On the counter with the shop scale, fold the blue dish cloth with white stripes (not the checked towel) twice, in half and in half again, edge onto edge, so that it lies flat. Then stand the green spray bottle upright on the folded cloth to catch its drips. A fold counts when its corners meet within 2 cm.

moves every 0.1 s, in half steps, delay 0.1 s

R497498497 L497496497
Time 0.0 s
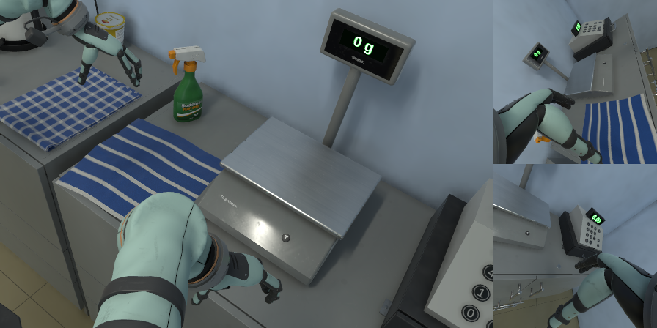C545 R517632318500600500598500518081t513490603i518589604m503590605e484578239 L455622418500600500402500482081t513510603i518411604m503410605e372618426

R496498501501500501500
R488506511507502507500
R474518525516506515500e505508514
R456532544524512527500e504508523
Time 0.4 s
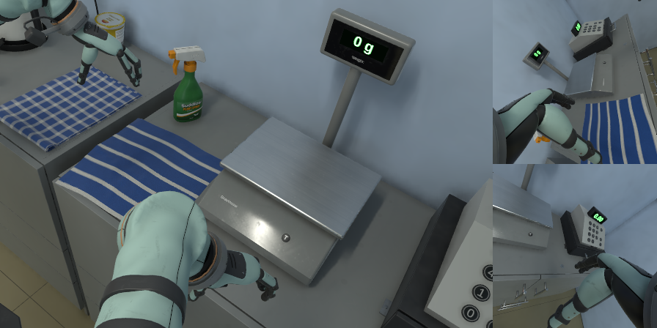C545 R515634320496600504599504517081t513490603i518589604m503590605e485579240 L455622418500600500402500482081t513510603i518411604m503410605e372618426

R437542564532518539500e508516533
R420546579539526551500e510524539
R402546589544536565500e510528545
R389540598545546581500e511536552
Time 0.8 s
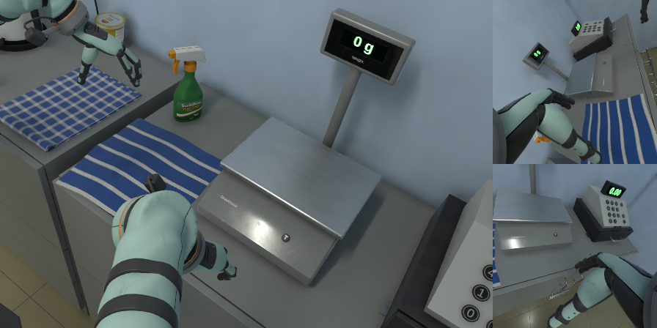C545 R499643337467589531594533505081t513490603i518589604m503590605e486582246 L455622418500600500402500482081t513510603i518411604m503410605e372618426

R380532603542558593500e509540553
R380520603536570604500e505540554
R388512599527580615500e503548558
R401506596517586621500e502554560
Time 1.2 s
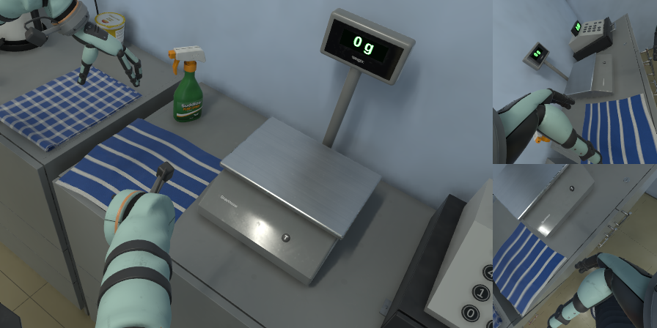C545 R476649358444547569555583489081t513490603i518589604m503590605e487589259 L455622418500600500402500482081t513510603i518411604m503410605e372618426

R417506587506590625500e498556558
R434510577496590629500e494554553
R449516566488588625500e490554552
R460528554483584619500
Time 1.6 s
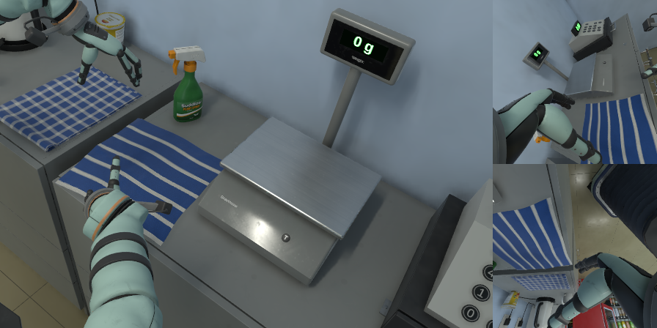C545 R458650381491504599445583491081t513490603i518589604m503590605e486599272 L455622418500600500402500482081t513510603i518411604m503410605e372618426

R466534540480576611500
R473538529478568599500
R476540521479560585500
R479538513483550568500
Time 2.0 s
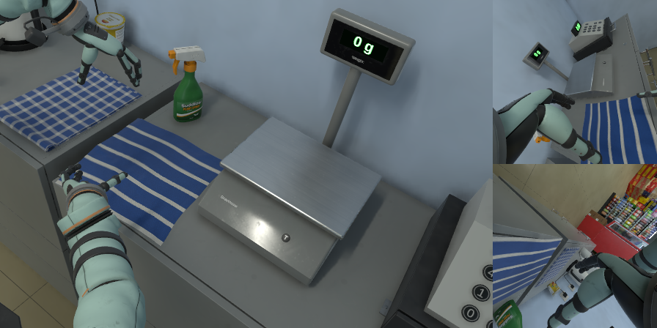C545 R453659390533531589406520528081t513490603i518589604m503590605e483609281 L455622418500600500402500482081t513510603i518411604m503410605e372618426

R484530506487540552500
R487520501491526535500e491512514
R493508498495514518500e494504508
Re497502505
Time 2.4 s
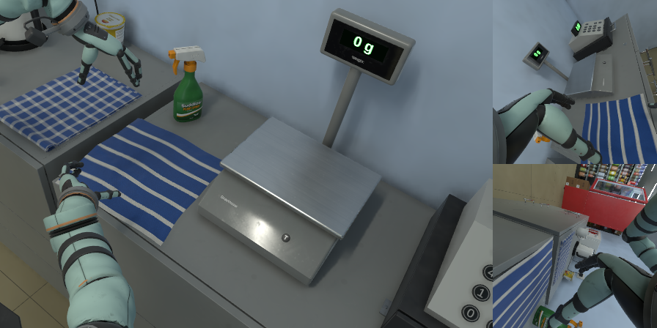C545 R450666391540552575414491551081t513490603i518589604m503590605e480614285 L455622418500600500402500482081t513510603i518411604m503410605e372618426

R497498497
hold
hold
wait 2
R497494497
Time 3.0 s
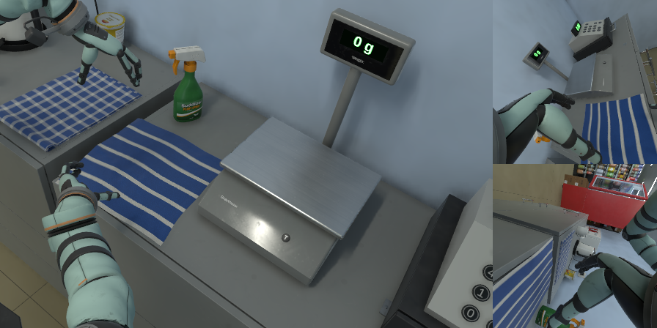C545 R450667391540553575415491552081t513490603i518589604m503590605e480615286 L455622418500600500402500482081t513510603i518411604m503410605e372618426

R496494496
hold
hold
Rm500499500 L499498499m500501500
R500498500t500503501i500498501 L507512507501504499500t500497501i500502501
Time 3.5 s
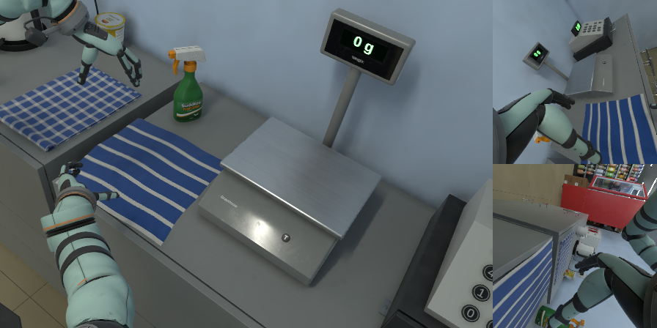C545 R450666391540553575415491552081t513490603i518589604m503590605e480614286 L455622418500600500402500482081t513510603i518411604m503410605e372618426

R501500501t500510503i500494502m500497501 L516526518504510499500t500491503i500506502m500503501
R502504506499500501500t500504501i500496501m500495500 L525544531506516498500t500496501i500504501m500505500
R504506507t500505500i500496500 L531558542507520496500t500495500i500504500
R505508509499500501500m500496500 L535566546509524498500t500497500m500504500
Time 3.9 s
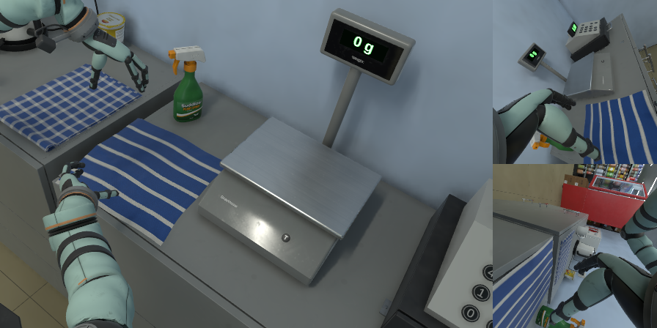C545 R450667392540554575415491552077t513496605i518584606m503587606e480615286 L459628422501600502401501489077t513504605i518416606m503414606e372621426

R505508509499500501500t500503500i500498499m500494500 L538568546509524498500t500496500i500502499m500506500
R505508509499500501500t500504500i500495499m500495500 L538568549510524496500t500496500i500505499m500505500
R502506509t500507500m500494500 L538568549510524496500t500494500i500503498m500506500
R502506509499500501500t500510500m500490500 L538568549509524495500t500491500i500502498m500509500
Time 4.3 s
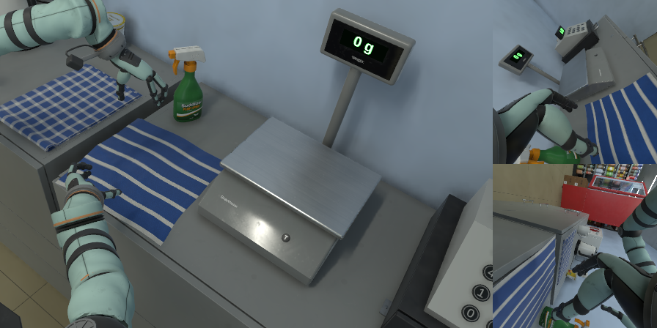C545 R452670395539555574415490552067t513499605i517578607m504580605e478617288 L467644433503600508400502508066t513500605i517423607m504420605e376627427

R505508509t500505500i500495499m500493500 L538568549509524495500t500490500i500505499m500507500
R505508509499500501500t500508500i500492499m500491500 L538570549510526496500t500491500i500510500m500510500
R505508509i500491500m500493500 L540570548510526496500t500496500i500511500e552550502
R504510507t500509500i500494500 L538568546509522495500t500497500i500504500e554558498
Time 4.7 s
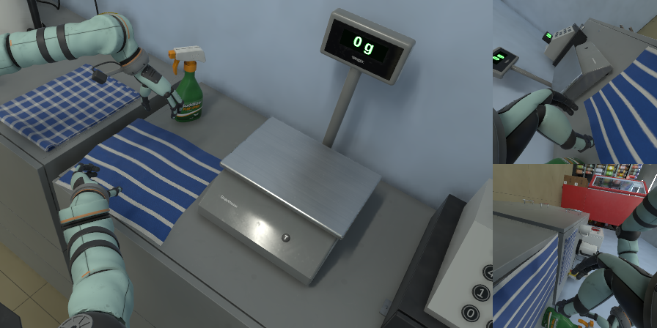C545 R453672397539556573415490552052t513507605i517572606m504572605e477618290 L475658443506599512403503524051t513491605i517428606m504428605e383632428

R502518506499500501500t500503500i500495500m500495500e493526507 L534568542509520495500t500497500i500505500m500505500
R501532504t500503500i500495500m500495500 L521568527507514496500i500504500m500505500
R500544500t500503500m500495500 L511564512504508499500t500496500m500505500
R499544499t500507499i500495499m500498499 L503550503t500498499i500502499m500501499
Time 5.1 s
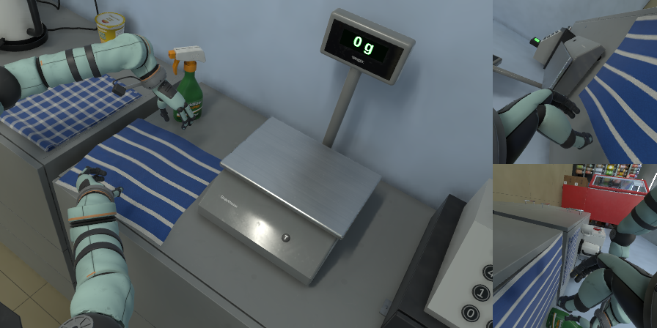C545 R454677399538558573415490552036t513514605i517563606m504563605e475624291 L484676454511598516409503541037t513486605i517438606m504437606e394644428

R497534497t501516497i500490498m500495499 L499534499t500491498i500506499m500503499
R496518496t500502500i500499500m500499500 L497518497501500499500t500498500i501500500m500501500
Rt500496501i500504501 Lt500496500i500502500m500502500
L497496497t500502500i500497500m500499500
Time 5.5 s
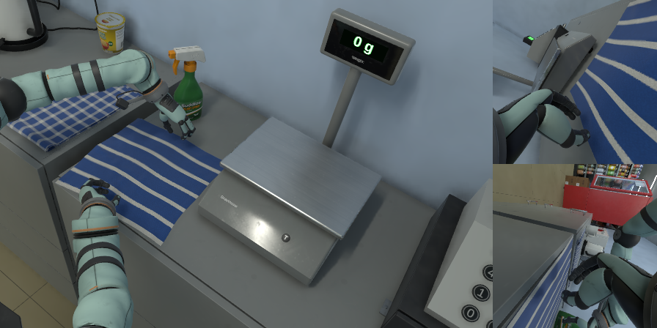C545 R454686399538557573415490552019t513525603i517555605m504559605e474632291 L484686455512598517410503543027t513480604i518442605m504440605e395649426

Rm500501500 Lt500501500i500498500m500499500
hold
R499496499
L499494496
L498492494
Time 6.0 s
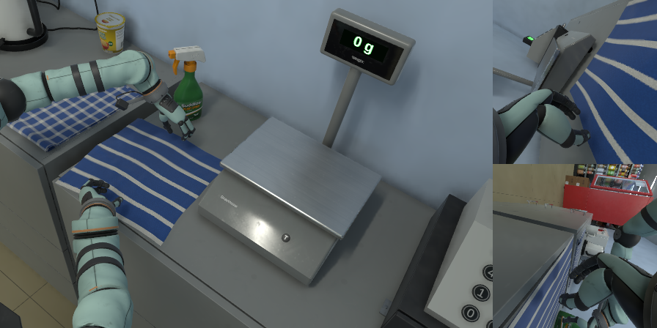C545 R454686399538557573415490552030t513518605i517561606m504560605e474632291 L484686455512598517410503543029t513481604i518439605m504439605e395649426

L496492496
hold
hold
R500510497 L499512499
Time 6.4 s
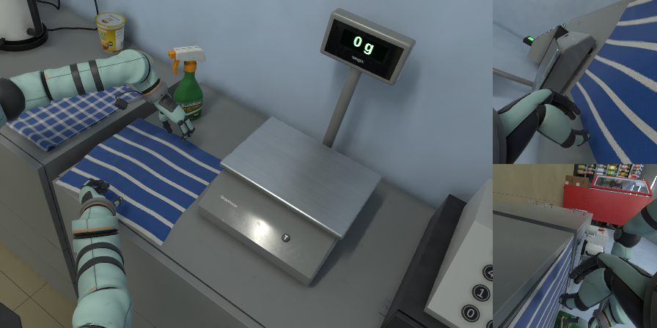C545 R454686400538557573415490552030t513518605i517561606m504560605e474632291 L484685454512598517410503543030t513481604i518439605m504439605e395649426

R500524497499502499500 L500526500
R497528497 L500528500
R497524497 L499526499
R497518497 L497518497
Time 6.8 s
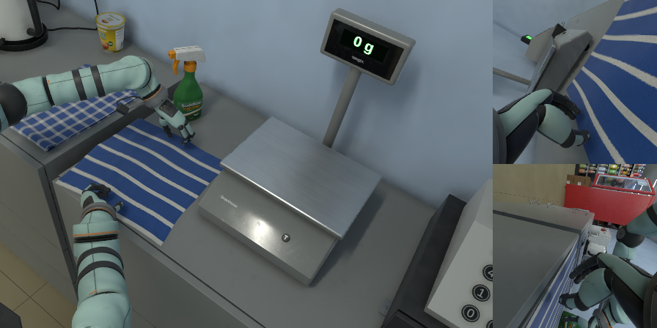C545 R454690400539558572416491553030t513518605i517561606m504560605e473636291 L484690455512598517410503543030t513481604i518439605m504439605e395651425

R497512497 L497510497
R497506497 L499504499
hold
R499500499
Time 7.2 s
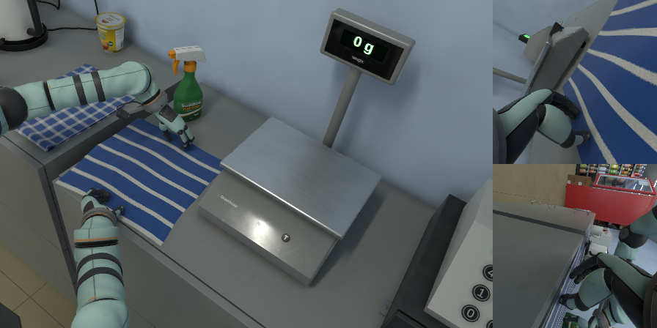C545 R454694399539557572416491553030t512518605i517561606m504560605e472639291 L484693455512598518410503543030t512481604i518439605m504439605e396653425

Lt501501500
Ri502500499
Rt502499499 L499504499t501501501
R499502499 L499506499
Ri501499500 Li500500501
Rt502499500
Rt502503500m500499500
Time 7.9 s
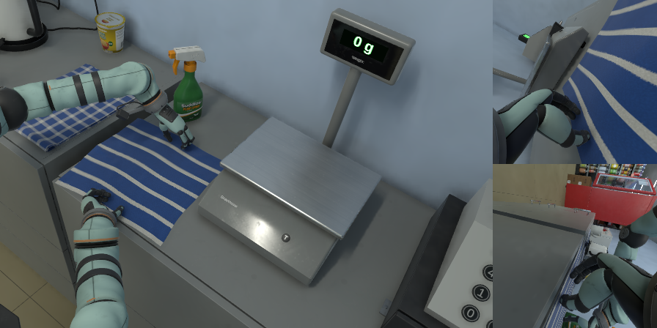C545 R454694399539557572416490553030t512518604i517561605m504560605e472639291 L484693455512598518410503543030t512482605i518440605m504439605e396653424

Rt502508499i500496499m500497499 Li500499500
Rt502514498i500492499m500495499 Lt501497500i500504500m500502500
R499502499500500500500t502518495i500488497m500494498 Lt501494500i500506500m500504500
R500502500501500501500t502515496i501488498m500494499 L499504501
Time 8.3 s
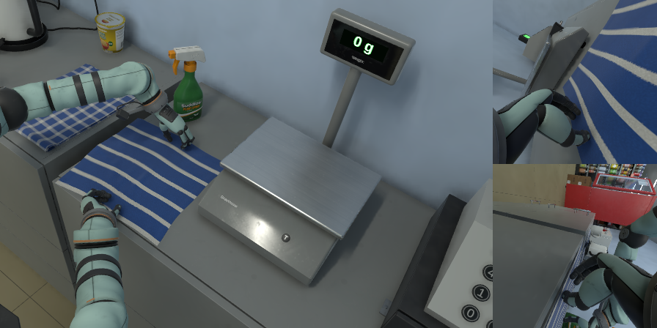C545 R454694399539557572416490553018t513527603i516559604m504557604e472640291 L484693455512598518410503543029t512482605i518441606m504440605e396653424

R501500499t502510497i501489498m500495499 Lt501494499i500508499m500504500
R501500499501500501500t501506498i501491498m500496499 L500506500499500499500t500494499i500508499m500504500
R501502499501500504500t500504499i501491498m500496500 L499504499i500507499m500504500
R503502497502500506500t500503500i500492498m500496500 Lt500496500i500506500m500504500
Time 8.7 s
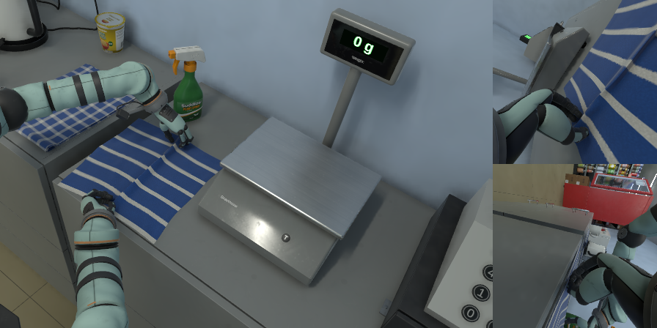C545 R454694399538557573416488553000t514540599i517551603m504550603e472641291 L484693455513598517410504543017t512476604i518448605m504445605e396654424

R503502497502500506500t500503500 L500504500500498497500i500505500m500504500
R503502497504500507500t500504499i500491497m500496499 Lt500496500i500505500m500504500
R503500497507500507500t500505498 L497504500499500499500t500496500i500506500m500505500
R503500497507500507500i501491497m500497499 L497504500497500497500t500495500i500506500m500505500
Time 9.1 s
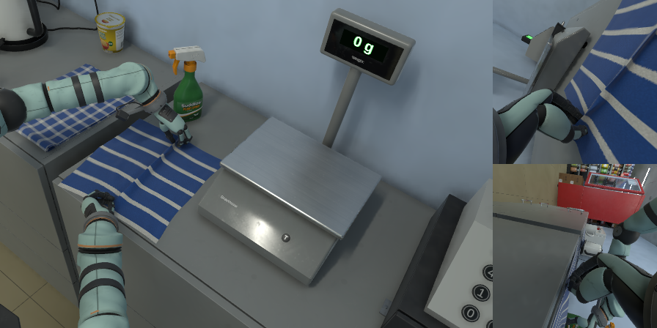C545 R454694399534557575417481552000t514542599i517549603m504546603e472645289 L484693455514598517409506542009t512473604i518453606m504450605e395654424

R501500499502500506500t501505498m500498500 Lt500495500i500507498m500505500
R500500497501500504500i500491497m500498500 Lt500495500i500507498m500505500
Rt501505498m500498500 Lt501495500m500505500
R500498497t501506498i499491497 L499502499t501500500i500502500m500505500
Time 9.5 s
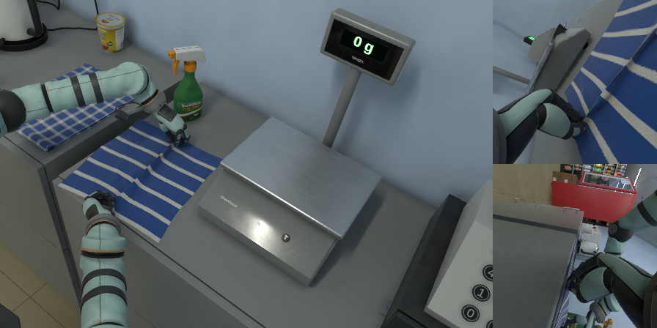C545 R454694399532556576418477552000t514542599i517548604m504545603e472648287 L484693455515598516409507542000t512469605i518458605m504456605e395655424

R500488500i500490497 L499492499m500505499
R500474500m500498499 L499480499t501490497i499507497m500502498
R499466499t501505498i500491497 L497468497t502482494i498510496m500503497
R497464497t501508497i499490496m500497499 L495462494t502484495i499508497m500502498
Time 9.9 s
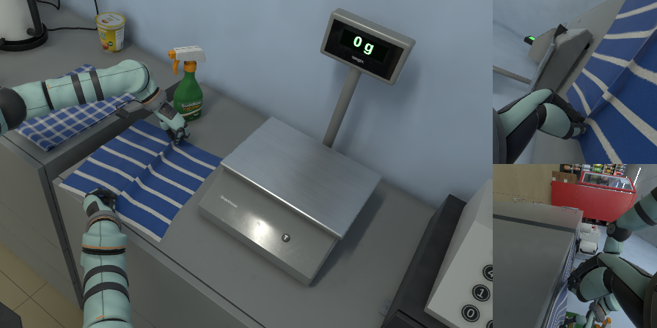C545 R455691400532556576418477552000t514542600i518547604m503544603e473646287 L485691455515598516409507542000t512470605i518460605m504459605e395653424

R499466499t499494504i500498501m500499502 L495464494t502487496i500507497m500502499
R499472499 L499472496
R499484499t500496503i500496500m500498501 L499482499
Rm501500500
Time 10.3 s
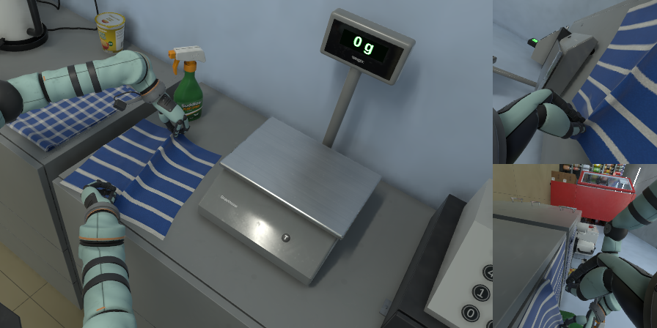C545 R455685400532556576418477552000t513537604i518547606m503543605e475641287 L484685454515598516409507542000t511469605i518461604m503459605e393650426

Rt501508497i499493497m500497499
R497496497t501512495i499491496m500496498
Rt500503499i500497499m500499500
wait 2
Re497510500
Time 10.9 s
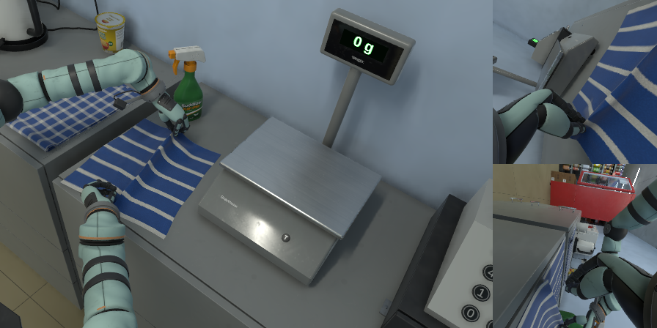C545 R454685400532556576418477552000t513537604i518545605m504542605e476640287 L484684455515598516409507542000t511469605i518461604m503459605e393650426

hold
Re496514498
hold
Re493518498
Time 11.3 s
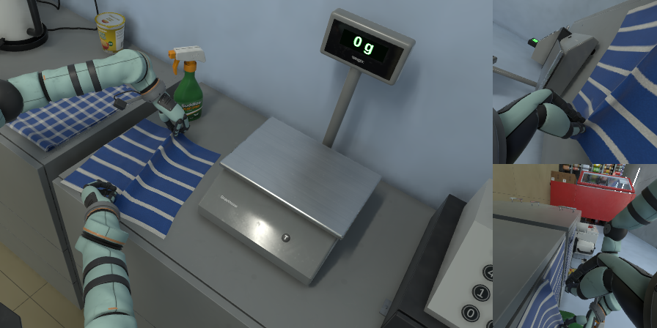C545 R455685400532556576418477552000t513537604i518545605m504542605e475643287 L484684455515598516409507542000t511469605i518461604m503459605e393650426

Re493528495
Re489538494
Re481552490
R499500499499500496500t500497500i500503500m500505500
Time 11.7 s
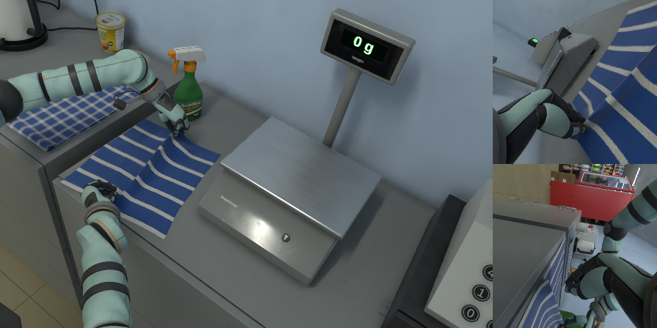C545 R455685400532556576418477552000t513537604i518545605m504542605e474649285 L484684455515598516409507542000t511469605i518461604m503459605e393650426

R499502499498500494500t500484501i501513501m500516501
R499502499498500494500t500475501i500522501m500524501
R500504500499500493500t500477500i499518500m500519500e501484510
R500504500498498491500i499512499m500512499
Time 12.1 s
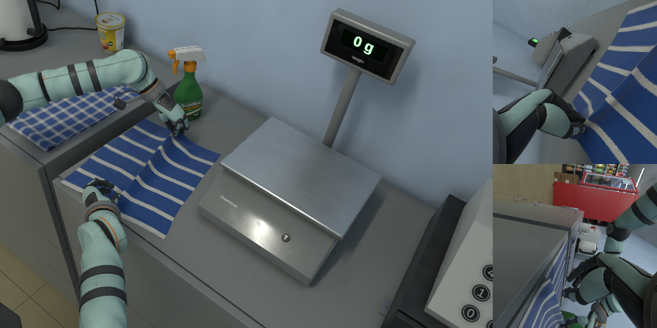C545 R455686400533557575417480552020t513524605i519556606m504557606e472653285 L484684455515598516409507542000t511469605i518461604m503459605e393649426

R499502499496498493500
R499502499498500494500
R499502499498500494500
R499502499498500494500
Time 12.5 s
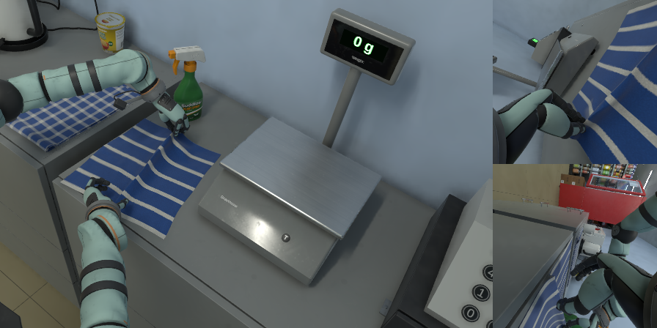C545 R455687401536556575415486551045t512510604i518568605m504568605e472650286 L484684455515598516409507542000t511469605i518461604m503459605e393650426

R499504499496500493500
R499504499496500493500
R500502500498498494500
R499504499499498496500
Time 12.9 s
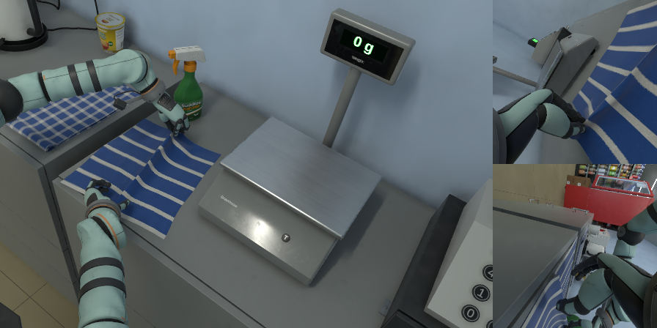C545 R456689401538556573415491552046t512510604i518568605m504569605e471650288 L484684455515598516409507542000t511469605i518461604m503459605e393650426

R497506497
R496508496
R496508496
R496508496
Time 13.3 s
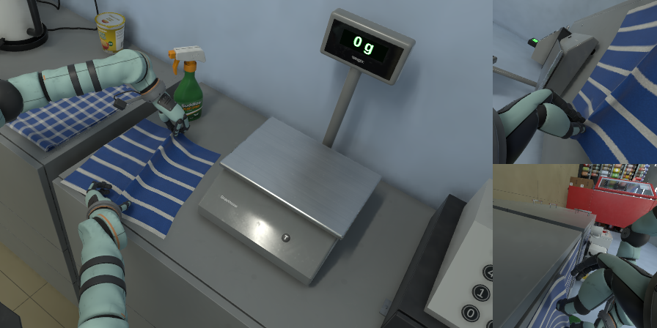C545 R456691402539556573414493551046t512510604i518568605m504569605e471649289 L484684455515598516409507542000t511469605i518461604m503459605e393650426

R496508496
R497508497
R499506496e492514499
R498502494e493518498
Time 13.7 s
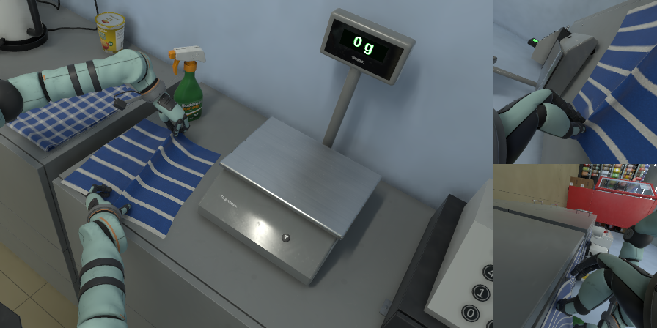C545 R456693402539556573414493551046t512510604i518568605m504569605e470649289 L484684455515598516409507542000t511469605i518461604m503459605e393650426

Rt501500500e496506501
Rt502500500
L499496499
Rt502503500i502498500m500498500
Rt502505500i501495500m500495500e498496504
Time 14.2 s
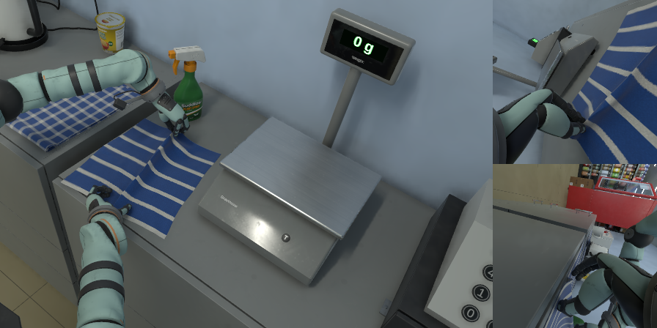C545 R456694402539556573414493551046t511510604i517569605m504569605e469651289 L484684455515598516409507542000t511469605i518461604m503459605e394650426

R497502497499500499500e500492506
Rt502505500m500495500e500494506
Rt502504500i501495500m500495500
Rt502504500m500495500
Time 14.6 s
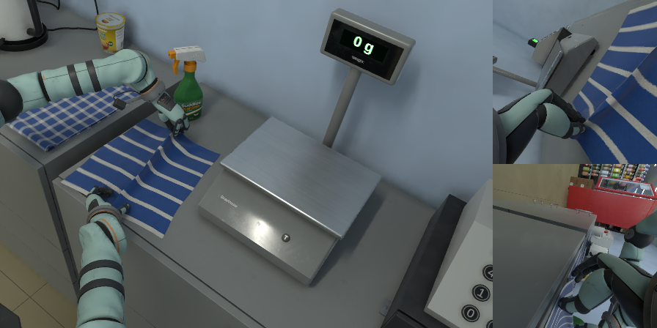C545 R456694402539556573414493551038t511514604i516568605m504563605e469651289 L484684454515598516409507542000t511469605i518461604m503459605e394650426

R499502496500502500500t502504500m500495500e500496503
R499500496501502501500t502504500m500495500e500496503
R499500496501500501500t502504500i502495500m500495500e498496504
Rt502504500m500495500e498494504
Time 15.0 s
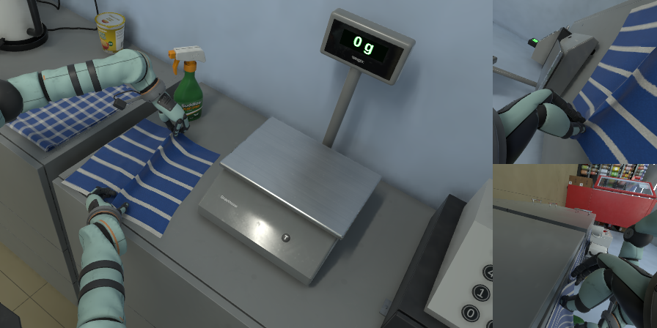C545 R456694402539556574415491551031t511517604i516566605m504556605e470650289 L484684455515598516409507542000t511469605i518461604m503459605e394650426

R497500497501500501500t502504500i502495500m500495500
R497502497501500504500t502504500m500495500
R498502494501500504500t502504500i501495500m500495500
R498500494503500503500t502504500i501495500m500495500e500500500
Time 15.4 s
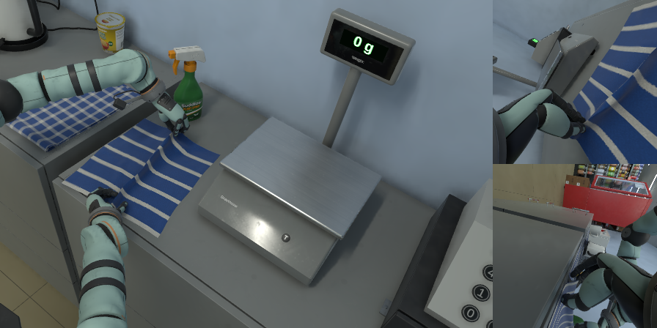C545 R456694402537555575415488551024t510521604i517564605m504550605e470648289 L484684454515598516409507542000t511469605i518461604m503459605e394650426

R498500494501500504500t503504500i501495500m500495500
R499500496502500506500t503504500i501494500m500495500
R499500496502500506500t503504500i501494500m500495500
R499500496503498503500t503504501i501494500m500495500e492532491
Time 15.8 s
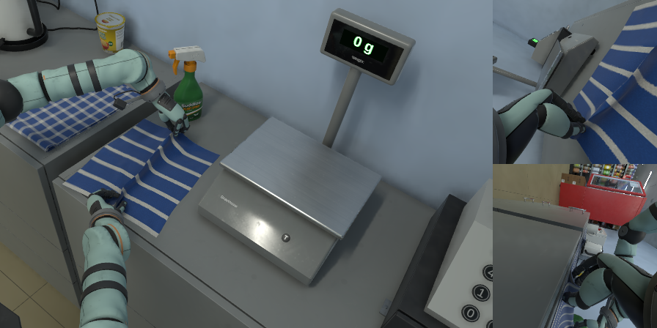C545 R456694402535555576416484551016t510524604i517561606m504544605e470649289 L484684455515598516409507542000t511469605i518461604m503459605e394649426

R499500496501500501500t503504501i501493500m500495500
R499500496501500501500t503505500i501493499
Rt503507499i501491499m500497499
R497500497t502507499i500492499
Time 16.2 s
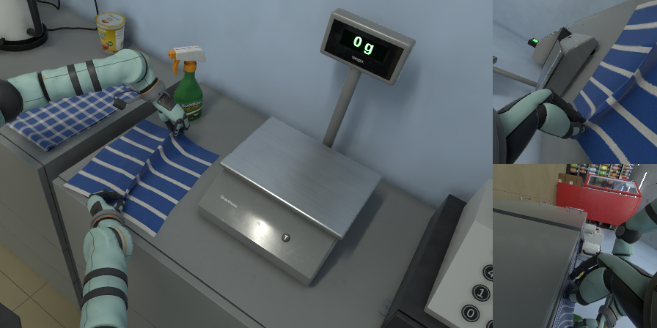C545 R456694402533555577416481550007t510528605i517557606m504539606e470653287 L484684455515598516409507542000t511469605i518461604m503459605e394650426

hold
Rt502506500i500492499m500498499
Rt502507499i501492499
Rt502502499i501492499
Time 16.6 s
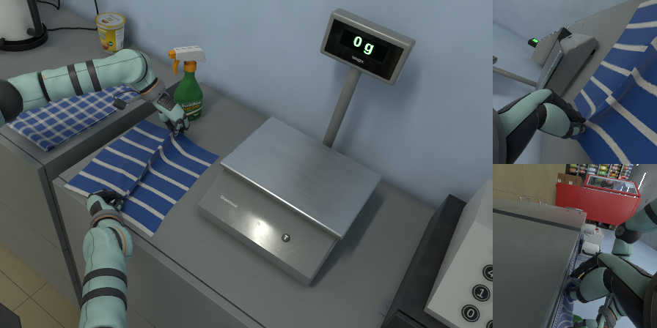C545 R456694402533555577416481550003t511531605i517553606m503541606e469654287 L484684455515598516409507542000t511469605i518461604m503459605e394650426

Ri501491499
Rt501505498i500494498
Rt501514496i500490496m501495497
R502502496499500501500t502522491i499485493m501492495
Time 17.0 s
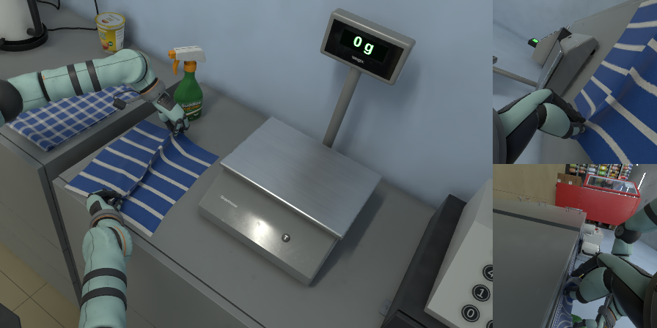C545 R456693402533554577416481550001t512531605i517550607m503540606e469654287 L484684455515598516409507542000t511469605i518461604m503459605e394650426

R502500496500500503500t503527488i499482492m501489494
R500500494503500503500
R500498494503500503500
R499498496503502503500e496508498
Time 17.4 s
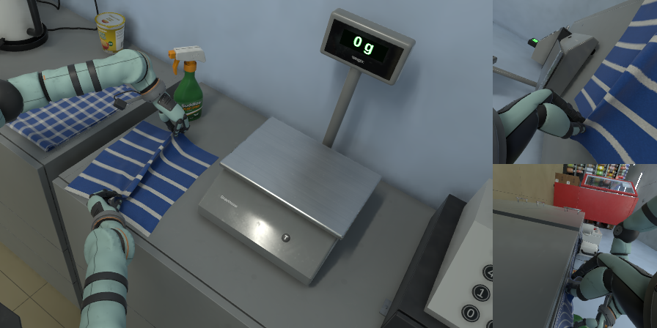C545 R456694402532555577416479550000t512535604i515547605m503541606e468657286 L484684455515598516409507542000t511469605i518461604m503459605e394650426

R499496496503502503500e497504500
Re496502501
R497496497e497500503
R497494497t503520490i502487494m501490494e501496504
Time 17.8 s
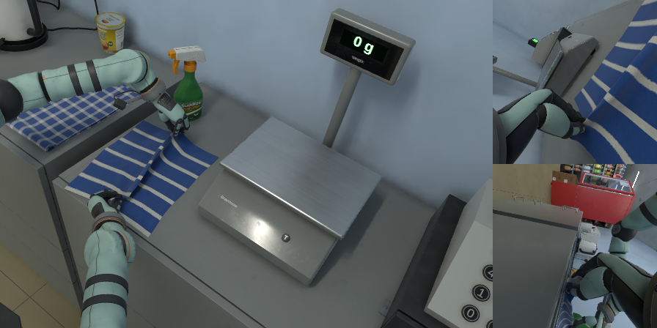C545 R456694402531554578417476550000t512535604i515547605m503541607e468657286 L484684455515598516409507542000t511469605i518461604m503459605e393649426

R497490497t502513495i502492497m501492496e504492504
R497486497t501511496i501493498m501493497e505488503
R497482497e505484503
R496478496m500493496e508480503
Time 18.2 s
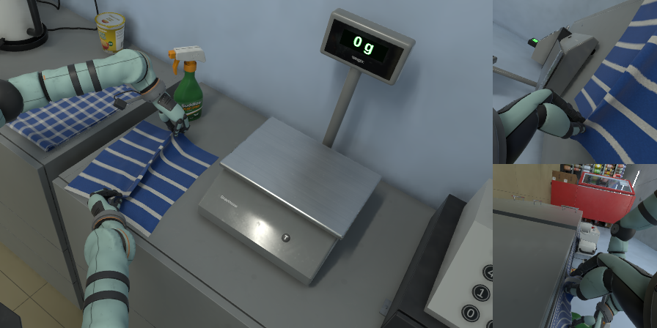C545 R456692402532554578417476550000t514535604i518546605m504541607e470655286 L484684455515598516409507542000t511469605i518461604m503459605e393650426

R496476496e508478503
R497480497t500512495e505484503
R497486497e503492503
Re500500500
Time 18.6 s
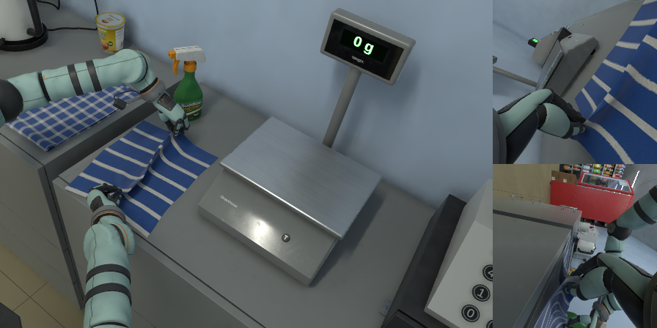C545 R456689402531554578417476550000t513535604i518546605m503541606e472649287 L484684455515598516409507542000t511469605i518461604m503459605e393649426

Re497504500
Re497506500
Re497506500
Re497504500
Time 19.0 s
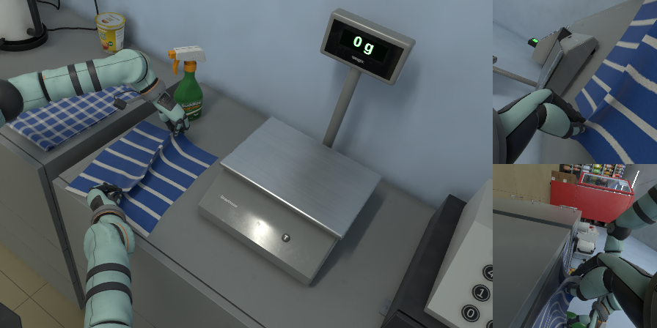C545 R456688402531554578417476550000t513535604i518546605m503541606e472649287 L484684455515598516409507542000t511469605i518461604m503459605e393650426

hold
hold
hold
hold
R495494494
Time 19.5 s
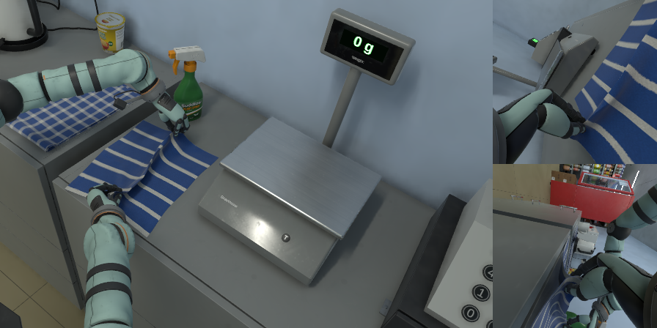C545 R456688402531554578417476550000t513535604i518546605m503541606e472649287 L484684455515598516409507542000t511469605i518461604m503459605e393650426

hold
hold
hold
R495478494500498500500 L493480495500498500500
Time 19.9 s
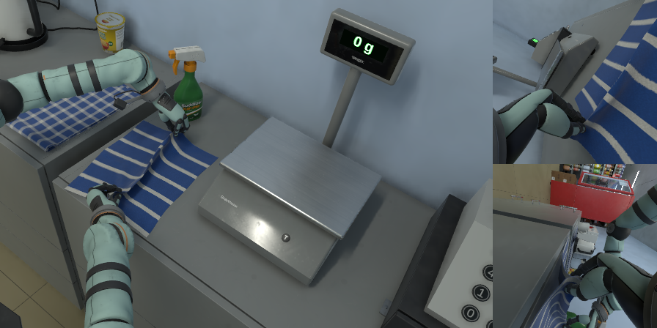C545 R456688402531554578417476550000t513535604i518546605m503541606e473647287 L484684455515598516409507542000t511469605i518461604m503459605e393650426

R494460490500496500500 L488462495500496500500
R491450487499494499500 L482450495500496500500
R491446487499494499500 L481446493501494501500
R489444488500492497500 L479446492501494501500t503486495i499507497
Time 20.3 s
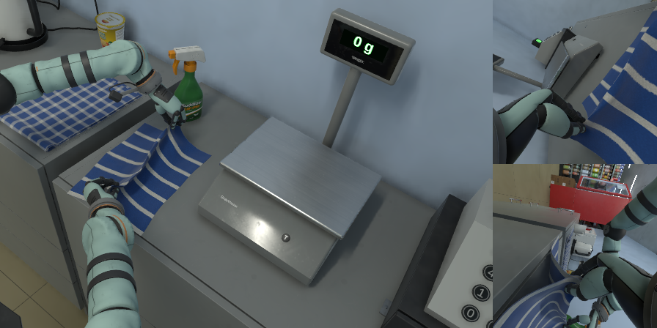C545 R455680400529555579415477548000t513535604i518546605m503541606e476639287 L481676454514598516408507539000t511469605i518461604m503459605e390646427

R487444485500492497500 L476446491500492500500t503484494i498508496m501504498
R488448481499490496500e515466490 L472448490499490501500t503482494i498509496
R484452476499486496500e515486484 L465452488500488503500t503480492i498510495m500505497
R482458473499484496500e514502480 L457456487501486501500t505478491i500512494m500506497
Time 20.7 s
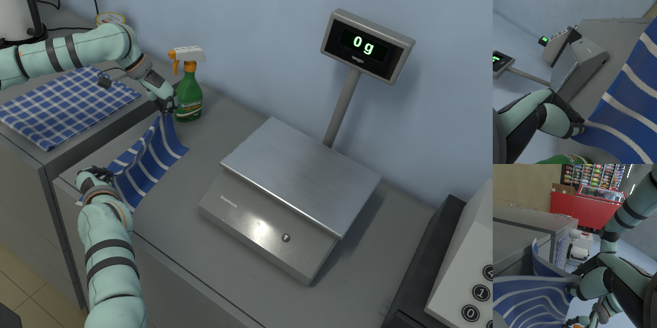C545 R453669397525554580411480542000t513535604i518546605m503541606e480628286 L476666452512598517406506533000t509469605i516461604m504459605e384638428

R480462472498482494500t501515494i499492496m501492496 L450460486501484501500t506476490i500513493
R480466472498482494500t501517493i499490496 L447464485500482503500
R483470472498482494500t502520492i499489495m501491495 L450468486500482503500
R484474476499486496500t502522490i499487494m501490494 L460472488500486503500i498514493
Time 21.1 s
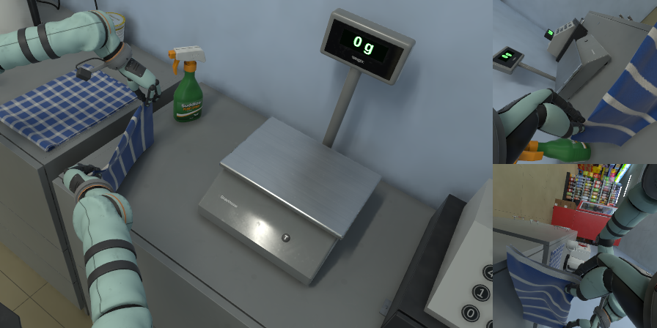C545 R449662392517555582406484530000t513535604i518546605m504541607e483627281 L465658450509598520402505520000t510468605i518460605m504458605e374634426

R490480482499490499500t502524488i499486493m500489493 L471478491500490503500
R494488490499494499500t501517492i499490495m501491495 L482488495
Rt500511496i497494498m502494497 L493494498t504480492i498512494m500506497
Rt500512495m500492496 L499496499t504486495i499508496m500504498
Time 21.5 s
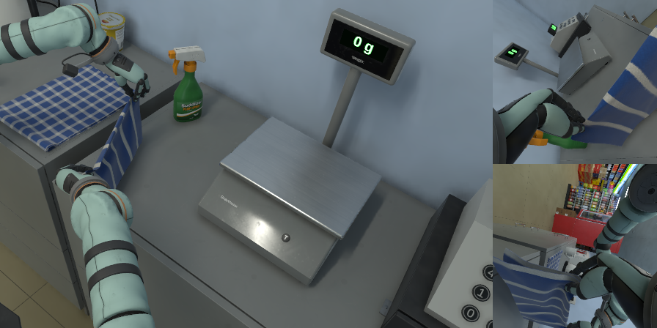C545 R448659389513555582404486524000t514537604i520545604m504541607e485627279 L460654449506598520401504514000t510468605i518460605m504458605e368634425

Rt500511496m500493496 Lt504488496i499507497m500503498
hold
Li498507497
hold
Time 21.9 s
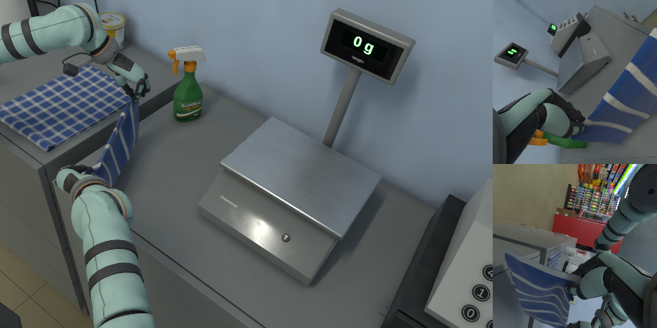C545 R448659389513555582404486524000t514536604i518546605m504541607e485627279 L460654449506598520401503514000t510468605i519460605m503458605e368633425

R499498499
hold
hold
hold
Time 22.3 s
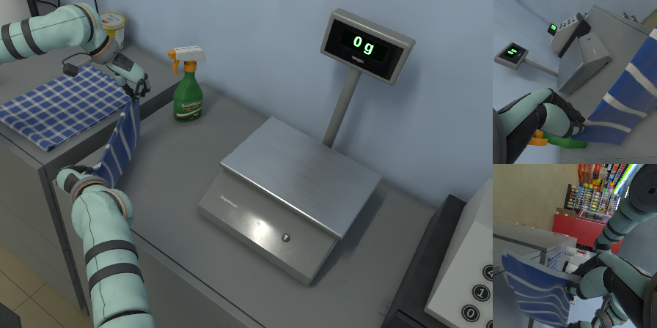C545 R448659389513555582404486524000t515536604i518546605m505541607e485628279 L460654449506598520401503514000t510468605i518460605m503458605e369633425

hold
hold
hold
hold
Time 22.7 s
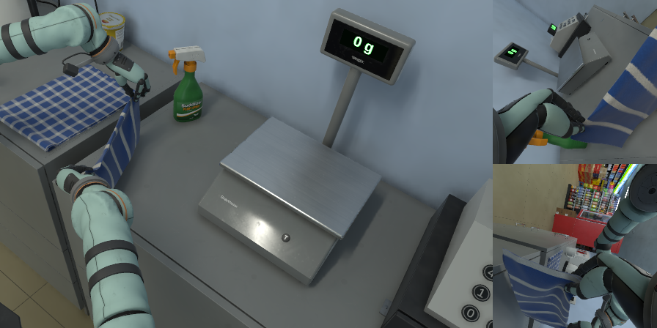C545 R448659389513555582404486524000t515536604i518546605m505541607e485627279 L460654449506598520401503514000t510468605i518460605m503458605e369633425

hold
hold
R507506507 L508504509
R517516517 L519514518
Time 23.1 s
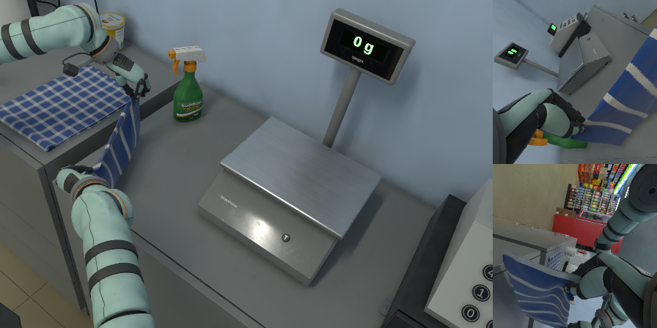C545 R448659389513555582404486524000t515536604i518546605m505541607e485627279 L460655449506598520401503514000t510468605i518460605m503458605e369633425

R528532510 L528530510t504487496i499508497
R533542498 L534542496t504485495i499509496m501505498
R538542488 L540544488t504483494i498510496
R542536484 L548538485t504481493i497511495m501506497
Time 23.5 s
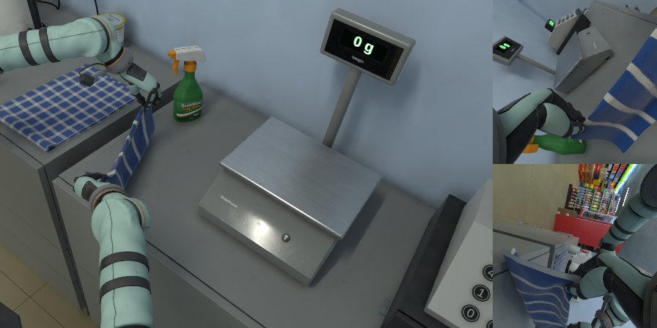C545 R455667391512555582404486524000t515536604i518546605m505541607e482638280 L468663451506598520401503514000t510468605i519460605m503458605e373634426

R545534487e495536491 L551536485t504479492i498513494m501507497
R545532487e495530494 L549534486t505477490i499514493m501507496
R545532487e493526495 L550536488t505477490m500508496e548518506
R546532489e493520498 L552534486e551526503
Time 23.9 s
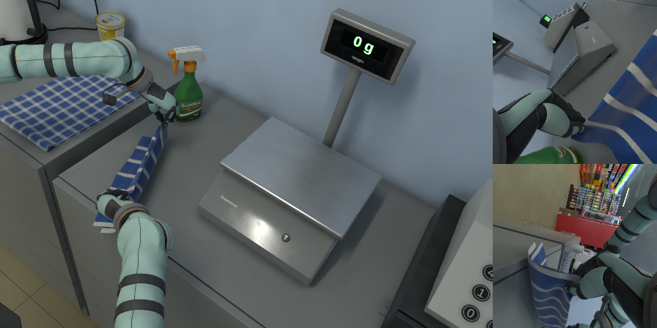C545 R465675389512555582404486524000t515536604i518546605m505541607e482647276 L479672448505598520401503514000t510467605i518461604m505458605e382634428

R545534487e494512502 L552534483
R545532487e496504504 L551536485
R543530489e495500507 L551534485
R542528487e494504511 L549532486
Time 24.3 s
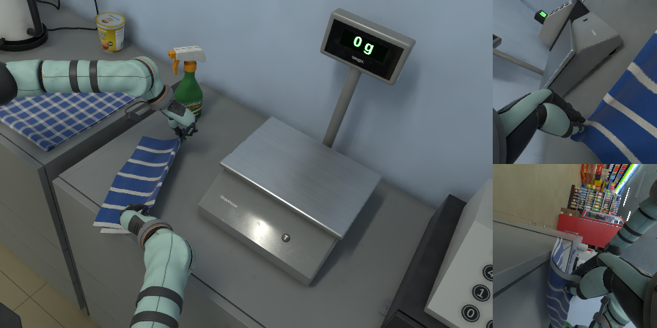C545 R475684387512555582404486524000t515536604i518546605m505541607e481650276 L491681446505598520401503514000t510467605i518461605m502458605e393640428

R540522488e489506512 L545528487
R536518489e486506515 L539524487
R529514490e488504516 L533520489
R522508491 L526514490
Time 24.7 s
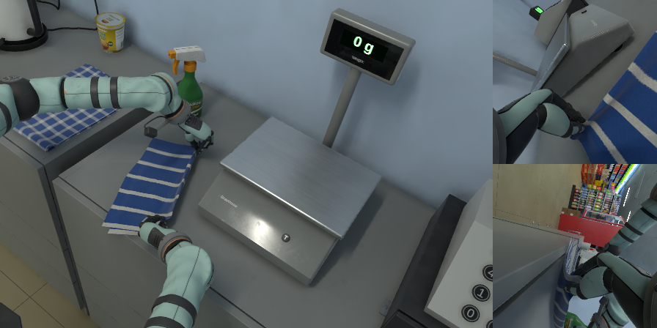C545 R485689385512555582404486524000t515536604i518546605m505541607e479651277 L501688444506598520401503514000t510467605i518461605m502458605e403647426

R513502494 L513504494t505483493i499510495m502505497
L502498496t504488496i499507497m502504498
hold
Lm500504498
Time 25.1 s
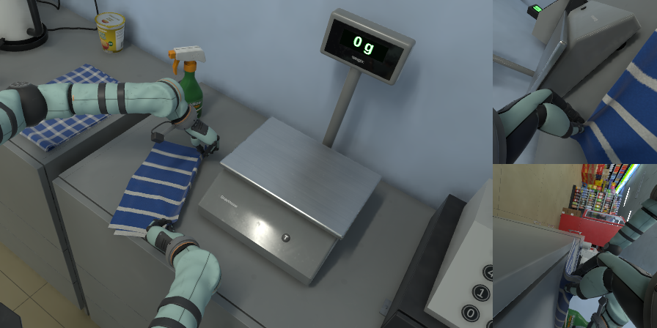C545 R487690385512555582404486524000t515536604i518546605m505541607e478651279 L504690443506598520401503514000t509468605i516460605m504458605e406649425

L499496499
hold
hold
R499496496 L500494497
R500496494t499505498i500498499m499498498 L500492497t503492497i500502499m500500499
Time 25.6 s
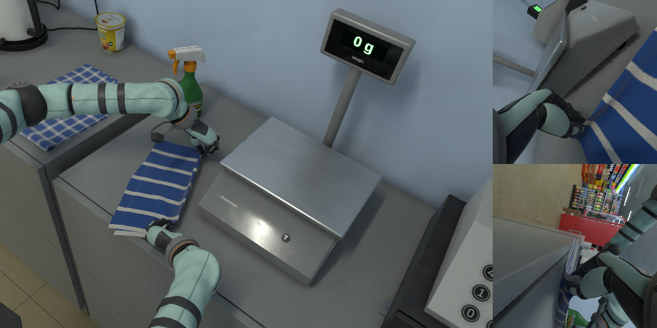C545 R487690385513555582404486524000t515536604i518546605m505541607e478651279 L504690443506598520401503514000t510468605i518461605m503458606e407649425

R502494493t498490500i500509500m498513500 L500492497t503505499i501488502m500489500
R503494495t498478500i500517500m499521500 L502492496t503515500i500480502m500481501
R503494495t498476500i500519500m500523499 L502492496t503518500i500479500m501486500
R502494493i500513500m500514499 L500492497t501513500i499485499m501488499
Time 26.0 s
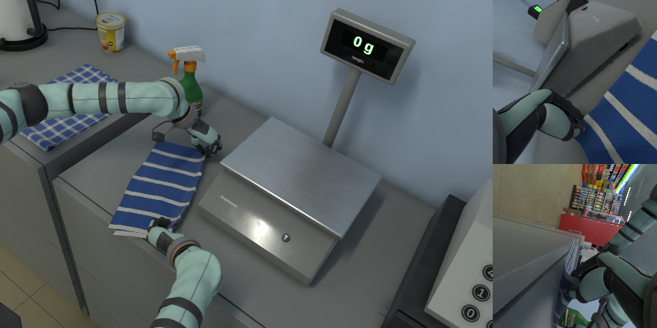C545 R488690384513555582404486524012t513528605i518554605m503552606e478651279 L504689443506598520401503514010t512472604i518451606m503448606e407649425

R502494493t500492500m500508499 L500492497m500494499
R502496493 L502494496
R503496495 L503494497
R503494495 L501492499
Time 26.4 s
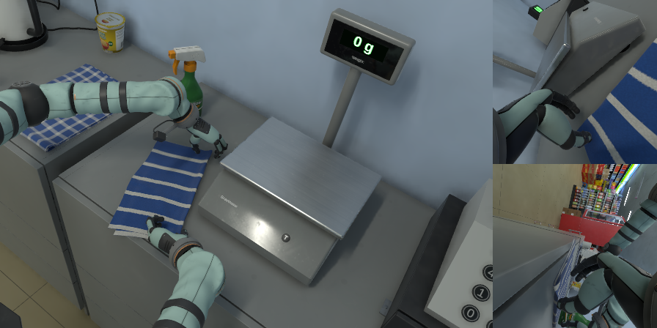C545 R489690383513555582404486524043t512511605i518567605m503567605e479651278 L505688443506598520401503514036t513485604i518436605m503437605e408649425

R500494494 L500488497
R500494494 L497486497
R502494493 L497484497
R503494495 L497484497
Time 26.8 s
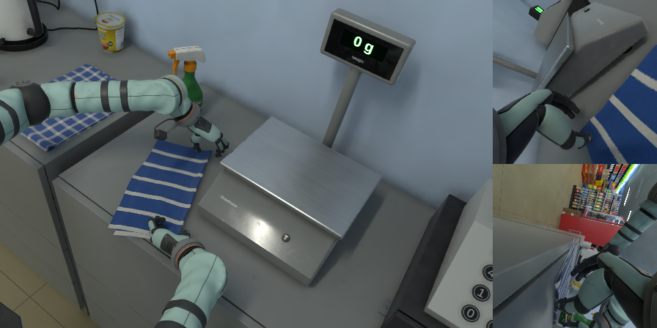C545 R490690383513555582404486524044t512511605i518567605m503567605e479651278 L505687443506598520401503514036t513485604i518436605m503437605e408648425

R503494495 L500484497
R501494492 L499482499
R497486476 L497470497
R494474460e527508449 L496454496500498500500
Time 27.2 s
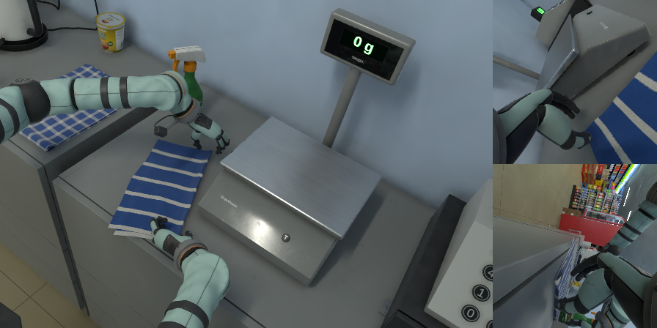C545 R491689382513555582404486524044t512511605i518567605m503567605e479651277 L506684443506598520401503514036t513485604i518436605m503437605e408647426

R491464447 L492440494499492501500
R488456441 L486434493496486501500
R488454450 L478444490493478501500
R488456462 L470460487490470501500
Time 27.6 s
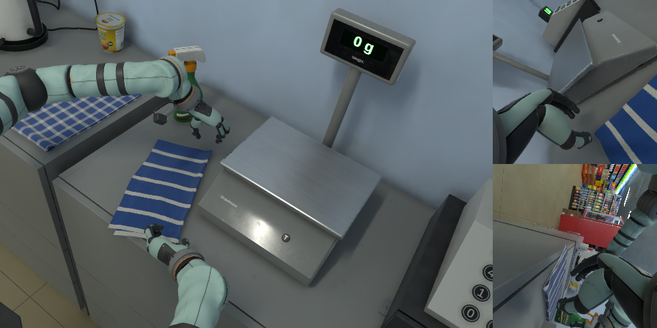C545 R490682372513555582404487525044t512511605i518567605m503567605e487650262 L504673442504598519400503509036t513485604i518436605m503437605e407640428

R489456470e513494470 L467468489490466501500
R490456471 L467468489490466501500
R493458471 L468468488491468502500
R493460471 L471470488491470502500
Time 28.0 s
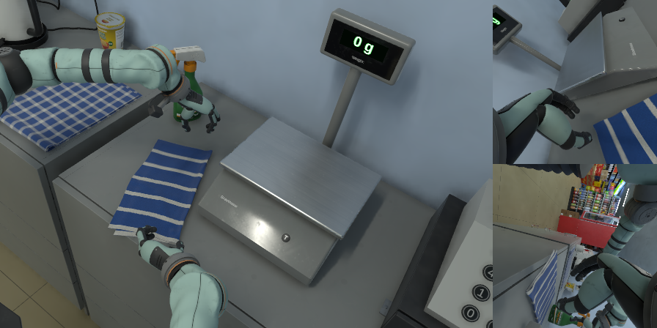C545 R488673365513555582404487524044t512511605i518567605m503567605e491648253 L497665440500599512401502484037t513485604i518436605m503437605e401631429

R493470477 L477476489493476501500
R494478484 L483482493496484501500
L492488497
hold
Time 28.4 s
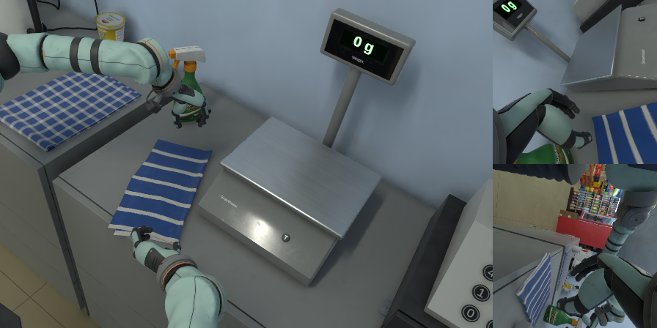C545 R487667360513555582404486524044t512511605i518567605m503567605e493644248 L493661438498600508406500467037t513485604i518436605m503437605e398624430

L496496498500500500500
R497496497
L497496497
hold
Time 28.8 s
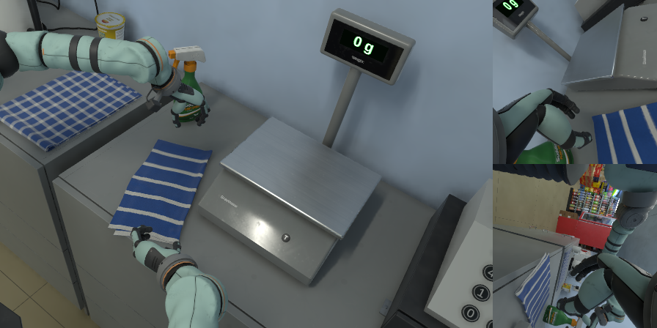C545 R487667360513555582404486524044t512511605i518567605m503567605e493644248 L492660438497600507406500465037t513485604i518436605m503437605e397623430

L493498495501508499500
L489500491503516497500m500499500e484512500
L484504488503524497500
L480506483503530497500t500501500i500499500m500499500
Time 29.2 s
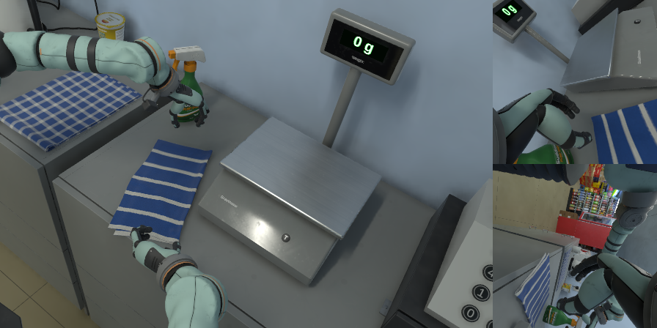C545 R487667360513555582404486524044t512511605i518567605m503567605e493644248 L491661437499600508404501471037t513485604i518436605m503436605e396624430

L478506482504532496500m500499500
L477506483504534496500t500501500i500499500m500499500
L477506483503536495500i500499500
L477508483504536496500t500501500i500499500m500499500
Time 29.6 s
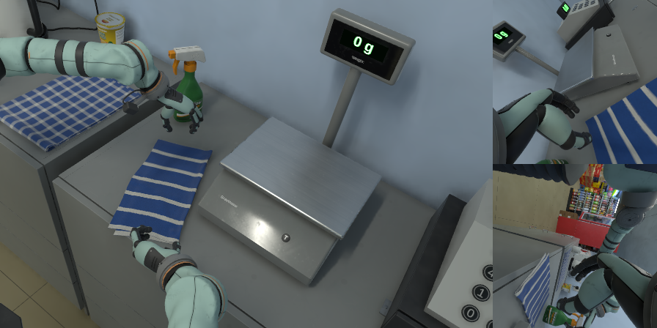C545 R487667360513555582404486524044t512511605i518567605m503567605e493644248 L488663434504599511400504495038t513486604i518435605m503435605e390628429

L478508482504534496500
L478506482504534496500t500502500i500499500m500499500
L477506483504534496500i500499500
L477506483504534496500i500498500m500499500
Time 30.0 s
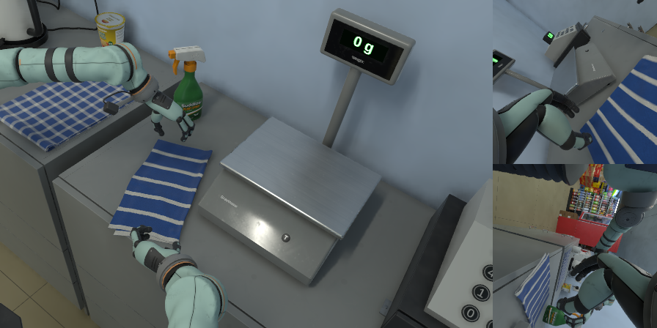C545 R487667360513555582404486524044t512511605i518567605m503567605e493644248 L483665431511599512403508522040t513487604i518434605m503434605e385636428

L478506482504536496500i500499500
L478508482504536496500t500501500i500499500m500498500
L480508483504534496500m500499500
L480506483504534496500t500501500i500499500m500499500
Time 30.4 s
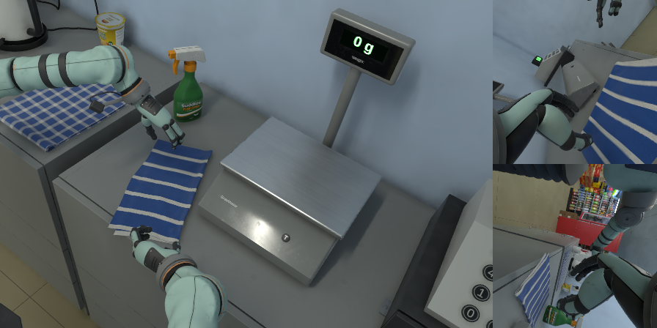C545 R487667360513555582404486524044t512511605i518567605m503567605e493644248 L479667427518598512413510548043t513488604i518433605m503433605e382643427

L477506483504536496500t500501500i500499500
L477506483504536496500t500502500i500498500m500499500
L480506483504534496500t500501500i500499500
L480508483503534497500t500501500i500499500m500498500
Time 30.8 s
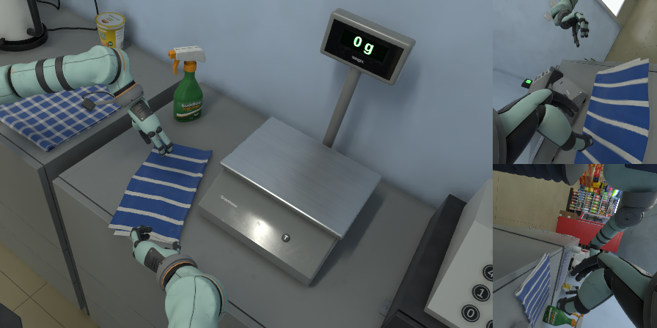C545 R487667360513555582404486524044t512511605i518567605m503567605e493644248 L475669424524597510427511568044t513489604i518432605m503432605e380647425

L478506484503534497500t500501500
L478506484504534496500i500499500
L478506482504536496500t500501500i500499500
L478506482506536498500t500501500i500499500m500499500
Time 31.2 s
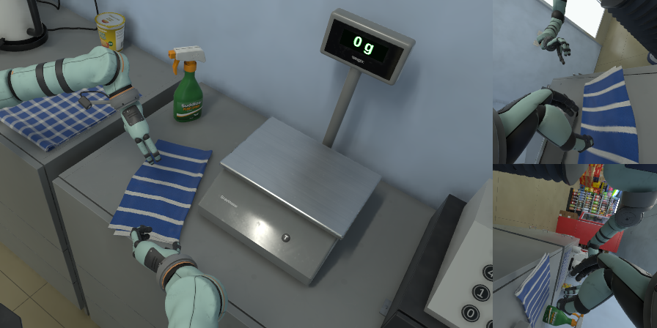C545 R487667360513555582404486524044t512511605i518567605m503567605e493644248 L470672421530595506451510586047t513490604i518431605m503430605e380649424

L478506484506534498500t500501500i500499500
L480508486504534496500t500502500i500498500m500499500
L478508484504534496500i500499500
L480506483504536496500i500499500m500499500
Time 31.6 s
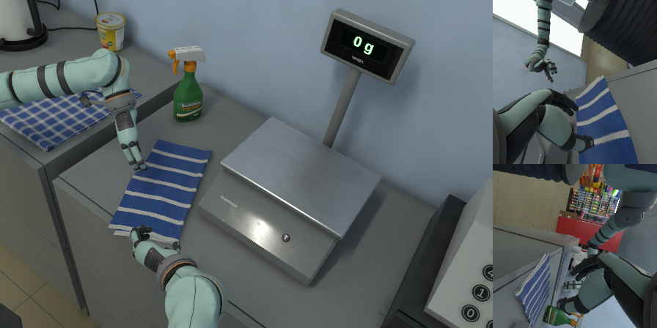C545 R487667360513555582404486524044t512511605i518567605m503567605e493644248 L466674417534594501476508597049t513492604i518430605m503430605e380650424

L480506483504536496500
L481510485504532496500t500501500i500499500
L484530488503526497500
L488550489501518499500
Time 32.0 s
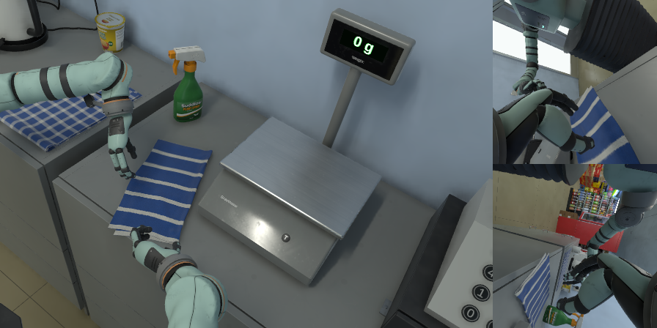C545 R487667360513555582404486524044t512511605i518567605m503567605e493644248 L462676414537593495502504600051t513493604i518429605m503429605e380650424

L492550494
L497538497
L499518499
L499502499
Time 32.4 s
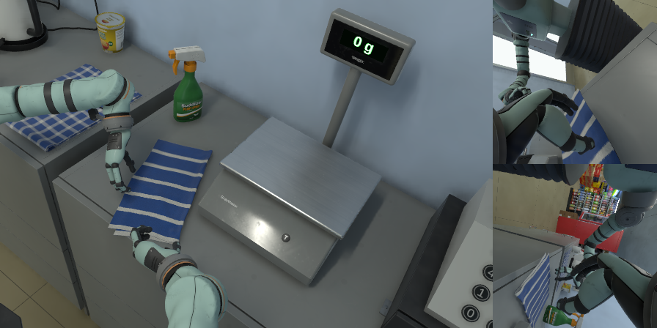C545 R487667360513555582404486524044t512511605i518567605m503567605e493644248 L461687413537593492511504599052t513493604i518428605m503429605e381656422

hold
hold
L497508497501500499500
L497520497
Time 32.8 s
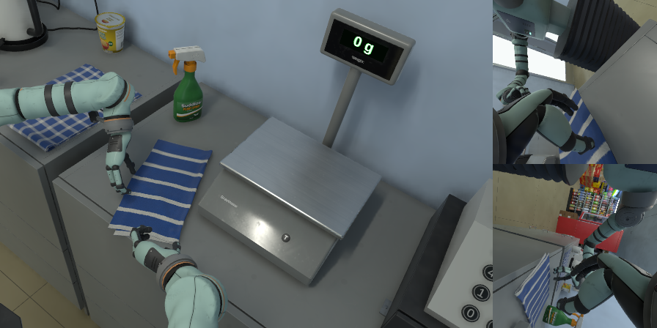C545 R487667360513555582404486524044t512511605i518567605m503567605e493644248 L461688413537593493510504599052t513493604i518428605m503429605e381656422

L499522499
L500518497
L500510497
hold
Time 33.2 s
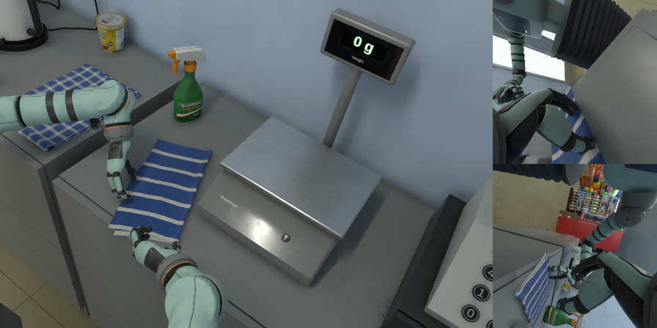C545 R487667360513555582404486524044t512511605i518567605m503567605e493644248 L461693413537593493511503599052t512493604i518428605m503429605e381660420

L502500496503498500500
L503500495e507510493
L505500493500496500500
L509500492
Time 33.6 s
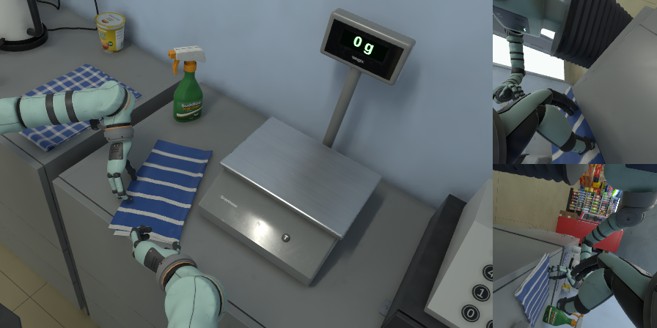C545 R487667360513555582404486524044t512511605i518567605m503567605e493644248 L461693412537593494509503600052t512493604i517429605m503429605e381660420

L509500492500496500500
L509500492500496500500
L505500493501496499500
L503500495
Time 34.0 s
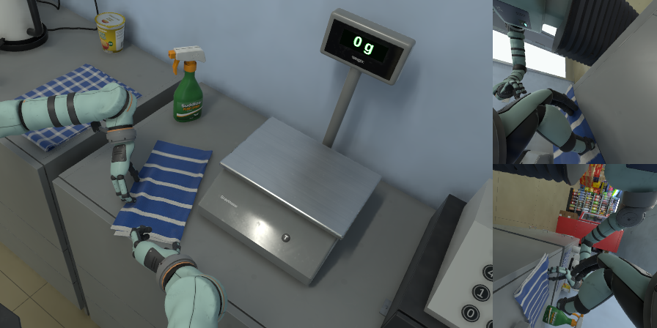C545 R487667360513555582404486524044t512511605i518567605m503567605e493644248 L463693411537593495506503600052t512494604i517429605m503429605e382661419

Li501499500
Lt501499501i501498501
hold
L500500497501500501500
hold
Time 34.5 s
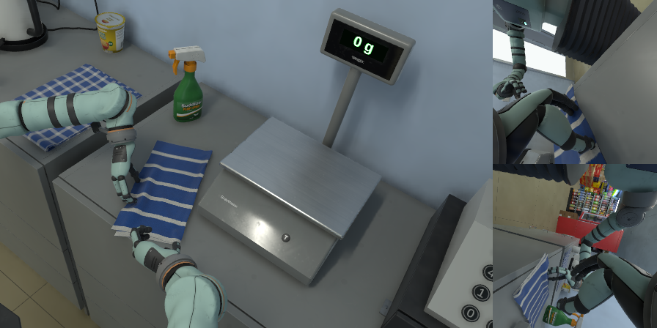C545 R487667360513555582404486524044t512511605i518567605m503567605e493644248 L464693411538592495506503600052t513493605i518429606m503429605e382662419

Lt500498500i500501500m500501500
R496498501t500504500i500497500m500497500 L497502497t500491499i500506499m500503500
R486506515499504499500i500498500m500499500 Lt501483498i500511499m500506499
R474516531495510497500t501509499i500495499m500497499 Lt501484498i500511499m500507499
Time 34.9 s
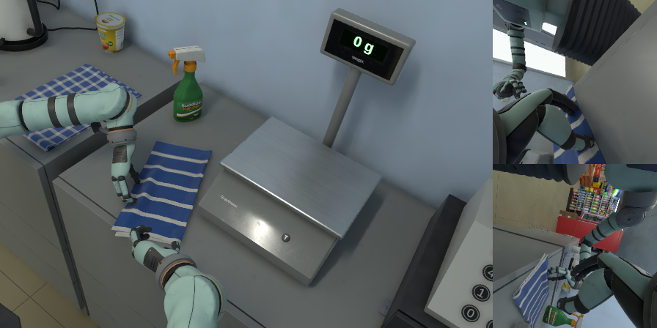C545 R486667361513556582404486525041t513513605i518566605m503566605e493644248 L464693410537593495506503600046t512489605i517431605m503431605e382662419

R465524542492514497500t500504500i500496500m500496500e501476537 Lt501490498i500510499m500507499
R460526549493516495500t500504500i500495500m500492500e499468547 Lt500497499m500506500
R459526550493518495500t500503500i500496500m500496500 Lt500501501
R457528551490518495500t500506500i500493500m500494500 Lt500503501i501502500
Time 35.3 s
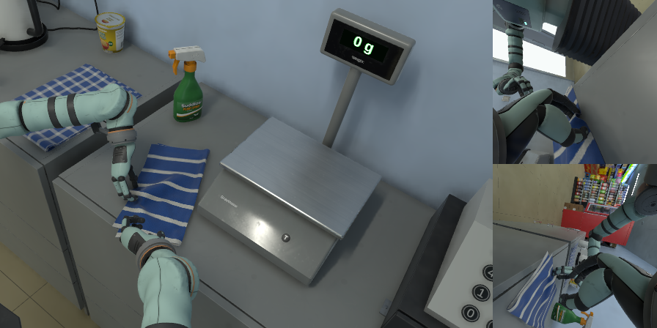C545 R479673371523559577407490535029t513519604i518561605m503560605e492640256 L464693410537593495506503600025t513476603i517439604m503439604e382662419

R456528550490518495500t500509500m500495500 Lt500503501m500502501
R460526546493516495500t500504500i500496500
R476514527496510496500t500504500i500495500m500495500 Lt500502501
Rt499500500i500499500m500499500e493496514
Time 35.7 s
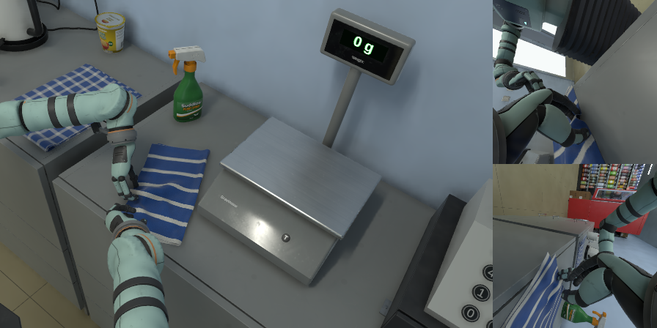C545 R471680381534563570412496546017t513525605i518554605m503555605e489626272 L464693410537593495506503600026t513479604i517440605m503441605e382662419

Rt500505499i500497500m500499500e504536489 Lt500502500i500502501
R492504509499504499500t500502500m500498500e492516512 Lm500501500
R474518531496510498500t500504500i500495500m500495500e476522537
R469528541495512497500t500503500i500495500m500495500
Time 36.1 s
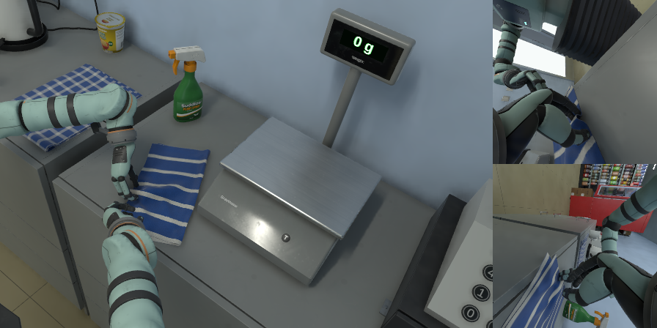C545 R470681383537563568413497549011t513528604i518551605m503552605e487627275 L464693410537593495506503600026t513481604i517441605m503442605e382662419

R481532536497508497500t500504500i500495500m500495500 L499502501
R491530526499504499500t500504500i500495500m500495500
R499528520t500504500i500494500m500495500
R506520513500504500500t500504500m500495500e484522515
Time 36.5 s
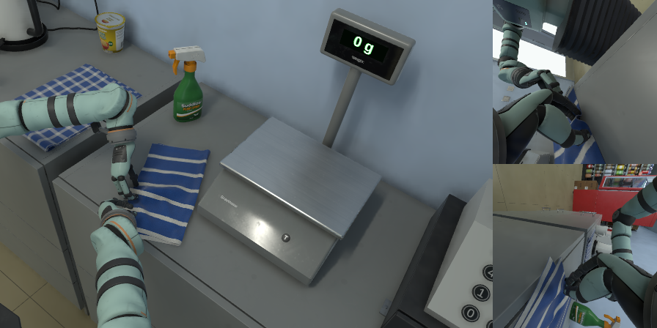C545 R466689391541565565416500553000t513533604i518545606m503546605e481634283 L464693410537593495506503600027t513481604i517441605m503442605e382662419

R512512505500506500500t500501499i500497499m500499499e492528499
R520506498499506501500t500507498i499494498m500498499e497518497
R523500496499508501500t501512496i499491497m500497499
R527498495497510503500t500504499i499496499m500499500
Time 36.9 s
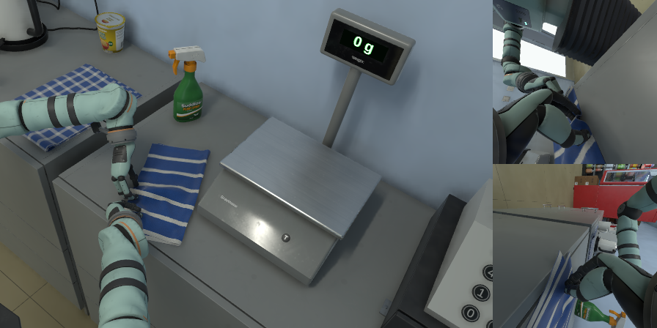C545 R469692392542565563417500556000t513534604i518542606m503543605e479638284 L464693410537593495506503600027t513481604i517441605m503442605e382662419

R530498495497512503500t501503499
R532498493497512503500t502508497i499493497m501498499
R533496495497512503500t502514495i499490496m501496498
R533496495497512503500
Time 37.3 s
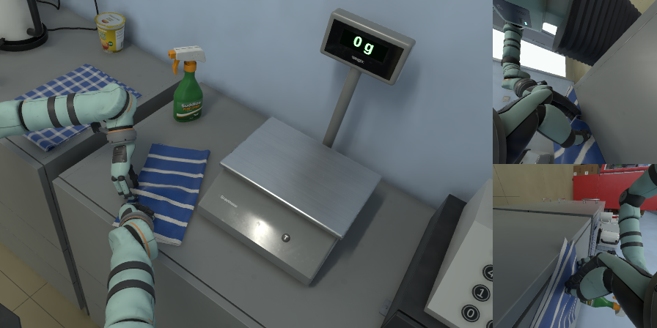C545 R477692391546568557423499564000t512535604i518541605m504542605e480637284 L464693410537593495506503600027t513481604i517441605m503442605e382662419

R532496493497512503500
R532496493497512503500
R533496495497512503500
R533496495499512501500t502505498i500498499m500499500
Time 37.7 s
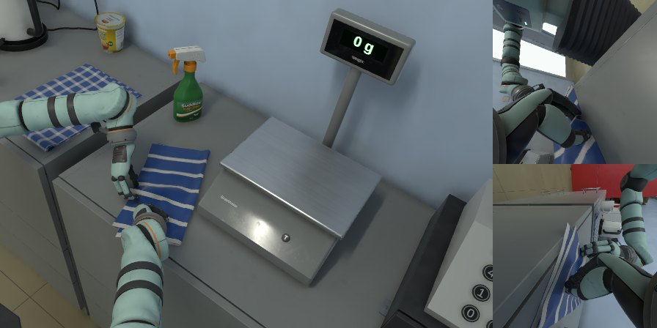C545 R485692390550570551429499571000t511536604i518540605m504541605e480637283 L464693410537593495506503600027t513481604i517441605m503442605e382662419

R530496495499512501500t502502499i501500500m499500500
R533498495497512503500
R533496495497510503500t501503499
R532494493497512503500t501509497i499495498m500498499
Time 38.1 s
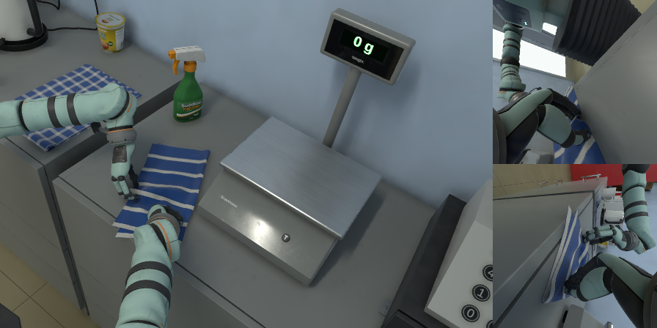C545 R493692389553572545436499577000t512535604i519541605m503542605e480637283 L464693410537593495506503600027t513481604i517441605m503442605e382662419

R532492491497512503500t502514494i498492496m501496498
R521480484497510503500
R502458472t503513495i498493497
R487444461i499493497
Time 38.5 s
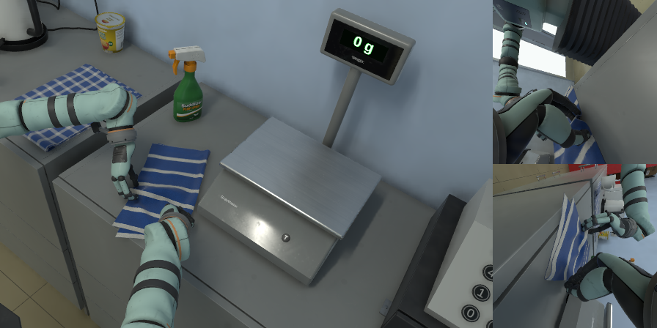C545 R498689386554574539442500581000t510537603i518540605m504542605e481635283 L464693410537593495506503600027t513481604i517441605m503442605e382662419

R481440458
R483444462
R485454468t503505499i499498499m500498499e517464471
R489468478t502502500i500501500m499500500
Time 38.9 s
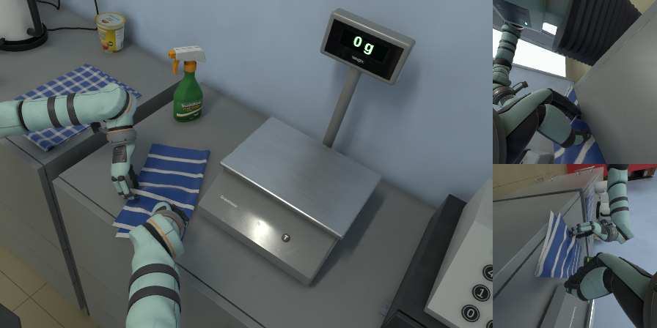C545 R495677378555574539442500582000t511537603i518540605m504542605e488625274 L464693410537593495506503600027t513481604i517441605m503442605e382662419

hold
R497494497t501502499
hold
hold
Ri500498499m501498499
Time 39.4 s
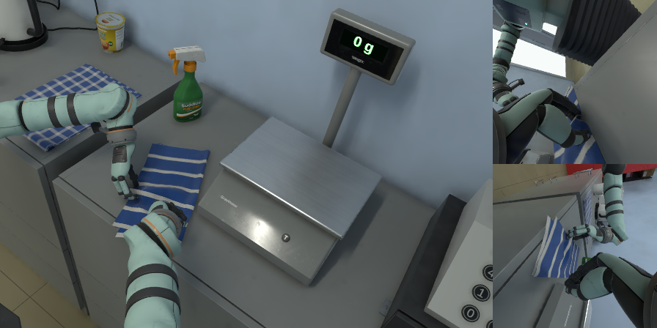C545 R494674376554574539442500581000t511536604i518542605m503542605e490621271 L464693410537593495506503600027t513481604i517441605m503442605e382662419

R499498499
hold
R499498501
hold
R499498499
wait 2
Lt500501500i501500500m500499500
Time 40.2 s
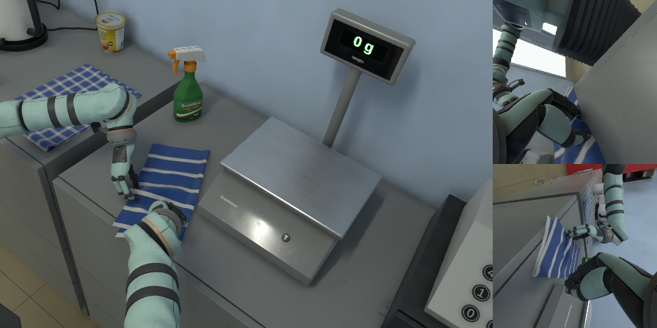C545 R494675377554574539442500581000t511536604i519542605m504542605e489622271 L464693410537593495506503600027t513481604i517441605m503442605e382662419

Lt500502500i501498500m500497500
L499502499i501497500m500496500
hold
Li501497500
Lt500503500i501494500m500497500
Li501493500
Li501493501
L499500496t500502500i501493501
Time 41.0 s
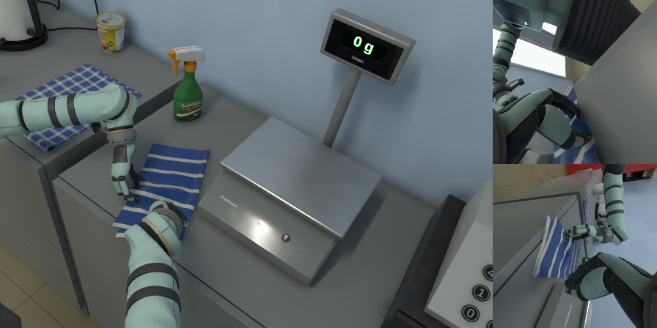C545 R494675377554575539442500581000t511536604i519542605m504542605e489622271 L464693411537593495506503600034t512484604i517438604m503436605e382662419

Lt501504501i501492501m500497500
Li501491501
Lt500502500i501492501
Rt501503499 Lt500501500
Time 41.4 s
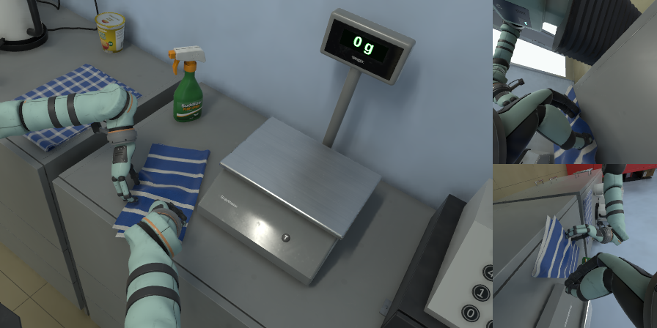C545 R494675377554574539442500581000t511536604i519542605m504542605e489622271 L464693410537593495506503600042t513488605i518433605m503434605e382662419

Lt500503500i501493500m500498500
Lm500497500
L499502496
hold
Lt501504500i501495499m500497500
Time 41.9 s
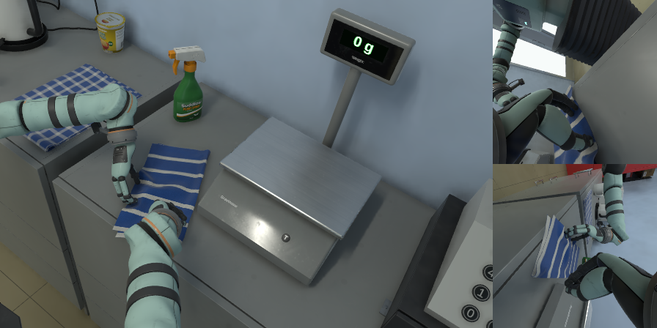C545 R494675377554574539442500581000t511536604i519542605m504542605e489622271 L464693410537593495506503600049t512490605i518427606m503431605e382662419

Lt501504500
L497500497t501506500m500497500
L497500497
Lt501506499i500499500
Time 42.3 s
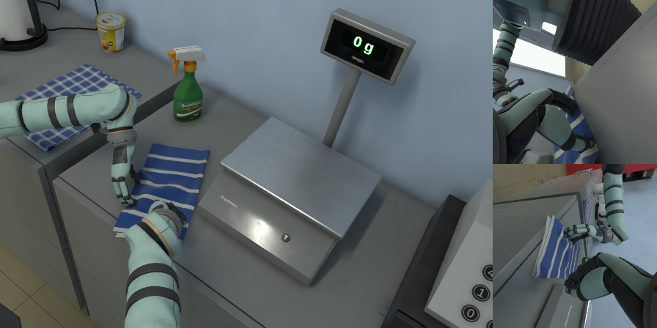C545 R494675377554574539442500581000t511536604i519542605m504542605e489622271 L464693410537593496506503600054t512492605i518424605m503428605e382662419

L499500499i500500501
L499500496i500501501
Lt501502500
Lt500496501i500502500m500501500
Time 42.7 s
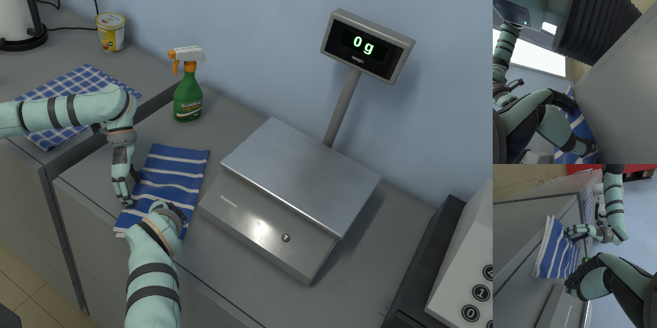C545 R494675377554574539442500581000t511536604i519542605m504542605e489622271 L464693410537593495506503600059t513497604i518424605m503427605e382662419

Lt500489501i500506500m501503500
Lt501484500i499509500m501505500
Lt501486499i500510500
Lt501492499m500504500
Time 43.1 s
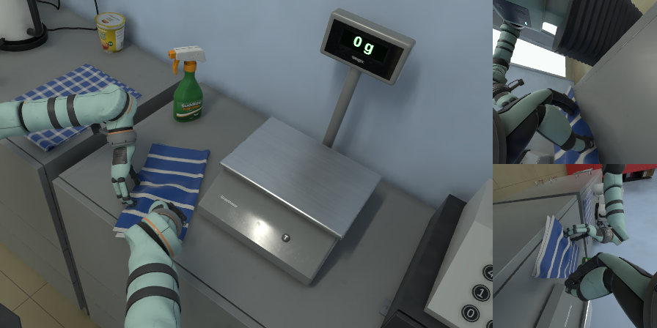C545 R494675377554574539442500581000t511536604i519542605m504542605e489622271 L464693409537593495506503600048t512489605i518428605m504430605e382662419

Li500506500m500505500
hold
Lt500501501m500503500
Rt501502499
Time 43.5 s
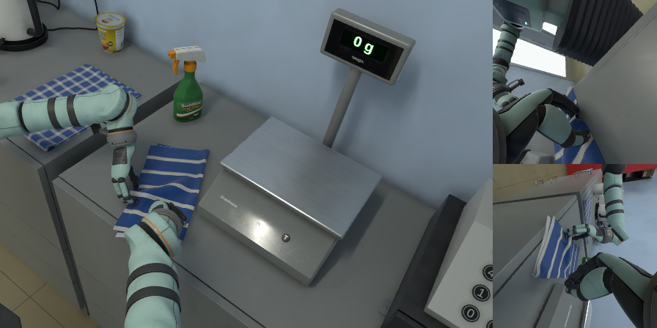C545 R494675377554574539442500581000t511536604i519542605m504542605e489622271 L464693409537593495506503600035t513481604i517432605m504435605e382662419

L497500500500498500500t500503501i501501500m500499500
L496500498t500509500i501496500m500494500
L495500497503496500500t500514500i501492500m500490500
L493500495503496500500t501514500i501491500m500490500
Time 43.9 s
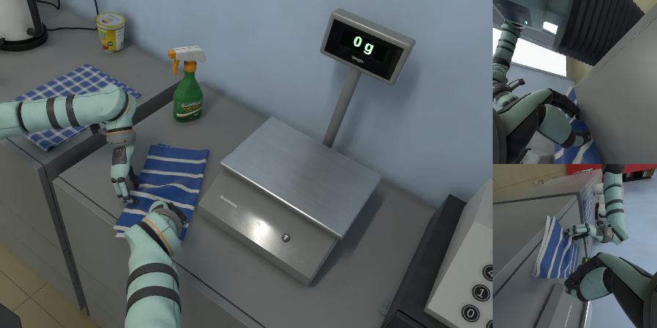C545 R494675377554575539442500581000t511536603i519542605m504542605e489622271 L464693409537593495504503600040t512485604i517433605m504433605e382662419

L492500494500496500500t501511500i501491500
L493500493500496500500i501493500
L495498494i501495500
L496496498500498500500
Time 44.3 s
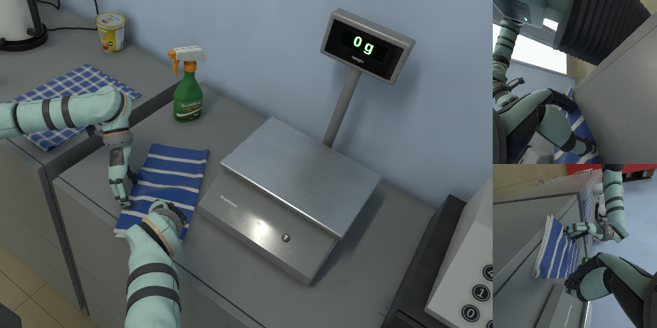C545 R494675377554574539442500581000t511536603i519542605m504542605e489622271 L463693409538593497501503600060t512498605i517425605m504425605e380663418

L496492498
L497486497t500494500i500504500m500502500
L500472497t500486500i500510500m500505500
L501460499501500501500t501482499i499512500m500506499
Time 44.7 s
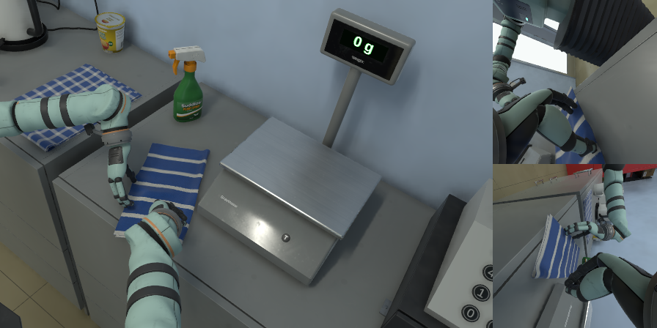C545 R494675377554575539442500581000t511536603i519542605m504542605e489622271 L462691409537593497501503600058t513496605i518424606m504426605e379662419

L511460504502504506500t500501500i500501500m500501500
L525470507502508511500t500505500i500499500m500501500
L535480512502510514500
L539488514502512517500t500499500i500501500
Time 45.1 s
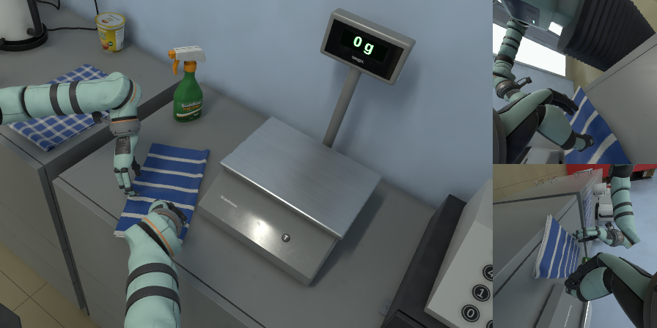C545 R494674377554574539442500581000t511536603i519542605m504542605e489621271 L466685410531595497505502600049t513491605i518430606m504429605e385655423

L539490514503512519500
Ri499498500 L537490512505512517500t500492500i500505500m500502500
L536490514503512516500t500497500i500503500m500504500
L536492514503512516500t500499500i500501500m500501500
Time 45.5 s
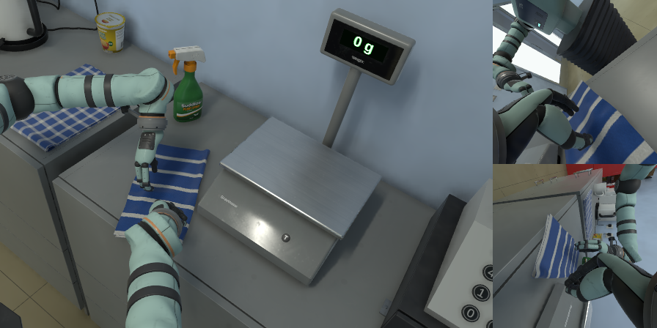C545 R494675377554575539442500581000t511536603i518542606m504542605e489621271 L475683414517598496514501599043t513487605i518433606m504431605e400647427

L533492511505510514500t500494499i500505499m500503500
L526492509504508510500t500499500i500503500m500504500
Ri500498499 L515494505502504506500t500495500i500504500m500502500
Lt500501500i500500501m500502500
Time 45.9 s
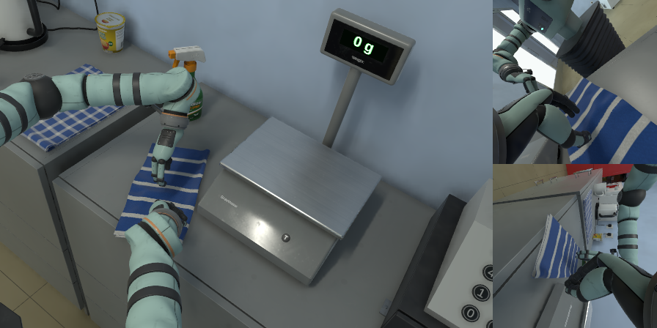C545 R494675377554575539442500581000t511536603i518542605m504542605e489621271 L482683417507600497521502598036t513484604i518436605m504435605e415643426

Li500499500
L497496497i500499500
hold
R500492484501498499500t501501500i500499500m499500500 L499512496500498500500t500501500
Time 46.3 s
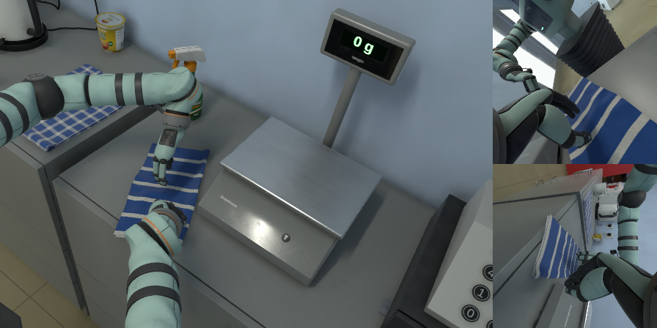C545 R494674377554574539442500581000t511536603i518542605m504542605e489621271 L482683417507600497521501598036t513484604i518436606m504436605e416643425

R501484467t501499500i500502500m500502500 L499530493500496500500
R503476455501496499500t501491500i501509500m500508500 L499536493501494499500
R503472446503496497500t501496501i501507501m500503500 L499534496
R504470444503496497500t500494501i500508500m500506501 L497526497500498500500
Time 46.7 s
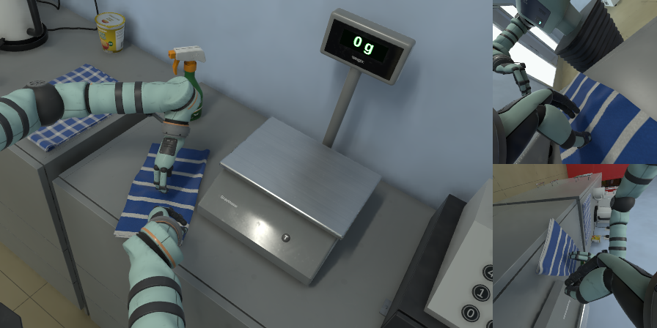C545 R495671370554573541440500580002t512531604i519546606m503546605e492620265 L482690416507600498518501598036t513485604i518436606m504436605e416647424

R504472444500494497500t500498500i499503499m500503500 L497518497
R504472444500494497500t501494500i498506499m500508500 L499508499
R503472446501494499500t501498500i499502500m500502500
R504476454501496499500t500495500i500505500m500505500
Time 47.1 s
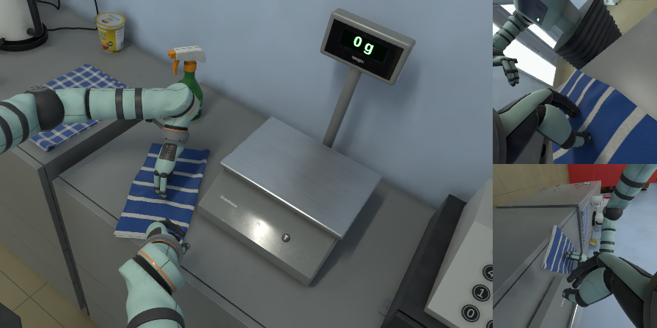C545 R496666359555571544437500578011t512528604i518551605m503551605e495615252 L482693416507600497518501598036t513485604i518436606m504436605e416649424

R504482465501496499500t500492500i500507500m500508500 L499502499
R500490479i500507500
hold
R499498499
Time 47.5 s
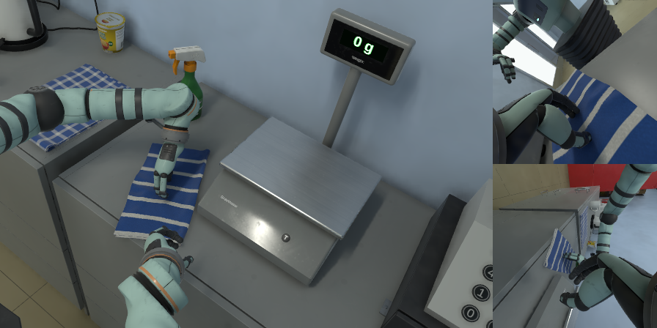C545 R497662352554570546435499576028t513519604i518560605m503560605e496612244 L482693416507600498518501598036t513485604i518436605m504436605e416650423

hold
Lt500499500i500502499m500501500
Lt500496500i500506500m500505500
Li500505500
Lt500496500i500504500m500505500
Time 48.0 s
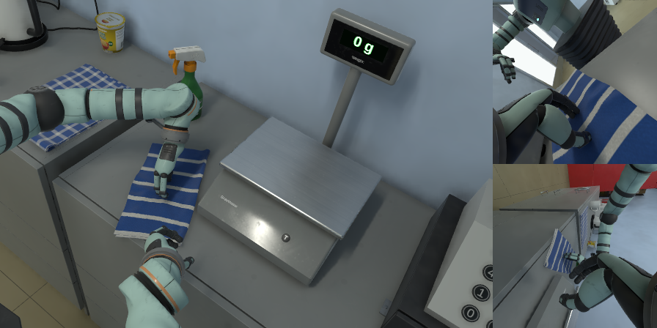C545 R497662352554571546435499576030t513518604i518560606m503561605e496612245 L482693416507600498518501598034t513484604i518438605m504437605e416650423

Lt500496500i500505500m500505500
Lt500496500m500505500
Lt500496500i500505500m500505500
Lt500496500i500505500m500505500
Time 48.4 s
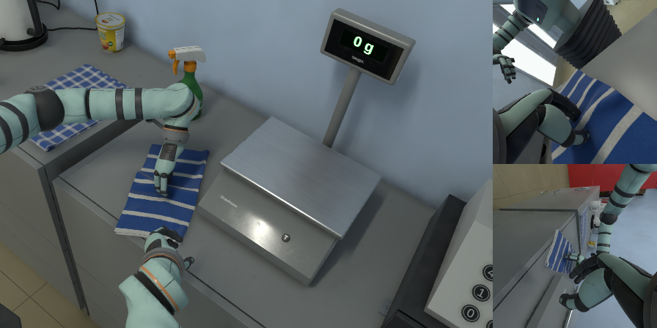C545 R497662352554571546435499576030t513518604i518560606m503561605e496612245 L482693416507600498518501598025t513481604i517442605m504444605e416650423

Lt500496500i500505500m500505500
Lt500496500i500505500m499505500
Lt500495500i500505500m499505500
Lt500495500i500505500m500505500
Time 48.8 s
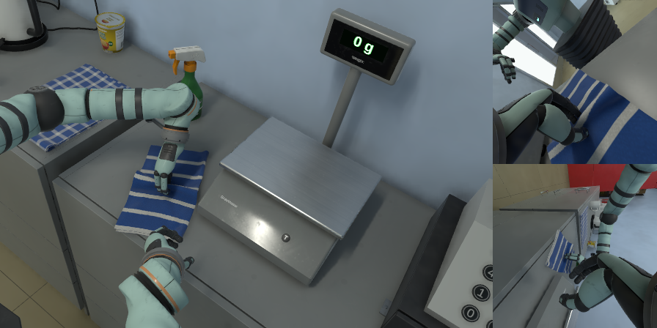C545 R497662352554571546435499576030t513518604i518560606m503561605e496612245 L482693416507600498518501598016t512477604i517447605m504450605e416650423

Lt500495500i500506500m500505500
Lt501495500i500506500m500505500
Lt501494500i500506500m500506500
L499504499t501498499i500507499m500507499
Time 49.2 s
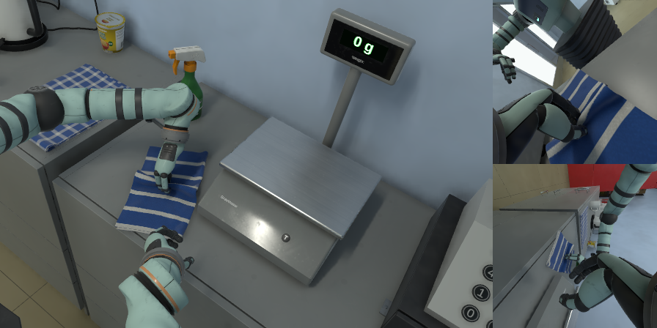C545 R497662352554571546435499576030t513518604i518560606m503561605e496612245 L482693416507600497518501598007t512473605i517453606m503455606e416650423

Li500507498
Lt501491498i500506498m501503498
Lt502483495i499509496m501504497
Lt503476491i499513494m501506496
hold
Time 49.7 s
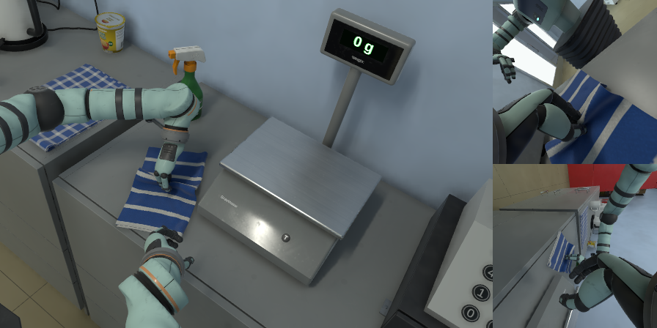C545 R497662352554571546435499576030t513518604i518560606m503561605e496612245 L482693416507600498518501598000t512471605i517458605m504459606e416650423

Lt503477491
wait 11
L497502497
hold
hold
L497500497
L497490497
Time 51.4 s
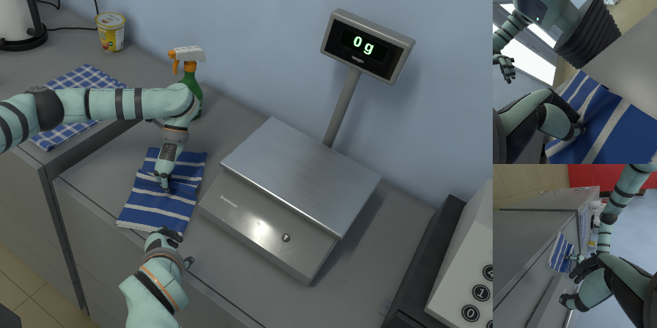C545 R497662352554571546435499576030t513518604i518560606m503561605e496612245 L482693416507600498518501598000t512471605i515458605m504459606e416650424

L499478499
R497496497 L499468499
L497464497
L499466496
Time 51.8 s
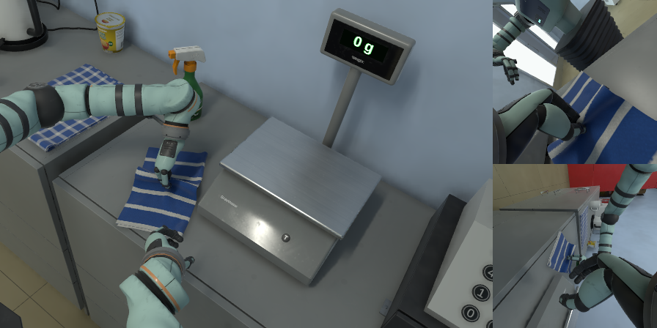C545 R497662352554571546435499576030t513518604i518560606m503561605e496612244 L482690416507600498518501598000t512471605i515458605m504459606e415647424

L497470497
L497480497
hold
hold
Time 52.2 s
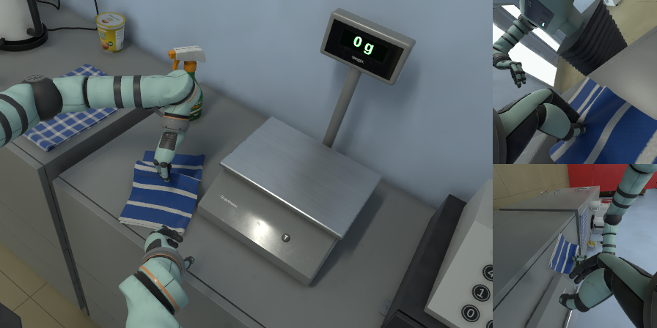C545 R497662352554571546435499576030t513518604i518560606m503561605e496612244 L482684416507600498518501598000t512471605i515458605m504459606e415644425

hold
L491486505500494500500
L485474513500488500500
L479464519500482500500
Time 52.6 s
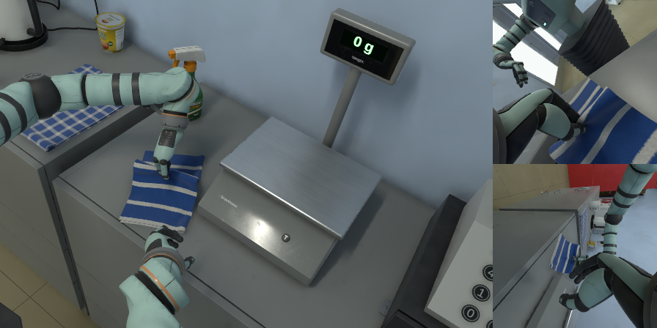C545 R497662352554571546435499576030t513518604i518560606m503561605e496612244 L481682417507600498514501599000t512471605i515458605m504459606e414643426

L476456524500476500500
L473452527500474500500e465476509
L473452527500474500500
L471456528500474500500m500508496
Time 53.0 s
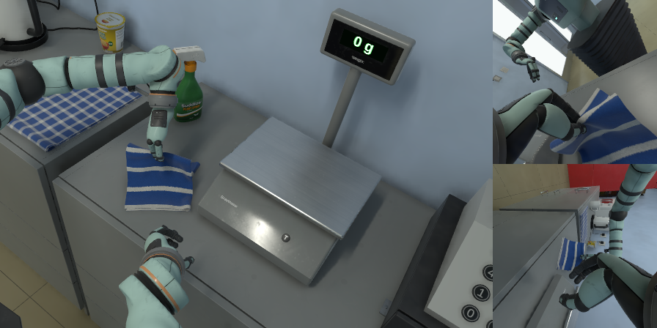C545 R497662352554571546435499576030t513518604i518560606m503561605e496612244 L476673423507600499496501600000t512471605i515458605m504459606e406637428

L471460528500474500500
L471462528500474500500
L471466531500474500500
L471470531500476500500t504477491i501514494
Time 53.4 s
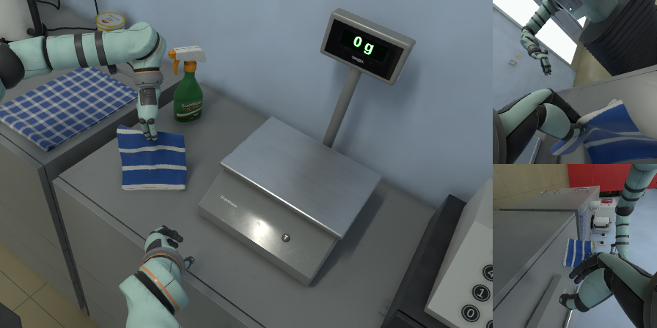C545 R497662352554571546435499576030t513518604i518560606m503561605e496612244 L471666429507600500479501598000t511471605i515458605m502459606e397630430

L470470529501476501500
L469470528501474501500
L469470528500474500500t502476490i497514493m502509495
L471472528500476500500m502509496
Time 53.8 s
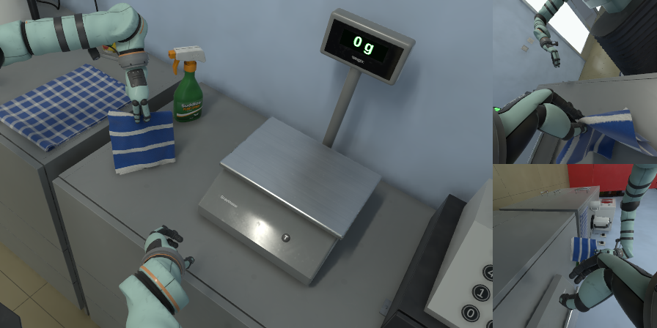C545 R497662352554571546435499576030t513518604i518560606m503561605e496612244 L464659437507600502458501591000t513471605i520459605m502459606e389624429

L473474527501478501500
L479478519501482501500
L484484512500488500500i498515493
L491492505500494500500
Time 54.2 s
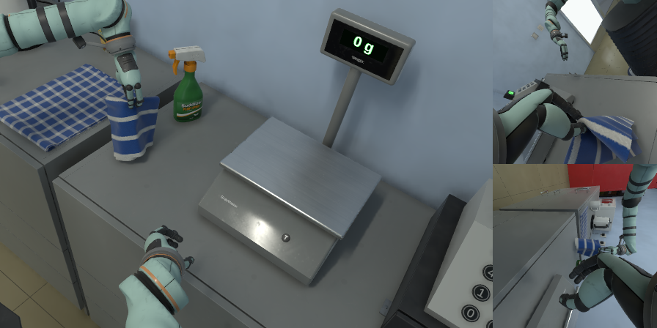C545 R497662352554571546435499576030t513518604i518560606m503561605e496612244 L459654443507600503444501583000t513471605i518458605m503459606e383623429

hold
L497496497
hold
hold
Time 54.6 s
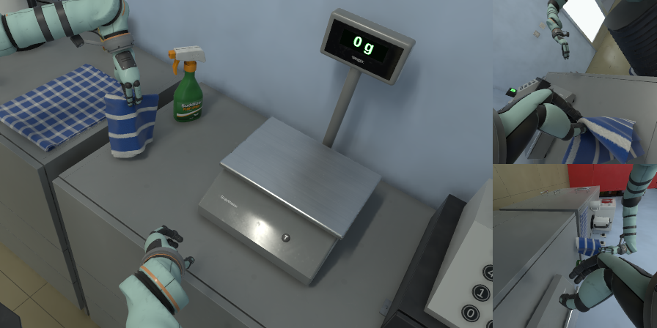C545 R497662352554571546435499576030t513518604i518560606m503561605e496612244 L459654444507600503443501582000t512471605i517458605m503459606e382623428

hold
hold
hold
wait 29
L504514486
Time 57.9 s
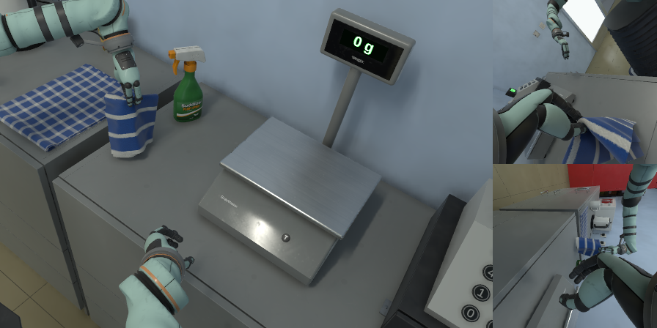C545 R497662352554571546435499576030t513518604i518560606m503561605e496612244 L459654444507600503443501582000t512471605i517458605m503459606e382623428

L513534475
L522542465
L525544456
L527542452
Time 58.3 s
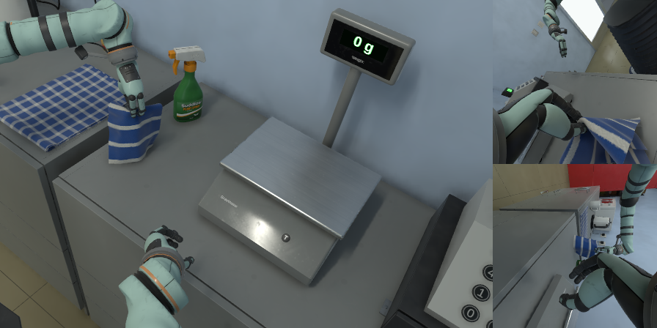C545 R497662352554571546435499576030t513518604i518560606m503561605e496612244 L462661439506600503443501582000t512471605i517458605m503459606e383626429

L529538451
L530538449
L532538448
L532538448
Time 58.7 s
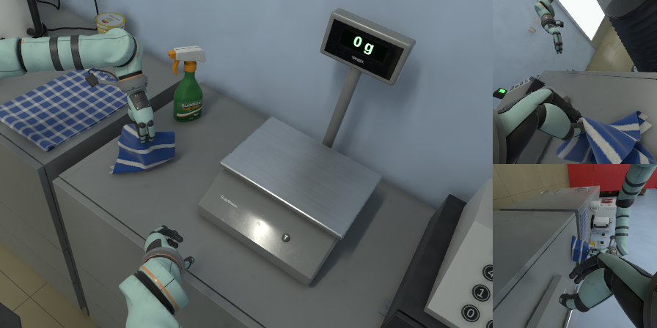C545 R497662352554571546435499576030t513518604i518560606m503561605e496612244 L468671429506600504443500582000t512471605i517458605m503459606e385631429

L531538451
L531538451
L530536449
L528532454
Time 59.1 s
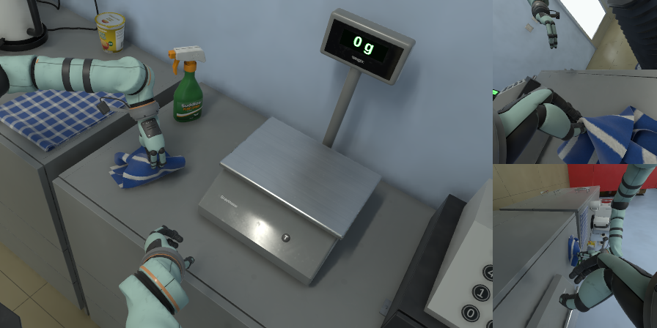C545 R497662352554571546435499576030t513518604i518560606m503561605e496612244 L476680419506600504443500582000t512471605i517458605m503459606e390638429

L525528459
L521524463
L516518470
L508508482
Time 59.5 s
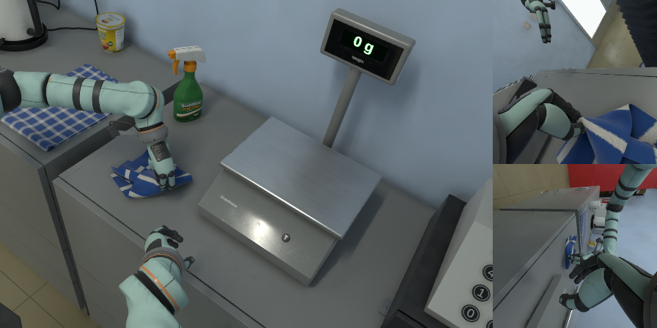C545 R497662352554571546435499576030t513518604i518560606m503561605e496612244 L482688410506600503443501582000t512471605i517458605m503459606e396644428

hold
hold
hold
L490482509
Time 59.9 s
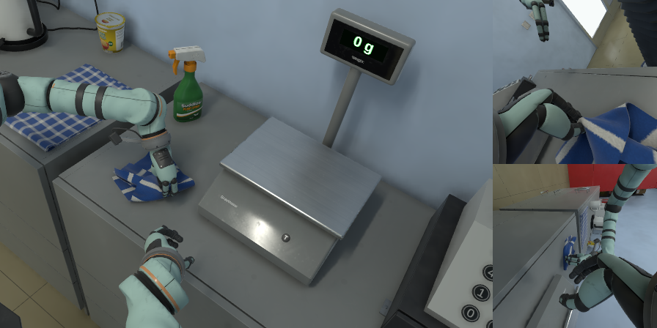C545 R497662352554571546435499576030t513518604i518560606m503561605e496612244 L483689407506600503443501582000t512471605i517458605m503459606e397645427

L480468520
L474458528
L471450534
L468446536
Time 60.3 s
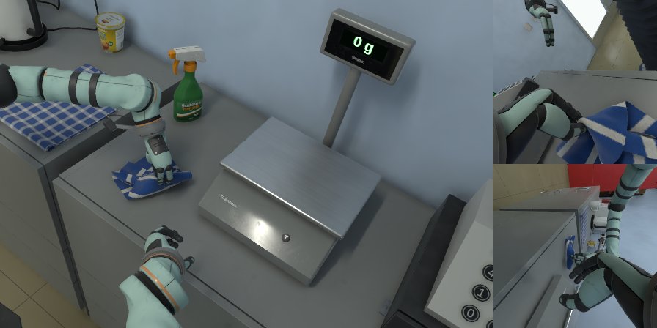C545 R497662352554571546435499576030t513518604i518560606m503561605e496612244 L479682413507600503443501582000t512471605i517458605m503459606e393641428

L468446536
L469446535
L468444533
L466438528
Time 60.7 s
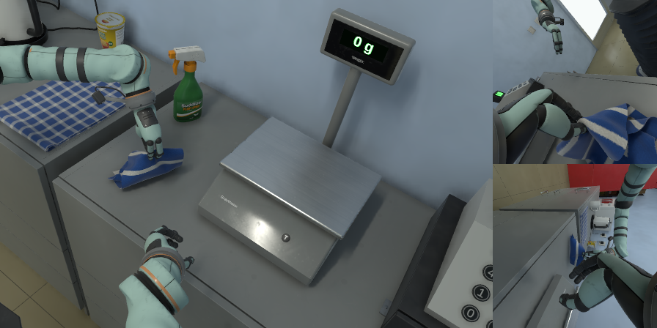C545 R497662352554571546435499576030t513518604i518560606m503561605e496612244 L473671421507600503443501582000t512471605i517458605m503459606e388632429

L466434519
L467428511
L467426505500498503500
L472440498500488503500
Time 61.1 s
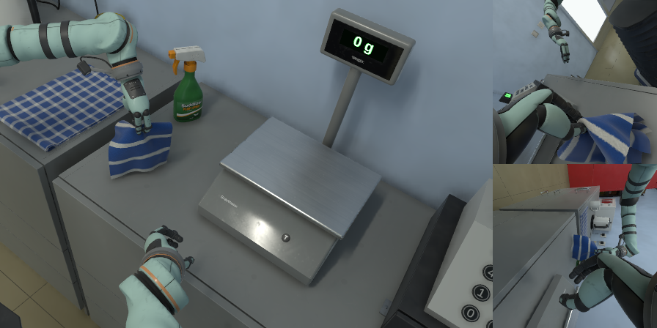C545 R497662352554571546435499576030t513518604i518560606m503561605e496612244 L466656426507600503443501582000t512471605i517458605m503459606e382625429

L478456493500478500500
L485474489500472500500
L489488488500468500500
L492496488499466501500
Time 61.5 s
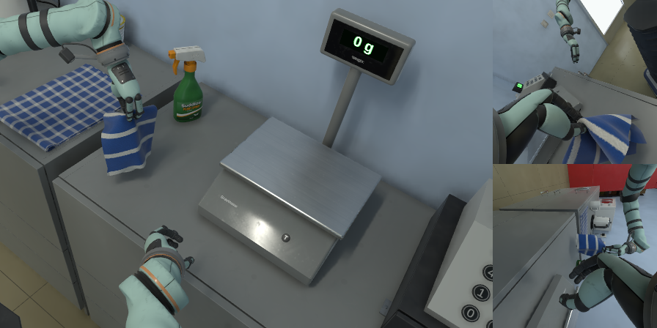C545 R497662352554571546435499576030t513518604i518560606m503561605e496612244 L462649425506600505429501571000t512471605i517458605m503459606e377625428

L494496487499466501500
L494496487500468500500
L492496488500468500500
L492494488500468500500
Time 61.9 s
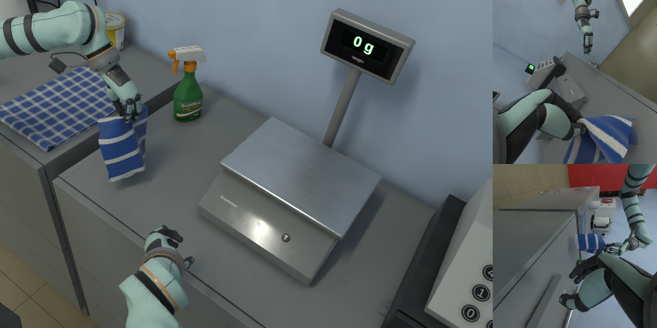C545 R497662352554571546435499576030t513518604i518560606m503561605e496612244 L461649423505600505415501553000t512471605i517459605m503459606e372628426

L494494487500468500500
L494496487500466500500
L494496487500466500500
L494496487500468500500
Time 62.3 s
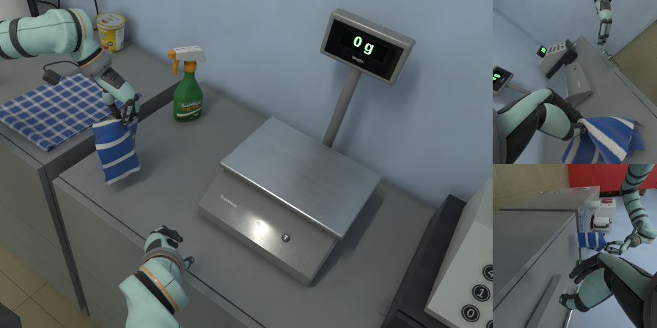C545 R497662352554571546435499576030t513518604i518560606m503561605e496612244 L459649420503600506403501526000t512471605i517459605m503459606e368628425

L494496487500468500500
L492496488500468500500
L492494488500468500500
L494494487501466499500
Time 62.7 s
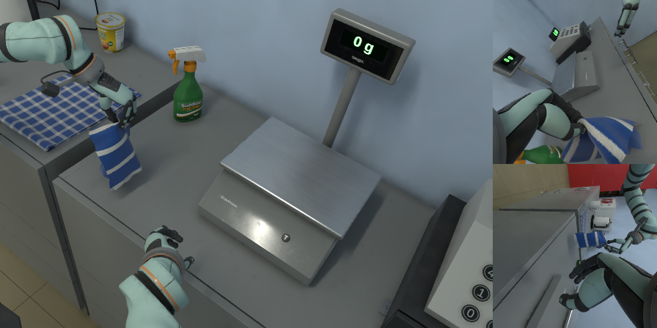C545 R497662352554571546435499576030t513518604i518560606m503561605e496612244 L458648418501600507400501501000t511471605i517459605m503459606e365626424

L494496487500466500500
L494496487500468500500
L492496488500468500500
L492494488500466500500
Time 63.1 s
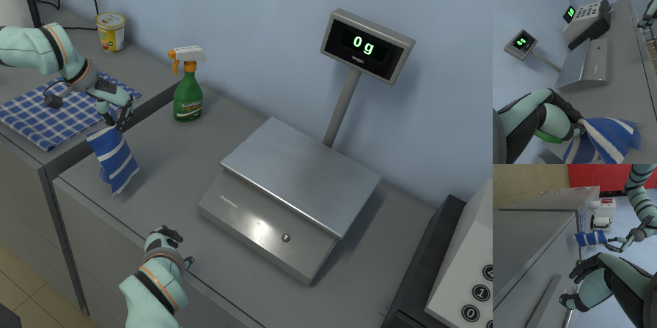C545 R497662352554571546435499576030t513518604i518560606m503561605e496612244 L457648416499600507403501476000t511471605i517459605m503459607e364622424

L494496487501466501500
L494496487501468501500
L494496487500468500500
L494494490500470500500
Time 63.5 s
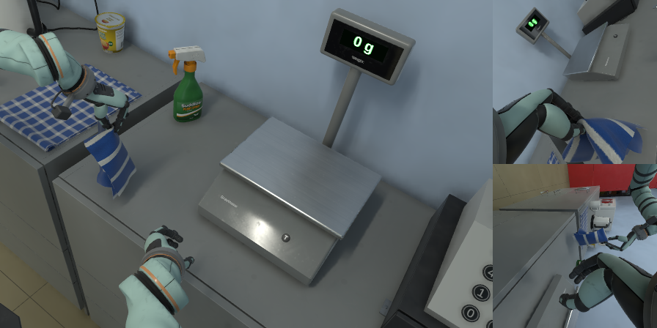C545 R497662352554571546435499576030t513518604i518560606m503561605e496612244 L456648414497600507412501452000t510471605i517459605m503459607e366617424

L494496490500472500500
L495496491500478500500
L496496493500486500500
hold
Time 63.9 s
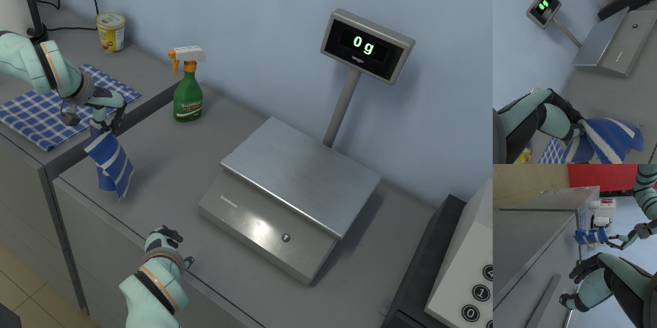C545 R497662352554571546435499576030t513518604i518560606m503561605e496612244 L455648412496600506423501436000t510471605i517459605m503459607e370612425

hold
hold
hold
hold
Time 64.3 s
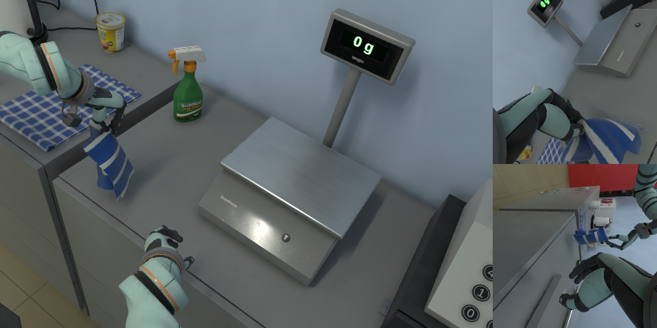C545 R497662352554571546435499576030t513518604i518560606m503561605e496612244 L455648412496600506424501435000t510471605i517459605m503459607e370611425

hold
hold
hold
hold
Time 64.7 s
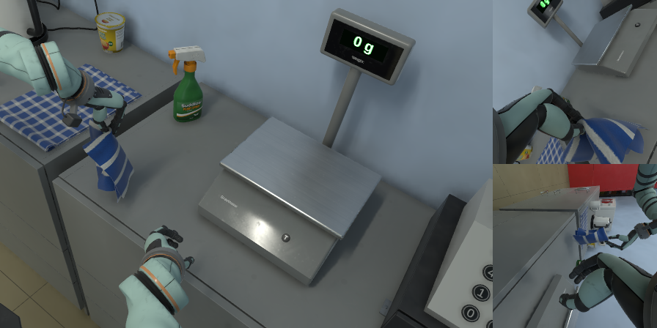C545 R497662352554571546435499576030t513518604i518560606m503561605e496612244 L455648412496600506424501435000t510471605i517459605m503459607e370611425

hold
hold
hold
hold
hold
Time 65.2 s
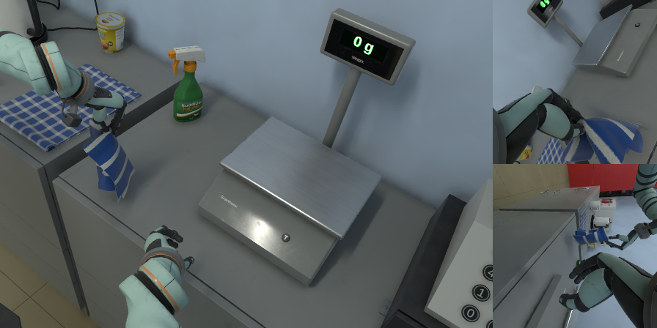C545 R497662352554571546435499576030t513518604i518560606m503561605e496612244 L455648412496600506424501435000t510471605i517459605m503459607e370611425

hold
hold
hold
R488492505501498499500t500499500i500501500m500501500 L505496493500498500500
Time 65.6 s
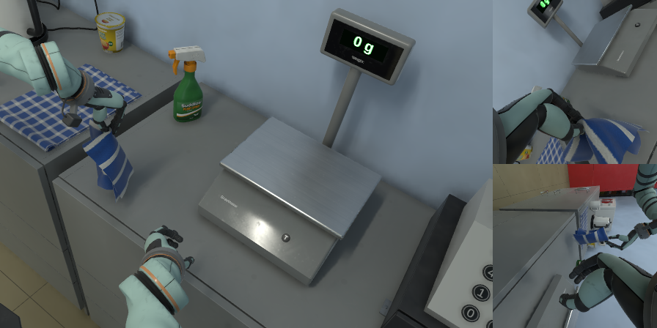C545 R497662352554571546435499576030t513518604i518560606m503561605e496612244 L455648412496600506424501435000t510471605i517459605m503459607e370611425

R476488516504494496500t500497500i500502500m500502500 L515496490
R466484525506490495500i500502500 L522498486500498500500
R458480531507488493500i500502500m500502500 L529498482500496500500
R450476537509488492500t500497500i500503500m500503500 L534498478500496500500
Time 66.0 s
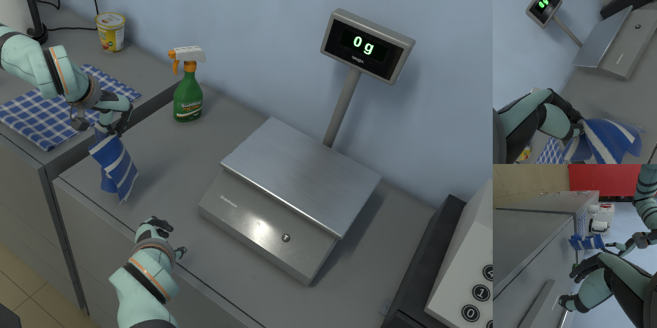C545 R493660356553568550432499573033t512516604i518562606m503562605e496612247 L458648410496600506425501434000t510471605i517459605m503459607e375609425

R445476541510486491500 L537498475500496500500
R442474543510484491500t500496500i500503500m500503500 L538498477501496499500
R442474543510484491500t500498500 L538498477501496499500
R444474542510484491500t500496500i500504500m500503500 L538498477500496500500
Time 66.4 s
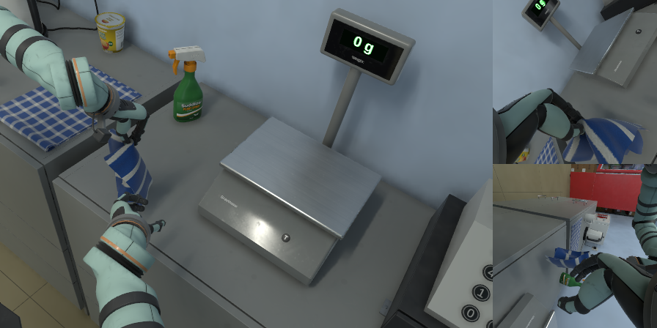C545 R481655365552561560425499566039t512513604i518565606m503565605e495614255 L467649406495600506427500432000t510471605i517459605m503459607e387601425

R445476541509484492500t500498500i500502500 L538498477500496500500
R451478535509486492500t500497500i500503500m500503500 L532498479
R459480529507490493500 L527498482499498499500
R468484521506492495500t500498500i500502500m500502500 L519496486499498499500
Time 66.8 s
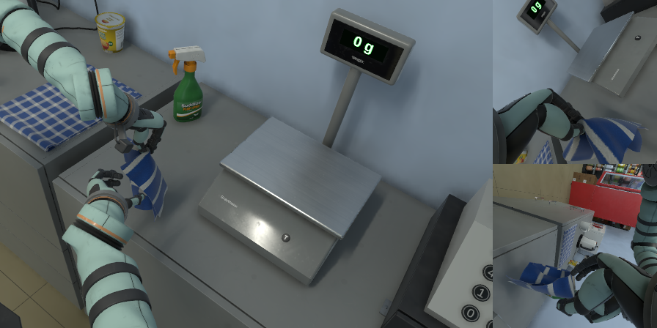C545 R469650376547553571417500556046t512510604i518569606m503569605e492615264 L476649401494600506429500430000t510471605i517459605m503459607e398595423

R478488514506494498500 L512496489501498499500
R488492505 L505496493
hold
hold
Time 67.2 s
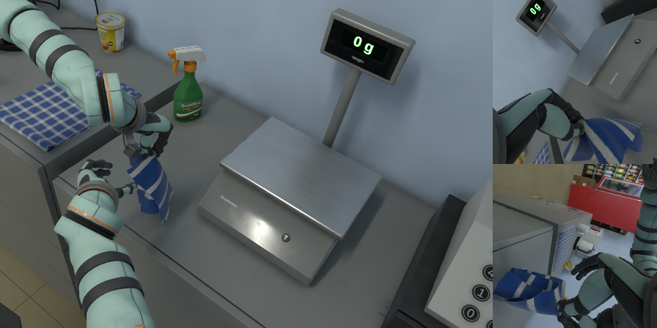C545 R465648379546550573415500553049t512509604i518570606m503570605e491615268 L479649400495600506430501429000t510471605i517459605m503459607e402593421

hold
hold
hold
hold
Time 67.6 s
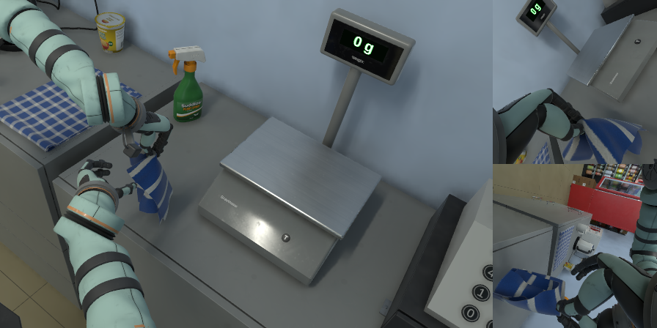C545 R465648379546550574415500553049t512509604i518570606m503570605e491616268 L479649400495600506430501429000t510471605i517459605m503459607e402593421

hold
hold
hold
hold
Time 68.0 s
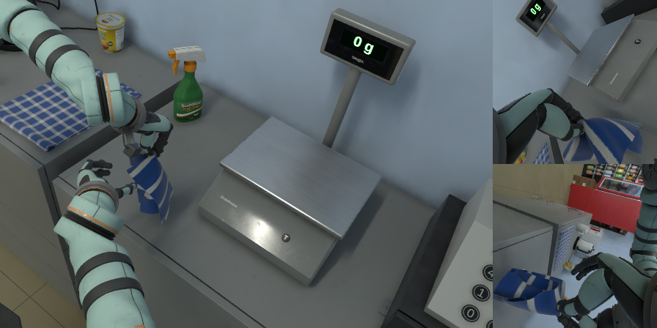C545 R465648379546550574415500553049t512509604i518570606m503570605e491616268 L479649400495600506430501429000t510471605i517459605m503459607e402593421

hold
hold
hold
R497512500504498496500
R494528502510498494500
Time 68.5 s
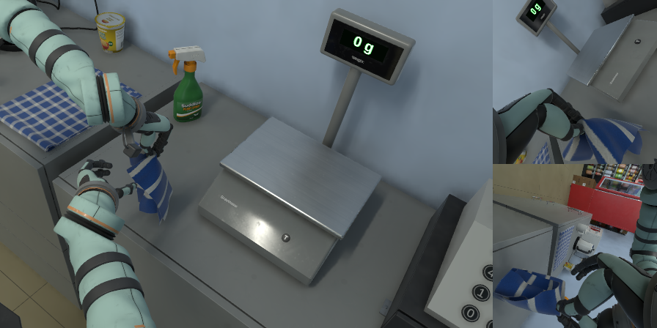C545 R465648379546549574415500553049t512509604i518570606m503570605e491616268 L479649400495600506430501429000t510471605i517459605m503459607e402593421

R493542504513498491500
R493552504516496488500
R493552504519496488500 L497498497499500499500
R491550502518498490500
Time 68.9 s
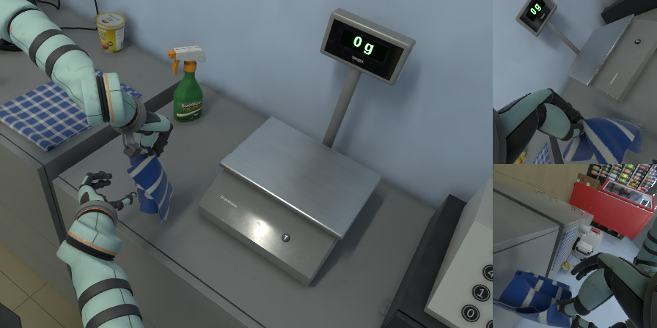C545 R464659381547538580414501551049t512509604i518570606m503570605e490632267 L479649400495600506430501429000t510471605i517459605m503459607e402593421

R494540502515498492500
R494526502510498494500
R496512498
R497502497
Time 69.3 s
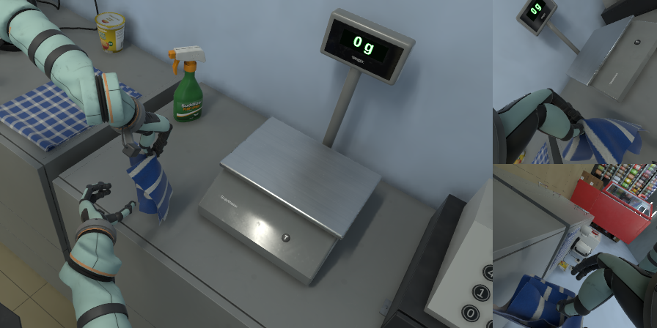C545 R463666382547528583413501549049t512509604i518570606m503570605e486649266 L479649400496600505430501429000t510471605i517459605m503459607e402594422

hold
hold
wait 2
R502490509
R507484520501500501500
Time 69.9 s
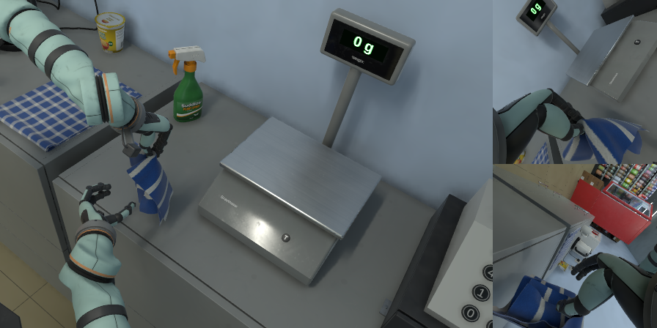C545 R463667382548528584413501549049t512509604i518570606m503570605e486649266 L479649400496600505430501429000t510471605i517459605m503459607e402594422

R508482525 L499496499
R510482526
R511484525
R513488523
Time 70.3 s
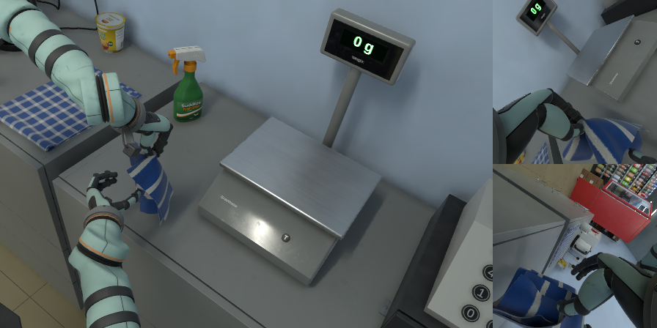C545 R465663389547528584413500549049t512509604i518570606m503570605e486645270 L479649400496600505430501429000t510471605i517459605m503459607e402594422

R511488522
R506484519
R499480511
R493476504
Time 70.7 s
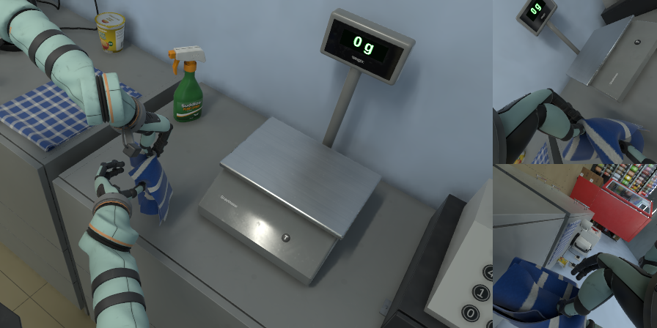C545 R468661394547528584413500549049t512509604i518570606m503570605e485639275 L479649400496600505430501429000t510471605i517459605m503459607e402594422

R490474501
R489474499
R489476499
R490478501
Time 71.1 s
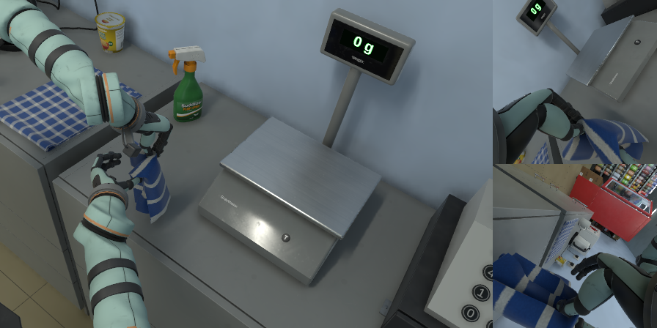C545 R466656394547528584413500549049t512509604i518570606m503570605e485636277 L479649400496600505430501429000t510471605i517459605m503459607e402594422

hold
hold
hold
hold
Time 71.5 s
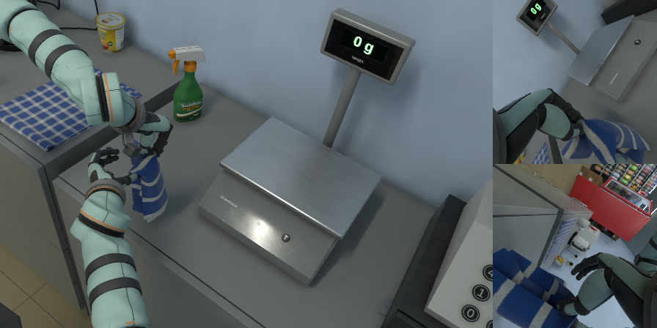C545 R465654395547528584413500549049t512509604i518570606m503570605e485634277 L479649400496600505430501429000t510471605i517459605m503458607e402594422

hold
hold
hold
hold
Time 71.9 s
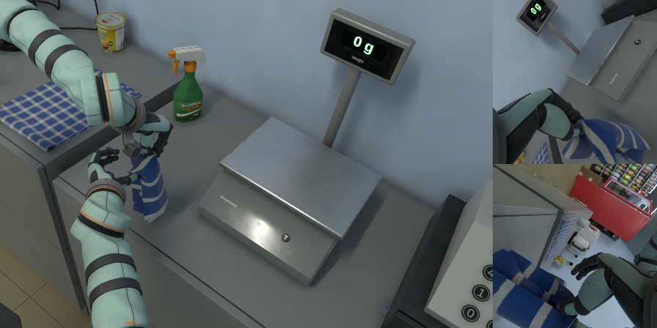C545 R465654395547528584413500549049t512509604i518570606m503570605e485634277 L479649400496600505430501429000t510471605i517459605m503458607e402594422

hold
hold
R502496496t500503500i500497500m500497500
R503496495t501506500m500498500
R503496495t500503500i500499500
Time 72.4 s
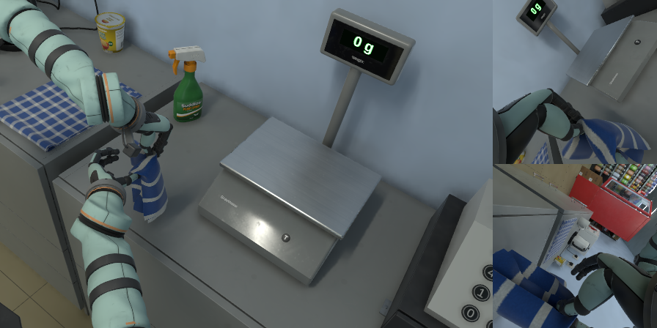C545 R465654395547528584413500549048t512509604i518570606m503570605e485634277 L479649400496600505430501429000t510471605i517459605m503458607e402594422

R503496495t500505500i500495500m500495500
R503496495t500504500
R503496495t500504500i500495500m500495500
R503496495t500504500i500494500m500495500
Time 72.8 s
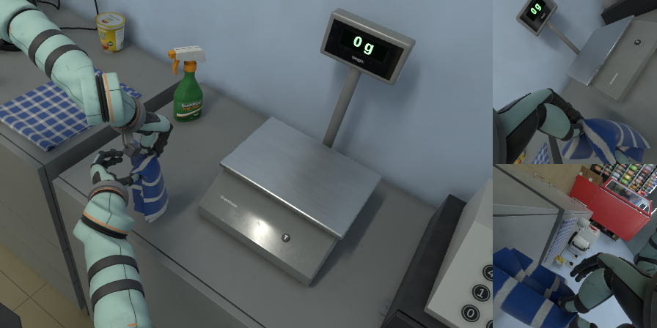C545 R466654394547527584413500549037t513515604i518565606m503565605e485634276 L479649400496600505430501429000t510471605i517459605m503458607e402594422

R503496495i500494500m500495500
R503498495t500503500i500494500m500495500
R503498495t500504500i500494500m500495500
R503496495t500504500i500495500m500495500
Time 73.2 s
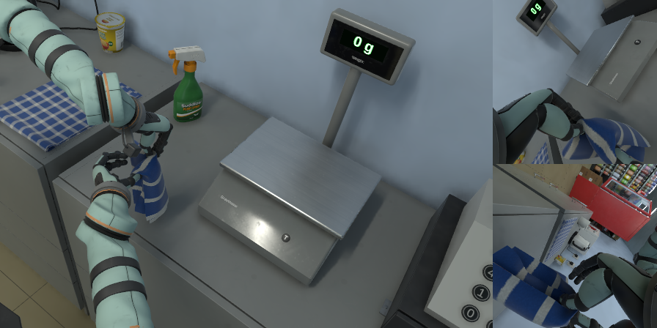C545 R468654394547527584413500549028t513518604i518559606m503560605e486633276 L479649400496600505430501429000t510471605i517459605m503458607e402594422

R503496495t500506500i500494500m500495500
R503498495t500504500m500495500
R503498495t500504500i500494500m500495500
R503496495t500504500m500495500
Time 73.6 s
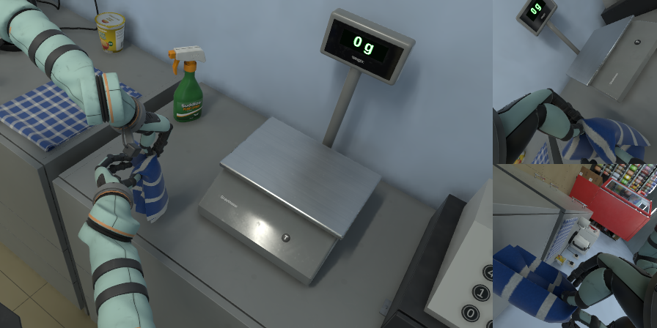C545 R469654393547527584413500549015t513524604i518551606m503553605e486633275 L479649400496600505430501429000t510471605i517459605m503459607e402594422

R502496493t500504500m500496500
R500496494t500505500e499518499
Rt500505500e493538498
Rt500507498i499493498m500497499e489546499
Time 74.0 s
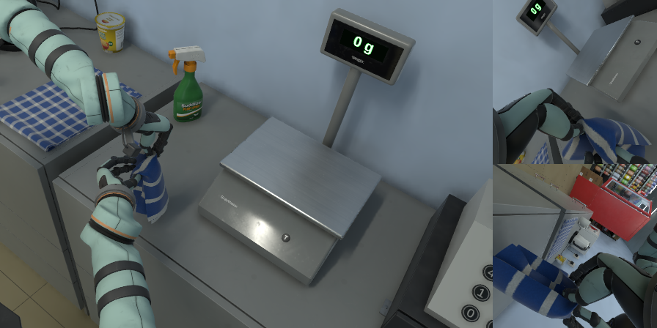C545 R470654392547527584413500549007t513528604i518547606m503548605e487634274 L479649400496600505430501429000t510471605i517459605m503458607e402594422

Rt501513495i499488496m500494498e484554500
R497498497t501516493i499486494m501493497e484552500
R502498496t502516493i499487494m501494497
R502496496
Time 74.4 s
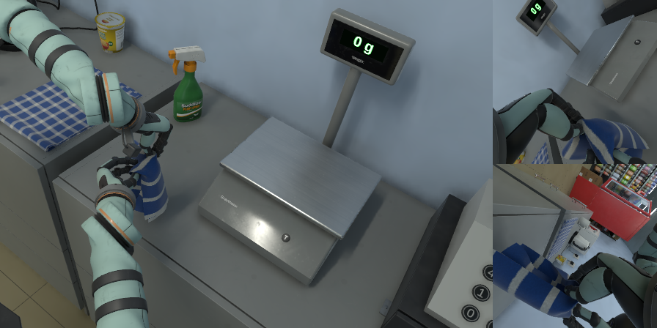C545 R470654392547528584413500549000t513534603i518543605m503543604e484645273 L479649400496600505430501429000t510471605i517459605m503458607e402594422

hold
Ri497488495 L496496498500502500500
R492498499499498501500m500495498 L490498501500508500500
R486498502t502516493 L484498503500516500500
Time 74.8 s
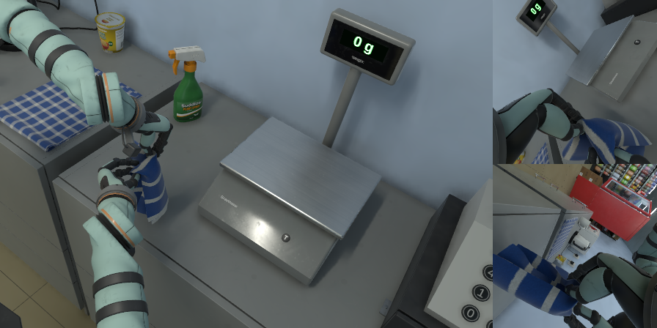C545 R470654392547528584413500549000t513534603i520542605m504543604e484646273 L479649400496600505429501429000t510471605i517459605m503458607e401594422

R481498506499496501500 L477498507500520500500
R478498506497494500500i496488495 L475498508500524500500
R480498504497494500500 L475498508500524500500
R480498504497496503500t502518493i496487494m500494498 L475500508500524500500
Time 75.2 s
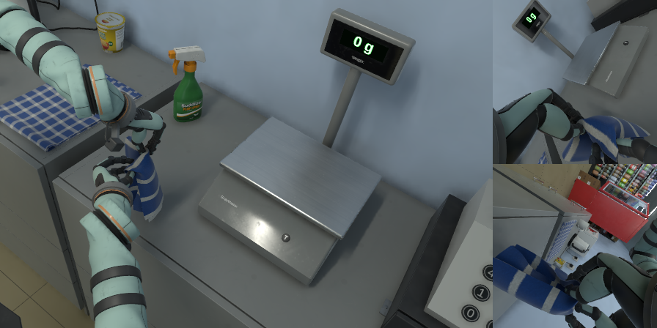C545 R467655394544529585411500547000t513534603i520541605m504543604e484644275 L474650402496600506420501441000t510471605i517459605m503459607e393598424

R480498504497496503500 L477500507500524500500
R480498504497494500500m500493497 L477498510500524500500
R480498504497494500500m500492497 L477498510500524500500
R480498504497494503500t503518492i496488494 L475500508500522500500
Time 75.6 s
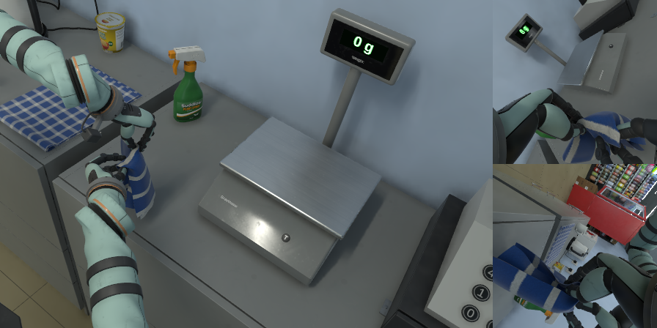C545 R463655395541532586410500543000t512535604i519539605m503543605e483640278 L470650404498600506410501457000t510471605i517459605m503459607e383605426

R480498504497494503500t503519492m501492496 L475500508500522500500
R480498504497496500500i496487494 L475498508500524500500
R480498504497496500500e495472515 L475498508500524500500
R480498504499494501500e496460517 L475498508501524501500e468536497
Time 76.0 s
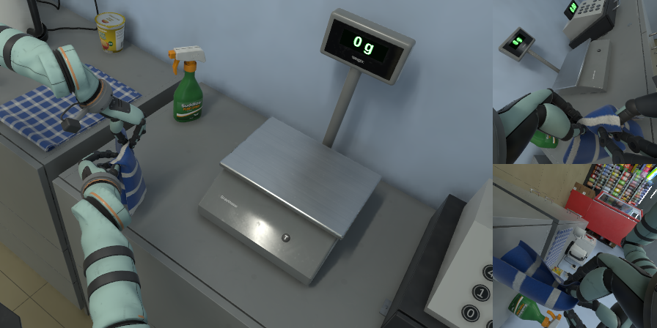C545 R459655397537534586408500539000t511535604i519539605m503542605e482636280 L465651407499600506404501474000t511471605i517459605m503459607e373611425

R477498504497494503500e495458518 L477498507501524501500
R477498504496494501500e493460519 L478500509500524500500
R480498504497494500500e490466519 L477500510500524500500
R479498503499494501500e489472518 L475498508500524500500
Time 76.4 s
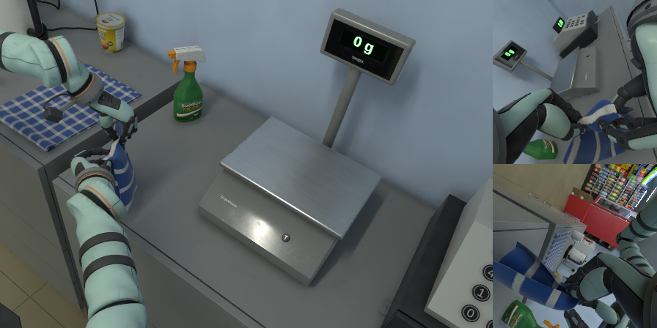C545 R455656399533536587407500536000t511535604i519539605m503542605e482628284 L460651409500600507401501490000t511471605i517459605m503459607e366619424

R476498503497496503500e487468519 L475498508500522500500
R479498503496496501500e488466516 L475498508500522500500
R480498504497494500500e486476518 L475498508500524500500
R480498504e488490513 L477500507501524501500
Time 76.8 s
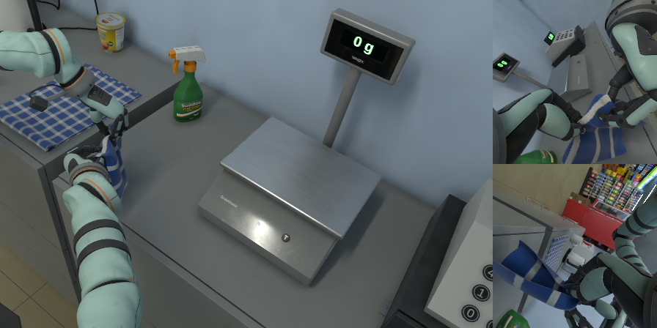C545 R450656401529539587405500532000t511535604i519539605m503542605e479622287 L455652412502600507400501510000t511471605i517459605m503459607e361625422

R483498502499496501500e492510509 L481498506500518503500
R486498499e496520504 L487496503499514501500
R492498497499498501500e497516503 L493496501
R495496497e499510501
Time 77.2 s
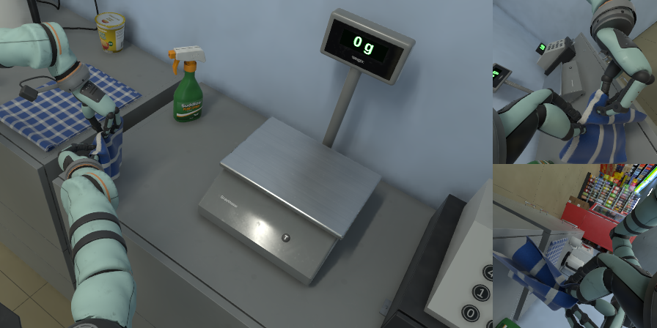C545 R447657402526540588404500529000t511535604i519539605m503542605e478621289 L451652413502600506403500523000t511471605i517459605m503459607e358629421

hold
L499496496501500499500
hold
hold
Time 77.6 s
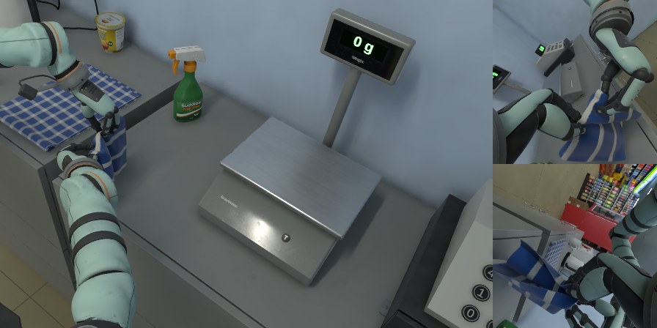C545 R446657402526541588404499529000t511535604i519539605m503542605e477622289 L451652414503600506403501525000t511471605i517459605m503459607e358629421

hold
hold
hold
R498496494
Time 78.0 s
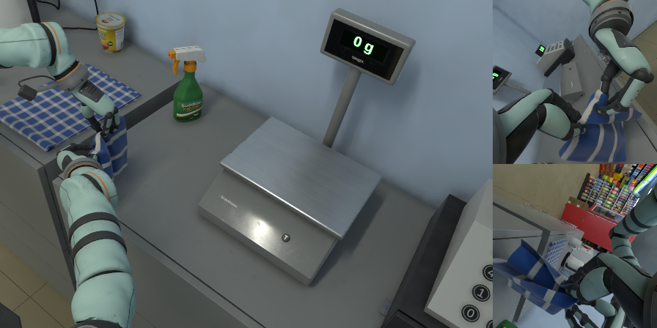C545 R446657402526541588404499529000t511535604i519539605m503542605e477622289 L451652413503600506403501525000t511471605i517459605m503459607e358629421

hold
R496496496
hold
hold
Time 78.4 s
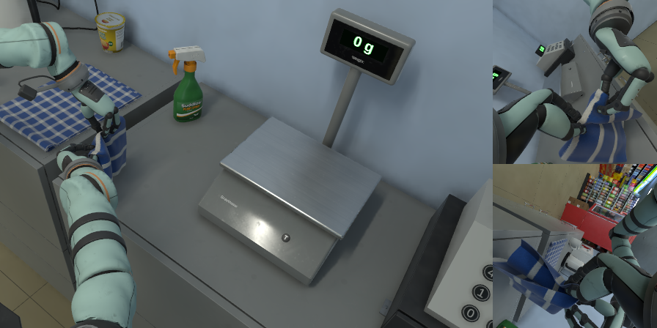C545 R446657402526541588404499529000t511535604i519539605m503542605e478621289 L451652413503600506403501525000t511471605i517459605m503459607e358629421

hold
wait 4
R497494497499500499500 L499496499496500501500
R496490496497500500500 L497494500491500502500
R496488496496500501500 L496492498490500504500
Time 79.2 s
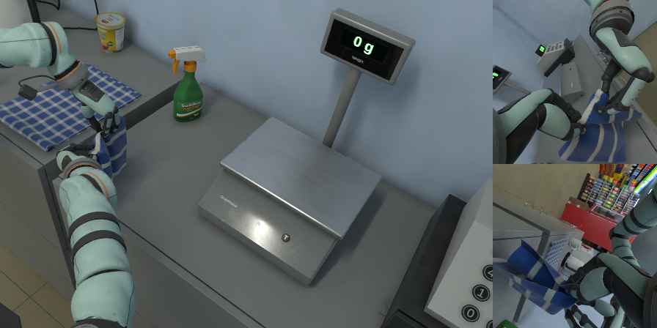C545 R446656402526541587404500529000t511535604i519539605m503542605e477621289 L451652413502600505403501525000t511471605i517459605m503459607e358629421

R496486496494500502500 L497492497490500504500
R498488494494500502500 L499492499490500504500
R498488494494500500500 L499492499489500502500
R496486496494500500500 L499494499489500502500
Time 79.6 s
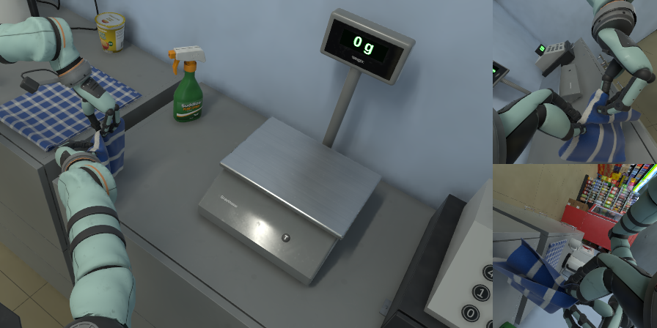C545 R446654401525545586404499529000t511535604i519539605m503542605e477619289 L450651413500600497403500525000t511471605i517459605m503459607e359628421

R496486496494500502500 L497494497491500502500
R496488496496500501500 L496492498491500502500
R496488496496500501500 L499492499489500502500
R497488497496500501500e497510503 L499494499490500504500
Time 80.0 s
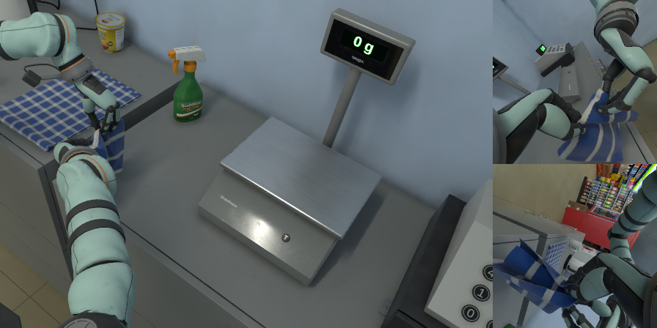C545 R446653401525549584404500528000t511535604i519539605m503542605e477617290 L450651413498599489403501525000t511471605i517459605m503459607e359627421

R499490496496500501500e499514501 L497494497493500501500
Re499510501 L497494497496500501500
hold
hold
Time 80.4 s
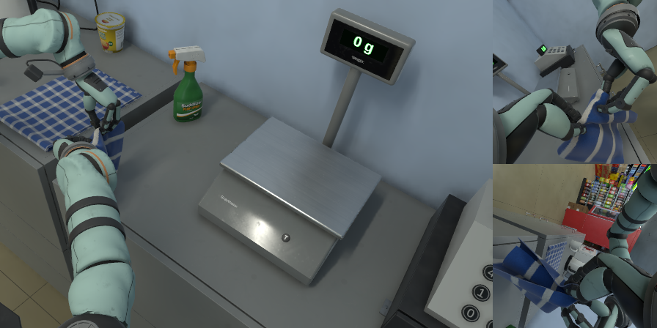C545 R446651401524552582404500528000t511535604i519539605m503542605e477618289 L450650413496598483403501525000t511471605i517459605m503459607e360626422

hold
hold
hold
hold
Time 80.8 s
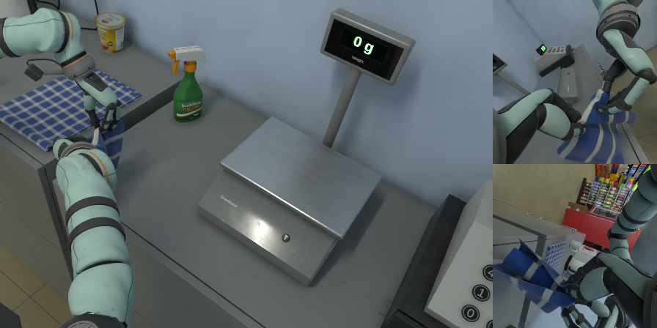C545 R446651401524552582404500528000t511535604i519539605m503542605e477618289 L450650413496598483403500525000t511471605i517459605m503459607e360626422

hold
hold
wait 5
L497496497506500498500
Re497494503 L497496497512500495500
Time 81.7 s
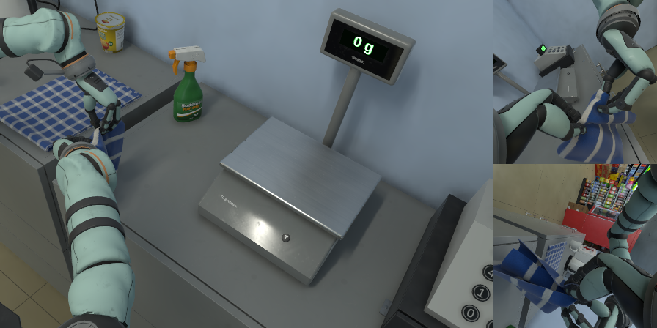C545 R446651401524552582404500528000t511535604i519539605m503542605e477618289 L450650413496598483403500525000t511471605i517459605m503459607e360626422

L498496494517500495500
L498496494520500496500
Re497490503 L498496494520500496500
L498496494522500494500
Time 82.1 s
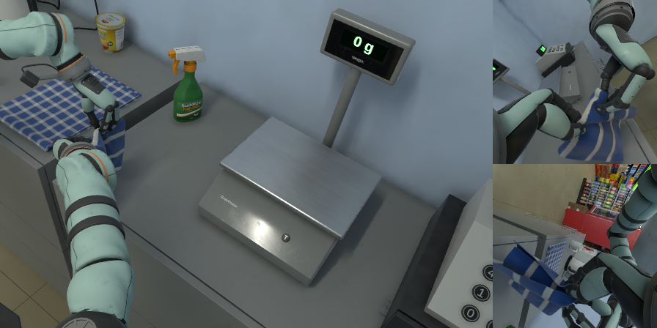C545 R446651401524552582404500528000t511535604i519539605m503542605e477617290 L450650413499600493403501525000t511471605i517459605m503459607e359627421

L498498494522500494500
R496496496 L498496494522500494500
L498496494520500496500
L498498494519500494500
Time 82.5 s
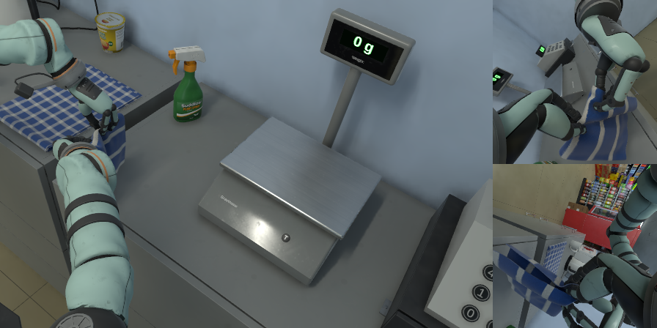C545 R446651401524552582404500528000t511535604i519539605m503542605e477615290 L450650413503599511403501525000t511471605i517459605m503459607e357628420

R499496496 L498498494514500495500
L498496494510500496500
L497496497
L499496499503502500500
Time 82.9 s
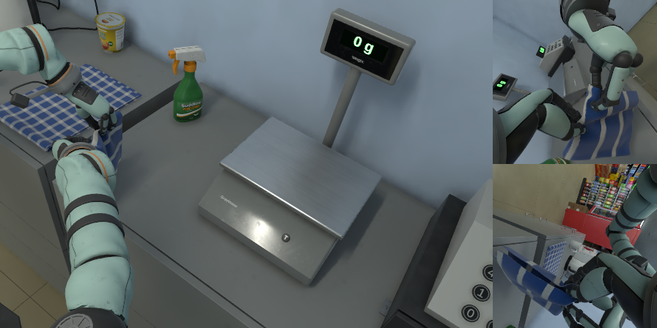C545 R446651400524552582404500528000t511535604i519539604m503542605e477615290 L450650413507597522403501525000t511471605i517459605m503459607e356629420

L499496499
L497496497500500500500
hold
hold
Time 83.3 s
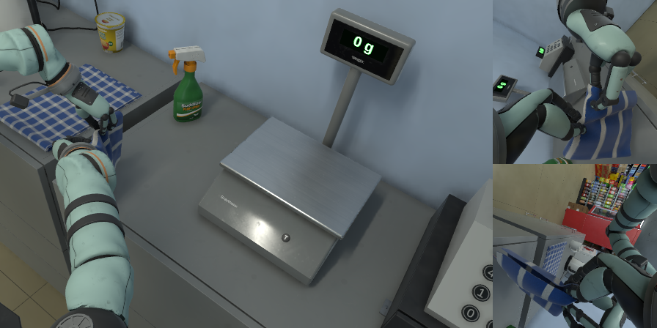C545 R446651400524552582404500528000t511535604i519539604m503542605e477615290 L450650413507597523403501526000t511471605i517459605m503459607e356629420

hold
hold
hold
hold
hold
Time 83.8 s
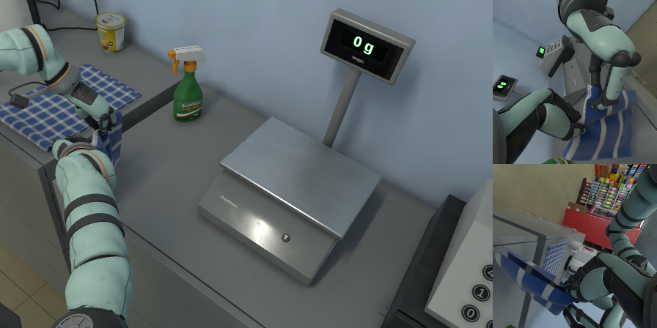C545 R446651400524552582404500528000t511535604i519539605m503542605e477615290 L450650413507597523403501526000t511471605i517459605m503459607e356629420

hold
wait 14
R499498496500496494500
R499498496502492490500e499506501 L499498496503500500500
R499498496501490486500 L500498494504500499500
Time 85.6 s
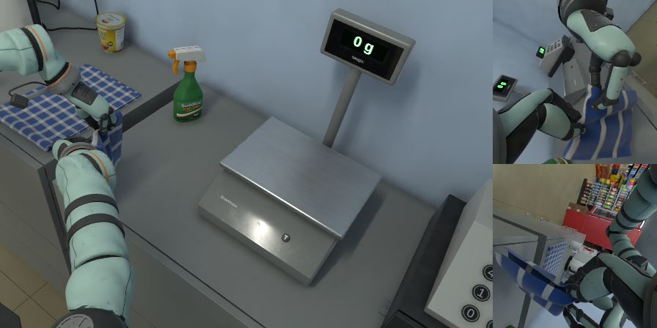C545 R446651400524551582404502527000t511535604i519539604m503542605e477615289 L450650413507597523403501526000t511471605i517459605m503459607e356629420

R500500494501486483500e497504503 L499496496504500499500
R499500493501484480500 L499496496504500499500
R499498493500484479500e497500503 L499496496506500498500
R500498494500484479500e496496504 L499496493506500498500
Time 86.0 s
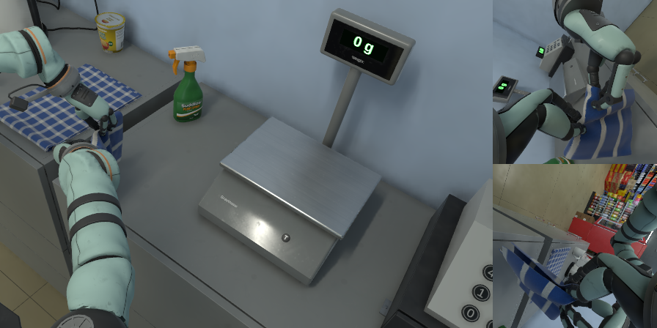C545 R446652400522547585402514517000t511535604i519539604m503542605e477615290 L450650412507596526403501526000t511471605i517459605m503459607e356629420

R502498493503482479500e495494507 L499496493506500498500
R502500493503482479500 L499496496504500499500
R500500494501484477500 L498496494504500499500
R500500494500484479500 L498498494507500499500
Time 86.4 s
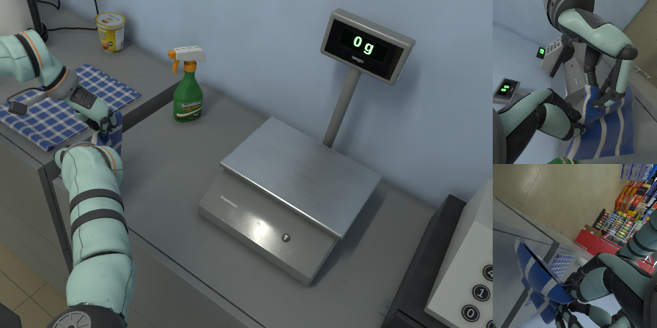C545 R446652399518543588405529505000t511535604i518539604m503542605e476614290 L450650412509595530403501525000t511471605i517459605m503459607e356630420

R500498494501484480500 L499498496507500499500
R500498494503484479500 L500496494504500499500
R500500494503482479500e497518505 L500496494504500499500
R499500493501484480500 L498496494504500499500
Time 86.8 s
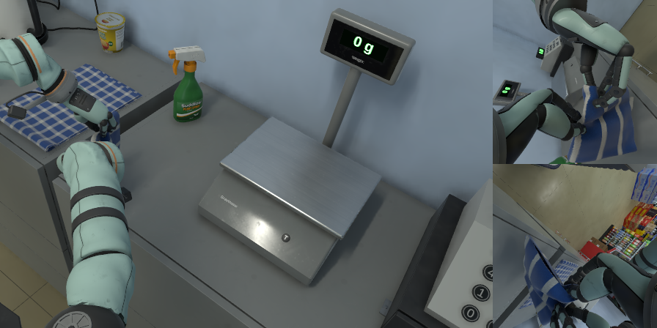C545 R447652398513540591411544494000t511535604i518539604m503543605e476615291 L450650411510594534403501525000t511471605i517459605m503459607e357629420

R500498494500486482500e496514504 L498496494504500499500
R499496496501490486500 L499496496504500499500
R499498496501494492500e497514503
hold
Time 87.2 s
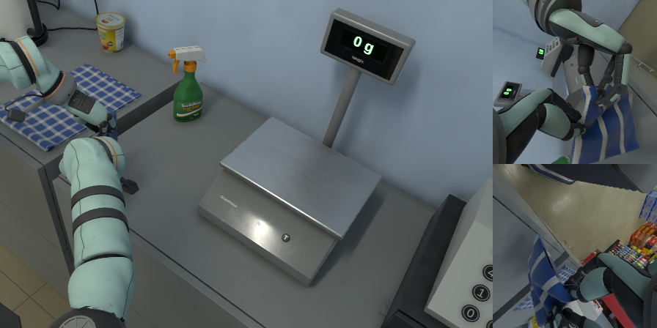C545 R447653398508538592418556485000t511535604i518538604m503543605e476618291 L451650411510592537403500525000t511471605i517459605m503459607e357629420

hold
R499498499501500499500
hold
hold
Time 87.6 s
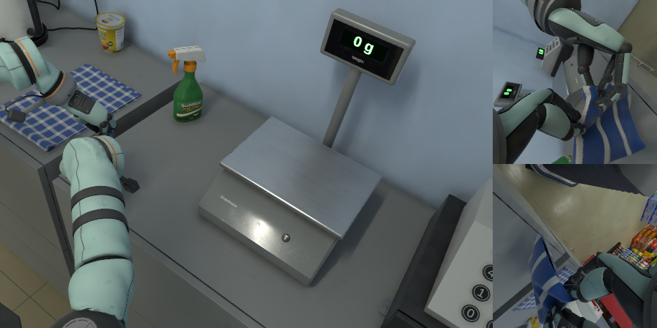C545 R447653398508537592420557484000t511535604i518538604m503543605e476619291 L451650411510592537403500525000t511471605i517459605m503459607e357629420

hold
hold
hold
hold
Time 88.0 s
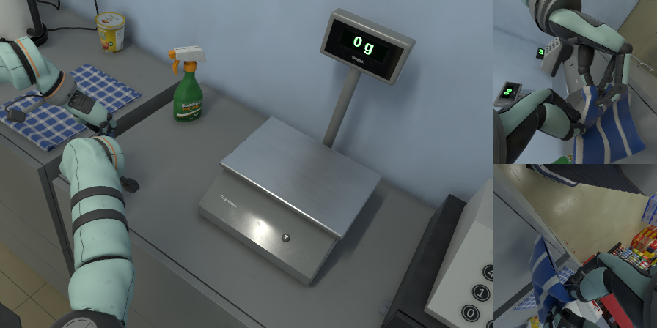C545 R447653398508537592420557484000t511535604i518538604m503543605e476619291 L451650411510592537403500525000t511471605i517459605m503459607e357629420

hold
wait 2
R497496497500502503500 L497498497500502500500
R495498497499506508500e499496501
R495498497501510513500e500490500 L499498499497502500500
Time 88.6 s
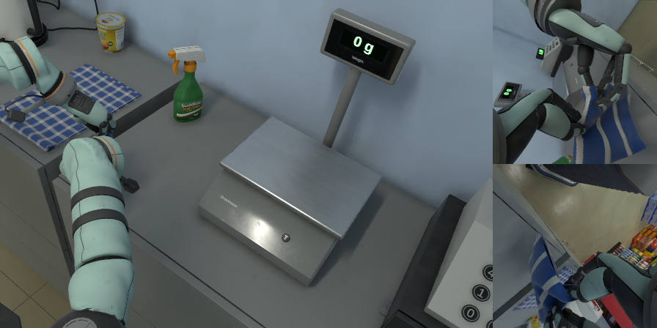C545 R447653398508537592420557484000t511535604i518538604m503543605e476619291 L451650411510592537403500526000t511471605i517459605m503459607e357630420

R496498498500512516500 L499498499496504501500
R496498498500514518500 L499500499496504501500
R494500500500516521500 L499500499496506501500
R494500500500518521500 L499500499496506501500
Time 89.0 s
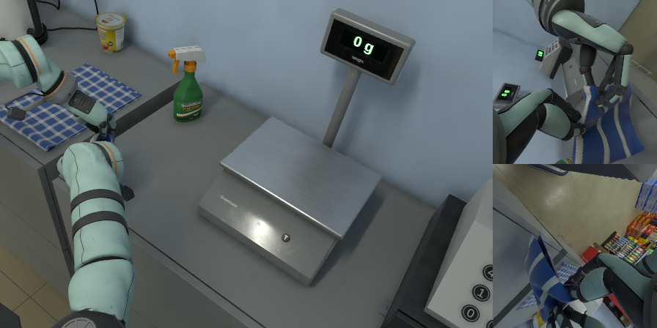C545 R446653398512539591412546492000t511535604i518538604m503543605e476618290 L451651411511593534404501528000t511471605i517459605m503459607e356630420

R494500500500518521500 L499500499496504501500
R493498498501518523500 L497500500496504501500
R493498498501516523500 L497500500496504501500
R494500500500516521500 L497500497496506501500
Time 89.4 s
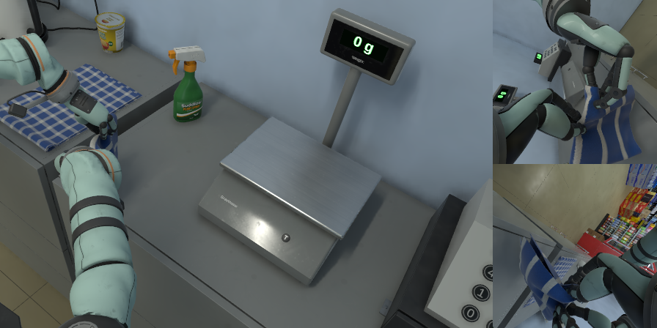C545 R446654399518541589405531505000t511534604i518538604m503543605e477619289 L451652411511595530405501532000t511471605i517459605m503459607e356631420

R494500500500518521500 L499500499496506501500
R494498500500518521500 L499500499497504503500
R494498500500516521500 L499500499497504503500
R493498498500514518500 L497500500496504501500
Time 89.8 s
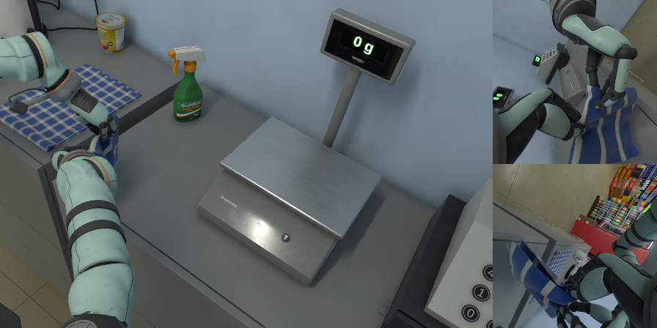C545 R445655399523545587403514518000t511534604i518538604m503543605e477617289 L451652411511596527407501536000t512471605i517459605m503459607e356631420

R495498497500512516500 L497500500496504501500
R496498498499510511500
R499500499499506508500 L500500497
R503508497501504504500 L506508495
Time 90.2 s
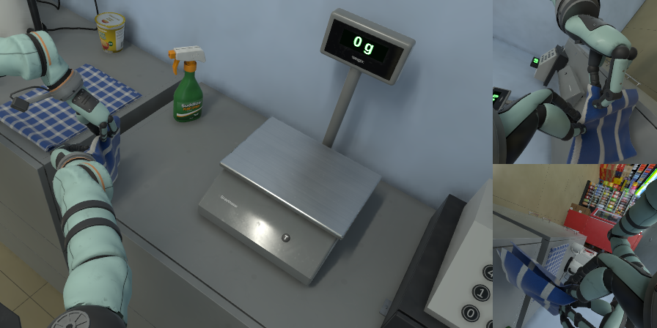C545 R445655399525548584404502527000t511534604i518538604m503543606e477613290 L450653412510597524408501538000t512471605i517459605m503459607e356632420

R512518495 L513518494500498500500
R522522494499502501500 L520522496500496500500
R529524493497502500500 L527522495500496500500
R536522492497504500500 L534522494500494500500
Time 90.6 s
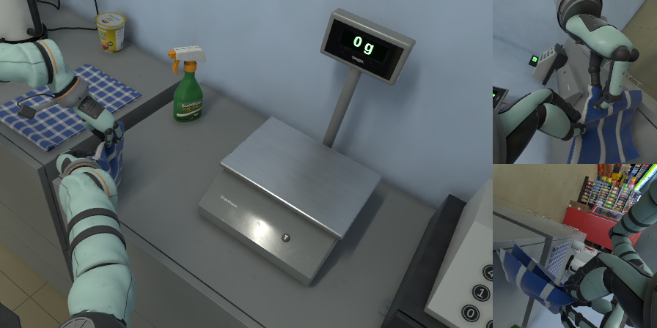C545 R447659399526549583404500529000t511534604i518538604m503543606e478618289 L453657411510597524407500537000t512471605i517459605m503459607e359632421

R542520493497504500500 L542520493499492499500
R544520493497504500500e508540488 L544520493500492497500
R546522492499504501500e505532490 L544522493501494499500
R543522491499504501500e503526492 L542522493501494499500
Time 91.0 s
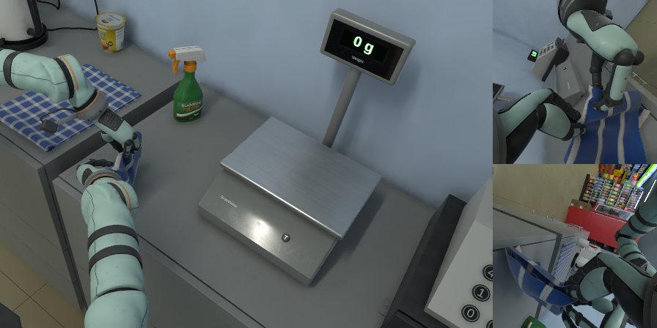C545 R457665398528551582405501532000t511534604i518538604m503543606e480627286 L463663410509597524405501532000t511471605i517459605m503459607e367628424

R543524491497504500500e500524494 L542522493500492500500
R542526493497504500500e499530496 L542524493499492499500
R542524493499504501500e497528497 L542526493500492497500
R540528494499504501500e494526500 L539530492501494499500
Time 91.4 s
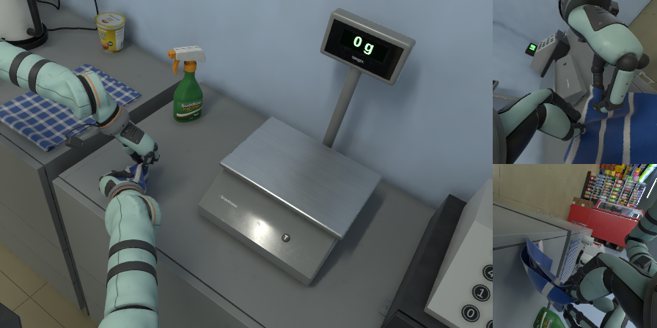C545 R467671397530552580406501534000t511534604i518538604m503543606e481632284 L472669409507597524404500526000t511471605i517459605m503459607e378621427

R539530492497504500500 L537530497501492499500e571410493
R534532494497504500500 L532526503502490496500e597356462
R532530493497504500500 L529528496500494497500e605374450
R530528492499504501500 L529534485499498501500e594444465
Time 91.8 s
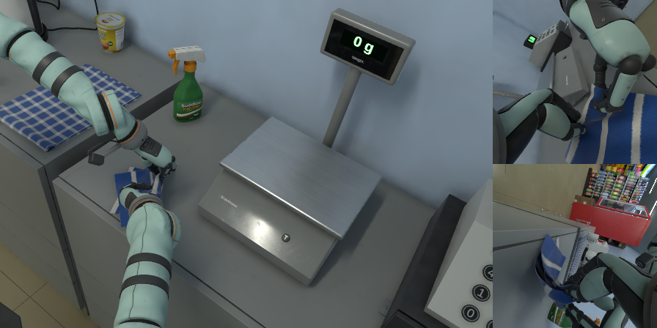C545 R476678396531554578407500537000t511534604i518538604m503543606e480638283 L481676410506596526402501520000t511471605i517459605m503459607e394599424

R532530493499504501500 L532532488497496500500e576486478
R529530496497504500500e485518510 L529528493499496499500
R527526495e487512512 L527526495499496499500
R524518494 L524522494
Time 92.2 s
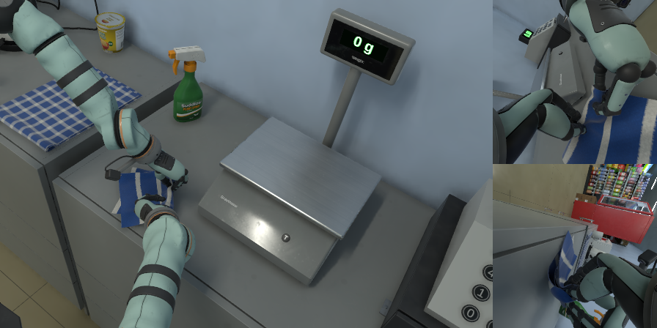C545 R483686395533556577408500539000t511534604i518538604m503543606e477644284 L488684408505597526401500517000t511471605i517459605m503459607e411592418

R522516494500502500500 L520518493500498500500
R513510494 L512510495
R502500496
hold
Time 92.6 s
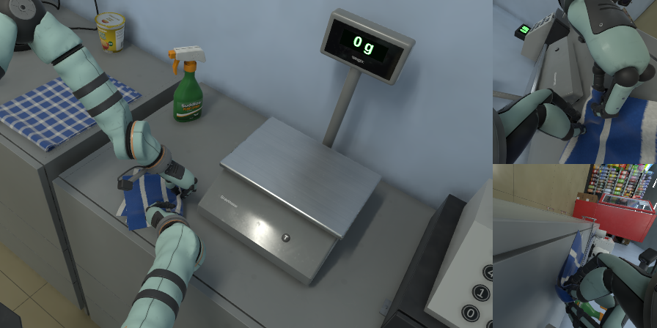C545 R488690395533556576408500540000t511534604i518538604m503543606e474646286 L493689407504597525401500515000t511471605i517459605m503459607e419594417

hold
hold
L500496497
hold
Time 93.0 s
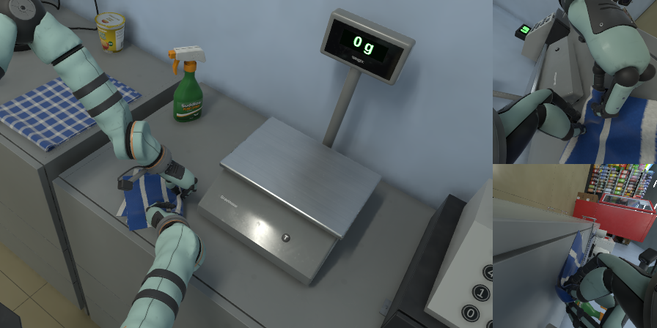C545 R488690395533556576408500540000t511534604i518538604m503543606e474646286 L493689407504597525401500515000t511471605i517459605m503459607e419594417

R500494497
hold
hold
R495496497
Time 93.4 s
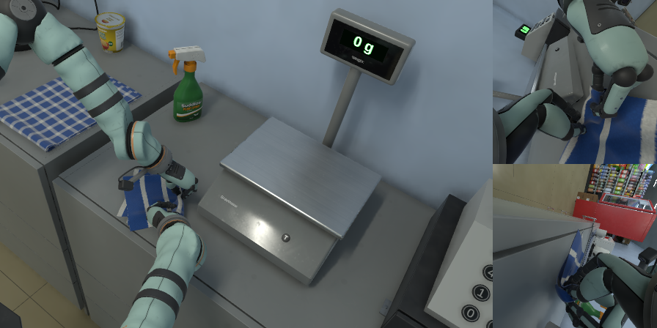C545 R489690395533556576408500540000t511534604i518538604m503543606e474646286 L493689407504597525401500515000t511471605i517459605m503459607e419594417

R493494498t504515494i498492496m501495497
R492494499t503503498i499503500m500503499
R492494499t502493501i500512502m500509500
R490494498t502490501i500512501m500509500
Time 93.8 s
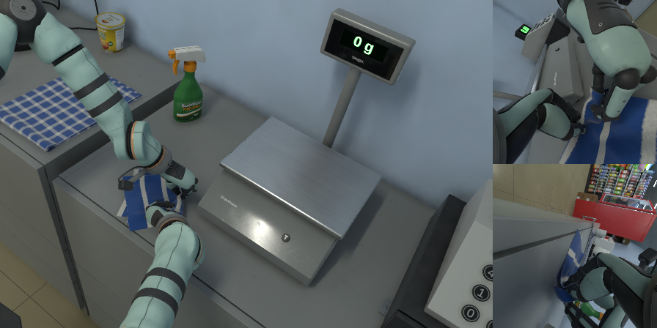C545 R488690395533556576408500540000t510535604i518540605m504544605e474646286 L493689407504597525401500515000t511471605i517459605m503459607e419594417

R490492498t503490501i500513500m500507500
R493492495t501495500i500506499
R495492488t500499500i500502500
R497488481
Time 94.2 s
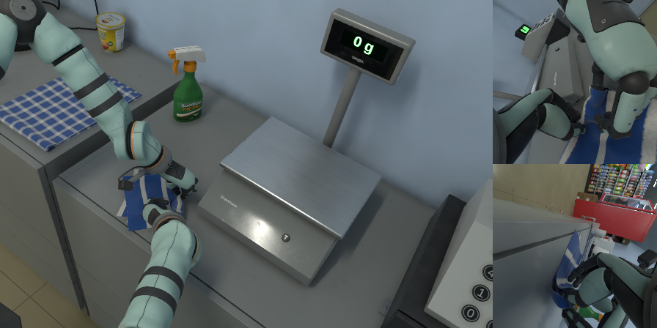C545 R487689395533556576408500540016t513525604i518554605m503553605e475646286 L493689407504597525401500515000t511471605i517459605m503459607e419594417

R494484476
R493482471
R492482467
R492480464
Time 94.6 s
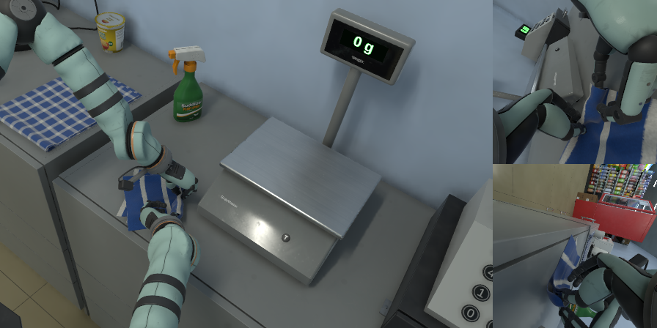C545 R486687391534556576408501540015t513525604i518553605m503553605e480644280 L493689407504597525401500515000t511471605i517459605m503459607e419594417

R492480464e528476468 Lt504475491i499514494
R493482474 L499494499t503483494i500507497m500503497
R495484486 L499492499t502497498i501492501m500491499
R496486490 L499492499t501507499i500484501m500484499
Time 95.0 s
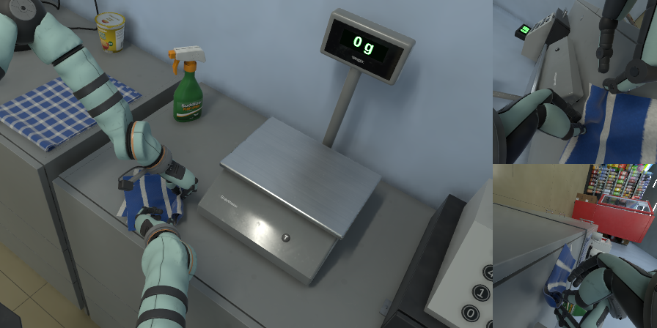C545 R485683384534556576408500540015t513525604i518553605m503553605e487638273 L493689407504597525401500515000t511471605i517459605m503459607e419594417

R496486493 L500492497t501509500i500482501
R498486491 Li500485499m500490499
R496486490 L500494497t500505500i500493499m500496500
R496486490 L501492499i500498499
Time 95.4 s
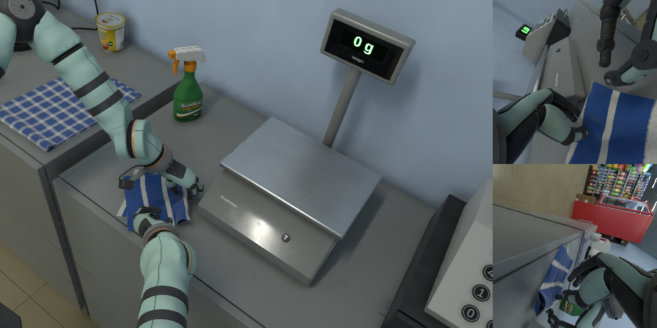C545 R484681383534556576408500540015t513525604i518553605m503553605e488636271 L493688407504597525401500515023t512478605i518443606m503443605e419593416

R496486490 Li500501500
R498486491 L500492497
R496486493 L500490497
R496480493 L499474499
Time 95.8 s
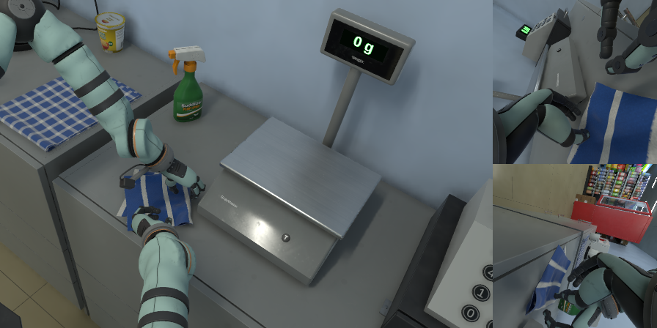C545 R484679381533556576408500540015t513525604i518553605m503553605e489634269 L494687407504597525401500515026t513480604i518441606m503442605e419592416

R495476491t500498500i500501500m500501500 L493458498
R487480485500498500500 L476454500497500500500
R476488481500494500500t500497500i500503500m500502500 L453460504491500502500
R466498482500492500500t500497500i500503500m500503500 L436472509489500502500
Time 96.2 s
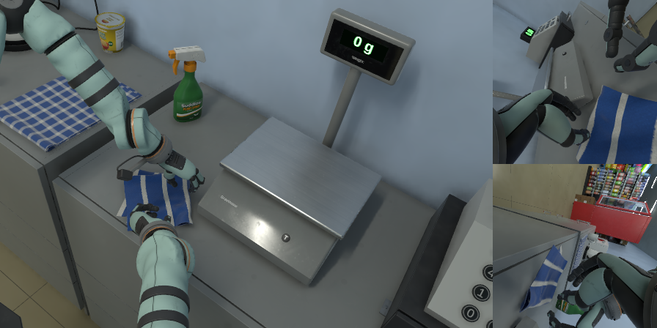C545 R483675379533556576408500540017t513524604i518554605m503554605e491630268 L492681407504597524401501515026t513480604i518442606m503442605e414588416

R463506482499492501500 L426486510487502503500
R463508482499492501500t500497500i500503500m500504500 L423492507486502505500
R464508481499492501500m500502500e502498496 L425492505486500505500
R469506482499494501500t500497500i500503500m500503500 L436492506487500503500
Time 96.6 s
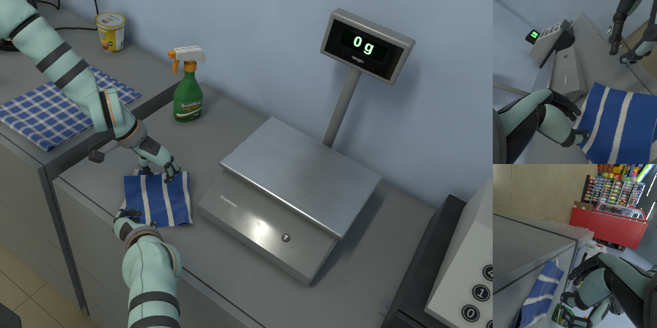C545 R475676376528557577406500534023t512521604i518557605m503557605e491629266 L477677409503599514401501517026t512480604i518442606m503442605e399585417

R477504486500494500500 L450492504491500502500
R488500492500496500500 L470496502
Ri500501500 L487498501
hold
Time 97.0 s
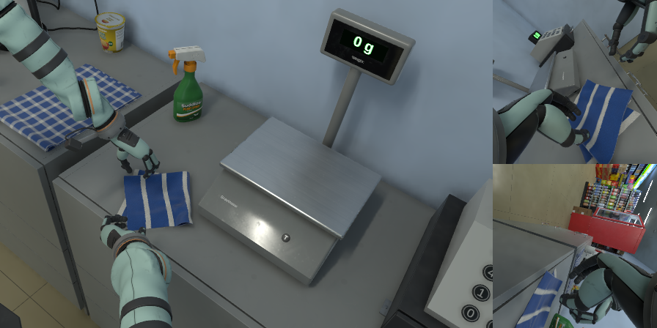C545 R470678373525557578405500530029t512519604i518560605m503560605e492629265 L467676410502600507401501517026t512480604i518442606m503442605e394578413

hold
hold
hold
L496498496
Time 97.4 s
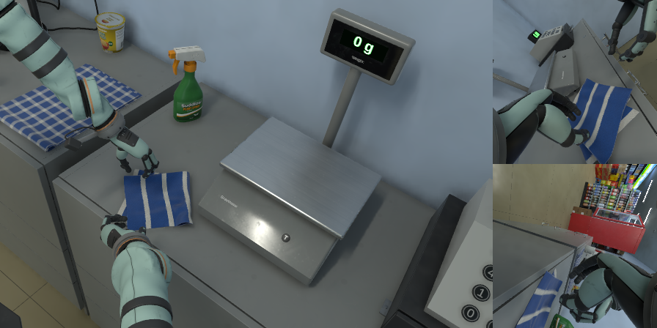C545 R470678374525557578405500530029t512518604i518561605m503560605e492629265 L467676411502600507401500517026t512480604i518442606m503442605e395578412

hold
L497498497
hold
R497498497
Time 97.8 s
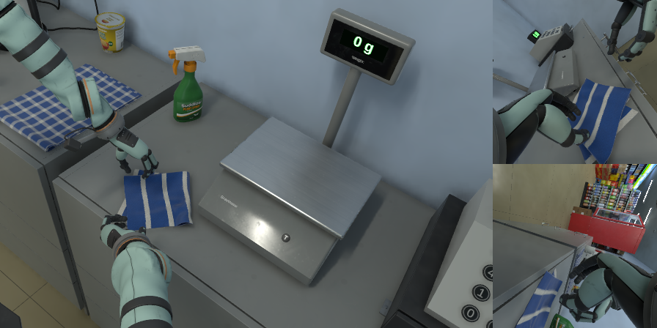C545 R470678374525557578405500530029t512518604i518561605m503560605e492629265 L467677410502600507401500517026t512480604i518442606m503442605e394578413

hold
L495500491500500497500
L493506483498502491500
L489514475497504487500
L489520470497504484500
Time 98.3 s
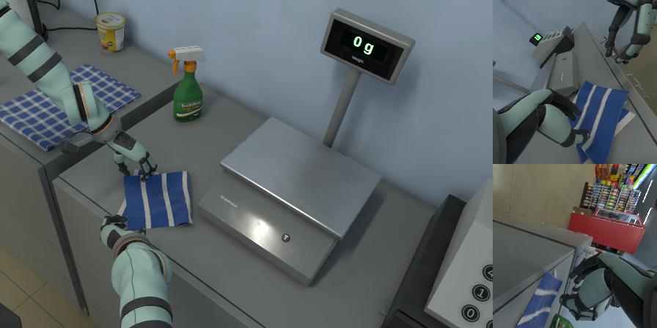C545 R470678373525557578405500530029t512518604i518561605m503560605e492629265 L466678408506600506402505518026t512480604i518442606m503442605e390582416

L491524463496506480500
L491524457497506479500
L492526454496506480500
L491526460496506480500
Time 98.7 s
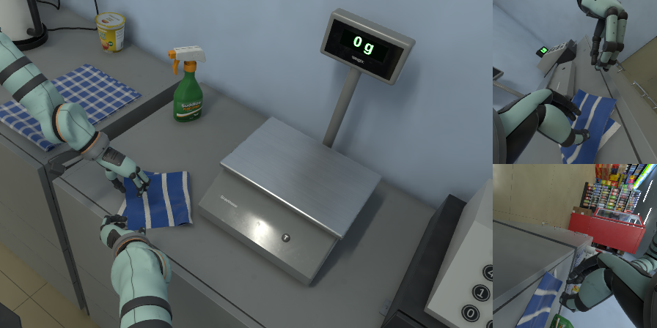C545 R470678374525557578405500530029t512518604i518561605m503560605e492629265 L465684400521598503404520521026t512480604i518442606m503442605e381596422

L491526465495506483500
L493524477496504490500
L496522490499502496500
L496518496
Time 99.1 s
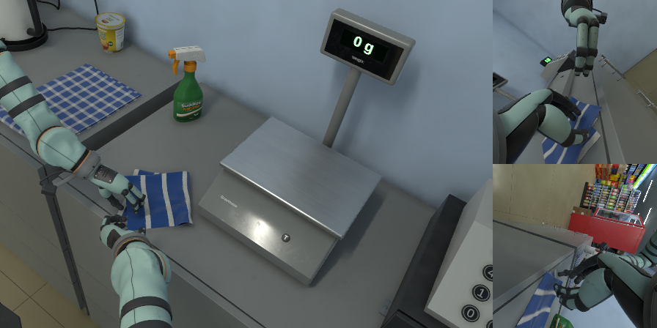C545 R470678374525557578405500530029t512518604i518561605m503560605e492629265 L464689394531595499408530524026t512480604i518442606m503442605e383603425

L499512496
L502504493
L505502490
L508500488t502501501
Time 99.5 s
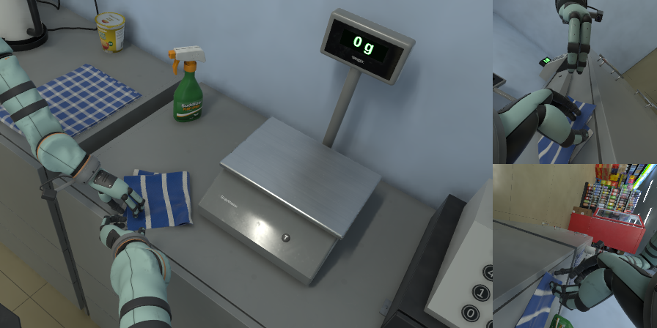C545 R470678373525557578405500530029t512518604i518561605m503560605e492629265 L464692393531595499408531524025t511479604i518442606m503442605e386604426

L508500488t503502501
L508500488
L509500486t504503501
L508500485
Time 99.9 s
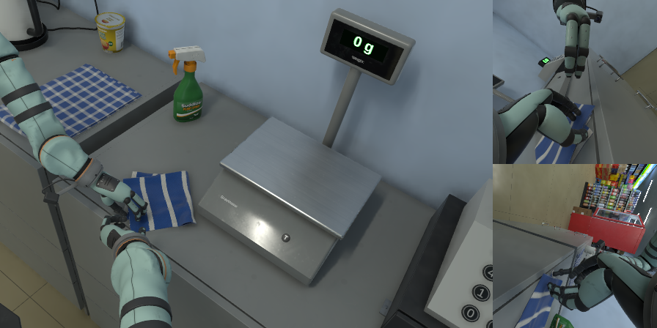C545 R470678374525557578405500530029t512518604i518561605m503560605e492629265 L466692391531595499408530524024t511478604i518442606m503442605e389604426

L505496488t505504502
L503482495499500499500
L500470503t504504501
L495462515t500501500
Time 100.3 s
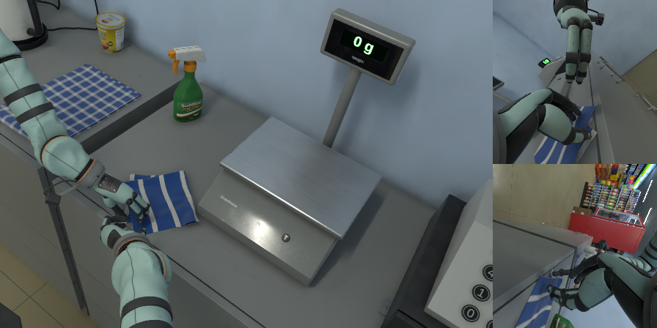C545 R471678374525557578405500530029t512518604i518561605m503560605e492629265 L467690390531595499408531524027t515482606i518442606m503442605e390604426

L491460526t498499499
L489462533t498498499
L491466535t498498499
L493472528
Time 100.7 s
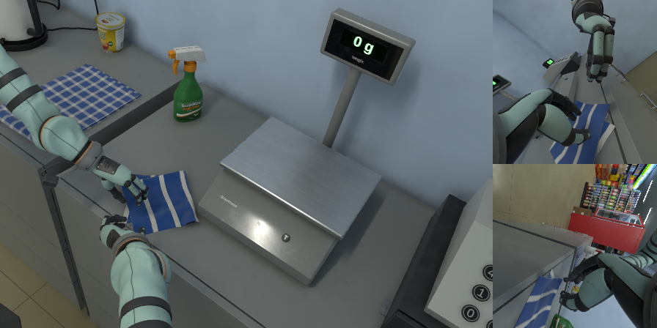C545 R470678373525557578405500530029t512518604i518561605m503560605e492629265 L466682396532595499408531524026t514480605i518442606m503442605e378602423

L495480518
hold
hold
L499496499
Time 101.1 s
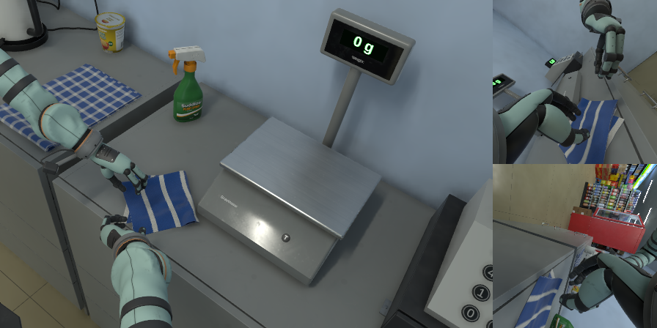C545 R470678374525557578405500530029t512518604i518561605m503560605e492629265 L465680400532595499408531524025t513480604i518442606m503442605e373600421

hold
hold
R497498500
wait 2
L502504487500504506500t500501500i500499500m500499500
L506512476498510513500
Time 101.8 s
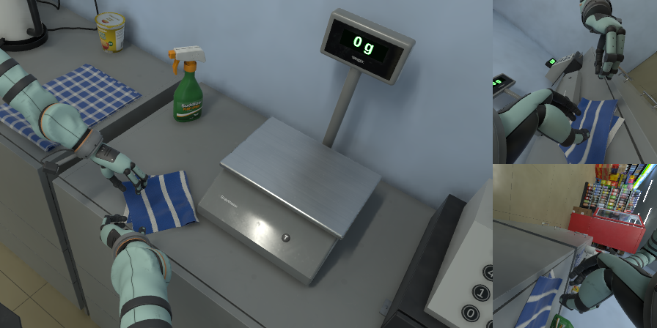C545 R470678374525557578405500530029t512518604i518561605m503560605e492629265 L465680400532595499408531524025t513480604i518442606m503442605e373600421

L508518469496514514500t500501500
L508520466496514514500t500501500i500499500m500499500
L506518471496512514500t500501500
L503514476498510513500
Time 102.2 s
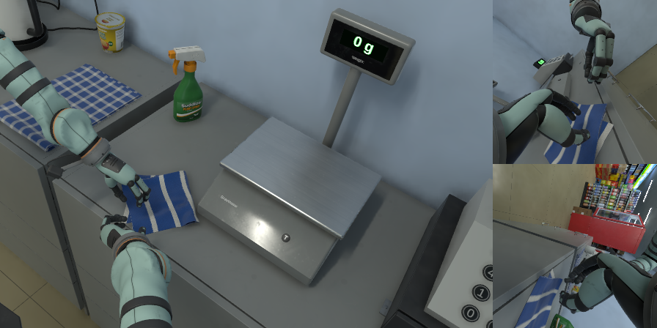C545 R470678374525557578405500530029t512518604i518561605m503560605e492629265 L466684394522597494408522532028t513481604i518441606m503441606e383599424

R497496497 L503512479498510510500
L503516479497508508500
L504522480498506507500
L501522486500506506500
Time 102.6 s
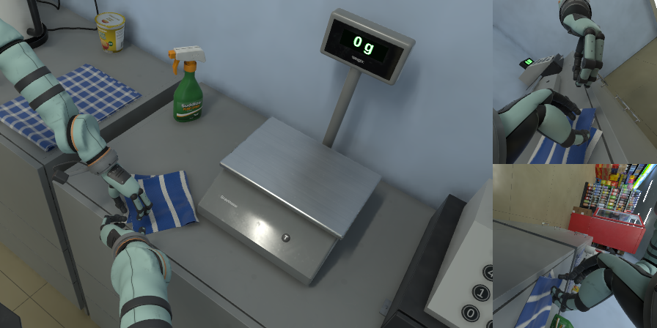C545 R470678374525557578405500530029t512518604i518561605m503560605e492629265 L467688390514599490409516538029t513481604i518440606m503440606e390600425

L499518493e504528507
L497512497t500498500i500503500m500502500e497530505
L498504494500498500500t501493499i500506499m500503499e493522504
L498502494499494499500t500499501i500502500m500501500e494516502
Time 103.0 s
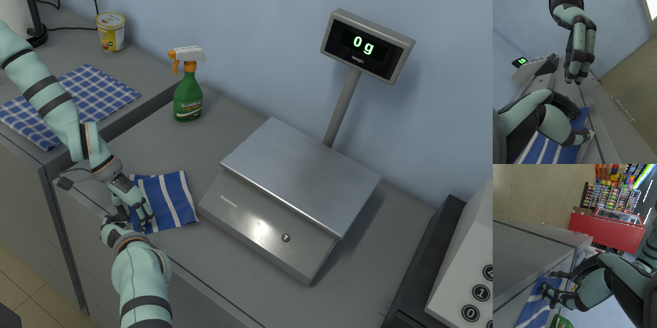C545 R470678374525557578405500530029t512518604i518561605m503560605e491629265 L468693388511599490410514540028t512481604i518441606m503440606e391606427

L503500495499494496500t501494499i500505499m500503499
L504500496499496496500t502488497i499509498m500506499
L502500496499496496500t502482494i499513496m501508498
L502498496499494496500t502485495i499510496
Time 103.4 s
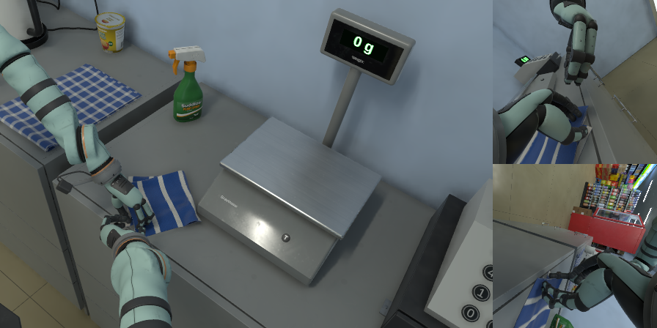C545 R470678374525557578405500530029t512518604i518561605m503560605e492629265 L469693388513599489408516537014t513472603i518448605m503445605e390608427

L500496494499494496500i500507498m500505499
Lt501492497
Lt501492497i500508498m500503499
Lm500503500
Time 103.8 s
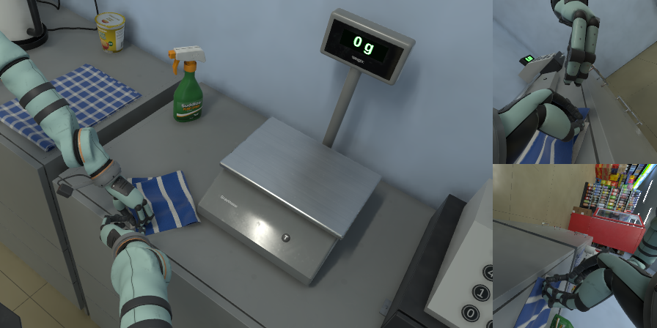C545 R470678374525557578405500530029t512518604i518561605m503560605e492629265 L469693387515598489407518533000t514465601i517453603m504451603e389612428

Lt500495499i500505499m500502500
L497488500t499498500i500503499m500500501
L497472500t499500501i500502500
L497466500501498501500t499501501i500501500e524436484
L493466514505494506500t500504501i500498500m500497500e531418475
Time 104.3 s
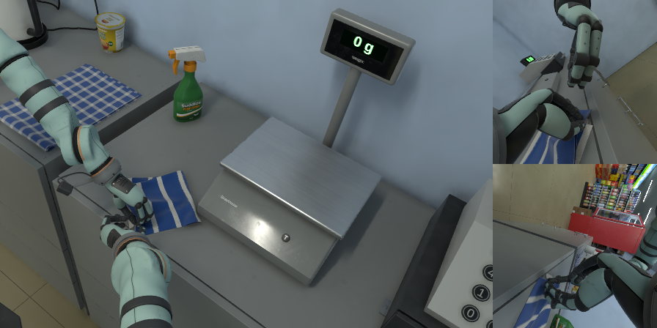C545 R470678374525557578405500530029t512518604i518561605m503560605e492629265 L470691388516598489407518533000t513465602i517454604m504452604e389608427

L491468526509490508500t500507502i500494501m500496501e523420472
L492470536511488509500t500510501i500491501m500493501
L490472540512486511500t499507501i500494501m500496501
L490472540512486511500t500506500i500494500m500495500
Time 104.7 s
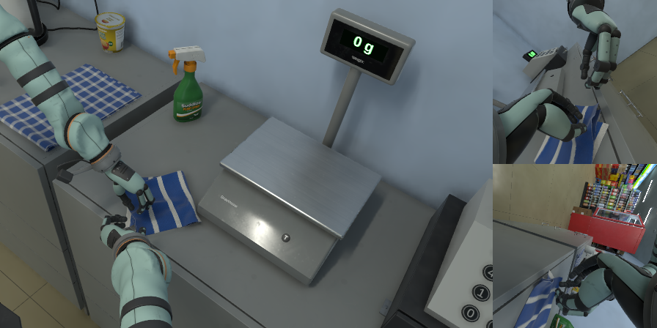C545 R470678374525557578405500530029t512518604i518561605m503560605e492629265 L469685393511599496405511528011t513472604i518449605m504448605e395591421

L491476538512486511500t500503500i500497500m500498500
L492480531511488509500t500504500i500497500m500497500
L494482524508492506500
L495488512504496504500
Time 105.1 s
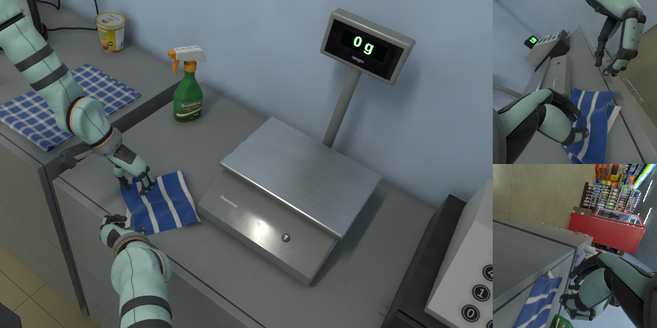C545 R470678374525557578405500530029t512518604i518561605m503560605e492629265 L467680402503600505402502519022t513478604i518443605m504444605e398580414

L497494503m500499500
hold
hold
hold
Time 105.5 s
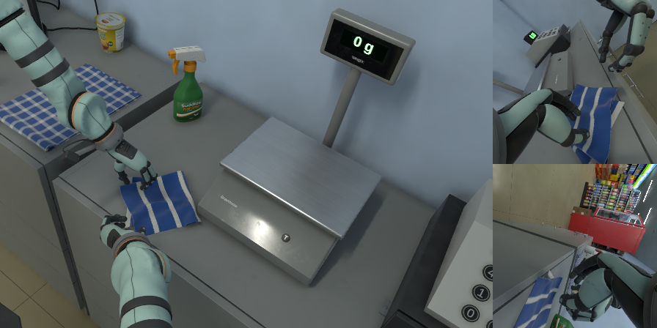C545 R470678374525557578405500530029t512518604i518561605m503560605e492629265 L467679404501600506401500517025t513479604i518442605m503442605e399578412

hold
hold
L497496500
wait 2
L497496500501500499500
R498502504500498497500t500499500i500501500m500501500 L493500504501498492500
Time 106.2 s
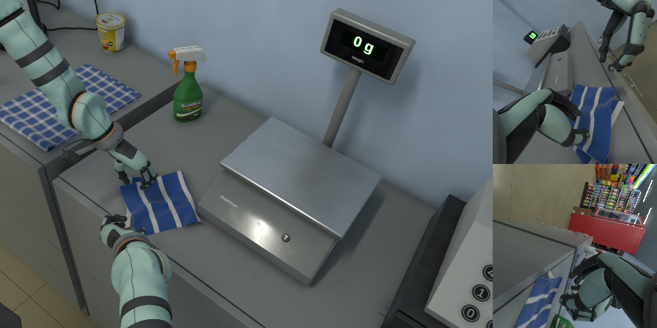C545 R470678374525557578405500530029t512518604i518561605m503560605e492629265 L467679404501600506401500517025t513479604i518442605m503442605e399578412

R499506514498494494500t500498500i500502500m500502500 L490504506499498487500
R497510521498494491500 L488508511498500483500
R499512523498494491500t501497500i500502500m500502500 L488510513497500481500
R500512524498492491500 L487510512497500481500
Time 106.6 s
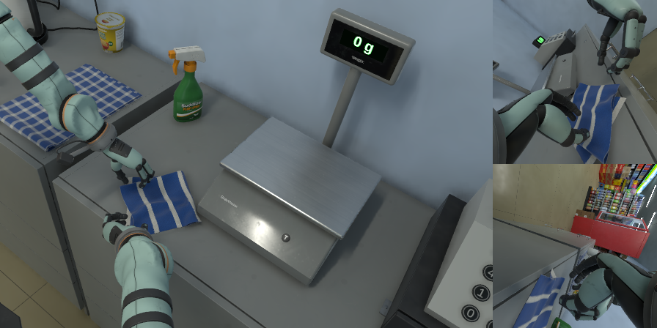C545 R470680377524557578404504527032t512517604i518562606m503562605e490631268 L466680406509599506402508516025t513479604i518442605m503442605e390584417

R500512524498492491500t500498500i500502500m500502500 L487512512498500480500
R500512521498492491500 L488512511497500479500
R501510523498492491500t500498500i500502500m500502500 L488512511497500479500
R500512524498492491500 L487514509498500480500
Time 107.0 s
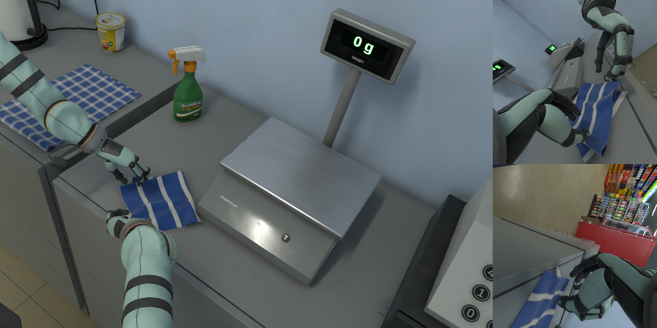C545 R471684383523557579403511520037t513515604i518564606m503564605e486636275 L464684409527596503405526516025t513480604i518442605m503442605e379595421

R499516523498494491500 L487516509497500481500
R499520514499496493500 L490520506498500489500
R500522506e486514515 L494524500498500494500
R500520500e490512509 L497522497
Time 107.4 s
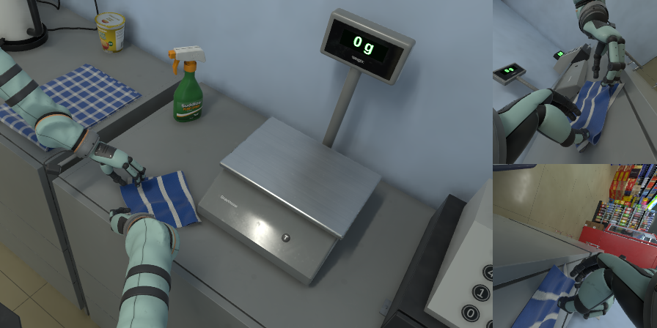C545 R471689388522557579403517515039t513513604i518565606m503565605e481640281 L462688412538593501408537515025t513480604i518442605m503442605e377600422

R500516497 L497516497
R496508496 L499506499
L497502497
Lt500502501
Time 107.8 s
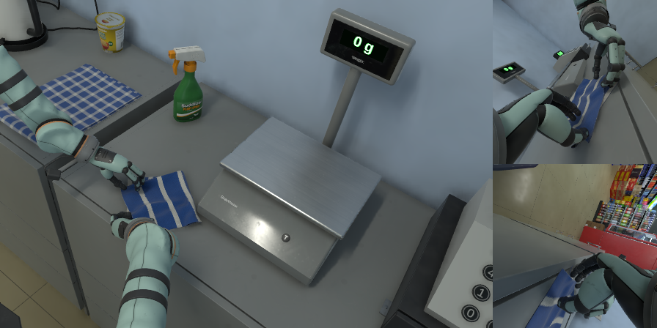C545 R471692388522557579403517515039t513513604i517564605m503565605e480642282 L462691411538592501409538515023t512478604i518442605m503442605e380602424

hold
Ri501502500 L500500500t501504501
L502500506503500503500t501505501
Ri501503500 L505500512504498504500
L506500513504496504500t500506501
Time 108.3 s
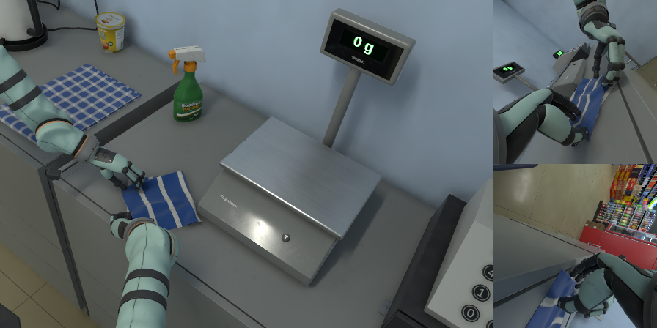C545 R471692388522557579403517515039t513513604i517564605m503565605e480642282 L462692412537593502408537515022t513476604i518442605m503442605e380602424

L505500514504496504500t499507501
L505500514502498506500
Ri501503500 L503502516502498506500t498507501
L503502516504496504500t498507501
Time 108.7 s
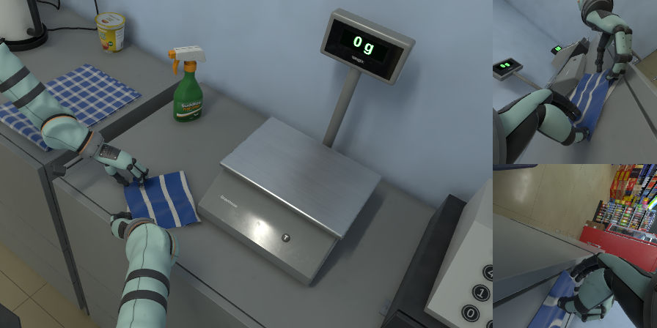C545 R471692388522557579403516515039t513513604i517565605m503565605e480642282 L463692415534594504407533514023t514477604i518442605m503442605e381601424

L503502513503496503500t497508501
L504502507501498501500
L501500504501498501500
L503488503501498507500t497508501
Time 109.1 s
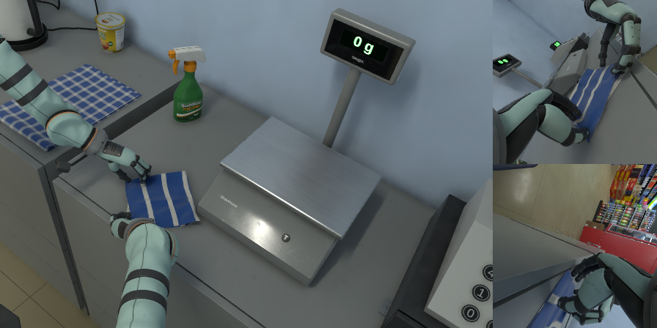C545 R471692388522557579403517515039t513513604i517566605m503565605e480642282 L464692418531595506405530512024t514478604i518442605m503442605e381601424

L507474502501498513500
Ri502503501 L510462496500498516500t499502501
L510458491502498517500t501496500
L514464482500498516500t502494499
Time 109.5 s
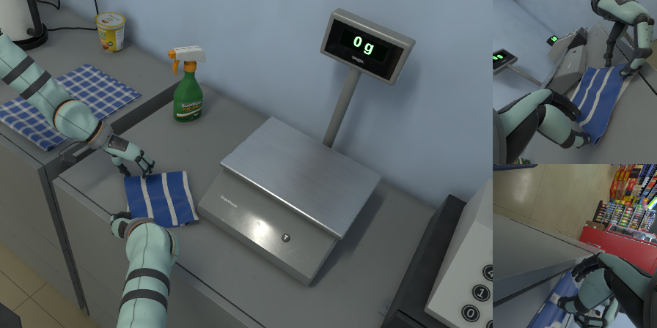C545 R471692388522557579403516515039t513513604i517566605m503565605e480642281 L465687419522597507403521511031t511485605i518442605m503442605e381598423

R499500499 L519472476499498517500
L517474474499498517500e545462484
L515476471499498517500
L514476474499498514500
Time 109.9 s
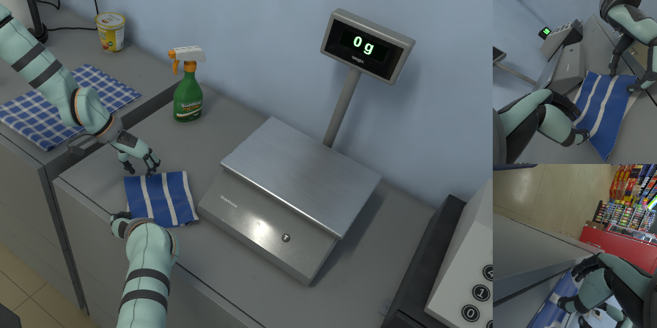C545 R471692388522557579403516515040t513513604i518566606m503565605e480642282 L468682415509599508401508509025t513480604i518442605m503442605e389588419

L511484477499498511500
L505492488
hold
L497496500
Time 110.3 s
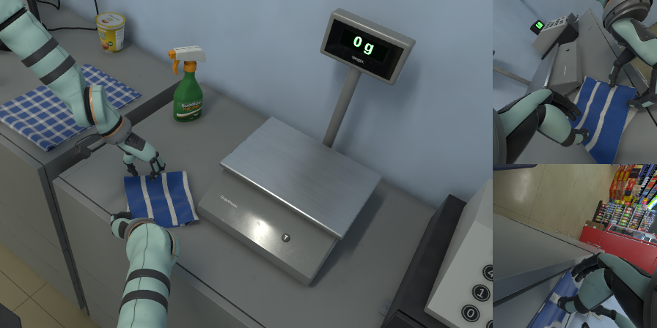C545 R471692388522557579403516515040t513513604i518566606m503565605e480642282 L470679411500600508400500508025t513479604i518442605m503442605e398581415

Ri502502500
R497500497501504501500t500502500i500499500m500499500
R497502497502512509500t500509499i500494499m500497499
R498504494503516516500t501516497i500490498m500495499
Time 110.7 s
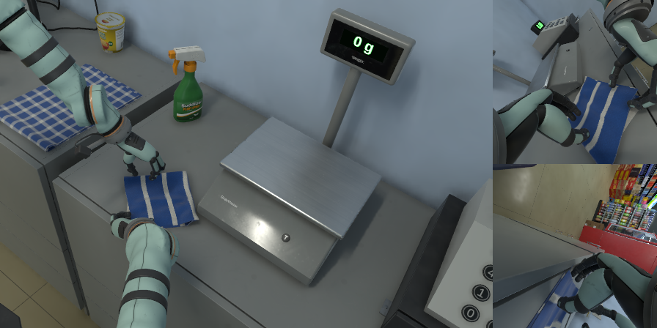C545 R471692388522557579403515517039t513514604i518565605m503565605e480642281 L470679411501600508400500508025t513479604i518442605m503442605e397581415

R499504493506514522500t500499500i501500500m500499500
R500502494509512522500m500501501
R500502494507510520500i501506502
R499502496505508517500i501505501
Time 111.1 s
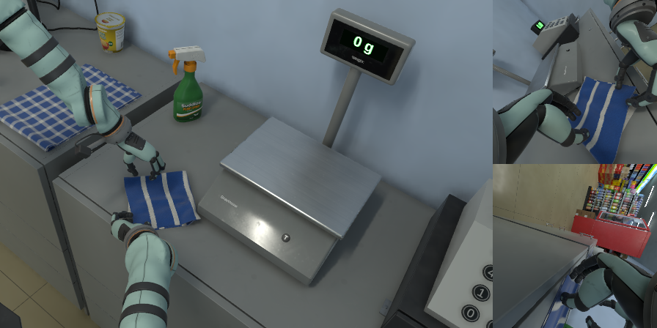C545 R471693387522557579404500527030t513519604i518560605m503563605e481647278 L470679411501600507400500508025t513479604i518442605m503442605e397581415

hold
Ri501504500
hold
hold
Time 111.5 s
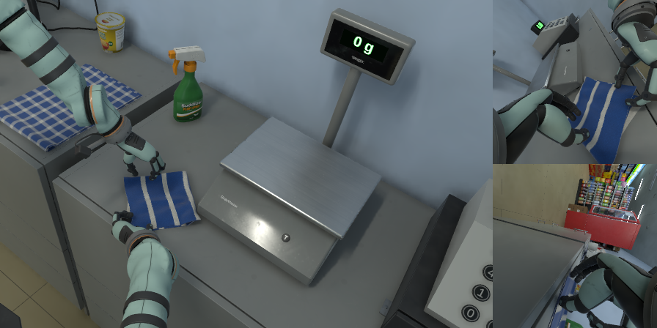C545 R471693387521557579405492530036t512516604i518565605m503563605e480651276 L470679411501600508400500508025t513479604i518442605m503442605e397581415

hold
R497500497499500496500t502499501i500501501
R496500498498500491500t501500501i500498500m500499500
R499500499t501504500i500497500m500498500
Rt501512498i501492499m500495499 L499496499
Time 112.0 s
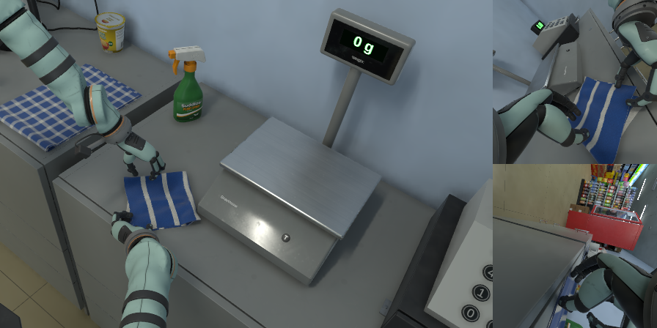C545 R471693387522557579405495530036t512515605i517565606m503563605e480649277 L470679411501600508400500508025t513479604i518442605m503442605e397581415

R503500497500500500500t502520495i501487497m500493498
R506500495500500503500t502519495i501486497m500492498
R507500493501500504500t502514495i500488497m500493498
R506500495m500495499
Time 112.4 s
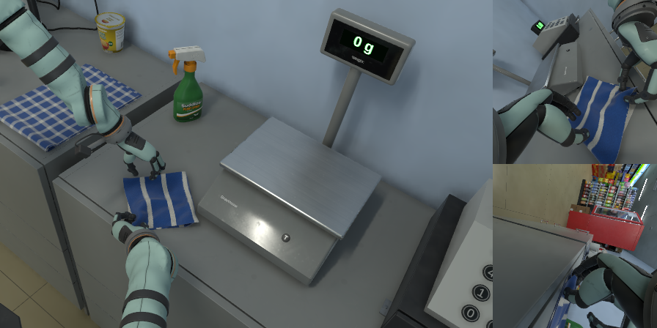C545 R471693387522558579405495530010t514533601i517554603m503556604e480650276 L470679411501600507400500508025t513479604i518442605m503442605e398581415

R507498496501500504500t500505499i500494499m500496500
R506498495502500506500i500494499m500497500
Rt501506499i500493499m500496500
R500498497t501505499
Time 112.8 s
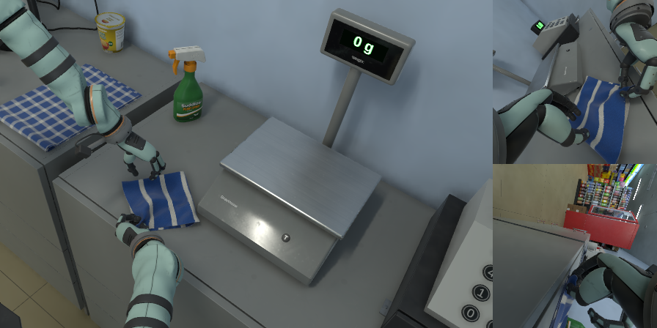C545 R473694386519557580405491530001t514537600i517551603m503551603e480652275 L470679411501600508400500508025t513479604i518442605m503442605e398581414

Rt500502500i500495499
Rt500499501i501497500m500499501
Rt500498501i501498500
Rt500497502i501500500m500500501
Rt499497501
Rt499497501
R500500497t500497501i500500501
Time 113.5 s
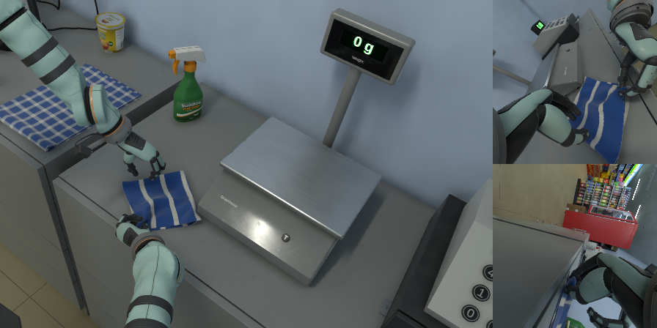C545 R473693386519557580405490530004t513533603i517550604m503549605e480652275 L470679411501600508400500508025t513479604i518442605m503442605e398581415

Ri500501501
Rt500498501
hold
L494502487501500504500
L486508469501500513500
L482512455500500518500
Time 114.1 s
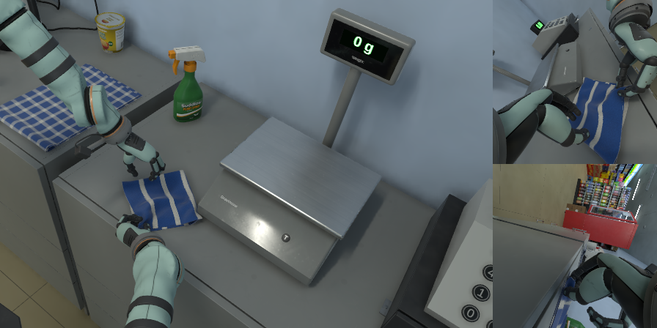C545 R473693386519557580405490530006t512531604i517550605m503549605e480652275 L470679410499600508400499508025t513479604i518442605m503442605e398580414

L479516449503500521500
L482522452502500520500e546494486
L487526461500500516500e535514504
L493528474499502508500e525526513
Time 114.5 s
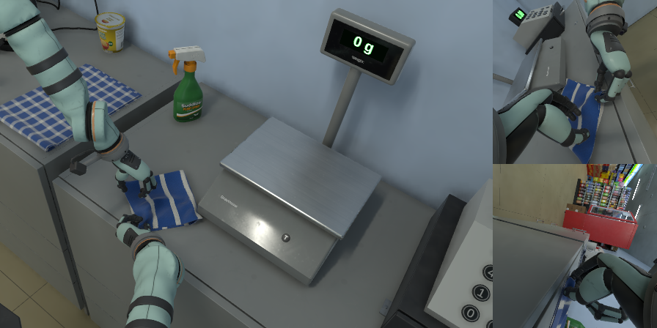C545 R473693386519557580405490530006t512531604i517551605m503549605e480652275 L466683400484598509402484507025t513479604i518442605m503442605e408577410

L501528489498500504500e516530518
Rt500499500 L511520498e518528514
L521508500e520516504
L524502500e521512500
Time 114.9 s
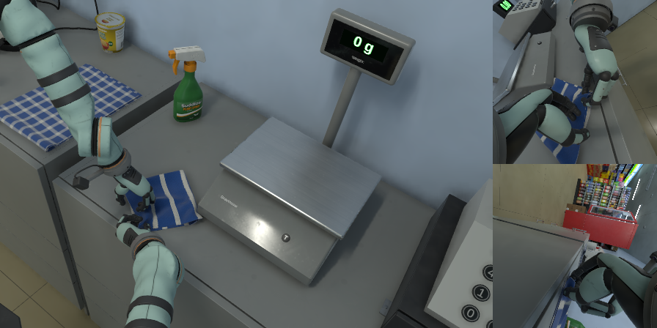C545 R473693386519557580405490530006t512530604i517550605m503549605e480652275 L466689397479597509403479507025t513479604i518442605m503442605e412583413

L525498502e517506498
L527496503e517506498
L525496502e517508498
L525496502e517508498
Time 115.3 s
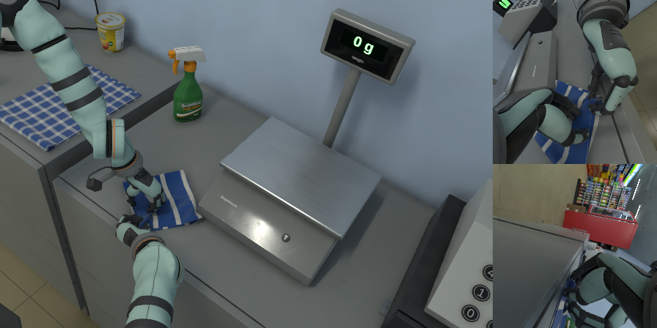C545 R473693386519557580405490530007t512530604i517550605m503549605e480652275 L472690398479597509403479507025t513479604i518442605m503442605e416584413

L527496503e517510498
L527496503e517510498
L525496502e516512500
L527496500e516512500
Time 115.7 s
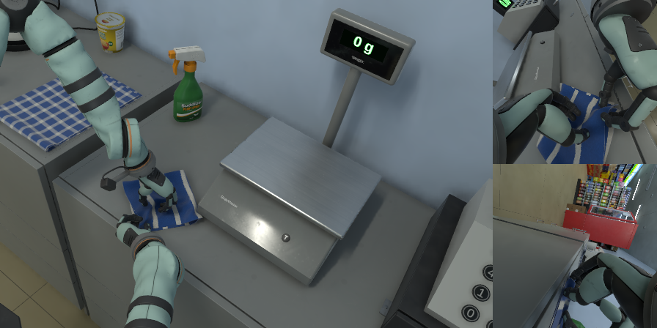C545 R473693386519557580405490530007t512530604i517550605m503549605e480652275 L478690398479597509403479507025t513479604i518442605m503442605e420586412

L527496503e517514498
L522484504e503508503
L515468505e487500506
L502456511500500494500
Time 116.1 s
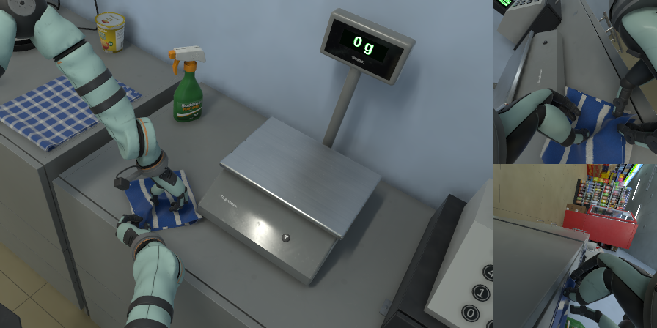C545 R473693386519557580405490530007t512530604i517550605m503549605e480652275 L484689399479597509403479507025t513479604i518442605m503442605e421588413

L486452520501500489500
L468458531498500483500
L455472540499500477500
L457482536500500479500
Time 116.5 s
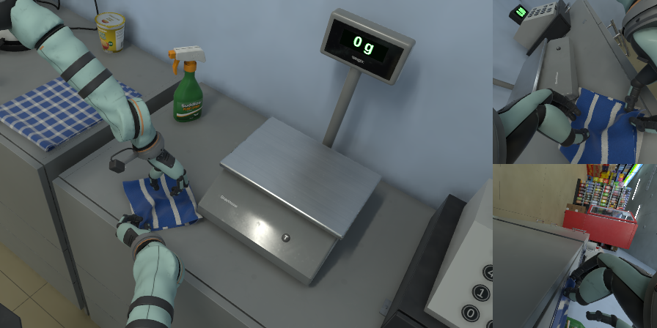C545 R473693386519557580405490530007t512530604i517550605m503549605e480652275 L482680404488599508401487507025t513479604i518442605m503442605e407590419

L466488525498500483500
L479494513499500490500
hold
L499496499
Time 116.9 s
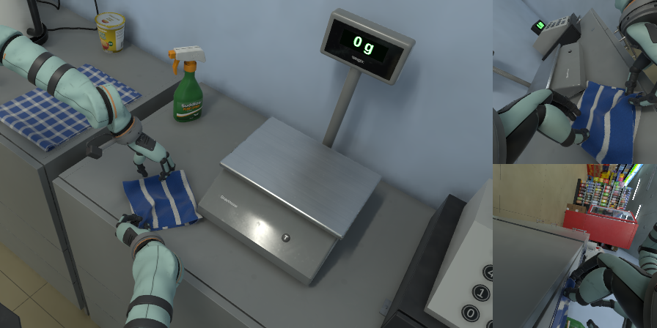C545 R473693386520557580405490530007t512530604i517550605m503549605e480652275 L476678410501600507400500508025t513479604i518442605m503442605e385611427

L499496499
hold
R499498499
R499494499
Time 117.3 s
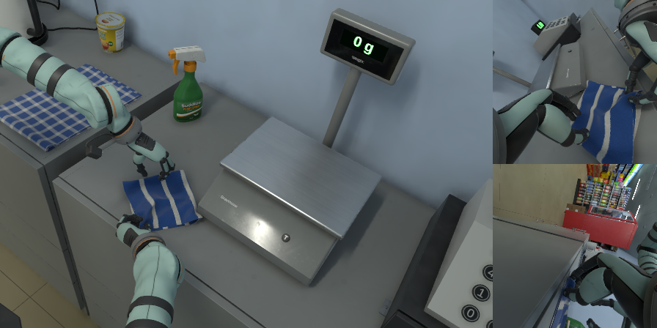C545 R473693386519557580405490530007t512530604i517550605m503549605e480652275 L476678410501600507400500507025t513479604i518442605m503442605e384612427

R499490499
R499488499
R496490496500500500500t500499500i500501500m500501500e503488503
R492492494
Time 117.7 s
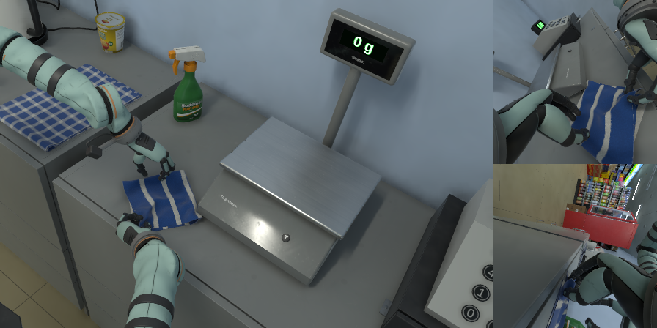C545 R473692386520557580405490530007t512530604i517551605m503549605e480651275 L476678411501600507400500507025t513479604i518442605m503442605e384612427

R492492494t500493500i500505500m500507500
R492494494t500495500i500504500m500505500
R491490487t501493500i500505500m500506500
R492484475t501498500i500502500m500502500
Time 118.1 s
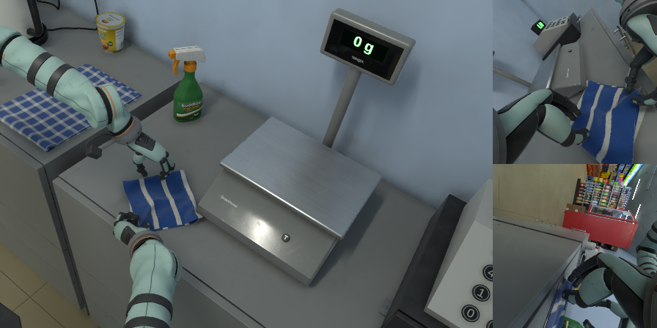C545 R472691386520557580405490530016t512525604i517554605m503554605e481649275 L476678410501600507400500507025t513479604i518442605m503442605e384611427

R493476468499500499500t500494500i500505500m500506500
R494472466499500496500t500494500i500505500m500506500
R495468464498500494500
R497462463498500491500
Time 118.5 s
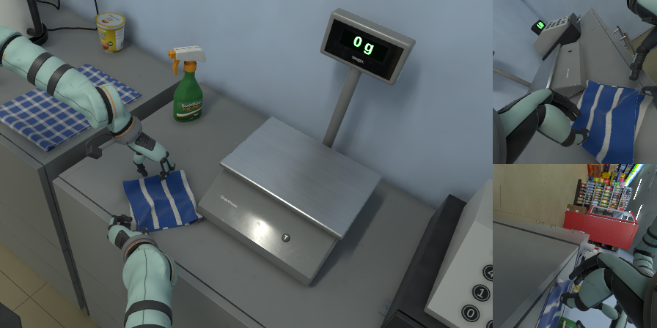C545 R470687380521557579405492531027t513519604i517559605m503560605e487644269 L476678410501600507400500507025t513479604i518442605m503442605e384611427

R498464467496498490500
R499470474498498491500
R500480484
R499490493499500499500
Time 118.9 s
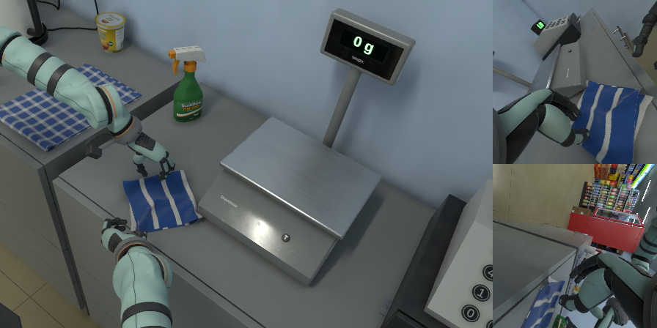C545 R470680373525557578405499531032t513517604i517561605m503562605e492632264 L476678410501600507400500507025t513479604i518442605m503442605e384611427

hold
hold
R501508513501494501500t500501500 L501500480497496497500
R505522530501490504500t500506500i500497500m500499500e479566524 L505504461496490496500
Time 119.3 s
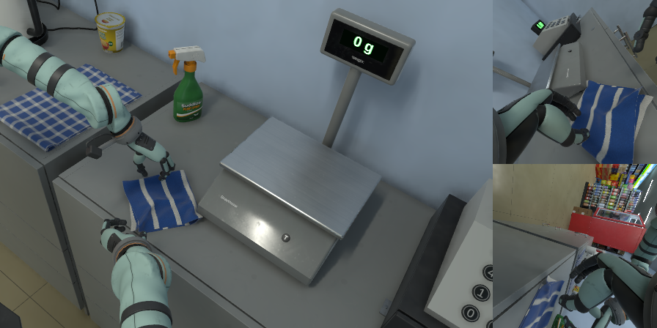C545 R471680372525558578405500531032t513517604i517561605m503562605e492630264 L476678411501600507400500507025t513479604i518442605m503442605e384611427

R508530539501488507500t500502500i500498500m500498500e466572538 L509506452496484493500
R507530542504488507500t500504500i500498500m500499500e457568546 L509506452495484491500
R505532533502490506500t501509498i500494499m500496499 L506510455495488494500
R501530523501492504500t500501500i500499500m501500500 L502516460495490497500
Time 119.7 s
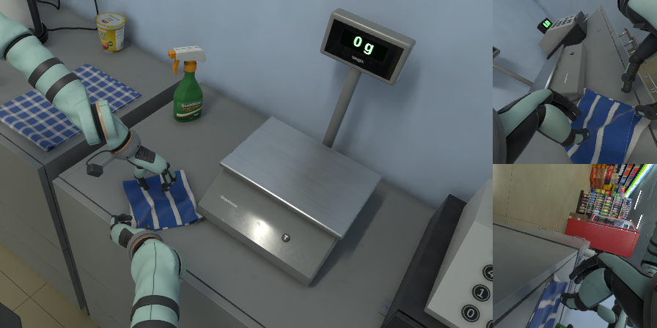C545 R472686381515558580402495522027t513520604i517559605m503560605e485645271 L478680402505600505400505497025t513479604i518442605m503442605e394599425

R499524511t500497501i500501501m500499501 L502518469
R498518504i500503501 L501516483
R497514500 L499514490
R499508496 L499514493
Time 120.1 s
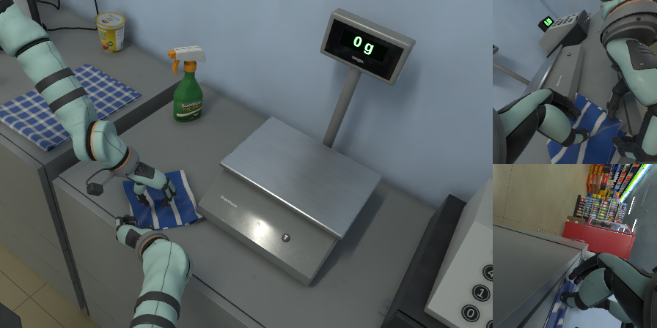C545 R472692385510557581402493518025t513521605i517559606m503559605e479651277 L479685395506600503400506493025t513479604i518442605m503442605e405594421

R499502496t500499500 L500516494
R500502497500500500500 L500518497
Rt501498500i501501500 L499518499
Rt502498500 L497514500
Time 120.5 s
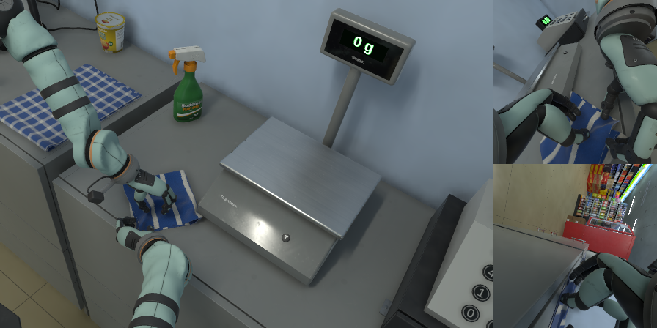C545 R472693385511557581402493518026t511520605i517559606m503559606e479652277 L479688394506600503400506493025t513479604i518442605m503442605e409595421

R499500499i502500500 L499506499
hold
Rt503498500
hold
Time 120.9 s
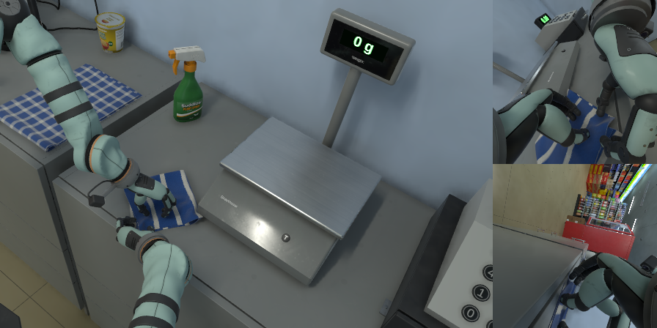C545 R472693385510557581402492518027t512519604i517559605m503559606e479652277 L479691394506600502400507493025t513479604i518442605m503442605e410596420

Rt502499500m500499500
R497502497500504500500t501505499i500497499m500497499
R496502496500508500500t501511498i500493498m500496498 L499494499
R495502497500512500500t502517496i500489497m500494498
R493500495500514503500t503517495i500488497m500495498
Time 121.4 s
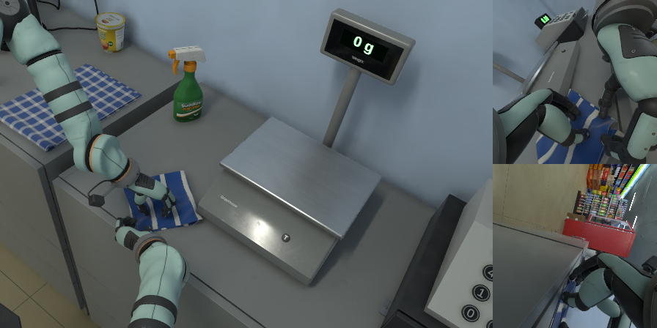C545 R472693385513557581403492521021t512523603i517557605m503556605e479652276 L479691394506600503400507493025t513479604i518442605m503442605e410596421

R493500495500518503500t502512496i500490498m500495499
R493498495501520501500t501508497i500493498m500496499 L499496499
R493498495501518501500t501506498i500493498
R495498497501514501500t501507498m501497500
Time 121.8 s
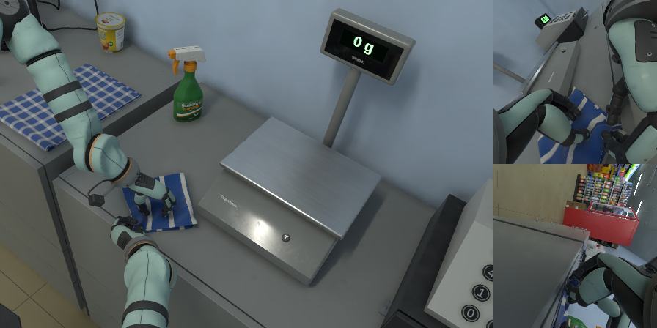C545 R471694384523557579407490535001t514536600i517549603m503550603e482651273 L479691394506600502400507493025t513479604i518442605m503442605e410596421

R495498497500508500500t501506498
Rt500504499i501495499m500498500
Rt500501501i501497500
Rt500498501i501499500m500500501
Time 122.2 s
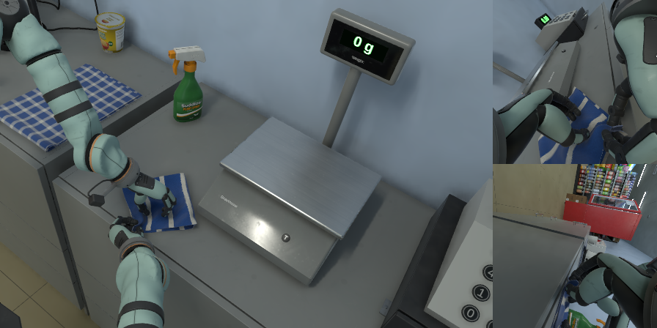C545 R471694384527557578409489540001t514536601i517548603m504549604e483649272 L479691394506600502400507493025t513479604i518442605m503442605e410596421

Rt500497502i500500501
Rt500497501
Rt500497501i500501501
hold
Rt500501500i501499500m500499500
Rt501508497i500495498m500497499
Rt502515494i500491496m500495498
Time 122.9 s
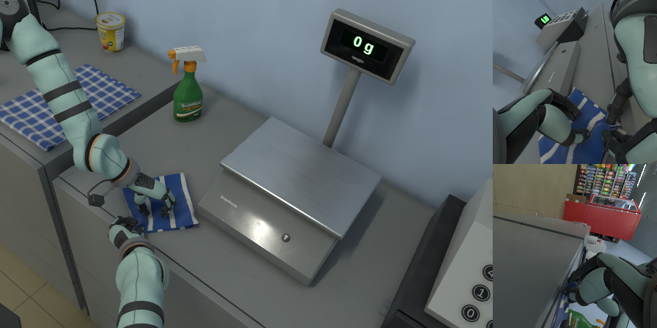C545 R470693384527557578409489540004t513531603i517547604m504549605e483649272 L479691394506600502400507493025t513479604i518442605m503442605e410596421

Rt502515494i500490496m500495498
R500498497
R500494497
R500492497m500496498
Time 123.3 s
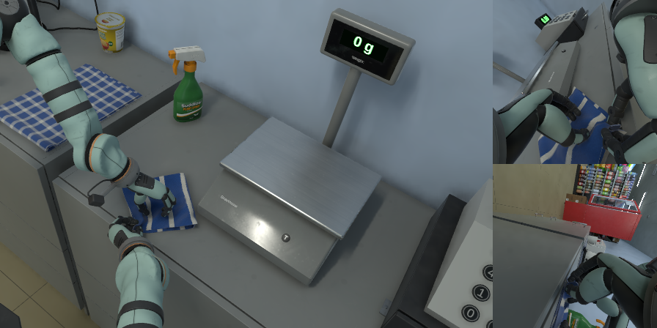C545 R470693384527557578409489540000t513536602i518547604m504547604e483649272 L479691394506600502400507493025t513479604i518442605m503442605e410596421

R500490497t501511496i499491497m500496499
R497488497t501508497i499493498m500497499e504488502
R497488497t500502499i499498499m500501500 Le507498496
Rt500494501i500504500m500505501
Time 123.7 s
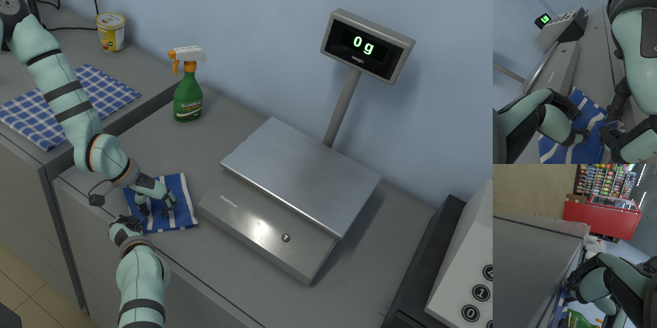C545 R471692384527557578409489540000t513535603i518547605m503546604e484647272 L479691394506600502400506493025t513479604i518442605m503442605e410596421

R499494496t499487502i500510501m500510501
R498494494t500490502i500507501m500506501
R498492491t500489501i500509500m500508500
R495490488t500496500i500503500m500503500 L499492499
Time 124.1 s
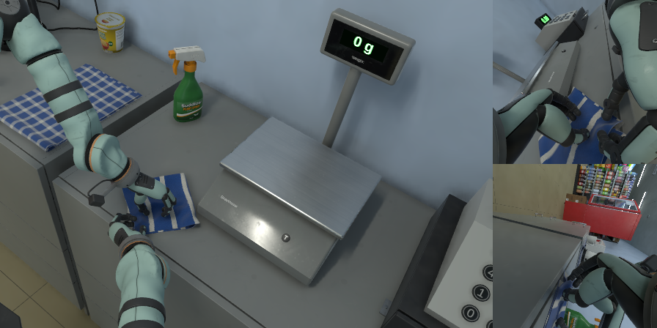C545 R471691384527557577409489540016t513526604i518554605m503554605e484645272 L479691394506600502400507493025t513479604i518442605m503442605e410595420

R494486478t500494500i500505500m500506500 L499482499
R493478471t500497500i500502500m500503500 L497474503
R493472468500496497500t500496500i500504500m500504500 L495468512501502501500
R496468469498492494500i500502500m500502500 L491468524504504504500
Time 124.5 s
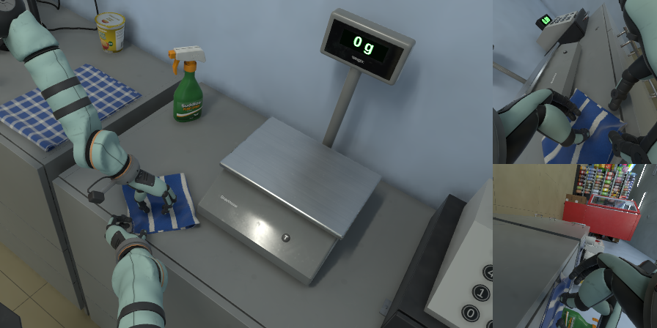C545 R470688380527557577409489540028t513519604i518559605m503560605e488641269 L479688395506600502400507493025t513479604i518442605m503442605e408594421

R500466473496490490500 L489470533505506506500e476476494
R503468476495488488500 L488474537505508509500e485468486
R501472480496490490500 L489478533507506507500e497464481
R501478486499492493500 L493482525504504504500e503466482
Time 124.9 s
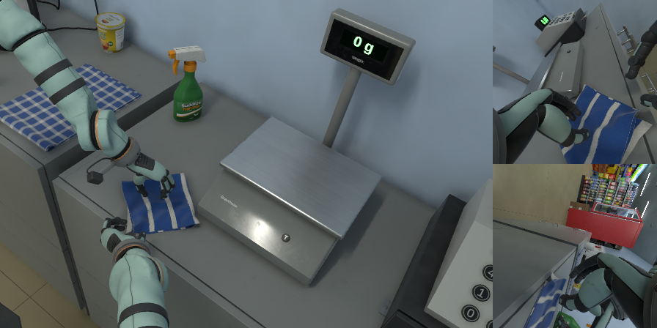C545 R470682374526557578406497533032t513517604i518561605m503562605e491633265 L477683402502600505400502498025t513479604i518442605m503442605e402590420

R501488492499496496500 L495486512
hold
hold
hold
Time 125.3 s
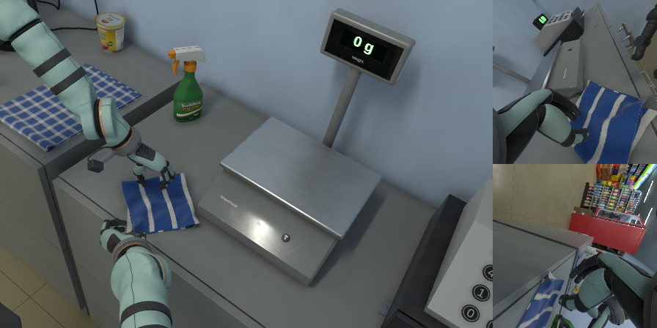C545 R470680372525557578405500530032t513517604i518561605m503562605e492629264 L476680405500600506400500500025t513479604i518442605m503442605e402585417

R498502507499494499500t500502500i500499500 L505500485497506497500
R496508514500490497500t500507499i500496499m500498499 L513504470493510493500
R496510520500488497500t500501500i500499500m500499500 L518508463491510490500
R494512521499486496500t500505499i500497500m500498500e483530526 L519508462489512488500
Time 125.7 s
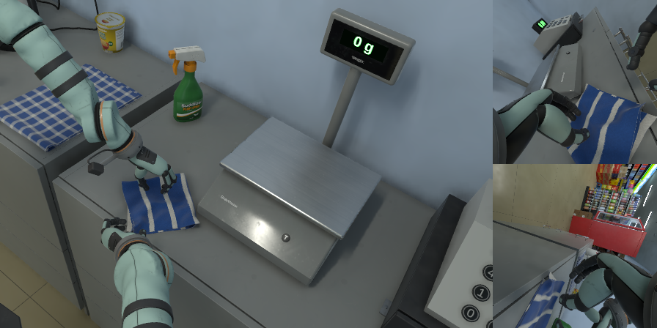C545 R470681374522557579404501526029t513519604i518560605m503561605e491633266 L478681402503600504400503503025t513479604i518442605m503442605e402588419

R494512521499484496500t500500501i500500501e480526531 L519508462488514487500
R496512522500484494500t500503500i500496500m500496500 L521508460488514487500
R496514522500486494500t500503500i500496500m500496500 L520506459488512487500
R496514520498486494500t500504500i500495500m500496500 L520508459488512487500
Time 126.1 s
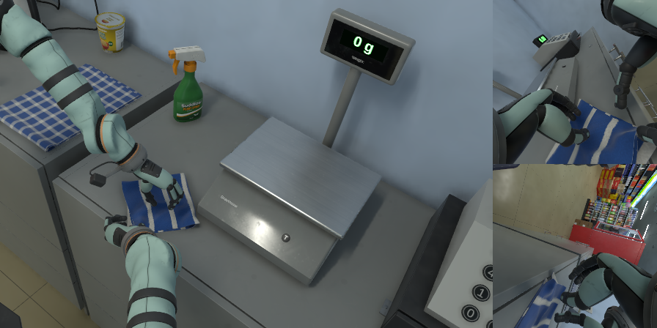C545 R469684380515557581401505515024t513522604i518558605m503559605e487639272 L484684394512599495402512512025t513479604i518442605m503442605e404596422

R495514518499488496500m500496500 L519512464489512488500
R495518515499490496500t500503500m500499500 L515516471492510491500
R498518507t501510497i500493498m500497499 L507518481495506494500
R500518500t500501500i500498500m500499500 L502518490
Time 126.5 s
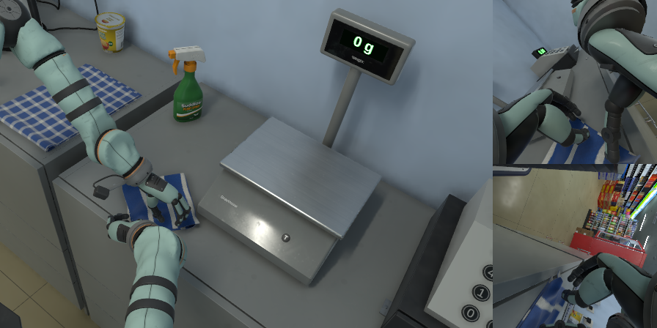C545 R468689384508558581400508504015t513526604i518553605m503554605e481644279 L488688387519597487404521519025t513479604i518442605m503442605e410600422

R499514499501500499500t500506499i500495499m500497500 L498516494
R497512497t499496502i500503501m500499501 L497514497
R497506497
hold
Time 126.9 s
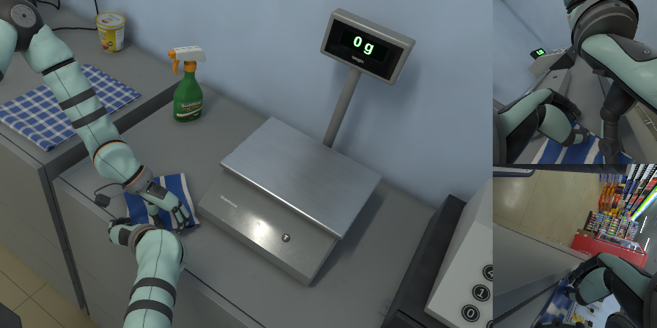C545 R469693385508557582400509504007t513531604i518549605m503552605e479647280 L489692385520597486405523520024t513479604i518442605m503442605e416600420

R501498499t500498500i500504501 L500502497
R504498499i500505501 Lt500502501
R507498499 Lt499503501
R510498499i501504501
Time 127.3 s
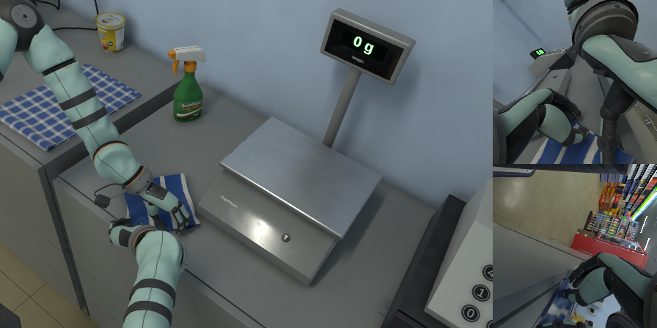C545 R469693385508557582400509504012t512527605i517551605m503552605e479647280 L489692385520597486405523520023t513478604i518442605m503442605e416600420

R511500498 Lt500504501
R511500498
R509500498i501499500
Ri501498500 Lt500505501
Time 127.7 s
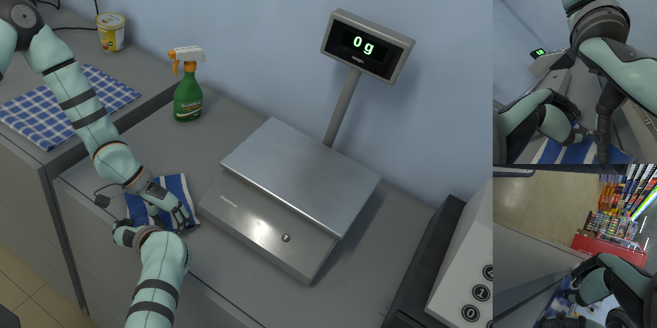C545 R471692385508557582400508504015t512527604i517556606m503552605e479647280 L489692385520597486405523520023t513478604i518442605m503442605e416600420

Ri501497500
Ri501497499 Lt499505502
Ri501496499 Lt499506502
hold
Ri501498500
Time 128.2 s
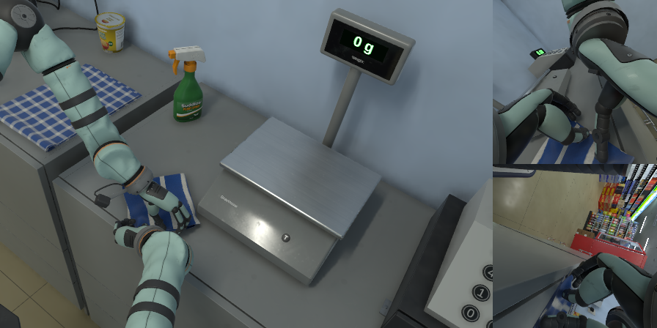C545 R471692384508557582400508504014t512527604i518554606m503552605e479647280 L489692385520597486405523520023t513478605i518442605m503442605e416599420

hold
Lt499507500
R501496499
R501488499
R501480499
R499474499t500501500i499499500m500498500 Lt499507501
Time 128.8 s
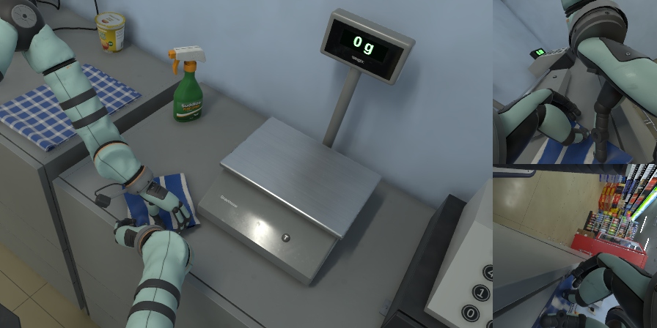C545 R471692385508557582400509504012t512527604i518551605m503552605e479647280 L489692385520597486405523520024t513479604i518442605m503442605e416599420

R492478499499500496500t500505500i499495500m500495500e507476502
R484488503498500489500m500494500e507472505
R486494502499500490500t500505500i500494500m500494500 Lt499507501
R492498499t500505500i500494500m500494500
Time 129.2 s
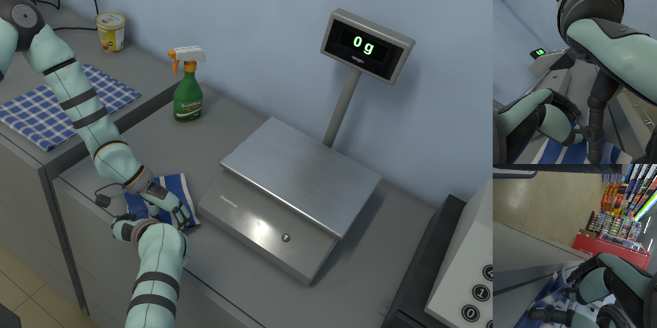C545 R470688385511558581401513504005t513530605i518548606m503548606e481642280 L489692385520597486405523520024t513479604i518442605m503442605e416599420

R494502500t500505500i500494500m500494500
R493508498t500505500i500493498m500494499 Lt499508501
R492512497t500507499m500495499
R487512498t500508499
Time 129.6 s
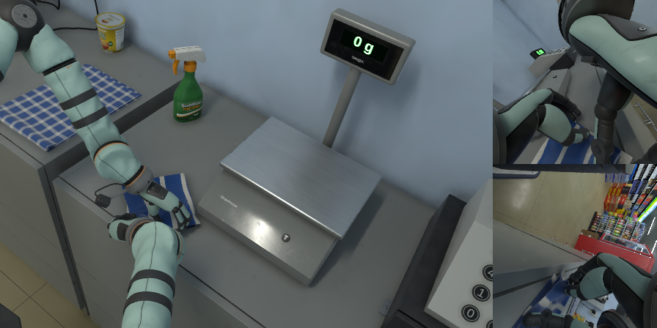C545 R469689385512558581401514504000t512533605i518544606m503541606e481642280 L489692385520597486405523520024t513479604i518442605m503442605e416599420

R489510499t501510497i499494498
R493508498t502518493i498489495m501495497
R495506497t503526489i497483492m501492495
R496504498i497483492
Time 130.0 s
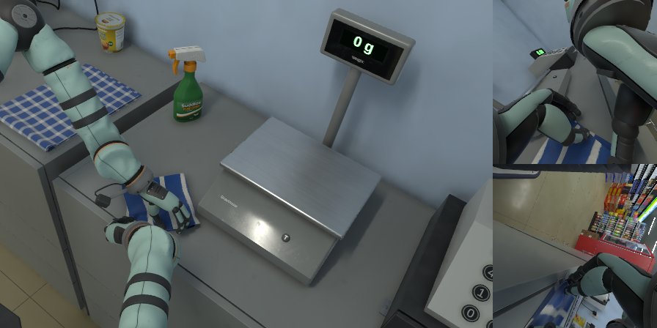C545 R467692385512558581401514504000t512534606i519543606m503539605e480644280 L489692385520597486405523520024t513479604i518442605m503442605e416599420

Lt498508501
R499504499
Lt499509501
R499502499499500499500
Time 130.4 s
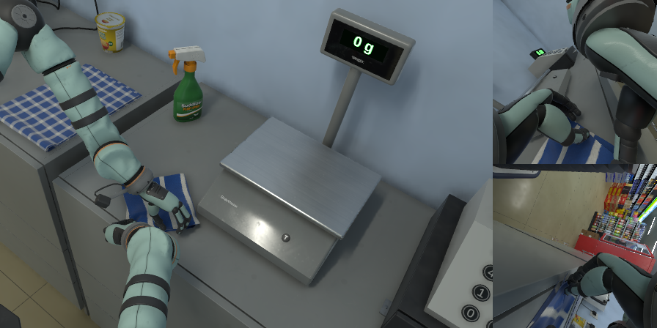C545 R467693385512557581401514504000t511534606i518542605m506538605e480645280 L489692385520597486405523520024t512479604i518442605m503442605e416599420

hold
hold
R499498499
R499492499
R500488497501498504500t503519493i498489495m498496498
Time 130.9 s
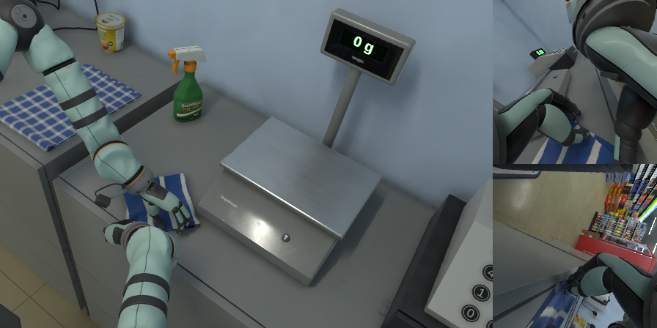C545 R467692385512558581401515504000t511534606i518542605m506538605e480644280 L489692385520597486405523520025t513479604i518442605m503442605e416599420

R500488497502496511500t502507497i499499498m498503499
R499492493502496514500t501498499i500508501m499507500
R496494490502496514500t502496499i500506500m500507500
R496496493502498511500t501495499m500507501
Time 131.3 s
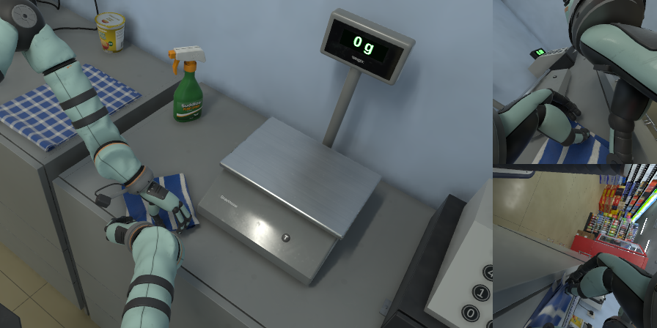C545 R467691385506558582400508502000t512535605i518545605m504542604e480646280 L489692385520597486405523520025t513479604i518442605m503442605e416599420

R499500496501498510500
R500504497t500499500
R499508499
R500508500i500499500 Lt498509501
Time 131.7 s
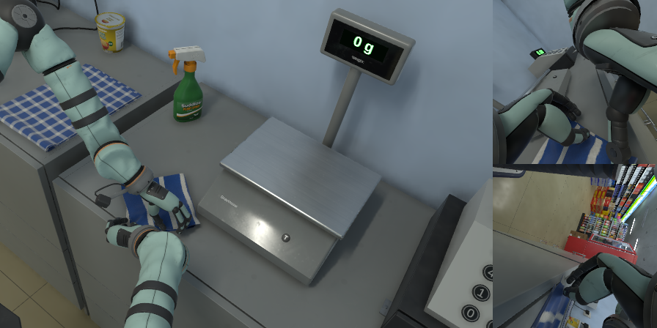C545 R466691384501557582400501500005t513530604i518549605m504548605e479649280 L489692385520597486405523520025t513479604i518442605m503442605e416599420

R499504499
R499502499
hold
hold
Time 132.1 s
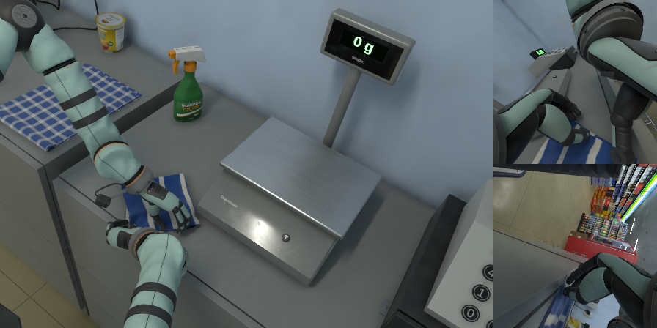C545 R466693384501557582400501500005t513531604i518548605m504548605e478650280 L489692385520597486405523520025t513479604i518442605m503442605e416599420

R497498497499500493500
R496500498498500486500
R500500500501502489500i500501500e504484502
R504500499
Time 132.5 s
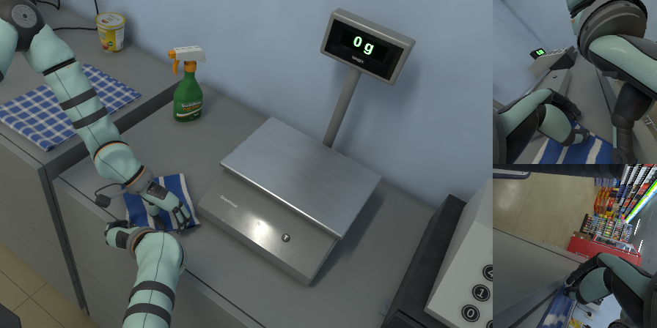C545 R466693384504558582400506500004t513531604i518547605m504549605e479649280 L489692385520597486405523520025t513479604i518442605m503442605e416599420

R508500501499500499500
R511500501
R513500502t500499500
R513500502
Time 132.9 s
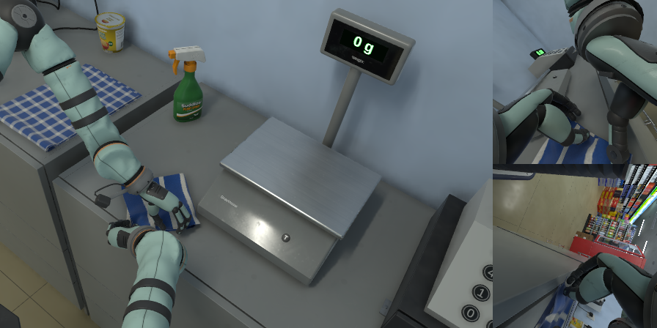C545 R467693384505558582400508501005t513531604i517548605m504549605e478647281 L489692385520597486405523520025t512480604i518442605m503442605e416599420

R513500502i501500500
R513502502 Lt499509501
Ri501496499
R507504502i500494499
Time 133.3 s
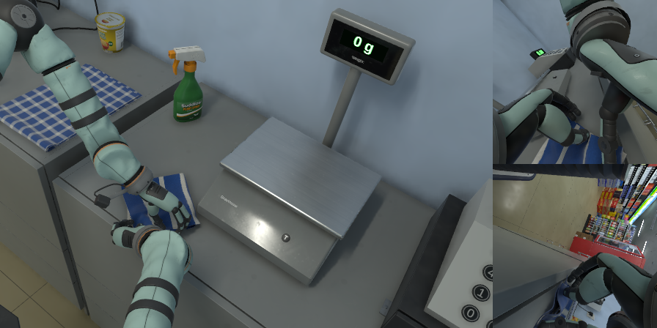C545 R470693384505558582400508500008t512530604i518553606m504549605e478647281 L489692385520597486405523520025t512480605i518442605m503442605e416599420

Ri500493498 Lt500508501
Ri500491498
Ri500490497
Ri500489497
Rt500502500i500492498m500497500
R505504503500504497500t500504501i500495499m500495500
R505502503500506497500t500504500m500495500
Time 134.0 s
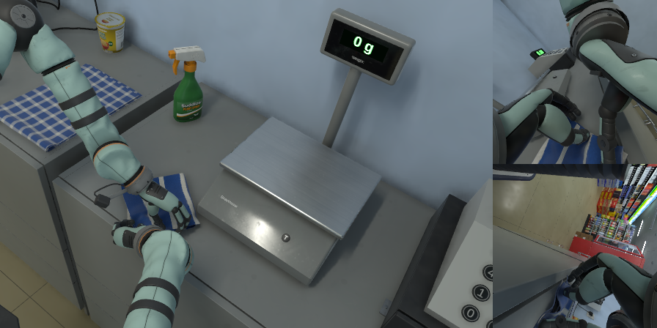C545 R470693384504558582400508500007t513530604i518553607m504548606e478647281 L489692385520597486405523520025t512480605i518442605m503442605e416599420

R505502503500508497500t500505500m500494500 Lt500507501
R505502503501508499500t500506500m500494500
hold
R507502505499504499500t500506499i500493498m500498499 Lt501507500
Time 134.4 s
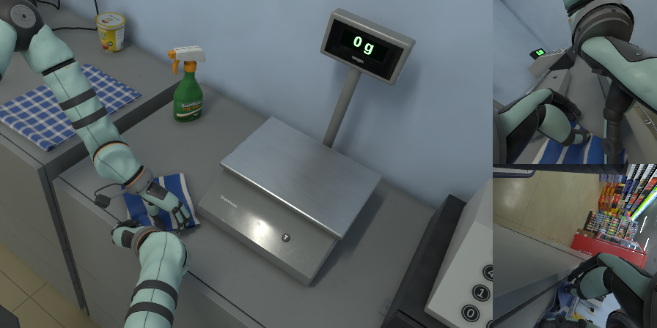C545 R470693384508557582400508504000t513535605i518554607m504541606e479647280 L489692385520597486405523520026t512480605i518442605m503442605e416599420

R507502505499504499500t501512496i499486496m500494497
Rt502519493i499480494m500492496
Rt502521490i498477492m501490495
Rt501515493i498477492 Lt501506501
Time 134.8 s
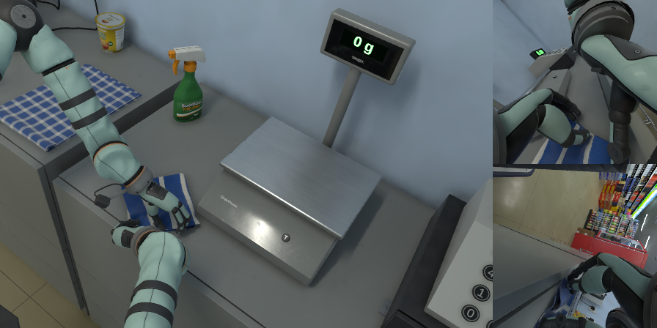C545 R470692384509558581400508506000t514545603i518554607m503537605e479646280 L489692385520597486405523520026t513480604i518442605m503442605e416599420

R507502505m501497498
hold
Lt499504501
Rt504514493 Lt499502501i500501500m500501500
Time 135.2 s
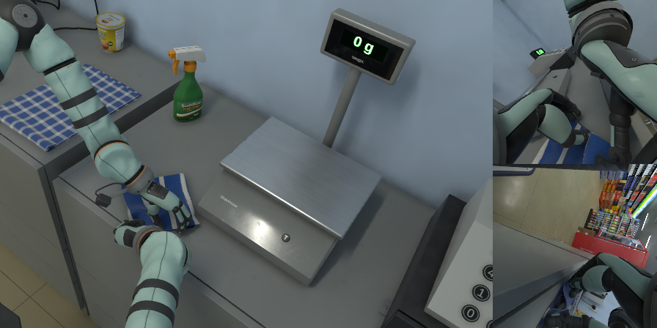C545 R471693385510558581401509506000t511546602i513551607m504532602e479647280 L489692386520597486405522520027t514481604i518442605m503442605e416599420

Lt499492499i500506499m500503499
Lt500485496i500511497m500506498
Lt499500500i500498500m500499500
Lt499506502
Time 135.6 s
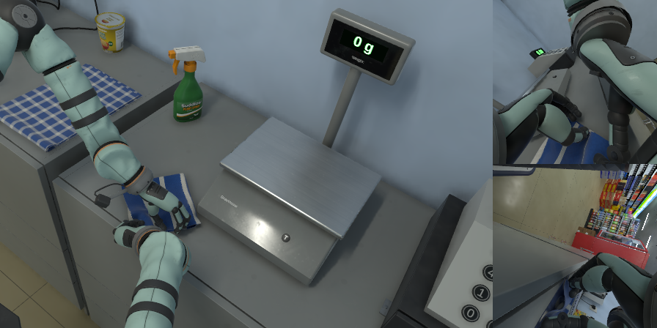C545 R471693385510558581401509506000t511547602i514551607m504532602e479647280 L489692385520597486405522520019t513477604i518446605m504444605e416599420

Lt499511503
Lt499511503
Lt499510502
Lt499510501
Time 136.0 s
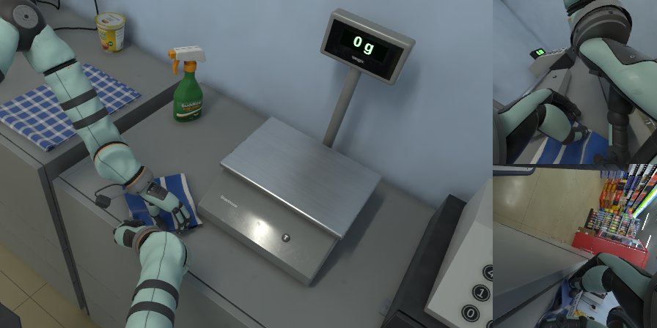C545 R471693385510558581401509507000t511547602i514551607m504532602e479647280 L489692385520597486405523520020t513475604i518442605m503442605e416599420

Lt499510501
R499498499 Lt499511501
hold
R499500499500502503500 L496500498t499511501
R500500497496504514500 L496494498
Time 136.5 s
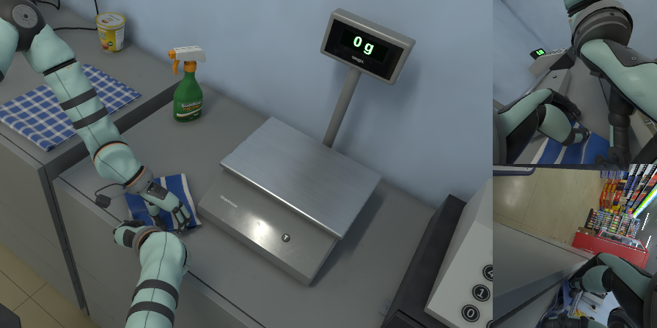C545 R471693385510558581401508507000t511547602i514551607m504532602e479647280 L489692385520597486405523520024t513478604i518442605m503442605e416599420

R501500499494506524500 L496486498501500501500
R501502499495508528500 L499478501502500506500
R503502497495508528500 L498472504505498509500t500499500
R500500497496506517500 L499480501t501494499e498482494
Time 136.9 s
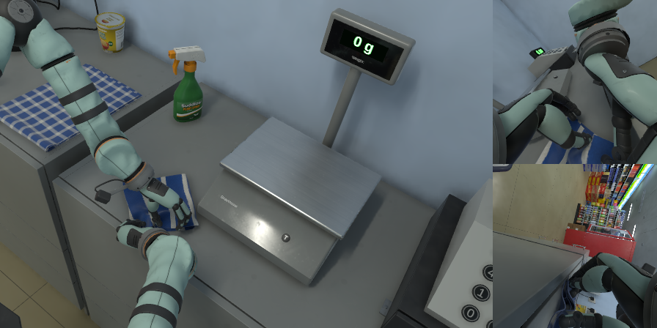C545 R472694385504562579401491512000t511547602i513551607m504532602e477649281 L488689386517598487404519520033t512487605i518442605m503442605e416597419

L499492499501500501500t501493499e488506508
R499500499500500500500 Le487518512
R499500499500500503500 L497494500503500503500t500497500i500502500m500502500e494508505
R500500497498504513500 L493488501508498515500t500496500
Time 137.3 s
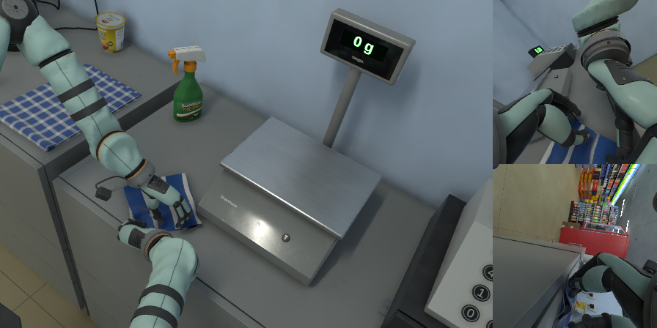C545 R472694385501563578402486513000t511547602i513551607m504532602e477651281 L488688386515598489404517520026t513481604i518442605m503442605e414596419

R502502496497506521500 L488482505513498523500t500496500i500502500m500501500
R502502496497504518500 L484482509517496528500t500499500m500501500
R500500497498504513500 L480484510518494529500t500496499i500502500m500501500
L477488510516494524500t501489497i500507498m500504499e529452445
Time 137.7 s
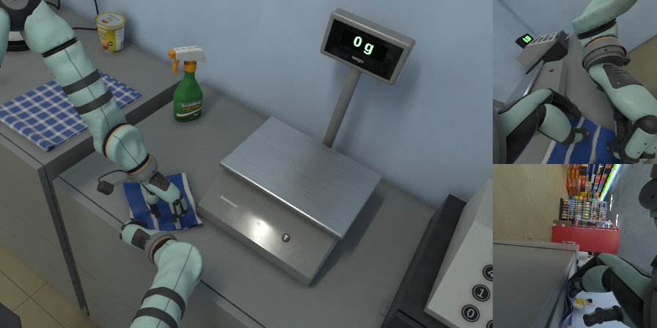C545 R472694385496564577405474517000t511547602i513551607m504532602e474652283 L485685388498600498402498519021t513478604i518445605m504444605e420584411

L478492506512496516500t500497500i500501500m500501500e507480478
R497500500500500500500 L484496503505500509500t500493498i500504499m500502499e503492492
R499500499 Lt499506502i500496501m500498501
L497496497
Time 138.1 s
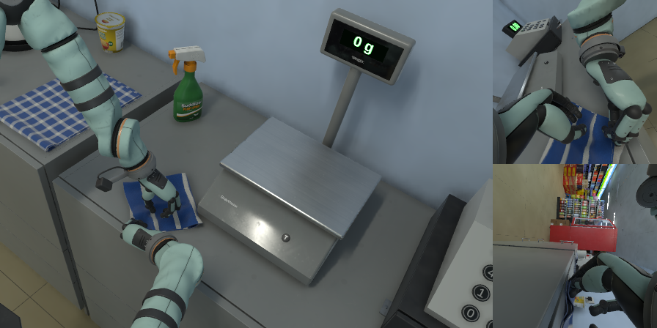C545 R472694385495564577406472518000t511547602i513551607m504532602e474653283 L481684390488599504402488516010t513470603i518449604m504446604e423578404

hold
L494498500501500501500
L480498510505500506500e496494498
L464496516509498510500e489490496
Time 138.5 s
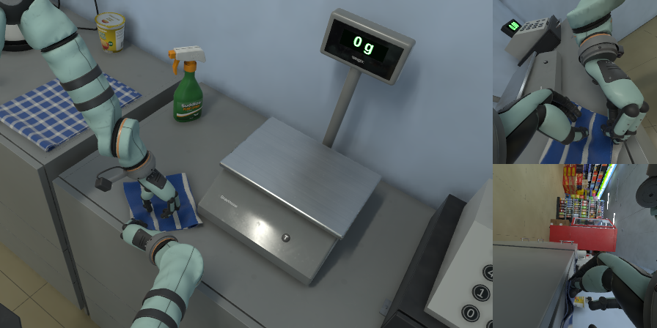C545 R472694385495564577406471518000t511547602i513551607m504532602e474653283 L480684390487599505402486516020t512477605i518445605m504444605e423577404

L453496520512498513500e488486492
L452500521513498515500e489490496
L468512515511500512500e492510515
L484522506505500506500e498530528
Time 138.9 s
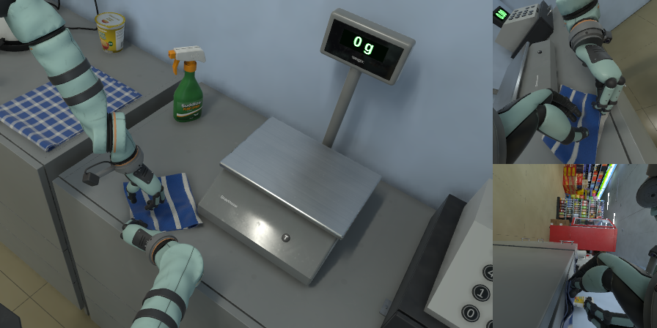C545 R472694385495564577406472518000t511547602i513551607m504532602e474653283 L471685395478597513404476514020t512477605i518445605m504444605e419575404

L497522500e501530526
L505516493e506528519
L511510488e511520509
L513502488e514512501
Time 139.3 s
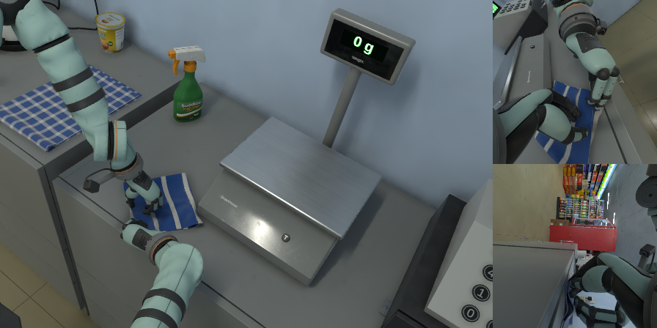C545 R472694385495564577406472518000t511547602i513551607m504532602e474653283 L471690395476596514404474513020t512477605i518445605m504444605e418582410

L516498488e516506497
L516498488e516506497
L515498490e514508498
L517496493e514508498
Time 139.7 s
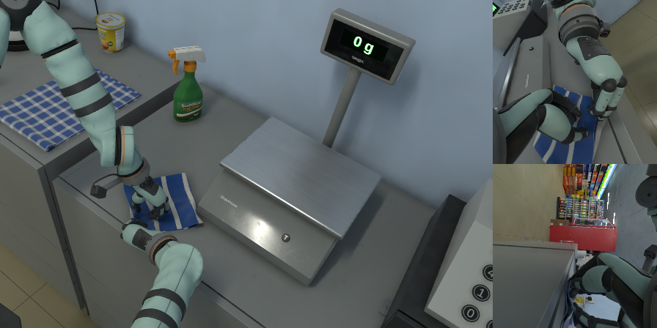C545 R472694385495564577406472518000t511547602i513551607m504532602e474653283 L474690393476596514404474513020t512477605i518445605m504444605e421583409

L519496494e516508497
L520498496e517508495
L521498500e516506494
L521496503e514506495
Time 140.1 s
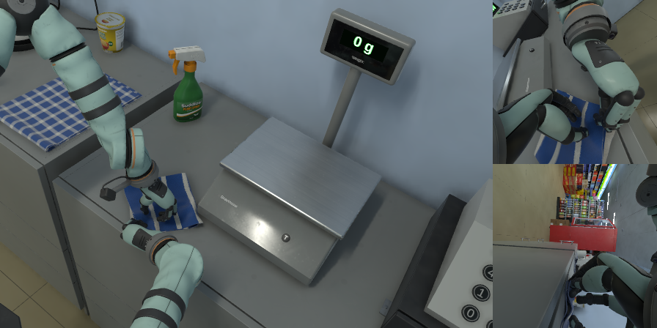C545 R472694385495564577406472518000t511547602i513551607m504532602e474653283 L479690392476596514404474513020t512477605i518445605m504444605e424585409

L521496503e513508497
L522496504e514512498
L522498504e513512499
L522492504e508508501
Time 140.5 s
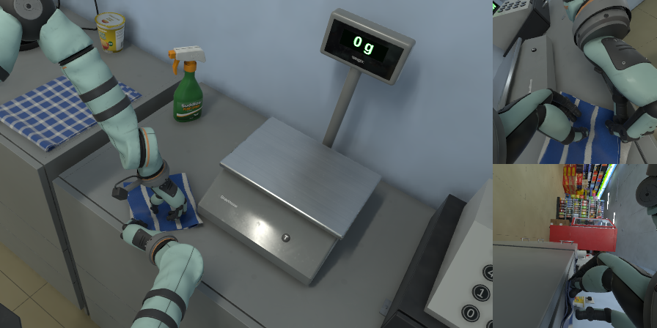C545 R472694385495564577406472518000t511547602i513551607m504532602e474653283 L484690393476596514404474513020t512477605i518445605m504444605e427586408

L518480505e497510508
L509468508e481508517
L498458513500496494500e463502522
L485456519499494490500
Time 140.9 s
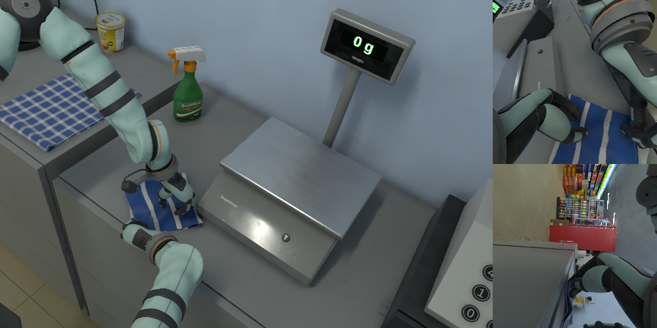C545 R472694385495564577406471518000t511547602i513551607m504532602e474653283 L488687395476596514404474513020t512477605i518445605m504444605e425588410

L473472524497490484500
L467488529496486480500
L464494529497484479500
L466496528497484479500e427542535
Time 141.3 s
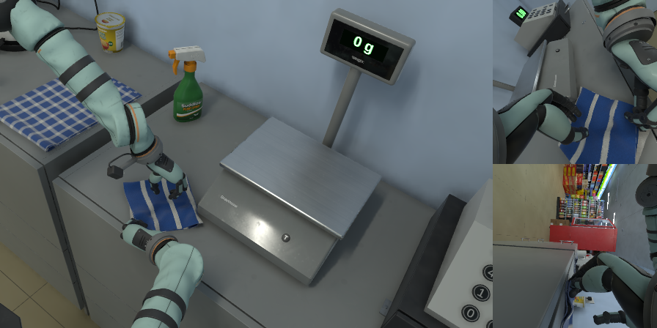C545 R472694385495564577406472518000t511547602i513551607m504532602e474653283 L483681400486599510401486506020t512477605i518445605m504444605e410590418

L472496522498488483500
L478496514498492489500
L488498508499496493500
hold
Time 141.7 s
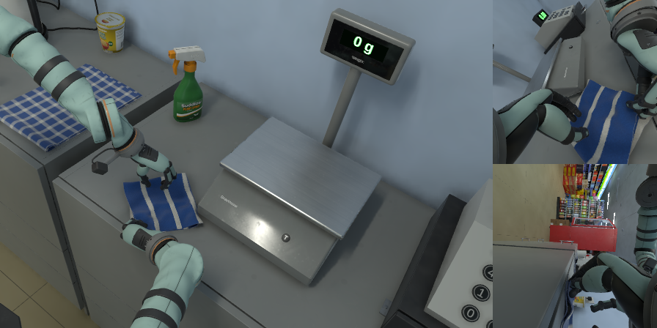C545 R472694385495564577406472518000t511547602i513551607m504532602e474653283 L477681406500600507400500496020t512477605i518445605m504444605e395600425

hold
L499496496
L501498486497504497500
L506502473493508493500
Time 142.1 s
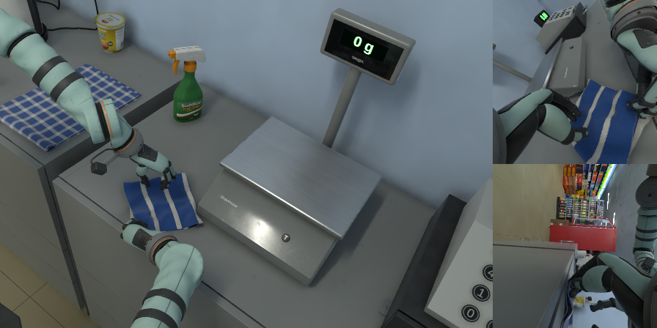C545 R472694385495564577406472518000t511547602i513551607m504532602e474653283 L478681405500600507400501497020t512477605i518445605m504444605e394600425

L508504466492510488500
L508504464492512488500
L508506461491514487500
L508506461491514487500
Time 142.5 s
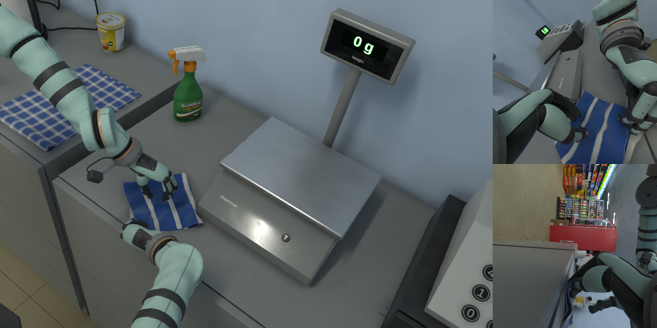C545 R472694385495564577406472518000t511547602i513551607m504532602e474653283 L480682399508600502400508504020t512477605i518445605m504444605e397599424

L508506461491514487500
L509506462491512487500
L506508465491512490500
L505512469492510491500e523508499
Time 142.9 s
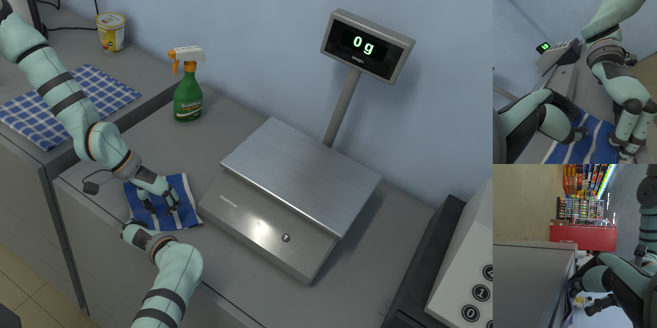C545 R472694385495564577406472518000t511547602i513551607m504532602e474653283 L483685390518598493403519514020t512477605i518445605m504444605e402599424

L501514480e526504496
L499516490e523502496
L499514496e519502497
L503510497e520500496
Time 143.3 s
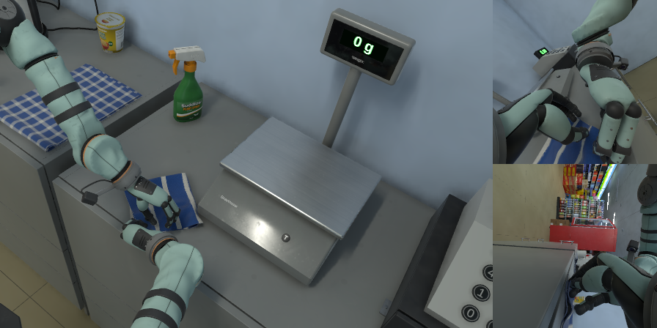C545 R472694385495564577406472518000t511547602i513551607m504532602e474653283 L483689386521597490404522516020t512477605i518445605m504444605e407600423

L506506498e522498494
L507504499
L510502502
L514500504
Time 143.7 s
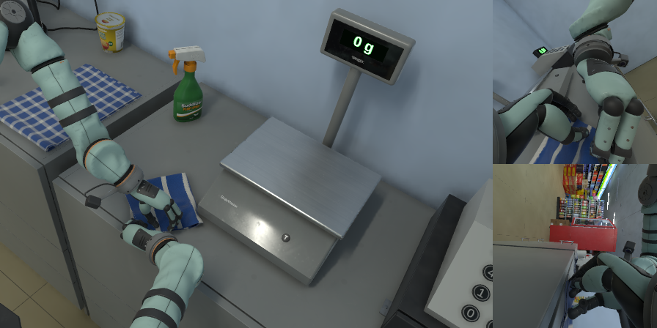C545 R472694385495564577406472518000t511547602i513551607m504532602e474653283 L485691386521597490404522516020t512477605i518445605m504444605e411600422

L514496501
L514496501
hold
hold
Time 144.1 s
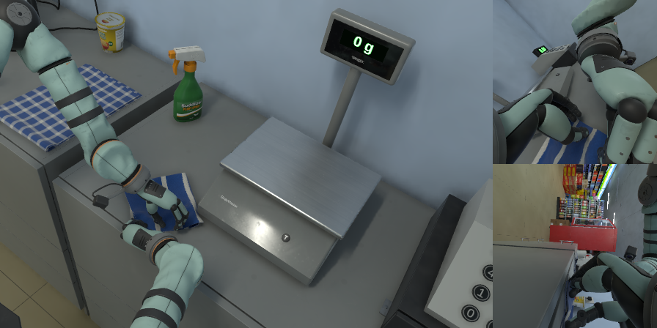C545 R472694385495564577406472518000t511547602i513551607m504532602e474653283 L488691387521597490404522516020t512477605i518445605m504444605e414600421

L499496499
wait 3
R497494497 L499490499
R497488497 L499482501e499488496
R497482497502498496500 L497478505e490482498
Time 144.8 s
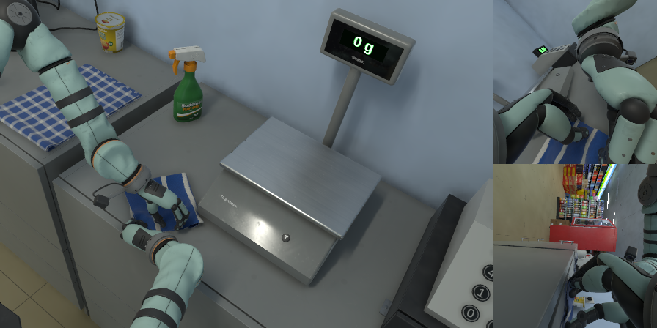C545 R472694385495564577406472518000t511547602i513551607m504532602e474653283 L488691387521597490404522516020t512477605i518445605m504444605e414599421

R497478497502496490500m500499500e513482497 L494476508e486488499
R496476493504494483500t503507497i503483494m500503501e517476493 L495476510e483490502
R492476488506492476500t502494501i503491497m499511503 L495478512e486494502
R491478481506490471500t501488501i502497498m499515503 L495482512e484494503
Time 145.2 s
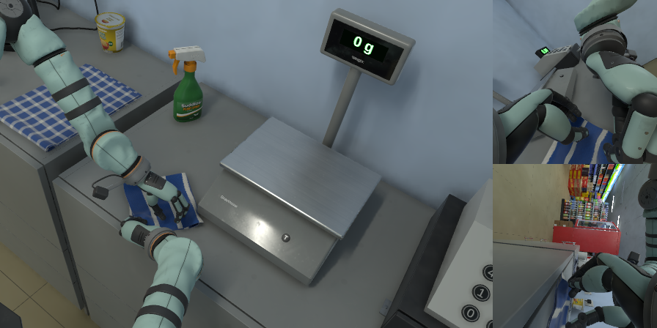C545 R472690385498563577403479515000t512546602i515551607m504532602e478649281 L488686389521597490404522516020t512477605i518445605m504444605e410596421

R492480473506490471500i501498499e526486469 L495484510e487498503
R493484468507490472500t499487502m500512504e523494466 L495486507e491498502
R495488470507490475500e520494472 L497490505e493498501
R497492479502494485500 Le500500500
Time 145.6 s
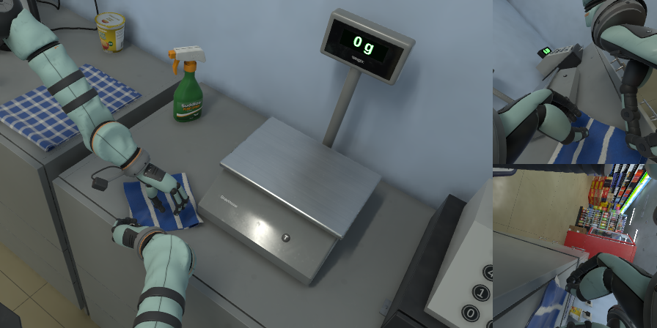C545 R471687380506559581400500507000t513535603i518548606m503546605e484646273 L487684392521597490404522516020t512477605i518445605m504444605e407595421

R498494486m500501500 L497494500
hold
L497496497
hold
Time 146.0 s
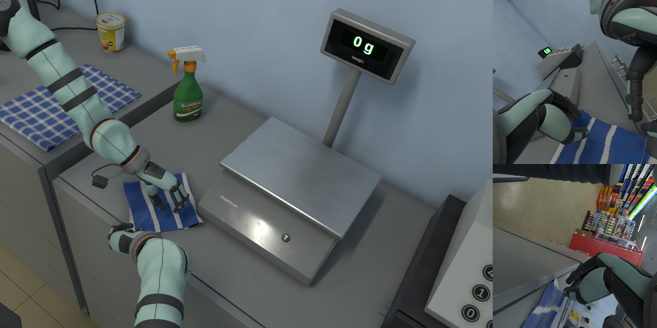C545 R471686377508558581400507505005t513530604i518548606m504549605e486644270 L487683392521597490404522516020t512477605i518445605m504444605e406595421

hold
R496506511 L498506483
R496512522 L498518470
R494516527 L498522467
R494516524e478506533 L499522466
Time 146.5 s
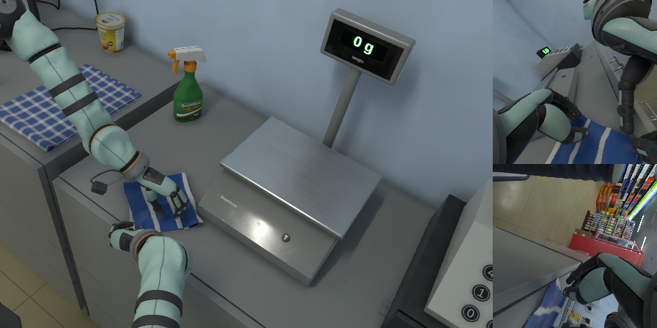C545 R470688379507558581400506504005t513530604i518548606m504549605e484646273 L487686389521597490404522516020t512477605i518445605m504444605e409596421

R495514515e483502526 L499520474
R498514507e488502516 L498516486e524508494
R499512501 L498512494e517504495
R499510499 L497510497e511504498
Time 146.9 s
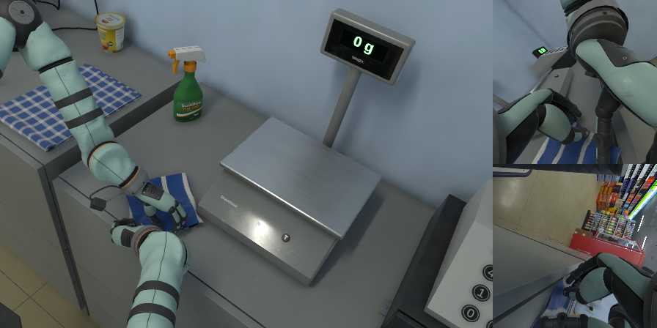C545 R470692384507558581400506504005t513530604i518548606m504549605e480647279 L487691385521597490404522516020t512477605i518445605m504444605e416598419

L497504497e509504498
Ri500502500 Lt501501500e509506498
hold
Lt502503501
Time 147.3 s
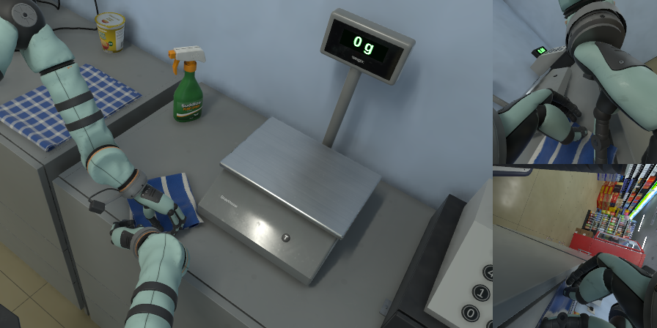C545 R469693384508557582400506505005t513530604i517546605m504549605e479647279 L487692384521597490404522516018t512475604i518445605m504444605e417598419

Ri501503501 L501502499t502504501
hold
R503502497i501503501 Lt502505501
R506502498
R507502496i501503501 Lt502505501
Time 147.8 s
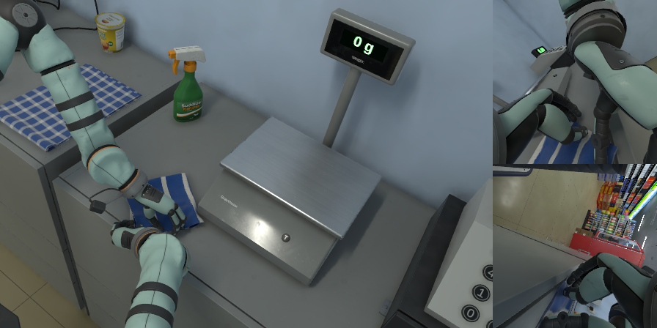C545 R470693384507557582400506505005t513530604i517548605m504549605e479648279 L487692384521597490404522516018t512475604i518445605m504444605e418598419

R509502498i502502501 Lt502506501
R510502496
R510504496
R510504496i501498499 Lt502506502
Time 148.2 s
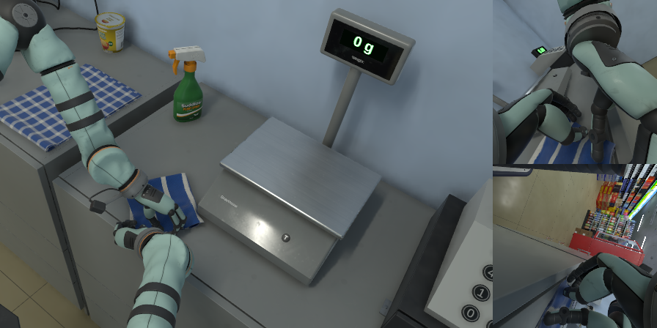C545 R471692384507557582400506505008t513530604i518553607m504549605e479648279 L487692384521597490404522516018t512475604i518445605m504444605e418598419

R511506498i501496499 Lt502507502
R511506498i501494499
R510504496i501495499
Ri501494498 Lt502508502
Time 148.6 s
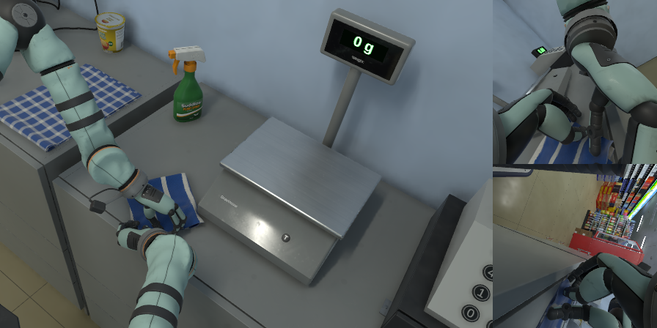C545 R473692383507557582400506504008t513530604i518552606m504549605e479648279 L487692384521597490404522516018t512476604i518445605m504444605e418598419

Ri501494498
hold
Lt502508501
hold
R504504499500500503500 Lt502509501
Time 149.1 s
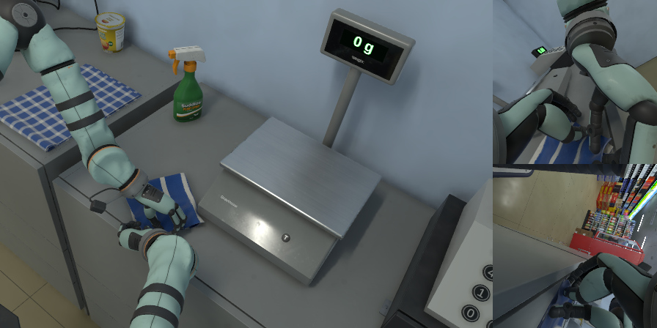C545 R473693383507557582400506505005t513530604i518546604m504549605e479648279 L487692384521597490404522516019t513476605i518445605m504444605e418598419

R504504499499500508500i500500501
R504504499499502514500i500501501
R506504498500502518500
R504506499500502518500i500502500 Lt502509501
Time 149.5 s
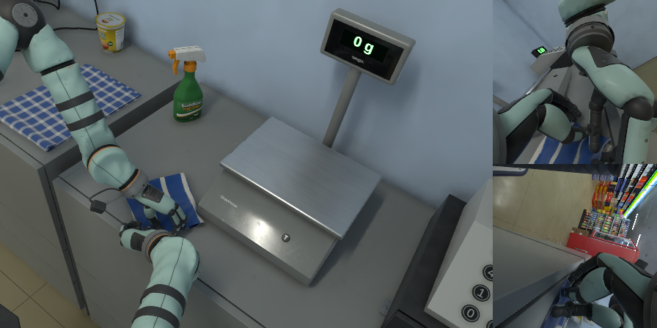C545 R474693383504558582400499505005t512530605i518546605m504549605e478649280 L487692384521597490404522516019t513476604i518445605m504444605e418598419

R503506500500502516500i500502500
R503504500499502511500 L497500500
R500504500500502506500i501502501 L499490501
Rt501500500i501502501 L500482503t501508501
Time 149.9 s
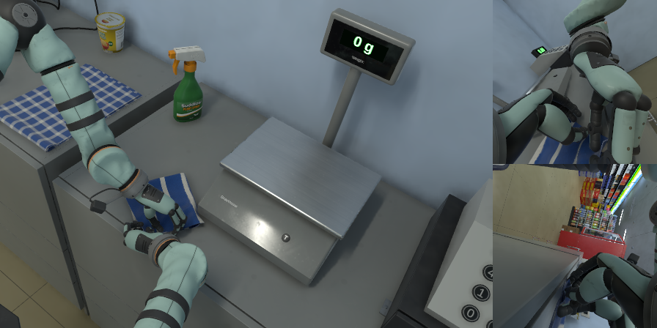C545 R474693383497557582401487506005t512530604i517547605m504549605e475652282 L487692384521597490404522516020t513478604i518445605m504444605e417598419

Ri501503501 L498476504
Ri501503501 L500480503t499496500
Rt502500500 L500488500t499493499
Ri501504501
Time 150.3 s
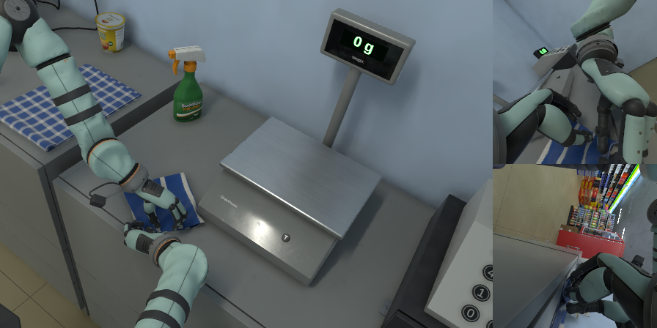C545 R474693383497557582401486506005t512531604i518547605m504549605e475652282 L487688385521597490404522516027t514484605i518445605m504444605e415596419

Lt499496499
Rt502499501i501504502
Ri501504502
hold
R499504499t502499500 L500498503
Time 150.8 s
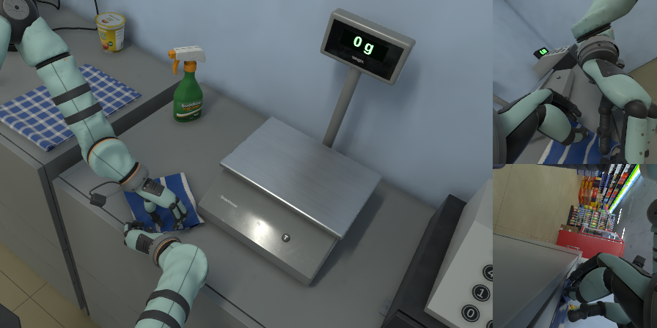C545 R475693383497557582401486506005t512531605i518547605m504549605e475652282 L487688385521597490404522516020t513478604i518445605m504444605e414596419

Ri501505501
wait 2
Ri501505502
hold
L492500499
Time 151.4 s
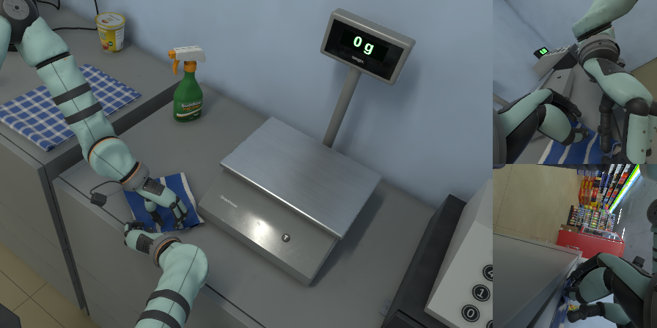C545 R475693383497557582401486506005t513530604i518548605m504549605e475652282 L487688386521597490404522516020t513478604i518445605m504444605e414596419

Rt501499500 L484506500
Ri501505501 L489508499
L497508500
Ri501506501 L504508502
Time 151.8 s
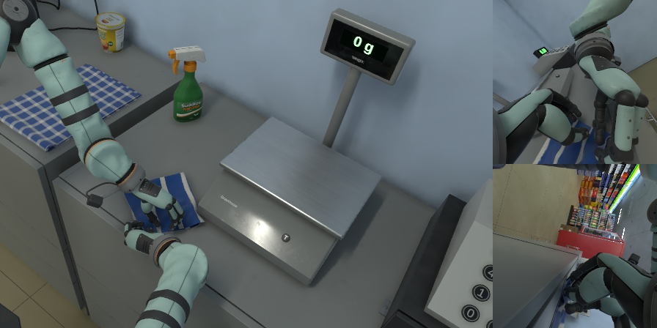C545 R475693383497557582401486506006t513530604i518548605m504549605e475652282 L485690386521597490404522516020t513478604i518445605m504444605e413597420

L508504501
L511500501
Rt501499501 L514498504
L515498502
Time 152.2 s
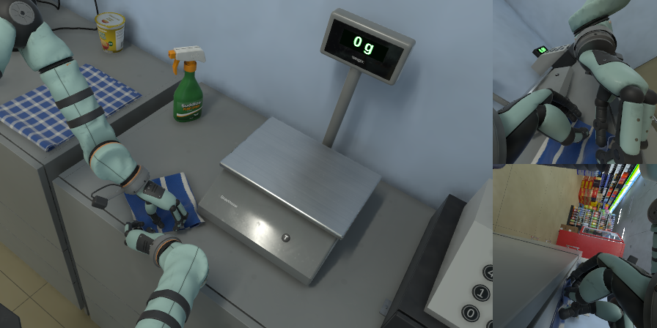C545 R475693383497557582401486506006t513530604i518549605m504549605e475652282 L488691386521597490404522516020t513477604i518445605m504444605e415598420

L515496502
Ri501505502 L517496504
L517496504
L515498502
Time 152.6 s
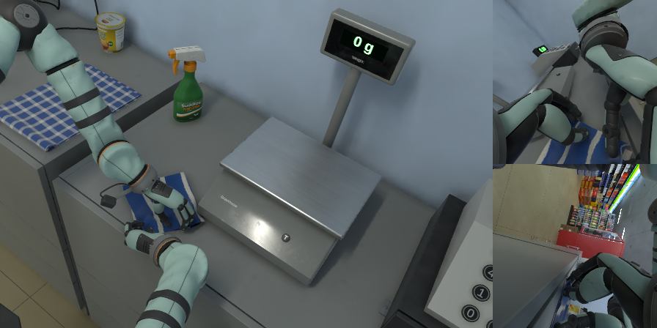C545 R475693383497557582401486506006t513530605i518549605m504549605e475652282 L492691387521597490404522516020t513477604i518445605m504444605e418598419

Rt501499500 L514498504
L514496504
L515496502
L515496502
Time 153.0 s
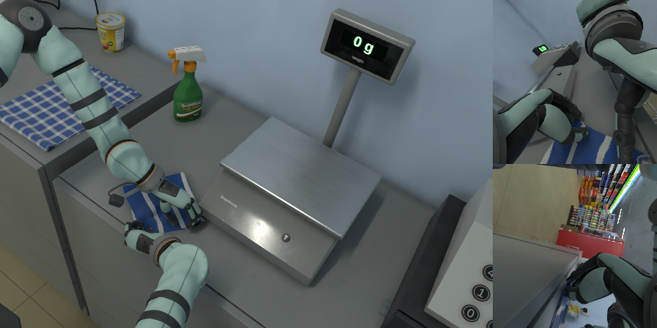C545 R475693383497557582401486506006t513530605i518548606m504549605e475652282 L495691388521597490404522516020t513477604i518445605m504444605e420599418

L514496504
L510496502
L501498499
hold
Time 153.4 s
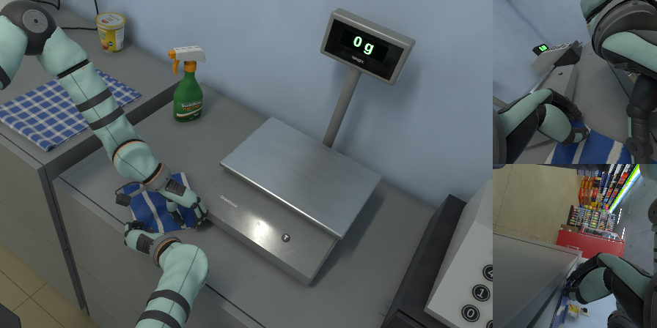C545 R475693383497557582401486506006t513530605i518548606m504549605e475652282 L498691389521597490404522516020t513477604i518445605m504444605e422599417

hold
R497498500
R497492500i502505501
R497488500
R497484497i500500499
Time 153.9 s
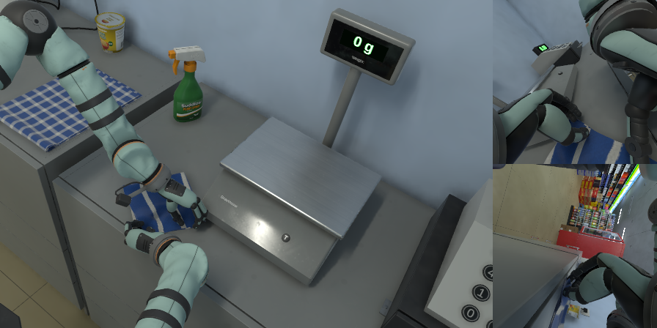C545 R475693384497557582401486506008t513530605i519552607m504549605e475651282 L498692389521597490404522516020t513477604i518445605m504444605e422599417

R498482494t499500500i499497499
R498484494t499501500i499496499 L499494496
R496486493500500494500 L499492499
R496488490499498490500e516486488 L499490499
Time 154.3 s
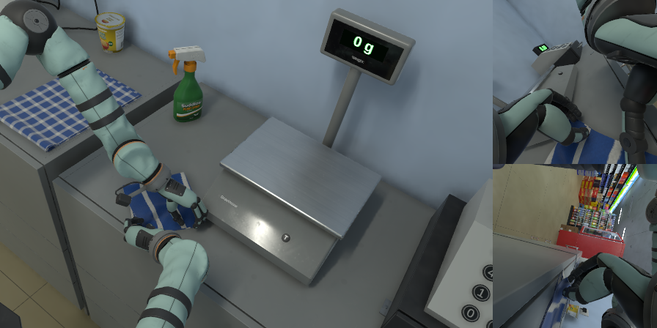C545 R475690384498558582401487506007t513530605i518550606m504549605e477650281 L498691389521597490404522516020t513477604i518445605m504444605e422599417

R496490490501498489500 L497490497
R496490490501498489500 L497490497
R494490490499498490500 L497488497
R494492490499500490500 L497488497
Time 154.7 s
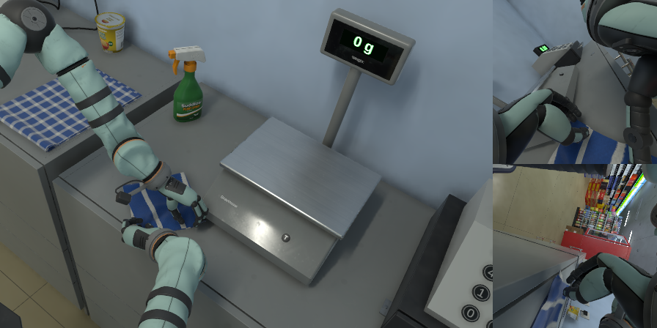C545 R474689382501558582400494506006t513530605i518549605m504549605e481648277 L498690389521597490404522516020t513477604i518445605m504444605e421598417

R494490490501500489500e506498489 L499488499
R495490488501498489500e505500490 L497488500
R495492488499498490500e506496492 L490486501
R497492487499498493500 L479484503
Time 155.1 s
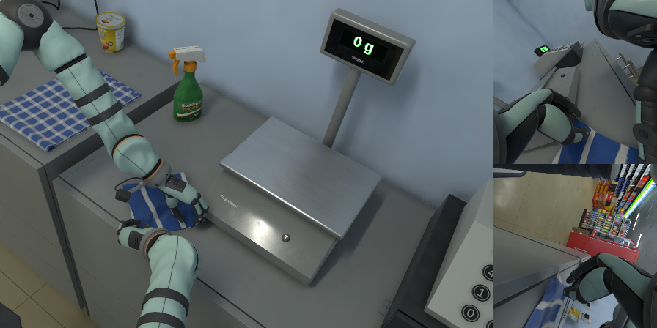C545 R474687380506557582400503505006t513530605i518549605m504549605e483646274 L498688389521597490404522516020t513477604i518445605m504444605e420597417

R497492487 L470482505
R497492487 L464482508
R497494487 L466484506
R495496488 L470484505
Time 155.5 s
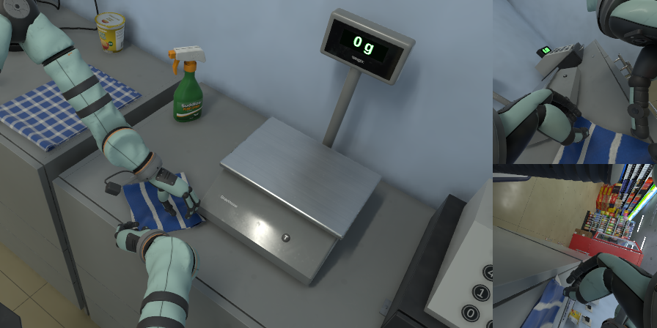C545 R474686378507558581400506504006t513530605i518549605m504549605e485645272 L492685391521597490404522516020t513477604i518445605m504444605e414595419

R498496491 L481490503
hold
L497496497
hold
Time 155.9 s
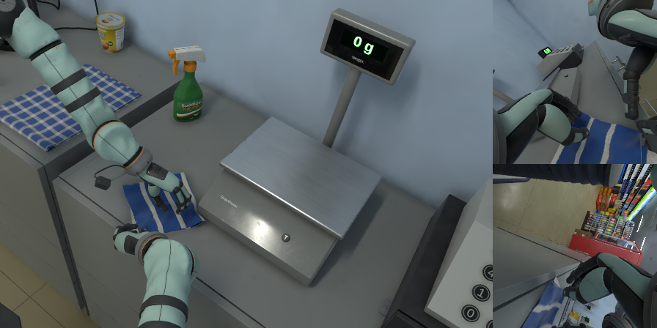C545 R473686377507558581400506504006t513530605i518549605m504549605e485645270 L488684392521597490404522516020t513477604i518445605m504444605e409594420

hold
hold
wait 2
L497494497
hold
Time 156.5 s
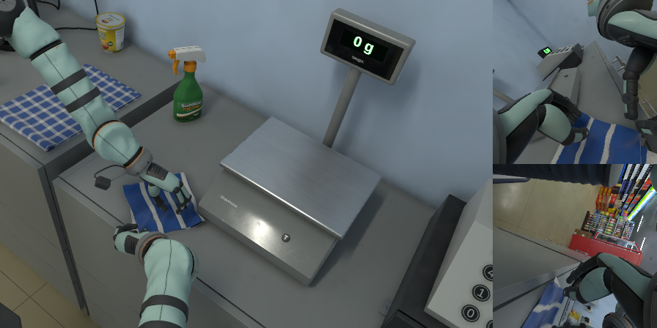C545 R473686377507558581400506504006t513530605i518549605m504549605e485645270 L488683392521597490404522516020t513477604i518445605m504444605e409594420

hold
R497502505500500497500 L498504486e513498497
R493508514500498494500 L496512474e526502493
R493512517499498493500 L496516469e530504492
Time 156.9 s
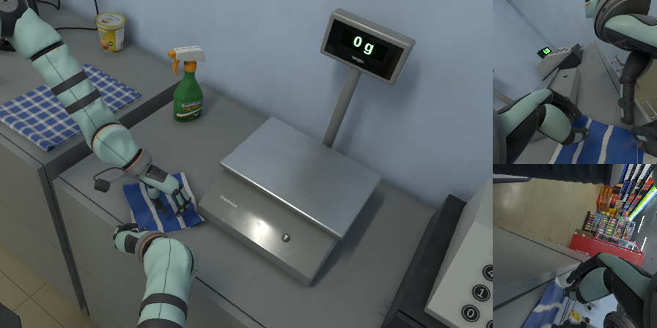C545 R473687378508558581400508504006t513530605i518549605m504549605e485645271 L488685390521597490404522516020t513477604i518445605m504444605e410594420

R492512518499498493500 L498516470e530506492
R492512515500498494500 L496518474e529510493
R494512511500500494500e489496521 L497516479e524510494
R495510507e492494515 L498512486e519510497
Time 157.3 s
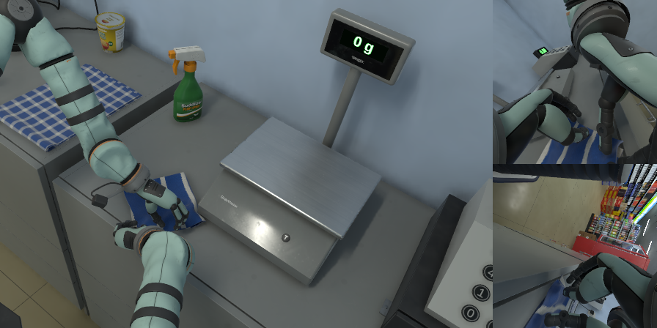C545 R472690382509557581401512502006t513530605i518549605m504549605e482646276 L488689385521597490404522516020t513477604i518445605m504444605e416595418

R499510501e495500510 L498510491e513512499
R499508499 L497508497e510512499
R497506497 L499506499
R499504496 L496502498
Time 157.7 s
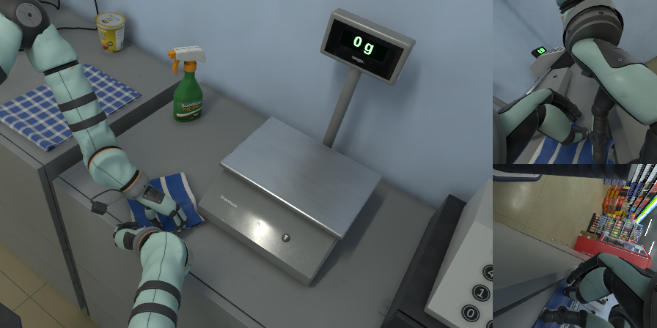C545 R472692383510557581401513502005t513530605i518548605m504549605e481646278 L488692384521597490404522516020t513477604i518445605m504444605e419597418

R502502496 L493502498
R504502496 L493502498
R504502496i500502501 L492500499
R504502496 L492500499t501504502
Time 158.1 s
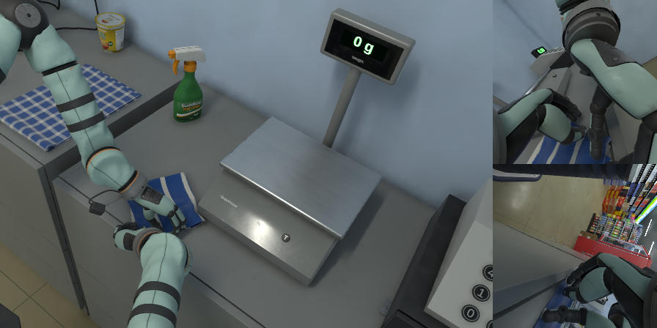C545 R472693383509557582401513502005t513530605i518548605m504549605e480646278 L487692383521597490404522516016t512474603i518445605m504444605e419597418

R504502496 L492500499t501505502
L492500499t501506502
R503502497 L493500498t500508502
R503502497 Lt500509502
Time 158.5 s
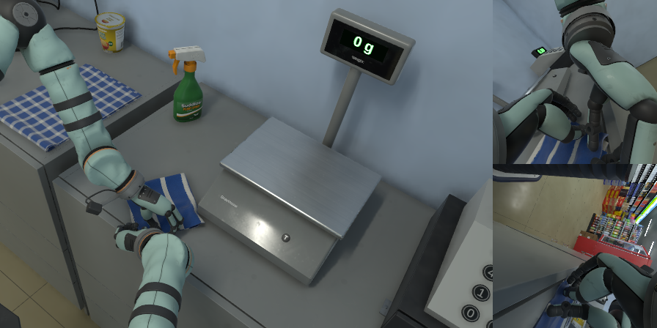C545 R472693382509557582401513502006t513530605i517549606m504549605e481646278 L485692383521597490404522516016t513473604i518445605m504444605e418597418

Ri501499500 L497500500
Lt500509501
R503502497499500499500 Lt500509501
Ri502498499 Lt500510501
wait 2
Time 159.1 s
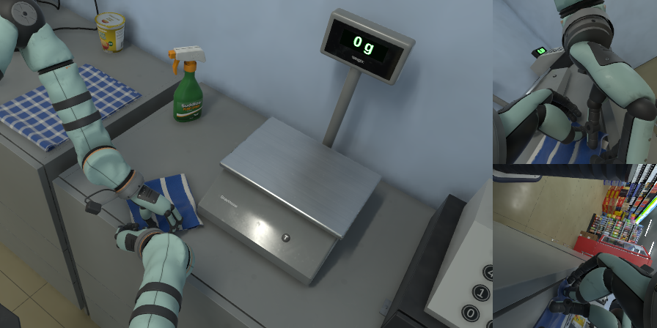C545 R473693382509557581401513502006t513530605i517549606m504549605e481646278 L485692383521597490404522516019t513476604i518445605m504444605e417597419

Lt499509501
hold
R501502499500500503500i501502501
R503504497501502510500
R504504496502504514500i500502501
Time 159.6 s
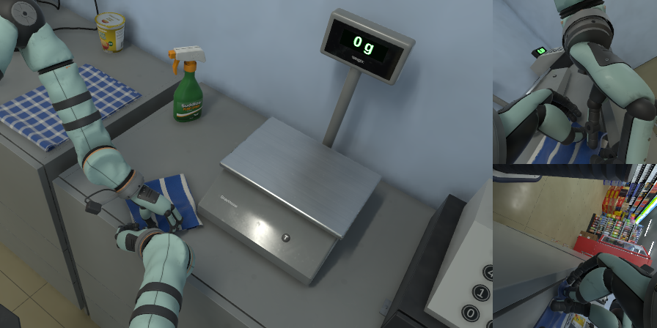C545 R473693382509557581401513502005t513530605i518547605m504549605e480646278 L485692383521597490404522516020t513477604i518445605m504444605e417597418

R506504498500504516500i500503501
R506504498499504517500
R506504498499504517500
R504504499500504516500i501502501
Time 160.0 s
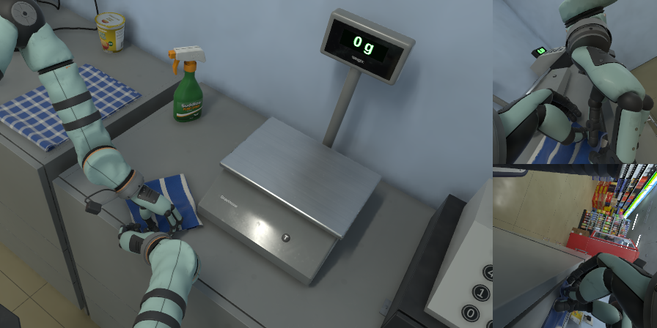C545 R473693382504558582400500505005t513530605i518548605m504549605e479650278 L485692383521597490404522516020t513477604i518445605m504444605e417597419

R503504500502504514500
R503504500501502510500 L499496501
Rt500499500 L498486504t499508501
L500478506t499506501
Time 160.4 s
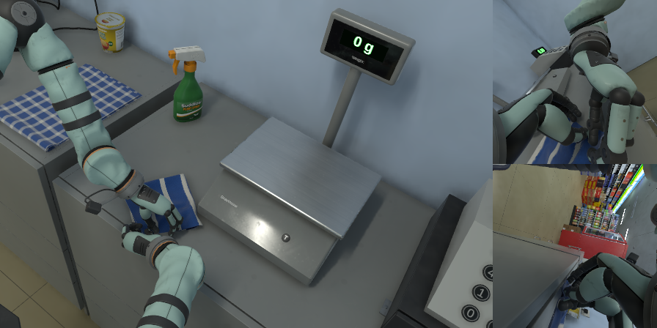C545 R474693382499557582401489507005t512531605i518549606m504549605e477652279 L485692384521597490404522516022t513479605i518445605m504444605e417597419

L500474506t500502501
L500480503t500497500
L499490499t501493499
hold
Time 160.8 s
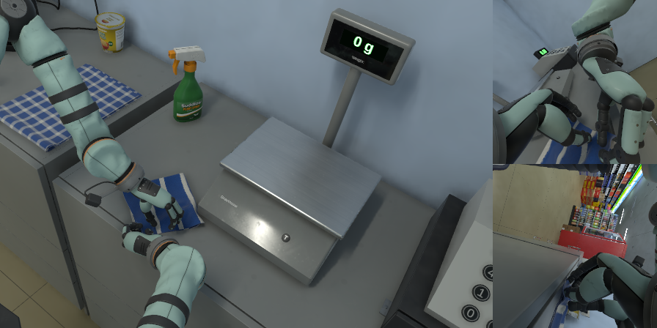C545 R474693382499557582401489507006t512530605i518549606m504549605e477652279 L485688385521597490404522516027t512484606i518445605m504444605e414594419

hold
hold
Ri500500499 Lt500499500
hold
L501498501
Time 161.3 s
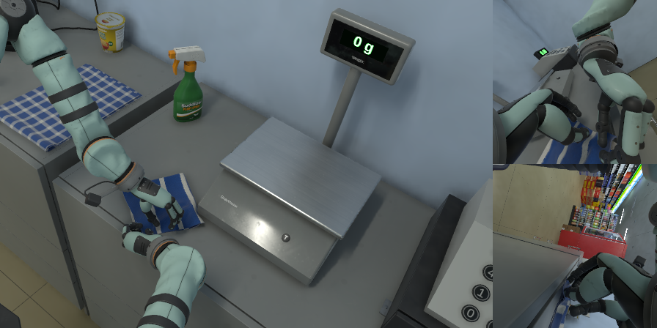C545 R474693382499557582401489507006t512530605i518549606m504549605e477652279 L485688385521597490404522516021t513478605i518445605m504444605e414594419

hold
Rt501500500i501499501
hold
hold
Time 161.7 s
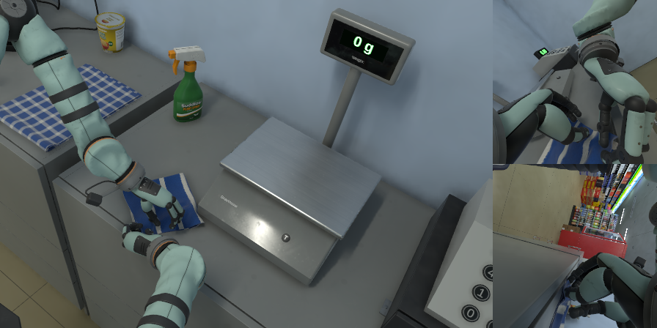C545 R474693382499557582401489507006t512530605i518549605m504549605e477652279 L485688385521597490404522516021t513478605i518445605m504444605e414594419

L492504499
L490512501
L494512500
Ri500499500 L500508500
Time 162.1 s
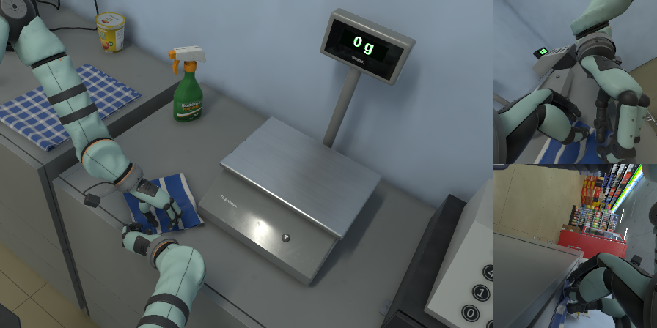C545 R474693382499557582401489507006t513530605i518549606m504549605e477652279 L484689385521597490404522516020t513478605i518445605m504444605e414596419

L508506501
L513504502
Ri501499499 L515500502
L518496503
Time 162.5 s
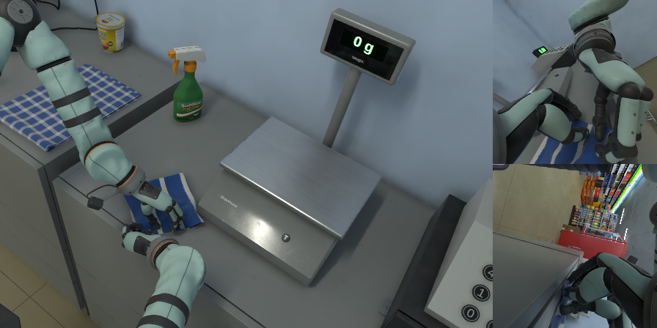C545 R474693382499557582401489507006t513530605i517549606m504549605e477652279 L486691386521597490404522516020t513478605i518445605m504444605e416597419

L520498504
L520498504
L520496504
L520496504
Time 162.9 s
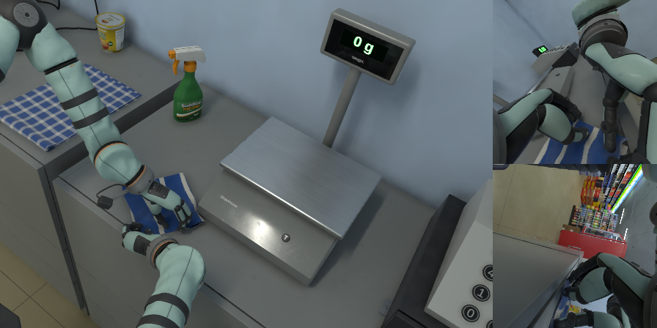C545 R474693382499557582401489507006t513530605i518549605m504549605e477652279 L490691387521597490404522516020t513478605i518445605m504444605e418597418

L520496504
L520496504
L520496504
L518496505
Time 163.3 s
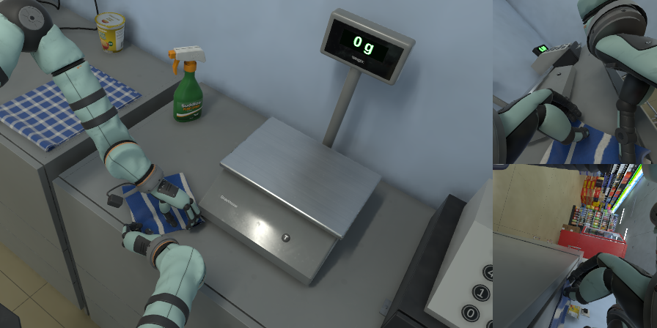C545 R474693382499557582401489507006t513530605i518549605m504549605e477652279 L495691388521597490404522516020t513478605i518445605m504444605e421598417

Ri500498500 L510484502
L497474500
L476478500
L459486502
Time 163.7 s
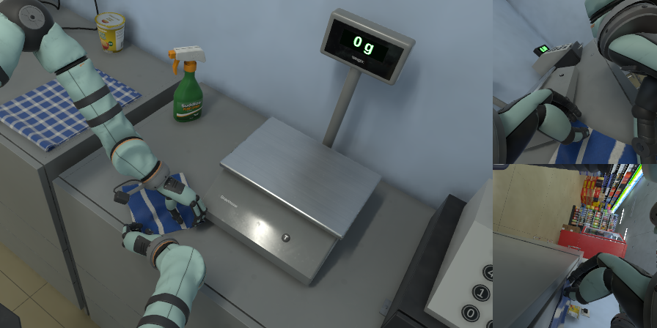C545 R474693382499557582401489507006t513530605i518549605m504549605e477652279 L497689389521597490404522516020t513478605i518445605m504444605e421597417

L446492502e458490513
L442496501e458498513
Rt500501499 L449502500500502500500e459504514
L457506500
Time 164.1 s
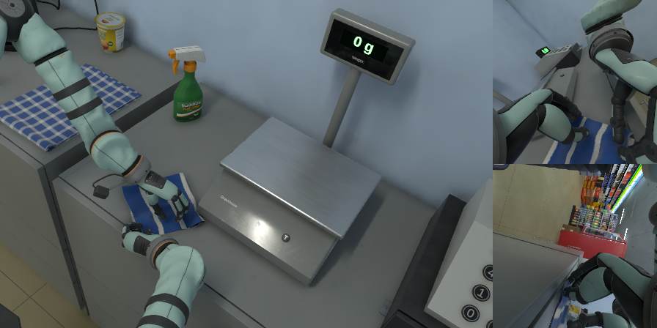C545 R474693382499557582401489507006t513530605i517548605m504549605e477652279 L486687389521597490404523516020t513478605i518445605m504444605e411595420

L476510500
L494512500
Rt500499501 L506512500
L511508501
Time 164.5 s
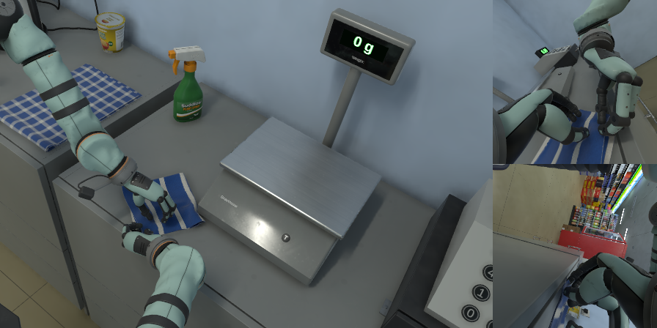C545 R474693382499557582401489507005t513531604i517548605m504549605e477652279 L481690390521597490404523517020t513478605i518445605m504444605e408597422

L515502502
Ri501498500 L518498503
L520498504
L520498504
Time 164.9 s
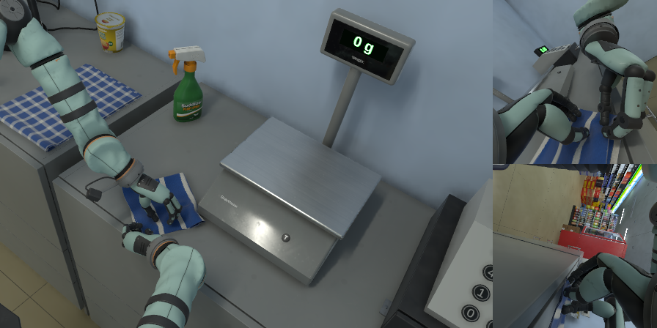C545 R474693382499557582401489507006t512530605i518548606m504549605e477652279 L484691390521597490404522517020t513478605i518445605m504444605e411598421

Ri501499499 L520496504
L518496503
L521496503
L521498503
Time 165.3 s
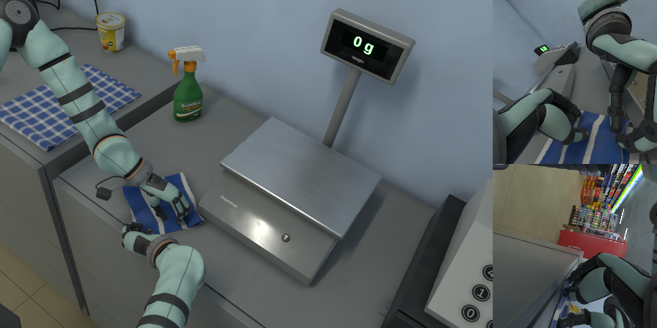C545 R474693382499557582401489507006t512530605i518548605m504549605e477652279 L489691392521597490404522517020t513478605i518445605m504444605e414598420

L518496503
L515496502
L511498501t500499500
hold
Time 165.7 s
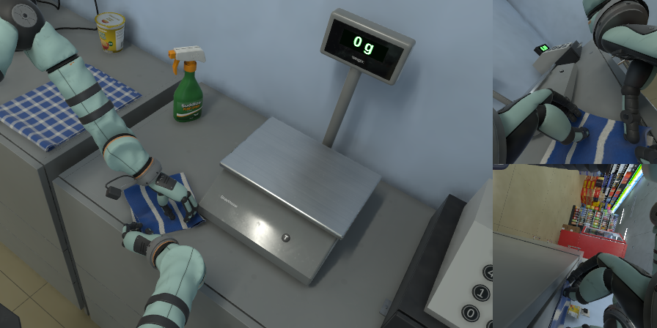C545 R474693382499557582401489507006t512530605i518549605m504549605e477652279 L493691393521597490404522517021t513478605i518445605m504444605e417599419

Ri500498500 L499496499
hold
R500502497 Lt500500499
R500498497
R500492497
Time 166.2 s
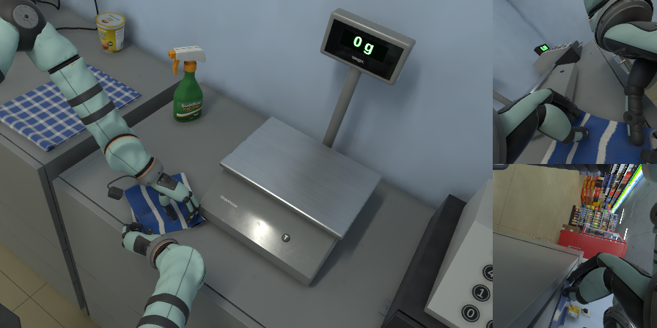C545 R474693382499557582401489507006t512530605i518548605m504549605e477652279 L494691393521597490404522517020t513477605i518445605m504444605e417599419

R500486497
R497484497i500500499 Lt500500501
R497482497500500497500i500501500
R498482494 L497494497t500496499i500503499m500502499
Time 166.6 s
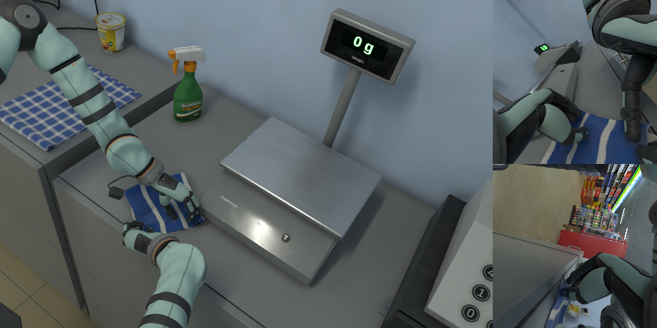C545 R474691382499558582401489507005t512530605i518547605m504549605e478651278 L494691393521597490404522517020t513477604i518445605m504444605e417599419

R498486491500498494500 L497490497t500491498i500506499m500504499
R496490490501498489500 L497488497t500494498i500504499
R497490487499498487500 L499488496t500504501i500497501m500498501
R497488487501498489500 L499486496
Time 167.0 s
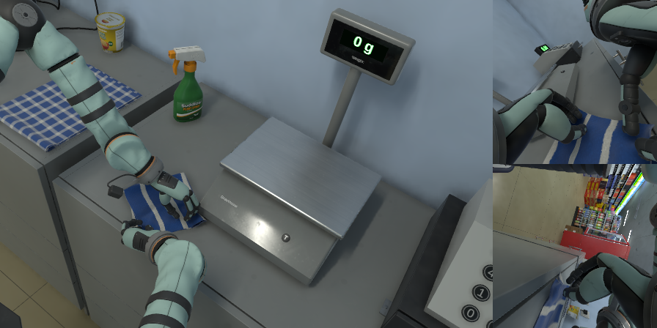C545 R474689381502557582400494506006t512530605i518548605m504549605e481649276 L494690393521597490404522517010t513471603i518449604m504447604e416598419

R498488489501498489500 L497486497
R495490488498498489500 L497486497m500499500
R497490484499498490500 L492482497
R497490481499498493500 L482478495
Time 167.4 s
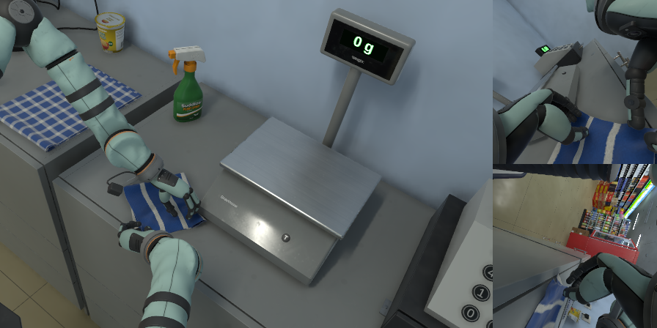C545 R474687379506558581400503505006t512530605i518548605m504549605e484646273 L494688393521597490404522517020t513477605i518445605m503444606e416597419

R497490479 L475476490
R497492479 L474476491
R498494486 L483484493
R499496493
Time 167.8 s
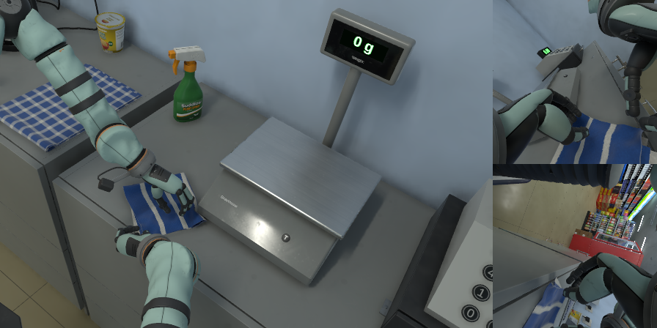C545 R474686375507558581400507504006t512530605i518548605m504549605e486645269 L489684392521597490404523517020t513477605i518445605m503444605e411594420

L497496497
R499498499
hold
hold
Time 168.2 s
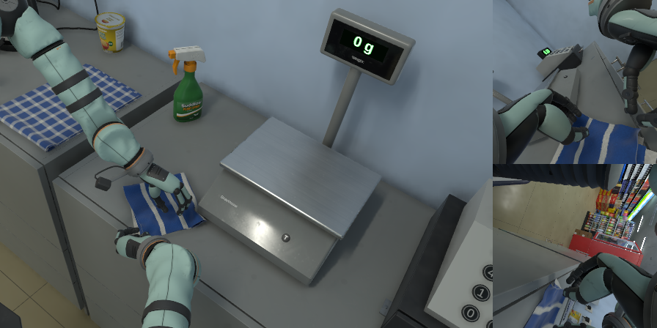C545 R474686375507558581400506504006t512530605i518548605m504549605e487645268 L489684391521597490404522517020t513477605i518445605m503444605e410593419

hold
hold
L497494497
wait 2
R499500501503506503500t500498500i500503500m500502500
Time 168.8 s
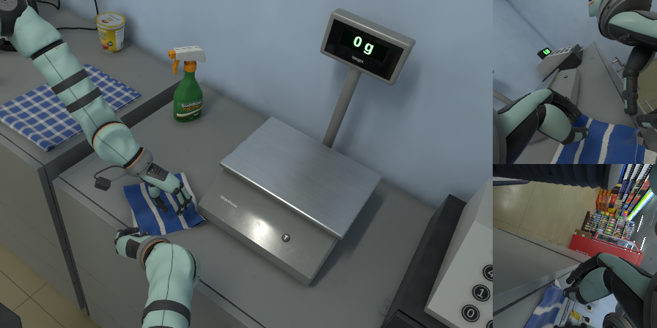C545 R474686374507558581400506504006t512530605i518548605m504549605e487645268 L489683391521597490404522517020t513477605i518445605m503444605e410593419

R497502505504514507500t500494500i500507500m500507500
R497504508502518511500m500506500
R499506508503520513500
R498506510503520513500
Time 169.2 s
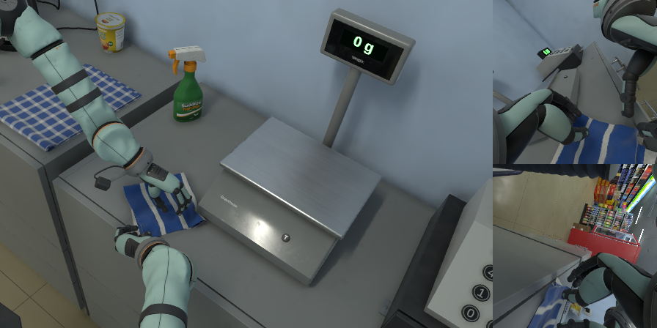C545 R474687376511557581401501513016t512525605i518553605m504554605e486647268 L489683391521597490404522517020t513477605i518445605m503444605e410593419

R497506508502520511500
R497506508503520513500
R498506510503520513500
R499508508502518511500
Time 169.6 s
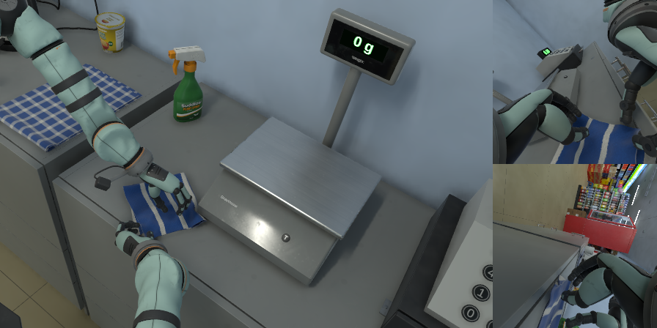C545 R474689379518557580405491528018t512524605i518555605m504555605e485650267 L489683391521597490404522517020t513477605i518445605m503444605e410593419

R497510505502514509500
R497510503501508504500
R497510500
R497508497
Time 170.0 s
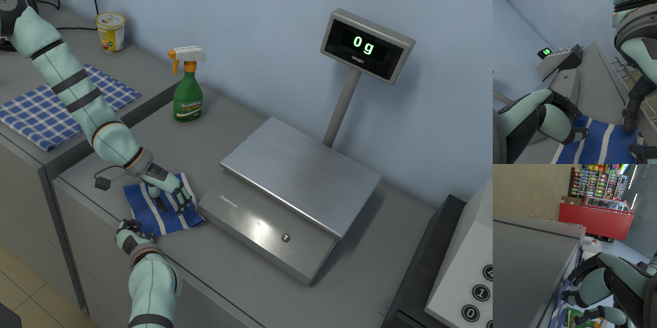C545 R474692381522558579409484538018t512524605i518555605m504555605e484653268 L489683391521597490404522517020t513477605i518445605m503444605e410593419

R497506497
hold
R500500497t502499500
hold
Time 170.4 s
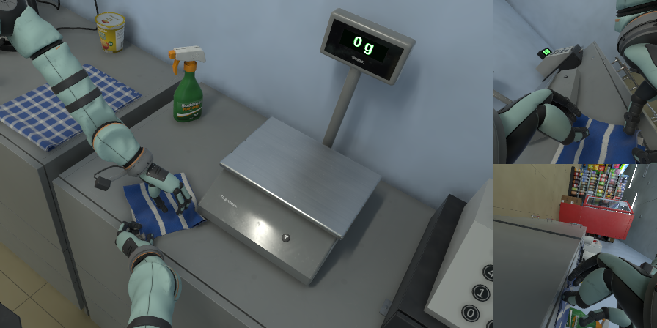C545 R474693380523557579409484538018t511524605i518555605m504555605e483655268 L488683391521597490404522517020t513477605i518445605m503444605e410593419

R499500499t503499500
R499500499500502500500t503501500i500498500m500498500
Rt502506499i500497499m500498499
R496500498500500500500t503512497i500493498m500496499
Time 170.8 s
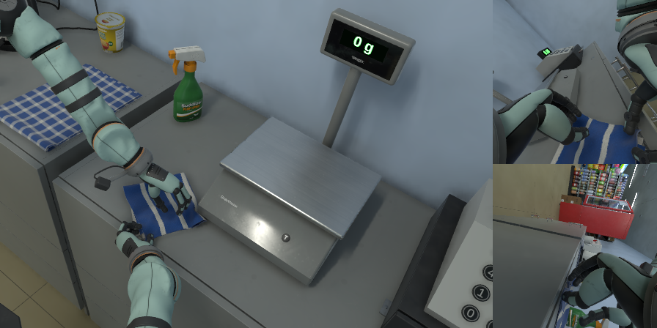C545 R474694380523557579409484538018t511524604i518555605m504555605e483655268 L488683391521597490404522517020t513477605i518445605m503444605e410593419

R494498500t503518494i499489496m500494498
R494498500t503516494i500489496
Ri500491498m500496499
R496496498t501507498i500494499 L497496497
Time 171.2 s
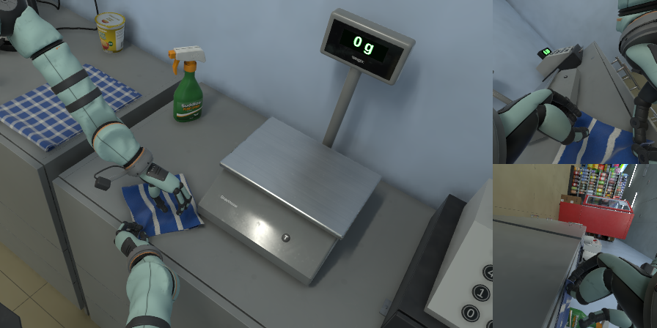C545 R474694381523557579409483538000t513537601i517548603m504549604e483655268 L489683391521597490404522517020t513477605i518445605m503444605e410593419

R493498498t502509497i500492498m500497499
Rt502510496i499492497m500497499
R494498500t502511496i499491497m500496499
hold
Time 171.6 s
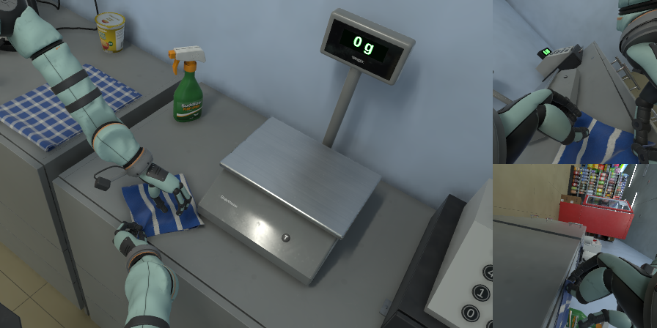C545 R473694381523557579409483538000t513538601i517548604m504547603e483654268 L488683391521597490404522517020t513477605i518445605m503444605e410593419

Ri500490496
Ri500490496
Rt502509496i500491497
Rt501507497i500492497
Rt501505498i500494498m500499500
R499494499t501504499
R499492499t501503499i500495498
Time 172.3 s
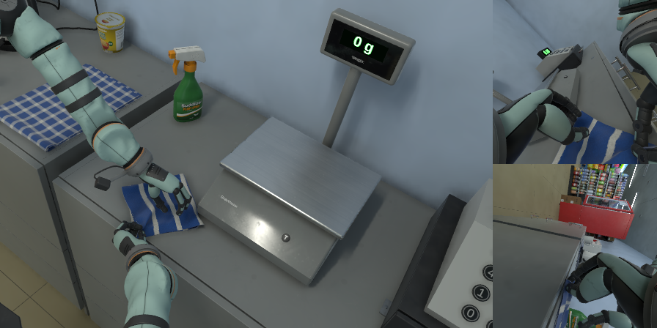C545 R473693381523557579409484538000t513537602i517548605m503546604e483654268 L488683391521597490404522517020t513477605i518445605m503444605e410593419

R497490497t501501500i500496499m500500501
R499490496t500499500i500498499
R499490496t500497501i500499500m500502501
R497492497t500493501i500502500m500504500
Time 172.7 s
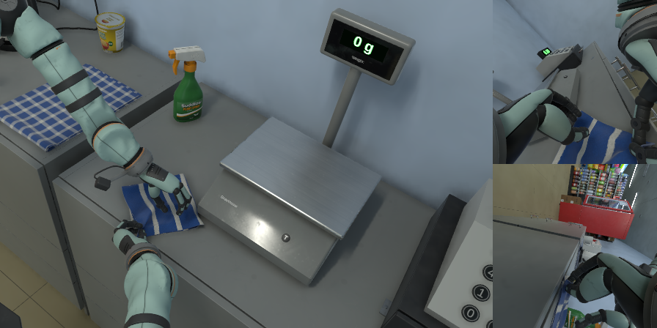C545 R473692381523557579409484538000t513536603i518548604m503546605e483653268 L488683391521597490404522517020t513477605i518445605m503444605e410593419

R499490499t500491502i500505501m500506500
R499488499t500492501
R497484497t500495501
R497480497
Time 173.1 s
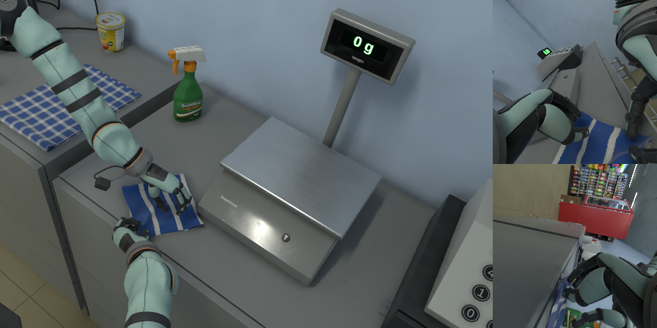C545 R473690381523557579409484538012t513527604i518552605m503552605e484652268 L488683391521597490404522517020t513477605i518445605m503444605e410593419

R499484493499494496500e504488502
R499490490499488493500e503494500
R501492489499486490500
R501494486499484490500
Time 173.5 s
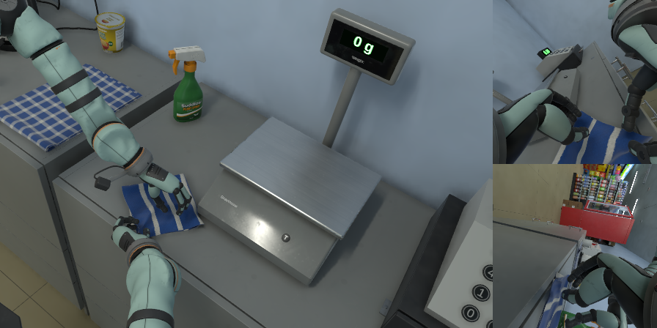C545 R473688380520557579406487533014t513526605i518552605m503552605e485649267 L488683391521597490404522517020t513477605i518445605m503444605e410593419

R501492486498484489500
R501492486498484489500
R501492486498482489500
R501492486496482490500
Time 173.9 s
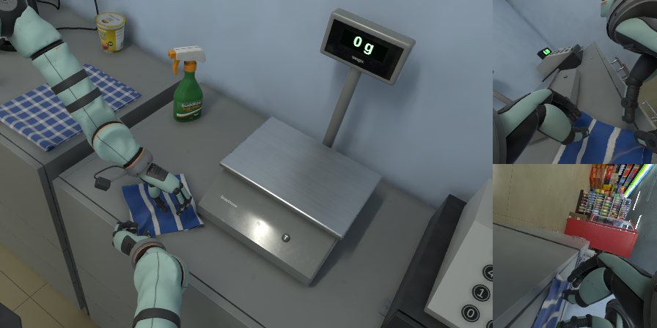C545 R473687377515557581402496521014t513526605i518552605m503552605e486649267 L488683391521597490404522517020t513477605i518445605m503444605e410593419

R501492486498484491500
R501492486499484490500
R499492487499486490500
R499492490499488493500
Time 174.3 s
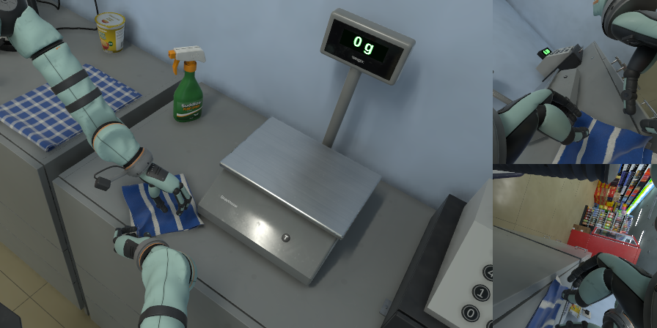C545 R474686375510557582401503510014t513526605i518552605m503552605e486647267 L488683391521597490404522517020t513477605i518445605m503444605e410593419

R499494493499494496500
hold
hold
R493492493t500498500i500503500m500503500 L494478511506504498500t500501500i500498500m500498500
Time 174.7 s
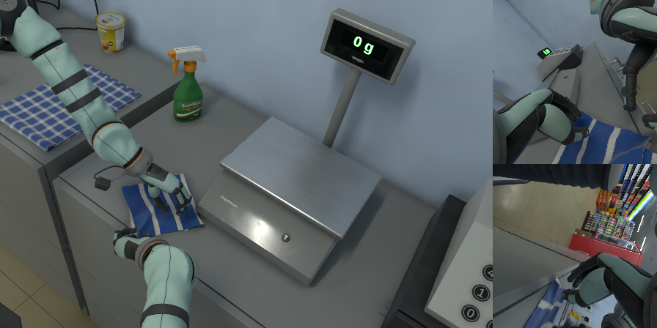C545 R474686374508557582400507505014t513526605i518552605m503552605e487646267 L488683391521597490404522517020t513477605i518445605m503444605e410593419

R490488485 L487460525512508495500t500502500i500497500
R487482479t500492500i500508500m500508500e512484484 L482448534516512494500t500504500i500496500m500496500
R486480475 L479440540520514493500t500504500
R486480475t500496500i500503500m500503500 L479436543522516491500t500505500i500496500m500496500
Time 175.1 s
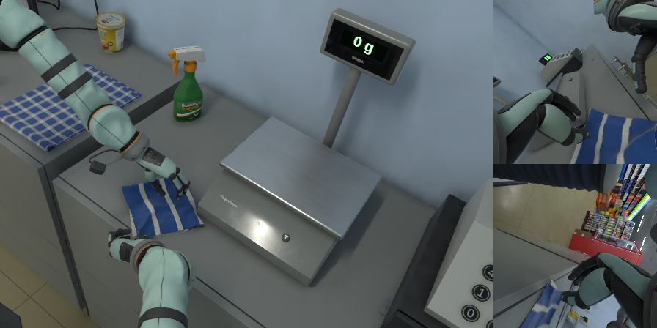C545 R472684371508557582400507505021t513523605i518556605m503556605e489644264 L487677397524597496406524524024t513479605i518442605m503442605e402590420

R486480475t500494500i500506500m500506500 L480436544520516493500t500505500i500496500m500496500
R486480475t500499500i500501500m500501500 L480438544520514493500t500501500i500499500m500499500
R485478474t500495500i500505500m500505500 L477434550522516491500t500505500i500495500m500495500
R482476471t500499500i500501500m500502500 L474426555526518490500t500501500i500499500m500499500
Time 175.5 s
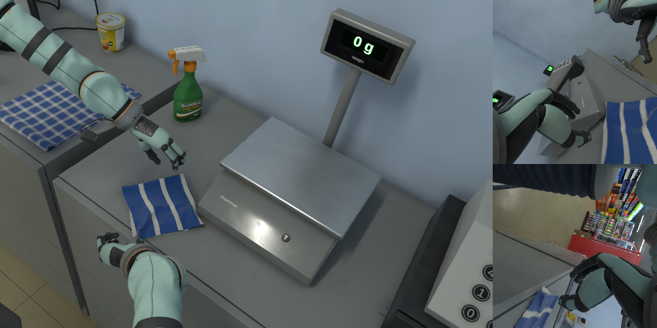C545 R469679365508557582400507505034t512516605i518563606m503563605e491641259 L483662408531595509412525541033t513484605i518438605m503438605e389587419

R481474469t500494500i500505500m500505500 L471420558528520489500t500505500i500494500m500495500
R479474468t500499500i500501500m500502500 L471418561528520489500t500501500i500499500m500499500
R481474469t500495500i500505500m500504500 L475422565526520490500t500506500i500495500m500495500
R483474469t500499500i500501500m500501500e508472479 L477426571526520490500t500501500i500500499m500499500
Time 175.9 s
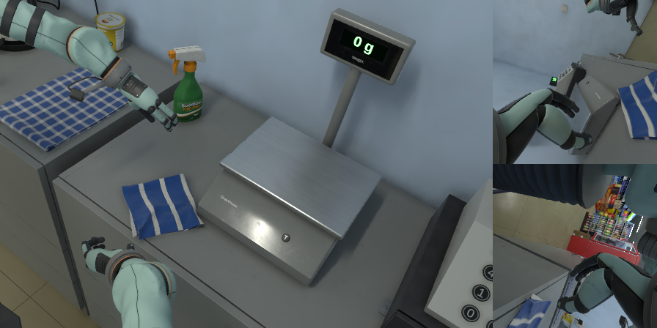C545 R465674359508557582400507505041t512513605i518566606m503567605e494636253 L478645422541588521422522558041t513487605i518434605m503434606e375587416

R483478472t500494500i500505500m500505500 L480434577528518489500t500506500i500495500m500495500
R485480474t500497500i500501500m500502500 L482444582526518490500t500501500i500499500m500499500
R486480475t500494500i500506500m500505500 L485454588525518492500t500506500i500494501m500494500
R486482478t500490500i500510500m500509500 L489466593523516490500t500506500i500494500m500494500
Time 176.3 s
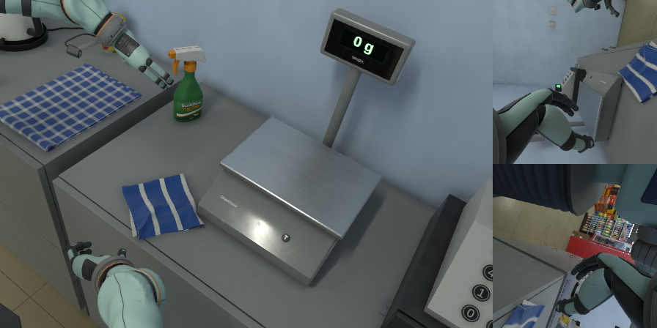C545 R462670353508557582400507505049t512508605i518570606m503571605e496630248 L474631440552580531433515573049t512491605i518430605m503430606e371589415

R488486481t501486500i500515500m500514500 L493476597523516490500
R491488484499498499500t501485498i500514498m500515500 L495482600522514491500
R492488485 L495488600520512493500
R492488485 L497492599520512493500
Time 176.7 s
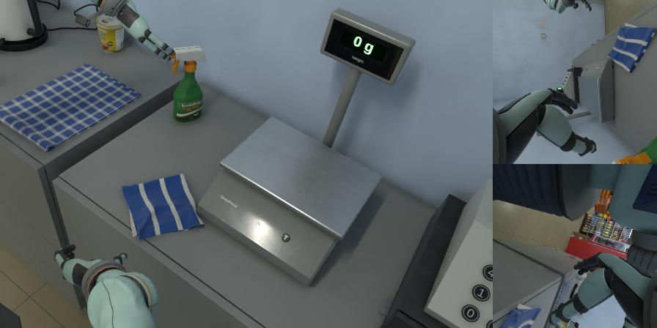C545 R460667349508558581400507504081t513493604i518586605m503586605e496627245 L473627463562570536444507583060t512497605i518424605m503424606e378593420

R494490487i500503499 L509510583516510494500
R495494491 L525534561510504496500
R498496494 L529542539507500499500
L524536519
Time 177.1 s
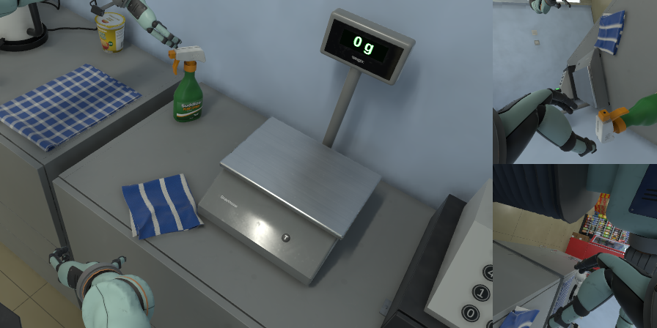C545 R459666348508558581400507504081t513490603i518587605m503589605e497625243 L476631479567565537450501587060t512497605i518424605m503424606e392600426

L514520507
L503506500
hold
hold
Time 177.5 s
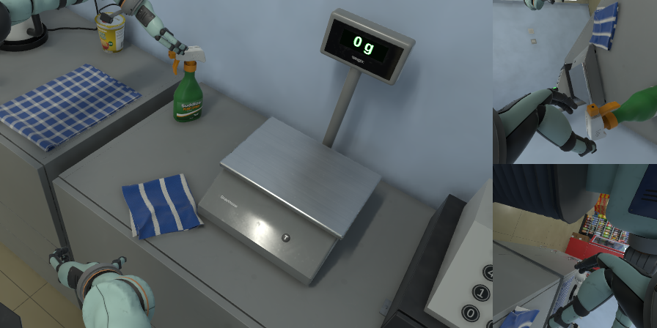C545 R459666347508558581400507504081t513490603i518588605m503589605e497625243 L479635482566564538450500587060t512497605i518424605m503424606e398604427

hold
hold
hold
L499496496
L499496496
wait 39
L510508502500502500500t500499500i500502500m500501500
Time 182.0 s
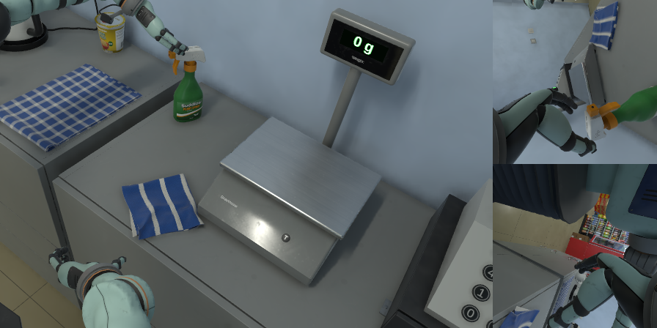C545 R459666347508558581400507504081t513490603i518588605m503589605e497625243 L479636481566564539450500586060t512497605i518424605m503424606e398604427

L522518507500504500500t501491500i500506500m500503499
R499498499 L529524512500504500500t500496500i500505500m500505500
L529524512t500496500i500505500m500505500
L525520510t500497500i500505500m500505500
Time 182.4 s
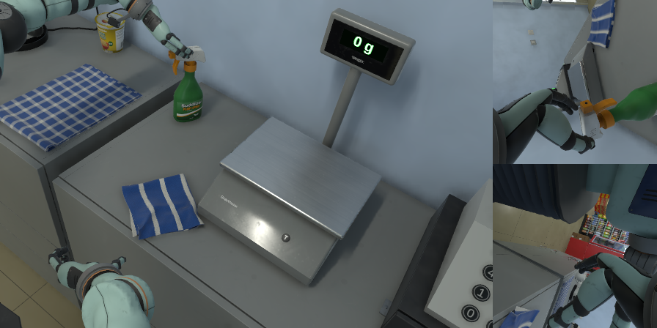C545 R459666347508558581400507504081t513490603i518588605m503589605e497625243 L484640483567564536452500588051t513492605i518429605m503427605e406608428

L517514507m500504500
L507506502t500501500i500501500m500501500
Lt500493500i500505500m500503500
Lt500499500i500501500m500501500
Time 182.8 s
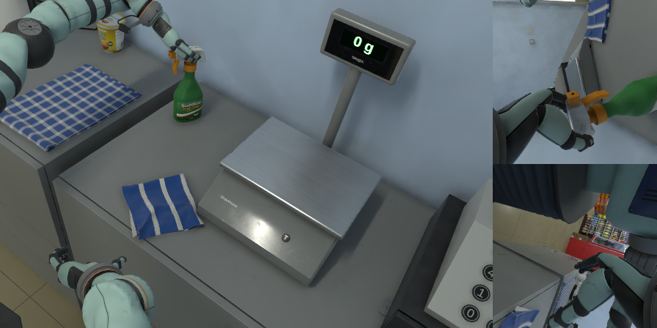C545 R459666347508558581400507504081t513490603i518588605m503589605e497625243 L488644486567564536452500588045t513490605i518433605m503432605e415614427

Lt500495500i500504500m500502500
Lt501487498i500509499m500506499
Lt500496500i500505500m500505500
Lt500496500i500505500m500505500
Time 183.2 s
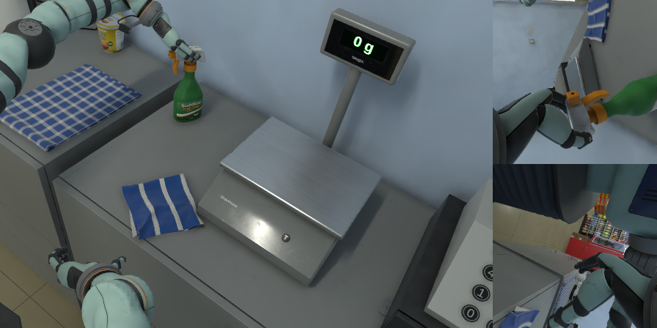C545 R459666347508558581400507504081t513490603i518588605m503589605e497625243 L488644486567564537452500588034t513483605i518439605m503435605e416614427

Lt499498500i500498500m500504500
L498496494500502500500t499496500m500505500
Lt500496500m500504500
Lt500496500m500499500
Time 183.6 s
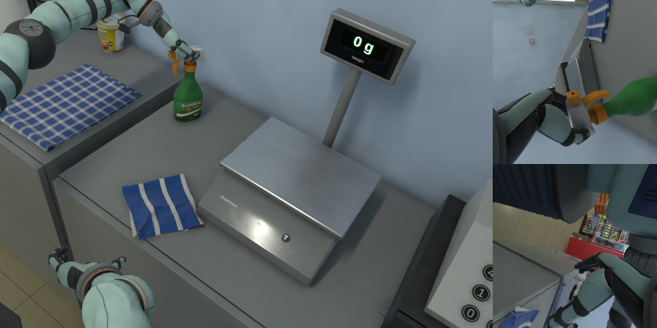C545 R459666347508558581400507504081t513490603i518588605m503589605e497625243 L488644486567564536453500588025t513479604i518440605m503441605e416614427

Lt500496500
L496496496t500495498i500504499m500503499
Lt501485495i500510498m500507498
Lt503477490i499516496m500510497
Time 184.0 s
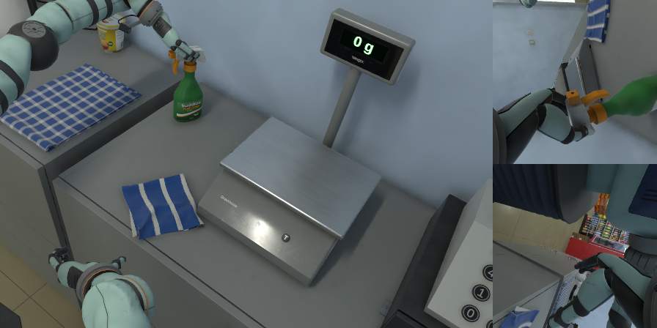C545 R459666347508558581400507504081t513490603i518588605m503589605e497625243 L488644486568564536453500588021t513475604i518441605m503441605e417614427

Lt503477490m500510497
Lt503477491
Li500515496m501510497
hold
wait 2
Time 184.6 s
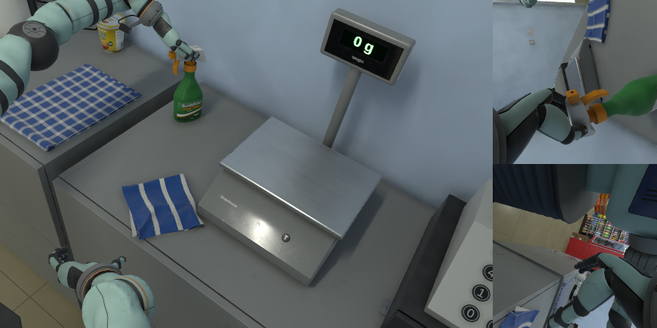C545 R459666347508558581400507504081t513490603i518588605m503589605e497625243 L488644486568564536453500588018t513473604i518442605m504442605e417614427

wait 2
L496496493
hold
L495496494
hold
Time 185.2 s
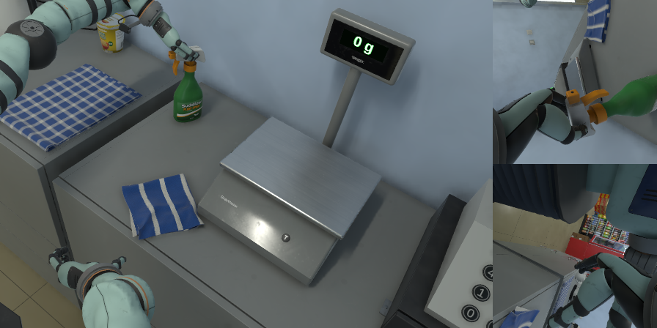C545 R459666347508558581400507504081t513490603i518588605m503589605e497625243 L488644486567564536453500588018t513473604i518443605m504443605e416614427

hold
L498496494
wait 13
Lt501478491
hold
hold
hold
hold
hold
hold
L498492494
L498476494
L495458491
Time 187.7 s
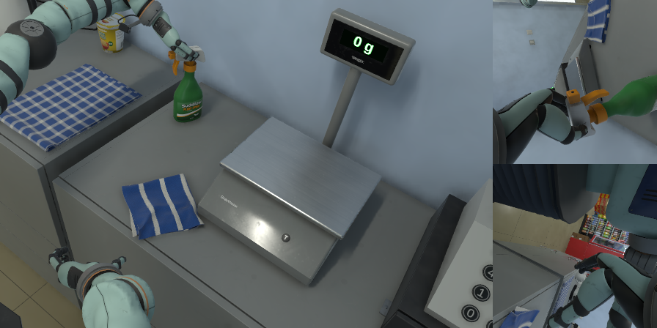C545 R459666348508558581400507504081t513490603i518588605m503589605e497625243 L488643486567565536453500588018t513473604i518443605m504443605e416614427

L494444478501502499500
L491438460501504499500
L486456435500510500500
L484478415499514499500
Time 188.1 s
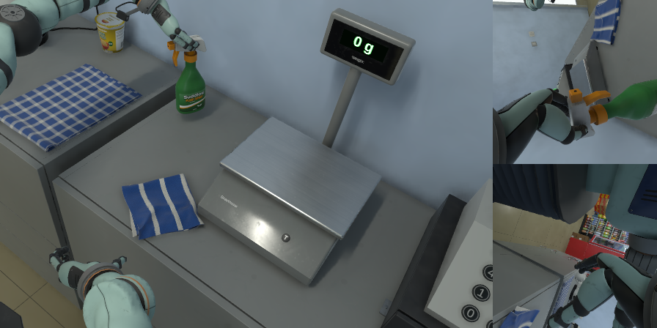C545 R459666348508558581400507504081t513490603i518588605m503589605e497625243 L488633481568564535455500589018t513474604i518443605m504443605e410608427

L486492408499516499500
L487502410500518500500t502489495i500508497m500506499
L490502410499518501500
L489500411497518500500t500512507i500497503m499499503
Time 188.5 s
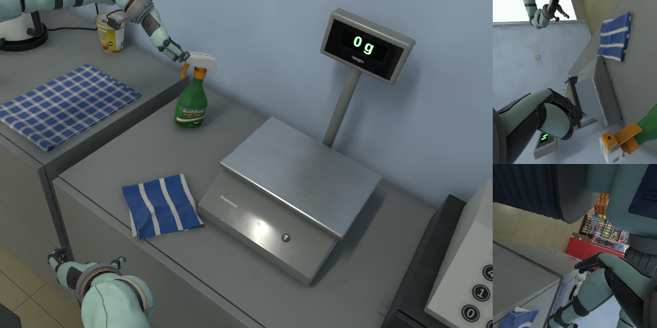C545 R459666347508558581400507504081t513490603i518588605m503589605e497625243 L485632461572564527465499594000t513457598i518452603m504453603e393600426

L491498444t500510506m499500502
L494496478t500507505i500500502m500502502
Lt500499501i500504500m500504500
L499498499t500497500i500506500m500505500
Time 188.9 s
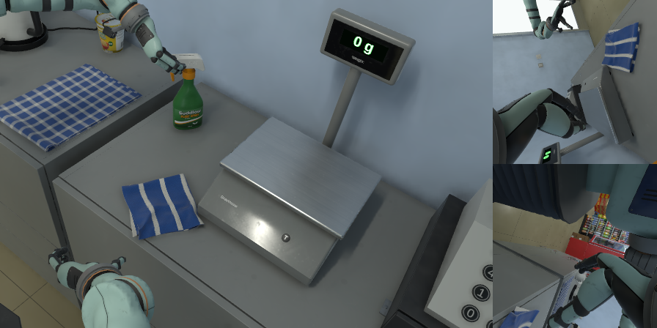C545 R459666347508558581400507504081t513490603i518588605m503589605e497625243 L484632452574564522471500596002t513466604i518450606m503453605e387598424

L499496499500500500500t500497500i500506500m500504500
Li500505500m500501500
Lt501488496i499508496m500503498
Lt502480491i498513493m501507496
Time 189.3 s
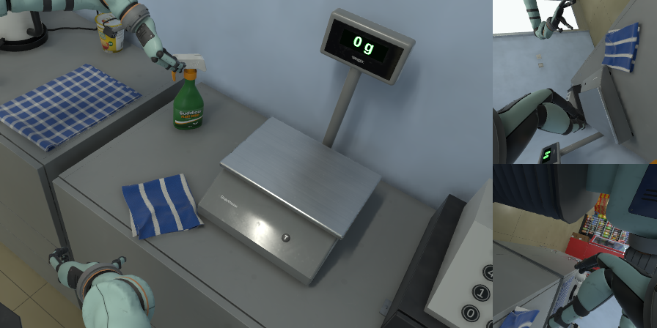C545 R459666347508558581400507504081t513490603i518588605m503589605e497625243 L484632452574564522471500596000t513464605i518456606m503457605e387598424

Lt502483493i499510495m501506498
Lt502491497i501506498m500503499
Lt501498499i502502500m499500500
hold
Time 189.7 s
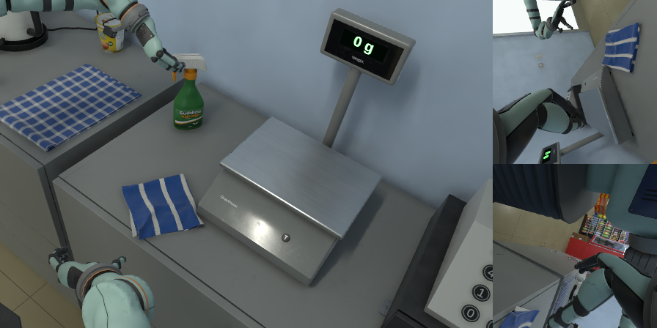C545 R459666347508558581400507504081t513490603i518588605m503589605e497625243 L484632452574564522471500596000t512462604i518455606m503458605e387598424

Lt500499499
Lt500498499
Lm500501500
hold
hold
hold
Lt501497499
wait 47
Li500503499
hold
hold
Lt500496499
hold
hold
hold
Lt501497499
hold
hold
hold
hold
L496496498
L492494512t500501500i500499500m500497500
L488492526500498500500t500515501i500487501m500489501
L486494536t500528501i502476501m499475501
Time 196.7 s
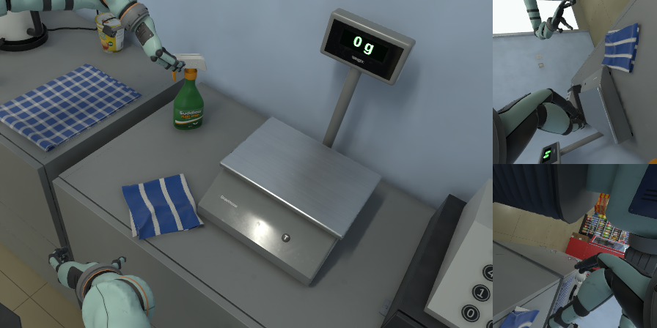C545 R459666347508558581400507504081t513490603i518588605m503589605e497625243 L483632453574564522471500596000t512463604i518455606m503457605e387598424

L485494540t500528500i499477500m501474500
L485492540501498501500t500519499i499483499m501482499
L485492540m501490499
L483492539501496499500
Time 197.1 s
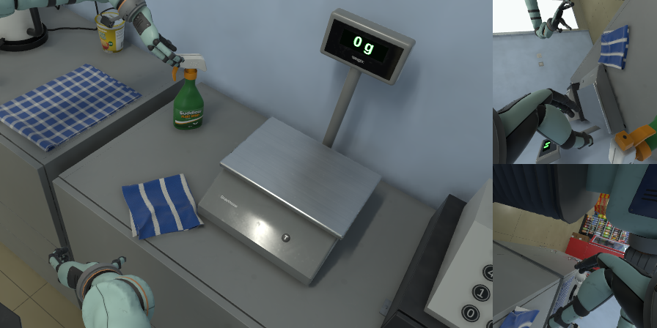C545 R459666347508558581400507504081t513490603i518588605m503589605e497625243 L480631462573564523470501595048t512491605i518431606m503431606e391599425

L485494537i500499499m500498500
L494502535501498501500
L504514526
L510520515
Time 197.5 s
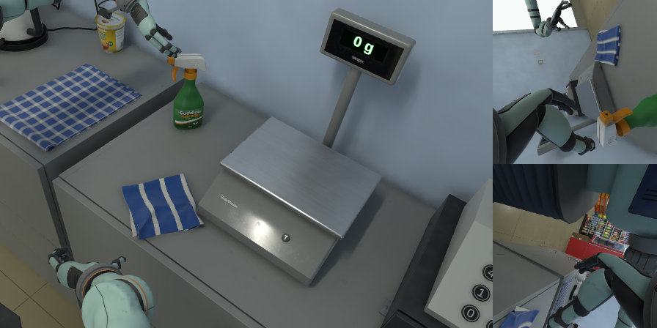C545 R459666347508558581400507504081t513490603i518588605m503589605e497625243 L478631471573564524469500595055t512494604i518427605m504427605e396602427

L514520507
L507510499
L500500497
hold
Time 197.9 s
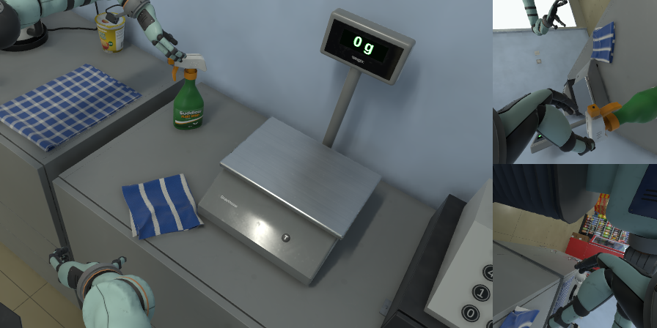C545 R459666348508558581400507504081t513490603i518588605m503589605e497625243 L481636474572565524468500595055t512495604i518427605m504427605e401605427

hold
hold
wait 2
L500496497
hold
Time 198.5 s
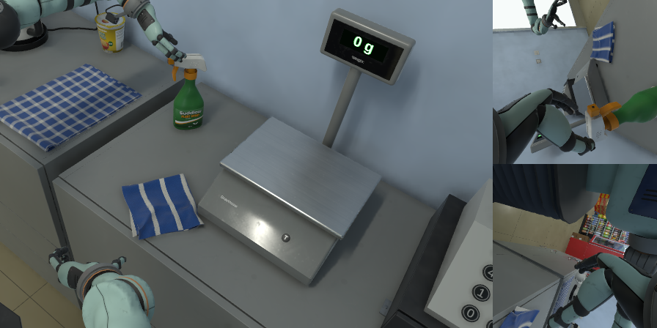C545 R459666347508558581400507504081t513490603i518588605m503589605e497625243 L481636474572565524468500595055t512495604i518427605m504427605e401606427

hold
hold
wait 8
L508506501
L521518503t500497500i500503500m500503500
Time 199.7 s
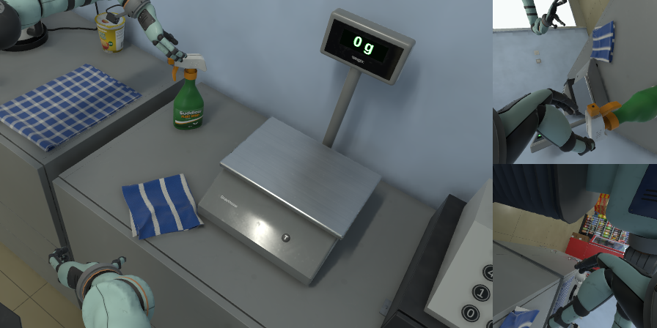C545 R459666347508558581400507504081t513490603i518588605m503589605e497625243 L481636475572565524468500595055t512495604i518427605m504427605e402606427

L528524505t501495500i500504500m500502500
L527524506500498497500t501487499i500508500m500504499
L522520504t500496500i500504500m500504500
L517514504t500493500i500505500m500504500
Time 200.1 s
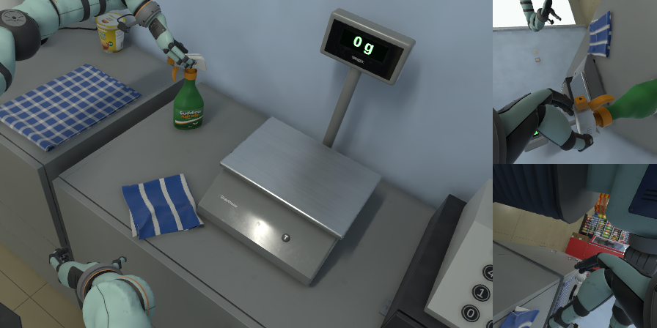C545 R459666348508558581400507504081t513490603i518588605m503589605e497625243 L487642476573564524468501595042t513487604i518433605m504430605e409610428

L510504499501500501500t500502500i500499500
L502498496t500502500i500499500
hold
Lt500498500i500503500m500503500
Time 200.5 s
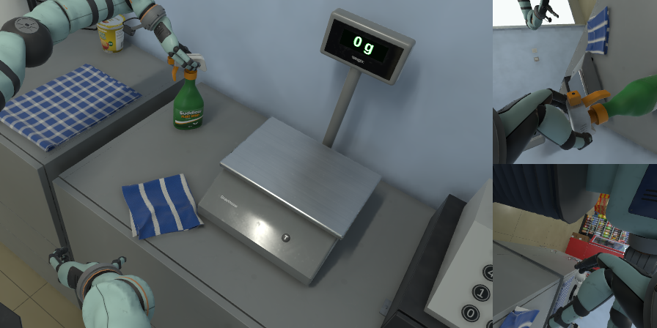C545 R459666347508558581400507504081t513490603i518588605m503589605e497625243 L490644477573564525468500595040t513486604i518434605m504433605e414613427

Lt500495500i500505500m500505500
Li500505500m500505500
Lt500496500i500505500m500505500
Lt500497500i500504500m500505500
Lt500497500i500504500m500505500
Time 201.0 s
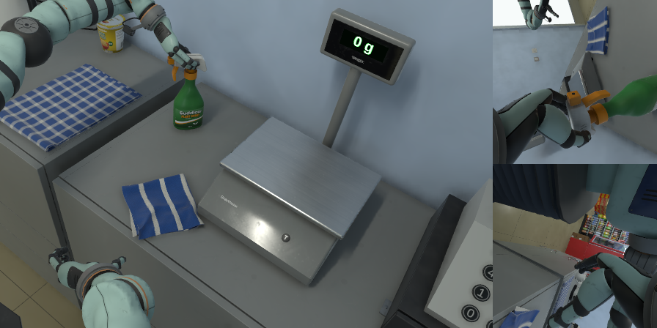C545 R459666347508558581400507504081t513490603i518588605m503589605e497625243 L489644477573564525468500595031t513483604i518439605m504439605e414613427

Lt500496500i500504500m500505500
Li500504500m500505500
Lt500496500i500505500m500505500
Lt500501500i500505500m499500500
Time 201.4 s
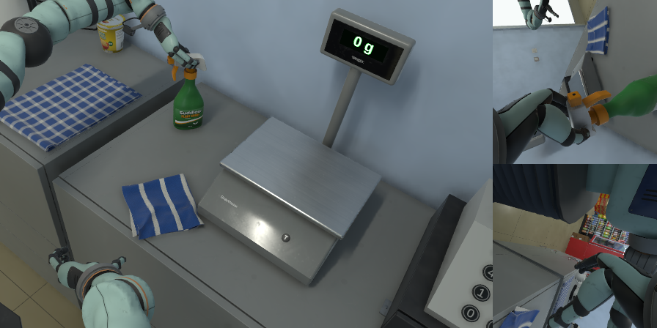C545 R459666347508558581400507504081t513490603i518588605m503589605e497625243 L489644477573564525468500595023t513479604i518444605m504444605e414613427

Lt500494499i500503499m500502499
Lt501482494i499509496m500506497
Lt503471489i499516493m501509496
Lt503471488i499518493m500510496
Li499519493m500511496
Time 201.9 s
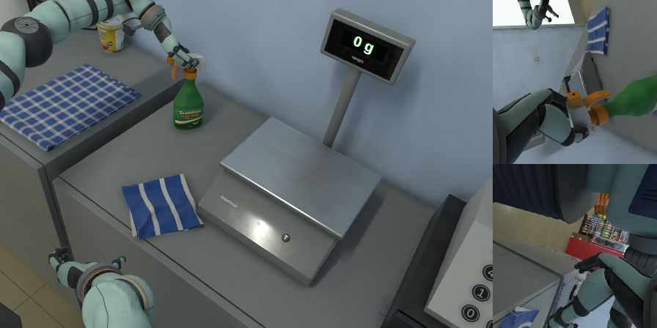C545 R459666347508558581400507504081t513490603i518588605m503589605e497625243 L490644477573564525468500595018t513477604i518446605m504446605e414613427

hold
hold
hold
hold
L496494493
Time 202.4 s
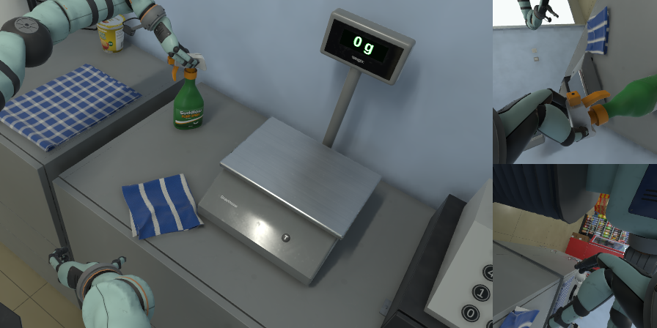C545 R459666347508558581400507504081t513490603i518588605m503589605e497625243 L489644477573564525468500595018t513476604i516446605m503446605e414613427

hold
hold
hold
L496486496
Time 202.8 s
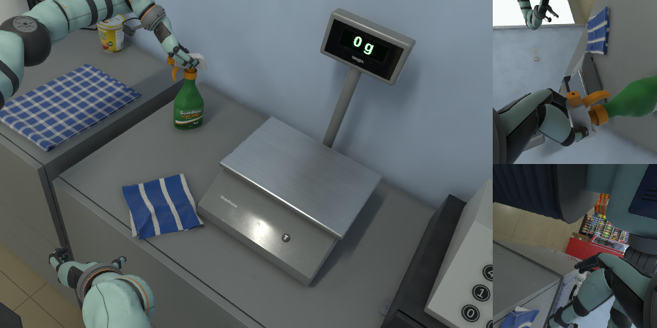C545 R459666348508558581400507504081t513490603i518588605m503589605e497625243 L489644477573564525468500595018t513476604i516446605m503446605e414613427

L496478496
L496476493
L496476493
L495480494
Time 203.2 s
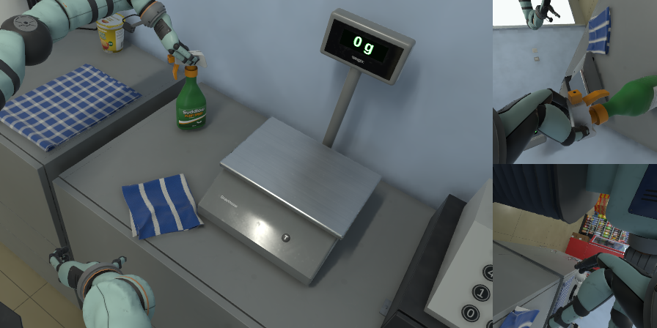C545 R459666348508558581400507504081t513490603i518588605m503589605e497625243 L489641477572564525468500595018t514476604i516446605m503446605e414612427

hold
Lt500472488
L496494493
hold
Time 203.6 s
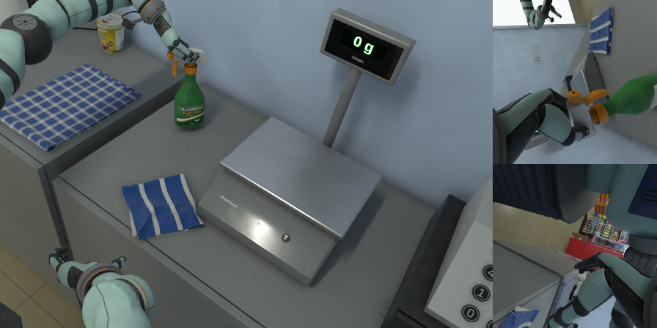C545 R459666348508558581400507504081t513490603i518588605m503589605e497625243 L489640477573564525468500595018t514476604i516446605m503446605e415611427

hold
hold
hold
hold
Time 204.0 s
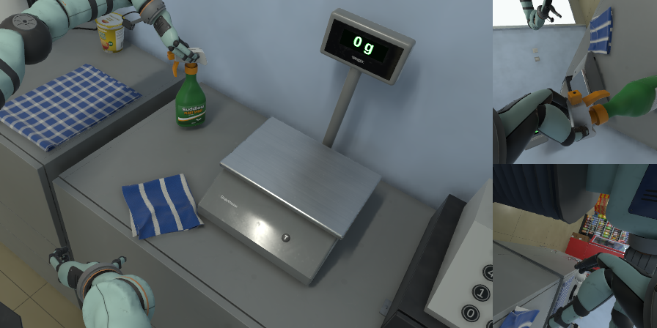C545 R459666348508558581400507504081t513490603i518588605m503589605e497625243 L489640477573564525468500595018t513476604i516446605m503446605e414611427

L495494491
hold
L496492493
hold
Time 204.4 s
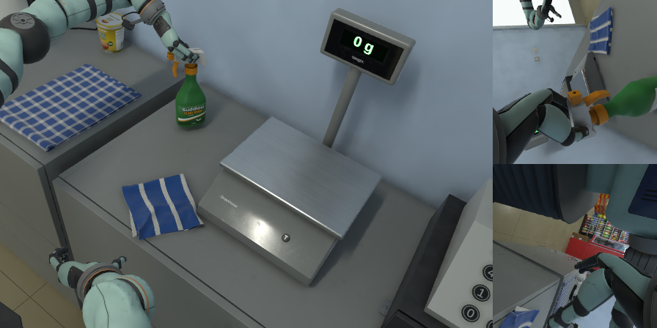C545 R459666348508558581400507504081t513490603i518588605m503589605e497625243 L489640477573564525468500595018t513476604i516446605m503446605e413611427

Lt500472488
hold
hold
hold
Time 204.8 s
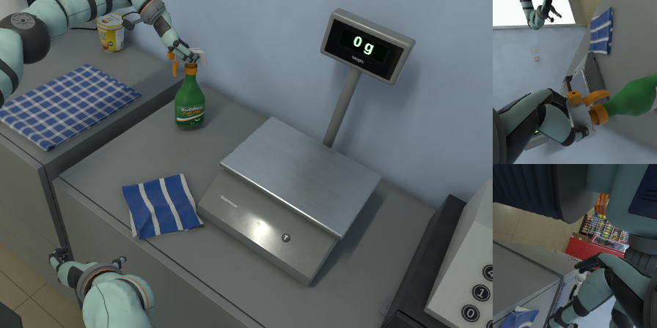C545 R459666348508558581400507504081t513490603i518588605m503589605e497625243 L489640477573564525468500595018t513476604i516446605m503446605e414611427

hold
hold
hold
hold
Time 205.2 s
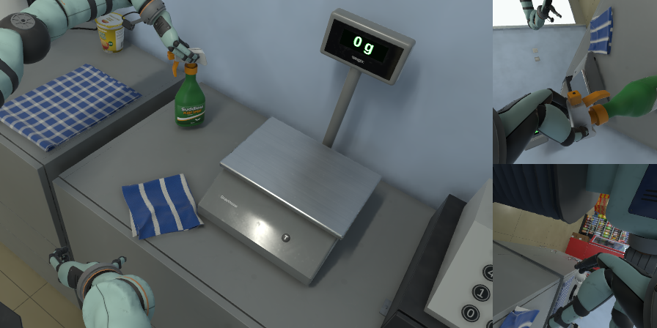C545 R459666348508558581400507504081t513490603i518588605m503589605e497625243 L489640477573564525468500595018t513476604i516446605m503446605e414611427

hold
Lt500473489m501511495
hold
hold
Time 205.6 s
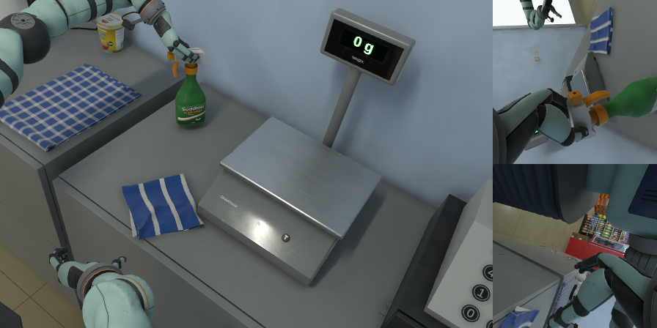C545 R459666348508558581400507504081t513490603i518588605m503589605e497625243 L489640477573564525468500595018t513476604i516446605m503446605e414611427

hold
hold
hold
hold
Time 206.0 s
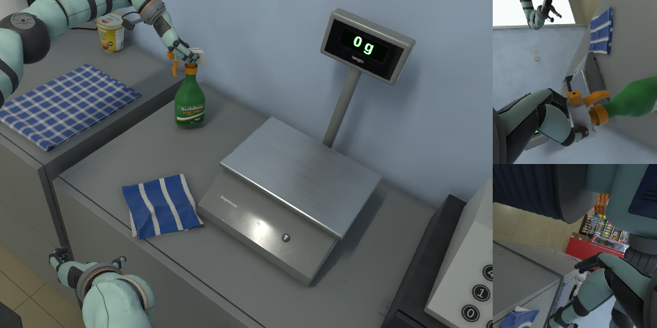C545 R459666348508558581400507504081t513490603i518588605m503589605e497625243 L489640477573564525468500595018t513477604i516446605m503446605e414611427

hold
hold
hold
hold
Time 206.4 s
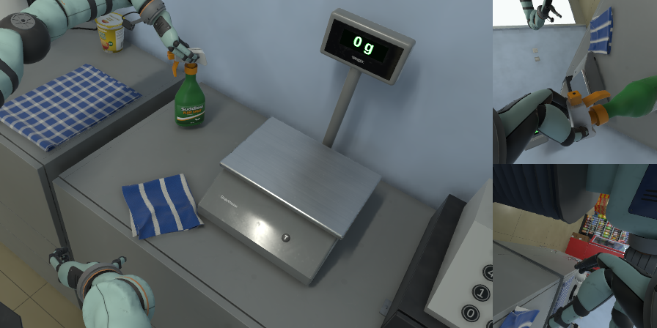C545 R459666348508558581400507504081t513490603i518588605m503589605e497625243 L489640477573564525468500595018t513477604i516446605m503446605e414611427

hold
hold
hold
hold
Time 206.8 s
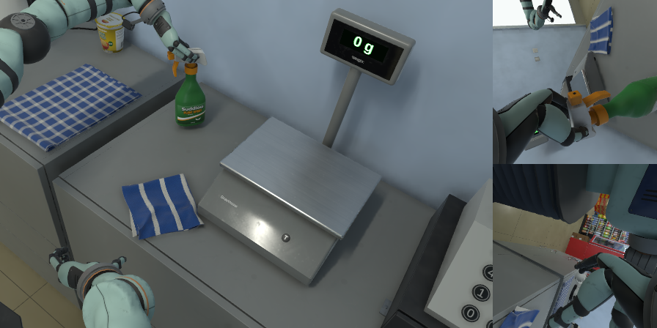C545 R459666348508558581400507504081t513490603i518588605m503589605e497625243 L489640477573564525468500595018t513477604i516446605m503446605e414611427

hold
hold
Lt499473489i501519492
hold
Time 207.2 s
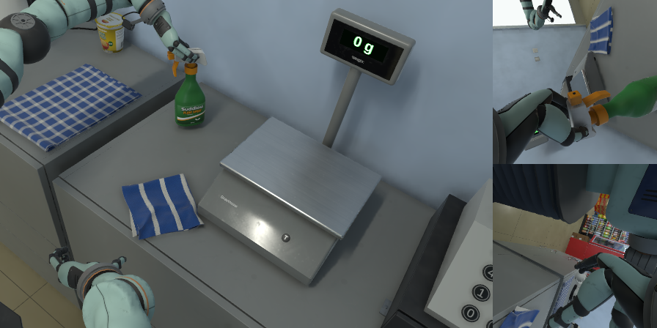C545 R459666348508558581400507504081t513490603i518588605m503589605e497625243 L489640477573564525468500595018t513477604i516446605m503446605e414611427

hold
Lt500472488i497517493
Li497515494
hold
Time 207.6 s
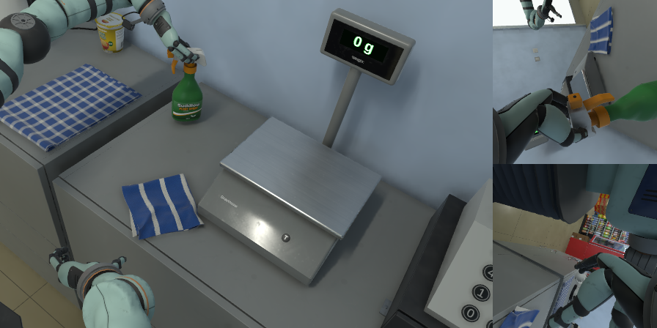C545 R459666348508558581400507504081t513490603i518588605m503589605e497625243 L489640477573564525468500595018t510477604i520447605m503445605e414611427

Lt503472489i499517493
hold
hold
hold
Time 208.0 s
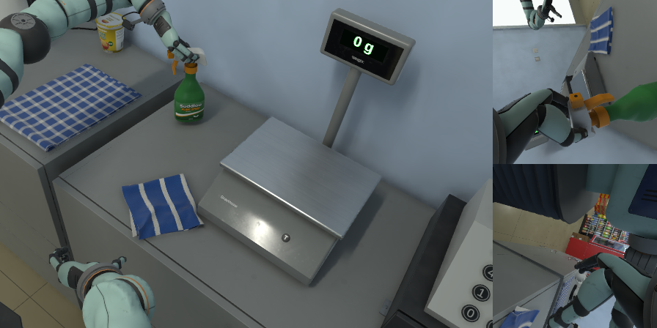C545 R459666348508558581400507504081t513490603i518588605m503589605e497625243 L489640477573564525468500595018t511477604i519447605m503446605e414611427

hold
hold
hold
hold
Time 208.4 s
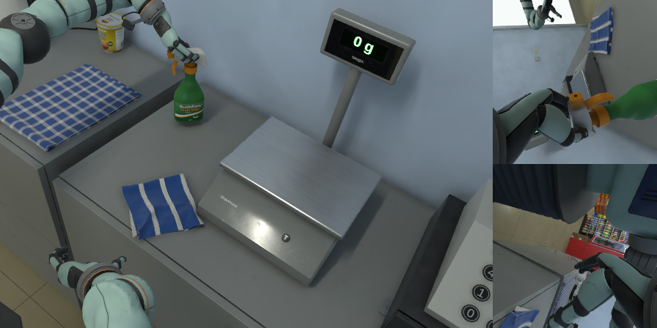C545 R459666348508558581400507504081t513490603i518588605m503589605e497625243 L489640477573564525468500595018t511477604i519447605m503446605e414611427

Lt503471488
hold
hold
hold
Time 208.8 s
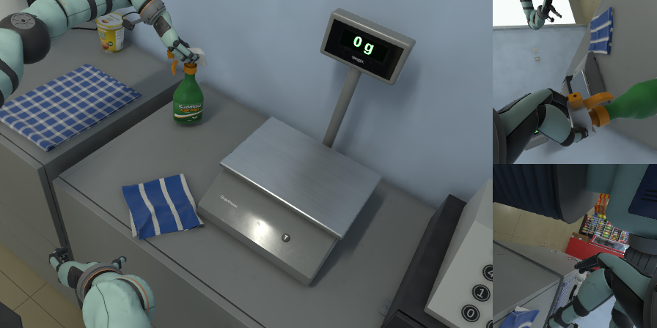C545 R459666348508558581400507504081t513490603i518588605m503589605e497625243 L489640477573564525468500595018t512477604i519447605m503446605e414611427

L496492493
L494484484
L492476470
L490472458t504471488
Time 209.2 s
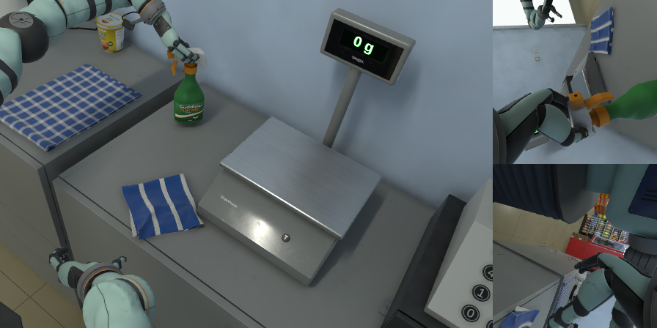C545 R459666348508558581400507504081t513490603i518588605m503589605e497625243 L489639476573564525468500595018t512477604i519447605m503446605e412610427

L489474451500504500500
L488480441500508500500
L487488434500510500500
L486492433499510499500
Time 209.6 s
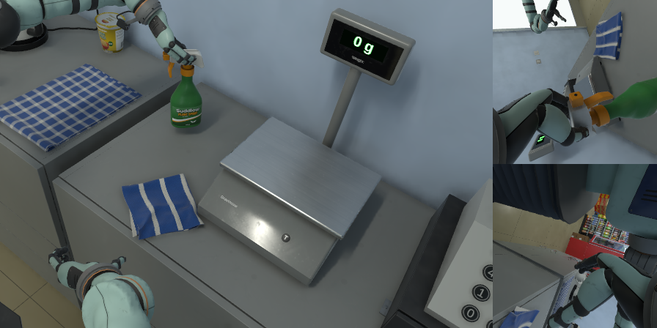C545 R459666347508558581400507504081t513490603i518588605m503589605e497625243 L488635466573564523470500595018t513477604i519447605m503446605e400604427

L486494430499512499500
L486492430500514500500
L487492431500512500500
L487494431500512500500
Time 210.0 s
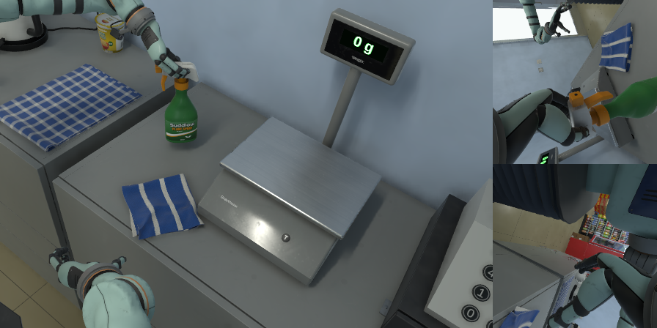C545 R459666348508558581400507504081t513490603i518588605m503589605e497625243 L486635454575564518477500597018t513477604i519447605m503446605e390599425

L486494433500512500500
L486492433500512500500
L487494431500514500500
L487494431500514500500e486500496
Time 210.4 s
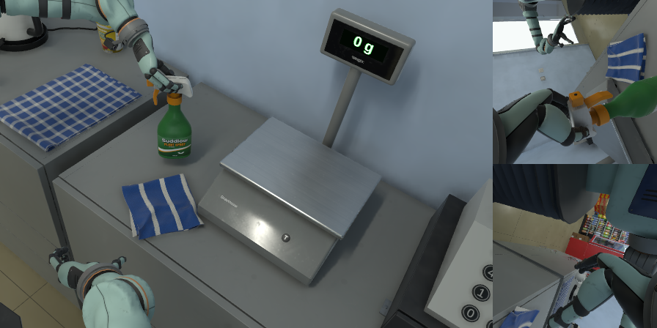C545 R459666348508558581400507504081t513490603i518588605m503589605e497625243 L483635437576564511486500599018t513477604i519447605m503446605e384596423

L487494431500512500500
L487494431499512501500
L487494434499512501500
L488494438499512499500
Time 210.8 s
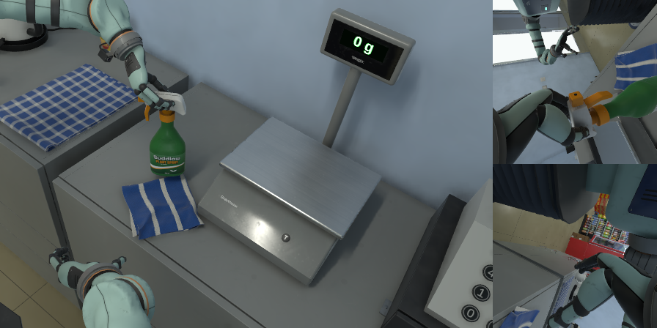C545 R459666348508558581400507504081t513490603i518588605m503589605e497625243 L481635422576564504495500600018t513477604i519447605m503446605e380594421

L488496444499510499500
L490502455500506500500
L492508464
L495508473500502500500
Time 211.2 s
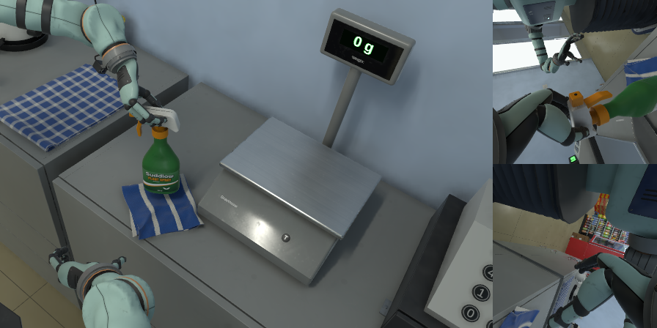C545 R459666347508558581400507504081t513490603i518588605m503589605e497625243 L479636410577564499501500600018t514477604i519447605m503447605e378593420

L496508480
L495502488
hold
hold
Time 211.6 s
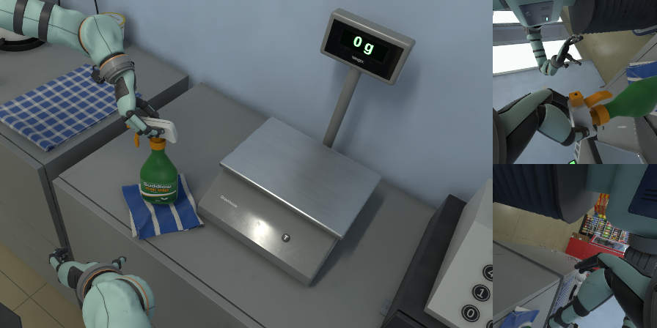C545 R459666348508558581400507504081t513490603i518588605m503589605e497625243 L479639407577564498502500600018t514477604i519447605m503446605e377593419

L497494497
hold
hold
hold
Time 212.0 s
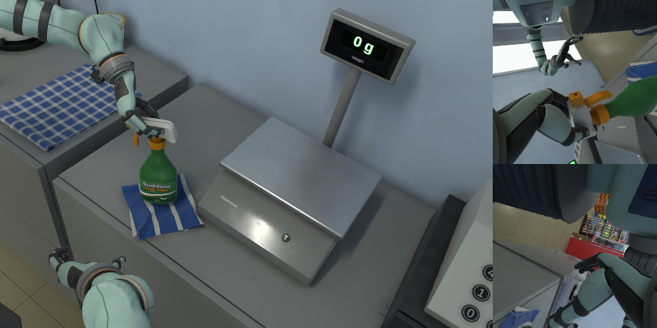C545 R459666347508558581400507504081t513490603i518588605m503589605e497625243 L479639406577564498502500600018t514477604i519447605m503446605e377593419

L497498497
L497504497
L497506497
L497504497
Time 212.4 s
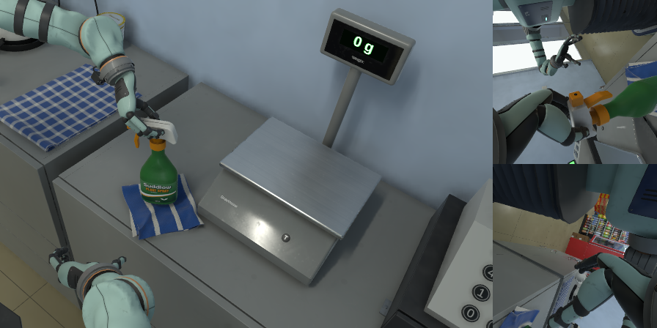C545 R459666347508558581400507504081t513490603i518588605m503589605e497625243 L479640407577564498502500600018t514477604i519447605m503446605e378593420

L497504497
L497504497
L497500497
L497498497t502477492i498513495m500508497
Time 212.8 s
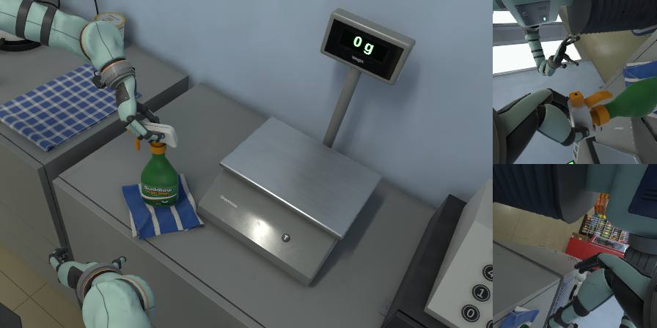C545 R459666347508558581400507504081t513490603i518588605m503589605e497625243 L479642407577564498502500600018t514477604i519447605m503446605e378594420

Lt501492498i499505499m500503499
Lt500501500i500499500m500499500
Lt500501500i501499500m500499500
Lt500501500i501498500m500498500
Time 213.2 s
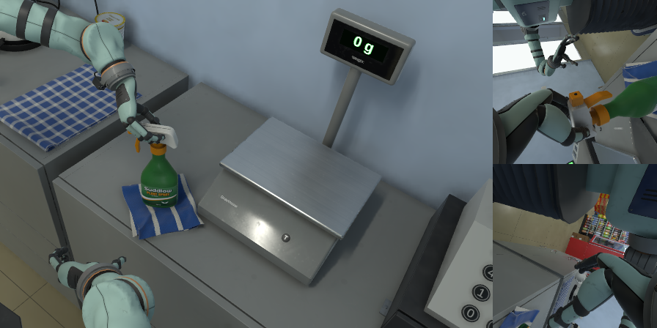C545 R459666347508558581400507504081t513490603i518588605m503589605e497625243 L479642407577564498502500600021t514479604i519446605m503446605e378594420

Lt500502500i500498500m500498500
Lt500505500i500495500m500495500
Lt499509500i499489500m500489500
Lt499509500i499489500m500489500
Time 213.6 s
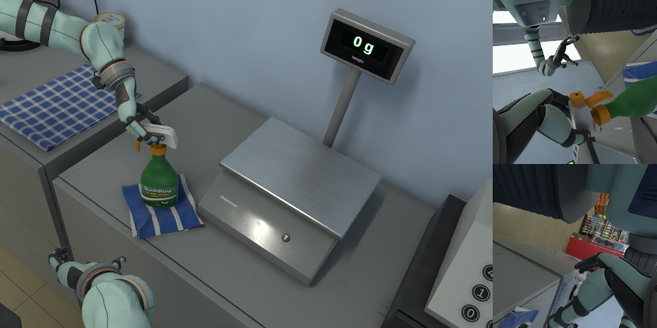C545 R459666347508558581400507504081t513490603i518588605m503589605e497625243 L479642407577564498502500600029t514483605i519441605m503441605e378594420

hold
Li499497500
Lt500501500
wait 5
L500498500
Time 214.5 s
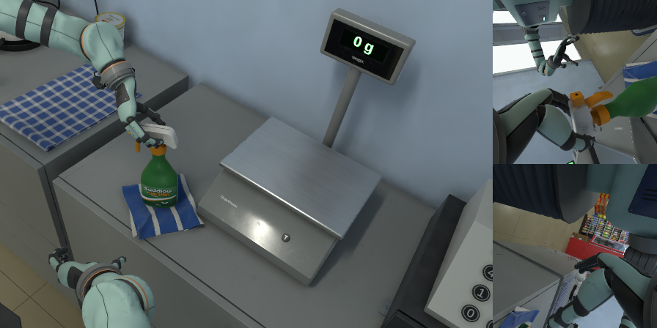C545 R459666347508558581400507504081t513490603i518588605m503589605e497625243 L479642407577564498502500600046t513490605i518432605m503432605e378594420

hold
hold
hold
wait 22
L485482498i500499500m500499500
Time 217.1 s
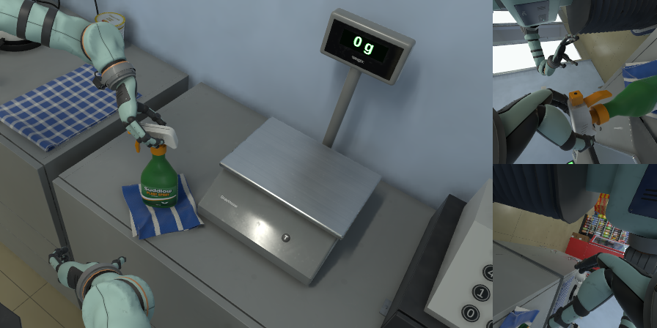C545 R459666347508558581400507504081t513490603i518588605m503589605e497625243 L479643407577564498502500600046t513490605i518432605m503432605e378594420

L472468498t500502500i500497500m500497500
L466462498t500506500i500493500m500493500
L463460498t500502500i500498500m500498500e468494485
L460458498t500506500i500494500m500494500
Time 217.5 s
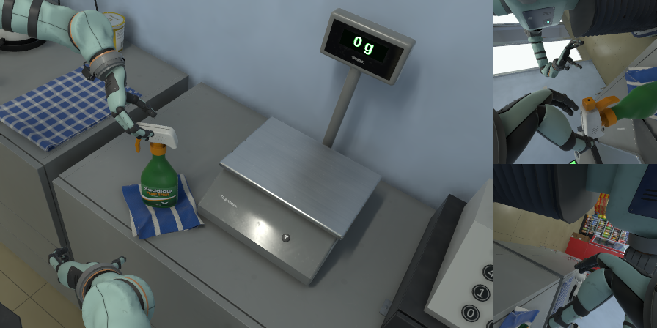C545 R459666347508558581400507504081t513490603i518588605m503589605e497625243 L474637407577564499502500600051t513492605i518428605m503428605e373592417

L460456498500502500500t500503500i500497500m500498500
L459452496500506500500t500508500i500492500m500492500
L456446496500510500500t500503500i500498500m500497500
L452442494499514501500t500507500i500494500m500493500
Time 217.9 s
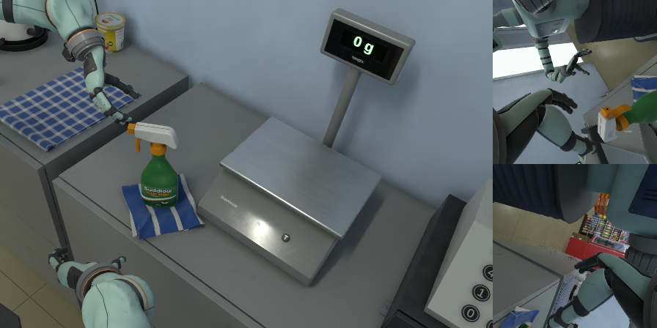C545 R459666347508558581400507504081t513490603i518588605m503589605e497625243 L464627407577564497505500600066t513500605i518421606m503422606e365590412

L451440493499516501500t500504500i500497500m500497500
L461450492500514500500t500508499i500494500m500492500
L473464494500510500500t500507499i500493499m500492500
L486480496
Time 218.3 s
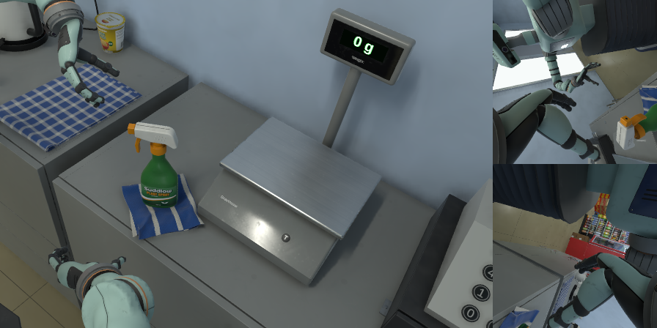C545 R459666347508558581400507504081t513490603i518588605m503589605e497625243 L455616406576564489514500599080t512507604i518415605m503415606e360589408

hold
hold
hold
hold
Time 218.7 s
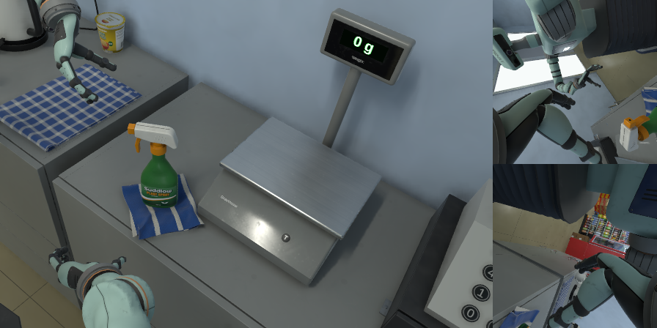C545 R459666347508558581400507504081t513490603i518588605m503589605e497625243 L454614406576564488516500599081t512510603i518412605m503410606e360588408

hold
L497496497
hold
hold
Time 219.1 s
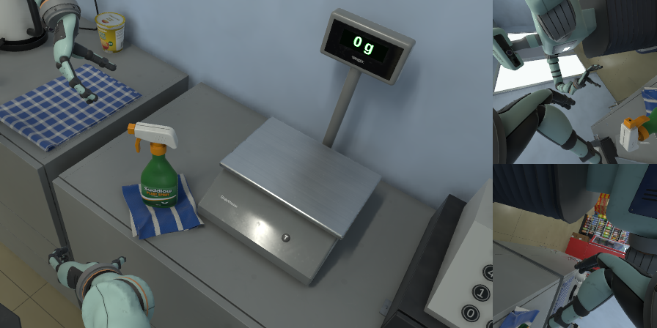C545 R459666347508558581400507504081t513490603i518588605m503589605e497625243 L454614406576564488516500599081t512510603i518412605m503410606e360588408

hold
hold
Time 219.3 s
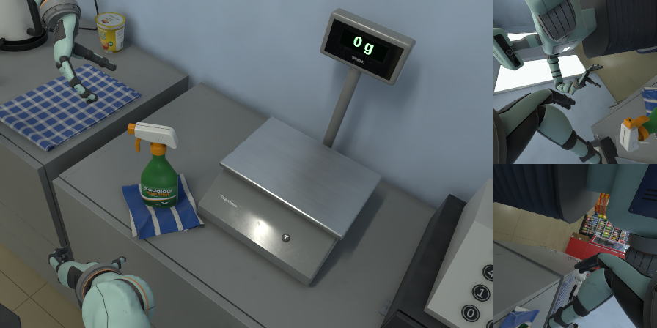C545 R459666347508558581400507504081t513490603i518588605m503589605e497625243 L454614406576564488516500599081t512510603i518412605m503410606e360588408

hold
hold
hold
hold
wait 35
done
